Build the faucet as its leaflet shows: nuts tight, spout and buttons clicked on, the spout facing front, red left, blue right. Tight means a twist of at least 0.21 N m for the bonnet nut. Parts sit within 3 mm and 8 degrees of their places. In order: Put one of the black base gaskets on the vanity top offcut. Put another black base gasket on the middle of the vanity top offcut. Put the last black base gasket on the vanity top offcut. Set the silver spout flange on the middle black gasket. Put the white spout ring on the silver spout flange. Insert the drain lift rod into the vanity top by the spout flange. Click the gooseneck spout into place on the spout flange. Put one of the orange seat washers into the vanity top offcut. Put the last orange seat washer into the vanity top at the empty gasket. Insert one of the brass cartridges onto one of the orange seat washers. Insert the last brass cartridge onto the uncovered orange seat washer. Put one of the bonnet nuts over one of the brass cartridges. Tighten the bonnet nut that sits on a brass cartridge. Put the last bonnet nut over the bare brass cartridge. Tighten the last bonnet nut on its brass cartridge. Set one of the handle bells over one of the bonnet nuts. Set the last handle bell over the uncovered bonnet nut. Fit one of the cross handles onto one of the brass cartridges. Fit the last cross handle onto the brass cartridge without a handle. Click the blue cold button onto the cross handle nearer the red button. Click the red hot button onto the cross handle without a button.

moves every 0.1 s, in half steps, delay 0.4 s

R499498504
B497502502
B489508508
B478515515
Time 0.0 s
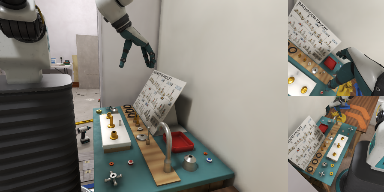C518 R494521411500600500590500544096t515488623i521606624m504606625r487607622l472604602e439442334

B467521522
B459526527
B455529530
B452530532
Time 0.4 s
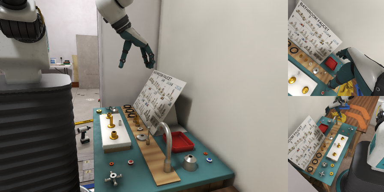C518 R493522413499600500589501545096t515488623i521606624m504606625r487607622l472604602e438442336

B454529532
B458526529
B466522523
B476516516
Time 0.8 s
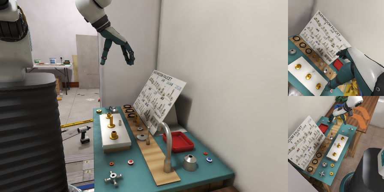C518 R470520425500600500585500553096t515488623i521606624m504606625r487607622l472604602e425442342

B487509509
hold
hold
hold
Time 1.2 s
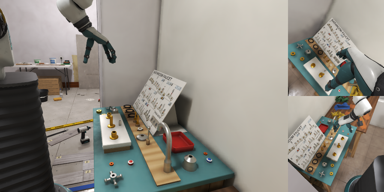C518 R451520433500600500581500559096t515488623i521606624m504606625r487607622l472604602e412443348

hold
hold
hold
hold
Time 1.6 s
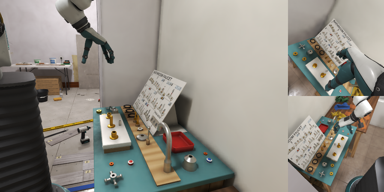C518 R450521434499600500580500560096t515488623i521606624m504606625r487607622l472604602e410443349

hold
hold
hold
hold
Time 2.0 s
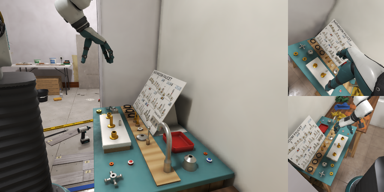C518 R449521435500600500580500560096t515488623i521606624m504606625r487607622l472604602e409442350

Rr500499500
Ri501500500m501500500r500480501l501492504
Ri502500500m502500500r501448487l503463506
Ri502500500r502437457l507439486
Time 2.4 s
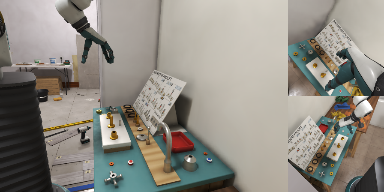C518 R450521434500600500580500560096t515488623i521606624m504606625r487607622l472604602e409443349

Rr502458447l506446460
Rr502486461l505473456
Rr501499487l501496474
Rr500500498l500500491
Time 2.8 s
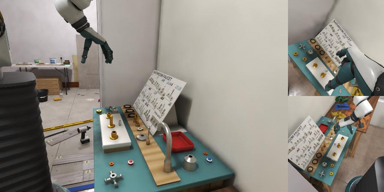C518 R449521435500600500580500560096t515488623i522605624m505606625r488568617l474580609e409442349

Rr500500498
R495500506502500501500r500500498l500500498
R485506514505504510500r500500498l500500498
R470512525513508519500r500500498
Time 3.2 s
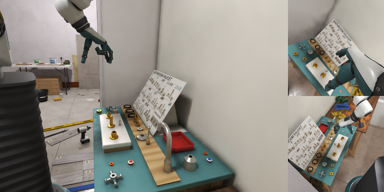C518 R449521435500600500580500560096t515488623i523606624m506606625r490540570l479539564e409442349

R458518535517512529500l500500498
R446522543522518538500
R435524552527526548500
R430522558531534556500l500501499
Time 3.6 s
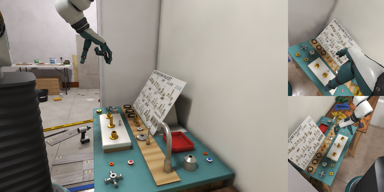C518 R448521435497600502581501559096t515488623i523606624m506606625r490540568l479538562e410442350

R432518562531542565500
R438516565531550570500
R449514564530560575500
R463512560526568576500
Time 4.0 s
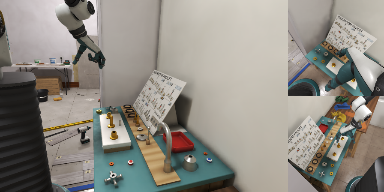C518 R435527446469592522586518547096t515488623i523606624m506606625r490540566l478538560e413442353

R478516555521576579500
R496526547516582578500
R512538535511586576500
R521548521505588571500
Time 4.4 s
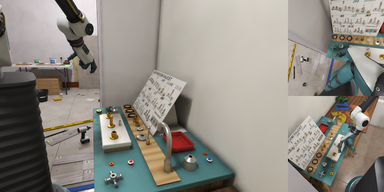C518 R423529458445566552583549526096t515488623i523606624m506606625r490540566l478539559e420444360

R529558507498586562500
R529568494494582556500e529534525
R526572483492576549500e525538520
R521572473488568540500e523532520
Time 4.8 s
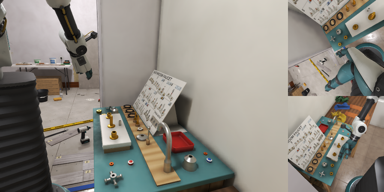C518 R423534469465527590543590490096t515488623i523606624m506606625r490540566l478539559e427449367

R515564468487560533500e518524519
R509556468488550526500
R505544473488538519500
R502532480491526513500
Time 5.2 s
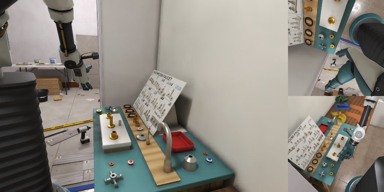C518 R431549467510526596495597475096t515488623i523606624m506606625r490540566l478539559e433455373

R498514490495514506500
hold
hold
hold
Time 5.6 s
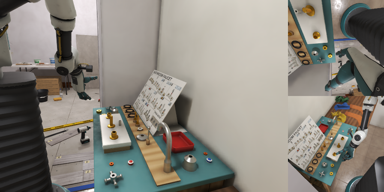C518 R434560460535538586469591473096t515488623i523606624m506606625r490540566l478539559e436460377

hold
hold
R496496505
hold
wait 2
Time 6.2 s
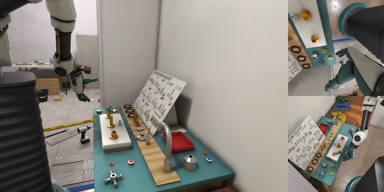C518 R434562459538539584466590473096t515488623i523606624m506606625r490540566l478539559e437460378

R500498503
R506494502500506500500
R521488500503514500500
R535480496507522501500
R550474491509532502500
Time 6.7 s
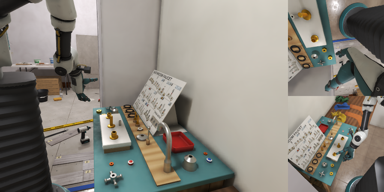C518 R434561459538539584466590473096t515488623i523606624m506606625r490540566l478539559e437460378

R563466486510542504500
R572460478513550506500
R577458470519558509500
R580456461522564511500
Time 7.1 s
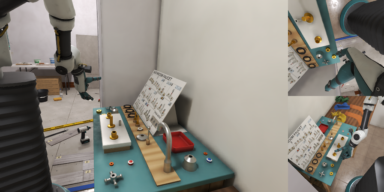C518 R440559458547537580463591480096t515488623i523606624m506606625r490540566l478539559e436460376

R578456454525566517500
R572458449528570522500
R560466447532572528500
R548474446535572533500
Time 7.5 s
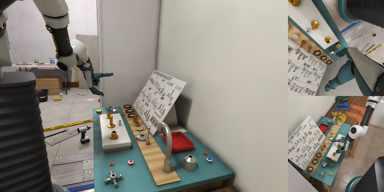C518 R457551452572533561455589506096t515488623i523606624m506606625r490540566l478539559e432461365

R534482452538568539500
R520492459540566543500
R509504465538564544500
R503514473535562544500
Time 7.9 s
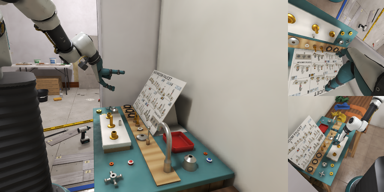C518 R472544439588539527453574547096t515488623i523606624m506606625r490540566l478539559e426468350

R497522479531560546500
R492528485528556546500e480600493
R484532494526552547500e476610500
R478532504523546547500e481600510
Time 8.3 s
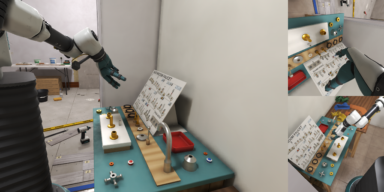C518 R476544429578562501466542584096t515488623i523606624m506606625r490540566l478539559e419484339

R474526512520538544500e488580516
R473524519518534543500
R472518523517528539500
R469516526514522536500
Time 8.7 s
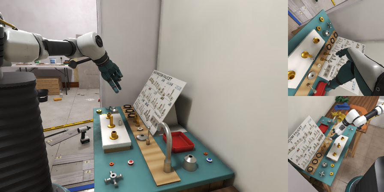C518 R473552425550586490493516598096t515488623i523606624m506606625r490540566l478539559e415504337

R472512526512518532500
R476508524510514525500
R483504520507510519500
R487500515504506514500
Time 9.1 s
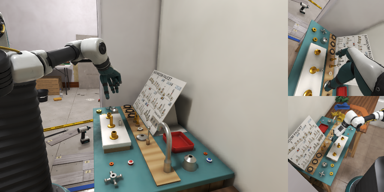C518 R467557428524597493511504599096t515488623i523606624m506606625r490540566l478539559e412521341

R491498511502504507500
hold
hold
hold
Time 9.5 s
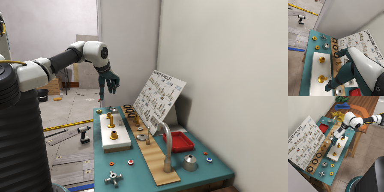C518 R461559433504600499521500598096t515488623i523606624m506606625r490540566l478539559e411529346

R504490520t500511501i500485501m500488500
R510484540
R512490562t500513501i501488500m500488500
R514502569t500505500
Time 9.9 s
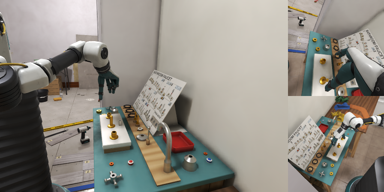C518 R460559434500600500523500597096t515488623i523606624m506606625r490540566l478539559e411530347

R513508573t500505500m500495500
R517516581t500506500i500497500m500498500
R520524592500500500500t500501500i500499500
R524532603t500501500m500499500
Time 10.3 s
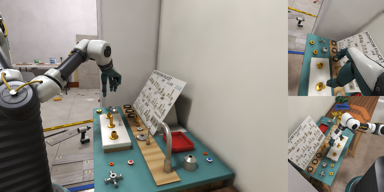C518 R462558442500600500523500597076t515500624i524590625m506593625r490540566l478539559e411545363

R524538612t500499500i500501500
R523544616
R520546616
R521550612
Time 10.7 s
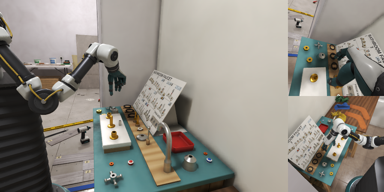C518 R466562460499600500523500597069t515505624i524588625m506590625r490540566l478539559e408558397

R526554610500500497500
R527558606
R523560601
R518558588
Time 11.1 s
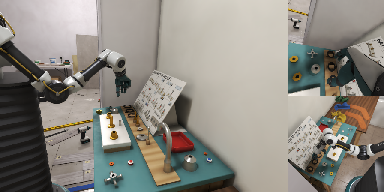C518 R470571481499600500522500597070t515504624i524589625m506589625r490540566l478539559e404556425

R515552561
R509540535
R505522510
hold
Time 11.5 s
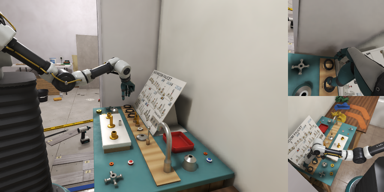C518 R476585506499600499522501598070t515504624i524589625m506589625r490540566l478539559e405546441

R500500497
hold
hold
R500512497
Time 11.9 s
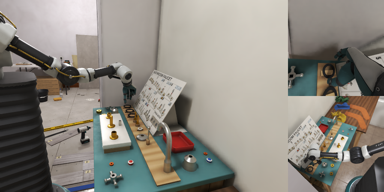C518 R477592513499600499522501598070t515504624i524589625m506589625r490540566l478539559e408539446

R501532496
R501540496
R498534499
R498524499
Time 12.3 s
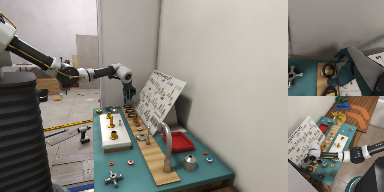C518 R478592513500600500522500597070t515504624i524589625m506589625r490540566l478539559e408540446

R497516500
R497506500
Rt500503500i500496500m500496500
R497498500t500505500i500494500m500495500
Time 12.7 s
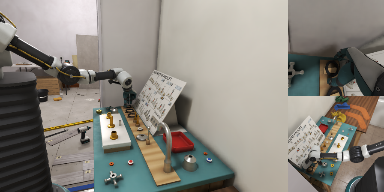C518 R478600512500600500522500597070t515504624i524589625m506589625r490540566l478539559e409539446

R497500500m500495500
Rt500505500i500495500m501495500
R496498499t500504500i500495500m500495500
Rt500504500i500495500m500495500
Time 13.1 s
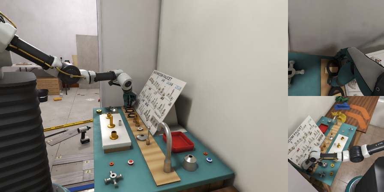C518 R478602512500600500522500597067t515505624i524587625m506587625r490540566l478539559e410538446

Rt500504500i500495500m500495500
R496492499t500504500i500495500m500495500
R496484499t500499500i499500500m500495500
R496472502m500495500
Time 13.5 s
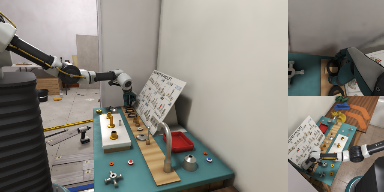C518 R478602512500600500522500597055t515511624i524580625m506582625r490540566l478539559e410538446

R497466500t500503500i500499500m500499500
R497474500t500507500i500497500r500500498l501500498
Rr500500497
Ri500497500m500498500r500500497l501500497
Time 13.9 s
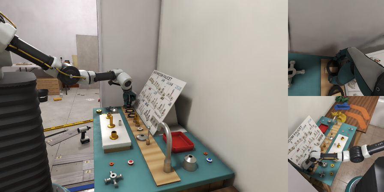C518 R478601512500600500522500597052t515511624i524578625m506577625r490540566l478539559e409539446

Rm500498499r500500497
Rr500501498l500501498
Rr500501498
hold
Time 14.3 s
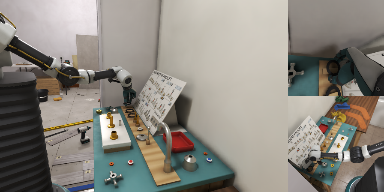C518 R478597512500600500522500597051t515512625i524578626m506578626r490540564l479539558e408540446

R497494497
hold
hold
hold
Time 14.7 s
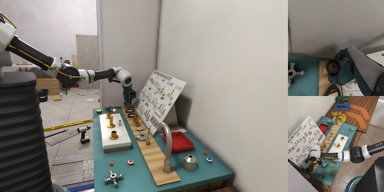C518 R478597512500600500522500597050t515512625i524578626m506578625r490541561l479540555e409540446

R493478483
R488460463
R479452436502500501500
R472452417502500504500
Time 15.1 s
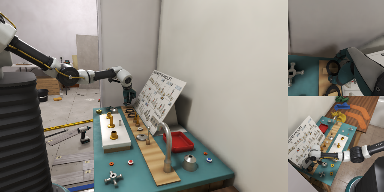C518 R478597512500600500522500597050t515512625i524578626m506578625r490541561l479540555e408540446

R468458400500500506500
R466464387500500506500
R464472380502500507500
R461478375502500507500
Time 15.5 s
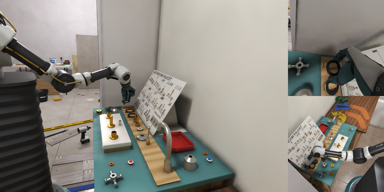C518 R475590502500600501523499597050t515512625i524578626m506578625r490541561l479540555e405547440

R459488374501498508500
R461498375
R463510393500500506500
R469522417500500506500
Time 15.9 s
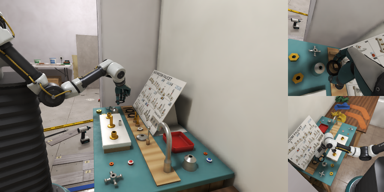C518 R470584482497600502523499597050t515512625i524578626m506578625r490541561l479540555e401559423

R478534449
R490542478500500503500
R495538496
R499524502
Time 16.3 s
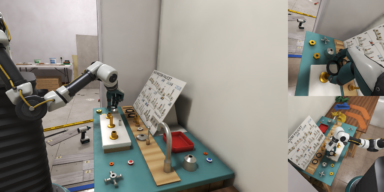C518 R461584455493600503523499597050t515512625i524578626m506578625r490541561l479540555e399563393

R499512502
hold
Rt501505499i499496499m500498500
hold
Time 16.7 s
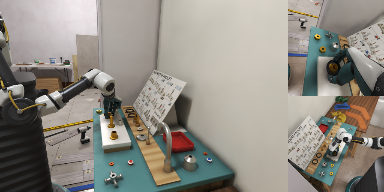C518 R459591450491600503523499597050t515512625i524578626m506578625r490541561l479540555e396563383

hold
hold
hold
hold
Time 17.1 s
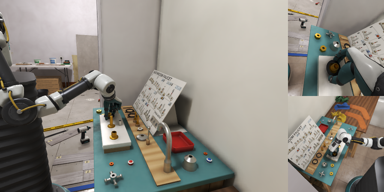C518 R459593450491600503523499597050t515512624i524578625m506578625r490541561l479540555e395563383

R500498503
hold
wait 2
R497496500500500497500
R496496502501500493500
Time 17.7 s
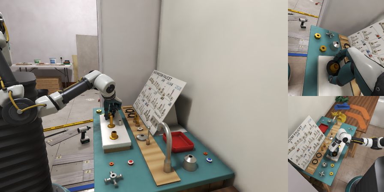C518 R459593450491600503523499597050t515512624i524577625m506577625r490541561l479540555e395563383

R495498503499500492500
R495498503499500492500
R497500503
R497502503
hold
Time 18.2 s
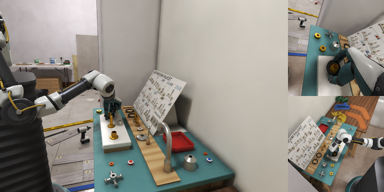C518 R459593450494600503523498597050t515512624i524577625m506577625r490541561l479540555e395564383

Rt500504500i500498500m500499500
Rt500501500i500499500
Rt500499500i500501500m500501500
Rt500497500i500503500m500503500
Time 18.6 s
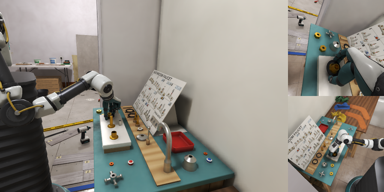C518 R459594451497600503523498597051t515512624i523577625m506577625r490541561l479540555e393565384

Rt500495500i500505500m500506500
Rt500490500i500511500m500513500r500500502l500500502
Rt500489500i500509500m500511500
Rt500491500r500499503
Rm500503500r500500502l500500502
Rr500500502
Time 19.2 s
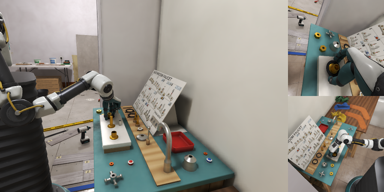C518 R459594451497600503523498597058t515509624i524582625m506582625r490541561l479540555e393565384

R499498502t500504500i500499500m500499500r500500502l501499502
Rt500507501i500498500m500498500r500500499l501499499
Rt500507501m500497500r500500497
Rt500506500l500500497
Rt500503500i500501500m500501500r500500502l500500502
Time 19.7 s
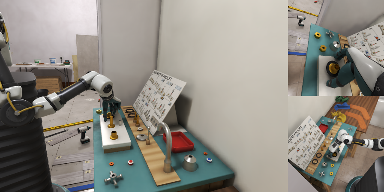C518 R459594451497600503523498597076t515499624i524589625m506591625r490540565l479540559e393565384

Rm500501500r500500502l500500502
hold
Ri500501500r500500501l500500501
R493498499498500499500
R481498494495500496500t500502500
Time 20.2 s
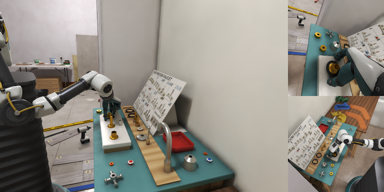C518 R459594450497600502523498597069t515504624i524588625m506588625r490540563l479539557e393565384

R477498493494498495500
R481498494494498498500t500501500
R490498494496500499500t500499500
R495500493
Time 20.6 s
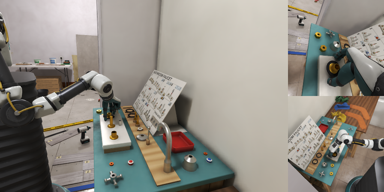C518 R458594450498600502523499597070t515504624i524589625m506589625r490540566l479539560e392565384

hold
R499498502
R499496504m500499501
hold
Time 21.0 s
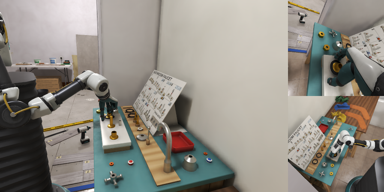C518 R456594449500600499522501597069t515505624i524589625m506589625r490540566l479539560e389566383

hold
hold
R502498501
R504500501
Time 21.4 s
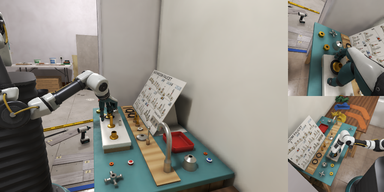C518 R455594448500600498522502597070t515504624i524589625m506589625r490540566l479539560e389566383

R504500498
R501500496
R500498500
R499496504m500499500
R499496507
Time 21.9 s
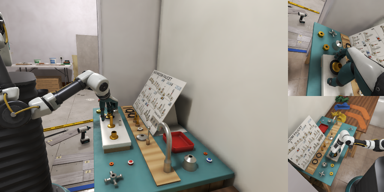C518 R456593448500600498522502597069t515504624i524589625m506589626r490540566l479539560e390566383

hold
hold
hold
R499472502
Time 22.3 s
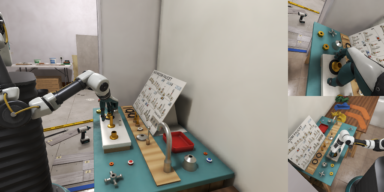C518 R456593448500600498522502597070t515504624i524589625m506589626r490540566l479539560e390565383

R500446506
R513436525
R528444546
R546460575501500498500
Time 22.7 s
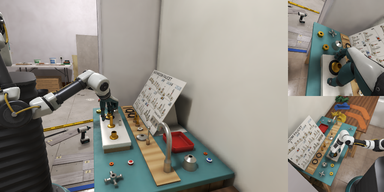C518 R456593449499600498522502597070t515504624i524589625m506589626r490540566l479539560e390566384

R559478597
R568498613
R571510619500500500500
R565526611501500498500
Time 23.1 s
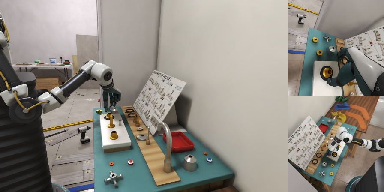C518 R461581455500600498522502597070t515504624i524589625m506589626r490540566l479539560e396564390

R558536601
R542542577
R527540551
R513530525
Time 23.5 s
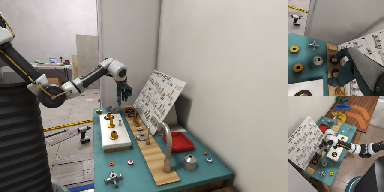C518 R473582475499600499522501597070t515504624i524589625m506589626r490540566l479539560e404558418

R503512508
hold
hold
hold
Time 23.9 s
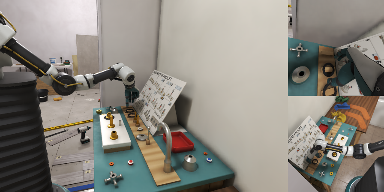C518 R483590492499600499522501598070t515504624i524589625m506589626r490540566l479539560e410548432

hold
R498498499
hold
hold
hold
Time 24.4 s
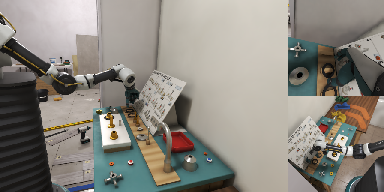C518 R483592493500600500522500598070t515504624i524589625m506589626r490540566l479539560e410547433

R497518500
R496536499502500501500
R496542499
R498534499
R497524500
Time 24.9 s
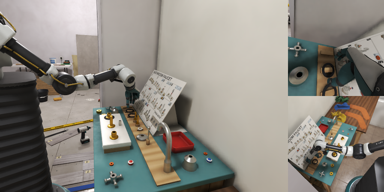C518 R484592493500600500522500597070t515504624i524589625m506589626r490540566l479539560e410548433

R497512500
R494504500
R497500500t500505500i500494500m500495500
R497500500
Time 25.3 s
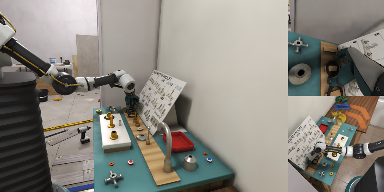C518 R484600492499600500522500598070t515504624i524589625m506589626r490540566l479539560e410548433

Rt500505500
Rt500504500i500495500m500495500
Rt500504500i500495500m500495500
R495498496t500504500i500495500m500495500
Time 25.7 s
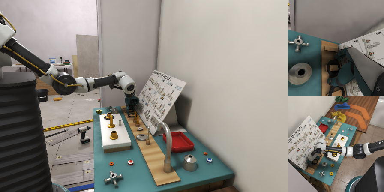C518 R484602493500600500522500597065t515506624i524586625m506588626r490540566l479539560e410548433

Rt500504500i500495500m500495500
R497492497t500499500i500499500m500495500
R497484500m500495500
R497472500i500501500m500495500
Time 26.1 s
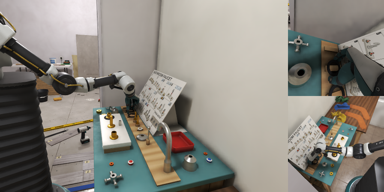C518 R484602493500600501522499597056t515511624i524581625m506584625r490540566l479539560e410548433

R496466502m500495500
R496476502t500504500i500498500m500499500
Rt500507500m500500499r500500498l500500498
Ri500497500m500500499r500500497
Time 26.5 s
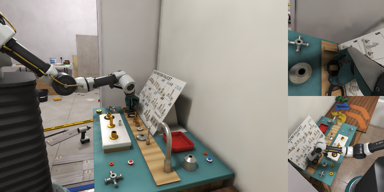C518 R483601492500600500522500597053t515511624i524579625m506578626r490540566l479539560e410548432

Rm500497499l500500497
Ri500497500r500500497
Rr499501498l500501498
R497494500
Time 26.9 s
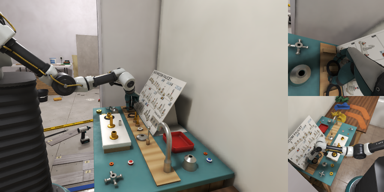C518 R483597492500600500522500597051t515512625i524578625m506578625r490540565l479539559e410548432

hold
hold
R497496500
hold
hold
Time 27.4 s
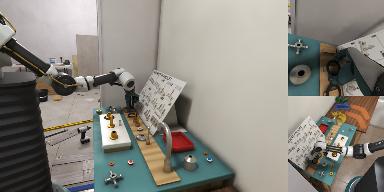C518 R483597492500600500522500597050t515512625i524578626m506577625r490541561l478540556e410548432

R493480486
R490462469
R482448442502500501500
R473444415502500504500
R469448396
R469454387500500506500
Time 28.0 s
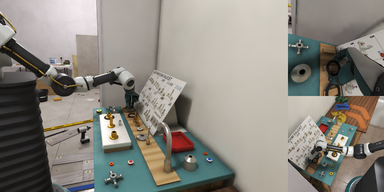C518 R483595491500600500522500597050t515512625i524578626m506577625r490541561l478540556e410549431

R470462380502500507500
R471468379502500507500
R470472380500500506500
R468476382500500506500
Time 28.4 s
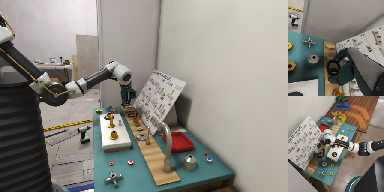C518 R478584473499600501523499597050t515512625i524578626m506577625r490541561l478540556e407556417

R469484387502500507500
R471492397502500507500
R475508422
R484524449502500504500
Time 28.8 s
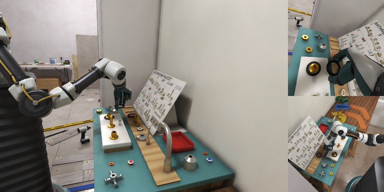C518 R473579450496600502523499597050t515512625i524578626m506577625r490541561l478540556e408557387

R494544473
R501554487
R500554500
R500542503
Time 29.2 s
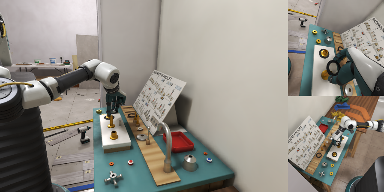C518 R467578429492600503523499597050t515512625i524578626m506577625r490541561l478540556e408541353

R499530502
R499518502
hold
R499500502
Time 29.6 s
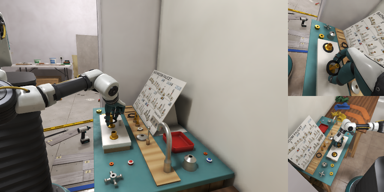C518 R467590426491600504523499597050t515512625i524578626m506577625r490541561l478540556e404542352

hold
hold
hold
hold
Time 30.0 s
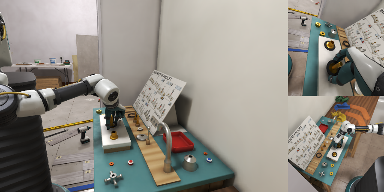C518 R467593426491600503523499597050t515512625i524578626m506577625r490541561l478540556e403546354

hold
hold
R500498503
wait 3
R497496503
hold
R497498503
R499502502
hold
Rt500504500i499498500m500499500r500500499
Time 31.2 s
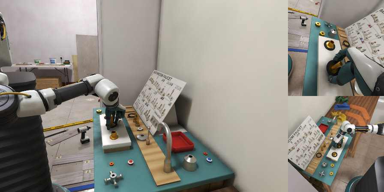C518 R467593426491600503523499597050t515512625i524578626m506577625r490541561l478540556e403546355

Rt500501500i500499500r500500499
Rt500499500i500501500m500501500r500500501
Rt500497500i500503500m500504500r500500501
Rt500495500i500506500m500506500
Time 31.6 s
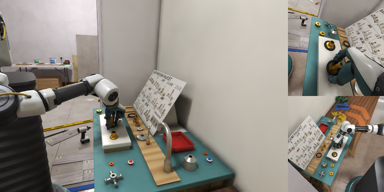C518 R467594426491600504523499597050t515512625i524578626m507577625r490541561l478540556e402546355

Rt500489500i500511500m500513500r500500502l500500501
Rt500489500m500513500l501499503
Rt500490499m500511500r500500502
Rt500497499m499507500r500500502l501499503
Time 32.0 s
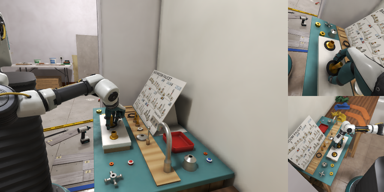C518 R467594426491600503523499597052t515511625i524578626m507578625r490541561l478540555e402546355

Rt500501500m500500501r500500502
Rt500505501i499499500m500496501r501500500l500500499
Rt500505501m500495500r500500498l500500498
Rm500495500r500500497l500500497
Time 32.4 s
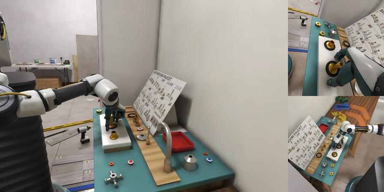C518 R467594426491600504523499597075t515500625i524589626m507591625r490541564l479540558e402546355

Ri500499500r500500497
R499488502t500503500r500501498l500501498
R499468502i500499500m500498500
R505450507500498500500t500502500i500499500
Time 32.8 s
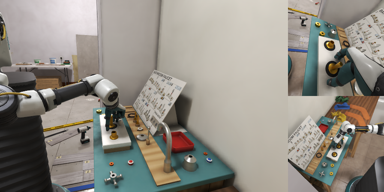C518 R467594426491600504523498597073t515502625i523589626m506591625r490541564l479539558e402546355

R518444516498496499500t500499499i500501499m500502500r500499505l501499504
R535456530498492499500l501498503
R548478548497490497500t500499500i500501500r500499503
R556494570497488497500r500500501l500500501
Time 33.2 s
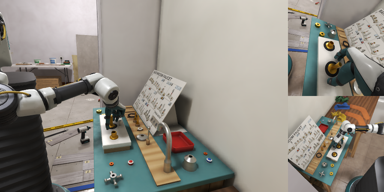C518 R467591426491600503523499597068t515505625i523588626m506588625r490541561l478540556e403545354

R558502594497488495500
R554506611497488495500
R545508619498490493500
R533512620499490492500
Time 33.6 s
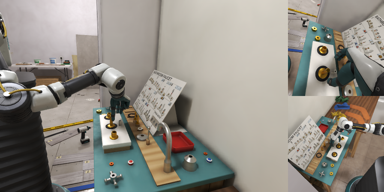C518 R473583431492600502518499598070t515504624i523589625m506589625r490540566l479538559e409547364

R525520617498492490500
R516526600499496492500
R507528568501498493500
R502522537
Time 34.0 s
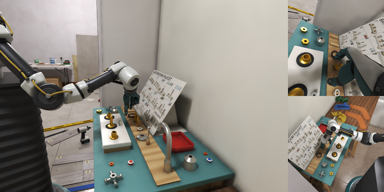C518 R485585453494600500510500600070t515504625i523589625m506589625r490540566l479539559e416552398

hold
R499500502500500497500
hold
hold
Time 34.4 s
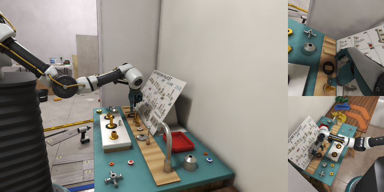C518 R489589472498600500506500600070t515504625i523589625m506589625r490540566l479539559e418547419

hold
hold
R496516499
R494536500
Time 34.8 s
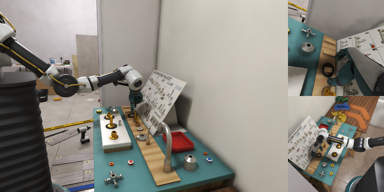C518 R489592475500600500505500600070t515504625i523589625m506589625r490540566l479539559e418547421

R494542500
R497534500
R497524500
R496514499
hold
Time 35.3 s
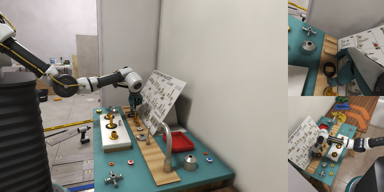C518 R489596475500600500505500600070t515504625i523589625m506589625r490540566l479539559e417547421

Rt500503500i500495500m500495500
R497498500
R497500500t500503500m500495500
Rt500503500i500495500m500495500
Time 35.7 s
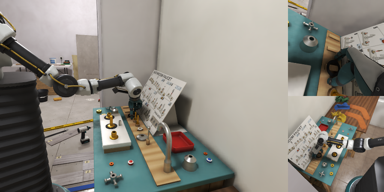C518 R489602475500600500505500600070t515504625i523589625m506589625r490540566l479539559e417547421

R494498500t500504500m500495500
Ri500495500m500495500
R497496500t500504500i500495500m500495500
R497490500t500504500i500495500m500495500
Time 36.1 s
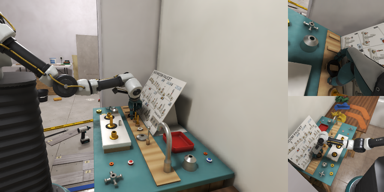C518 R489602475500600500505500600064t515506625i523585625m506586625r490540566l479539559e417547421

R496482499t500504500i500495500m500495500
R494472500t500499500i500495500m500495500
R494468500t500502500i500499500m500499500
R497474500t500506500r500500498l500501499
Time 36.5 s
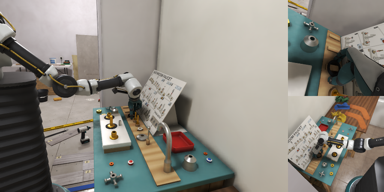C518 R489602475500600500505500600055t515509625i523580625m506580625r490540566l479539559e417547421

R497488500r500500497l500500498
Ri500498500m500498500l500500497
Ri500496499m500497499r500500497l500500498
Rl500501498
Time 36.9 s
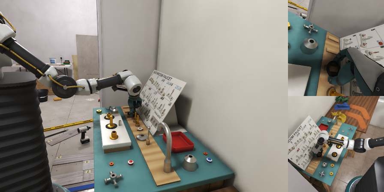C518 R488598475500600500505500600051t515509625i523576626m506576625r490540566l479539559e416548420

R494484495r500501498
R490466484
R484448457498496499500
R474436424498494499500
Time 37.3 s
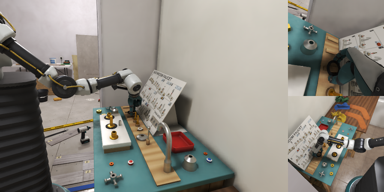C518 R488597474500600500505500600050t515512625i524577626m506577626r490540563l478539557e417548420

R467438399498492499500
R464448383498492499500
R467462377499490502500
R469474374499490502500
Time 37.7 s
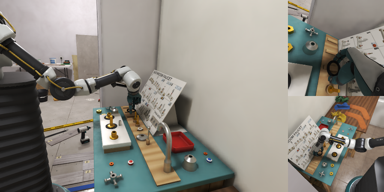C518 R487593472501600500505500600050t515511625i524576625m506576625r491541561l478540555e416550416

R472486374500490503500
R474494376502492501500
R475504374502492501500
R479512375500492503500
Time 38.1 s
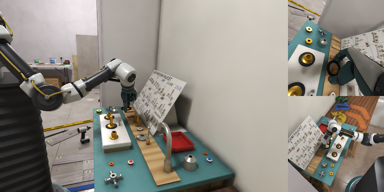C518 R481581448503600499499501600050t515511625i524576625m506576625r491541561l478540555e414553391

R484522390502494504500
R489534413502494501500
R492542445
R496544475
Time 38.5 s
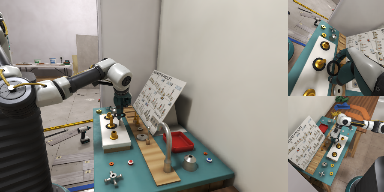C518 R476580421503600499492501600050t515511625i524576625m506576625r491541561l478540555e412539356

R500536494
R500524500499500502500t501505499i499498500m500498500
R499510502
R499502502
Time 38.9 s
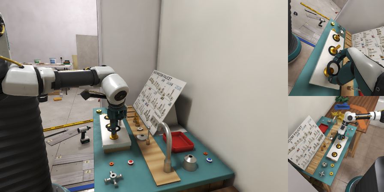C518 R473587403501600500488500599050t515511625i524576625m506576625r491541561l478540555e411523341

hold
hold
hold
R497496503503500497500
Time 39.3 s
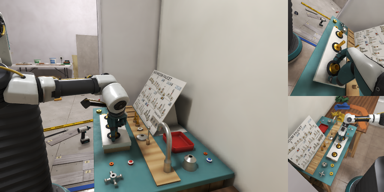C518 R474593402501600500488500599050t515511624i523577625m506577625r491541561l478540555e409529344

R499496504502500494500
R499498504502500494500
R499500502
R499502502
Rt500504500i500498500
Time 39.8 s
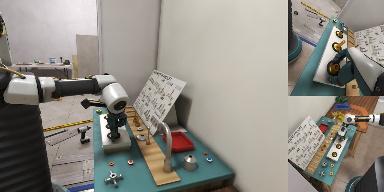C518 R474593402501600500488500599050t516511624i523577625m506577625r491541561l478540555e409529344

Rt500501500i500499500m500499500
Rt500499500i500501500m500501500
Rt500497500i500504500m500504500
Rt500495500i500506500m500506500
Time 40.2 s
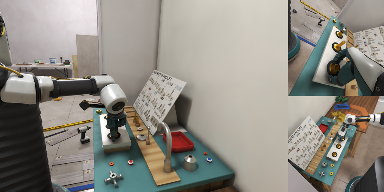C518 R474594402504600501488499599050t516511624i523577625m506577625r491541561l478540555e409528343

Rt499490500i500513500m500512500r500500502l500500502
Rt499489500i500513500m500509500r500499503l501499503
Rt499491500i500512500
R497498500i500507499r500500502l500500502
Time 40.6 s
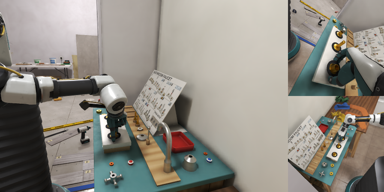C518 R474594402504600501488499599053t516510624i523578625m506578625r491541561l478540555e409528343

Rt500499500i500502500r499500502l500500502
Rt500507501i500496501m500498500r499500501l500500501
Rt501508501i500495501r500500498l500500498
hold
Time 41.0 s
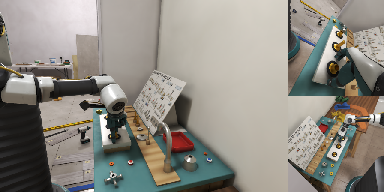C518 R474594402504600501488499599075t515500624i523592625m506589625r491540564l479539558e409528343

Rr500500497
Rr500501498l501501498
hold
Rr500501499
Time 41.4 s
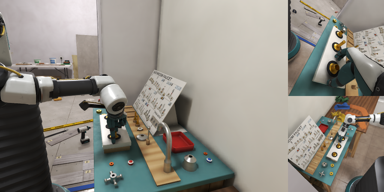C518 R474594402504600502488499599075t515500624i523592626m506588625r490540565l479539559e409528343

Rl500500499
R502498501499504502500t501513500i500495500m500496499
R507498495497514503500t501523499i500490500m500491499r500500499l500500499
R511496494496522505500t502531498i499487500m500488498r500501497l500500498
R511498491496524505500t500495500i500503500m500506501r500500502l500499502
R509498492497518503500t499483500m500511501r500499503
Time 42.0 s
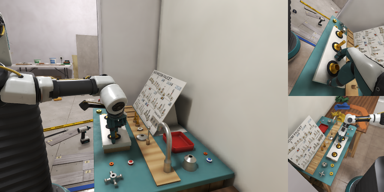C518 R474594402504600502488499599073t515501625i523591626m506587625r490541561l479540556e409528343

R505498491499510502500t499479499i500508499m500511501
R501498493t500492499i500505499m500504500r500500502l500500502
R497498495t501500500i500502500r500500502
Rt500503500i500499500l500500502
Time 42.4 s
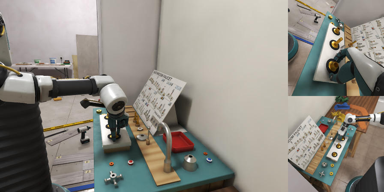C518 R475594401501600499500501600047t516519625i523583626m506580624r490542560l478540554e409527342

R499494504r500500502
Rr500500502l501500501
hold
Rm500499500
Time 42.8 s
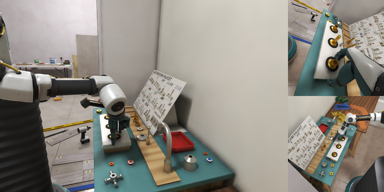C518 R476594399500600499505501600074t515501624i523591625m506590625r490541563l478539558e409525341

hold
hold
R499476502
R499456502498502499500
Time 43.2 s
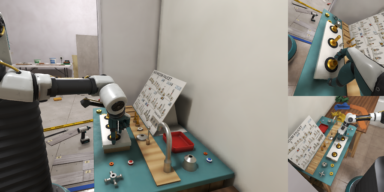C518 R476593399500600499505501600070t515504624i523590625m506590625r490541566l479539559e409525341

R502452504498508499500
R505462510498516499500
R514474515497534500500
R521486518496550499500
R521492516496560499500
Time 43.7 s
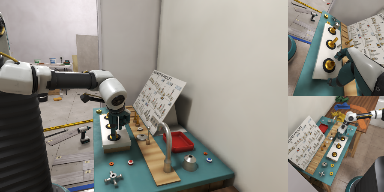C518 R476589399500600498505502600070t515504624i523590625m506589625r490541566l479539559e410520339

R518492513497564497500
R515492510497568497500
R512492505498570499500
R508490499498574499500
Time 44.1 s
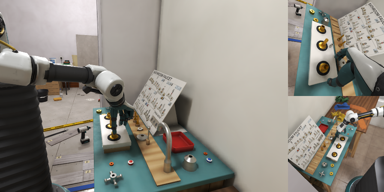C518 R480584402500600496533504594070t515504624i523590625m506589625r490541566l479539559e411513336

R505490491500578500500
R501488487500582500500
R495484482500582500500
R491480476500582497500
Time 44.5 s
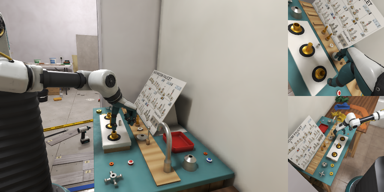C518 R483583403498600494569505573070t515504624i523590625m506589625r490541566l479539559e408517336

R487478470501580496500
R484478464501580496500
R479478460500576497500
R476478460500570497500
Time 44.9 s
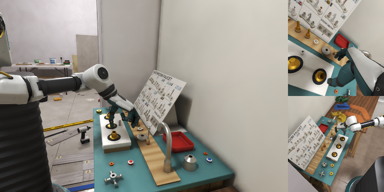C518 R483580399496600497598505517070t515504624i523590625m506589625r490541566l479539559e403529339

R478482467500554497500
R483486477498536499500
R491492489
R497496497499506502500
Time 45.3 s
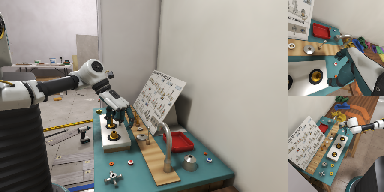C518 R480576393498600500595502468070t515504624i523590625m506589625r490541566l479539559e401536343

hold
hold
hold
hold
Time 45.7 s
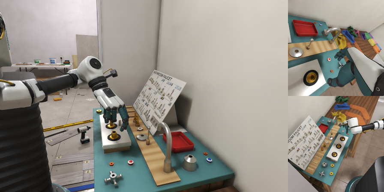C518 R477574387500600501582500443070t515504624i523590625m506589625r490541566l479539559e401536343

B500499502
B501495512
B502487528
B503479544
B505474556
B506470564
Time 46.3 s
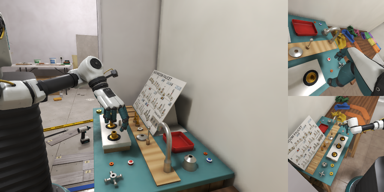C518 R477574387500600501582501442070t515504624i523590625m506589625r490541566l479539559e401537343

B506469567
B506471564
B505475556
B503480543
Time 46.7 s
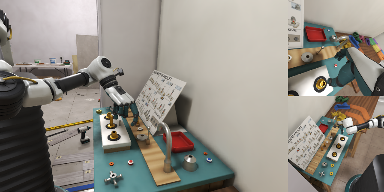C518 R485573397500600500587500450070t515504624i523590625m506589625r490541566l479539559e418536347

B502487527
hold
hold
hold
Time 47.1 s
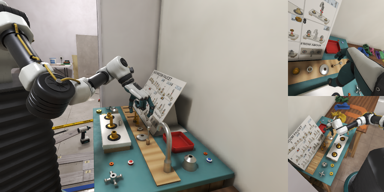C518 R502574421499600500595501470070t515504624i523590625m506589625r490541566l479539559e442537356

hold
hold
hold
hold
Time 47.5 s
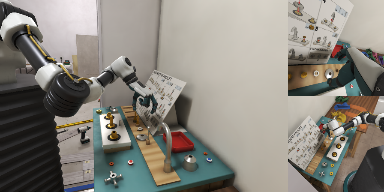C518 R504574427499600500597501474070t515504624i523590625m506589625r490541566l479539559e448537359

hold
hold
hold
Rt500498501i499503501m499492498
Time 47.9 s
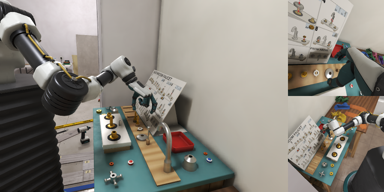C518 R504574427499600500597501474070t515504624i523590625m506589625r490541566l479539559e448536359

Rt500492501i496509501m499470486
Rt500487500i494512500m499460468
Rt500487498i493512497m500466457
Rm501484464
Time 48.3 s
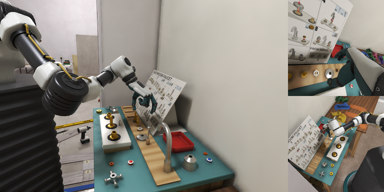C518 R504574427499600500597501474070t515504624i523590625m506589625r490541566l479539559e448537359

hold
Ri499501500m501499493
hold
hold
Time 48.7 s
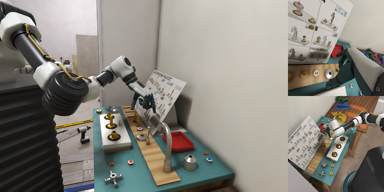C518 R504574427499600500597501474068t515492624i518602625m505548594r490541566l479539559e448537359

R500500500500502500500t500502501i500498501
R501510490500514500500t500515501i500488502
R500524479500528500500t500516500
R499540465498546499500t500513498i500487499
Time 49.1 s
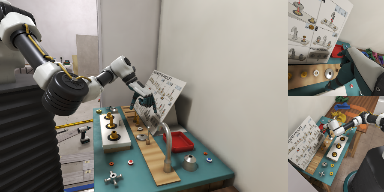C518 R504574427499600500597501474072t515488623i515606623m506544574r490541566l479539559e448537359

R497548455498558499500t500508493i500489492
R496542462498554499500i500491490
R496532475498540499500t500503494
R495516490500522500500t500503496i500500498
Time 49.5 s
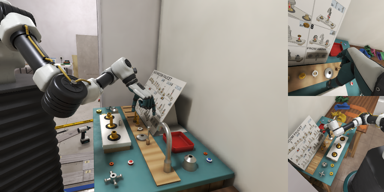C518 R504575425499600500595501468059t515497625i515598626m506544574r490541566l479539559e446540360

R497504497t500507497i500496500m500500499r500500499
Rt500501498i500500499m499500500r500499500
Rt500503499i500496499m500500499r500500499
Rt501506500i501493499m500500497r500500497l500500497
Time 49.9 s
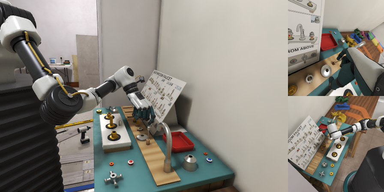C518 R504585417500600500577500436040t515508618i515583617m506544574r490541566l479539559e440549366

R499510502t500499499i500501499m500500501r499500500l500499500
R499532502m500500501r500500501l500500501
R497554500497498500500m500500502r500500502
R499568502
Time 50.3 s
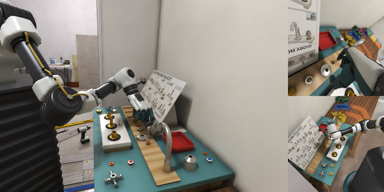C518 R504586416500600501573500432035t515512614i515582615m506544574r490540566l479539559e440549367

R499566502t500499500
R497552503
R496532502
R497520500
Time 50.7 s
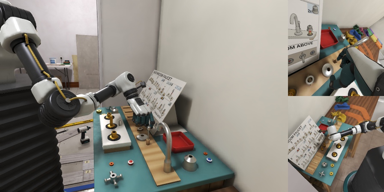C518 R504593416500600500573500432036t515512613i515582614m506544574r490540566l479539559e436553369

R500510500t501505493i501495493
R500510500
R501510498t501505495i501496495
R502504501t500499500i500499499
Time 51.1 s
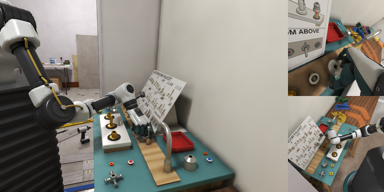C518 R504604416500600499574500432037t515511613i515583614m506544574r490540566l479539560e430558373

R499502502t499503501i500495499m500500499r500500499l500500499
Rt500508500i501490498m500500497r500500497l500500497
R497500500t501511500i502488497l501500497
R497496500m500500497r500500497
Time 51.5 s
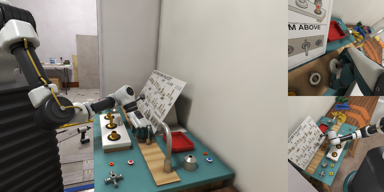C518 R504607416500600499574500432031t516515607i516579608m506544574r490540566l479539560e430559374

R497486500t501512498i502487496m500500497r500500497l501501498
R497472500m500500497l500500498
R498456506500498500500i502488496m500500497r500500497l500500498
R495446517500494500500m500500497r500500497l500500498
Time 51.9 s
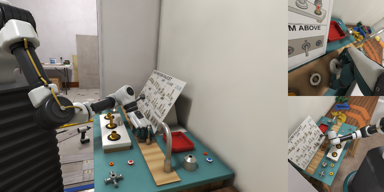C518 R504606416500600500574500432030t516515608i516579608m506544571r490540563l479539557e430559374

R490438539500486500500
R481432564500476500500m500500497r500501497l500501498
R479440572500472500500
R481460564500476500500
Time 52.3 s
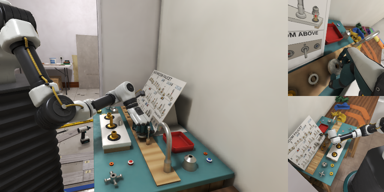C518 R504601416500600500574500433030t516516609i516578608m506544568r490540560l479540555e431557372

R487478542500486500500m500501498r499501499l500501499
R494490519500494500500
R497496503
Rr500502499
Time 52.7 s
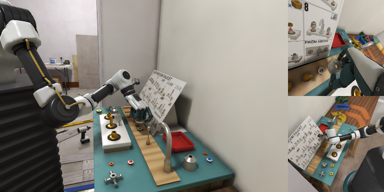C518 R501590427500600500583500444030t516516609i516578608m506544565r491541557l479541552e432559378

hold
B500500499
B499504491
B498512476
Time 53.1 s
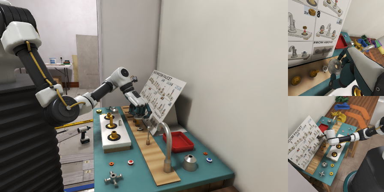C518 R500587432500600499586500450031t516516609i516578608m506545563r490542557l478541552e430561383

B497520459
B497526446
B496531436
B496532433
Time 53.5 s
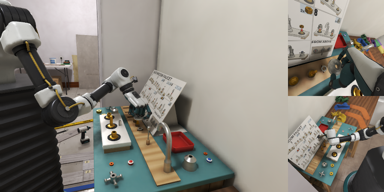C518 R499588429499600500585500448031t516516609i516578608m506545563r490543556l478542551e429561383

B496532435
B496528443
B497521454
B498514470
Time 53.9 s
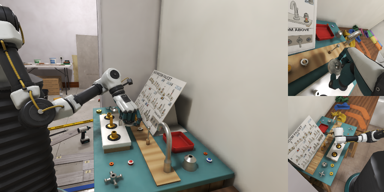C518 R487587410500600500576500435031t516516609i516578608m506545563r490543556l478542551e413562377

B499506487
hold
hold
hold
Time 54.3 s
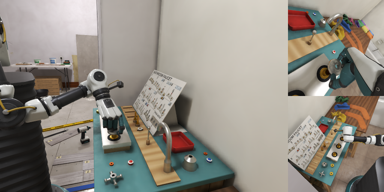C518 R474587394500600500564500423031t516516609i516578608m506545563r490543556l478542551e394561372

hold
hold
hold
Rt499512497i502488497l500500499
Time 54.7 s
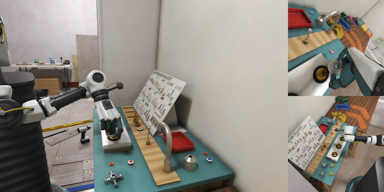C518 R474588392499600500563500423031t516516609i516578608m506545563r490543556l478542551e392561371

hold
hold
R499496502
R496488510500496500500
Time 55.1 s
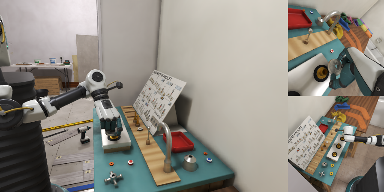C518 R473587393500600500563500423031t516516609i516578608m506545563r490543556l478542551e391561372

R494476524500486500500
R492470546500472497500
R487470569500458497500
R483474583500448500500
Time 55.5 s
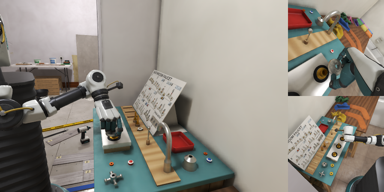C518 R474587393499600500564500423031t516516609i516579608m506545563r490543556l478542551e392561371

R480478592502446501500
R480484589500450503500
R481488582500456503500
R484498563499466504500
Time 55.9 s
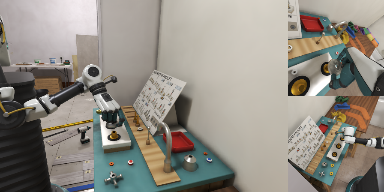C518 R472582404501600500580499440031t516516609i516579608m506545563r490543556l478542551e390564377

R487510545500478503500
R490518526500488503500
R494516510
R496508502
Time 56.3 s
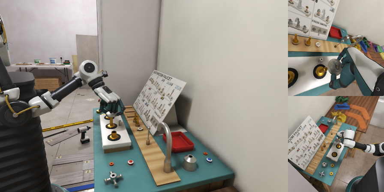C518 R468580419499600499594501467031t516516609i516578608m506545563r490543556l478542551e385568391

hold
hold
hold
hold
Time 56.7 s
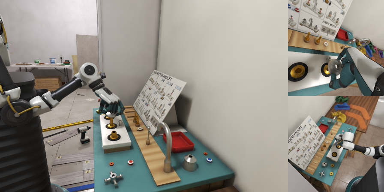C518 R466583425497600499597503477031t516516609i516578608m506545563r490543556l478542551e381569396

R497496503500500497500
R497502503
R499508502
R500512500
R500512500
R499508502
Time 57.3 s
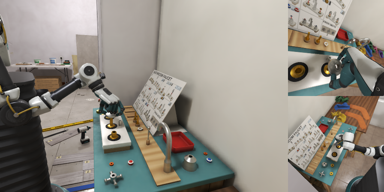C518 R466583425498600499597502477031t516516609i516578608m506545563r490543556l478542551e381570396

R499502502
hold
hold
hold
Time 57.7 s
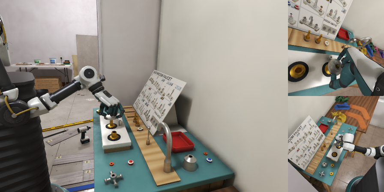C518 R466586425498600499597502477031t515516609i516578608m506545563r490543556l478542551e379570395

R497498500504500498500t501512496i501488497
R497502500508500497500
R497504500511500496500
R497504500511500496500
R500504500511500496500
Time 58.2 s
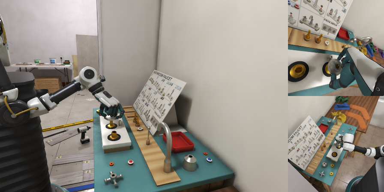C518 R466587425498600499597502477031t515516609i516578608m506545563r490543556l478542551e379570395

R500504500511500496500
R500506500511500496500
R500512500511500496500
R498522499
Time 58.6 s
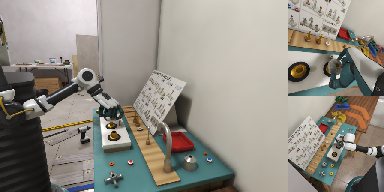C518 R466588425500600505597501477030t517516608i516579609m506545563r490543556l478542551e378570390

R499532502
R499532502
R499524502
hold
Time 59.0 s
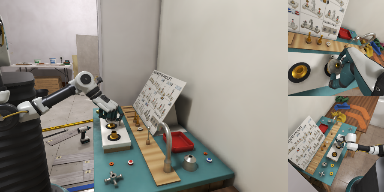C518 R466590425503599514597501478030t517516608i516579609m506545563r490543556l478542551e376569385

R499502502
R499498502
hold
hold
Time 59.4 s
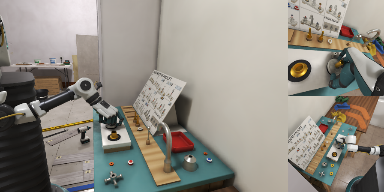C518 R466596425503599515597501478030t517516608i516579609m506545563r490543556l478542551e373570384

Rt499506499i501494499
R500496503t500499500i500499500
Rt500498502i500502503
R500494503t500498504i499503504
R499476502
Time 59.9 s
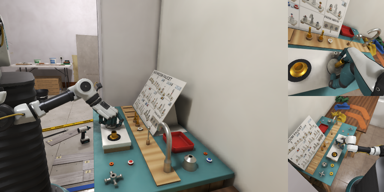C518 R466597425503599515597500478030t517516608i516579609m506545563r490543556l478542551e373570384

R502454501t500501500i500499499
R512442511497504500500t499500499i500499499m500499505r500500503l500499501
R524444521496508502500t500503495i501496495m500499511r500497510l501498509
R542462531495516503500t500503496i501496496r500497510l501498509
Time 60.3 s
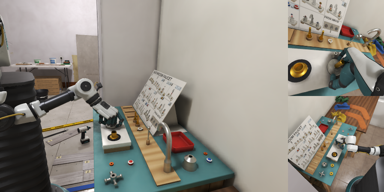C518 R466597425503599515597500478033t516514610i515581612m506545563r490543556l478542551e373570384

R560482534492522503500i501496497
R582496534489526504500t500503499i500497500m500500502
R594506527488528505500t500502499i500498499
R599518515488528505500t500505499i501495499m500500498r500500498l500500498
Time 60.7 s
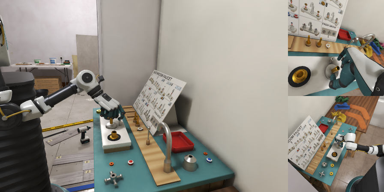C518 R469587427503599514597500475031t516515610i515579611m506543568r490542559l478540553e379569389

R592528504489526504500t500501500i500498500m500500501r500500499l501500500
R569532497492518501500t501504499i501495499m500500499r500500498l500500499
R542530494496510499500t500499500i500499500m500500501r500500501l500500501
R518518495t501504499i501495499m500500498r500500499l500500499
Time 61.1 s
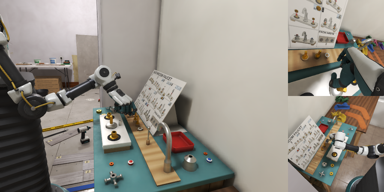C518 R482585433502600508592501461026t516518607i516575608m506544574r490540566l479539560e394565407

R503504497498502499500t500500501i500502501m500500501r500500501l500500501
Rr500500501
Ri499503501
Rt500499500
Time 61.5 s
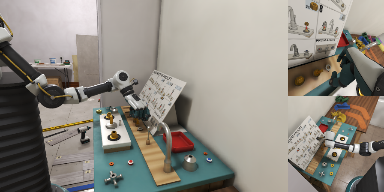C518 R500592433499600500584501446019t517522606i517570607m506543573r490540565l479539559e406557415

R500508500
R500530500
R500542500501498498500
R499542502
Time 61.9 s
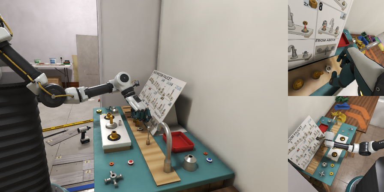C518 R501593433500600500584500445020t517522607i517572608m506543574r490540566l478539560e406556415

R499532502
R497522503
R497510500
hold
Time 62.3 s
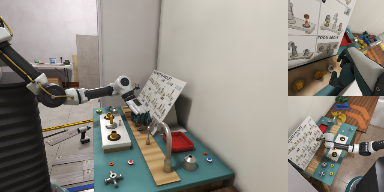C518 R501599433500600500584500446020t517522606i517572608m506543574r490540566l478539560e406557415

R497498500t501505500i501495500
hold
Ri501495500
Rt500502500i500495500
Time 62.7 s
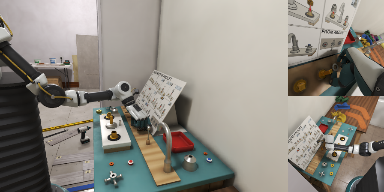C518 R501605433500600500584500446020t517522606i517572608m506543574r490540566l478539560e405557415

R497494500i500495500
Rt500502500i500495500
Rt500503500i501495500
Rt500504500i501495500
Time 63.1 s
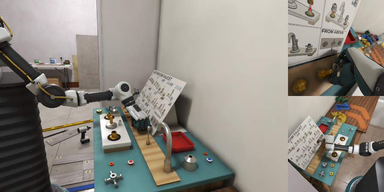C518 R501605433500600500584500446014t517526607i518567608m506543574r490540566l478539560e405557415

Rt500500499i500498499
R497496500t500503498i500496498m500500498r500500498l501500498
R497492500m500500497r500500497
R496484502t500505498i501495498m500500497l501500497
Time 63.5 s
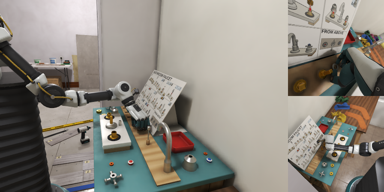C518 R501605433500600500584500446010t517528607i518562608m506543574r490540566l478539560e405557415

R496476502m500500497r500500497
R496468502i501494497m500500497r500500497l500500498
R497472500m500500497l500500498
R497482500m500500497r500500497l500500498
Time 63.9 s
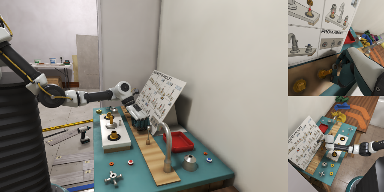C518 R501604433500600500584500446009t518529607i518562609m506544573r490540564l479539558e405557415

hold
Rm500500497r500501498l500501498
hold
R496492499
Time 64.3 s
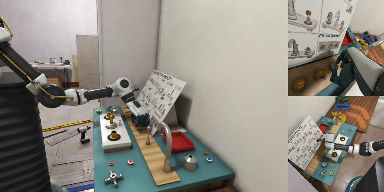C518 R501600433500600500584500446009t518529607i518562609m506544569r490540561l479539555e405557415

R486474498m500501499r500501499l500501499
R471454493
R445434489
R422424482
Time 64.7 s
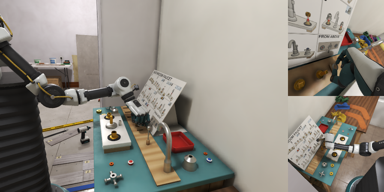C518 R501599433500600500584500446009t518529607i518562609m506544565r490541559l479540553e405557415

R402426478
R394438476500500500500
R402462478
R421484481
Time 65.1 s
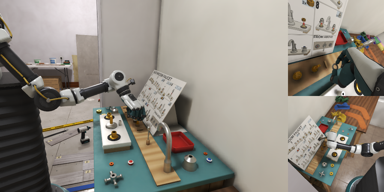C518 R496591432501600500584500446009t518529607i518562609m506544564r490542558l478541552e402560412

R442506487499502502500
R461520493
R480522498
R490516502
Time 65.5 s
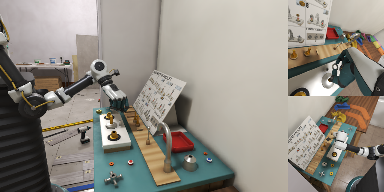C518 R476579427502600501584499446009t518529607i518562609m506545564r490542558l478541552e390566407

R496508505
hold
R499498502
hold
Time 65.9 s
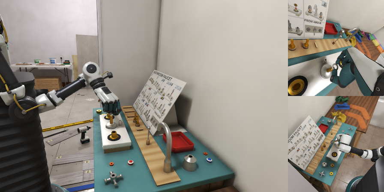C518 R467582425501600500584499445009t518529607i518562609m506545564r490542558l478541552e382569405

hold
R497496500501498498500
R496496502
R496500502
R496506502
R496512502
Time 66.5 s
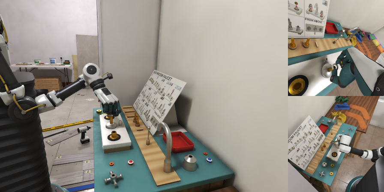C518 R467583425501600500584499445009t518529607i518562609m506545564r490542558l478541552e381569405

R499512502
R499506502
hold
hold
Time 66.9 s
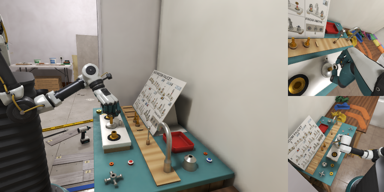C518 R466584425502600501584499446009t518529607i518562609m506545564r490542558l478541552e380570404

R499500502504500495500
R497504500508500494500
R497506500511500494500
R499508502511500494500
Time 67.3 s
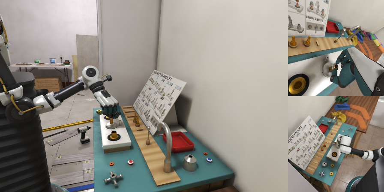C518 R466586425502600501584499446009t518529607i518562609m506545564r490542558l478541552e379570404

R499516502508500497500
R497522500505500497500
R497524500
R499520502
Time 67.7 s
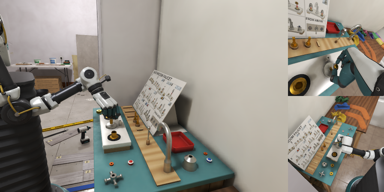C518 R466588425505600507584499446009t518529607i518562609m506545564r490542558l478541552e377570401

R499510502
hold
R499498502
hold
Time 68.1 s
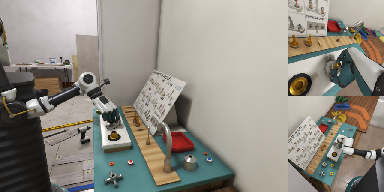C518 R466592425507599510584500446009t518529607i518562609m506545564r490542558l478541552e375571398

hold
R499496502t500502499i501497498
Rt499500500i500499500
Rt500498500i500502500
R499492502t499495500i499505500
R499478502t500493500i499509500m500499502r500500502l500500502
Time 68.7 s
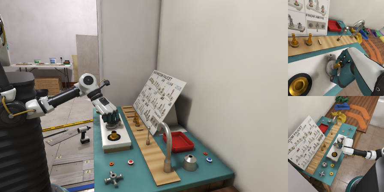C518 R466594425507599510584500446009t518529607i518562609m506545564r490542558l478541552e374571398

R500460500t500496500i499507499m500499505r500499504l500500503
R500452500t500499499m500500506l500500503
R502454501i500501499m500500506r500500504l501498504
R499472502m500500505r499501503
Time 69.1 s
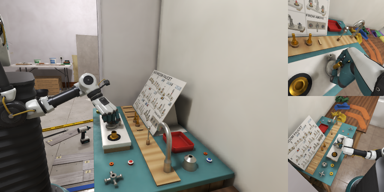C518 R466593425507599510584500446012t517527607i518564609m506545564r490542558l478541552e374571398

R499488502r500500502l501499503
Rm500500502r500500502l500500502
hold
Rr500499501
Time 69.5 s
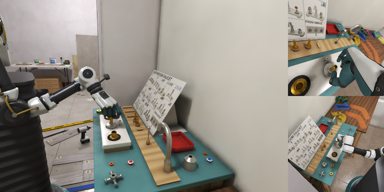C518 R467586425507599510584500446019t517523607i517571608m506544570r490541562l478541555e377570399

Rt500499501i500501502m500500501
Rt501494509i500508511m499501512
Rt502482517i501521517m498510532
Rt499472515i504529513m499539546r500500501
Rt500472508i506524505m501559537
Rt498482501i506512500m502545518
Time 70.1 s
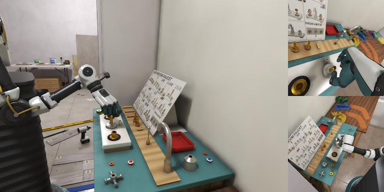C518 R467584425507599510584500446019t517523606i517571608m506544574r490540565l479539559e378570399

Rt498492499i504504499m502525502
Rt498497499m500511499
Rm500507500
hold
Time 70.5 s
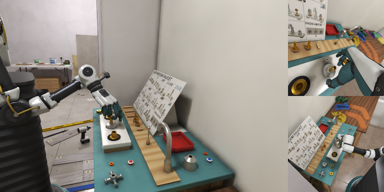C518 R467584425507599510584500446065t517501624i519598625m504565617r490540566l479539559e378570399

R499496502t500508501i500494501m500494500
R502480501t500517501i500483501m500488500
R506462500499498502500m500488500
R517456496499496502500t499513500i500487500m500488500
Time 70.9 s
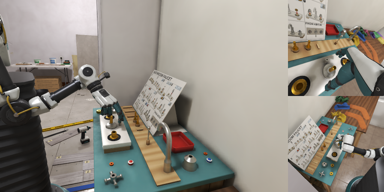C518 R467584425507599510584500446096t515488623i524605624m506605625r490540566l479539559e378570399

R532464491497492503500t499514500i500487500m500488500
R560480478496490505500t500515500i500487500m500488500
R586492463495488506500t500514500i500488500m500488500
R605494451493486505500t500510500i500489500m500488500
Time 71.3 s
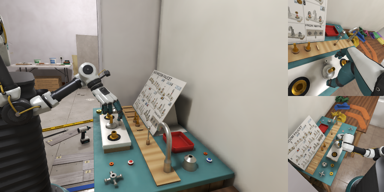C518 R467580425507599510584500446076t516502624i524591625m506595625r490540566l479539559e380570400

R611486446492488503500t500507500i500495500m500488500
R611482443490490502500t500501500i500495500m500495500
R603482444492492501500t500502500i500498500m500495500
R582492455494494500500t500502500i500497500m500499500r500500499
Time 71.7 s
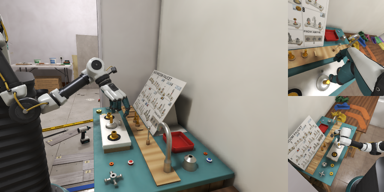C518 R479576420503600508588501452045t515518624i524576625m506581625r490540566l479539559e394565393

R556500469496496499500t500502500i500499500m500498500r499500500
R529502485t500503500i500498500m500498500r500500499
R510500495t501500500i500501500m500499500r500500501
Rt500499500i500501500
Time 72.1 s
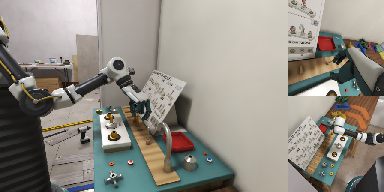C518 R502574408499600502591501459031t515524624i524569625m506571625r490540566l479539559e411554386

Rt500499500
R496496502
R496506502
R497524500r500500499
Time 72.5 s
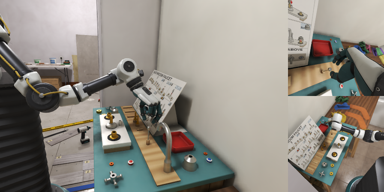C518 R510575404499600500592501461026t515526624i524567625m506568625r490540566l479539559e415551387

R497536500
R497534500
R496526502
R497518500
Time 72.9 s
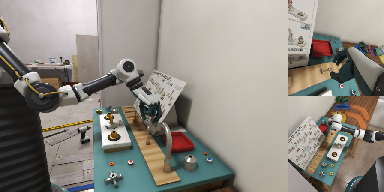C518 R510575404500600500592500461028t515525624i524568625m506568625r490540567l479539559e415551387

R497510500
R497502500
Rt500505500i500495500m500495500
R497498500
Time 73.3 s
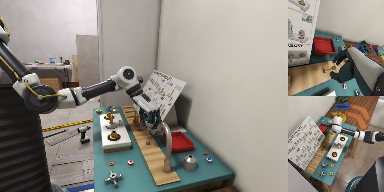C518 R510583404500600500592500461028t515525624i524568625m506568625r490540566l479539559e413553387

Rt500505500i500495500m500495500
R497496500t500504500i500495500m500495500
Rt500504500i500495500m500495500
R497494500t500504500i500495500m500495500
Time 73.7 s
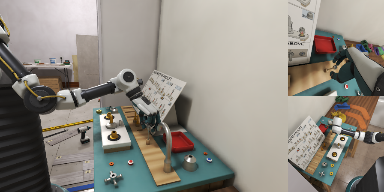C518 R510585404500600500592500461028t515525624i524568625m506568625r490540566l479539559e412553387

Rt500504500i500495500m500494500
Rt500504500i500495500m500494500
R497490500t499500500i500495500m500499499
R497476500i500494500
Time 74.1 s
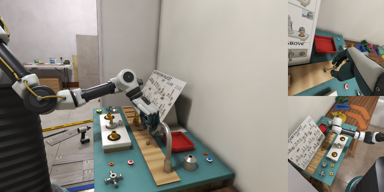C518 R510585404500600500592500461013t515532624i524561625m506560626r490540566l479539559e412553387

R499462502t500506498i499499499m500496498
R499450502t501509498i499499499m500495499r500500498l500500498
R497456500i499500499r500500497
R497472500500498500500r500500497l501500497
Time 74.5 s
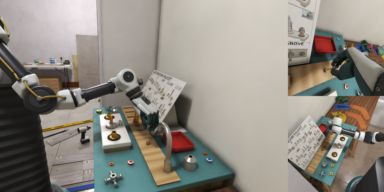C518 R510585404500600500592500461007t515534625i524556626m506556626r490540566l479539559e412553387

Rt500506498i499497499r500500497
Rl500501498
hold
R496494502r500501498l500501498
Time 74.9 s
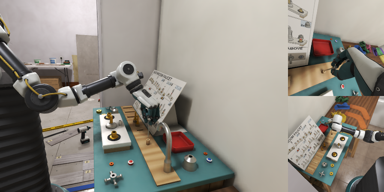C518 R510576404500600500592500461006t515535625i524555626m506556626r490540564l478539558e414551386

R485480508
R470462519498496499500
R447448539496492499500
R424444559494490500500
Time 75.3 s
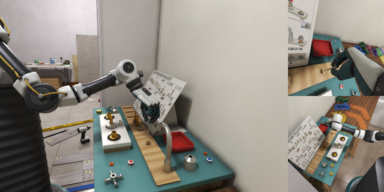C518 R510576404500600500592500462006t515534625i524555626m506556626r490540561l479540555e415551386

R410452572493488502500t500508498m500495498r500501499
R404466576493486502500
R408484571494486500500t500509498r499501498l500500499
R417500561494488500500
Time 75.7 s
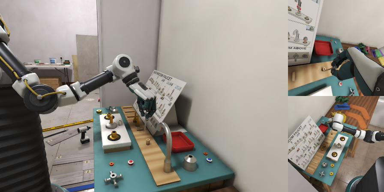C518 R505569408501600499593499464006t515534624i524555626m506556626r490541560l479541554e413552387

R436516545494490500500l500500499
R457526531i499496498r500501499
R477524517499496502500t500507498i499497499
R489516506t500506498m499496498r500500501
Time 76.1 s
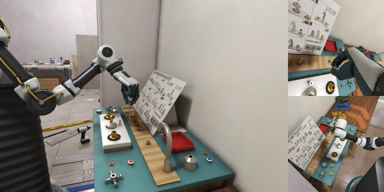C518 R486562422501600494596497473006t515535625i524555626m507556626r490542559l479541554e404560399

R496508502l501500501
hold
Rr500500501
hold
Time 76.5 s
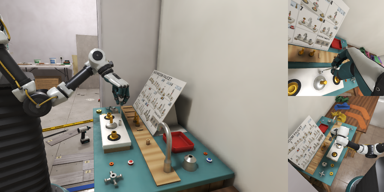C518 R477567429502600492597497477006t515535625i524555625m507556626r490542558l478541553e394565407

hold
hold
hold
R499502502
R499510502
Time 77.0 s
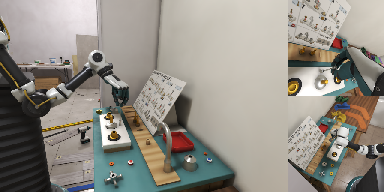C518 R476569429501600492597497478006t515534625i523555626m506556626r490542559l479541554e393565407

hold
hold
hold
R497510500
R497522500500500497500
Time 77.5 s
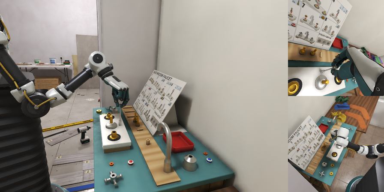C518 R477570429501600492597497478006t515534625i523555626m506556626r490542559l479541554e393565407

R497526500
R497518500
R497510500
hold
hold
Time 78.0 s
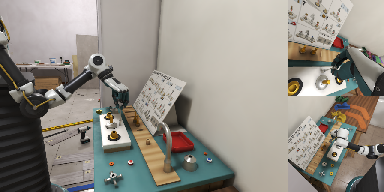C518 R477573429502600492597497478006t515535625i523555626m506556626r490542559l479541554e391566406

hold
R496494502t500503499i500499499m500498499
Rt500501500i500499500m500499500
Rt500498500i500502500m500502500
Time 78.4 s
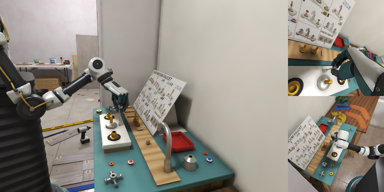C518 R477576429502600492597496478006t515535625i523555626m506556626r490542559l479541554e390567405

R499492502t500496500i500504500m500504500
R499474502t500490499i501513499m500512499r500499502l500499501
R500452497i500513499m500512499r500500502
R513444479500496500500t500495500i500508500m500508500r500500502l500499502
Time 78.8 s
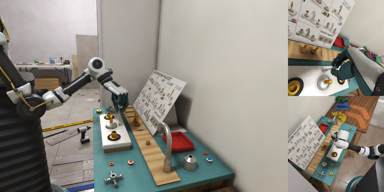C518 R476576429502600492597496478007t515534625i524556626m506556626r490542559l479541554e389567405

R530442460502490501500t500497500i499504500m500504500r500500502
R550450437502484501500t500496500i500505500m501505500r500500502l500500502
R563456422503478500500i500504500r500500502
R572464415504476501500r500500502l500500502
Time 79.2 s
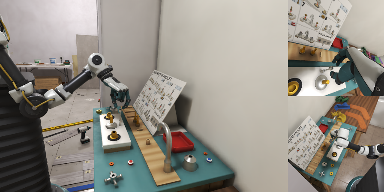C518 R477570428502600492598496478028t515525624i524568625m506568625r490541561l478540555e392566406

R577466413504476501500m500501500r500500502
R578472411504476501500l500500502
R578476409504474501500r500499501
R578480406504474501500r500499501l501500501
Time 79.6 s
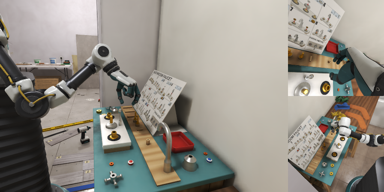C518 R488561415503600493600497491037t515521624i524573625m507573625r490541563l478540557e405558386

R580484400504476501500
R577492403504476501500
R574500410504478501500
R557512433503482500500
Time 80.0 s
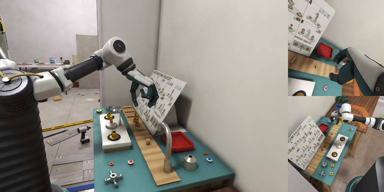C518 R505556396501600496600499509037t515520624i524573625m506573625r490541565l478540559e415536356

R534522458501488498500
R514520481501494498500
hold
hold
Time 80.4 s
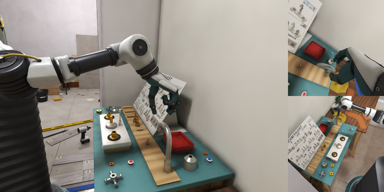C518 R521555376499600499597501525037t515520624i524573625m506573625r490540566l479540559e420524352

R496496502498500499500
hold
R497506503
R497526503
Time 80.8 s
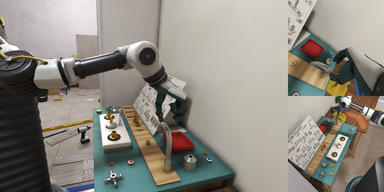C518 R524558372500600500596500529037t515520624i524573625m506573625r490540566l479540559e423524355

R496540502
R494540500
R496532499498498499500
R496520502
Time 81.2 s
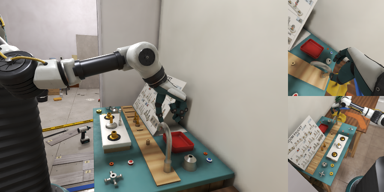C518 R524560372500600500596500529037t515520624i524573625m506573625r490540566l479540559e422524356

R496510502500500500500t500510500i500490500m500489500
R494504500t500511500i500489500m500488500
Rt500511500i500488500m500488500
Rt500509500i500495500
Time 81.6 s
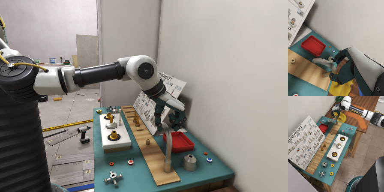C518 R524568372500600499595500530037t515520624i524573625m506573625r490540566l479540559e421527357

Rt500502500i500495500m500495500
Rt500503498i499498499m500497498
Rt501515494i498492497m499491495r500500498l500500498
Rt503528488i498488495m499486493r500500497
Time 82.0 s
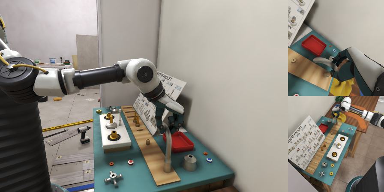C518 R524569372500600499596500530015t515531624i524561625m507562626r490540566l479540559e421528357

R497490500t504531486i498486494m499485492l501500497
R497482500m499484493r500500497
R496468502t503530487i497486494r500500497l501501498
R495454503l500500498
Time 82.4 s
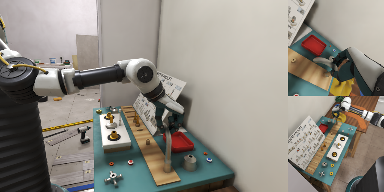C518 R524569372500600499596500530013t515531624i523559625m507560625r490540565l479540559e421528357

R495446503r500500497l500500498
R497444500
R497456500r500501497l500501498
R497474500
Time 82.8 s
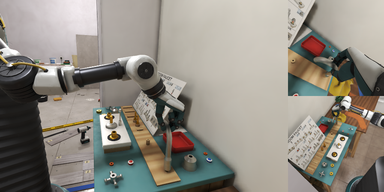C518 R524566372500600499596500530011t516533623i523559625m507560625r490540561l479540555e421527356

hold
Rm499484492r499501499l500501498
hold
hold
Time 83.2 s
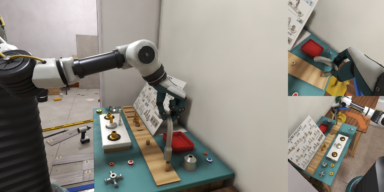C518 R524557372500600499596500530011t516533623i523559625m506560625r490541558l479540553e422523355

Rr500501499
hold
R494494500
hold
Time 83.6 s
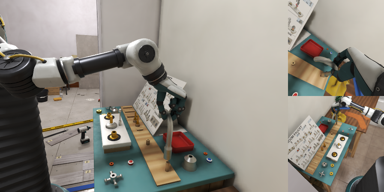C518 R524557372500600499596500530011t516533623i523559625m507560625r490542557l478542551e422523355

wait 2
R489486509500490500500
R480478520500478500500
R467478535498462499500
R453484547498450499500
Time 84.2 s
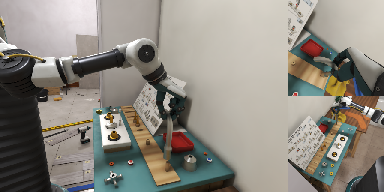C518 R524557372500600499596500530011t516533623i523559625m507560625r490542556l478542551e422523354

R444490555499442502500
R439490558499440502500
R434490559500440500500
R432488560502442501500
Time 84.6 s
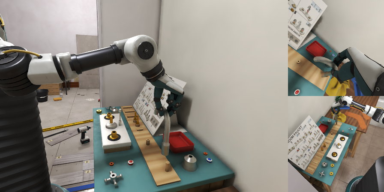C518 R521554376500600499590500544011t516533623i523559625m507560625r490542556l478542551e421520351

R429486560502442501500t502529487i499487495
R429482563502444501500
R425480564502446501500
R422476565502448501500
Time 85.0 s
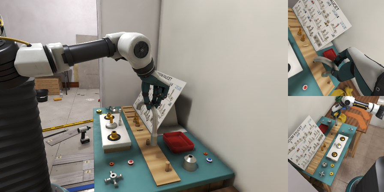C518 R509553387501600498565501576011t516533623i523559625m508560625r490542556l478542551e418515345

R419474562500450500500
R417470561502452501500
R413468559502454501500
R412468561502456501500
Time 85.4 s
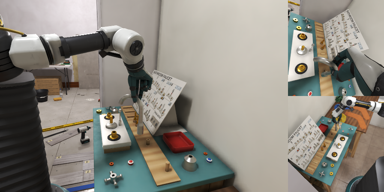C518 R494551400501600498530501596011t516533623i525558625m508560625r490542556l478542551e418511342

R419474556502460501500
R428482551500466503500
R446494540500476503500i497488496m497483491
R464504529502484501500
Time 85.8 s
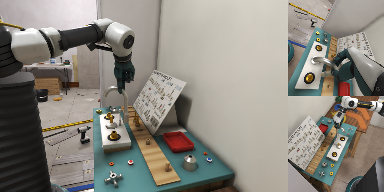C518 R477546412502600499495501600011t516533623i525558624m508560625r490542556l478542551e418509342

R481510515502492501500
R492512506i497487494m502485492
hold
hold
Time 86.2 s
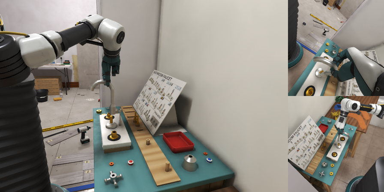C518 R464543421501600500473501596011t516533623i525558625m508560625r490542556l478542551e419515346

hold
hold
hold
R500496503
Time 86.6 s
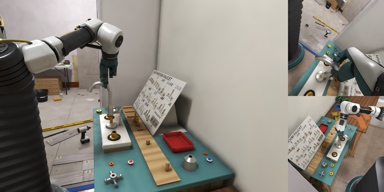C518 R461546424500600500468500595010t516533623i524558625m506559625r490542556l478542551e419518347

Ri498488495m497483491
hold
hold
R499498504498498496500
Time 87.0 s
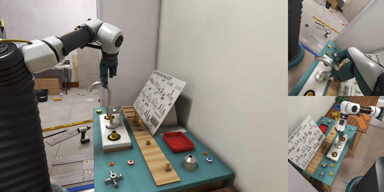C518 R461545424500600500468500595010t516533623i524558624m508560625r490542556l478542551e419518347

R499500504498496490500
hold
hold
hold
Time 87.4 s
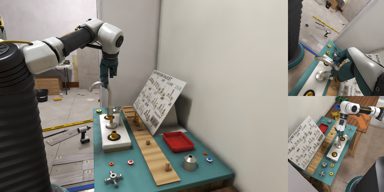C518 R461546424501600500468500595010t516533623i524558624m506559625r490542556l478542551e419519347

R499496502500496500500
R497496500499494502500
R497502503
R499514502
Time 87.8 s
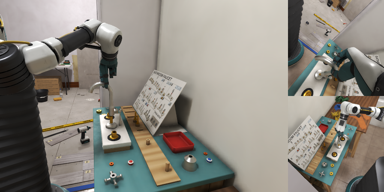C518 R461546425505600500466502594010t516533623i524558624m506559625r490542556l478542551e419519347

R497530500
R497540500
R496538502
R499530502
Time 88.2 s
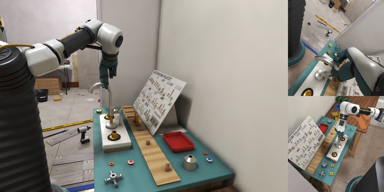C518 R461547424504600499464502593010t516533623i524558624m506559625r490542556l478542551e419521348

R499514502
Rt501529487m499484492
hold
R499498502
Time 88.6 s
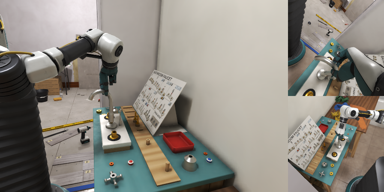C518 R461555424504600499464502593010t516533623i524558624m506559625r490542556l478542551e417524349

hold
R500502503
R500506503
R500510503
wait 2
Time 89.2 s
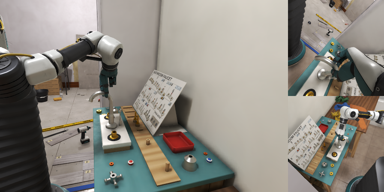C518 R461556424504600499464502593010t515533623i524558624m505559624r490542556l478542551e416525349

hold
R502500501
R500494503
R500494503
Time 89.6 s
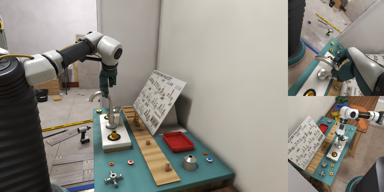C518 R461557424505600499464502593009t515534623i524557624m505559624r490542556l478542551e416526349

hold
hold
R499494502
R500492503
hold
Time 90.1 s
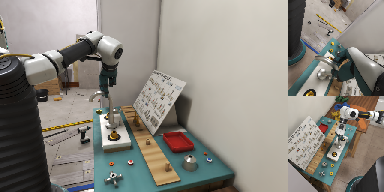C518 R461556424504600499463502593010t515534623i524558624m505559624r490542556l478542551e416525349

hold
R499496502t500522492i498491497m500488495
R500498503t500508498i499497499m500496499
Rt500499500i500501500m500501500
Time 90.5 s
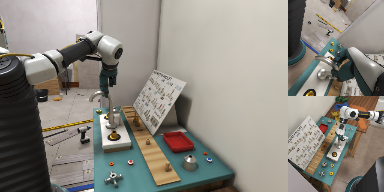C518 R461556424504600499463502593010t515534623i524558624m505560625r490542556l478542551e416525349

Rt500497500i500503500m500503500
Rt500496500i500505500m500505500
R499496502t500489500i501513500m500512500r500500503l500499504
R499478502i500511500m501510500r500499504l500499503
R499460502t500493500m501506500r500500505l501498506
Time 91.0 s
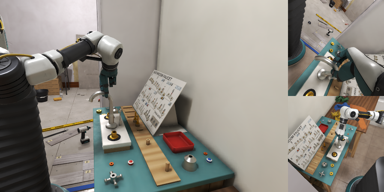C518 R461556424504600499463502593011t515533624i524558625m505560625r490542556l478542551e416525349

R499452502r500499504l500500503
R499458502t500500501i499500501r500500503l500500503
R497472503r500500502l500500502
Rr500500502
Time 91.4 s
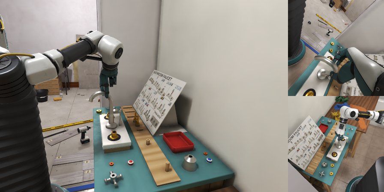C518 R461555424504600499464502593032t515523624i525570625m505571625r490542559l478541553e417525349

Rr500500502
Rl501500501
Rr500499501
Rt500499500i500502500
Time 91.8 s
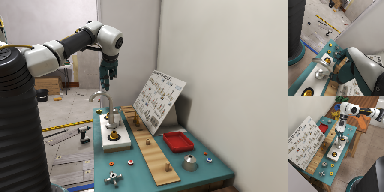C518 R461547424504600499464502593036t515521624i524572626m506572625r490542563l478540557e419521348

Rt500492501i499510501m500492496
Rt499480501i496522501m499479480
Rt500474500i495525500m500473461r500500501l500499501
Rt500475497i494522497m501481456
R499496502i495513497m501493472
Rt500492498m500498491
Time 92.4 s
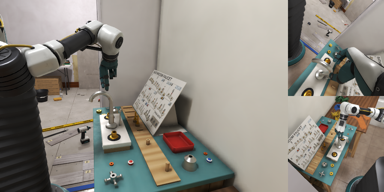C518 R461547424504600499464502593038t515520625i523575626m506570624r490541565l479540559e419521348

Rm500500497
hold
hold
R500496500t500501501i500498501
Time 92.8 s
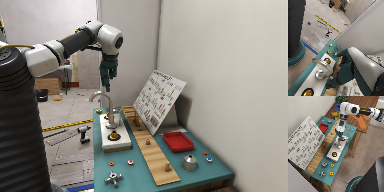C518 R461547424504600499464502593065t515493624i517602625m506544581r490540566l479539560e419521348

R511488488t500512502i500483500
R522484472i500483498
R536494447500498500500t500514501i500487496
R545514428t500508500i501487483
R547532413500496500500i501488485
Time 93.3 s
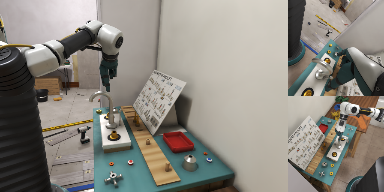C518 R461547424504600499464502593072t515488623i515605624m506543575r490540566l479539560e419521348

R544546408499494502500t500501497i501490489
R537560410499490502500t500505493i501491497
R527570415499488502500t501511485i501490500
R516578421499486502500t501511484i501495500
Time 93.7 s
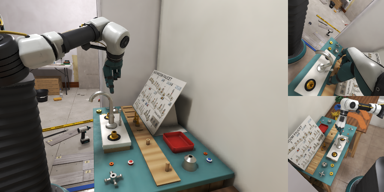C518 R469547414504600499463502593045t515504626i515584619m506543575r490540566l479539560e418513344

R511584424499484502500t501509488i501496500
R504592432499482502500t500509495i500498500
R498596439499482502500t501511499
R491600450499484502500t500502499i500498499m500500499
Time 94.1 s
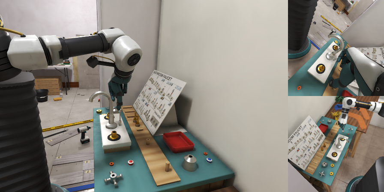C518 R476557397503600500458501591035t515508621i517571608m506543575r490540566l479539560e417512342

R487596460499486502500t501506498i502491497m500500497r500500498l500501498
R487576475499490502500t500502500i500499500m500501500r500499500l501500500
R489552488497494500500m500500501
R494526498497496500500t500499500i499503501r500500501l500500501
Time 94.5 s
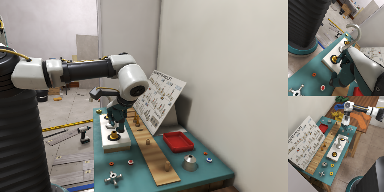C518 R479576381502600500448500585019t516521607i518566608m506543575r490540566l479539560e417522347

Rt501502500i500502501
R497496503i500501500
hold
hold
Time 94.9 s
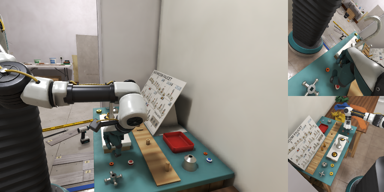C518 R477596373500600501440499580011t517527606i518563607m506544574r490540566l479539559e417531355

hold
R498516499500500497500
R498536499
R497544500
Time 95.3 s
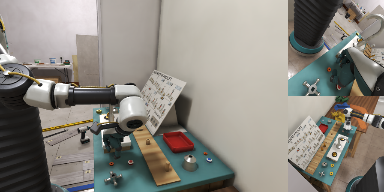C518 R477597373500600500440500580010t518529607i518565608m506543574r490540566l478539560e417532356

R496536502
R494524500
R496512502
R496504502
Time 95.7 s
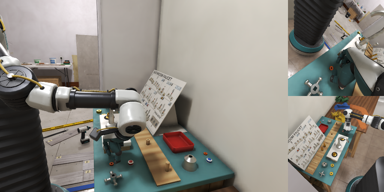C518 R477602373501600500440500580010t518529606i518565608m506543574r490540566l478539560e418534358

Rt500504500i500496500
Rt500502499i500498499m500500499r500500499l500500499
R499496502t500504500i501496500m500501500r499500500l501500500
Rt500503500i501495500m500501500r500500501
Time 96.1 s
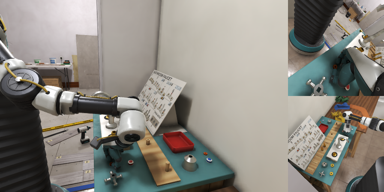C518 R477608373501600500440500580010t518529606i518565608m506543574r490540566l478539560e419536363

Rm500500501r500500501
R497494500t500502500i500495500
Rt500499499i500499499r500500499
Rt500501498i500498498m500500498r500500498l500500498
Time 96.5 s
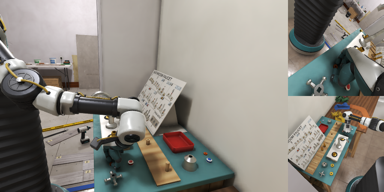C518 R477608373501600500440501580005t518532606i518562607m506544574r490540566l479539559e419536363

R496496502t500502498i500497498m500500497r500500497
R496490502t500503499m500500497r500500497l500500497
R496484502m500500497r500500497
R496472502t500503499i501496499m500500497r500500497l501500498
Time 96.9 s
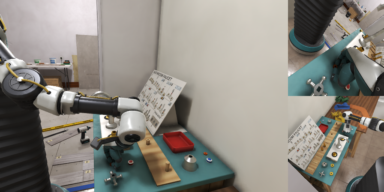C518 R477608373501600500440501580003t518533606i518558608m506544575r490540566l479539560e419536364

R496466502m500500497r500500497l501501498
R494474500i501495498m500500497r500500497l500501498
hold
R496496502t500504498m500500497r500501498l500500498
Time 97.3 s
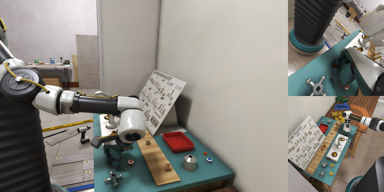C518 R477607373501600500440501580002t518533606i518558607m506544571r490540563l479539557e419536363

hold
hold
R497472516500502500500m500501499r500501499l500501499
R497448534499506502500
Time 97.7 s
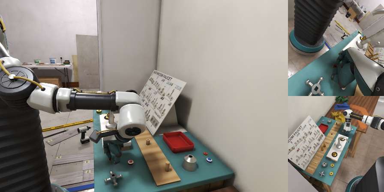C518 R477603372501600500440501580002t518533607i519558608m507544567r490540559l479540554e418535359

R493426563496512502500
R487422590497516503500
R487438600497516503500
R491466596497516503500
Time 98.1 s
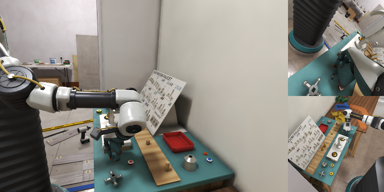C518 R477601374501600500440500580002t517533607i519558608m507544565r490541558l479540553e417534358

R494496580497514503500
R495516560497510503500
R495522533
R495516512
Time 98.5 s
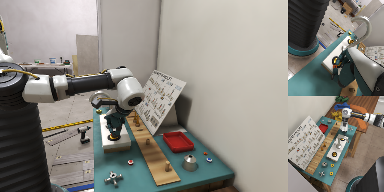C518 R475587392499600497449502586003t517533607i519558608m507545565r490542558l478541552e415531353

hold
R497500500
hold
hold
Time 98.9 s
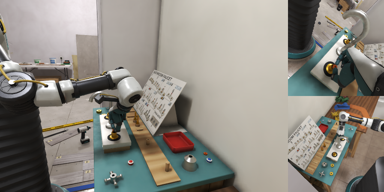C518 R474589402497600495454503589003t517533607i519558608m507545565r490542558l478541552e415538360

hold
R497500500500502500500
R497502500502502501500
hold
R497498503
hold
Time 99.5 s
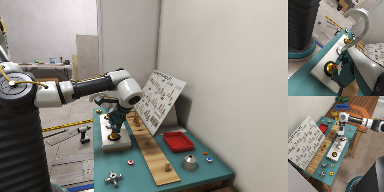C518 R474591402497600495454503589003t517533607i519558608m507545565r490542558l478541552e415539360

hold
hold
Rt500502499i500498499
R500494500t499500500i500499500
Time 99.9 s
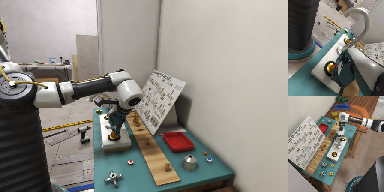C518 R474591402496600496455502589003t517533607i519558608m507545565r490542558l478541552e415539360

Rt500498500i500502500
R497494500t500495502i500505500
R497484500t500496501i499506500m500500501r500500501l500500501
R497474500t500498500m500499505r500499504l501498503
Rm500500506
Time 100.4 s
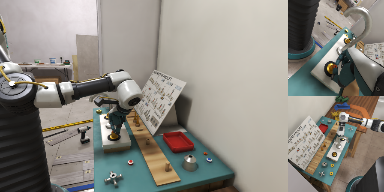C518 R474591402496600496455502589003t517533607i518558608m507545565r490542558l478541552e415539360

R497492500499500502500t500501499m500500506l500499502
Rm500500505r500500502l500500502
Rm500500502r500500502l500500502
Rm500500502
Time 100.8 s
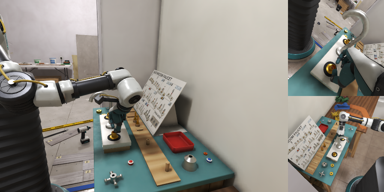C518 R474589402496600496455502589010t517529608i518563608m507545565r490541558l478541553e415538359

R499492502t500499500i500501500r500500502l500500502
R496484502r500500502
R496482502l500500502
R497488500r500500502
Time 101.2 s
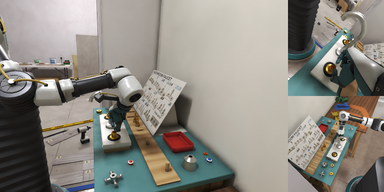C518 R474588402495600496455502589009t517530607i518564608m507544573r491540563l479539557e416538359

hold
hold
hold
B500499501
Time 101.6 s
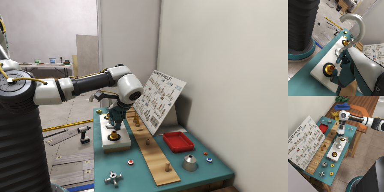C518 R474586402496600496455502589010t517529607i518565608m507544574r491540565l478539559e416537358

B499495505
B498489511
B497482517
B496477522
B495472526
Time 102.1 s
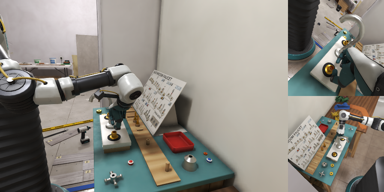C518 R474586402496600496455502589010t517529607i518565608m507544574r491540566l478539559e416536358

B494467531
B494464535
B494461537
B493459539
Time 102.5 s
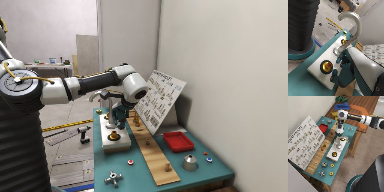C518 R479586403496600495451502587010t517529607i518565608m507544574r491540566l478539559e423536356

B493457542
B493457542
B493456541
B493457540
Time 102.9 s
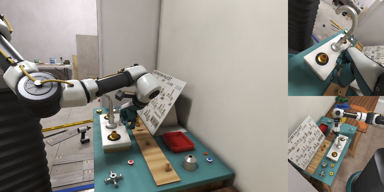C518 R489586404496600495442502581010t517529607i518565608m507544574r491540566l478539559e437536352

B494460538
B494463536
B494466533
B495471528
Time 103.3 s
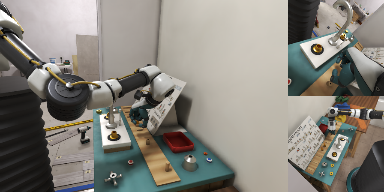C518 R500586407497600495432502574010t517529607i518565608m507544574r491540566l478539559e456537350

B496476523
B497481518
B498487513
B498492507
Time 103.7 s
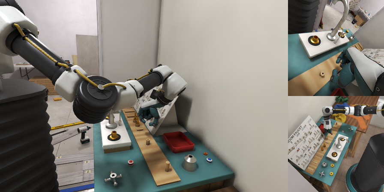C518 R510586411497600494425502566010t517529607i518565608m507544574r491540566l478539559e472537349

hold
hold
hold
hold
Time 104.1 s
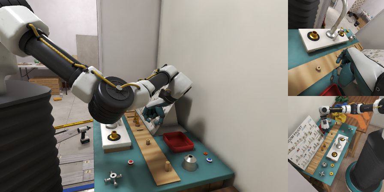C518 R515586414498600494421502561010t517529607i518565608m507544574r491540566l478539559e481537350

hold
R505494497499514502500
R510490495496530502500
R518496492495550503500
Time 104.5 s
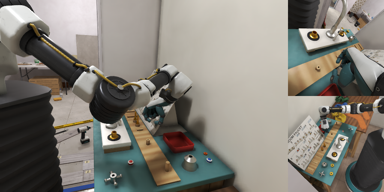C518 R515586414498600494421502561010t517529607i518565608m507544574r491540566l478539559e481537349

R526506488496564505500
R532514485496574505500
R533516484496578505500
R536516484498580506500
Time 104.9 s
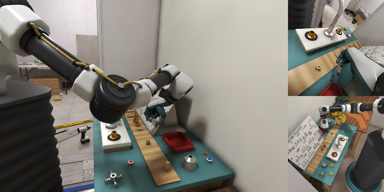C518 R517585413496600493427502569010t517529607i518565608m507544574r491540566l478539559e482535347

R540516482499578504500
R540514482499578504500
R538512481502578504500
R537510482503574503500
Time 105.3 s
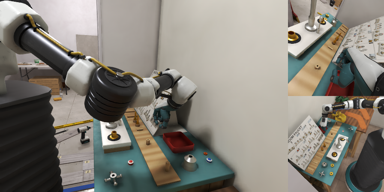C518 R523588410489599493469503595010t517529607i518565608m507544574r491540566l478539559e483528336

R536508484502570501500
R534506485500566500500
R534504485500566500500
R534504485502568501500
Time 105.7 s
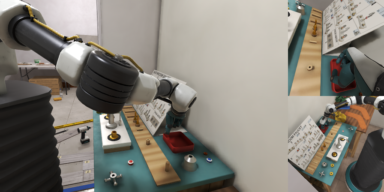C518 R530591407483599499518504598010t517529607i518565608m507544574r491540566l478539559e483518327

R539504483501572498500
R543506482500576497500
R544504480500578497500
R546502481498578499500
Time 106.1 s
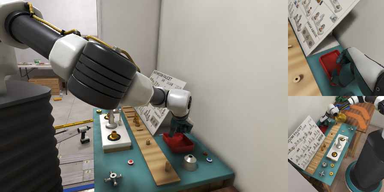C518 R538594404483598508563504578010t517529607i518565608m507544574r491540566l478539559e482517323

R546500481497578497500
R547500483497578497500
R547498480494578498500
R548498481494578500500
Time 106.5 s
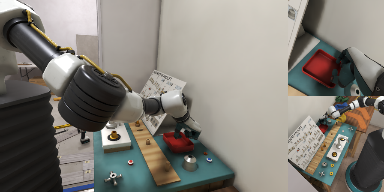C518 R547595401490598516593503536010t517529607i518565608m507544574r491540566l478539559e477528324

R547500483494574500500
R542504486494568500500
R529510491494550500500
R515510495494532500500
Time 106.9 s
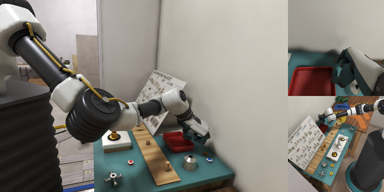C518 R560595396503598518597502475010t517529607i518565608m507544574r491540566l478539559e473543338

R504506498497516500500
hold
hold
hold
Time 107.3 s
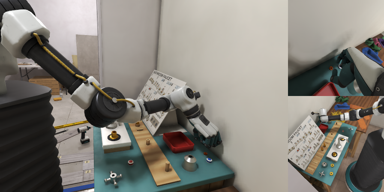C518 R569597393509599512576501435010t517529607i518565608m507544574r491540566l478539559e475546361

hold
hold
R496494499
hold
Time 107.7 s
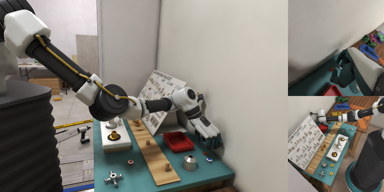C518 R570598392510599510571500429010t517529607i518565608m507544574r491540566l478539559e475545367

hold
R497496497
hold
hold
R498516499
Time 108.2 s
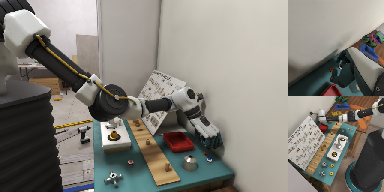C518 R570598392510599510571500430010t517529607i518565608m507544574r491540566l478539559e475545366

R500534497499502502500
R498540499
R499532502500500500500
R497522500
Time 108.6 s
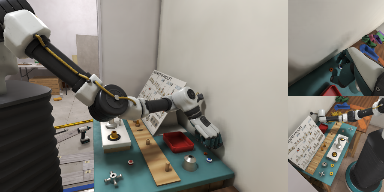C518 R570598392510599510571500430010t517529607i518565608m507544574r491540566l478539559e475545366

R494512500
hold
R496500499t500504500i500496500
Rt500503499i500497499m500499499r500500499
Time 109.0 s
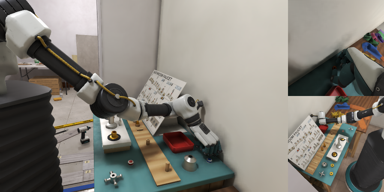C518 R571606392509599509570500429010t517529607i518565608m507544574r491540566l478539559e474545371

Rt501503498i501496498m500500497r500500497l501500497
Rt501503498i501497498m500500497
Rt500502501i500496501m500500501r500500501l500500501
R497494497t500502501
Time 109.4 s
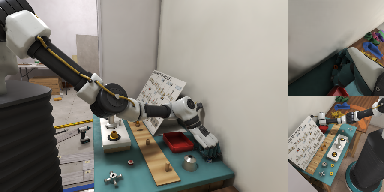C518 R570608392509599510570500429008t517531607i518563608m507544574r491540566l478539559e474546372

Rt499502501i500496501
Rt500500499i500499499
R497496500t500502498i500498498m500500498r499500498l500500498
R496492502i501497498m500500497r500500497l501500497
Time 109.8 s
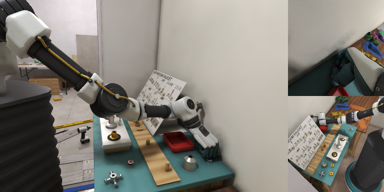C518 R570608392509599510571500429003t518534606i518560608m507544572r491540565l479539558e474546372

R494484500t501504498i501496498m500500497
R493468499m500500497r500500497l501501497
R489454501m500500497r500500497
R478436507501498498500m500500497l500500498
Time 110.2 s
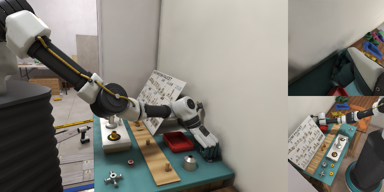C518 R571608392509599510570500429003t517533606i518559608m507544573r490540565l478539559e474545372

R461422514503494497500m500500497r500500497l500500498
R447410530504494498500
R440406544503496500500m500501498l500501498
R448408556500500503500m500501498r499501498
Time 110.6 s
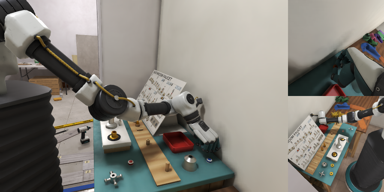C518 R569601392509599510571500429002t518534606i519559608m507544569r490540561l479540555e474546368

R460418561497504503500
R475436555497506503500
R487456542497506503500r500502499
R497476521
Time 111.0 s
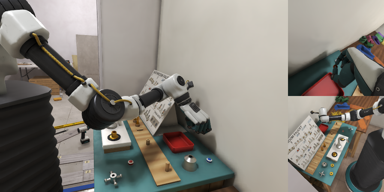C518 R559584399511599512573500432003t518534606i519559608m507544566r490540559l479541553e473547358

hold
Rt500502499i500497499r500500501
R496496499m500500502r500499502l500500501
hold
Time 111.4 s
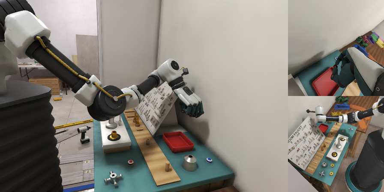C518 R555572409510599510570500429003t518534606i519559608m507545565r490542557l478541552e473547369

Rm500499503r500499502l500499502 B499502499
B497509494
B494520488
B491530481
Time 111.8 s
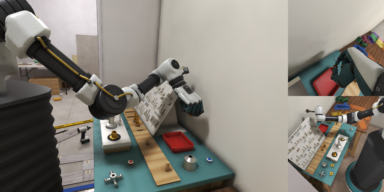C518 R555572409509599510570500429003t518534606i518559608m507545565r490542558l478541553e473546371

B488539476
B487546471
B485551468
B484554466
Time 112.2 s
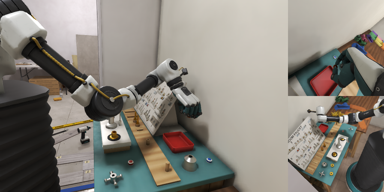C518 R552573407509599510569501427002t518534606i518559608m507544568r490541560l478540555e469547370

B484556465
B485555466
B485551468
B486547471
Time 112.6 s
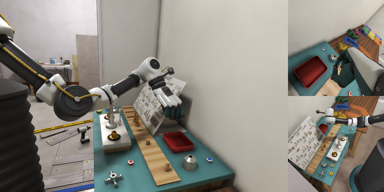C518 R530572395510599509562500421002t518534606i518559608m507544568r490541560l478540555e448547366

B489539475
B491530481
B494521487
B497510494
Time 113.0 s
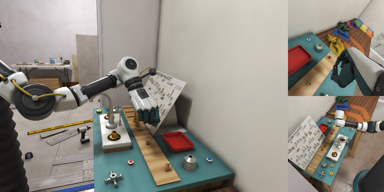C518 R510572385511599508554500416002t518534606i518559608m507544568r490541560l478540555e423547364

hold
hold
hold
hold
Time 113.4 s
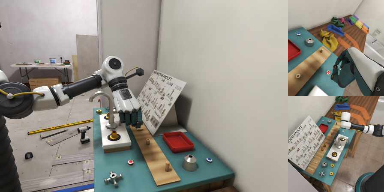C518 R495572379512599507549500413002t518534606i518559608m507544568r490541560l478540555e408546364

hold
hold
hold
hold
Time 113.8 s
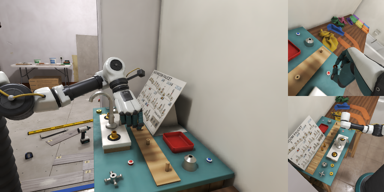C518 R497573379511599507549501413002t518534606i518559608m507544568r490541560l478540555e407546364

hold
hold
R499482523
R500472551
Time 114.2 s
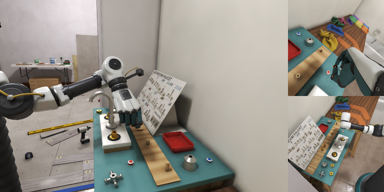C518 R496572380511599507549500413002t518534606i518559608m507544568r490541560l478540555e407547364

R503470588
R502478616498502499500
R496486635500502497500
R488494641500502497500
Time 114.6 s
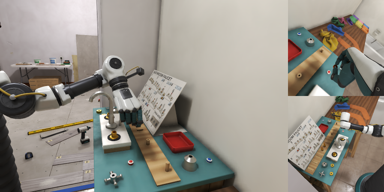C518 R496570382511599507549501413002t518534606i518559608m507544568r490541560l478540555e408546366

R473504636500502497500
R463512633500502497500
R447518624500502497500
R434520615
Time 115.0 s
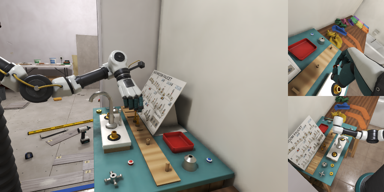C518 R496567407512599507548500412002t518534606i518559608m507544568r490541560l478540555e408543389

R416530599501502498500
R402542581501502498500
R395556556501502498500
R399560536
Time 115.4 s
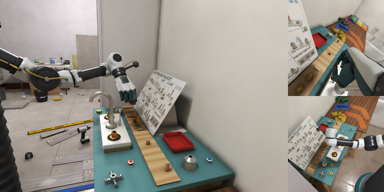C518 R488570434514599506547499412002t518534606i518559608m507544568r490541560l478540555e402538410

R423558515
R451550502
R479534497t499502500i501497498l501500500
R491520498
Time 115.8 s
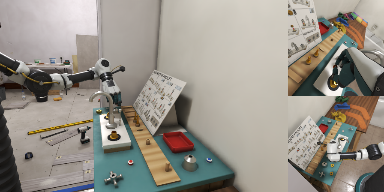C518 R471579448515599506546499411002t518534606i518559608m507544568r490541560l478540555e389543419

hold
R497500500
R497496500
hold
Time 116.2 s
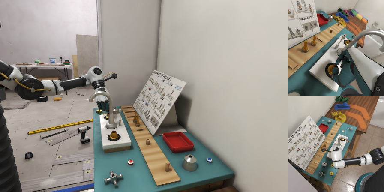C518 R459590450515599507545499411002t518533606i518558608m507544568r490541560l478540555e380550418

hold
R496494499504500501500
R494494498506500502500
R493498496
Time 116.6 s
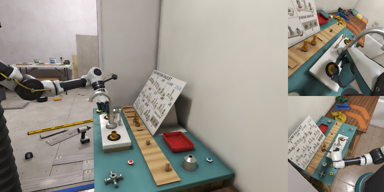C518 R459591450515599507546499411002t517533607i519558607m507544568r490541560l479540555e379550418

R494502498
hold
R497500500t501503498i500498500
hold
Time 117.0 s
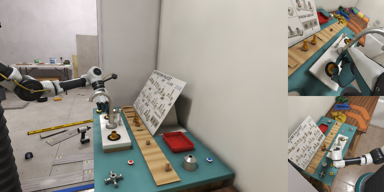C518 R459591450514599509546502411002t517533607i519558607m507544568r490541560l479540555e379551417

hold
hold
R497492500501500498500
R497488500501500496500
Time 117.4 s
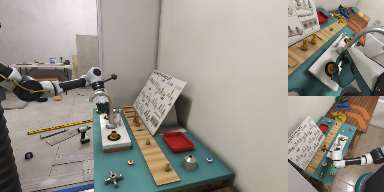C518 R459592450513599509546502411002t517533607i519558608m507544568r490541560l479540555e379551417

R497490500504500490500
R496494499506500487500
R496498499509500484500
R496498499509500484500
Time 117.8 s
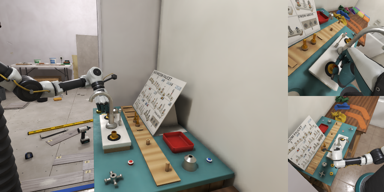C518 R459591450514599510546502411002t518534606i518558608m507544568r490541560l479540555e379551416

R496498499509500484500
R496498499509500484500
R496498499507500483500
R497500500507500483500
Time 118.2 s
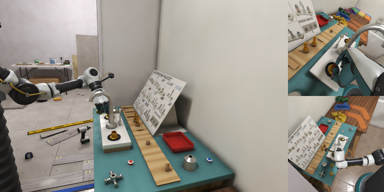C518 R459591450523596514546502411002t518534606i518558608m507544568r490541560l479540555e376554415

R497498500508500485500
R496496499508500485500
hold
hold
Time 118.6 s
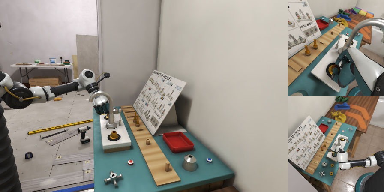C518 R459591450534592520546502411002t518534606i518558608m507544568r490541560l479540555e371557412

hold
hold
hold
hold
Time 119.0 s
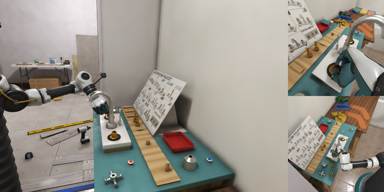C518 R459591450541588523546502411002t518534606i518558608m507544568r490541560l479540555e367560409

R498498499
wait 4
R499494502498502499500
R497498503
R496502502
hold
R497500500
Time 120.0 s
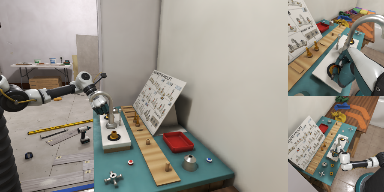C518 R459591450541588523546502411002t518534606i518558608m507544568r490541560l479540555e367560409

hold
hold
hold
R497494500t500501499i500499499
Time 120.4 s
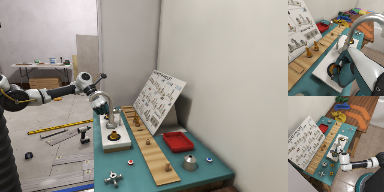C518 R459591450542588522545501411002t518534606i518558608m507544568r490541560l479540555e367560410

Rt500499500i500499500
Rt500498500i500502500
R497494500t500495502i500505500
R497484500t500497500i499506500m500500501r500500501l500500501
R497474500m500500504r500499503l500500502
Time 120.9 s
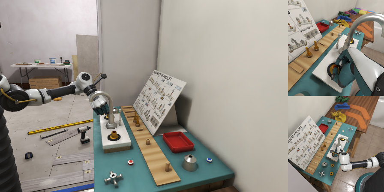C518 R459591450542588522545501411002t518534606i518559608m507544568r490541560l479540555e367560410

R497478500m500500505r500498503l500499504
Rr500499503
Rm499500503r500500502l500500502
Rr500500502l500500501
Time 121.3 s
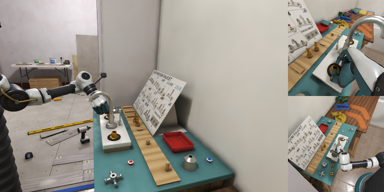C518 R459590450542588522545501411009t518530607i518563608m507543568r490541561l479540555e367559410

Rr500500502
Rt500499501i500501501m500500501
Rt500493509i499509510m500501509
Rt501479517i501524517m499514535
Rt499467516i504534514m498537547
Rt498467508i504528506m501558539
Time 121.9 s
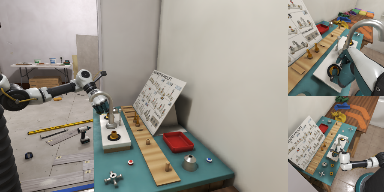C518 R459588450542588522545501411009t518530606i517565608m506543574r490540565l478539559e368559410

Rt498478500i505513500m501544517l501500501
Rt498490498i504506499m502526502
Rm501512499
Ri501503499
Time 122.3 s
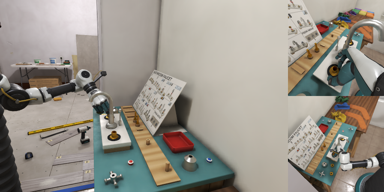C518 R459588450542588522545501411047t518510623i518589625m505555609r490540566l478539559e368559410

hold
R503490503499494502500t500511501i500488500m500488500
R515476508496484505500i500488501m500488500
R531468514493470508500t500515501i500488500m500488500
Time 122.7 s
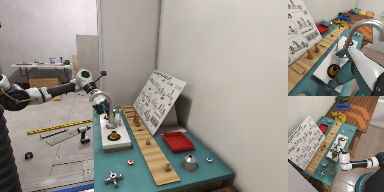C518 R459588450542588522545501411096t515488623i524604625m506604625r490540566l479539560e368559410

R547472522491454513500t500512500i500489500m500488500
R557480526487442515500t500513500i500489500m500488500
R561482524484434515500t500513500i500489500m500488500
R562486520481432513500t500512500i500489500m500488500
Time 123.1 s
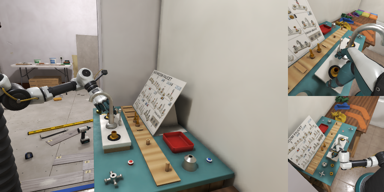C518 R461586451538589524552501415081t515498624i524593626m506595625r490540566l479539560e369559411

R562488517479432511500t500510500i500488500m500488500
R560490513476432509500t500509500i500489500m500488500
R559490509476430506500t500508500i500494500m500495500
R555492504476430503500t500503500i500497500m500496500
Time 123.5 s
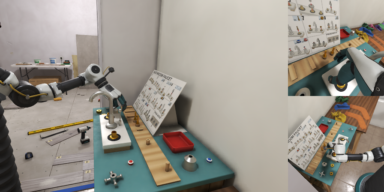C518 R471583456520594526579501438055t515512624i524582626m506583625r490540566l479539560e379555410

R551494500477432499500m500499500
R542500497481442497500t500503499i500497499m500496499r500501499l500500499
R528512495487460497500t500500499i500499500m500499500r500501500l500500499
R514516496491476498500t500501500l500500499
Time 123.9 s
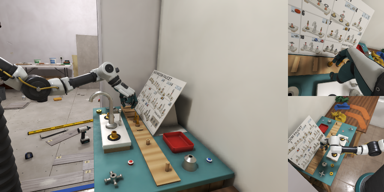C518 R484582459502599516599500483030t515523625i524568626m506569626r490540566l479539560e392547409

Ri500501500l500500501
hold
hold
hold
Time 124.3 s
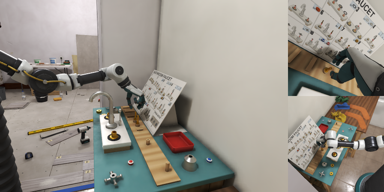C518 R494584457499600501597500525026t515526624i524566625m506567625r490540566l479539559e401540409

R497516500498500499500
R497534500
R496544502
R497542503
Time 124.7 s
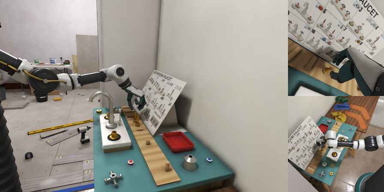C518 R494584457500600500596500528026t515526624i524567625m506567625r490541566l479539560e402539409

R497534503
R497524500
R497514500501498498500
R496510499
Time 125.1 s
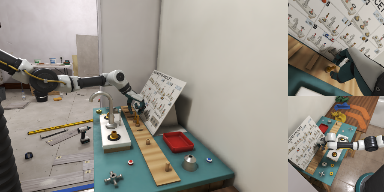C518 R494592458500600499596500528026t515526624i524567625m506567625r490541566l479539560e401539410

hold
Rt500506500i500495500m500495500
R497496500t500511500i500490500
Rt500505500i500496500m500494500
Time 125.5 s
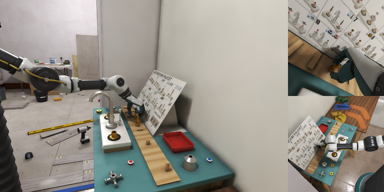C518 R494597458500600500596500528026t515526624i524567625m506567625r490541566l479539560e402538411

Rt500504500i500495500m500494500
R497494500t500504500i500495500m500494500
Rt500504500i500495500m500494500
Rt500499500i500494500m500499499
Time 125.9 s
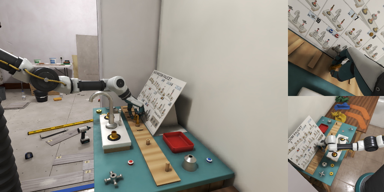C518 R494598458500600500596500529017t515531624i524563625m506564626r490541566l479539560e401538410

Rt500499500i500495500
Rt500503499i500497500m500496498
Rt500508498i499499499m500494499r500500499l500500499
Rt500509498i499499499m500495499r500500497l501500497
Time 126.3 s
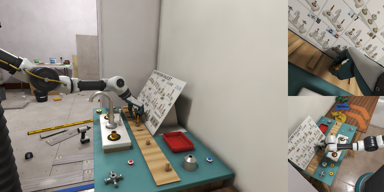C518 R494598458500600500596500529008t515534625i524556626m507559627r490541566l479539560e402538410

R497492500t500507498
R496486499i499497498r500500497l501500497
R496470499r500500497l500500497
R497462497m499496498
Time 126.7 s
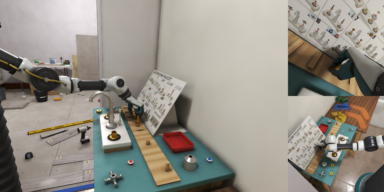C518 R494598458500600500596500529005t515535625i524554626m507556625r490541566l479539560e402538410

R497470497i500498499r500500497l500501498
hold
hold
R497496500r499501499l500501499
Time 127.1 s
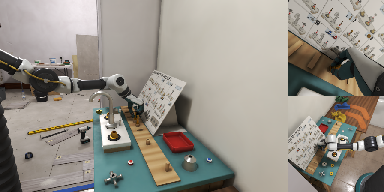C518 R494595458501600500596499529004t515535624i523553625m507556626r490541562l479539555e401539410

hold
hold
hold
hold
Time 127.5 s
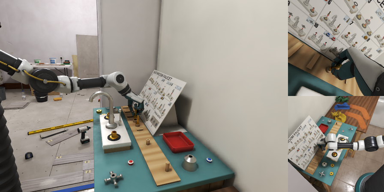C518 R494593458500600500596500529004t515536624i524553624m506556625r490541560l479540554e401540409

R497494500i499499500m500496498
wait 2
R496496499
hold
R495482493
R497460482500496500500
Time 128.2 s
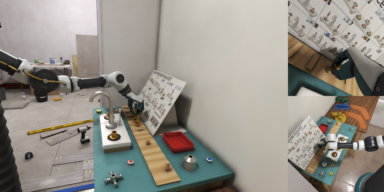C518 R494592458500600500596500529004t515536624i523554625m506556625r490541559l478541553e401539409

R496440456500492500500
R491432428499488502500m500495498
R485436405500484503500t500508498m500494497r500501499
R477446387502482501500t500509498i500498499r500501498l500500499
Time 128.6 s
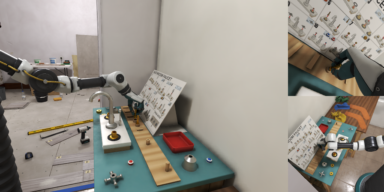C518 R494592458500600500596500529004t515536624i523554625m506556625r490541559l478541553e401540409

R465462376500484500500l500501498
R452476370500488500500r500501498
R445486375501492498500
R443496386501496498500
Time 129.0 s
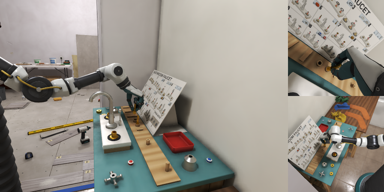C518 R493581447500600500594500534004t515536624i523554625m506556625r490541559l478541553e402547396

R443508402501498498500
R450522430
R462530456500500500500
R479526482
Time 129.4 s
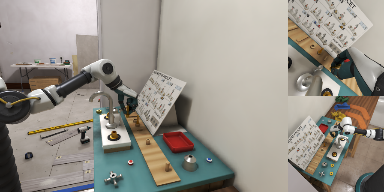C518 R485574418502600500590498544003t515536625i524554625m507556625r490543556l478542551e401552362

R491518495
R497508503
R499502502
hold
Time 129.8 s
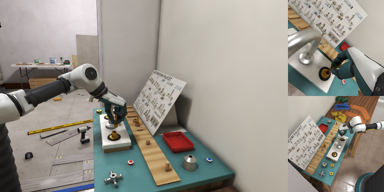C518 R475579402503600501589497545003t515536625i524554625m507556625r490543556l478542551e397544333

hold
hold
hold
hold
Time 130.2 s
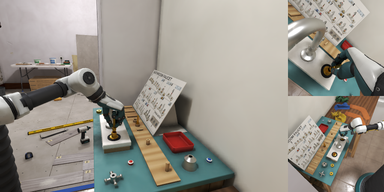C518 R474581402503600501589497545003t515536625i524554625m507556625r490543556l478542551e396545332

R500498503
hold
hold
hold
R497498503497502500500
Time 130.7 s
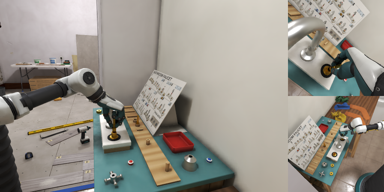C518 R474581401503600501589497545003t515536625i524554625m507556625r490543556l478542551e396544332

R496500505496504502500
R496504505
R496508502499502502500
R497510500
R497512500
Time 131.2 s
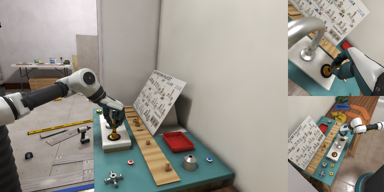C518 R474582402503600500590498544003t515536625i524554625m507556625r490543556l478542551e395545333

R499512502
R499510502
R499504502
hold
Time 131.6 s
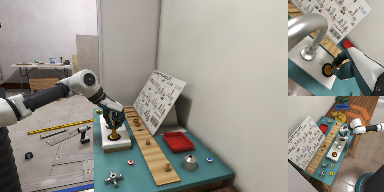C518 R473583402501600499590499543003t515536625i524554625m507556625r490543556l478542551e394548335

hold
hold
R497486500
R497476500
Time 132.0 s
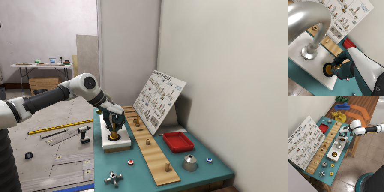C518 R474586402501600499590499543003t515536625i524554625m507556625r490543556l478542551e393549336

R500464503
R503456508
R516448524
R530446545497502500500
R538456568
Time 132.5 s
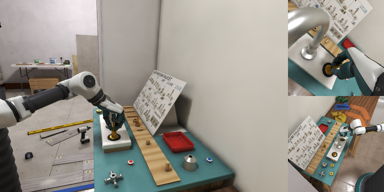C518 R473584402502600499590499543003t515536625i524554625m507556625r490543556l478542551e394548335

R538464587497502500500
R526474598497502500500
R511480603
R487490603
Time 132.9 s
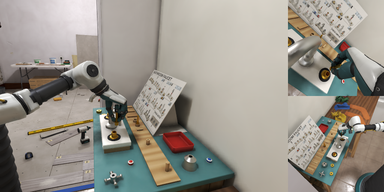C518 R477575406501600498591499542003t515536625i524554625m507556625r490543556l478542551e398548342

R465498600
R445508587
R431516572
R420528558503498497500t499508497m499493496
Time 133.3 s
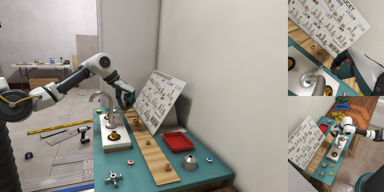C518 R483570425500600497591501541003t515536625i524553625m507556625r490543556l478542551e401553374

R419534543
R434538527
R454534516
R476526509
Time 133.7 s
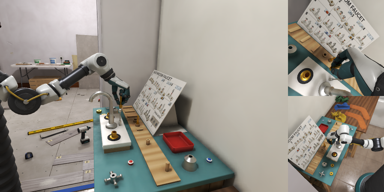C518 R473572444501600497591501541003t515536625i524553625m507556625r490543556l478542551e391556393

R489516504
hold
hold
R497496500
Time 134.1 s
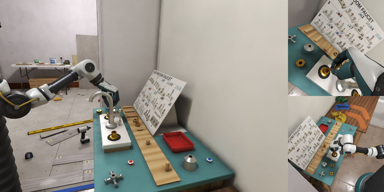C518 R460579450502600498591499542003t515536624i524553625m506556625r490543556l478542551e378562397

hold
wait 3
R497496497t498508497
hold
hold
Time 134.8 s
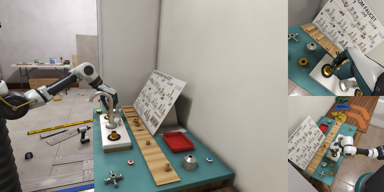C518 R459582451502600498591499542003t515536624i524553625m506556625r490543556l478542551e376563397

hold
R497494500503498500500
R496496499506498500500
R496502499
R496508499503500500500
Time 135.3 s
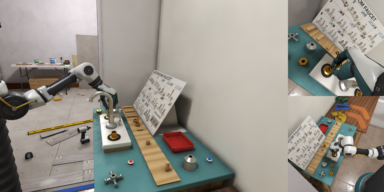C518 R459582450502600498591499542003t515536624i523553624m506555625r490543556l478542551e376563396

R497510500
R497510500
R497510500
R497510500
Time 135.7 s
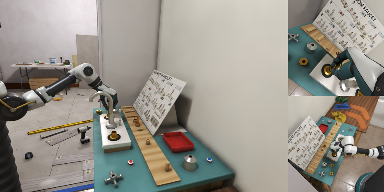C518 R459583450502600501590498543003t515536624i523553624m506555625r490543556l478542551e376563395

R497506500
hold
hold
Rt499507498i500499500m500495498
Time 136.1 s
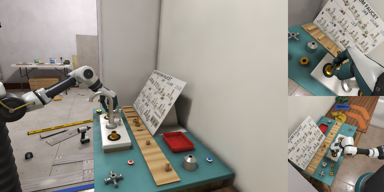C518 R459586450502600501590498543003t515536624i523553624m506556625r490543556l478542551e376564394

R497494500t500502499i500499500m500498499
Rt500499500i500501500m500501500
R497490500t500497500i500504500m500503500
R497470500t500495500i500506500m500505500
R502444501t500492500i500510500m500509500r500499502l501498502
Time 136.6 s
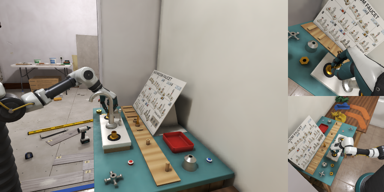C518 R459586450502600501590498543003t515536624i524553625m506556625r490543556l478542551e375564394

R514426499500504500500t500495500m500507500r500498507l500499503
R528424495500508500500t500496500i500507500m500506500r500498506l501498505
R552444492499514502500i500505501r500499503l500499503
R575472491499522502500i500503501r500500502l500500502
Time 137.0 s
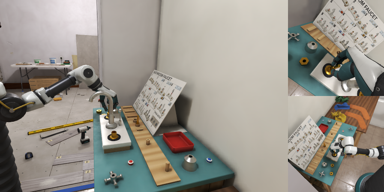C518 R459583450502600501590498543012t514532624i524558625m506560625r490543556l478542551e376564394

R594500490499530502500r500500502l500500502
R606518489500532500500
R604534488500530500500r500500502
R593544488500528500500r500500502l501500502
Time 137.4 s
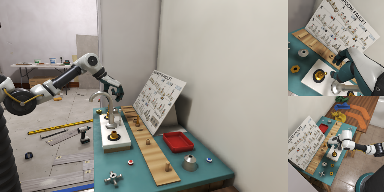C518 R467570449501600501593499536025t514527624i524566625m506567625r490540562l478540556e384559398

R570548490498522499500
R545546494500514497500
R521532497500508497500
R505512497l500499500
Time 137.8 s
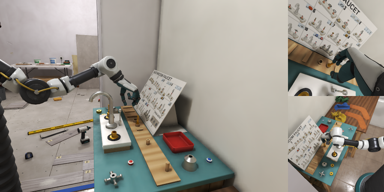C518 R488576447500600500599500515025t514527624i524567626m506567625r490540565l478540558e397549401

R497500500
hold
hold
hold
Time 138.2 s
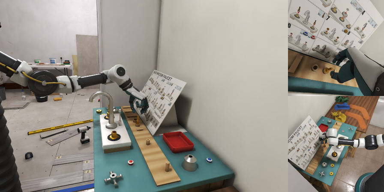C518 R498584446500600500600500505025t514527624i524567626m506567625r490541566l479540559e403541405

R497516497
R497534497
R496544499
R497540500
R497532500
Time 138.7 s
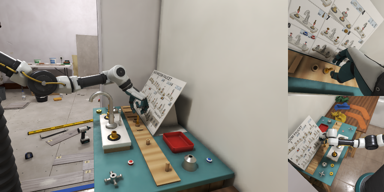C518 R498584446500600500600500505025t514527624i524567626m506567625r490540566l479539559e403541405

R496524499
R496514499
R496510499
hold
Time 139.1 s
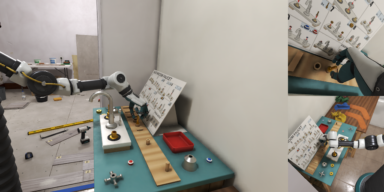C518 R498592446500600500600500505025t514527624i524567626m506567625r490540566l479539559e402541405

R497498500t501505500i500495500m500495500
Rt501510500m500489500
Rt500504500i500494500m500496500
Rt500504500i500494500m500495500
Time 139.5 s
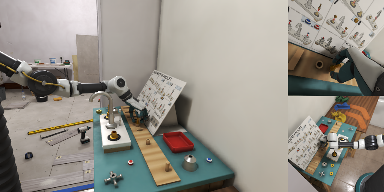C518 R497597446500600500600500505025t514527624i524567626m506567625r490540566l479539559e402541406

Rt500503500i500494500m500496500
Ri500494499
Rt500504500i500494500m500495500
Rt500499500i500494500m500498500
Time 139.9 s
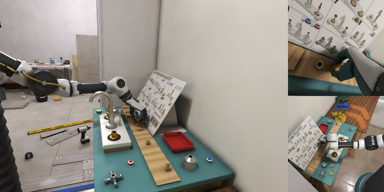C518 R498598446500600500600500505012t515534624i524562626m506560625r490540566l479539559e402541406

Rt500503499i499499499m500499499
Rt501508497i499498498m500498498r500500497l500501498
R496494499t501510497m500497498l501500497
R496490499t501508498m500497499r500500497l501501497
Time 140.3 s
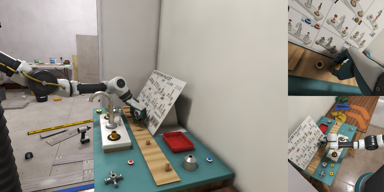C518 R498598446500600500600500505006t515535625i524556626m506556625r490540566l479539559e402541406

R496486499i499497499r500500497l501501498
R497472500i499496499r500500497l500500498
R497460500t500506498m500496498r500500497l500500498
R499466502
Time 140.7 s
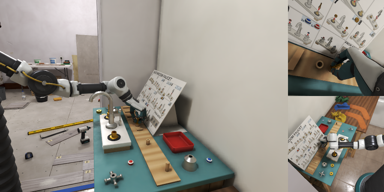C518 R497598446500600500600500505004t515537624i524555625m506556625r490540564l479539558e402541406

R497484500502500501500r500501497l500501498
Rt500507498l500501498
Rr500501498
Rr500501498l500501498
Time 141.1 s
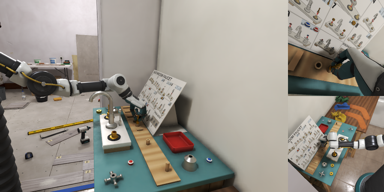C518 R497595446500600500600500505003t516537624i524556625m506556625r490540561l479540555e402542405

R494486495
R493466486498498499500
R487450467498494499500r499501499
R477442445500492500500
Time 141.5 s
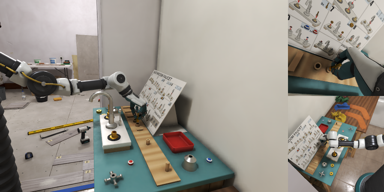C518 R497592446500600500600500505003t515537624i524555625m506556625r490541558l478541552e402541405

R466444427500490500500
R459450411500486500500
R450460400500484500500
R441474395501484498500
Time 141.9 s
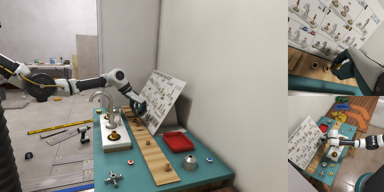C518 R497587443500600500600500507003t515537624i524555626m506556625r490542556l478541551e402544401

R437486396501486498500
R437500405500488500500
R443512423500490500500
R456522448500492500500
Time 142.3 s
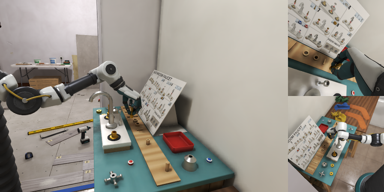C518 R490578428501600500599499515003t515537624i524555625m506556625r490543556l478541551e399554380

R471526469
R486520488
R494514498
hold
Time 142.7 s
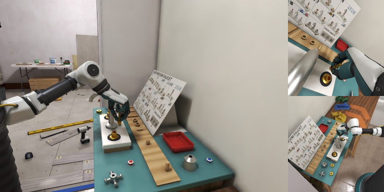C518 R478576407503600500597497524003t515537624i524555625m506556625r490543556l478541551e395553346

hold
hold
R500496500500498500500
R502496501
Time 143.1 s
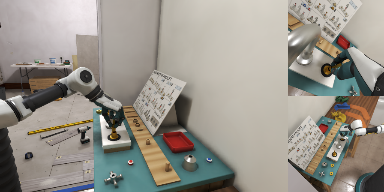C518 R473581401503600501596497526003t515537624i524555625m506556625r490543556l478541551e393550337

R500500503
R499506502
R499510502
R499512502
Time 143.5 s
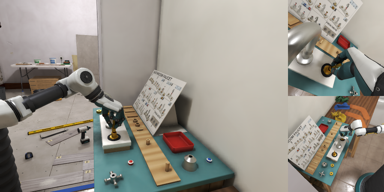C518 R473582401503600501596497527003t515537624i524555625m506556625r490543556l478541551e393550337

R497512503
R496510502
hold
R499500502
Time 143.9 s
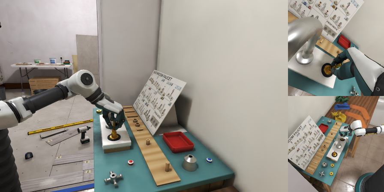C518 R474584401503600501596497527003t515537624i524555625m506556625r490543556l478541551e392551338

R499498502
hold
hold
R499496502t500503499i500498499m500498499
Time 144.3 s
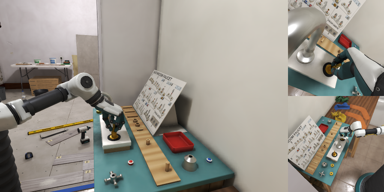C518 R473586401503600501596497527003t515537624i524555625m506556625r490543556l478541551e391552339

R499494502t501500500i500499500m500499500
Rt500498500i500502500m500502500
R499490502t500496500i500505500m500504500
R499472502t499492500i500511500m500509500r500499502l500499501
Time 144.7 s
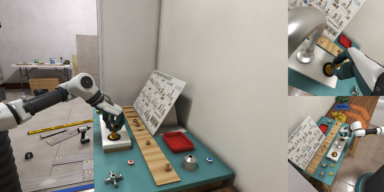C518 R473586401503600501596497527003t515537624i524555625m506556625r490543556l478541551e391552339

R500450500t499492500m500508500r501497503l501497503
R505432504500498500500t500496500i500506500m500505500r500498506l501498505
R511426512499494502500t500499500i500501500r500499504
R523436534499484502500r500500503l500500502
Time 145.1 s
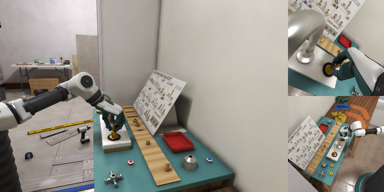C518 R473585401503600501596497527010t516534624i524558625m506559625r490542556l478541551e391552339

R533452556502474501500t500495500i500505500m500506500r500500502l500500502
R536468577502462501500t500490500i500510500m500510500r500500502
R530478590502456501500r500500502
R515488595502452501500r500500502l501500502
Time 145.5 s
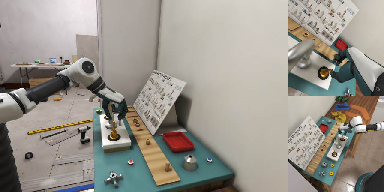C518 R475572403502600500595498530022t515528624i524566626m506565625r490540562l479539556e397546337

R499494595502448501500r500500502
R485502593500448500500r500500502
R473506594500448500500l500500501
R462510592500450500500
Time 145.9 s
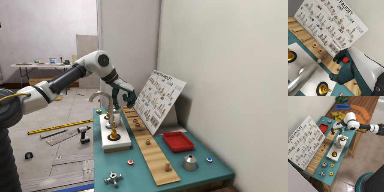C518 R482566419500600502584499555040t515519624i524575626m506575625r490540564l478539557e403549355

R455514591500450500500
R447518587500452500500
R443518583500452500500
R438520579500454497500
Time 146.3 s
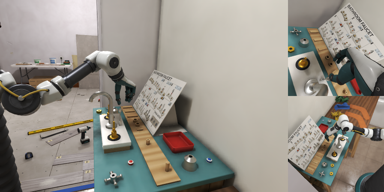C518 R479568439498600502557500582042t515518624i524576626m506575625r490540566l479539559e405549375

R433524579500454497500
R429530578498456499500
R426530576500458500500
R424534572500460500500
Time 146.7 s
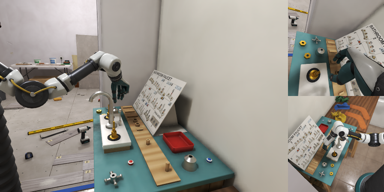C518 R468572457498600501526500597042t515518624i524576626m506575625r490540566l479539559e402549390

R422538567501460498500
R422544562501462498500
R425550552501468498500
R442548539501476498500
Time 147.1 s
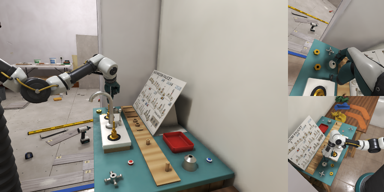C518 R454579473499600500494500600042t515518624i524576626m506575625r490540566l479539559e396548403

R462540525500486500500
R482522511500494500500
R493506502
hold
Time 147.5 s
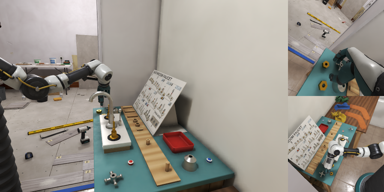C518 R438589485500600500469500595042t515518624i524576626m506575625r490540566l479539559e388548413

hold
hold
R496516502
R495534503498498499500
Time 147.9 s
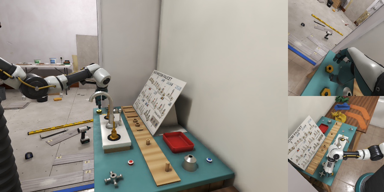C518 R435594487500600500465500594042t515518624i524576626m506575625r490540566l479539559e386548415

R495540503
R495532503
R496522502
R497512500t500506500i500493500m500494500
Rt500512500i500487500m500488500
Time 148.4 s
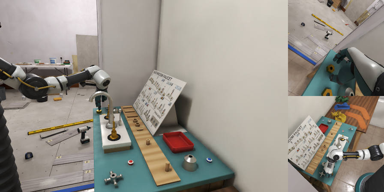C518 R435596487500600500465500594042t515518624i524576626m506575625r490540566l479539559e386548415

R498500499i500487500m500488500
Rt500510500i499494500m500495500
Rt500501499i499498499m500499499
Rt501506498i499496498m500498498r500500498l500500499
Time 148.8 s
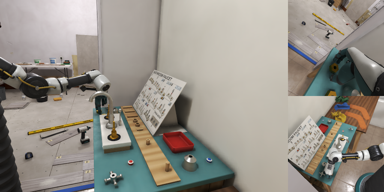C518 R435603488500600499464501593042t515518624i524575626m506575625r490540566l479539559e386547416

R496498499t501511497i499493498m500494498r500500497l501500497
R497490500t501513497m500494498
R497482500i499493498r500500497l501501497
R497470500t501513497m500494498r500500497l501500497
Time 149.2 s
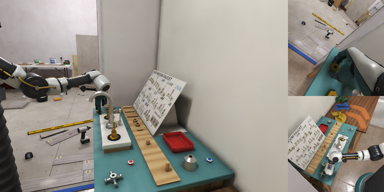C518 R435603488500600500464501593025t515526625i524565626m506566626r490540566l479539559e386547416

R494466498l500500498
R496474499r500500497l500500498
Rt501509498i499496499m499496499l500500498
Rr500501497l500501498
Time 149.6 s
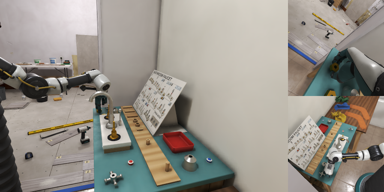C518 R435602487500600499465501593023t515526624i524564625m507566625r490540562l479539556e386547416

Rl500501498
Ri499495499r500501498
R501486496500504500500
R504468490501510498500
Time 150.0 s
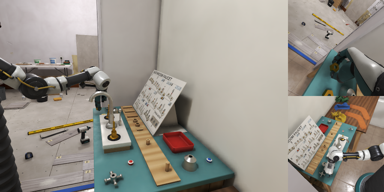C518 R435598487500600499464501593023t515526624i524564625m506566625r490540559l479539554e385548416

R511452478501522498500r499501499l500501499
R518440465500536500500
R525438453500546500500
R531442447500552500500t501511497i499494498m500495498r500502499l500501500
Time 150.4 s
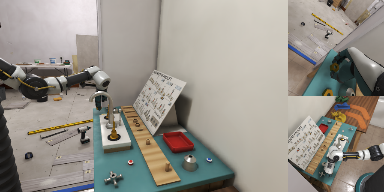C518 R435597487500600500466501594024t515526624i524565626m506566625r490541557l479540552e385548415

R533446444500556500500t501512497i499493498m500494498
R535450443498556499500t501513497
R536452441498556499500
R534456440499558502500
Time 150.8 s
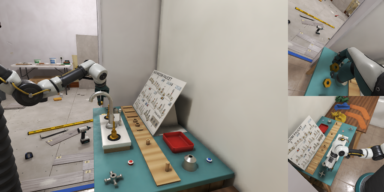C518 R440585479501600500493500600024t515526624i524565626m506566625r490542556l478541551e383553409

R534462440499560502500
R536466441498560499500
R535474445498556499500
R529484451498550499500
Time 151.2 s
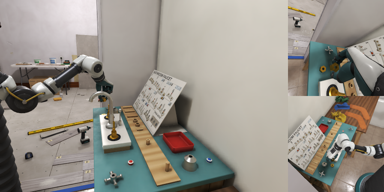C518 R448576467501600500533500594023t515527624i524564625m506566625r490543556l478542551e383558402

R520498462498538499500
R512510474498526499500
R506518487498514499500t501508498i499495499m500495498
R501516493500506500500i499497499
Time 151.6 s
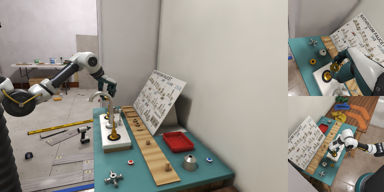C518 R455570455500600499568500573023t515527624i524564625m506566625r490543556l478542551e384559396

R497508497500502500500
R497502500
hold
hold
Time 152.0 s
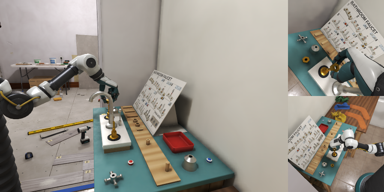C518 R459573450501600499580500561022t515527624i524563625m506566625r490543556l478542551e383561394

hold
R496494502500500497500t501513497i499495499m500493498r500500501
R495496503500500494500t501517495i499493498m500492497
R495504503m500491497
R496514502t501517495i499492498m500490496r500500499
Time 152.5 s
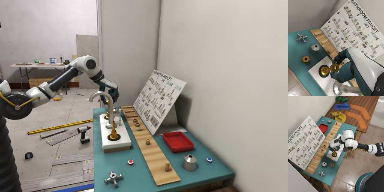C518 R459574450500600499580500560022t515527624i523563625m506565625r490543556l478542551e383561393

R497530500498500499500
R498540499
R497540500
R497530500
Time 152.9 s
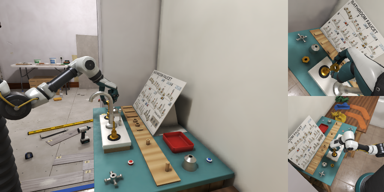C518 R458574451503600499580499560021t515528624i524563625m506566625r490543557l478542551e381562394

R497516500
hold
hold
hold
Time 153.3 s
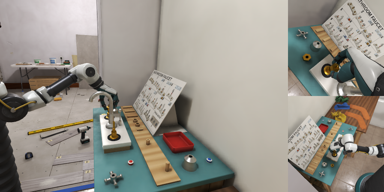C518 R458583451503600498580499560021t515528624i524563625m506565625r490543556l478542551e379563392

R496494499503500500500
hold
R497500500
R497508500
R497514500
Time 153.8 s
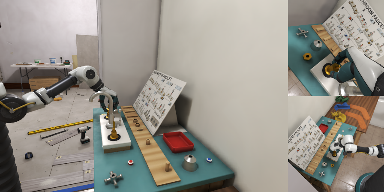C518 R458585451503600498580499560021t515528624i524563625m506565625r490543556l478542551e378563392

R497514500
R497508500
hold
hold
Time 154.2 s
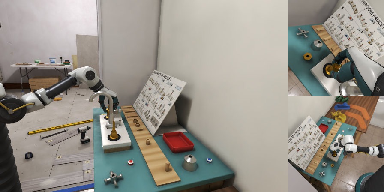C518 R458586451503600499580498560021t515528624i524563625m506565625r490543556l478542551e378564391

R499496502503538503500t501518495m500489496
R499496502503576505500t501519495i499492498
R500496503502596504500
R502496501499598502500t503521493i498491497m499487495
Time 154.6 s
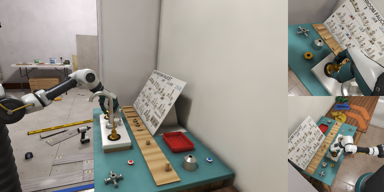C518 R458588451503600499580498560021t515528624i524563625m506565625r490543556l478542551e377564391

R500496500500596500500t504525491i498490496m499486494
R500494500500596500500t505527490i498489496m499485493
R501494498498598499500
R500494500498598499500
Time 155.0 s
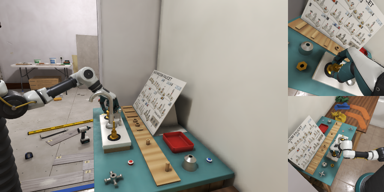C518 R459588451500600500598500521020t513528624i524562625m506566625r490543556l478542551e374563399

R500494500500598500500m500485494
R500494500500594500500
R500494500500586500500
R500494500500576500500
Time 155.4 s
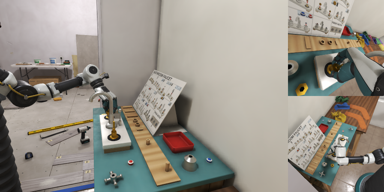C518 R459588451500600500584500446019t514529624i524561625m505565625r490543556l478542551e376555412

R498496499502562501500t503517495i499493498m500489496
R494500498502534501500t501504499i500498499m500497499
R493502499502502501500t500498500i500502500m500501500
R493502499502464501500t500497500i500504500m500503500
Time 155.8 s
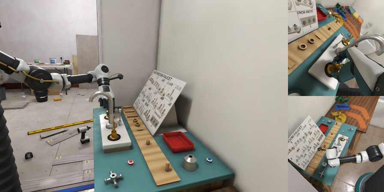C518 R460588451501600500535500406019t513529624i524562625m506566625r490543556l478542551e387541423

R493502499502436501500t500494500i500508500m500506500r500500501l500500501
R494500498500420500500t501492500i500511500m500509500r500498504l501498503
R496498499500404500500t501493500i499508500m500505500r500499503l501497504
R496498499500392500500t501497500i499503500m500501500r500498506l500499503
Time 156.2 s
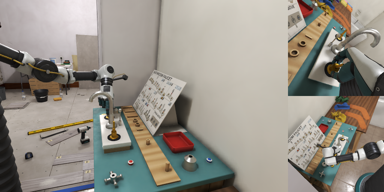C518 R460588451501600500519500402023t514527624i525563625m506567625r490543556l478542551e392532426

R496498499498388499500t501500500r500499505l500500502
R497498497498386499500r500500504l500500502
R498496499501386498500r500500502
R498496499501384498500t500508500i500492500m500491500r500500503l501499504
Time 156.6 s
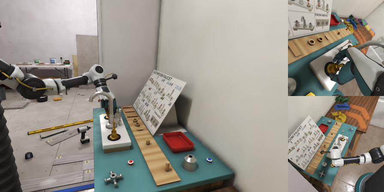C518 R459589451499600501565501424039t514520624i524573625m506575626r490541559l478540554e381549418

R497496500501386498500t500511500i500489500m500488500
R499496502500400500500t500511500i500488500m500487499
R499496502500438500500t500506500i500498500m500499499
R497498500502488501500t500506498i499497499m500497498r500500499
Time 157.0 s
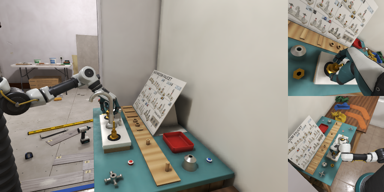C518 R459589450500600500600500506038t515520624i524573625m506573625r490541564l478540556e373561403

R494498500502550501500t501518494i498492497m500492496r500500497l500500498
R496498502502594501500t502527490i498486495m500486494
R497498503500612500500r500500497l501500497
R497496503500618500500t505526490i498485495m499486494r500500497l501501497
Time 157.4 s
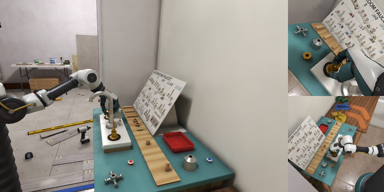C518 R459589450501600499581500558024t516526625i524565626m506565626r490541566l479539559e379564391

R497496503500618500500t506526491m499486495r500500497
R499498504498618499500t507526491r500500497l500500498
R499496504498618499500m500487495r500500497l500500498
R500496503500614500500
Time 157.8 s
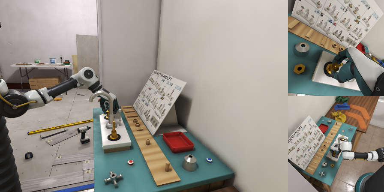C518 R459589450499600500600501509020t512529624i524564625m506564625r490541563l479539557e374562400

R500496503500598500500t508526490r500501497l500501498
R500496503500584500500
R499496502500570500500t506519494i498490497m500491497
R500496500500542500500t502505499i499497499m500497499r500499501l500500501
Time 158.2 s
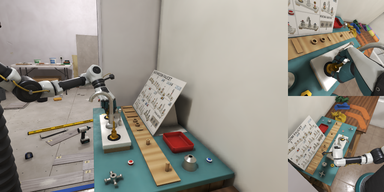C518 R459589450500600500566500425020t512529624i524564625m506563625r490540559l479540554e379551416

R500496500500506500500t500498500i500501500m500501500
R500496500500468500500t500496500i500503500m500503500l500499501
R499496502500440500500t501495500i500505500m500505500r500500501
R497496500500422500500t502492501i500508500m501509500r500500503l501499502
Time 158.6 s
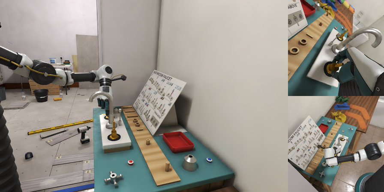C518 R459589450500600500517500401020t512529623i524565625m506564625r490541557l479541552e391535425

R497496500500408500500t502494501i500506500m501508500r500500504l501499504
R496498499500394500500t502497500i500503500r500499503
R496498499500388500500t502500500m500501500r500500502
R497496497498386499500m500499500r500500502l500500502
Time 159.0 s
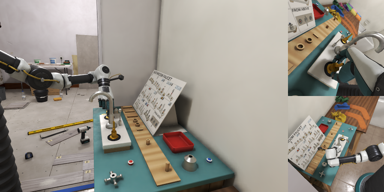C518 R459589450500600500543500410029t512524624i524569625m505569626r491540559l478540553e387540423

R498496499500386497500m500498500
R498496499501386498500t500507500i500493500m500493500r499500503l500500502
R497498500500386500500t500512500i500488500m500488500
R499496502500396500500t500511500i500488500m500488500
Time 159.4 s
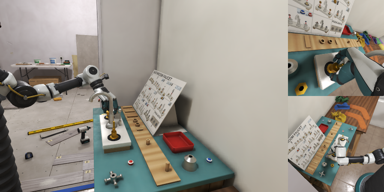C518 R459589450499600500593501464039t514520624i524574625m506575625r491540563l479539557e376556411

R499496502502434501500t500499500i499500500m500500499
R500496500502482501500t500510496i499498498m500498497r500501499l500501499
R497498500502544501500t501522492i498493496m500494495r500500497l501500497
R497498500500592500500t501528490i498489496m500490495
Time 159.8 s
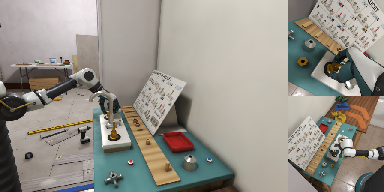C518 R459589450500600499591500542024t515526625i524566626m506566626r490540566l479539559e375563396

R499496502500614500500t501525491r500500497l501500497
R499496502500616500500t502525491i498488496m499488496r500500497l501500497
R500496500500618500500
R500496500498618499500i498488497r500500497l500500498
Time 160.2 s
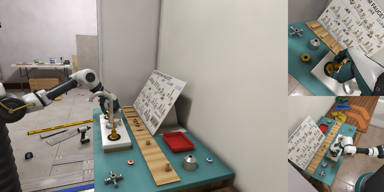C518 R459589450500600500587500549023t516527624i524565625m506565624r490540565l479539558e377564392

R498496499497616500500r500501497l500500498
R498496499500614500500
R498496499500598500500r500501498l500501498
R498496499500582500500
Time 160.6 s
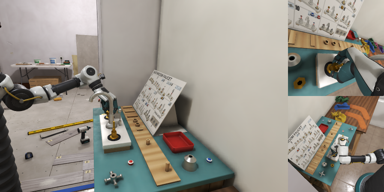C518 R459589450500600501592501460021t515529624i524564624m506565624r490540561l479539555e374558408

R498496499499570502500
R497496497502546501500r500501499l500501499
R496496499502520501500
hold
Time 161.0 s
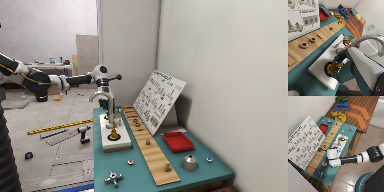C518 R459589450501600500540500408021t514529624i523564625m505565624r490541558l479540552e385543421

R496496499500500500500t503523492i499490497m500490496r500501499l500501499
Rt502517495i499493498m500492497
Rt502518494r499501499
Rt501510498i499496499m500495499
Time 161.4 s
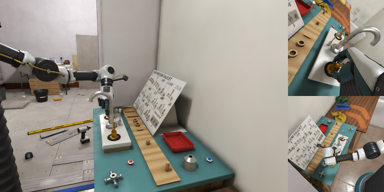C518 R459589450500600500513500401021t514529624i523564625m505565624r490542557l478541551e393531426

R496496499500496500500t500501500i500499500m500499500r500500501
R496496499500482500500t500498500i500502500m500502500
R497498500500456500500t500497500i500504500m500504500
R497496500500434500500t500494500i500507500m500508500r500499502l500499502
R496496499500418500500t500494500m500507500r500498505l501498503
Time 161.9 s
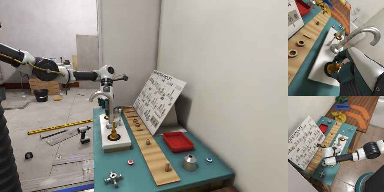C518 R459589450500600500513500401022t514527624i524564625m505565624r490543556l478542550e393531426

R496496499501402498500i500504500m501504500r500499503l500499504
R496498499500392500500t500499500i500502500m501501501r500500502l501498504
R497496500498386499500r500500502l501499505
R499496502500386497500
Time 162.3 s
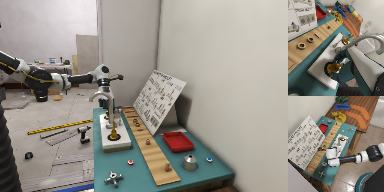C518 R459589450500600500540500408030t515524624i524569625m505569625r490542557l478542551e387541422

R498498499501386498500r500500502
R498496499500386500500t500511500i500490500m500489500r500500504l500500502
R498496499500386500500t500512500i500489500m500488500
R499496502501406498500t500511500i500488500m500488500
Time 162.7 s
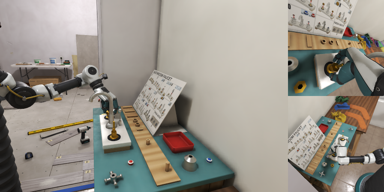C518 R459589450499600500595500469038t515520624i524573625m506574625r490541562l479539557e375557410

R496496502503446500500t500502499i499498499m500498498
R496498502502502501500t500514495i498494497m499494496r500500498l500500498
R496500502500560503500t502525491i498489496m499489494r500500497l501500497
R496498502502600501500t503528490i498486496m499486495
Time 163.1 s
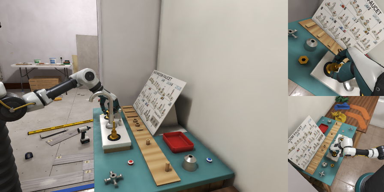C518 R459589450501600499588500547024t515527625i524566626m507566626r490541566l479539559e376563395

R497496500500614500500i498487496r500500497l501501497
R497496500500618500500m500486494r500500497
R499496502500618500500i498487496l500500498
R500496503498616499500r500500497l500500498
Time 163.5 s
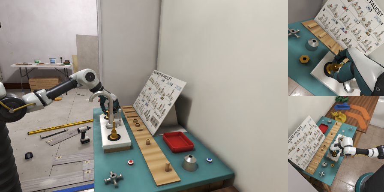C518 R459589450500600500590500544023t514528624i524565625m506565625r490541564l479539558e376564394

R499496504497614500500
R500494503499608502500t507526490r500501497l500501498
R500494503500594500500
R500494503500580500500t509526491l500501498
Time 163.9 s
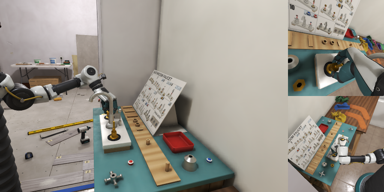C518 R459589450500600501589500455020t512529624i524564625m506564625r490541561l479540555e375558409

R499494502500568500500t507518494i498491497m499490496l500500499
R500494500500540500500t502505499i499497499m500497499l500500501
R500494500500506500500t500498500i500501500m500501500r500500501
R500494500502468501500t500496500i500503500m501503500
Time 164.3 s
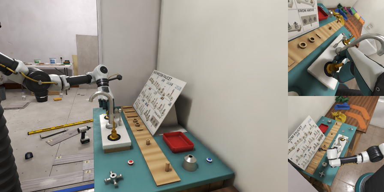C518 R459589450500600500538500407020t511530623i524564625m507565625r491541558l479540552e386543422

R499494502502440501500t501495500i500505500m500505500
R497496500500422500500t503492501i500508500m500507500r500499504l500500502
R497496500500408500500t503494500i500506500m500506499r500499504l500500503
R497498497500394500500t503497501i499503500m500503500l500500503
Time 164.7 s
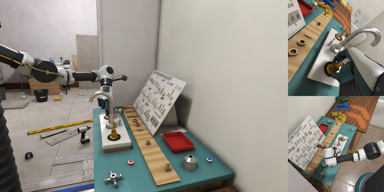C518 R459589450500600499517499401023t511528623i524566625m506566625r491541557l478541553e392533426

R497498497500386500500r499500502l500500503
R497496497500386497500m500499500r499500502
R496496499500386497500m500499500r500500502
R497496500500388500500t500508500i500494500m500493500r500500503l501499502
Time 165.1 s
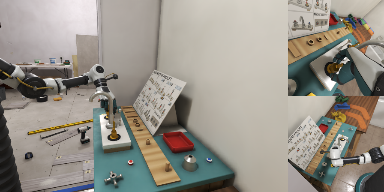C518 R459589451499600500571501429038t514520624i524574625m506574625r491540562l478540555e382548418

R497498500500386500500t500513500i500489500m500488500
R500496500503394500500t500513500i500489500m500488500
R497496500503432500500t500501499i500501500m500501500
R499498502502484501500t500512496i499499499m500498498r500500499l500500499
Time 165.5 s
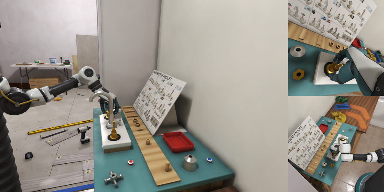C518 R459589450500600499600500503038t515520625i523573625m506574625r490540564l478540558e373561404

R499498502500546500500t501522491i499493497m499493495r500500497l500500497
R499496502500590500500t501527490i499489496m499489495
R500496503500614500500r500500497
R502496501500618500500t502526490i498487496m500487495r500500497l501501498
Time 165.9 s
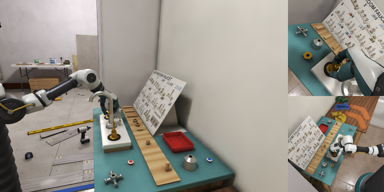C518 R459589450501600500581500559025t516526625i524567626m506567626r490540566l479539559e378564390

R500496500500618500500i498488497l501501498
R501496498500618500500r500500497l501501498
R500494500497620500500l500500498
R498494499497616500500r500501497l500500498
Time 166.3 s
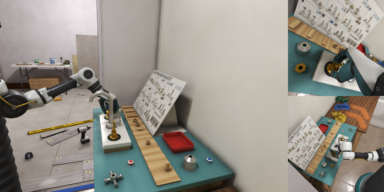C518 R459589450500600500599500511021t515529624i524565624m506566624r490540563l479540556e373562400

R498494499498600499500
R498494499500586500500r500501498l500501498
R497494497500574500500t503520494i498492498m500491497
R497494497499544502500t501507498i499497499m500497499r500500501l500500501
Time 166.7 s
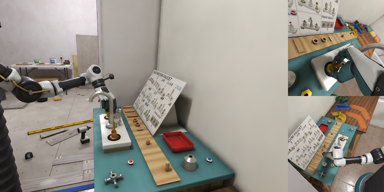C518 R459589450500600500568500427021t515529624i524565625m506565624r490540559l479541554e379552415

R497494497499510502500t500499500i500501500m500501500
R497494497500470500500t500497500i500503500m500503500
R496494499500440500500t500496500i500505500m500505500
R494496498500422500500t501493500i500507500m500508500r500500502l501499502
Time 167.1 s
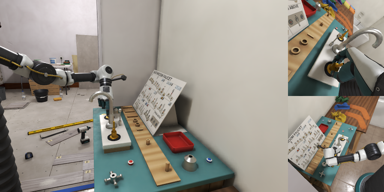C518 R459589450501600500517500401021t514529624i524565625m506566625r490541557l478541552e391535425

R496498499500406500500t500493500m500504500r500500504l501498503
R497498500500394500500t501496500l500498503
R497496500500388500500t500499500r500500504l500499503
R497496500500388500500t500501500r500500502
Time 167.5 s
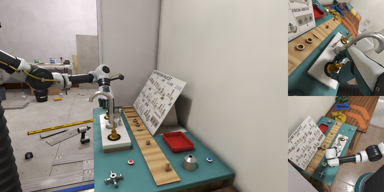C518 R459589450500600500536500407028t515525624i524568625m506569625r490541559l478541553e388540423

R497498500500386497500r500500502
R497498500501386498500t500507500i500494500m500494500r500500502l500500502
R497496500501386498500t500512500i500489500m500489500
R499496502501396498500t500511500i500489500m500489500
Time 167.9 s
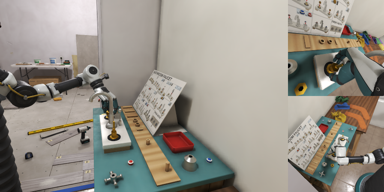C518 R459589450499600500593501464038t515519624i524573625m506573625r490541563l479539557e376556411

R499496502500432500500t500502500i500498500m500499500
R497498500502482501500t501509497i499498499m500498498r500500499l500501499
R496500502502544501500t501520493i498493497m499493496r500500497l501500497
R496498502502590501500t502526490i498489496m499489495l501501497
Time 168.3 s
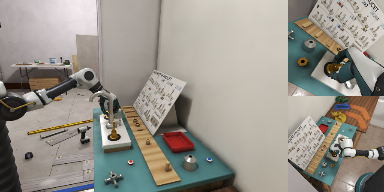C518 R459589450501600499591500542025t515527624i524567625m506567625r490541566l479539559e375563396

R496496505500612500500r500500497
R499496504500618500500t505525491i498486496m500488496r500500497l501501498
R500496503500618500500l500500498
R502496501500618500500r499500497l500500498
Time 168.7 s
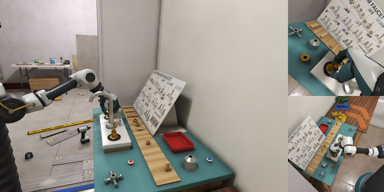C518 R459589450500600500588500548023t515528624i524566625m506566624r490541565l479539558e377564392

R500496503500620500500l500500498
R500496503498614499500t507525491r500501497l500501498
R502496501497600500500
R502496501499582502500
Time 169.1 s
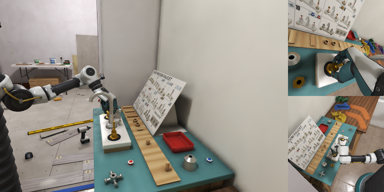C518 R459589450500600501592501460020t512530623i524565625m506564624r491541561l479540555e374559408

R500494500500572500500t508525491r500501498l500501498
R501494498500548500500
R501494498500522500500
hold
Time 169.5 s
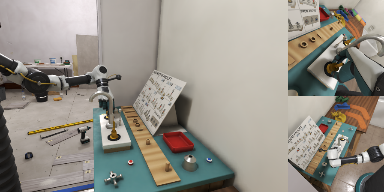C518 R459589450500600500540500408020t512530623i524565625m506564624r490541558l479541553e385543421

hold
Rt505514496i499493498m500494498
R500494500500492500500t500501500i500499500m500499500
R500496500500466500500t500498500i500502500m500502500
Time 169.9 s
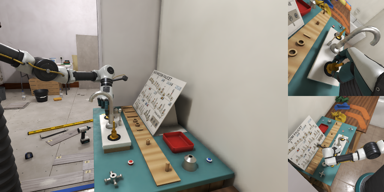C518 R459589450500600500514500401020t512530623i524565625m506564625r490542556l478542551e393531427

R500496500501442498500t500496500i500504500m500504500
R500496500501426498500t501492500i500508500m500508500r500499502l500499501
R497494500500408500500t503492500i500508500m501508500r500499504l500499504
R496496499500394500500t503495500i499504500r500497504l500499503
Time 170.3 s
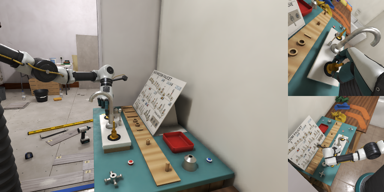C518 R459589450500600500519500402022t512528624i524566625m505565625r490542556l478542551e392532426

R494498498498388499500m501501500r500499506l501499505
R497498497498386499500l500500503
R497496497500386497500t501501501l500500503
R498496499501386498500t501506501i500495500m500495500r499500503l500499503
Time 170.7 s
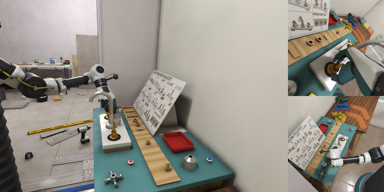C518 R459589451499600501562501422036t512521624i524573625m505572625r491541558l478541552e382548418

R499496502500386500500t500511500i500489500m500489500
R499496502500394500500t500512500i500489500m500489500r500500502
R499496502502428501500t500505500i500495500m500496500
R499496502502476501500t500509497i499499499m500500498r500501499l501500499
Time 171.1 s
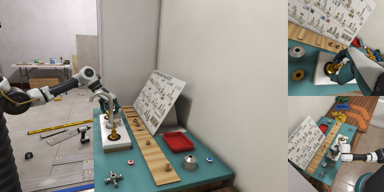C518 R459589450500600500600500502038t515520624i523574625m506573625r491540564l478540557e373561404

R499498502502538501500t501520493i499495497m499495496r500500497l501500497
R499498502500588500500t501527489i499490496m499491495
R499496502500614500500t501525491r500500497
R500496503500618500500t502526491i498488497m500488497r500500497l501501498
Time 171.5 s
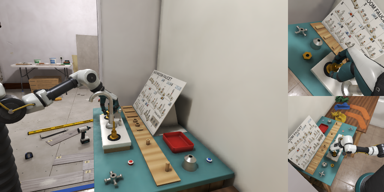C518 R459589450500600499581500559024t516526625i524565626m506565626r490540566l478539559e378564391

R502496501500618500500m500488496l501501498
R500496500498618499500r500500497l500501498
R498496499498618499500r500500497l500500498
R498494499500616500500
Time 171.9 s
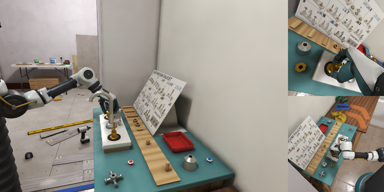C518 R459589450499600500600501503021t515529624i524565624m506566624r490540562l479539556e373562400

R498494499499602502500r500501498l500501498
R498494499499586502500
R497494497499576502500t503521493i499491497m500491496
R497494497500550500500t501508498i499497499m500496499r500499500l500499500
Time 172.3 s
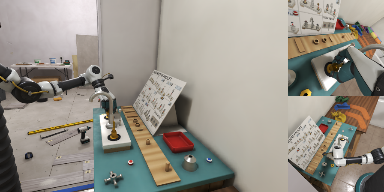C518 R459589450500600501570500428021t514529624i524564625m506565624r490540559l479540554e378552415

R496494499500516500500t500499500i500501500m500501500r500499501l500499501
R496496499500474500500t500497500i500503500m500503500
R496496499500440500500t501496500i500505500m500505500
R496496499500422500500t501493500i500507500m500507500r500500503l501499502
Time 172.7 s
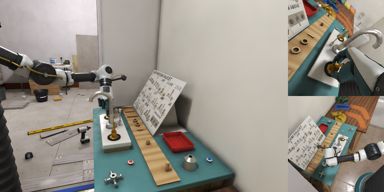C518 R459589450500600500518500402021t514529624i524564625m506565624r490541558l479541552e391535425

R496496499500408500500t500493500m500505500r500500504l501498503
R497498500498394499500t500496500r500499503l500499505
R496498499498386499500t500499500m500500501r500500502l500501503
R498496499500386500500r500500502l500501503
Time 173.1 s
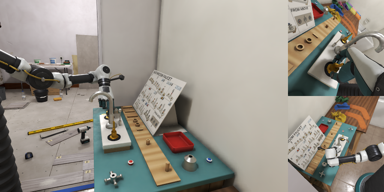C518 R459589450500600501541501409030t515524624i524569625m506570624r491540559l478540553e388540423

R498496499500386500500
R498496499501388498500t500506501i500495501m500494500r499501503l500500502
R497496500501386498500t500512501i500489501m500488500
R499496502501392498500t500512500i500489500m500488500
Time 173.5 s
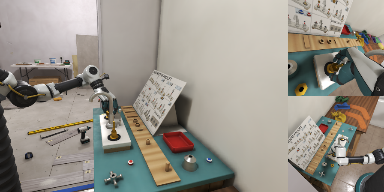C518 R459589450499600500593501462039t515519624i524573625m506573625r491539563l479539558e376556412

R499496502501430498500t501503499i500498499m500498499
R496496502502476501500t501512496i499495498m500496497r500500499l501500498
R496498502500538503500t501522492i498490496m500492495r500500497
R495496503502588501500t502527490i498487496m500488495l501500497
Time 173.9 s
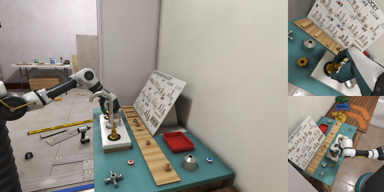C518 R459589450500600499591500541025t515526625i524567626m506566626r490540566l478539560e375563396

R496496505500612500500r500500497
R499496504500616500500t505525491i498486496m499487495r500500497l501500497
R499496504500618500500t507525491
R500496503500618500500r500500497l500500498
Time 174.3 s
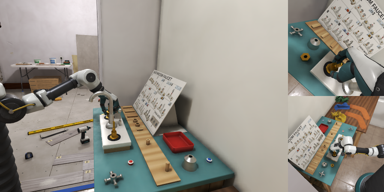C518 R459589450500600499586500550022t515528624i524566625m506565625r490540565l479539559e377564392

R500496503498618499500t508526491r500501497l500500498
R500496503498616499500
R500494503500602500500i497487496m501489496r500501498l500501498
R502494501500586500500
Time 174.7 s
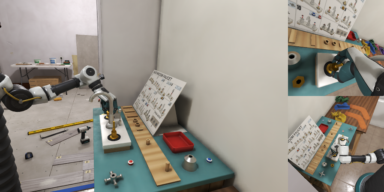C518 R459589450499600500593501462019t511530623i525565625m505564624r490540561l479540555e374559407

R502494501500574500500t508521493i498489496m500491496r500501499
R500494500500548500500t503508498i499496499m500496499r499500500
R501494498500516500500t500499500i500501500m499500500r500500501l500499501
R501494498500474500500t500497500i500503500m500503500
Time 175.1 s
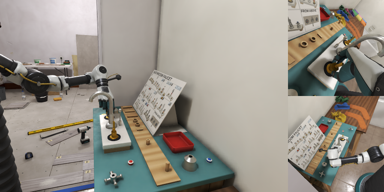C518 R459589450500600500541500409019t511530624i524565625m506564625r490541558l478540553e385544421

R500494500500442500500t501495500i500505500m500505500
R497496500500424500500t503492500i500508500m501509500r500500502l500500502
R497496500501408498500t503493500i500505500m501508499r500499504l500500503
R496498499500394500500t503496500i499503500m501505500r500499504l501500503
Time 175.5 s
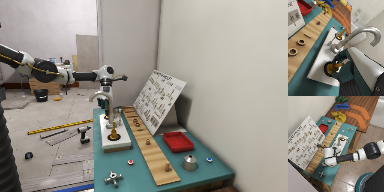C518 R459589450500600500518500402022t510528624i524566625m505564625r490541558l478540553e392532426

R496496499498388499500m501501500r500500504l500500503
R497496500500386497500r500501503l501500502
R498496499501386498500m500499500r500500502l500500502
R498496499500386500500t501505500i500495500m500495500r500500502l501500502
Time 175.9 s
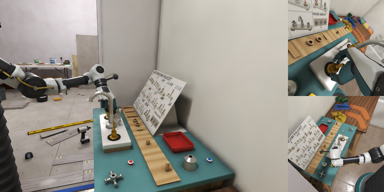C518 R459589450499600501570501428038t513520624i525573625m506574625r490540561l478540555e382548418

R497496500500386500500t500511500i500489500m500489500
R497496500500392500500i500489500m500489500
R497496500501428498500t500509500m500490500
R499496502503476500500t500503499i500498499m500499499
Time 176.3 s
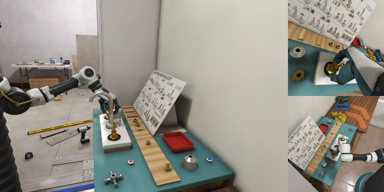C518 R459589450500600500600500491039t515520624i524573625m506574625r490541565l479539558e373561404

R499498502502540501500t500514496i499494498m499495497r500500498l500500498
R497498500500588503500t501525492i498489496m499490495r500500497
R497496500500612500500t502528490i498487496m499489495l500500497
R500496500500616500500i498486496m500487495r500500497
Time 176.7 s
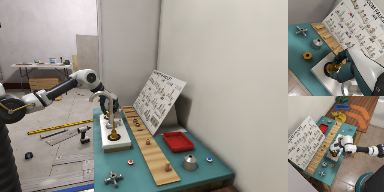C518 R459589450501600500581499559024t516526625i524565626m507565626r490540566l479539559e378564391

R500496500500616500500t503527490r500500497l501501498
R500498500497618500500m500486495l501501498
R498498499497616500500r500500497l501501498
R498498499500614500500
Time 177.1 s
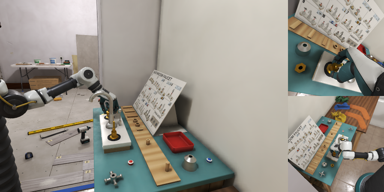C518 R459589450500600500599500513021t515528624i524564625m506565625r490540563l479540557e373562400

R498498499500600500500t505527490r500501497l500500498
R497498500499582502500
R497498500500574503500m499486494r499501498l500500498
R496498499502550501500
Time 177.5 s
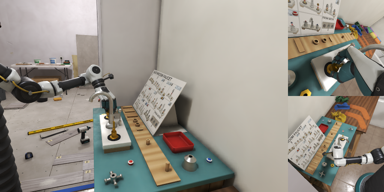C518 R459589450500600500576500435020t514528624i525562625m506564625r490540560l479540555e379552415

R496498499502522501500
Ri497487495r500501499l500501499
hold
hold
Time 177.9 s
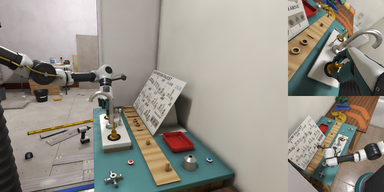C518 R459589450501600500517500402020t514528624i525563625m506565625r490541557l479541552e391535425

R496498499500498500500t503517495i498492498m500492497
R497498500500490500500t500503500i500498500m500498500
R497498500500466500500t500498500i500502500m500502500
R497498500500440500500t500497500i500503500m500504500
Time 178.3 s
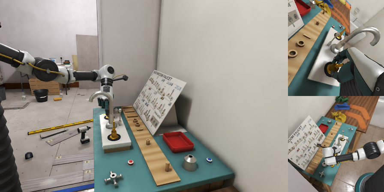C518 R459589450500600500513500401020t515528624i524563625m506564625r490542556l478542551e393531426

R496498499500424500500t500493500i500509500m500508500r500499502l500499501
R496496499500408500500t499493500i500510500m500509500l500498503
R497496500500396500500t500495500i499506500m500505500r500499506l501497504
R497496500498388499500t500499500m500501500r500499504l501499505
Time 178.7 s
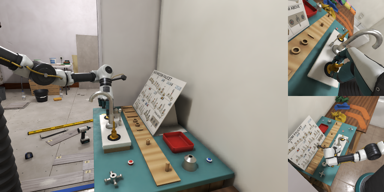C518 R459589450500600500529500404024t515526624i525565626m506566625r490542556l478542551e390535425

R498496499500386497500
R497496497501386498500r500500502l500500502
R498496499501386498500t500507500i500494500m501494500r500500504l500500503
R497496500500386500500t500513500i500488500m501488500r500500504
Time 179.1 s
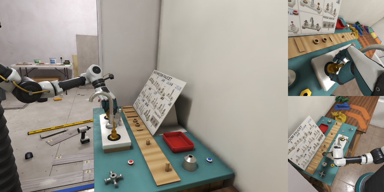C518 R459589450499600500583501444040t515519624i524574626m506575625r490541560l479539555e379552415

R496498502500394500500t500512500i500487500m500488500
R497496500501430498500t500503499i500498499m500498499
R497498500502476501500t501512496i499495497m499496497r500500498l500500499
R496498502502538501500t502523492i498490496m499491495r500500497l501500497
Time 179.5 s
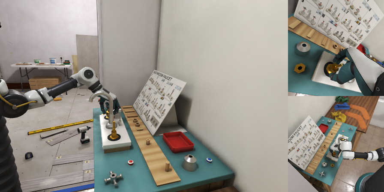C518 R459589450500600500598500522032t515523624i524570626m506571626r490540564l479539559e374562400

R496496502502588501500t502527490i498486496m499488495
R496496502500612500500r500500497l501501497
R497496503500618500500t505526491i498485496m500488496r500500497
R499496504498618499500m500488495l500500498
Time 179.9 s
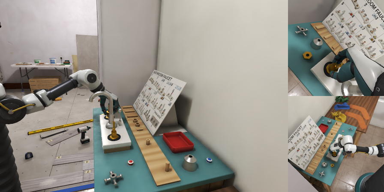C518 R459589450500600499581500558024t516527624i524567625m506566625r490540566l479539559e378564390

R500496503498618499500r500500497l500500498
R499496502500618500500
R499496502500614500500t508526490r500501497l500501498
R499494502500602500500
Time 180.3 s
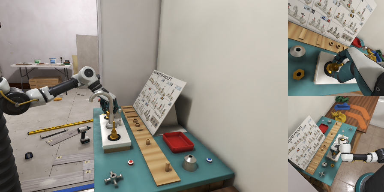C518 R459589450500600500598501482020t512530624i524565625m505565625r490540561l479540556e373561404

R499494502500584500500
R499494502500574500500t507522492i497488496m500490496l500500499
R500494500499550502500t503509498i499495499m500496499
R500494500499518502500t500499500i500501500m500501500l500500501
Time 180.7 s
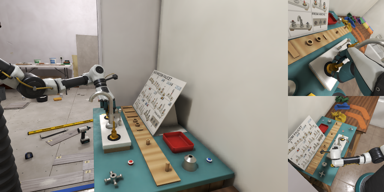C518 R459589450500600501554500416020t512530624i524565625m505565624r490541558l479541553e382548418

R500494500500478500500t500497500i501502500m500503500r500500501l500500501
R499496502503446500500t500495500i500504500m500504500
R498496499501428498500t502492500i500507500m501508500r500500502l501499502
R498496499500414500500i499506500m501508500l501498503
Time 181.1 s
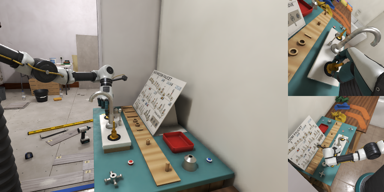C518 R459589450500600500516500401020t512529624i524565626m505565625r490541557l478541552e392532426

R496498499500398500500t502496501m502505500r499501504
R496498499498388499500m501500500r499500504l500499503
R494496498498384499500t501500500i500500499
R497496497498386499500t501500500i500499500r500500502l500500502
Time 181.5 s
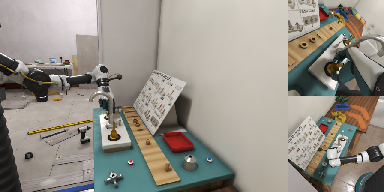C518 R459589451500600501552501415034t513523624i524572626m505572625r491541559l479540554e386543421

R498496499501386498500t501505500i500496500m500497500r500499503l500500502
R498498499501386498500t501512500i500489500m500489500
R497496500500390500500i500487500m500489500
R497496500502422501500t500507500i500494500m500489500
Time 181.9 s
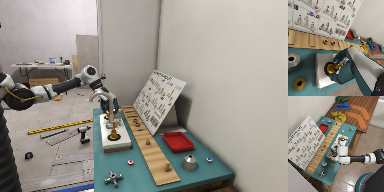C518 R459589450499600500597501477038t514520624i524574625m506574625r490541563l479539557e375558409

R499496502502464501500t499503499m500499499
R499498502502526501500t500515495i498494497m500495497r500500499l501501499
R497498500502580501500t501525491i498489496m499491495r500500497l501501497
R497496500500610500500t502527491i498488496m499490496
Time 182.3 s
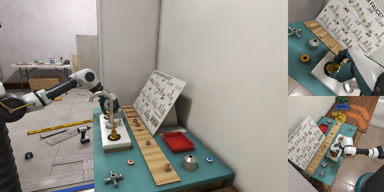C518 R459589450501600499585500553024t516526625i524565626m506565626r490540566l478539559e376564393

R499496502498616499500t502526491i498487496m499489495r500500497l501500497
R500496500498616499500t503527490i498486496m500487495r500500497
R500496500500616500500l500500498
R498496499500618500500r500500497l500500498
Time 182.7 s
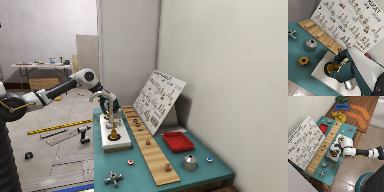C518 R459589450500600500596500527021t515528624i524565625m506565625r490540564l479539557e375564395

R498496499500616500500l500501498
R498494499499604502500r500501497l500501498
R497496500499586502500
R497496500500578500500t504525491i497489496m499488495l500500499
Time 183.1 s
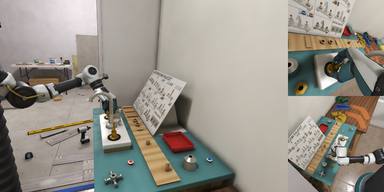C518 R459589450500600501585500447021t515528624i525563625m506565625r490540561l479540555e376556411

R496494499500554500500t502511497i499495498m500494498
R496494499502520501500t500499500i500501500m501500500r500499501l500500501
R497494500502480501500t500497500i500502500m500503500
R497496500502448501500t500496500i500504500m500504500
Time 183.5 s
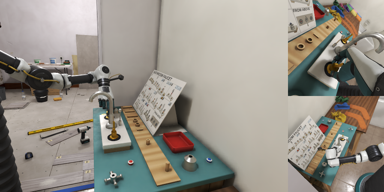C518 R459589450500600500537500407020t514529624i525563625m507565625r490541558l478540552e387540423

R497496500500428500500t500493500i500509500m500508500r500500502l500500502
R496496499500414500500t500493500i500507500m500507500l500500503
R496498499500398500500t500496500m500503500r500501504l500500503
R496498499498388499500i499501500r500500504
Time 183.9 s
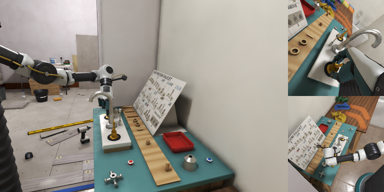C518 R459589450500600500525500403026t515526624i525566625m507568625r490540559l478540553e391534425

R496498499500386497500t500501500r500500504l500500502
R498496499501386498500
R498496499500386500500t500503500i500497500m500498500r500500502l501499503
R499498502500386500500t500512500i500488500m500488500
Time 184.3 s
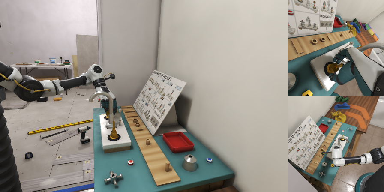C518 R459589450499600500572501431039t515519624i525573625m507574625r490540561l478540556e380551416

R499498502501388498500i500488500r500500501
R499496502503418500500t500511500i500494500m500489500
R497496500502460501500t500506498i499496498m499498498
R496498502502520501500t501517494i498491497m499493496r500501498l500500498
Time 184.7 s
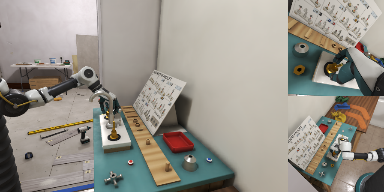C518 R459589450500600499599501516035t515521624i524572625m507572625r490540565l478540559e373562401

R497498500502574501500t502527490i498486495m499489494r500500497
R496498502500604500500t502528489i498486495m499487494l501500497
R497496500500614500500t503528490i498485495m499486494r500500497
R497496500500616500500r500500497l501501498
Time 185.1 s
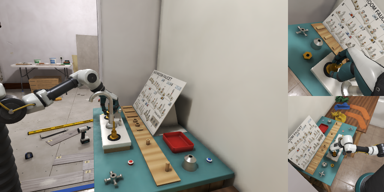C518 R459589450500600500581500559024t516526625i524566626m507565627r490540566l479539560e379564390

R497496500500616500500m500485494r500500497l501500498
R497496500498584499500r500500497l500500498
R496496499497538500500
Rr500501497l500500498
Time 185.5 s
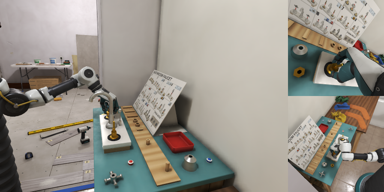C518 R459589450500600501600500490022t514528624i524565625m506566625r490540562l479539556e373562402

R496496499500502500500
Rt505527490l500501498
Rt504519494i498489497m499489496r499501498
R496496502500510500500t504523492i498487496m499487495
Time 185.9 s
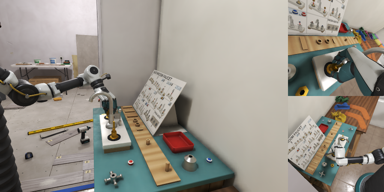C518 R459589450500600500584500446022t513528624i524565625m506566625r490540559l479540554e377555413

R496496502500540500500t504524492r499501499l500501499
R496496502500566500500t503520494i498488497m500489496r500502499
R496496502500580500500t503523492i497487496m500488495
R497496500500574500500t505525491i497485495m500487495
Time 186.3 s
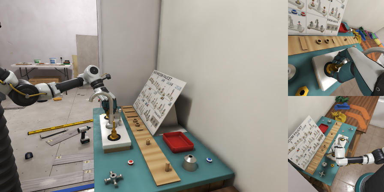C518 R459589450500600500584500445022t514528624i524565625m506566625r490541557l479541552e377555413

R497496500500544500500t505527490i497484495m500486494
Rt506527490
R498494499502502501500t506526491i497485495
Rt506518494i497489496m500490496
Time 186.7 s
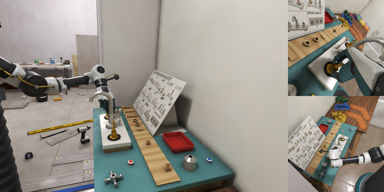C518 R459589450501600500556500417021t513529624i525565626m506565625r490543556l478542551e383546419

hold
Rt506520494
Rt506523492i498487496m500489495
Rt504516496i499491498m500492497
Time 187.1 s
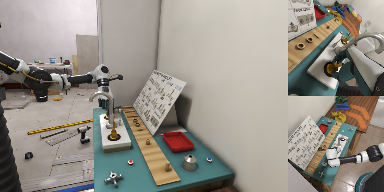C518 R459589450500600500539500408021t513529624i524564626m506565625r490543556l478542551e386541422

R499496502500498500500t501504499i500498499m500498499
R499496502500484500500t500498500i500502500m500502500
R499496502500450500500t500496500i499504500m500504500
R499496502501420498500t501494500i499506500m500506500r500499501l500500501
R497498500500406500500t502492500i500507500m500507500r500498504l500500503
R496498499498404499500t502495500i500505500m500505500l500499503
R496496499498404499500t501498500i500502500m500502500r500499507l501498505
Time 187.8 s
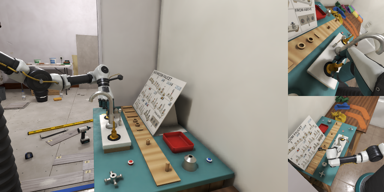C518 R459589450500600500543500410024t513527624i524566625m506566625r490543556l478542551e386542422

R497496497501402498500r500499505
R498498499501402498500m500499500r500500504l500500503
R498498499500402500500t500508500i500492500m500492500r500500503l500499503
R498498499500402500500t500512500i500488500m500488500
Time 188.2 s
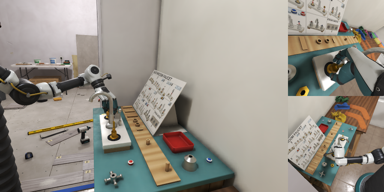C518 R459589450499600500588501452039t514520624i524573625m506574625r490541559l478541553e376555412

R497496500500412500500i500488500m500488500
R497498500500446500500t500498500i500497500m500494500
R497498500500488500500t499502499i500498499m500498499
R497498500502534501500t500515496i499493498m500494497r500500499l501501499
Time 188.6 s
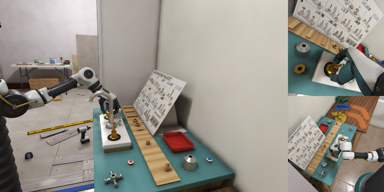C518 R459589450500600500599500511038t515520624i523573625m506573625r490541564l478540557e374563399

R494498500502564501500t501526492i498488496m499490495r500500497l501501497
R494496500500578500500t502530490i498486495m499487494
R497496500500580500500t504528490r500500497l501500497
R498498499500578500500i497485495m500484493r500500497l500500498
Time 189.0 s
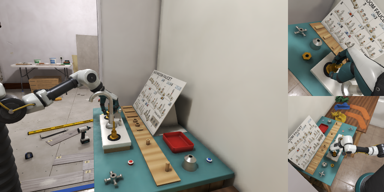C518 R459589450501600500583500556025t516524625i524564626m506564626r490541566l478539559e378564391

R498496499498570499500i497486495l500500498
R496496499497542500500t506528490m499484493r500500497l500500498
hold
Rt507528490r500501497l500501498
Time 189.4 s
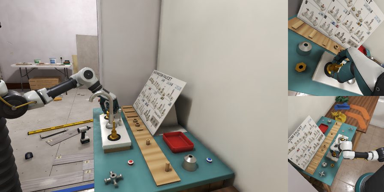C518 R459589450500600500599500516021t513528624i524563625m506564626r490541563l479540557e373562400

R497496497500500500500
R497496497500502500500
R497496497500524500500t508528490r499501498l500501498
R496498499500556500500
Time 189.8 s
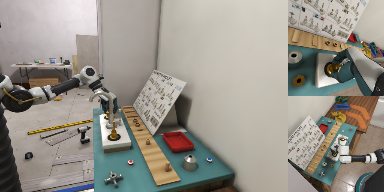C518 R459589450500600500597500477020t512528624i524562625m507564626r490540560l479540554e374559407

R496496499500576500500
R496496499500582500500
R494496498499560502500
R493496496499530502500t511528490i497488496m499483492r500501500
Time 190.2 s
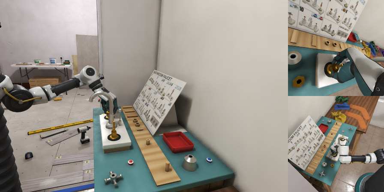C518 R459589450500600500596500471020t513528624i524562625m506564626r490541557l478541552e374558408

hold
Rt514528490m498482492
hold
R491496498499512502500
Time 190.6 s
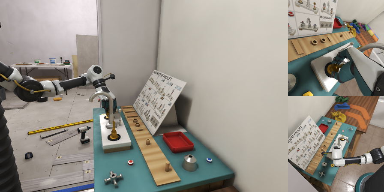C518 R460589451501600500570500429020t510528624i525561625m507565626r490542556l478541551e380550417

R491496498502546501500
R493498499502576501500t513528489i497487495
R491496498500564503500
R490496496t514528489i497489496m499480491
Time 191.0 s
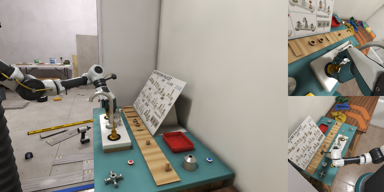C518 R460589451501600500568500427020t512528624i525561625m506565626r490543556l478541551e380550417

hold
hold
Rt510518495i498493498m499487495
R488496495499494502500t502503499i500499499m500498499
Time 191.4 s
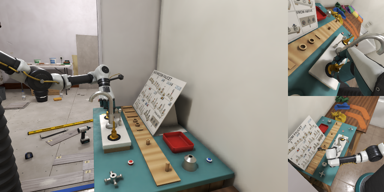C518 R460589451501600500537500407020t512528624i525560625m506567626r490543556l478541551e387540423

R490496496499462502500t500498500i500502500m500502500
R490498496500426503500t500496500i500504500m499504500
R491496498502408501500t500493500i499509500m499507500r500499501l500499501
R494498498500402500500t501493500i499511499m499506499r500497503l501498503
R497498500500400500500t502496500i498511499m500503499r500498506l501498505
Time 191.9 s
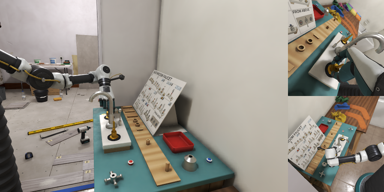C518 R460589451501600500537500407021t512528624i525561625m507567626r490543556l478541551e387540423

R500498500500400500500t503499500i499505500m500500499r500499504
R500496500501400498500i499500501m500499500r500500503
R500496500501402498500t501507500i500495501m500494500r500500505l500500504
R497496500501402498500t501511500i500489500m500488500
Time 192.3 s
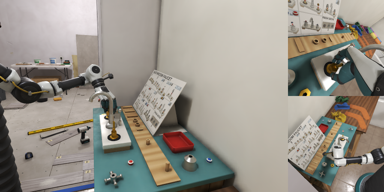C518 R459589450500600500577500436033t512523624i525568625m506573626r490542557l478541551e377554413

R497496500501408498500t500511500i500488500m500488500
R497496500501438498500t500501500i500494500m500496500
R497496500500480500500t499506498i499501499m500500498r500500499
R497498500500530500500t498517494i499497497m500496496r500500497l501501498
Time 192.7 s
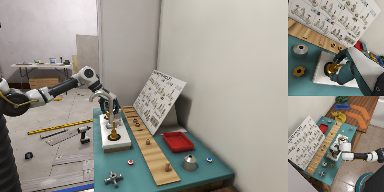C518 R459589450499600500599501511037t515521624i524573625m506573625r490540563l479539557e374562400

R499498502500568500500t500527490i498491496m499490494
R499496502500588500500t500525491m499490496r500500497l501501497
R500494500501586498500t503525492i498489498m499487496r500500497
R500494497500558497500t507524492m500486495l500500498
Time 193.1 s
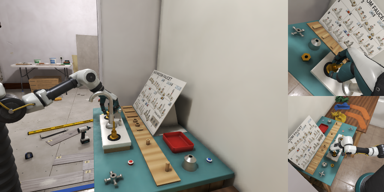C518 R459589450500600499585500552024t518526624i524565625m506565625r490540566l478539559e377564392

R500494494498526499500t511525492m499483494r500500497l500500498
Rt513525491l500500498
hold
Rt514526491r500501497l500501498
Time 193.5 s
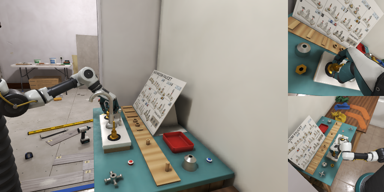C518 R459589451500600501600500502020t509530623i524563624m506567625r490540562l479540556e373562402

Rt507514497i499496499m500491497r500500499l500500499
R499494492t499500500i500499500m500499500r500500501l500500501
Rt499498500i500502500m500502500
Rt499496500i500504500m499504500
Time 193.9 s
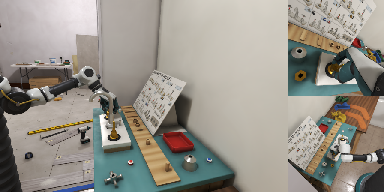C518 R459589451500600501600500492020t508529623i524562624m506567625r490540559l479540554e373561404

R497484495t502493500i500508500m500508500r500500502l500500501
R496466499t505493500i499509500m500505500r500500503l501499503
R496448502t506496501m500502500r500500504l501499504
R496434502l501499503
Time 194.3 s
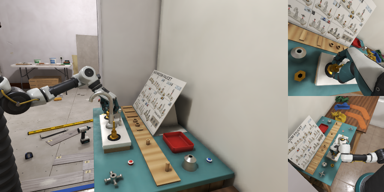C518 R459589451500600500600500492022t508527624i525562625m507568626r490540559l478540554e373561404

R503438508500502500500t502499501i500502501m500501500r500500502l500500502
R511456518500506500500t501499500r500500502l500500502
R523482525500512500500t501499500i500501500
R532508531500514500500
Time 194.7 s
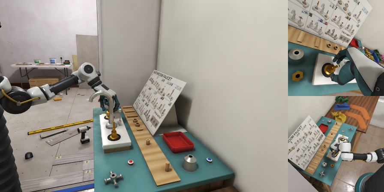C518 R459583450500600500600500490039t512520624i524573625m506574626r490540563l479540557e374560405

R538532536500516500500
R542548543500520500500
R542550543500520500500
R533540535501516498500
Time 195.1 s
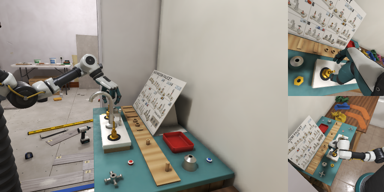C518 R462574453500600500599500486041t514519624i524575626m506575626r490540565l479539559e378555411

R521526521501510498500
R508510509
hold
hold
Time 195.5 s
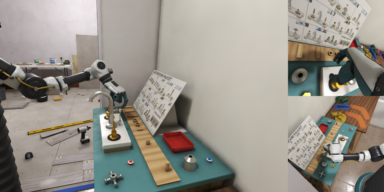C518 R471584462499600499596501473041t515519624i524575625m506575626r490540566l479539560e385547417

hold
B496497505
B490492515
B483485526
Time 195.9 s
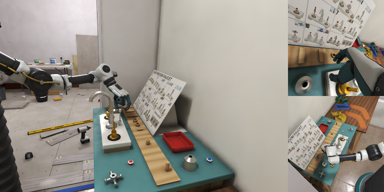C518 R474587465500600500595500469041t515519624i524575625m506575626r490540566l479539560e388542420

R497494492 B476479535
B470474543
B467471549
B465469552
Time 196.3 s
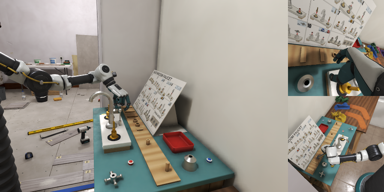C518 R472588466500600500596500471041t515519624i524575625m506575626r490540566l479539560e387542419

B465469551
B467471549
B471474544
B476479536
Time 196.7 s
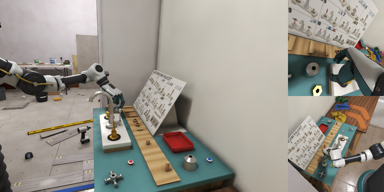C518 R463587468500600500599500483041t515519624i524575625m506575626r490540566l479539560e384543412

B482485527
B490491516
hold
hold
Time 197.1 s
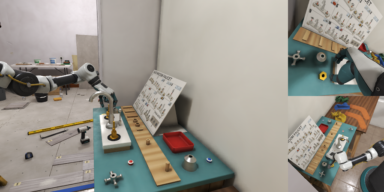C518 R453587470500600500600500496041t515519624i524575625m506575626r490540566l479539560e382542404

hold
hold
hold
hold
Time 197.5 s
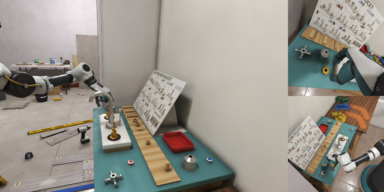C518 R447587471500600500600500503041t515519624i524575625m506575626r490540566l479539560e381542401

hold
hold
hold
hold
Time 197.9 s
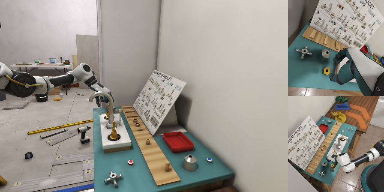C518 R447588472500600500600500503041t515519624i524575625m506575626r490540566l479539560e381542401

R497516500
R496538502
R494552500
R496552502
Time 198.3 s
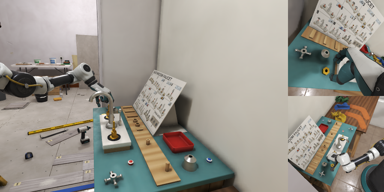C518 R447588471500600500600500503041t515519624i524575625m506575626r490540566l479539560e381542401

R494544500
R496530499
R497518497
R497510497t500507500i500495500m500494500
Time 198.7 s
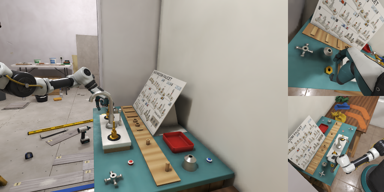C518 R447594472500600500600500503041t515519624i524575625m506575626r490540566l479539560e381542401

R498504499t500513500i500489500m500488500
R497500500i500489500m500487500
Rt500504499i500495500m500499499
Rt501505498i500500499m500499498l500500499
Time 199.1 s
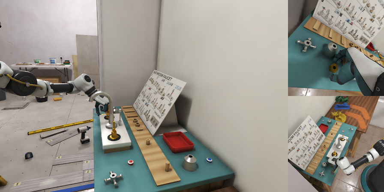C518 R447603472500600500600500503041t515519624i524575625m506575626r490540566l479539560e382541402

Rt501510497i499499499m500497498r500500497l500500497
R497496497t501511497i499498499m500495498l501500497
R497490497t501507499m500496499r500500497
R496480499t501507498i500496499m500495498r500500497l501501498
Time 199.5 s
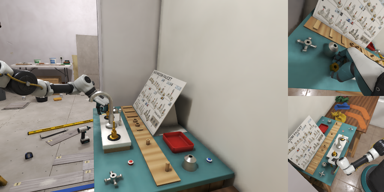C518 R447603472500600500600500503025t514526625i524566626m506566626r490540566l479539560e382541402

R497468500l500500498
R498464499t500508498r500500497l500500498
R498474499i499496499m500495499r500500497l500500498
Rl500501498
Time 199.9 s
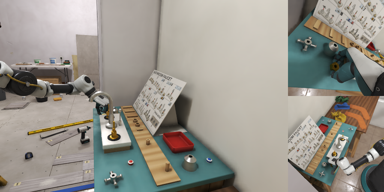C518 R446604472500600500600500503024t515528624i524568625m506567625r490540563l479539557e382541402

Rt500509498r500501498l500501498
Rr500501498l500501498
hold
R501484496500498500500t501510498i499495499m500494498r499501499
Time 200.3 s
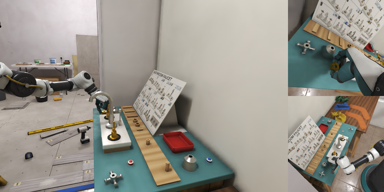C518 R446598472500600500600500503024t515528624i524567625m506567625r490540560l479540554e381542401

R511464491501492498500l500501499
R530448484501480498500r499501499
R551436475500464497500r500502499
R564432466498452499500t500511497
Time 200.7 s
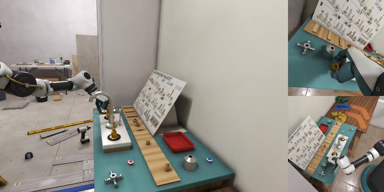C518 R446598472500600500600500503024t515528624i524567625m507567625r490541557l478541552e381542401

R567436457500446500500
R562446453501444498500
R558452450501442498500
R550456446501438498500
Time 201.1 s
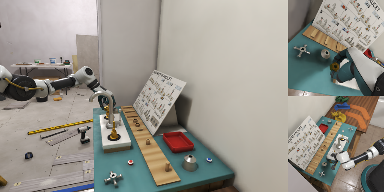C518 R451591470500600500599500513024t515528624i523567625m507567625r490542556l478542551e384545397

R546458442501436498500
R541462438501434498500
R537466434500434500500
R531470431500434500500
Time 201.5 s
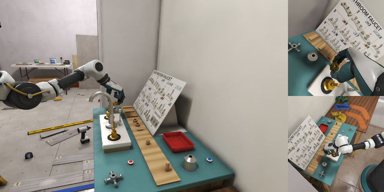C518 R466578460501600501584499554024t515528624i523567625m507567625r490543556l478542551e397549385

R524472428502434501500
R516478424502434501500
R509482423502434501500
R503488420499432502500
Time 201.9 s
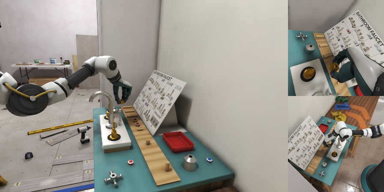C518 R475572449502600502556498583024t515528624i523567625m507567625r490543556l478542551e413547368

R496492419499432502500
R489496419499434502500
R486500419499436502500
R483508419499438502500
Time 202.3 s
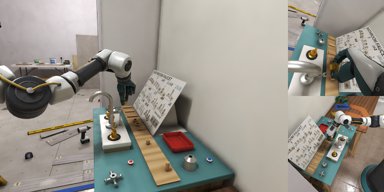C518 R480568435501600503511497599024t515528624i523567625m507567625r490543556l478542551e426538352

R477514424500442503500
R474522432499452502500
R477526448499466502500
R482526469499480502500
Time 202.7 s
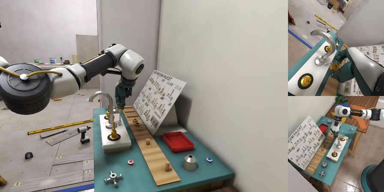C518 R479567416500600502458498591024t515528624i523567625m507567625r490543556l478542551e432530343

R491518486
R495510496
hold
hold
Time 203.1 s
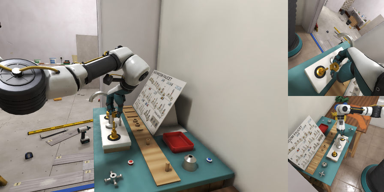C518 R475571403499600503429498571024t515528624i523567625m507567625r490543556l478542551e433527337

hold
R497494497t501517495i499492498m499490497
R498494496498498499500t502523492i499489497m499488495
R498502496
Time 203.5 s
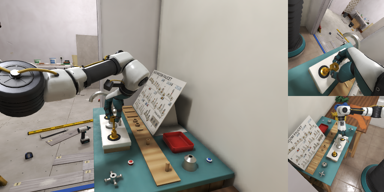C518 R474574401499600502427498568024t515528624i523567625m507567625r490543556l478542551e433528336

R498514499t502523492i499487496m500489495
R497530500m500489496
R497538500t501515496i498491498m500493498
R496538499
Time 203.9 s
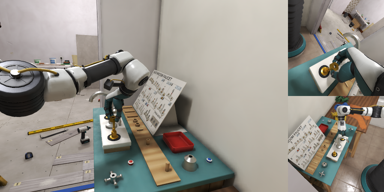C518 R474574401499600501427498568021t515530624i524567625m506565625r490543556l478542551e433528336

R497530497
R497514497
hold
hold
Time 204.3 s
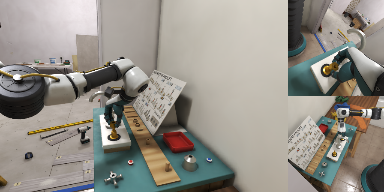C518 R474581401499600501427498568021t514529624i524566625m506565625r490543556l478542551e432531338

R499496502501500498500
R499496502503502497500
R497502503
R497508500
R497514500
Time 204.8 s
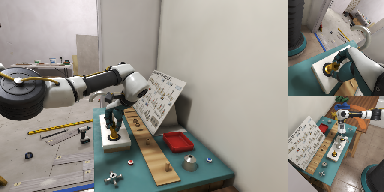C518 R474584401499600501427498568021t514529624i524566625m506565625r490543556l478542551e431532340

R497514500
R497508500
hold
Rt502516495i499490497m500492497
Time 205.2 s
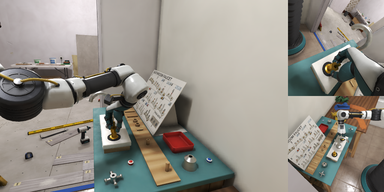C518 R475586401500600502427499568021t514529624i524566625m506565625r490543556l478542551e431533339

Rt502519494i499488496m500491496
Rt502520493
R500498497498522499500t503524491i498486495m499488495
R501498496496560499500t503525491
R500496494496586499500t503524491i497485495
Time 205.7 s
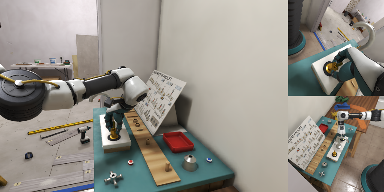C518 R475588401500600503427498568021t514530624i524567625m506565625r490543556l478542551e430534341

R497496495499586502500
R497496497500580500500
R497496497500574500500
R496496499501568498500
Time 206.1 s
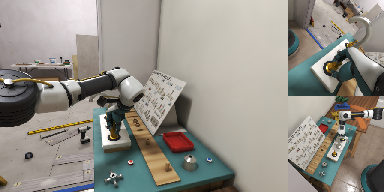C518 R475588401501600501441500581019t515531623i525567625m505564625r490543556l478542551e430533333

R496496499501562498500
R496496499500560500500
R496498499500560500500
R494496500500566500500
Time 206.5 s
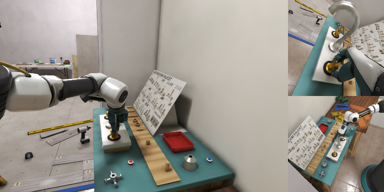C518 R475588401500600499501501600019t515532623i525567625m505564625r490543556l478542551e431523314

R494496500500570500500
R496496502501574498500
R497496500501588498500
R497496500500600500500t502519494i497487497m501492497
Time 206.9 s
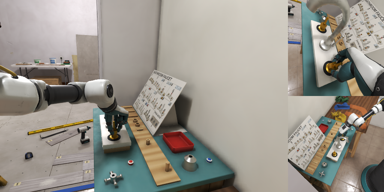C518 R474588400500600499543500590019t515531624i525567625m505563625r490543556l478542551e429521308

R497500503500570500500t501507498i499495499m500497499
R500504506498524499500t500499500i500501500m500501500
R502504504498462499500t500498500i500504500m499503500
R500504503499416502500t501497500i500506500m500506500
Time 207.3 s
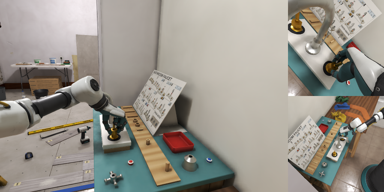C518 R474588400500600501586500551019t515531624i525567625m505563624r490543556l478542551e420538311

R499498502500404500500t501492500i500507500m500509500r500499502l500499501
R499496502500416500500t501491500i500502500m501507500r500498506l501498505
R497494503500424500500t501495500r500498504l500498504
R497496503502430501500i499499500r500497504l501498506
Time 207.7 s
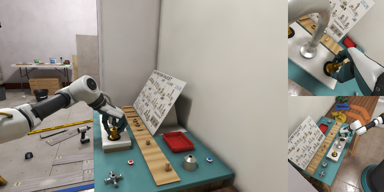C518 R474589401500600500588500548025t514527624i524569625m505565625r490543556l478542551e415547318

R497494503502434501500r500498504
R499494502500436500500l501500504
R500494500501438498500l500500502
R499496502502434501500r500501501
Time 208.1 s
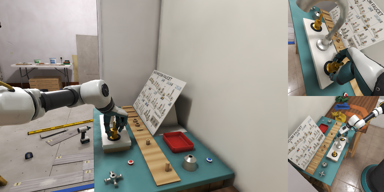C518 R474589401500600499551501586038t515520624i524573625m506573625r490541560l478540555e426528309

R497496500500430500500r500501501
R496496502500428500500t500503500i500498500m501498500r500501502
R497496500500420500500t500511500i500489500m501489500
R497496503500410500500
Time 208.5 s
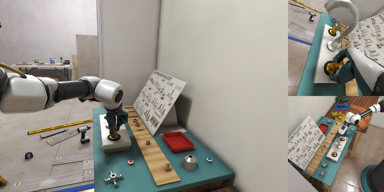C518 R474589401501600499507501600038t515520624i523573625m506573625r490539564l479539559e430523312

R496496502500422500500t500510500i500501500m500489500
R494498500498456499500t500503499i499499499m499500499r500500499
R497498497498506499500t500515495i499495498m499497497r500500497l501501498
R498498496498558499500t501526490i499487496m499493495
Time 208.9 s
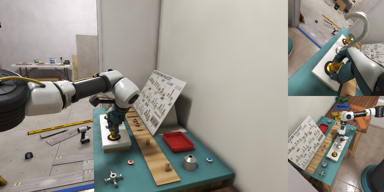C518 R474589401500600500457500590031t515524624i524570625m507570625r490540566l478539559e430531326

R498496496498586499500t501527490m500491496r500500497l501500497
R497496497500586500500t502526491i498486496m500488496r500500497l500500498
R497496500500578500500r500500497l500500498
R499496502501574498500t504524491r500500497l500500498
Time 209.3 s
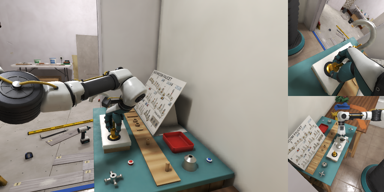C518 R474589401500600500435500576023t516528624i524567625m506566624r490540564l479539558e430534338

R500496500501570498500t505525491r500500497l501501498
R500496500501566498500
R499496502500564500500r500501497l500501498
R497496500500564500500
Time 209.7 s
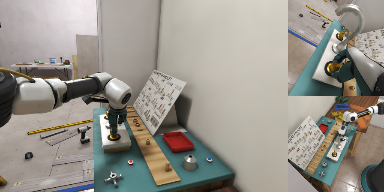C518 R474589401500600499488501599021t514529624i524565625m506566625r490540561l479540556e430527318

R497498500500570500500
R500496500501576498500r499501499l500501498
R500496500500584500500
R500496500498598499500
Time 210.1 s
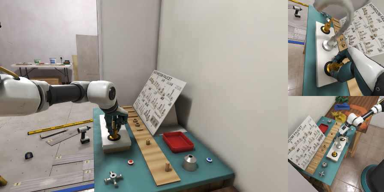C518 R474589401500600500535500594021t515529624i524565625m506566625r490541558l479541553e429522309

R499496502498592499500t501516495i498492498m500493497
R499496502498554499500t499503500i500499500m500499500l500500501
R500496500498498499500t499498500i500502500m500502500
R501498498498440499500t500497500i500504500m500504500
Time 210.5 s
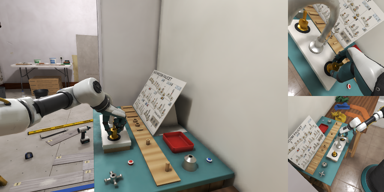C518 R474589401499600500580500560021t517529624i524566625m506565625r490542557l478542551e422536311

R500498497500408500500t500493499i500507500m500507500r500499501l500499501
R498496499500408500500t499493499r501499504l501498503
R497494503500422500500t499495500i500503500l501497504
R497496503500428500500t499499500r500501505l501499505
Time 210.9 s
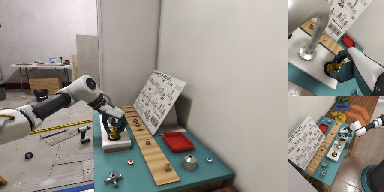C518 R474589401500600500592500540025t516526624i524567625m507567625r490542557l478542552e414549320

R497496503502432501500i499500500r500500505
R499496502502434501500t500501500l500501503
R499496502502438501500r500499503l500500502
R498496499500436500500
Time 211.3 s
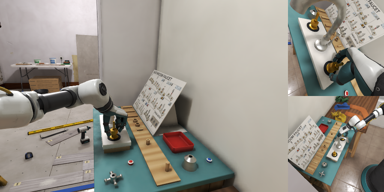C518 R474589401500600499552501585038t516519624i524573625m507573625r491541560l479539555e425530309

R497496500500432500500
R497494503500430500500
R497496503500426500500t500507500i500493500m500492500
R497496500500416500500t500511500i500489500m500489500
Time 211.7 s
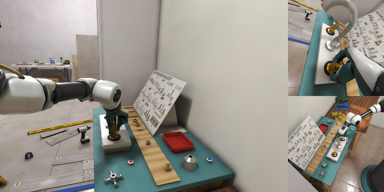C518 R474589401500600499509501600038t515520624i523573625m507573625r490540565l478540559e430523311

R496496502500410500500t500510500i500489500m500489500
R494496500500434500500t500504501i500499500m500499500
Rt500506498i499497498m500497498r500500499
R498498493498528499500t501519493i499493497m499494496r500500497l501500497
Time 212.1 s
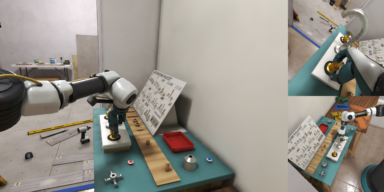C518 R474589401501600500458500591031t515523624i524570625m507570625r490540566l478539559e430530323

R500498494498574499500t501519493i499491497m499491496
R497494495500590500500r500500497
R496494499500584500500t504517494i498488497m500491497r500500497l501500498
R494494500500578500500t505519493i498487496m500490496l500500498
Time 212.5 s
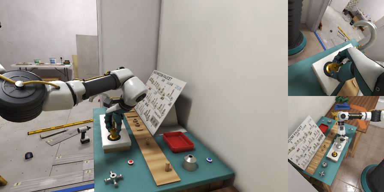C518 R474589402500600501429500570024t516527624i524567625m507566625r490540565l478539559e430534340

R496494502501574498500t505521493i498486496m500489496r500500497l500500498
R496494502501568498500m500490496r500500497l500500498
R496494502503564500500t505521492l500501498
R496494502503562500500
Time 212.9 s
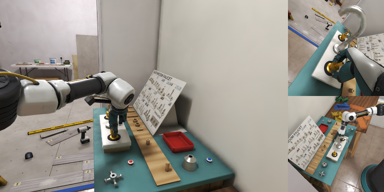C518 R474589401500600499480501598020t513530623i524567625m506565624r490540561l479539556e430529320

R495494503500566500500i497487496r500501498l500501498
R495494503500572500500
R496494505501578498500
R497494503501590498500t506522492m500492497r499501499l500501499
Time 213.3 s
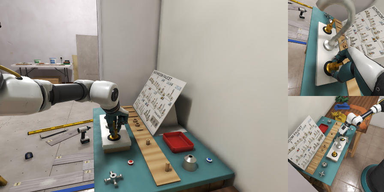C518 R474589401500600500528500596020t514530623i525566625m506564624r491540558l479540553e429522310

R499494504500602500500
R498494506500580500500
R498494506498538499500m500494498r500502500
hold
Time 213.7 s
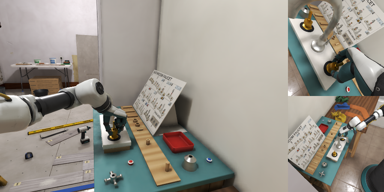C518 R474589401500600500567500574020t514530623i524566625m506564624r491541557l478541551e423533310

hold
R499494504500498500500t505521493i498488497
R499494504500488500500t502510498i499495499m500497499
R499494504500450500500t500499500i500501500m500501500
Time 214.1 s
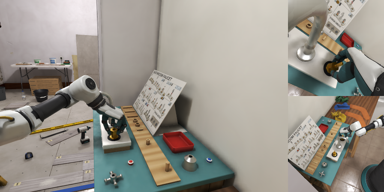C518 R474589401500600500595500530020t515530623i524566625m505563624r490542556l478542551e413550321

R499496504500414500500t500498500i500503500m500503500
R497496503500406500500t500496500i500505500m500505500
R497496503500418500500t500493500i500507500m500508500r500499502l500499501
R497496503500426503500t500493500m501509500r500497504l501498506
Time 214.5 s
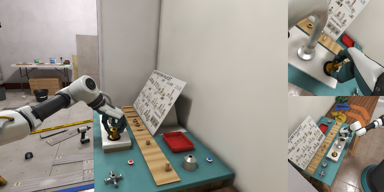C518 R474589401500600500593500536021t515529624i524566625m505563624r490543556l478542551e413550321

R499496502499432502500i500502500m501506501r500499503l500499504
R499496502500436500500t500498501m501502501r500499506l500499503
R498498499500440500500l500500502
R498496499500438500500m500499500r500499505
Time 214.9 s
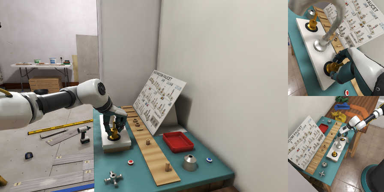C518 R474589401501600500555500584033t515523624i524573625m505570624r490542557l478541551e425530309

R497496500500434500500r500500502
R496496502502430501500r500500502l500500502
R496496502499426502500t500506500i500496500m500495500l501499503
R499496502500418500500t500513500i500488500m500488500
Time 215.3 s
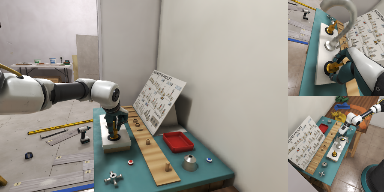C518 R474589401501600499512501599039t515520625i524573625m506574625r490541564l478540556e430522311

R499498502500408500500t500513500m500488500
R496498502500426500500t501502500i499499500m500498500
R494498500497460500500t500507497i498498498m500499498r500500499l500500499
R497498497496510499500t501520492i498494497m500495496r500500497l500500497
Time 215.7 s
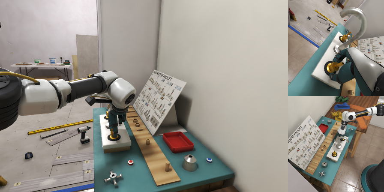C518 R474589401501600500469500595037t515521625i524573625m506573625r490540566l478539558e430529321

R498498496498558499500t501529489i498489497m499490495
R498496496498586499500t501526490i499489497r500500497l501500497
R496496499500586500500t501526491i498487497m499487496r500500497l501501497
R497496500501578498500i498486496m500487495r500500497
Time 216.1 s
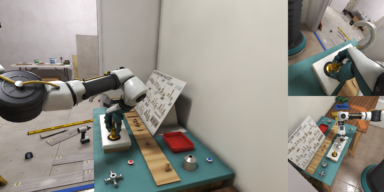C518 R474589401500600501428500570025t516527625i524567625m506566625r490540566l479539559e430534340

R499496502501572498500r500500497l500500498
R499496502500568500500m500487495r500500497l500500498
R499496502500566500500
R499496502500564500500i498488497r500501497l500501498
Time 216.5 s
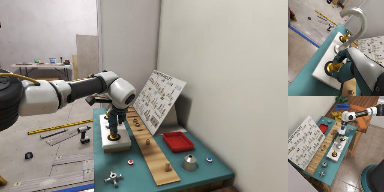C518 R474589401500600499469501595021t515530624i524567625m505566625r490540562l479539556e430529322

R499496502501566498500
R499496502501570498500
R499496502500576500500t502526490r499501499l500501499
R502496501500584500500
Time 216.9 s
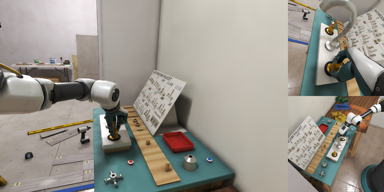C518 R474589401500600499524501597021t514529624i524566625m506566625r490540559l479540553e430522311

R502496501498598499500
R500496500498592499500t501516495i499493498m500492497
R499496502498554499500t500503500i500499500m500499500
R500496500498498499500t500498500i500502500m500502500
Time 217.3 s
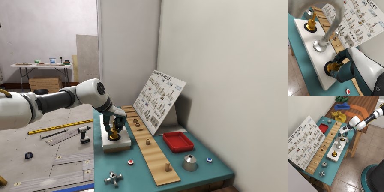C518 R473589401499600500568500573021t515529624i524566625m506566625r490541557l478541551e424531309

R501496498498442499500t500497500i500504500m500504500
R500496497498410499500t500493499i500508500m500508500r500499502l500499501
R497496497500410500500t499494499i500506500m500506500r501498503l501498503
R496496502502420501500i500503500r500499506l501498505
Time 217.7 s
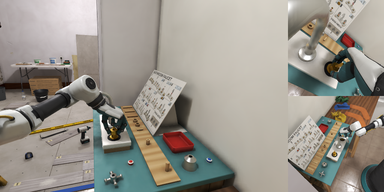C518 R473589401500600501595500532023t514528624i524566625m506566625r490542556l478541551e413550321

R497498503500426503500t500499500m501501500
R497498503500432500500r500500503
R497496503500434500500r500500502l500500502
R499496502500436500500r500500502
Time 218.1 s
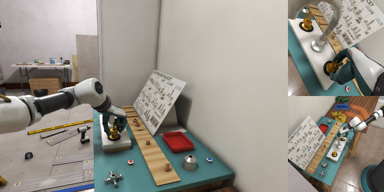C518 R474589401501600500568500573036t515521624i524573625m506573625r490540558l478540552e423534310

R499494502502436501500r500500502l500500502
R497496500502434501500r500500502l500500502
R497496500500430500500r500500502
R496496502500424500500t500507500i500492500m500492500
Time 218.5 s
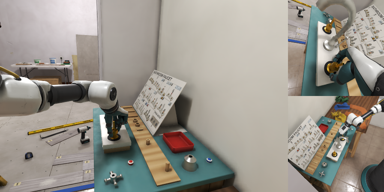C518 R474589401501600499519501598038t515520624i524573625m507573625r490540563l479539557e429523310

R497496503500416500500t500511500i500488500m500489500
R497498503500410500500t500511500i500488500m500488500
R496498502498434499500t500504501i500498500m500499500
R496498499497474500500t501507498i499495498m499497498r500500499
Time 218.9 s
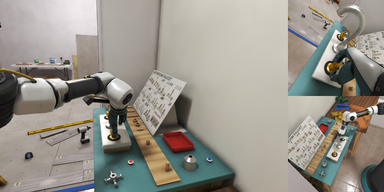C518 R474589401501600500471500596038t515520624i524573625m507573625r490540566l478539559e430527318

R500498494497528500500t502519493i498492496m499494496r500500497l501500498
R500498494498572499500t502527489i498487495m499489495
R498496493498590499500m500491496r500500497l501501497
R495494496501584498500t504524491i497483495m500489496r500500497
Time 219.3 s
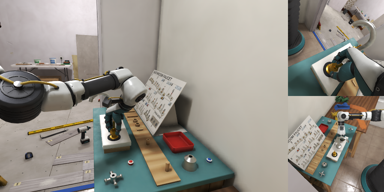C518 R474589402500600501428500570025t515526625i524566626m507566626r490540566l478539559e430534340

R496494499501576498500t506523492r500500497l501500498
R494494500501572498500r500500497l500500498
R496496502500568500500i497483495r500500497l500500498
R494496500500564500500
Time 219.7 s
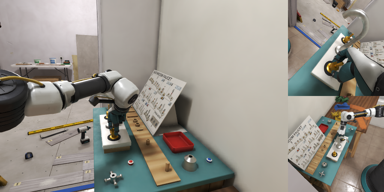C518 R474589401500600499461501592019t513531623i525567625m506564624r490540563l479539557e430531325

R494496500501564498500t506524491r500501497l500501498
R493496502501566498500
R495496503501574498500
R496496502501578498500t507525491r499501499l500501499
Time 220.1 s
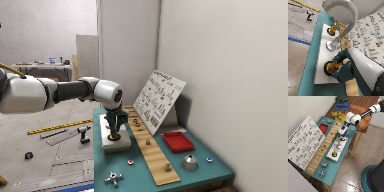C518 R474589401500600499517501599019t513530623i525565625m506563624r490540559l479540554e430523312

R496496502501590498500
R497496503500602500500t506523492i497485495m500491497
R496496505500580500500t502511497i498493498m500497499
R496496505t499500500i500501500m500501500r501499500l500499500
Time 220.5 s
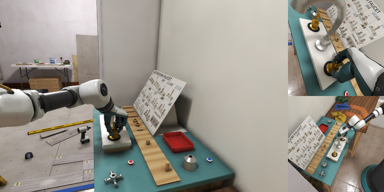C518 R474589401500600500562500579019t513530623i525565625m506563624r490541557l479541552e426529309

R497496503498474499500t500498500i500503500m500503500
R499496502498424499500t501496500i500505500m500505500
R499496502500406500500t502492500i500508500m500509500r500500503l500500502
R497496500500412500500t502492500i499506500m501509500r500499504l501499505
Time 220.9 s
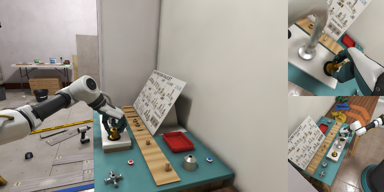C518 R474589401500600501595500532020t512529624i525566626m506564625r490541556l478542551e414549320

R496496502500422500500t502495501i499503500m501505501r499500507
R497496503500430500500i499500500m501501501l500500502
R499494502502434501500l500500502
R500496500502436501500t500501500m500499500r500500502
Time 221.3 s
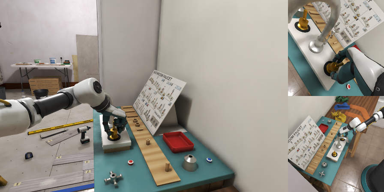C518 R474589401500600499568500573034t513523624i525572626m506571625r491540558l478541553e421537311

R499496502500438500500r500500502
R499496502500436500500l500500502
R497494503500430500500
R496496502500428500500t500503500i500497500m500497500l501499502
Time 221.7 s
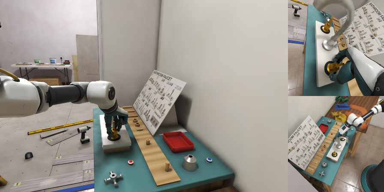C518 R474589401500600499530501595039t515520625i524574626m507574625r490540564l478540556e429523309

R496496502500420500500t500512500i500487500m500488500
R499498502500410500500t500512500i500487500m500488500
R497496503500418500500t500506500i500494500m500495500
R494496500499452502500t500505498i499498498m500500498r500500499l500500499
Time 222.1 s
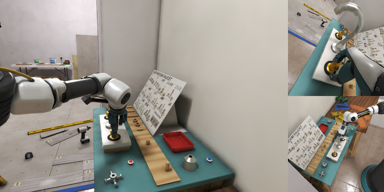C518 R474589401501600500478501598038t515520625i524574626m506573625r490540566l478540559e430526317

R497498497497500500500t501518494i498494497m499496497r500500497l500500498
R498498496497554497500t502528489i498490496m499492495l501500497
R498496496498586499500m499491496r500500497
R497496497501588498500t502528490i498485496m500488496r500500497l501501497
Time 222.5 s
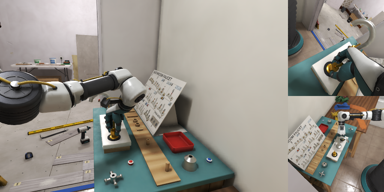C518 R474589402500600501429499571025t516525626i524566626m507565626r490540566l479539560e430534338

R499496502501578498500t502525491m500486495
R499496502501574498500i498485495r500500497l500500498
R500496503500570500500t502523492i498487496m500487495r500501497l500500498
R499496502500564500500t501519494i498490497m500490497l500500498
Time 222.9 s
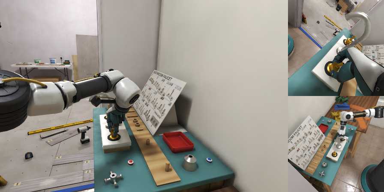C518 R474589401500600499461501592021t516530623i524566625m506566624r490540563l479539557e430532327

R499496502500562500500t500518494m500491497r500501497l500501498
R499496502501564498500t501520493i498490497m499490496l500501498
R499496502501570498500t501519494i498491497m499491496r500501498
R500496500500574500500l500501499
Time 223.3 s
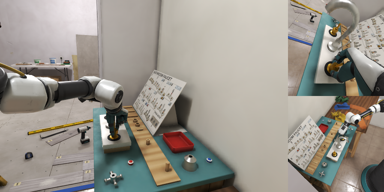C518 R474589401500600499512501599021t515529624i524565625m506565625r490540559l479540554e430523312

R500496500500582500500r500501499l500501499
R502496501498598499500m500491497r499502499
R500496500498596499500t500519494
R500496500498560499500t500521493i499490497m500491497
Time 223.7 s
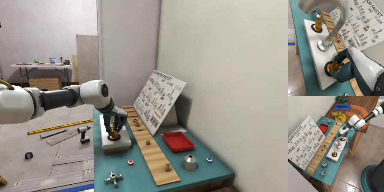C518 R473589401500600500556500583021t515529624i524565625m506566625r490541557l478541552e426527308

Rt501522493i499489497m500490496
Rt501520494i499491498m500491497
Rt502523492i498490497m500489496
Rm500490496
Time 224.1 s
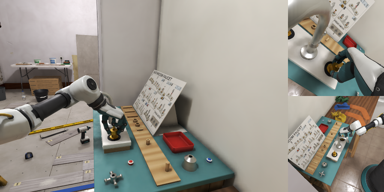C518 R473589402499600501594500533021t515529624i524565625m506566625r490543556l478542551e415548319

Rt500510498i499496499m500495499
R500496497498494499500t500499500i500501500m500501500
R500496497498462499500t500497500i500503500m500503500
R500498497500420500500t500496500i500505500m500505500
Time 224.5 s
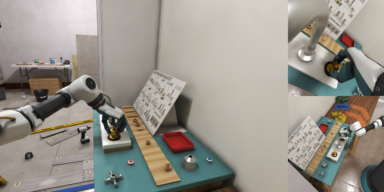C518 R473589402500600500596500530021t515528624i525564625m506565625r490543556l478542551e412551322

R498498499500406500500t499494500i500508500m500508500r500499502l500499501
R497496500502414501500t499495500i499506500m500505500r500498506l501498505
R496494502502422501500t500497500r500499504l500499504
R497494503500428500500r501497504l501499503
R496496505500432500500r501498504l500500502
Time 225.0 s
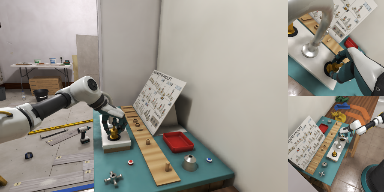C518 R474589401500600499584500554028t516524624i525567625m507568625r490543556l478542551e418542314

R497496503502436501500
R499494502502438501500r500500502l500500502
R499496502500436500500r499500502
R499496502500432500500r499501502l501499503
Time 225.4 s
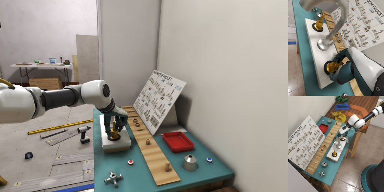C518 R474589401500600499542501591038t515520624i524573625m507573625r490541561l478540555e428525309

R497496503500428500500t500501500i500499500m500499500
R499496502500420500500t500512500i500488500m500488500
R497496500500410500500
R496496502500416500500t500512500i500489500m500489500
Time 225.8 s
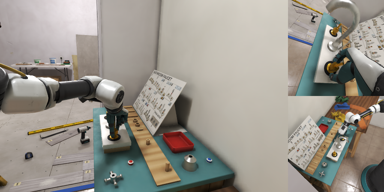C518 R474589401500600499504501600038t515520624i524573625m507573625r491539564l478540557e430524314

R496496499500448500500t500502498i499498498m500499498
R497496495498496499500t501514495i498495497m499496496r500500497l500501498
R498498493498548499500t502526490i498490496m499492495l501500497
R500496494498582499500t503526490i499488496m499490495r500500497l501500497
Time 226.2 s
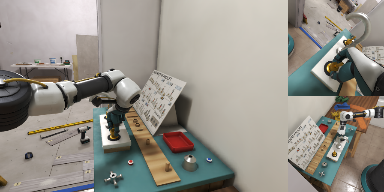C518 R474589401501600500452500588027t515526625i524568626m507568626r490540566l479539559e430533332

R495494496500588500500t504525491i498486496m500488496r500500497l501501498
R496494499500580500500i497484496r500500497l501500498
R496494502500574500500t506523492i497484495l500500498
R496494502501570498500r500500497l500500498
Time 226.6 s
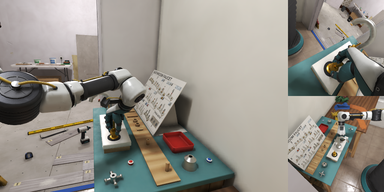C518 R474589401501600500438501579021t514529623i523566625m506565624r490540564l479539558e430534334

R494494500501566498500
R494494500503564500500t506524491r500501497l500501498
R496494502503564500500
R495494503501570498500
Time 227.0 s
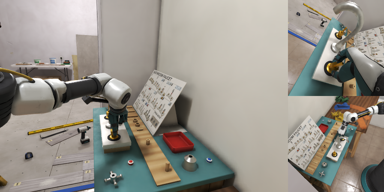C518 R474589401500600499492501600019t513531623i524566625m506564624r490540561l479540555e430526316

R495494503501576498500t506525491r500501499l500501498
R497494503501582498500
R497494503500594500500
R497494503500598500500t505518494i498490497m500493497r500501499
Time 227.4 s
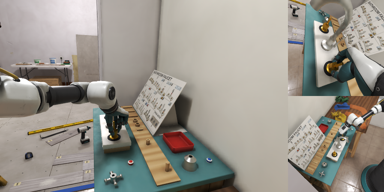C518 R474589401500600500538500593019t513530623i524566625m506564624r490541558l478540553e428524309

R498494506498562499500t501505499i499497500m500499500r499500500l500500501
R498494506498512499500t499499500i500501500m500502500r500499500
R499494504500452497500t500497500i500504500m500504500r500499501
R499496502501412498500t501495500i500506500m500506500
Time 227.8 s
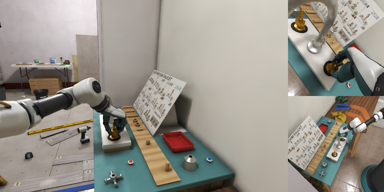C518 R474589401499600500583500556019t514530624i524566625m506563624r490541557l478541551e419541313

R497496500500408500500t502493500i500507500m500508500r500500502l500500502
R497496500500418500500t502493500i500504500m500507500r500501504l501498505
R497496503502426501500t501496501m500504501r500499504l501499503
R497496503502430501500m500501501r500499503
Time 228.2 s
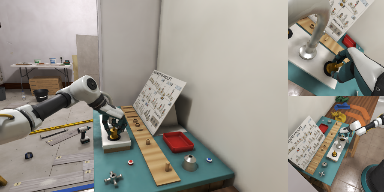C518 R474589401500600500590500544025t513527624i524567625m506566625r490541557l478541552e416546317

R499496502500436500500t500501500r500500502l500500502
R499496502500436500500m500499500r500500502
R499496502500436500500r500500502
R499496502500432500500r500500502l500500502
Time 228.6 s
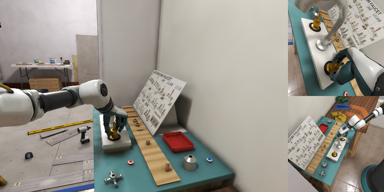C518 R474589401500600499548500588039t515520624i524573625m506574625r490541561l478540555e427527309

R496496502500430500500r500500502
R496496502500426500500t500507500i500493500m500493500r500500502l501499502
R497496500500416500500t500511500i500488500m500488500
R497496500500408500500t500511500i499488500m500488500
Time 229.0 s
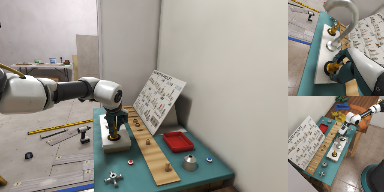C518 R474589401501600499504501600038t515521624i524573625m506574625r490540563l478540557e430523313

R495496503499430502500t500500499i499499499m500500499
R494498500497470500500t501509497i498497498m500498497r500500499l500500499
R497498497498522499500t502521493i498493497m500495496r500500497l500500497
R500496494498566499500t502527490i499489496m500490495l501500497
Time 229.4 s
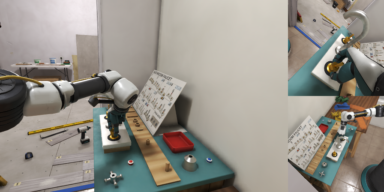C518 R474589401501600500453500588027t515526624i524568626m506568626r490540566l479539559e430532327

R497496495498588499500t503525491i499488496r500500497
R496496499500584500500t503524492i498485496m500488496r500500497l501501497
R494494500501578498500
R496494502501572498500t505524492r500500497l500500498
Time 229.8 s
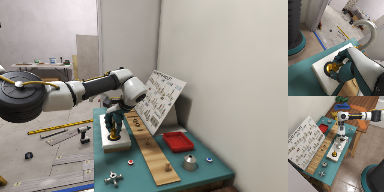C518 R474589402500600500429500570024t515526624i523566625m506565624r490540565l479539559e430534338

R497496500501568498500r500500497l500500498
R494496500500566500500
R494496500500562500500
R494496500501566498500i498486495m499489495r499501498l500501498
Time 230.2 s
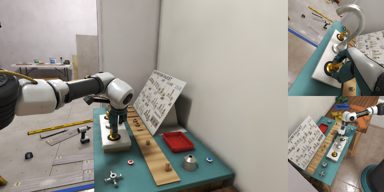C518 R474589401500600499485501599021t514529624i524566625m507564624r490540561l479540555e430527317

R496496502501572498500
R495496503501576498500
R496494502501586498500r500502499l500501499
R497496503500602500500
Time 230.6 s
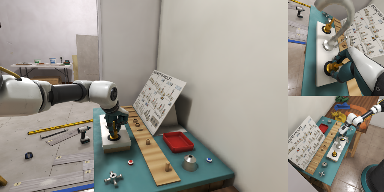C518 R474589401500600499531501595021t514528624i524565625m507564624r491540558l479540553e429523310

R497494503498588499500t502513497i499493498m500495498r500501500
Rt499500500i499500500m500501500r500499500l500499501
R499496502500486497500t500498500i500502500m500502500
R500496500501432498500t500496500i500504500m500504500r500499500
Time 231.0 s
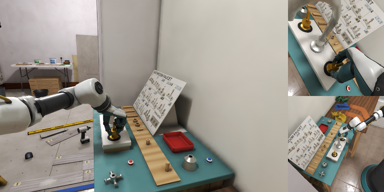C518 R474589401500600500576500565021t515529624i524565625m506563624r490541557l478541551e421537311

R498496499500410500500t501493500i500507500m500507500r500499502l501500502
R497494500500414500500m500508501r500498503l501499504
R497494503500424500500t501496500i500503500m501506501r500499506l500499503
R499496504500430500500m501502500r500500504l500499505
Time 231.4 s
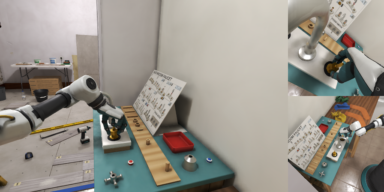C518 R474589401500600500593500538024t514526624i523567625m506565624r490541557l478541551e414548319

R500496503500432500500r500500503
R500496500500436500500r500500502l501500504
R500496500500438500500r500500502
R498496499502434501500r500500502
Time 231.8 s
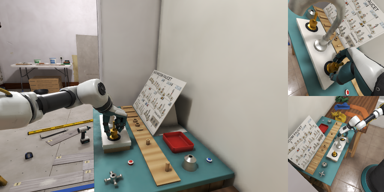C518 R474589401500600499555501584038t515520624i523573625m506573625r490539560l478540555e426529309

R499496502502430501500t500501500
R497496503500428500500r500501502
R495498503500422500500t500511500i500489500m500489500
R496496502500412500500t500511500
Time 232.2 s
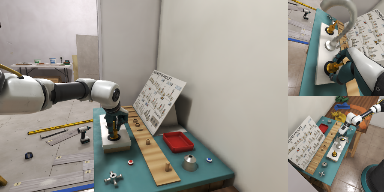C518 R474589401501600499512501599038t515520624i524573625m507573625r490540564l479539559e430523312

R496496502500414500500t500511500m500489500
R496496502498446499500t500501499i499498499m499500499
R497496497498488499500t500513496i499495498m499497498r500500498l500500498
R500498494498542499500t501524491i498490496m499493496r500500497
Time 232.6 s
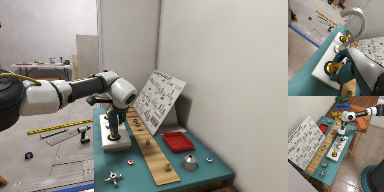C518 R474589401500600500468500595037t515521624i524573625m507573625r490540566l479539560e430531325

R500496494498578499500t501526491i498489496m500491496l501500497
R497494497500586500500t501522493r500500497
R497496500500580500500t502523491i498487496m500489495r500500497l501500498
R498496499500576500500l500500498
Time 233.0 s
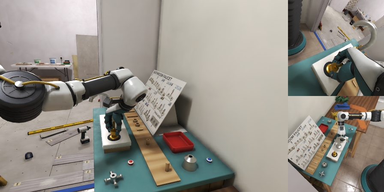C518 R474589402500600501429500570024t516526624i524566625m506565625r490540566l479539559e430534340

R498496499501572498500t503523492r500500497l500500498
R499496502501566498500l500500498
R499496502501564498500
R499496502500564500500r500501497l500501498
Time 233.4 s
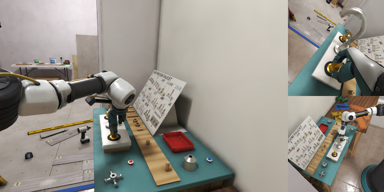C518 R474589401500600499476501597022t514529623i524566625m506566624r490540562l479539556e430528319

R497496500500568500500
R499494502500572500500
R500494500500576497500t501523492r499501499l500501499
R500494500500588497500
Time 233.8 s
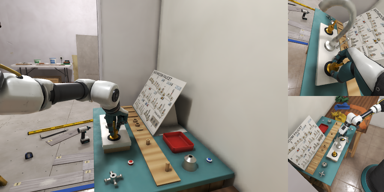C518 R474589401500600500525500597021t515529623i524566625m506566624r491540559l479540554e429522310

R500494500498600499500
R499494502498576499500m499489496r500501499l500501499
R500494500498536499500
hold
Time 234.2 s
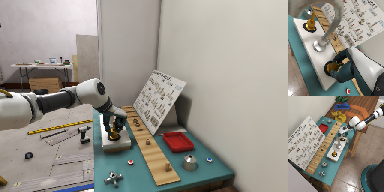C518 R474589401499600500569500573021t515529623i524566625m506566624r490541557l479541552e423533310

R500494497
hold
Rt501515496i499493499m500494498
R500494497498496499500t500503500i500499500m500499500
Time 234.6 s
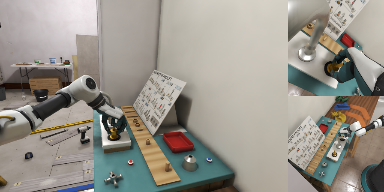C518 R473589401500600500595500531021t515529624i524566625m506566624r490542556l478542551e413550322

R501494498500478500500t500498500i500502500m500502500
R501496498500436500500t500497500i500504500m500504500
R498496499500408500500t499494500i500507500m500507500r500499502l500499501
R497496497500410500500t498494499i500505500r500497503l500500503
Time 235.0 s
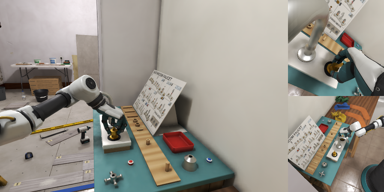C518 R473589401500600500596500529021t515529624i524565625m506565624r490542556l478542551e412551322

R496496502502420501500t499496500r500498506l500499504
R496498505502426501500i499501500l501498506
R497496503500430500500r500500503
R497496503500434500500t500501500r500500502l500499502
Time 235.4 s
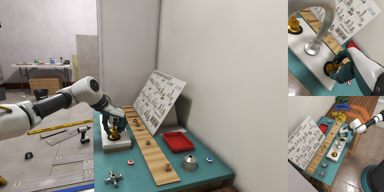C518 R474589401500600499583500555029t516524624i524568625m506568624r490542556l478542551e420539312

R499496502503436500500r500500502l500500502
R497496500502436501500r500500502
R497496500500432500500r500500502
R497496503500428500500r500500502l501499501
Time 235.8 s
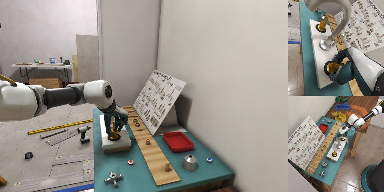C518 R474589401500600499541501591038t514519624i524573625m506573625r490540562l478540556e428524309

R499496502500424500500t500509500i500491500m501492500
R499496502500414500500t500512500i500489500m501489500
R496498502500412500500t500511500i500488500m500489500
R494498500499438502500t501500499i500499499m500500499
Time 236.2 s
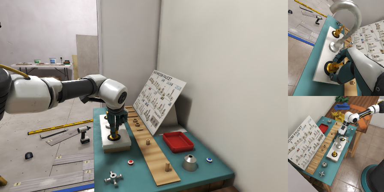C518 R474589401500600499496501600037t515520624i523573625m506573625r490540564l478540559e430525316

R495498496497478500500t501510497i499496498m500498498r500501498l500501498
R498498493497534497500t503522492i498492496m500495496r500500497l500500497
R498496493498576499500t502523492i499490497m499492497l501500497
R494494495500588500500t503517494i499491497m499495498r500500497l501500497
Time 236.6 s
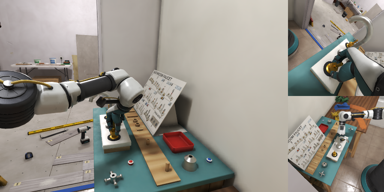C518 R474589402501600501436500577023t515528625i524566626m507566626r490540566l479539560e430534336

R494494498501582498500t504518494i498488497m500493498r500500497
R494496500501576498500t506520493i498486496m500491497l500500498
R496496502501572498500r500500497l500500498
R496494502502568501500i498486496l500500498
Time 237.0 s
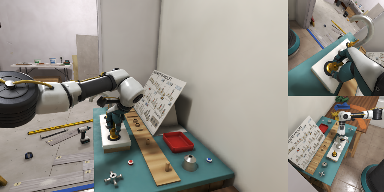C518 R475589401501600499448501585020t513531623i524567625m506565624r490540563l479539557e430533330

R495494503502564501500r500501497l500501498
R495496503501564498500t506521492l500501498
R495494503501568498500t507525491i497483495m500490496
R495494503501574498500m500490497r499501499l500501499
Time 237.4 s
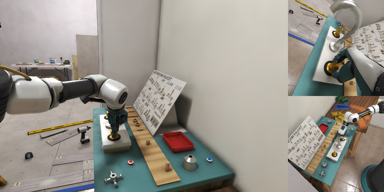C518 R474589401501600499495501600020t512531623i524567625m506565624r490540561l479539555e430524313

R495496503501578498500
R496496505501590498500
R496496505500602500500t506522493i497486496m500492497r500501499l500501499
R496494505500576500500t502510498i499494499m500497499
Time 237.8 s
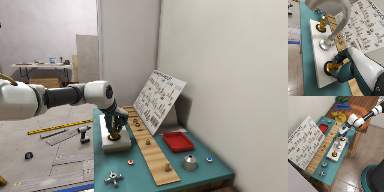C518 R474589401500600499546501589019t513531623i525566625m506564624r491541557l479540552e427526309

R498496506500530500500t499500500i500501500m500501500r500499500l500499500
R499496504500470497500t500497500i500503500m500503500r500499501l500499501
R497496503501420498500t501496500i500505500m500505500
R499496502500406500500t502492500i500508500m500509500r500500502l501499503
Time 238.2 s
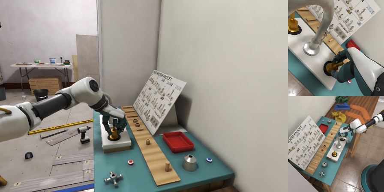C518 R474589401500600500589500545019t514530623i525566625m505563624r490541557l478541551e416545317

R497494503502418501500t502493500i499505500m501509500r500501505
R497494503500426500500r500499505
R497496503500428500500i499500500m501501501r500500503l501498503
R499496502502432501500t500500501r500500502l501498503
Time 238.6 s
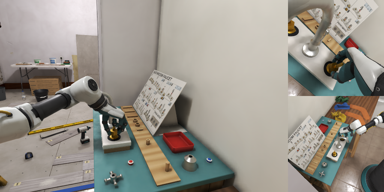C518 R474589401500600500588500548024t512527624i525568626m505565625r490541557l478541552e418542314

R499494502502436501500r500500502
R499494502501438498500r500500502l500500502
R499496502500434500500r500500502
R499496502500430500500r500500502
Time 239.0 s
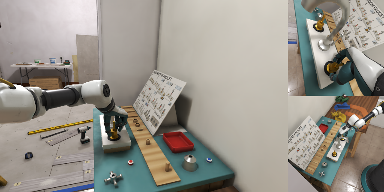C518 R474589401500600499541501591039t515520624i524574626m506575625r490540562l479539555e428525309

R497494503500428500500t500505500i500496500m500496500r500500502l500501502
R497496500500420500500t500513500i500487500m500487500
R497498500500410500500t500513500i500487500
R496498502500422500500t501503499i500499499m500500499
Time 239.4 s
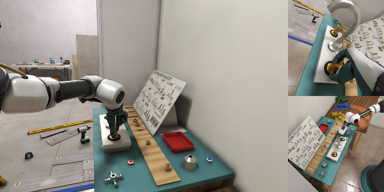C518 R474589401501600499496501600038t515520625i523574626m506573626r490540564l479538558e430524314

R494498500497456500500t501512496i499497498m500498497r500500498l500500498
R497498497497506500500t502524491i498493496m499494495r500500497l501500497
R498498496498558499500t502528489i498489496m499490495
R497496497500588497500t502526490r500500497l501501497
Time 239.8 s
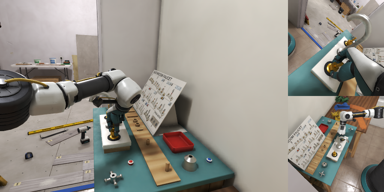C518 R474589401501600500449500586025t515527625i524568626m506567626r490540566l479539560e430533332

R496494499501588498500t501526491i498486496m500487496r500500497
R497496500500578500500l500500498
R499496502500572500500t502525491r500500497l500500498
R499496502501570498500
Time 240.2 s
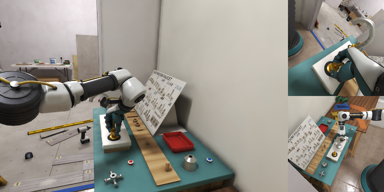C518 R474589401500600500434500575022t516529624i524566625m506566624r490540564l479539558e430533333

R499498502501564498500r500501497l500501498
R499498502500564500500
R499498502500564500500
R500498503500570500500r499501498l500501498
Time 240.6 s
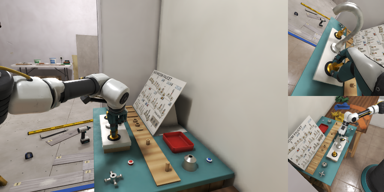C518 R474589401500600499495501600021t515530624i524565625m506566625r490540561l479540555e430524314

R502496501500576500500
R502496501501584498500
R502498501498598499500t503526490r500502499
R500496500498594499500t501516495i499493498m500492497r500501500
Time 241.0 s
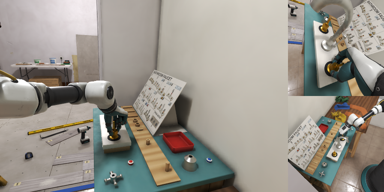C518 R473589401500600500540500592021t515529624i524565625m506566625r490541558l479541553e428524309

R500496500498556499500t499503500i500499500m500499500r500499500
R501496498498498499500t499498500i500502500m500502500
R500496497498440499500t500497500i500504500m500504500r500499500
R500496497500408500500t499493499i500508500m500508500r500500502l500499501
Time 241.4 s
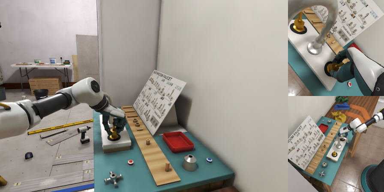C518 R473589401500600501585500553021t516529624i524565625m506565625r490542556l478542551e418542314

R498496499500410500500t498494499i500506500m500506500r500499504l500499503
R496496502500420500500r500501505
R495496503500428500500t500499500r500499506l501499506
R497496503502432501500i500500501l501500504
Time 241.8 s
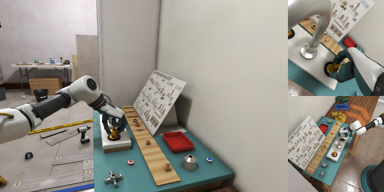C518 R474589401501600500588500548027t517525625i524567625m506567625r490541556l478541551e416545316

R499496502502436501500r500498503l500500503
R499496502500436500500r500500502l500500502
R499496502500436500500r500500502
R499496502500432500500
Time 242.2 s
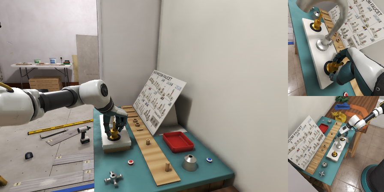C518 R474589401501600499547500588038t515520624i524573625m506573625r490541561l478540555e427526308

R496496502500430500500
R496496502500424500500t500508501i500490500m500493501l501499501
R499496502500414500500t500511501i500487500m500489501
R497496503500408500500t500512500i500491499m500488500
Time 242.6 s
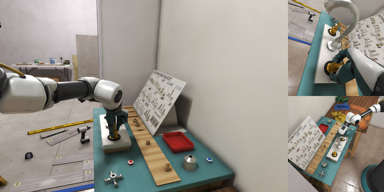C518 R474589401501600499503501600038t515520624i524573626m506573625r490540565l478540558e430523313

R494496500497436500500t500501499i499496499m500499499
R494496498497474500500t500510496i498493497m500497497r500501498l500500498
R498498493498528499500t501522492i498489496m499494496r500500497
R500496494498572499500t502527490i498486495m499490495l501500497
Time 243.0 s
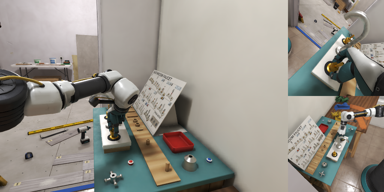C518 R474589401501600501450500587027t515526625i524568627m506569626r490540566l479539560e430532328

R497494495500588500500r500500497
R497494497500584500500t506525491i497483495m500488496r500500497l501501497
R497494500500576500500r500500497
R497494500501572498500r500500497l500500498
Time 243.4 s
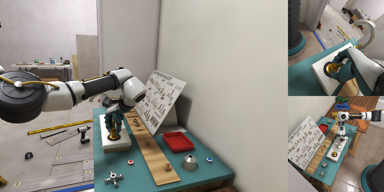C518 R474589402500600500434500575023t515528624i524565625m506566625r490540564l479539558e430534337

R496494499501566498500r500500497l500500498
R494494500501562498500
R496494502500564500500
R496494502501568498500t507525491r500501498l500501498
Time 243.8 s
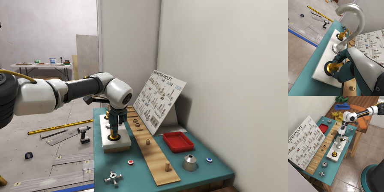C518 R474589401500600499480501598020t512530623i524566626m505565624r490540561l479539555e430526317

R496494502501570498500
R496494502501562498500
R497494503500538500500m500490496r499501499l500501499
R497494503
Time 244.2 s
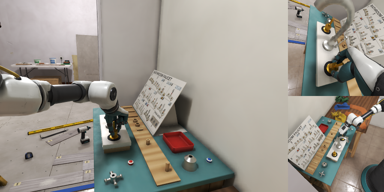C518 R474589401500600500527500596020t513530623i524566626m506565625r490540558l479540553e429523309

hold
Rt510525491r500502500
hold
hold
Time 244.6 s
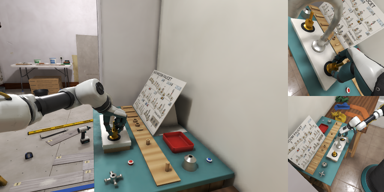C518 R474589401500600500567500574019t512530623i524565626m506564625r490541557l479541551e423533309

R496496502500544500500
R496494502500582500500
R495494503500568500500t510526490i497483494m500492497r500500499
R496494505498528499500
hold
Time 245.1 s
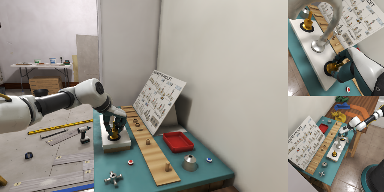C518 R474589401500600500569500572019t513530624i524565626m506563624r490543556l478541551e423533310

hold
R499494502500514500500t514526490m500491496
R497494503500526500500
R497494503500522500500
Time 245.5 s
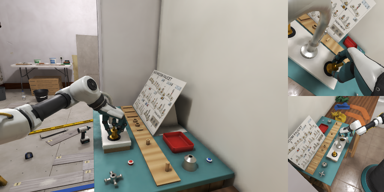C518 R474589401500600500591500542019t510530623i525564626m506564625r490543556l478541551e415547318

Rt515526490i496483494
hold
hold
R497494503500500500500t509514496i498491497m500496498
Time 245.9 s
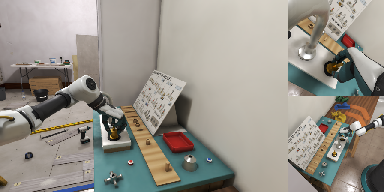C518 R474589401500600500594500534019t510530623i525564626m506563624r490543556l478541551e413549320

R497494503500492500500t499500500i501500500m500500501
R497494503500462500500t500498500i500502500m500502500
R499496502500430500500t500496500i500504500m500504500
R499496502500412500500t503492500i500509500m500509500r500499502l500499501
R497498500500412500500t505500501i499494500m500502501r500497510l501498509
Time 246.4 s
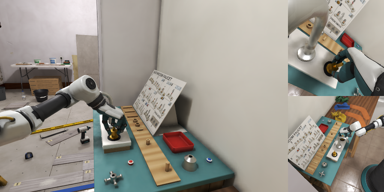C518 R474589401500600500595500531019t510530623i524564626m506564624r490543556l478541551e413550322

R497498500500422500500t505500501i499494500m500501501
R498498499500430500500t503501500m501500500
R498498499500442500500t502507498i499496498m500497498
R498498499502464501500t502518495i498491497m500492497r500501498l500500498
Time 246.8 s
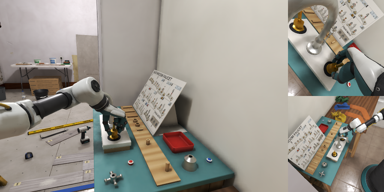C518 R474589401500600500574500568029t510525624i525569626m506569625r490543556l478541551e421537311

R498496499502492501500t502527491i498487495m499487495r500500497
R500496500500526500500t501527491i498486495r500500497
R500496500500552500500i498485495m500490497r500500497l501500498
R500496500500568500500r500500497l501501498
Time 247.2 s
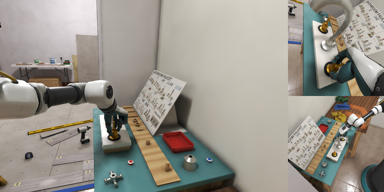C518 R474589401501600500532500595027t515525624i524565626m507570625r490540566l479539559e429523309

R503498500498578499500m500489496l501501498
R503498500498568499500t506525491i497487496r500500497l500500498
R504496498498540499500t509525491i497489496l500500498
Rt512525491m498487495r500501497l500500498
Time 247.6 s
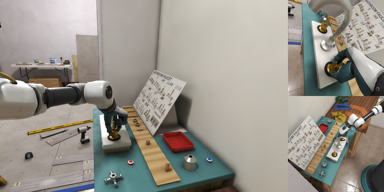C518 R473589401500600500543500590021t514529624i525563625m506566624r490540562l479539557e427525308

hold
Rt513526491i497491497l500501498
Rt510520494i498493497m499490496
Rt503507499i499497499m500496499l500500501
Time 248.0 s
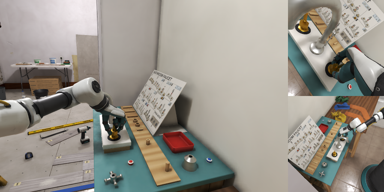C518 R473589402500600501576500565019t508529623i525560625m507567624r490540559l479540554e420538312

Rt499499500i500501500m501501500r500500501
R504496495t499497500i500503500m500503500
R504492495t499496500i500505500m500505500
R503478497500512500500t502493500i499511500m500508500r500499503l500500502
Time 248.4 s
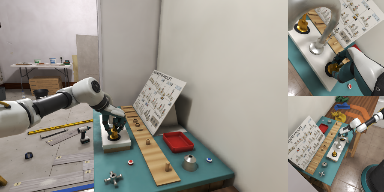C518 R473589402500600500576500565019t510529623i525560625m506567624r490541557l479541552e420538312

R500462497500520500500t505492501i498511500m500504501r500498503l500500503
R497444500500528500500t505496500i498508500m500501500r500500505l500500503
R497434500500532500500t503499500i499501500m500499500r500500504l500500503
R503438497498528499500r500501503
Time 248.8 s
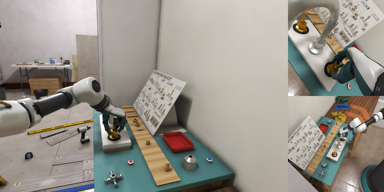C518 R473589402500600500576500565025t509526624i526564625m507569625r490541558l478540553e421538312

R512454492497522500500t501501500r500500502
R529476483497516500500r500500502l501499502
R544496472497514500500t501493500i500507500m500507500
R564516458498516499500t500488500i500512500m500512500
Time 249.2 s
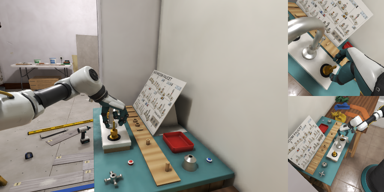C518 R474579401500600501587499549040t514519624i524575625m507574625r491540563l478540557e424534312

R579526447498518499500
R594532439498520499500t500494500
R598532437498518499500
R599532436500518500500
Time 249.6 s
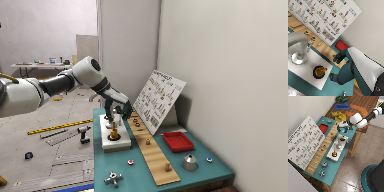C518 R480573398500600499593500537041t515519624i524575625m507575625r491540566l479539559e428527312

R599530436501516498500
R596524436501514498500
R591518436501512498500
R572510449501508498500
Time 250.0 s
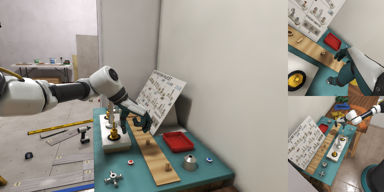C518 R499580386500600498597500525061t515509624i524585625m507585625r491540566l479539559e429525312

R547506464501506498500
R523500483
hold
hold
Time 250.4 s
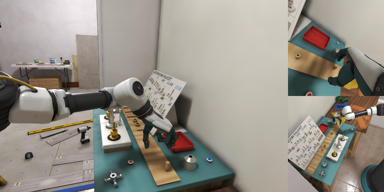C518 R520586372499600499599501514062t515508624i524585625m507586625r491540566l479539559e429530320

hold
R496496499
hold
hold
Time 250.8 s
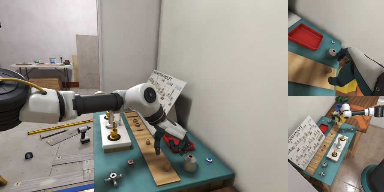C518 R527587367500600500599500512062t515508624i524585625m507586625r491540566l479539559e430531326

B503496500
B510487500
B519475501
B526466501
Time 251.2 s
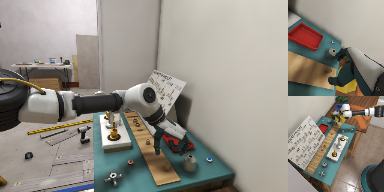C518 R527587367500600500599500512062t515508624i524585625m507586625r491540566l479539559e430531326

B528465501
B523471501
B514482501
hold
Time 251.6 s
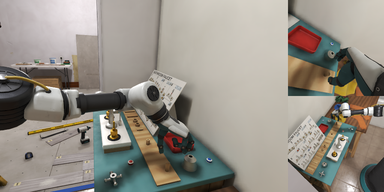C518 R531585368501600500599499512062t515508624i524585625m507586625r491540566l479539559e437531328

hold
hold
hold
hold
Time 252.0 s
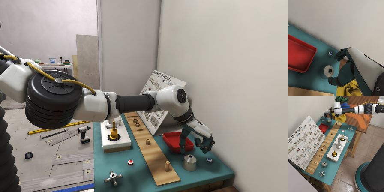C518 R550589375499600500599501512062t515508624i524585625m507586625r491540566l479539559e452531331

hold
hold
hold
hold
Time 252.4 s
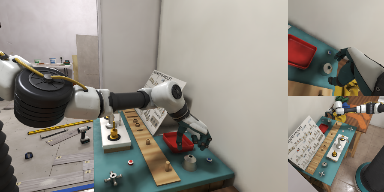C518 R546586373501600500599499512062t515508624i524585625m507586625r491540566l479539559e451531331

hold
R496514499
R496534499
R496548499
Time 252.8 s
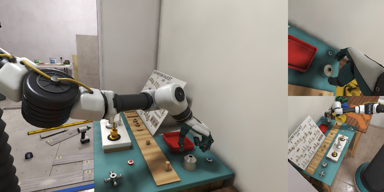C518 R548587374500600500599500512062t515508624i524585625m507586625r491540566l479539559e452531332

R497544500
R494536500
R494524500
R496514499
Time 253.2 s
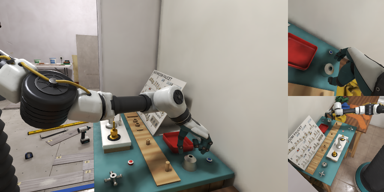C518 R548591373500600500599500512062t515508624i524585625m507586625r491540566l479539559e451533333

R496508499t500508500i500493500m500494500
R496504499t500514500i500487500m500488500
R496500502t500513500i500487500m500488500
R496496502t500511500i500488500m500488500
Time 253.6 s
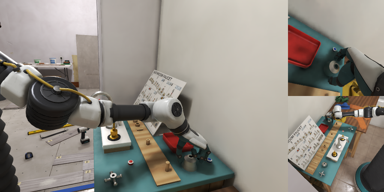C518 R548599373500600500599500512062t515508624i524585625m507586625r491540566l479539559e449536339

Rt500499500i500501500m500501500
R496496499t501504499i499500499m499502499r499501498l500500499
R496496499t502509498i499498499m499500499r500500497l500500497
R497490500t501510498i499496499m500497499
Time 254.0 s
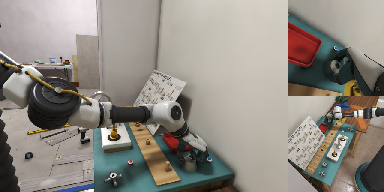C518 R548601373500600500599500512044t515518624i524576625m507577625r491540566l479539559e449537340

R497480500t501510498i499492499m500494499r500500497l501500497
R496470502t500510498i499491499r500500497l501501498
R494464500l501501498
R493472499t501511498r500500497l500500498
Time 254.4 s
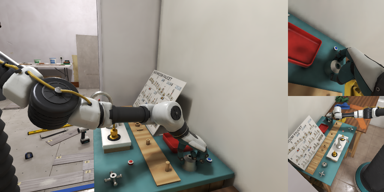C518 R548601373500600500599500512038t515521624i524575625m506575624r490540564l479539558e449537340

Rl500500498
Rr500501497l500500498
hold
Rl500501498
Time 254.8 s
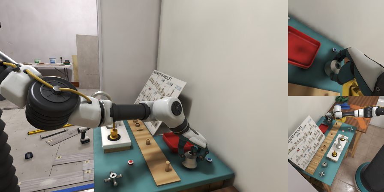C518 R547597374500600500599500512036t514522624i524574625m506573624r490540561l479540555e449536337

Rr499501499
hold
R496492502
Rr500501499l500501499
hold
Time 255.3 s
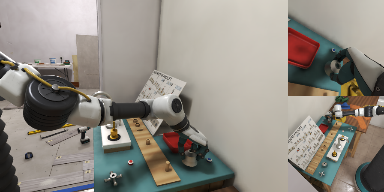C518 R547596374500600500599500512036t514522624i524574625m506573624r490541557l479541552e450535336

hold
R492480506500490500500
R484466515500476500500
R473458527501458498500
R463462536503444500500
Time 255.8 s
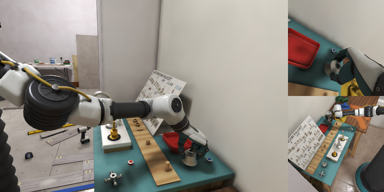C518 R547595374500600500599500512036t514522624i524574625m506573624r490542556l478542551e450535336

R457464540503436500500
R454466540502432501500
R452468540502432501500
R450468539503432500500
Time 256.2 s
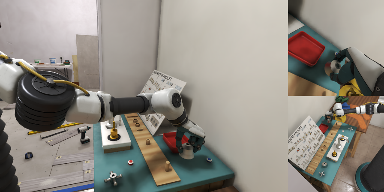C518 R544590378500600500594500533036t514522624i524574625m506573624r490542556l478542550e451532330

R447472536503430500500
R444472533502430501500
R441472534503430503500
R438470534503430503500
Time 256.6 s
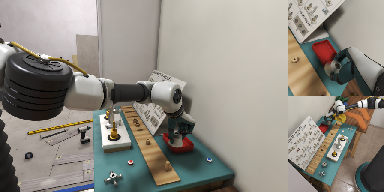C518 R535585386500600501569500573036t514522624i524574625m506573624r490542556l478542550e454522322

R435470531502432501500
R434472527502432501500
R431472524502432501500
R428474524500434503500
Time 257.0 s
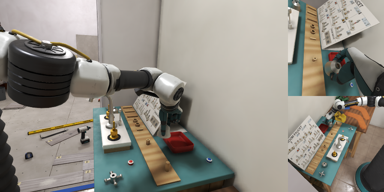C518 R524580393498600502525499597036t514522624i524574625m506573624r490542556l478542550e456516322

R425472522499434502500
R422474519500434500500
R420476515500436500500
R416478508502436501500
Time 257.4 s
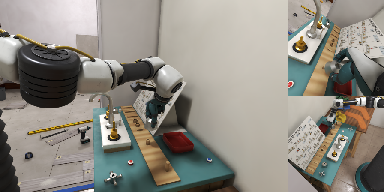C518 R511575399498600501478498598036t514522624i524574625m506572624r490542556l478542550e457517327

R412480503502438501500
R411484499500442500500
R420490497500452500500
R436500494500462500500
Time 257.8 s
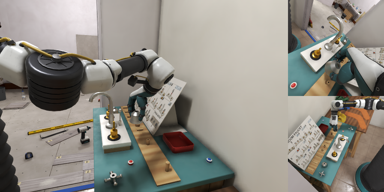C518 R495571403498600500436499577036t514522624i524574625m506572624r490542556l478542550e456521331

R456520493499474502500
R473538495499486502500
R489544498500494500500
R496542499
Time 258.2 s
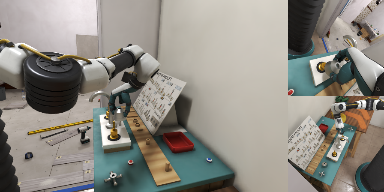C518 R479569402498600500412499548036t514522624i524574625m506572624r490542556l478542550e456522330

R497530500
R497516500
R496504502500500500500
R497498500
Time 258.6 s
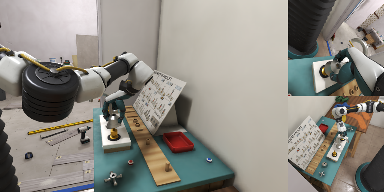C518 R474576401498600499408499539036t514522624i524574625m506572624r490542556l478542550e453527331

hold
hold
hold
hold
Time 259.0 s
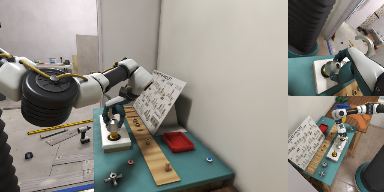C518 R474581401498600499408498539036t514522624i524574625m506572624r490542556l478542550e452531332

R500496500
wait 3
R496496502
R496498502
R496506502
R497516500
R496524502
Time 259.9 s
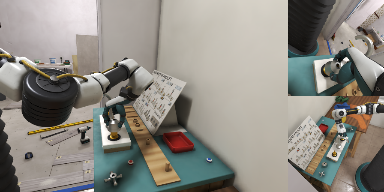C518 R474581401498600499408498539036t514522624i524574625m506572624r490542556l478542550e452531333

R499524502
R499514502
hold
hold
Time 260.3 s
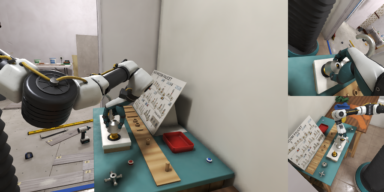C518 R474582402498600499408499539036t514522624i524574625m506572624r490542556l478542550e451532333

hold
R496496499
R494498498
R496504499
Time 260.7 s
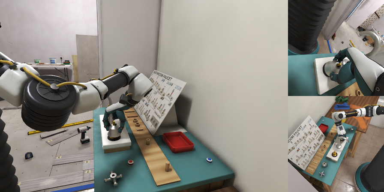C518 R474587402498600499408498539036t514522624i524574625m506572624r490542556l478542550e450535335

R498508499
R499512502
R499510502
hold
R497498500
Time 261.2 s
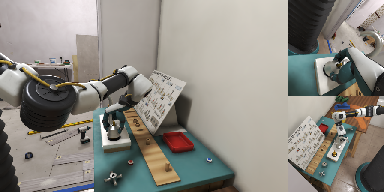C518 R474588402498600499408499539036t514522624i524574625m506572624r490542556l478542550e449535334

hold
hold
hold
Rt501506499i500495499m500497499
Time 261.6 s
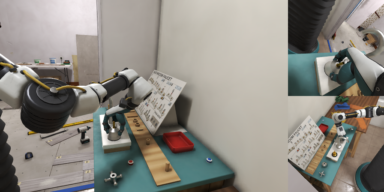C518 R474590402498600499408498539036t514522624i524574625m506572624r490542556l478542550e448537336

Rt500501500i500499500m500499500
Rt500498500i500502500m500502500
R498492499t500497500i500504500m500504500
R498470499t500492500i500508500m500509500r500499502l500499501
R498446499t500489500i500510500m500511500r500497503l501497503
R498426499500502500500r500499506l500499504
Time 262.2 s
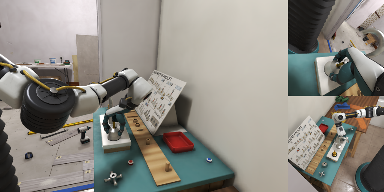C518 R474590402498600499408498539037t515521624i524573625m506572624r490542556l478542550e448537336

R502418501500504500500t501495500m500504501r500499504l501498504
R515428516500512500500r500500503l500499505
R532446533500522500500r500500502
R543464557500536500500r500500502l500501503
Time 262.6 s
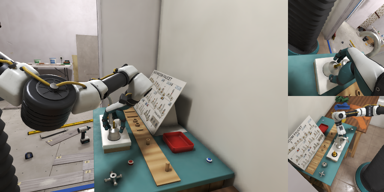C518 R474585402498600499408499539053t514513624i524582625m506581625r490541558l478541552e450534334

R550474576501546498500r500500502l501500502
R546484591500550497500r500500502
R533492598500552497500r500500502
R514502605500550497500
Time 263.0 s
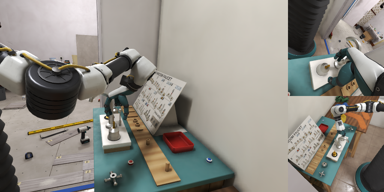C518 R478571405498600499412499547062t515508624i524585625m506585626r490540562l478539557e454527334

R498508608500548497500
R485514612500544497500
R473520612500540497500
R458526612500536497500
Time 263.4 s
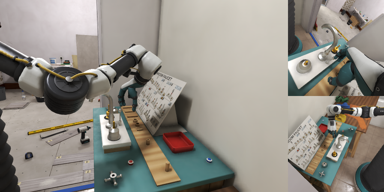C518 R487568423498600500433499574062t515508624i524585625m506585626r490540565l479539559e452532351

R446530610500532497500
R437534607501528496500
R431540602501524496500
R427544595501520498500
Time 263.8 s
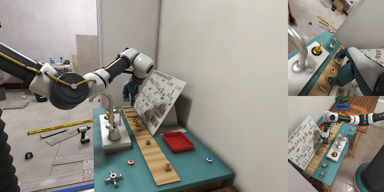C518 R485571445499600499459500591062t515508624i524585625m506585626r490540566l479539559e444538370

R425548586501516498500
R438544565500512497500
R456536538500506497500
R476520516
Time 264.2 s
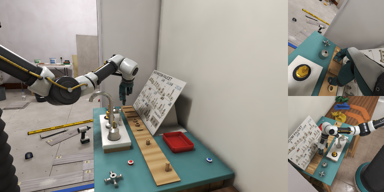C518 R476577465499600499477500597062t515508624i524585625m506585626r490540566l479539559e430543386

hold
hold
hold
hold
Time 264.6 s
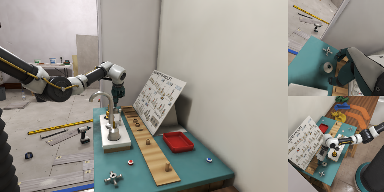C518 R462587482500600499487501599062t515508624i524585625m506585626r490540566l479539559e419544396

R496520502500502500500
R497542503
R496550502
R497540500
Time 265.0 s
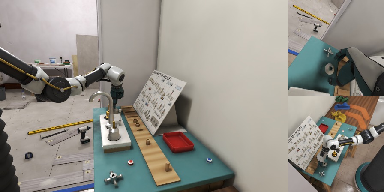C518 R461589482500600500487500599062t515508624i524585625m506585626r490540566l479539559e418545396

R496528499
R498516499t500507500i500494500m500494500
R498506499t500513500i500488500m500488500
Rt500513500i500488500m500488500
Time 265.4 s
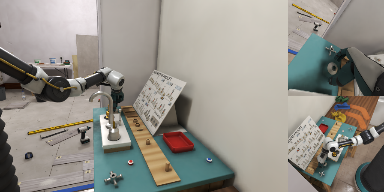C518 R461596483500600499488501599062t515508624i524585625m506585626r490540566l479539559e417545397

Rt500511500i500488500m500488500
Rt500500501i500495500m500494500
Rt500500499i500499500m500498499
Rt500507498i499499499m500498498r500500499l500501499
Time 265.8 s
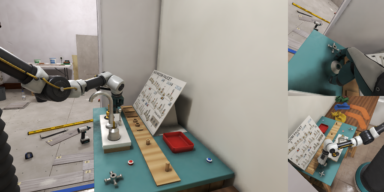C518 R461601483500600499488500599050t515514624i524580625m506579626r490540566l479539559e417544397

R498490499t501513498i499497499m500496498r500500497l500500497
R497482500t501513498i499495499l501500497
R497470500t501513498i499493499m500493498r500500497l501500497
R496464499i499492499m500492498r500500497l501501497
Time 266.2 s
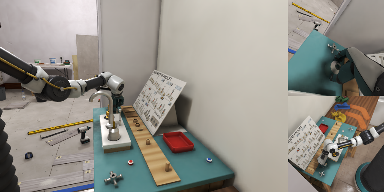C518 R461601483500600500488500599039t515517625i524572626m506572626r490540566l479539559e417544397

R497472500
R497486500r500500497l500500498
Rm500493498r500501497l500500498
hold
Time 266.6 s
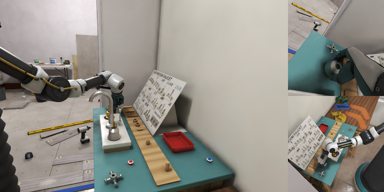C518 R461599483500600500488500599037t515520624i524573625m506572625r490540563l479539557e417545397

hold
R498474490501506498500r499501498l500501499
R496454480500514500500
R498438463500528500500
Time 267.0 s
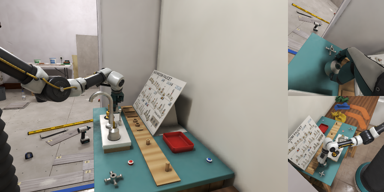C518 R461596483500600500488500599037t515520624i523572626m506572625r491540558l479540553e417545397

R495430451500542500500r500502499l500501499
R495430439502552501500
R494434437500556503500
R496442438499558502500
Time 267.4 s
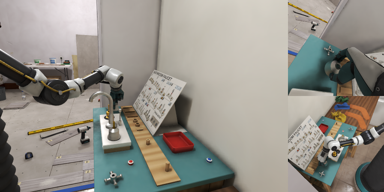C518 R461591481500600500493500600037t515520624i523572626m506572625r490541557l479541552e416547394

R493446438499560502500
R492456437499562502500
R492464437499560502500
R494480444499550502500
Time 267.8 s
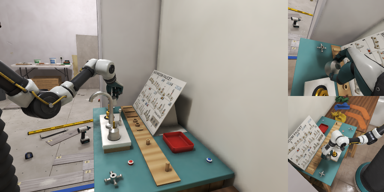C518 R460577468499600501531499595037t515520624i523572626m506572625r490543556l478542551e413556385

R496498454500540500500
R498522469498526499500
R497540482497516500500
R498548493
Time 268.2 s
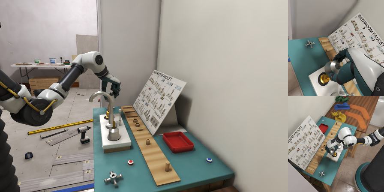C518 R459568456499600502568499573036t515520624i523572626m506571625r490543556l478542551e407561380

R498542499
R497528500
R497516500
hold
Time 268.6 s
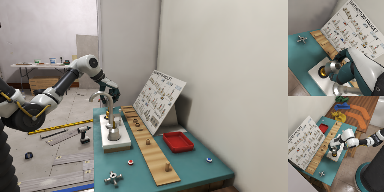C518 R459574450499600502580500560036t515520624i523572626m506571625r490543556l478542551e402564376

hold
hold
R496496499501500498500
R494498498
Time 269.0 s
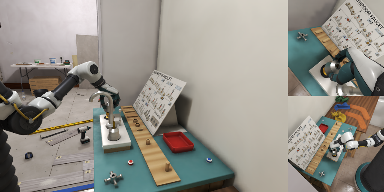C518 R459580450499600501580500560036t515520624i523572626m506571625r490543556l478542551e401565374

R494506498
R497514497t500513498
R498524499
R500526500
R498516499
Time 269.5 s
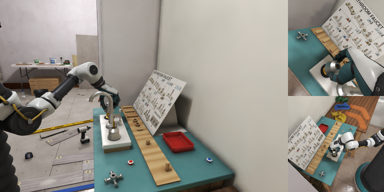C518 R459581450499600502580500560036t515520624i523572626m506571625r490543556l478542551e400565373

hold
R497496500
hold
hold
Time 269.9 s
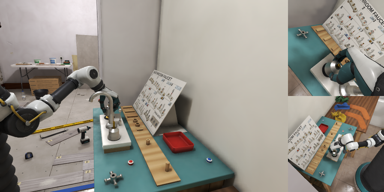C518 R459585450499600502580500560037t515520624i523572626m506571625r490543556l478542551e399566371

R497496500502500501500
R496496502
R497502500
R497508500
R497512500
R497510500
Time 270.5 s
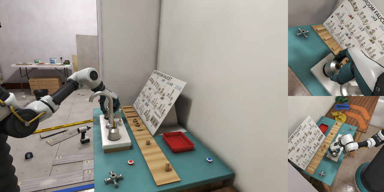C518 R459587450499600502580500560037t515520624i523572626m506571625r490543556l478542551e399566371

R497504500500500500500
hold
hold
Rt501510498i500495499m500496499
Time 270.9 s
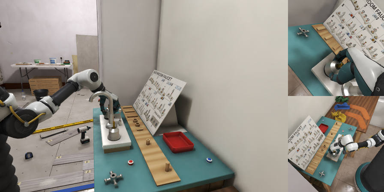C518 R459589450498600502580500560037t515520624i523572626m506571625r490543556l478542551e399566371

Rt500503500i500498500m500498500
R498494499t500499500i500501500m500501500
R498490499t500497500i500503500m500503500
R499466502t500495500i500505500m500505500
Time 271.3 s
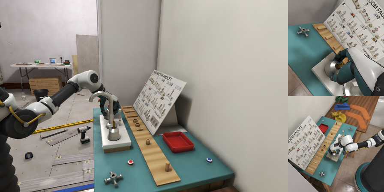C518 R459590450498600502580500560037t514520624i523572626m506571625r490543556l478542551e399567370

R499440502t501487500i500513500m500513500r500498504l501498502
R499428502t501491500r500499504l501498505
R498434499i500507500r500498507l500499504
R498458499l500499503
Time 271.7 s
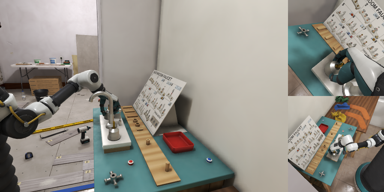C518 R459589450498600502580500560041t514517624i524574626m506574626r490543556l478542551e399567370

Rt500501500r500500503
Rr500500502l500500502
R497496500r500500502l500500502
hold
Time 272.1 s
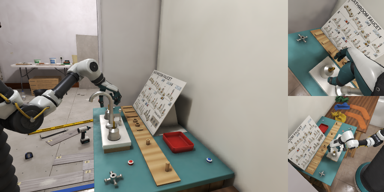C518 R459577450499600502580500560062t515508625i524585626m506585626r490541561l479540555e401565375

Rt500499500i500501500m500499499
Rt500495500i498506500m499488496
Rt500488500i495513500m499470481
Rt500483499i494514499m499464464r500500501l501500501
Rt500484498i494514497m501473460
Ri496508498m501487472
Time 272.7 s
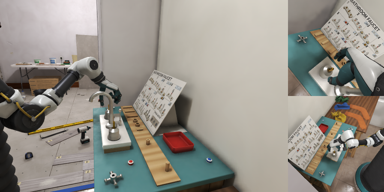C518 R459575450498600502580500560062t515508625i524585626m506586625r490541565l478539558e402564375

Rm501496485l500500501
Rm500499493
Rm500500496
hold
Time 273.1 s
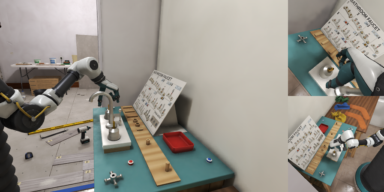C518 R459575450498600502580500560066t515494624i519599626m505551598r490541566l479539559e402564375

Rt500504502i500498501
R495488512500498500500t500518502i499489502
R492476527500492500500t500517501
R487478558498484499500t500511500i499486500
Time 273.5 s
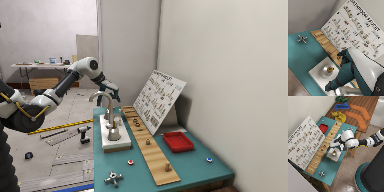C518 R459575450498600502580500560072t515488623i516606624m506544575r490541566l479539560e402564375

R486492586498476499500i500490500
R481508606498472499500t500506499i500490500
R479522612498470499500t500501498i500488500
R477532611501468498500t500508499i500489500
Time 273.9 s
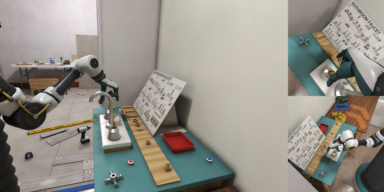C518 R459573454498600502577500563052t515502625i515595626m506544574r490541566l479539560e402563378

R477540608501468498500t500509500i500489500
R481546598501472498500t500510500i500494500
R483550586501476498500t500510500i500496500
R486548570503480497500t500500499i500495499
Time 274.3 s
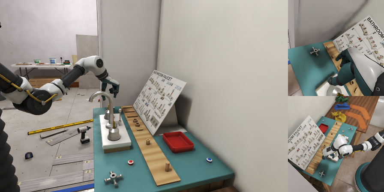C518 R455576476498600500563501578039t515507625i515580626m506544574r490541566l479539560e400556393

R489544549503486497500t501504499i501491498m500500498r500500498l500500498
R492534527501492498500t501500500i500498500m500501500r500499500l501500500
R496516510t500506500i500497500m500500499r500500499l500500499
Rt500502501i500504501m500500501r500500501l500500501
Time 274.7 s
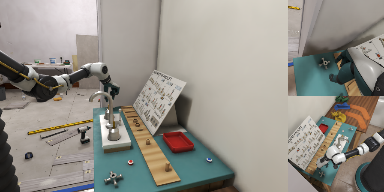C518 R452586496499600499547501588024t515519625i515573626m506543574r490541566l479539560e401545405

Rt500502500i500503500
Rm500500501
R498500499
R496516499
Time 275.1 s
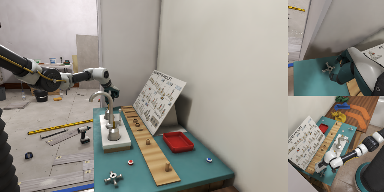C518 R451593501500600499542501591019t515521624i515568625m506544573r490540565l479539559e402538410

R494532500
R493538499
R496532499
R496524499
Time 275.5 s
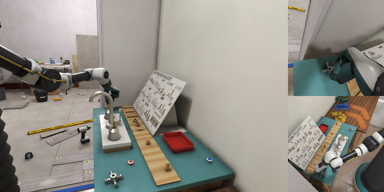C518 R451593501500600500542500591020t515522624i515571625m506544574r490540566l478539559e402539410

R497514497501500498500t500504500i500496500
R497504497t500505500
R497502497i500496500
Rt500504500i500496500
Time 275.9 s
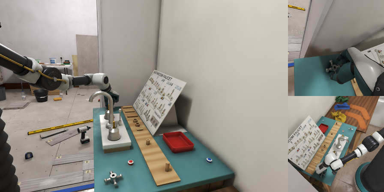C518 R450600501500600499542501591020t515522624i515571625m506544574r490540566l478539559e402537411

Rt500503500i500496500
Rt500503500i500496500
Rt500504500i500496500
R498490499i500496500
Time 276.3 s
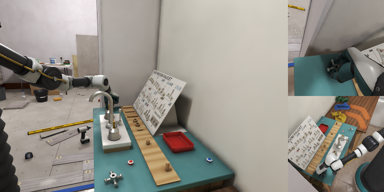C518 R450603501500600500542500591013t515527624i515568625m506544574r490540566l478539559e403537411

R497482497t500499500i500499500
R497472497t500503499i500495499r500500499
R496464499t500508497i501492497m500500497r500500497l501500498
R496472499t500511497i501489497
Rm500500497r500500497l501500497
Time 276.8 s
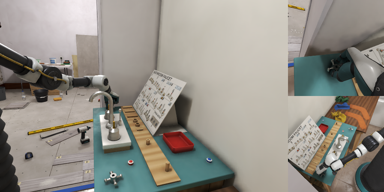C518 R450603501500600500542500591008t516530624i516564626m506544574r490540566l478539559e403537411

Rm500500497r500500497l501500497
R498496499t499495503i499505503m500500503r500500503l500500502
Rt499497503i499503503
Rt500499502
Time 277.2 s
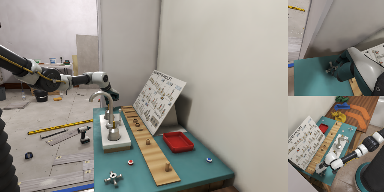C518 R450597502501600500542500591000t516536622i516556623m506544572r490540564l479539558e402539410

Ri500498499
Rt500499499i500501499
R498494499t500492500i499508500
Rt500486500i499515500
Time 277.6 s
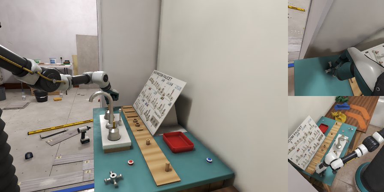C518 R450597501500600500542500591000t515536624i516557626m506543573r490540565l479539558e402539410

Rt500487500i499514500
R500482497t500492500
R501466496
R500468494
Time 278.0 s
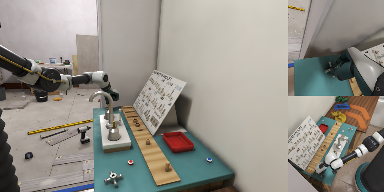C518 R450597501500600500542500591004t515533624i516560625m506544574r490540566l479539559e402539410

R498484496
hold
hold
hold
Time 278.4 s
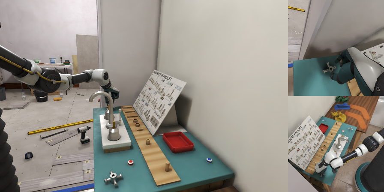C518 R451593501500600500542500591020t515523624i515571625m506544574r490540566l479539559e402539409

R497514500500498500500
R496532502
R496538499
R497532497500500500500
R497522497
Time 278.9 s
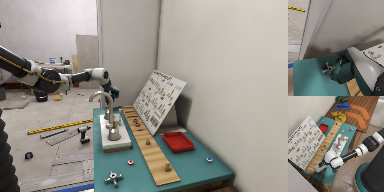C518 R451593501500600500542500591020t515522624i515572625m506544574r490540566l479539559e402540409

R497512497t500506500i500496500
R496504499
R496502499i500496500
Rt500504500i500496500
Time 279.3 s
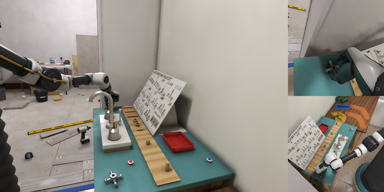C518 R450600501500600500541500591020t515522624i515572625m506544574r490540566l479539559e403538410

Rt500504500i500496500
Rt500504500i500496500
Rt500504500i500496500
R496488499t500504500i500496500
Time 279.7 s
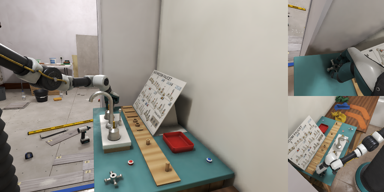C518 R450603501500600500541500591013t515528624i515568625m506544574r490540566l479539559e403537411

R496480499t500501500i500499500
R498470499t501505498i501495498m500500499r500500499l500500499
R498466499t501510497i502490497m500500497r500500497l500500497
R498474499t501511496i502489496
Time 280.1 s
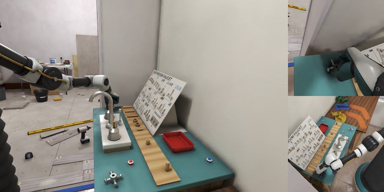C518 R450603501500600500541500591008t515531625i515564625m506544574r490540566l479539559e403537411

R497488497t501511497m500500497r500500497
Ri501490497m500500497r500500497l501501498
Rm500500497l501501498
Rm500500497r500500497l501501498
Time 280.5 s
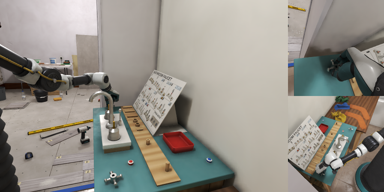C518 R450598501500600500541500591006t515532624i516563625m506544573r490540565l479539558e402538410

R499484492m500500497r500500497l500500498
R502464480
R505446461500502500500m500500497r499501497l500500498
R507436440
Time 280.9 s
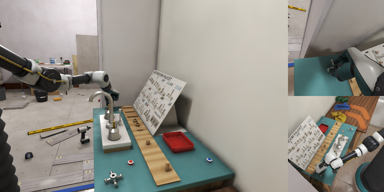C518 R450597501500600500541500591005t515533624i516563625m507544569r491540561l479540555e402539410

R512432423498504499500
R514432408m500501498r500501499l500501499
R516434397496504499500
R515438388496506499500
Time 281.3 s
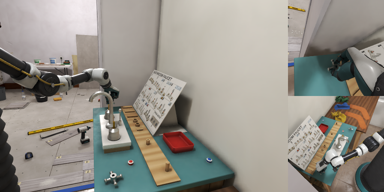C518 R451591497500600500542500591005t515533624i516563625m507544566r490540558l479540553e401543406

R515444386r500502499l500501499
R516458391497504500500
R515476404497504500500
R511498427497504500500
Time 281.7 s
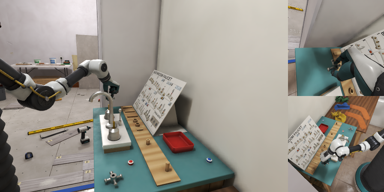C518 R454580482501600500544500590006t515533624i516563625m507545564r490541557l478541552e402554394

R505512451
R501516474498502499500
R498512490
hold
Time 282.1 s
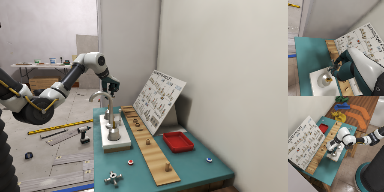C518 R458570459502600498547500588006t515533624i515563625m507545563r490543556l478542551e409560379

hold
hold
R497496497500494500500
R495496496500490500500
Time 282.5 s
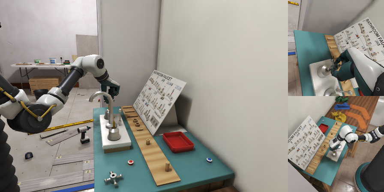C518 R459573450503600498549501587006t515533624i515563625m507545563r490543556l478542551e410563371

R495496496500488500500
R494496498502488501500
R494496498502488501500
R497496497502488501500
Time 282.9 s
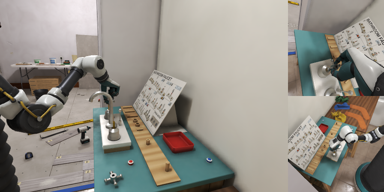C518 R459573450503600497547501588006t515533624i515563625m507545563r490543556l478542551e411563371

R497496497502488501500
R497498497501490498500
R497504497501494498500
R496512499
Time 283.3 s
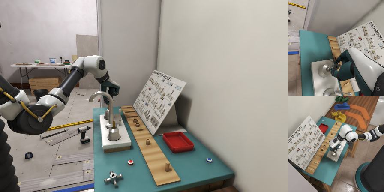C518 R459573450502600498541501591006t515533624i515563625m507545563r490543556l478542551e413563369

R497524500500506500500
R497534500499512502500
R499536502499512502500
R500532500
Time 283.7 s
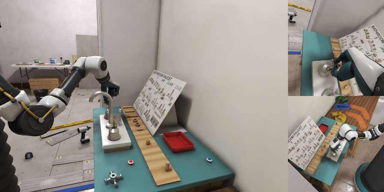C518 R459574449503600499533500594006t515533624i515563625m507545563r490543556l478542551e415562366

R498516499500504500500
hold
hold
hold
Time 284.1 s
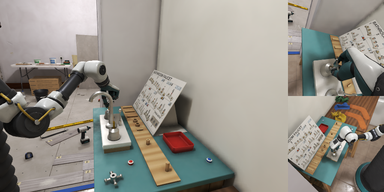C518 R458579449502600499538500592001t516536623i516559624m507545563r490543556l478542551e412564366

hold
hold
hold
hold
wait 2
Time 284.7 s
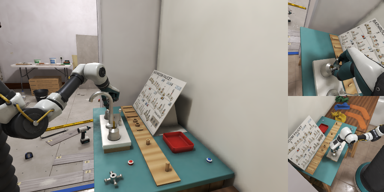C518 R459580450502600500540499592001t515536623i516559624m507545561r490543556l478542551e411564365

Rt501508498
hold
hold
Rt501508497
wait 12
Ri501495499
hold
hold
hold
Ri500494498
hold
Rt501508498
hold
hold
hold
hold
hold
hold
hold
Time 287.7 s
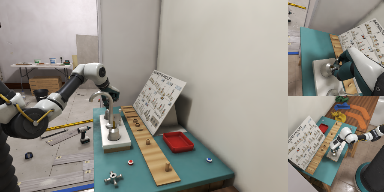C518 R459580450502600500540499592001t516536623i516559624m507545561r490543556l478542551e411564365

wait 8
R497504500
R497500500
hold
hold
hold
hold
hold
R497502500493500499500
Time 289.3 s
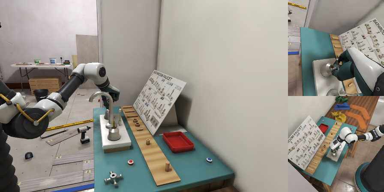C518 R459580450502600499540500592001t516536623i516559624m507545562r490543556l478542551e411564366

R497502500486498498500
R496502502482496500500
R496502502482496500500
R496502502482496500500
R496502502482498500500
R497500500482498500500
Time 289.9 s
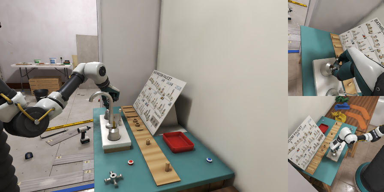C518 R459580449503600495539503592001t516536623i516559624m507545562r490543556l478542551e411564368

R497500500483496501500
R497500500489498501500
R496500499
hold
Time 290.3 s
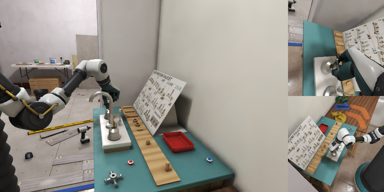C518 R459580450504599483537514592002t515535624i516559624m507545562r490543556l478542551e410562375

Rt501509497
hold
hold
hold
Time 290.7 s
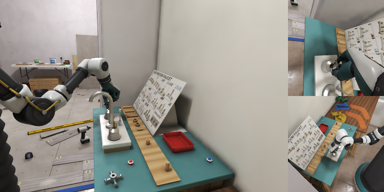C518 R459580450504597476536521591002t515535624i516559624m507545562r490543556l478542551e409560379

R496502499
R496504499
R494506498
R495508496
hold
Rt501507498i501495499
Rt500502500i500498500
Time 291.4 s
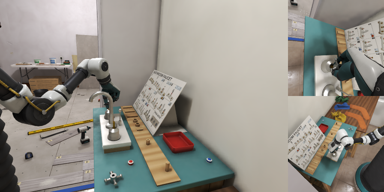C518 R459581450504597476536521591002t515535624i516559624m507545562r490543556l478542551e409560379

R496500499t500499500i500501500
Rt500497500i500503500
Rt500495500i500505500
Rt500487500i500512501m500499505r500498504l500498504
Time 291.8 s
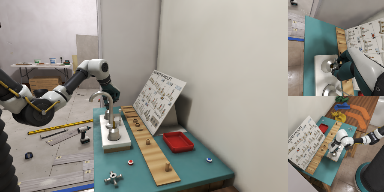C518 R459581449504597476536521591002t516535623i516560624m507545562r490543556l478542551e409560379

Ri499515501m500499504l500499503
Rt499492500i499516501m500499507r500498507l501498506
R497496500i500505500m500500506r500500504l501499502
Ri500498500m500500506r500500502l500500502
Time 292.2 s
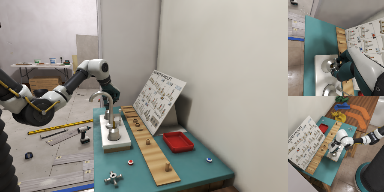C518 R459582449504597476536521591006t516532624i516561624m507545563r490543556l478542551e409560379

R496494499506498500500i500495500r500500502l500500502
R497494497513496501500m499500502l500500503
R498494496519494503500r500500502l500500502
R498494496523492504500r500500502l500500502
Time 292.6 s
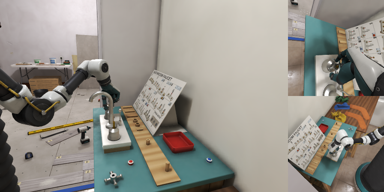C518 R459582449504597475536522591024t515521624i515577625m507544570r490541562l479540556e409560379

R497494497526492504500m500500501l501500501
R497496497524492506500r500499501
R498496499517494505500t501504500i500496500
R498498499
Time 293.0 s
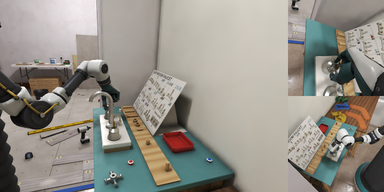C518 R459582450503598483533515593022t515521624i515573625m506544574r490541564l478540558e411562374

hold
Rt500503500i500496500
R500496500
Rt500503500i500496500
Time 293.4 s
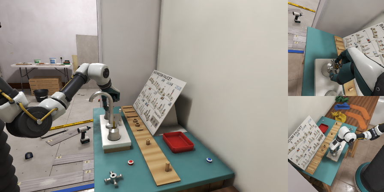C518 R459581450500600499528501596021t515521624i515572625m506543574r490540566l479540559e415563364

R498496499500506500500t500503500i500496500
R497498500500514500500i500496500
R497498500500520500500t500503500i500496500
R497496500500524500500t500503500i500496500
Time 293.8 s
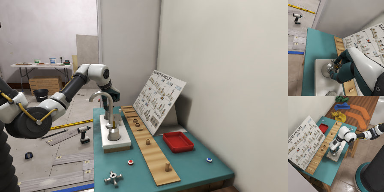C518 R458582450500600500527500596015t515526624i515567625m506543574r490540566l479540559e415563363

R496496499500520500500t500503500i499500500
Rt500501500i500497499
Rt501504499i501493498m500500497r500500498l500500498
Rt501503499i501493498r500500497
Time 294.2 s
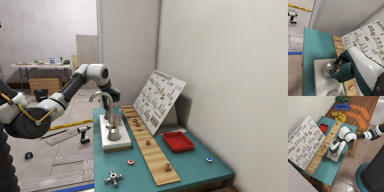C518 R459582450500600500536500593010t515528624i516563625m506543574r490540566l479540559e413564364

Rm500500497l500500497
Rt500504499i501493498m500500497r500500497
R497496497501506498500t501505499i501492498m500500497r500500497l500500498
R497496497501510498500t501507499i501491498m500500497r500500497l500501498
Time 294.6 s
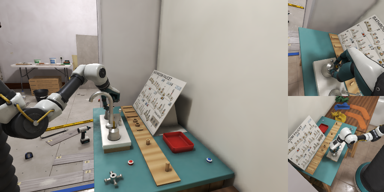C518 R459581450500600500544500590008t515530624i515563625m506544574r490540565l479540559e411564366

R497496497500508500500t501508498i501490497m500500497r500500497l501501498
Rt501508498i502489497m500500497l501501498
Rt501509497i502488496m500500497r500501498l500501498
Rm500500497l500500498
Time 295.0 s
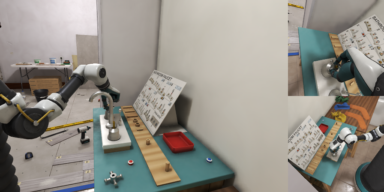C518 R459582450500600500545500589007t515530624i515562625m506544570r490540561l479540556e410564366

Rt501508498m500500497r499501498l500500498
Rt501504499i501494498m500500499r500500499l500500499
Rt500500501i500500501m500500502r500499501l500500501
Rt500498500i500502500m500500502
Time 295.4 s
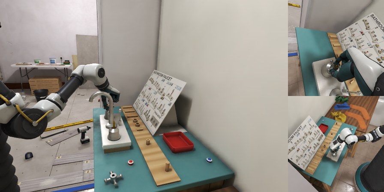C518 R459581450500600500548500588006t515532624i516562625m506544566r491540559l479541553e410565366

Rt500496500i500504500
R498484499t500490500i500509499m500500502r500500502l500500502
R500462500t500492500i499509499m500499505r500500503l500500503
R508442497498504499500i499506500r500499503l500500503
R523436489497510500500i500501500m500500506r500500502
R545442479497516500500r500500502l500500502
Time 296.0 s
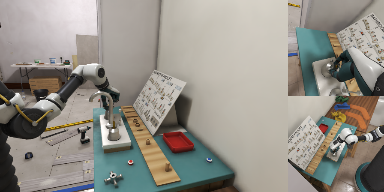C518 R459581450500600500548500588010t515530624i516565626m506544566r490540559l478541553e410565366

R566458465496524502500r500500502
R579478450495532503500r500500502
R587492438496538505500m500500501r500501503l501498502
R582502431496542505500t500502500i500498500
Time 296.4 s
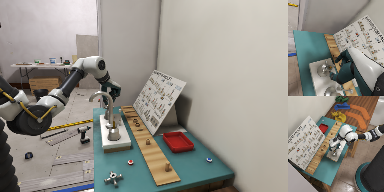C518 R461572449500600499551501586021t515522624i515573625m506543571r491539562l478541556e414562368

R576510426495544503500t501507499i501493499m500500498r499501500l501499500
R566518422496544502500t500502500i500498500m499500500r499500500l500500501
R556526416499546502500t500499500i499501500m500500501r500500501
R538530408499548502500r500500501
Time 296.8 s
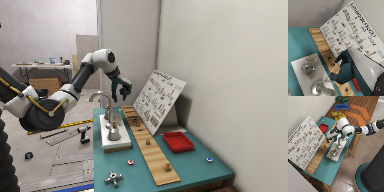C518 R475567441498600497565504576021t515522624i515573625m506543574r491539564l478541557e428556362

R517532405500548500500
R495536405500546497500
R477538408500546497500
R460536412501542496500
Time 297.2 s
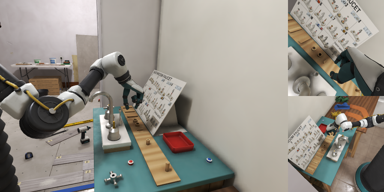C518 R491570425494600495585508551015t515525624i516569625m506543573r490540565l479539559e437550347

R444534416500538494500
R430534422500534494500
R420534430500532494500
R427530444500524494500
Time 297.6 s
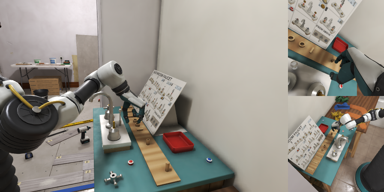C518 R493579403493600498598507516019t515523624i515571625m506543575r490540566l479539560e440544326

R439524460498516496500
R462514480500508497500
hold
R496500502
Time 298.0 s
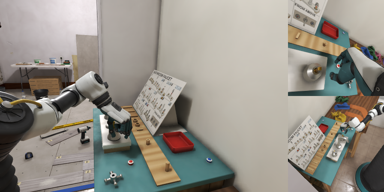C518 R480587387498600500600502491019t515523624i515571625m506543575r490540566l479539560e437538309

hold
hold
hold
hold
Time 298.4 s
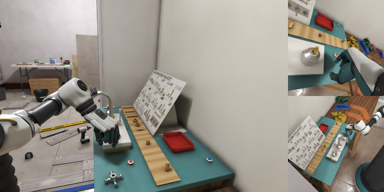C518 R471590380500600501599500483019t515523624i515571625m506543575r490540566l479539560e429543305

R498500506
hold
hold
R499498504
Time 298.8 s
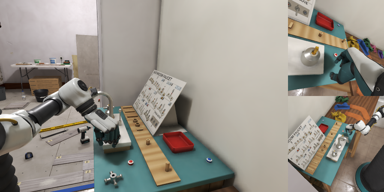C518 R471591380500600500599500483019t515523624i515571625m506543575r490540566l479539560e429543305

hold
hold
B500499499
B500495489
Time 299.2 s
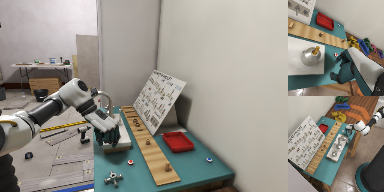C518 R471591381500600500599500483019t515523624i515571625m506543575r490540566l479539560e428544306

B500488472
B499481456
B498478451
B499480455
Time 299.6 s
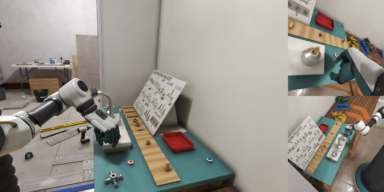C518 R472591380500600500599500483019t515523624i515571625m506543575r490540566l479539560e428545306

B499487470
hold
hold
hold
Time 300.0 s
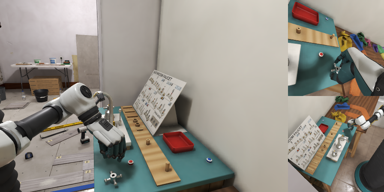C518 R481591360500600500596500471019t515523624i515571625m506543575r490540566l479539560e428544293

hold
hold
hold
hold
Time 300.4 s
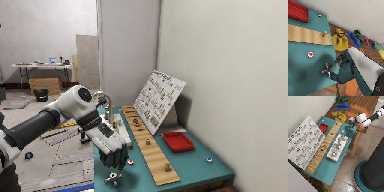C518 R482591353500600501594500467019t515523624i515571625m506543575r490540566l479539560e426545287

hold
hold
hold
R499522502
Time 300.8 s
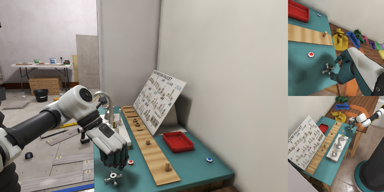C518 R482591354500600500594500467019t515523624i515571625m506543575r490540566l479539560e426544287

R499544502500502500500
R497550500
R497540503
R499528502
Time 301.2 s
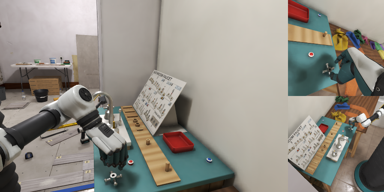C518 R482591354500600500594500467019t515523624i515571625m506543575r490540566l479539560e426545287

R500518503t500504500i500496500
R500508503
Ri500496500
R499500502t500503500i500496500
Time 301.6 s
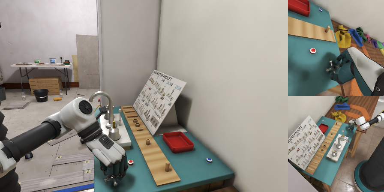C518 R481600354500600500594500466019t515523624i515571625m506543575r490540566l479539560e418553291

Ri500496500
Rt500502500i500496500
Rt500503500i501496500
Ri501496500
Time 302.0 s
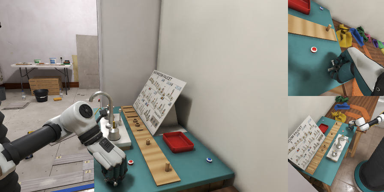C518 R482603354500600501594500466014t515527624i515568625m506543575r490540566l479539560e416554292

R499496502t500503500i501495500
R499490502t500501500i500498499
R497482503t500505499i500494498m500500498r500500498l500500498
R499472504t501507498i501493498m500500497r500500497
R499468504t501509498i501493498l501500497
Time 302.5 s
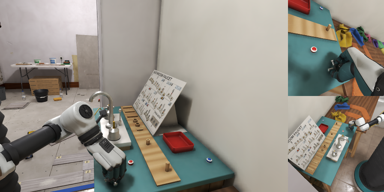C518 R482603354500600501594500466009t515529624i516563626m506543575r490540566l479539560e416554292

R500476503497500500500t501507498i501494498m500500497r500500497
Rt501508498i501493498m500500497r500500497l501501497
Rt501509498i501491498m500500497
R497496503t500511497i501490497m500500497r500500497l500500498
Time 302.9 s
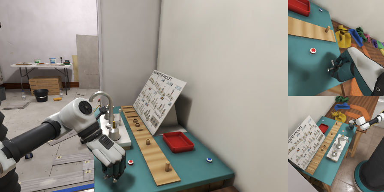C518 R481600354500600501594500466007t515530624i516561625m507544573r490540564l478539558e418553291

Rt501512497i502488496m500500497l500500498
R498488509500496500500t501513496i502487495m500500497r500501497l500500498
R498474517500486500500m500500497l500501498
R499460534500472500500i502488496m500500497r500501498l500501498
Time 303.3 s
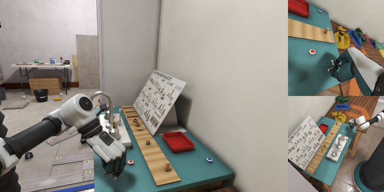C518 R482597354500600499594500466007t515531624i516561625m507544569r490540561l479540555e420552291

R496456553500456500500r500501498
R493456568500446500500m500501498l500501499
R491460574498440499500
R491462577497438500500r499502499
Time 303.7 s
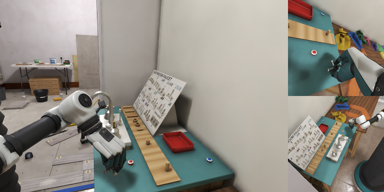C518 R481594356500600499596500473006t515531624i516560625m507544565r490541558l478541552e421551290

R488464577499438502500
R488460577500438500500
R485460575500438500500
R484456576499438502500
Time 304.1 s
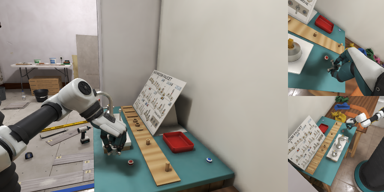C518 R480586369500600498599500512007t515531624i516561625m507545563r490542556l478542551e424550292

R485458575499440502500
R485462572499442502500
R484470566499448502500
R487482555497458500500
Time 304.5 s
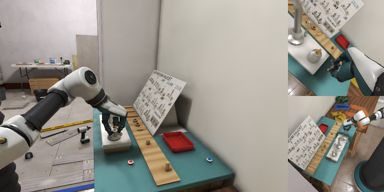C518 R478578384501600498584501554007t515531624i516561625m507545563r490543556l478542551e428552299

R490496539497470500500
R493506520500482500500
R496510507
R497508500500498500500
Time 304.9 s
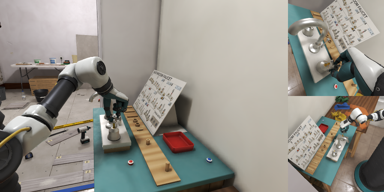C518 R475572398501600496557503582007t515531624i516561625m507545563r490543556l478542551e432555311

hold
R497498503
hold
hold
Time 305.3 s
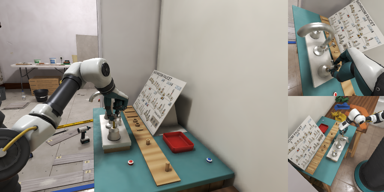C518 R474573402501600496547503588007t515531624i516561625m507545563r490543556l478542551e431557317

hold
hold
R498496499
R497496497
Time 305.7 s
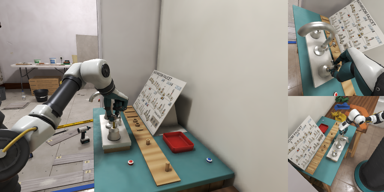C518 R474574402501600496547503588007t515531624i516561625m507545563r490543556l478542551e430558318

Rt502513496
hold
hold
R497496503503502500500
R495494503506504500500
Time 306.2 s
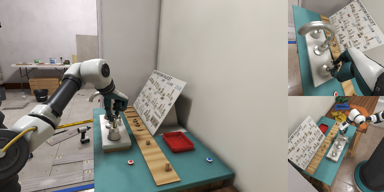C518 R474574401501600495547503588007t515531624i516561625m507545563r490543556l478542551e431558317

R496494502504504498500
hold
hold
hold
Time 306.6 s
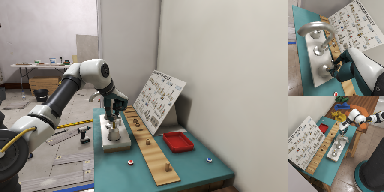C518 R474573402501600497548502588007t516531624i516561625m507545563r490543556l478542551e431557316

hold
R499498502500498500500
R499498502500496500500
R497502500
R497506500
R499510502
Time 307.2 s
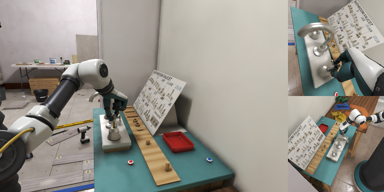C518 R474573402502600498549501587007t516531624i516561625m507545563r490543556l478542551e430557316

R499508502
R499504502
hold
hold
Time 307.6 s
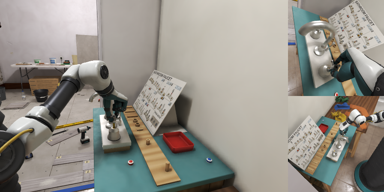C518 R474574402502600498548501588006t516531624i516561625m507545563r490543556l478542551e430557315

hold
R496498502498500496500
R495500503
R495508503497500497500
R497516503498500499500
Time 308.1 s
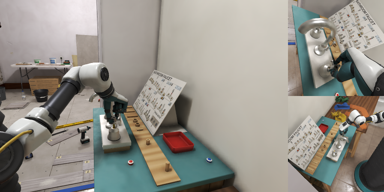C518 R474576402502600498548501588006t516531624i516561625m507545563r490543556l478542551e429558315

R499524502
R499526502
R499518502
hold
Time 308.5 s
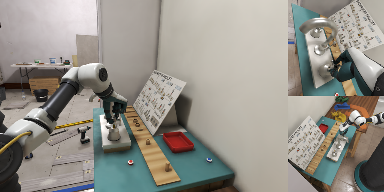C518 R473577402504600497548501588006t516531624i516561625m507545563r490543556l478542551e427560317

hold
R499498502t502510497i501491497
Rt500503499i500497499
Rt500499500i500501500
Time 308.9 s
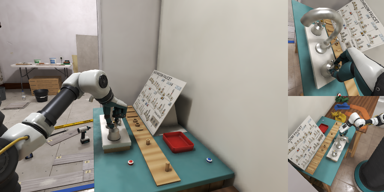C518 R474582402504600497548501588006t516531624i516561625m507545563r490543556l478542551e424561317

R499494502t500497500i500503500
R499476502t500495500i500505500
R500456503500502500500t500491500i500510500m500498503r500498504l501498502
R508450497500506500500t500493500m500499506r500499503l500499503
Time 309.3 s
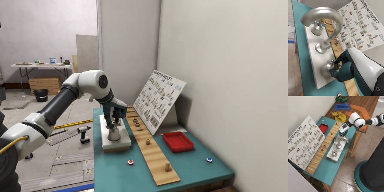C518 R474582402504600497548501588008t516530624i516561625m507545563r490543556l478542551e424561317

R520458486500512500500r500498507l501498506
R535480475500518500500i499501500m499500506r500500504l500500504
R546502469500524500500m499500506l500500502
R546514472502524501500r500500502l500500502
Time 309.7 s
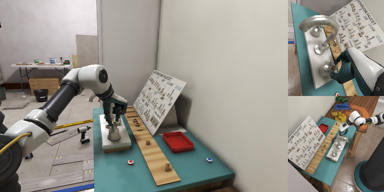C518 R474576402504600497549501587018t515524624i516569625m507544565r490542558l478541552e427560317

R538514478502520501500r500500502
R521508489500512500500r500500502
Rr500500502l501500501
hold
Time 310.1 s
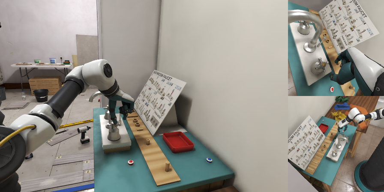C518 R481573397503600496558501581022t515521624i515572625m506543572r490541562l478540557e435553310

Rr500499501
Rl500499501
B503498501
B512491504
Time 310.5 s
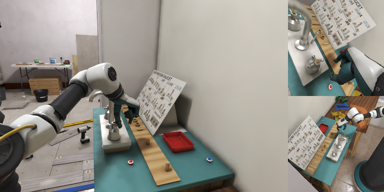C518 R486576394502600497566501575022t515521624i515573625m506543574r490541565l478540559e437550307

B523482509
B533475513
B537471514
B536472513
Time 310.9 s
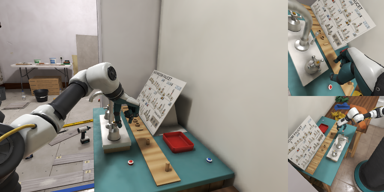C518 R486575394503600497566501575022t515521624i515573625m506543574r490540566l478539560e437550307

B530477511
B519486508
B507495503
hold
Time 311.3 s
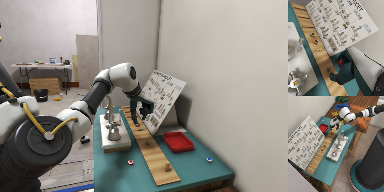C518 R503576406502600497563501578022t515521624i515573625m506543574r490540566l478539560e453550317

hold
hold
hold
hold
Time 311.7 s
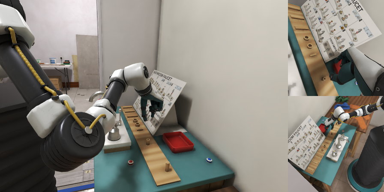C518 R510576412502600497562501579022t515521624i515573625m506543574r490540566l478539560e465550322

hold
hold
hold
Ri500501500
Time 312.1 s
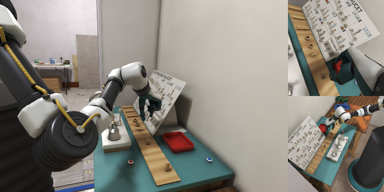C518 R509576411503600497561501579022t515521624i515573625m506543574r490540566l478539560e464550322

R499498502t500495501i500507501
Rt499484502i499517501
Rt500475501i500527500
Rt500473498i500525497
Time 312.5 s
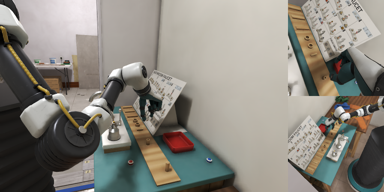C518 R509576412503600497562501579022t515521624i515573625m506543574r490540566l478539560e464550322

hold
hold
hold
hold
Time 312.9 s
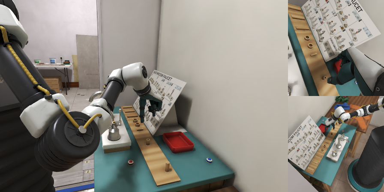C518 R509576412503600497561501579053t515501626i514596626m506543574r490540566l478539560e464550322

Rt500499500
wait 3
R510486495500508500500t500509501i500492500
R525476487500518500500t500512501i500489500
R545480476500532500500t500513501
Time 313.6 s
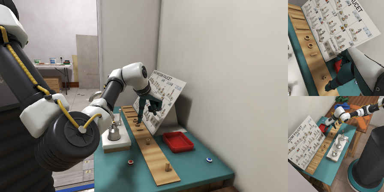C518 R509576412503600497562501579069t515488623i515601625m506544574r490540566l478539560e464550322

R560490468502546501500t500510497i500490489
R571500464502552501500t500511491i501488482
R577506464501556498500t501513483i501490484
R576512463501556498500t501510486i502491492
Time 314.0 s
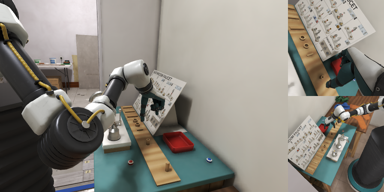C518 R513573410502600497568501573055t515497624i515592626m506544574r490540566l478539560e467547321

R575516460501556498500t500511490i501490498
R575520460501556498500t501510497i501495500
R575526460500554500500i500495500
R573530460500554500500t500501499i500499499l501501499
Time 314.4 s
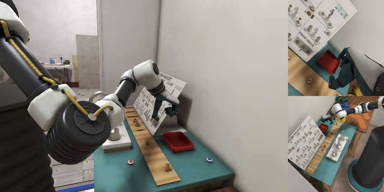C518 R528574402500600498590501543032t516513612i516578608m506544574r490540566l478539560e470544321

R573532460500556497500t500499500i500498500l501500500
R570534460500554497500t500500499
R571536459500552497500t500499500
R568540462500550497500t500503499i501496499m500500499r500500499l500500499
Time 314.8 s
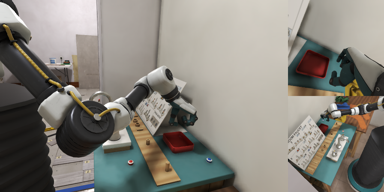C518 R545579393499600499600501504018t517524607i517570608m506544574r490540566l478539560e471546328

R560544468500546497500t500503500i500499500m500500501r500500501l500501500
R541542478500534497500i500497499m501500500r500500499
R523536486500522497500i499501500m500500501r500500501l500500501
R508522494498510499500i500501500
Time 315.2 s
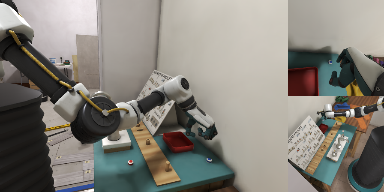C518 R558586386499600500596501470018t517523606i517569608m506543574r490540566l479539560e473547341

R500506497500504500500
hold
hold
hold
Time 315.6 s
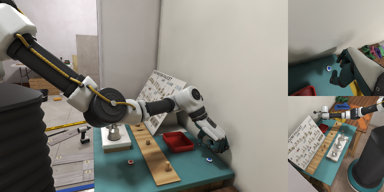C518 R569596380500600500584500446014t517526606i517567607m506543574r490540566l479539560e475545355

R497496500
R497498500
R499514502
R497534503
R497540503
R499534502
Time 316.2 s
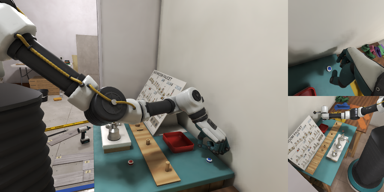C518 R569596380500600500584500445014t517526606i517568607m506543574r490540566l479539560e475544356

R497524500
R496514499t500504500i500496500
R497504497i500495500
Rt501504500
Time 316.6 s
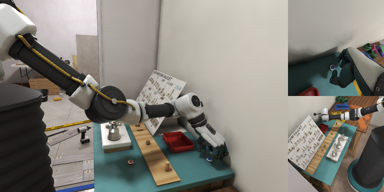C518 R569602381499600500584500445014t517526606i517568607m506543574r490540566l479539560e474544360

Ri501495500
R497496500t500502500i500495500
Rt500502500i501495500
R496496499t500499500i500499500
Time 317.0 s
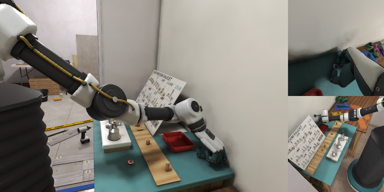C518 R569607381500600500584500445010t517529606i517565608m506543574r490540566l479539560e474544362

Rt501501499i501497498m500500498r500500498l500500498
Rt500502498m500500497r500500497l501500497
Rt500504498i500496498m500500497
R498494499m500500497r500500497l501501497
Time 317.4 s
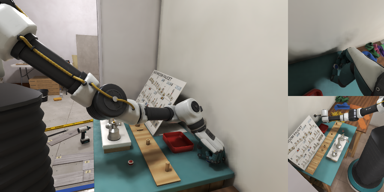C518 R570607381500600500584500445006t517531606i518561608m506543574r490540566l479539560e474543363

R498488499t500503499m500500497r500500497
R497482497i501495498m500500497l500500498
R496474499m500500497r500500497l500500498
R496466499
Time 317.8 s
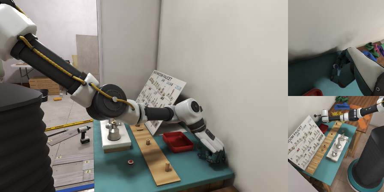C518 R569607381500600500584500445006t518531606i518561608m506543572r490540564l479539557e474544362

R496472499t500503498m500500497r500501498l500501498
hold
hold
Rm500501499r500501499l500501499
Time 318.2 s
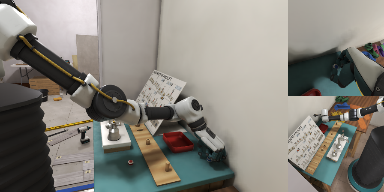C518 R569605381500600500584500445006t518531607i518561608m506543568r490540561l479540555e474544361

hold
hold
hold
R496494499
hold
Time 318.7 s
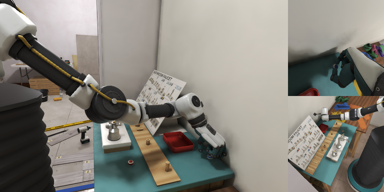C518 R569602380500600500584500445006t518531607i518561608m506544564r490541558l478541552e475544359

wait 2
R488484505498488499500
R475472513498474499500
R459468522500458500500
R447470528502444501500
R437472532500434500500
R436474534500432500500
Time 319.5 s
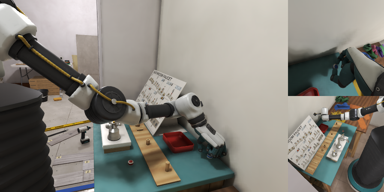C518 R569601381500600500585500448007t518531607i518561608m506544564r490542558l478541552e474545357

R436478534502432501500
R437480532500432503500
R435482531500430503500
R434482530502430501500
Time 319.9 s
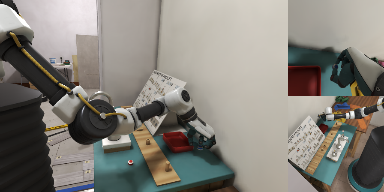C518 R561596385500600499597499476006t518531607i518561608m506544564r490542558l478541552e470550340

R434482527502430501500
R434482527502430501500
R435482525502430501500
R436482524500430500500
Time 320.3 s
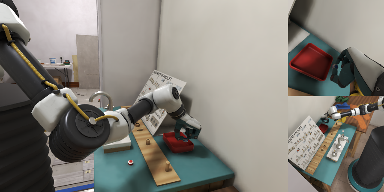C518 R547592392501600499597500525006t518531607i518561608m506544564r490542558l478541552e469546324

R433480521499432502500
R432480520500432503500
R432480520500432503500
R435478520502432501500
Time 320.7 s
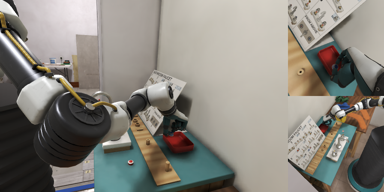C518 R532589398501600499568500573006t518531607i518561608m506544564r490542558l478541552e473535312

R433476518502432501500
R430476516500432500500
R427476513500432500500
R426476512499432502500
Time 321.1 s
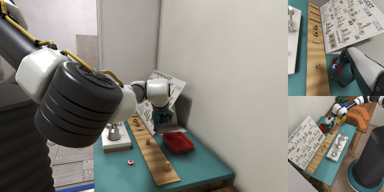C518 R518585402501600499526501597006t518531607i518561608m506544564r490542558l478541552e479523307

R427476508499432502500
R424476505500432503500
R422474501500432503500
R423474496500434500500
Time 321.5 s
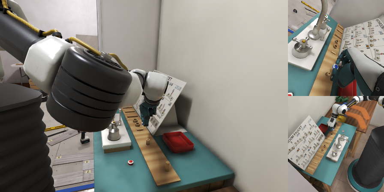C518 R505582404502600499483501599006t518531607i518561608m506544564r490542558l478541552e481519309

R429478490500438500500
R437486487499446502500
R454498489499460502500
R468508491499472502500
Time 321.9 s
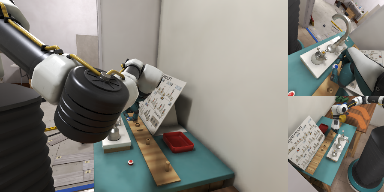C518 R488577405501600499434501575006t518531607i518561608m506544564r490542558l478541552e480527314

R484512497500486500500i501496499r500501499
R494510500498494499500t499502498i500497499m500500501r500501500l501499501
R499506502m500500502r500500501
R499500502m500500503r500499502l501499502
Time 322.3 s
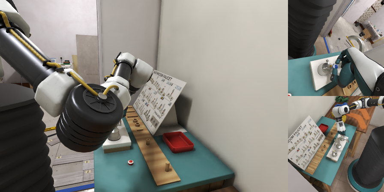C518 R475575403502600500411501545006t518531607i518561608m506544564r490542558l478541552e477536319

Rt500501499
hold
hold
hold
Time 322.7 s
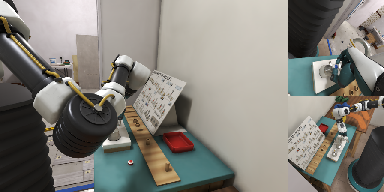C518 R473577402502600500408502539006t518532606i518562609m506544565r490542558l479541553e474540321

hold
R499500504
hold
hold
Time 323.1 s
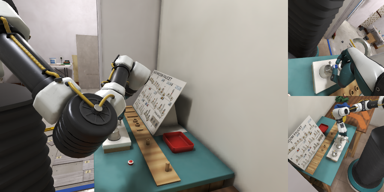C518 R473577402502600500408502539006t518532606i518562609m506544567r490541560l479540554e474540321

hold
R502498501502500504500
R504498501503502508500
R504498501
R502498501502500504500
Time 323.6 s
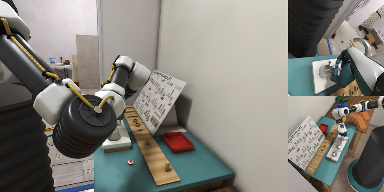C518 R473577402502600500408502539006t518532606i518562609m506544567r490541560l479540554e474541322

hold
R497496503500500500500
hold
hold
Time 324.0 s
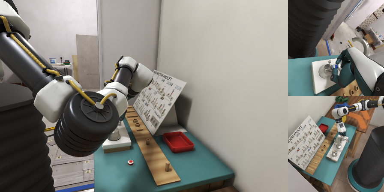C518 R474578402498600501408498540006t518532606i518562609m506544567r490541560l479540554e475539321

R497498500
R496498499500498503500
R496504499
R499510502
R499510502
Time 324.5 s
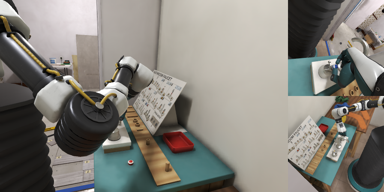C518 R474577402497600501408497539006t518532606i518562609m506544567r490541560l479540554e475539321

hold
hold
R497504503i501496498
R497508503
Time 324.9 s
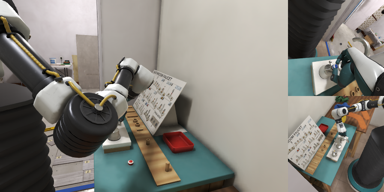C518 R474579402496600501408496539006t518532606i518562609m506544567r490541560l479540554e474540321

R499510502t499502499i501495498m500500499r500501499l500501499
R497514500t499503499m500500498
Rr499501498
Rm500500498l500500499
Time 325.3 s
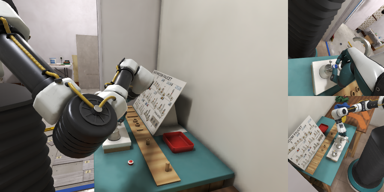C518 R474579402496600501408496538006t518531606i518561608m506544567r490541560l479540554e474540321

R497506503t500503499
R497502503
R497496503
R499494502
R499494502
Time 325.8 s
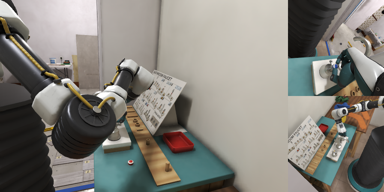C518 R474580402496600502408496538007t518531606i518561607m506544565r490542558l479541553e473541322

hold
hold
Rt500502499i501498499
R497496503t500500499i500500499
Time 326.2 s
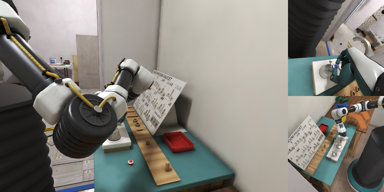C518 R474579402496600501408496538006t518531607i518561608m506544565r490542558l478541553e474541322

Rt500498500i500502500
R499494502t499495500i499505500
R500478497t499494500i499507500m500500502r500500502l500500502
R504462493t499497500m500499505
R513464479498496499500m500500506r501497504l501498503
R523480467498494499500m500500506r500498504l501498503
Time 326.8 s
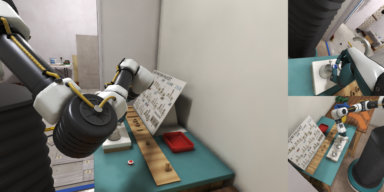C518 R474579402496600501408496539007t519531607i518561607m506544565r490542558l478541553e474541322

R535502454498492499500m500500505l501499504
R542522443500490497500r500500502l500500504
R547544435500486497500r500500502l500500502
R552562429498486496500r500500502l500500501
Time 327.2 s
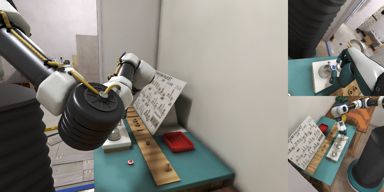C518 R475574400497600501407496538015t518525607i517568607m506544569r490541560l478540555e479533318

R547572435500488497500r500500502
R537574442500490497500
R523564459498492499500
R513546477
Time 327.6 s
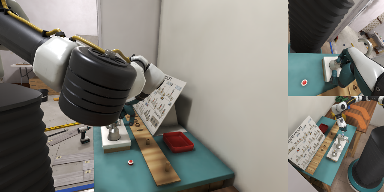C518 R484578389498600500405498530015t517526607i517568607m506544574r490540564l478539559e483517311

R505524491498498499500
hold
hold
hold
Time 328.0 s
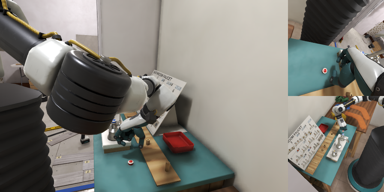C518 R492592377499600501403499524015t517526607i517568607m506544574r490540566l478539559e480521309

hold
R500518500500500497500
R501538498
R498544499
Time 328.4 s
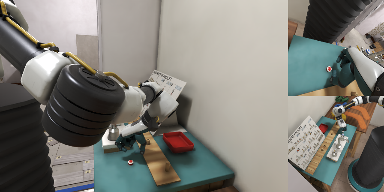C518 R494597375500600500403500522015t517526607i517568607m506544574r490540566l478539559e479525309

R500534500
R499524502
R499514502t500505499i500495500
R497506500
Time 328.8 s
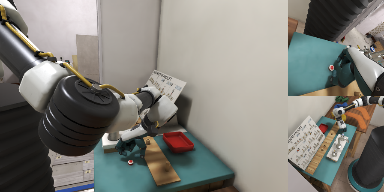C518 R494601375501600500403501522015t517526607i517568607m506544574r490540566l478539559e476530310

hold
Rt500502500i500495500
hold
Ri500498500
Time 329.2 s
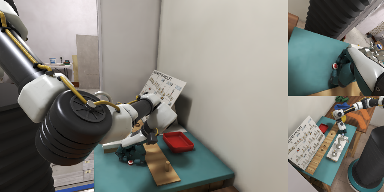C518 R494607375501600500403501522012t517528606i517566608m506544574r490540566l478539559e473536313

Rt500500499i500499499
Rt500502499i500497498m500500497r500500497l501500497
hold
Rt501503499i501496499m500500497r500500497
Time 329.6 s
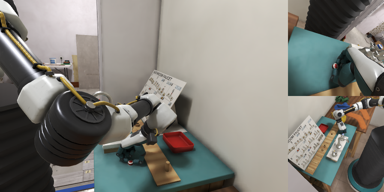C518 R494607375501600500403501522007t517530606i518562608m506543574r490540566l478539559e473537313

R497496500m500500497r500500497l500500498
R497490500m500500497l500500498
R497484500t500503499m500500497r500500497l500501498
R499474502i500496498m500500497l501501498
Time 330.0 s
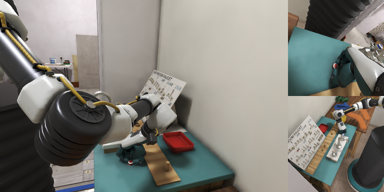C518 R494607375501600500403501522006t517531606i518562607m506544571r490540563l479539557e473536313

R499468502
R499476502m500501498r500501498l500501498
hold
hold
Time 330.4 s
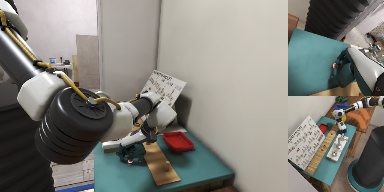C518 R494605375501600500403501522006t518531606i518561608m506544568r490540560l479540554e474535312

Rm500500499r500502499
hold
R501486508500502500500
R506468521500506500500
R512450547502516501500
R516444578500526503500
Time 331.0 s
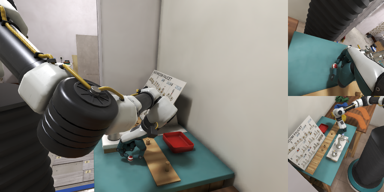C518 R494602375501600500403501522006t518531607i518561608m506545565r490541558l478541552e476530310

R515444601500534503500
R507450610499538502500
R499454611500538500500
R489460613500538500500
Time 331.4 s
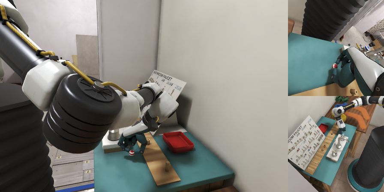C518 R495597379501600500404501528006t518531607i518561608m506544564r490542557l478541552e478529312

R478462613500538500500
R465460610500538500500
R452460609501536498500
R442466606500534497500
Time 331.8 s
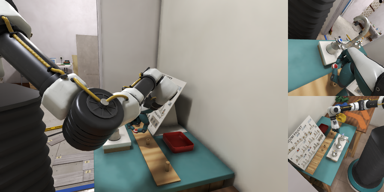C518 R497586401499600500414499551006t518531607i518561608m506544564r490542557l478541552e476540326

R429470602498532496500
R415474593498528496500
R405480581497524497500
R401490567497520497500
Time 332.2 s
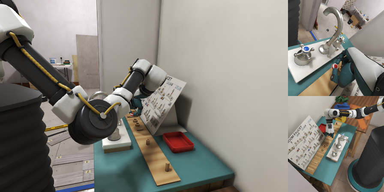C518 R491579424498600500431499572006t518531607i518561608m506544564r490542557l478541552e469551345

R413500551497516497500
R434512530497510497500
R460518513
R482516503
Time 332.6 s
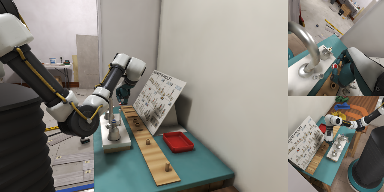C518 R474574444500600498447501585006t518531607i518561608m506544564r490542557l478541552e449561368

R496510499
hold
hold
hold
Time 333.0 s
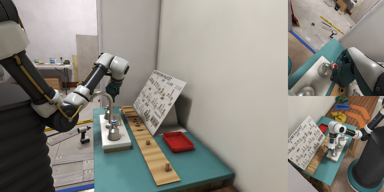C518 R461576451501600497454503589006t518531607i518561608m506544564r490542557l478541552e430564379

hold
hold
hold
hold
hold
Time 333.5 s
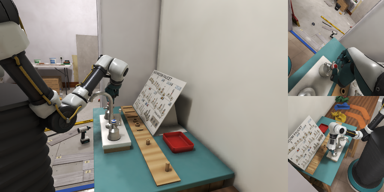C518 R460578451501600497454503589006t518531607i518561608m506544564r490542557l478541552e429564379

R497494497
R495494496500502500500
R495502496
R497508497
R498508499
hold
R497498500
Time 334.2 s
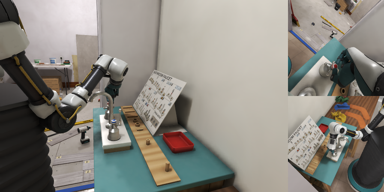C518 R460578451501600497455503589006t518531607i518561608m506544564r490542557l478541552e429564379

hold
hold
R497502500
R497506500
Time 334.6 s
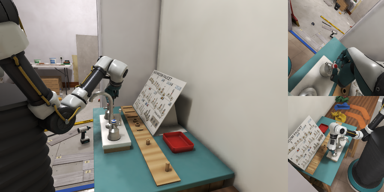C518 R460579450501600497455503589006t518531606i518561608m506544564r490542557l478541552e428565378

R498510499
R498512499
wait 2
R497504500
R497498500
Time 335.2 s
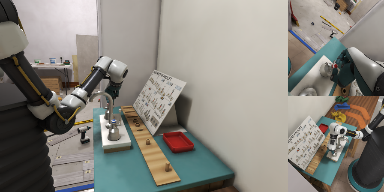C518 R460580450501600497455503589006t518532606i518562607m506544564r490542557l478541552e428565378

R497494500
R497490500
hold
Rt499504498i501495499
hold
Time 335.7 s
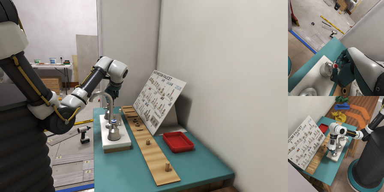C518 R460580450501600497455503589006t518532606i518562607m506544564r490542557l478541552e428565378

hold
hold
Rt500501500i500498499
R497498497t500498501i500501500
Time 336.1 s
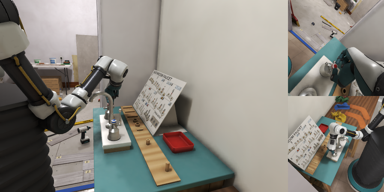C518 R460579451501600496455504589006t518532607i518561608m506544564r490542557l478541552e428565378

Rt501496502i500503500
R498496499t500493502i499505500
R500482500t500493500i499508499m500500502r500500502l500500502
R504466498503500500500i499505499m500499505
R519458482504502501500m500499507r500498506l500498505
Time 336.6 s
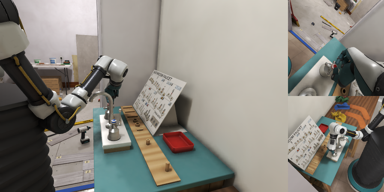C518 R460579451501600497455503589003t517534605i518561609m506544564r490542557l478541552e428565378

R537460461504502501500t500495500i500504499m500500506
R556448440504500501500i500504500m500500505r499500503l500499504
R559436430t499494500i499505500r500500502
R548438439t498489507i499511507r500500502l501500502
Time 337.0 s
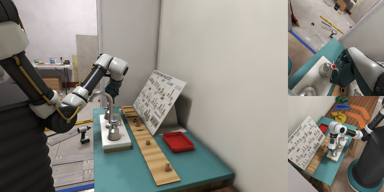C518 R460576450501600497455503589014t517527606i517568608m506544567r490542559l478541554e430564378

R530452457500498500500t498489508i499509507
R512474481i499508507r500500502
Rt499496503i499504503
Rt499498502
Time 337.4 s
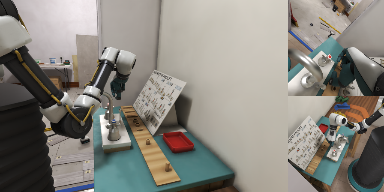C518 R471565440501600500455500590021t517521606i517572608m506543574r490541564l478539558e450562364

Rt500499501
hold
R498496499
R501494498
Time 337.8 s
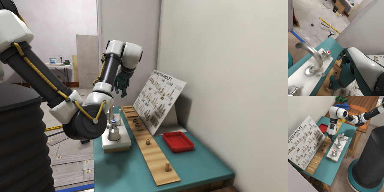C518 R475559434501600500455500589037t515511614i515582616m506543574r490541566l479539559e461557356

R518484497
R544472496t500499501
R574454488
R592444483t500498504i500504506
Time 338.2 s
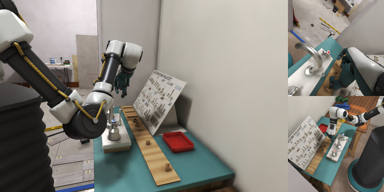C518 R475559434500600500455500589039t515510615i515584616m506543574r490541566l479539560e461557356

R581448483t501495507i500505507
R557462489t502496506i500504506
R525480496t500498504
R506490500
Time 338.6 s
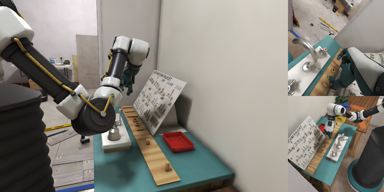C518 R484554433501600500455500589039t515509616i515584616m506543574r490541566l479539560e470550353

hold
hold
Rt500499500
hold
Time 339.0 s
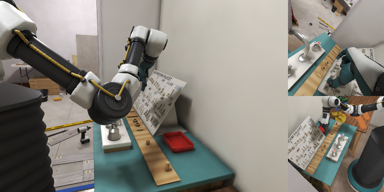C518 R498547430500600500455500589047t516504622i515589624m506543574r490541566l479539560e479540351

hold
hold
hold
hold
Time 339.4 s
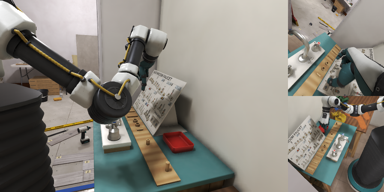C518 R498546431500600500455500589046t515505623i515589624m506543574r490541566l479539560e479540351

hold
hold
hold
hold
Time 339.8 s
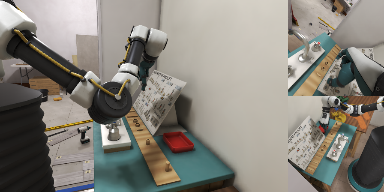C518 R498547430500600500455500589047t515504624i515589624m506543574r490541566l479539560e479540351

hold
hold
hold
hold
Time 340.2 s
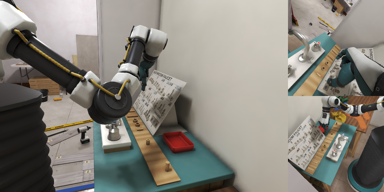C518 R498547430500600500455500589047t515504624i515589624m506543574r490541566l479539560e479540351

done
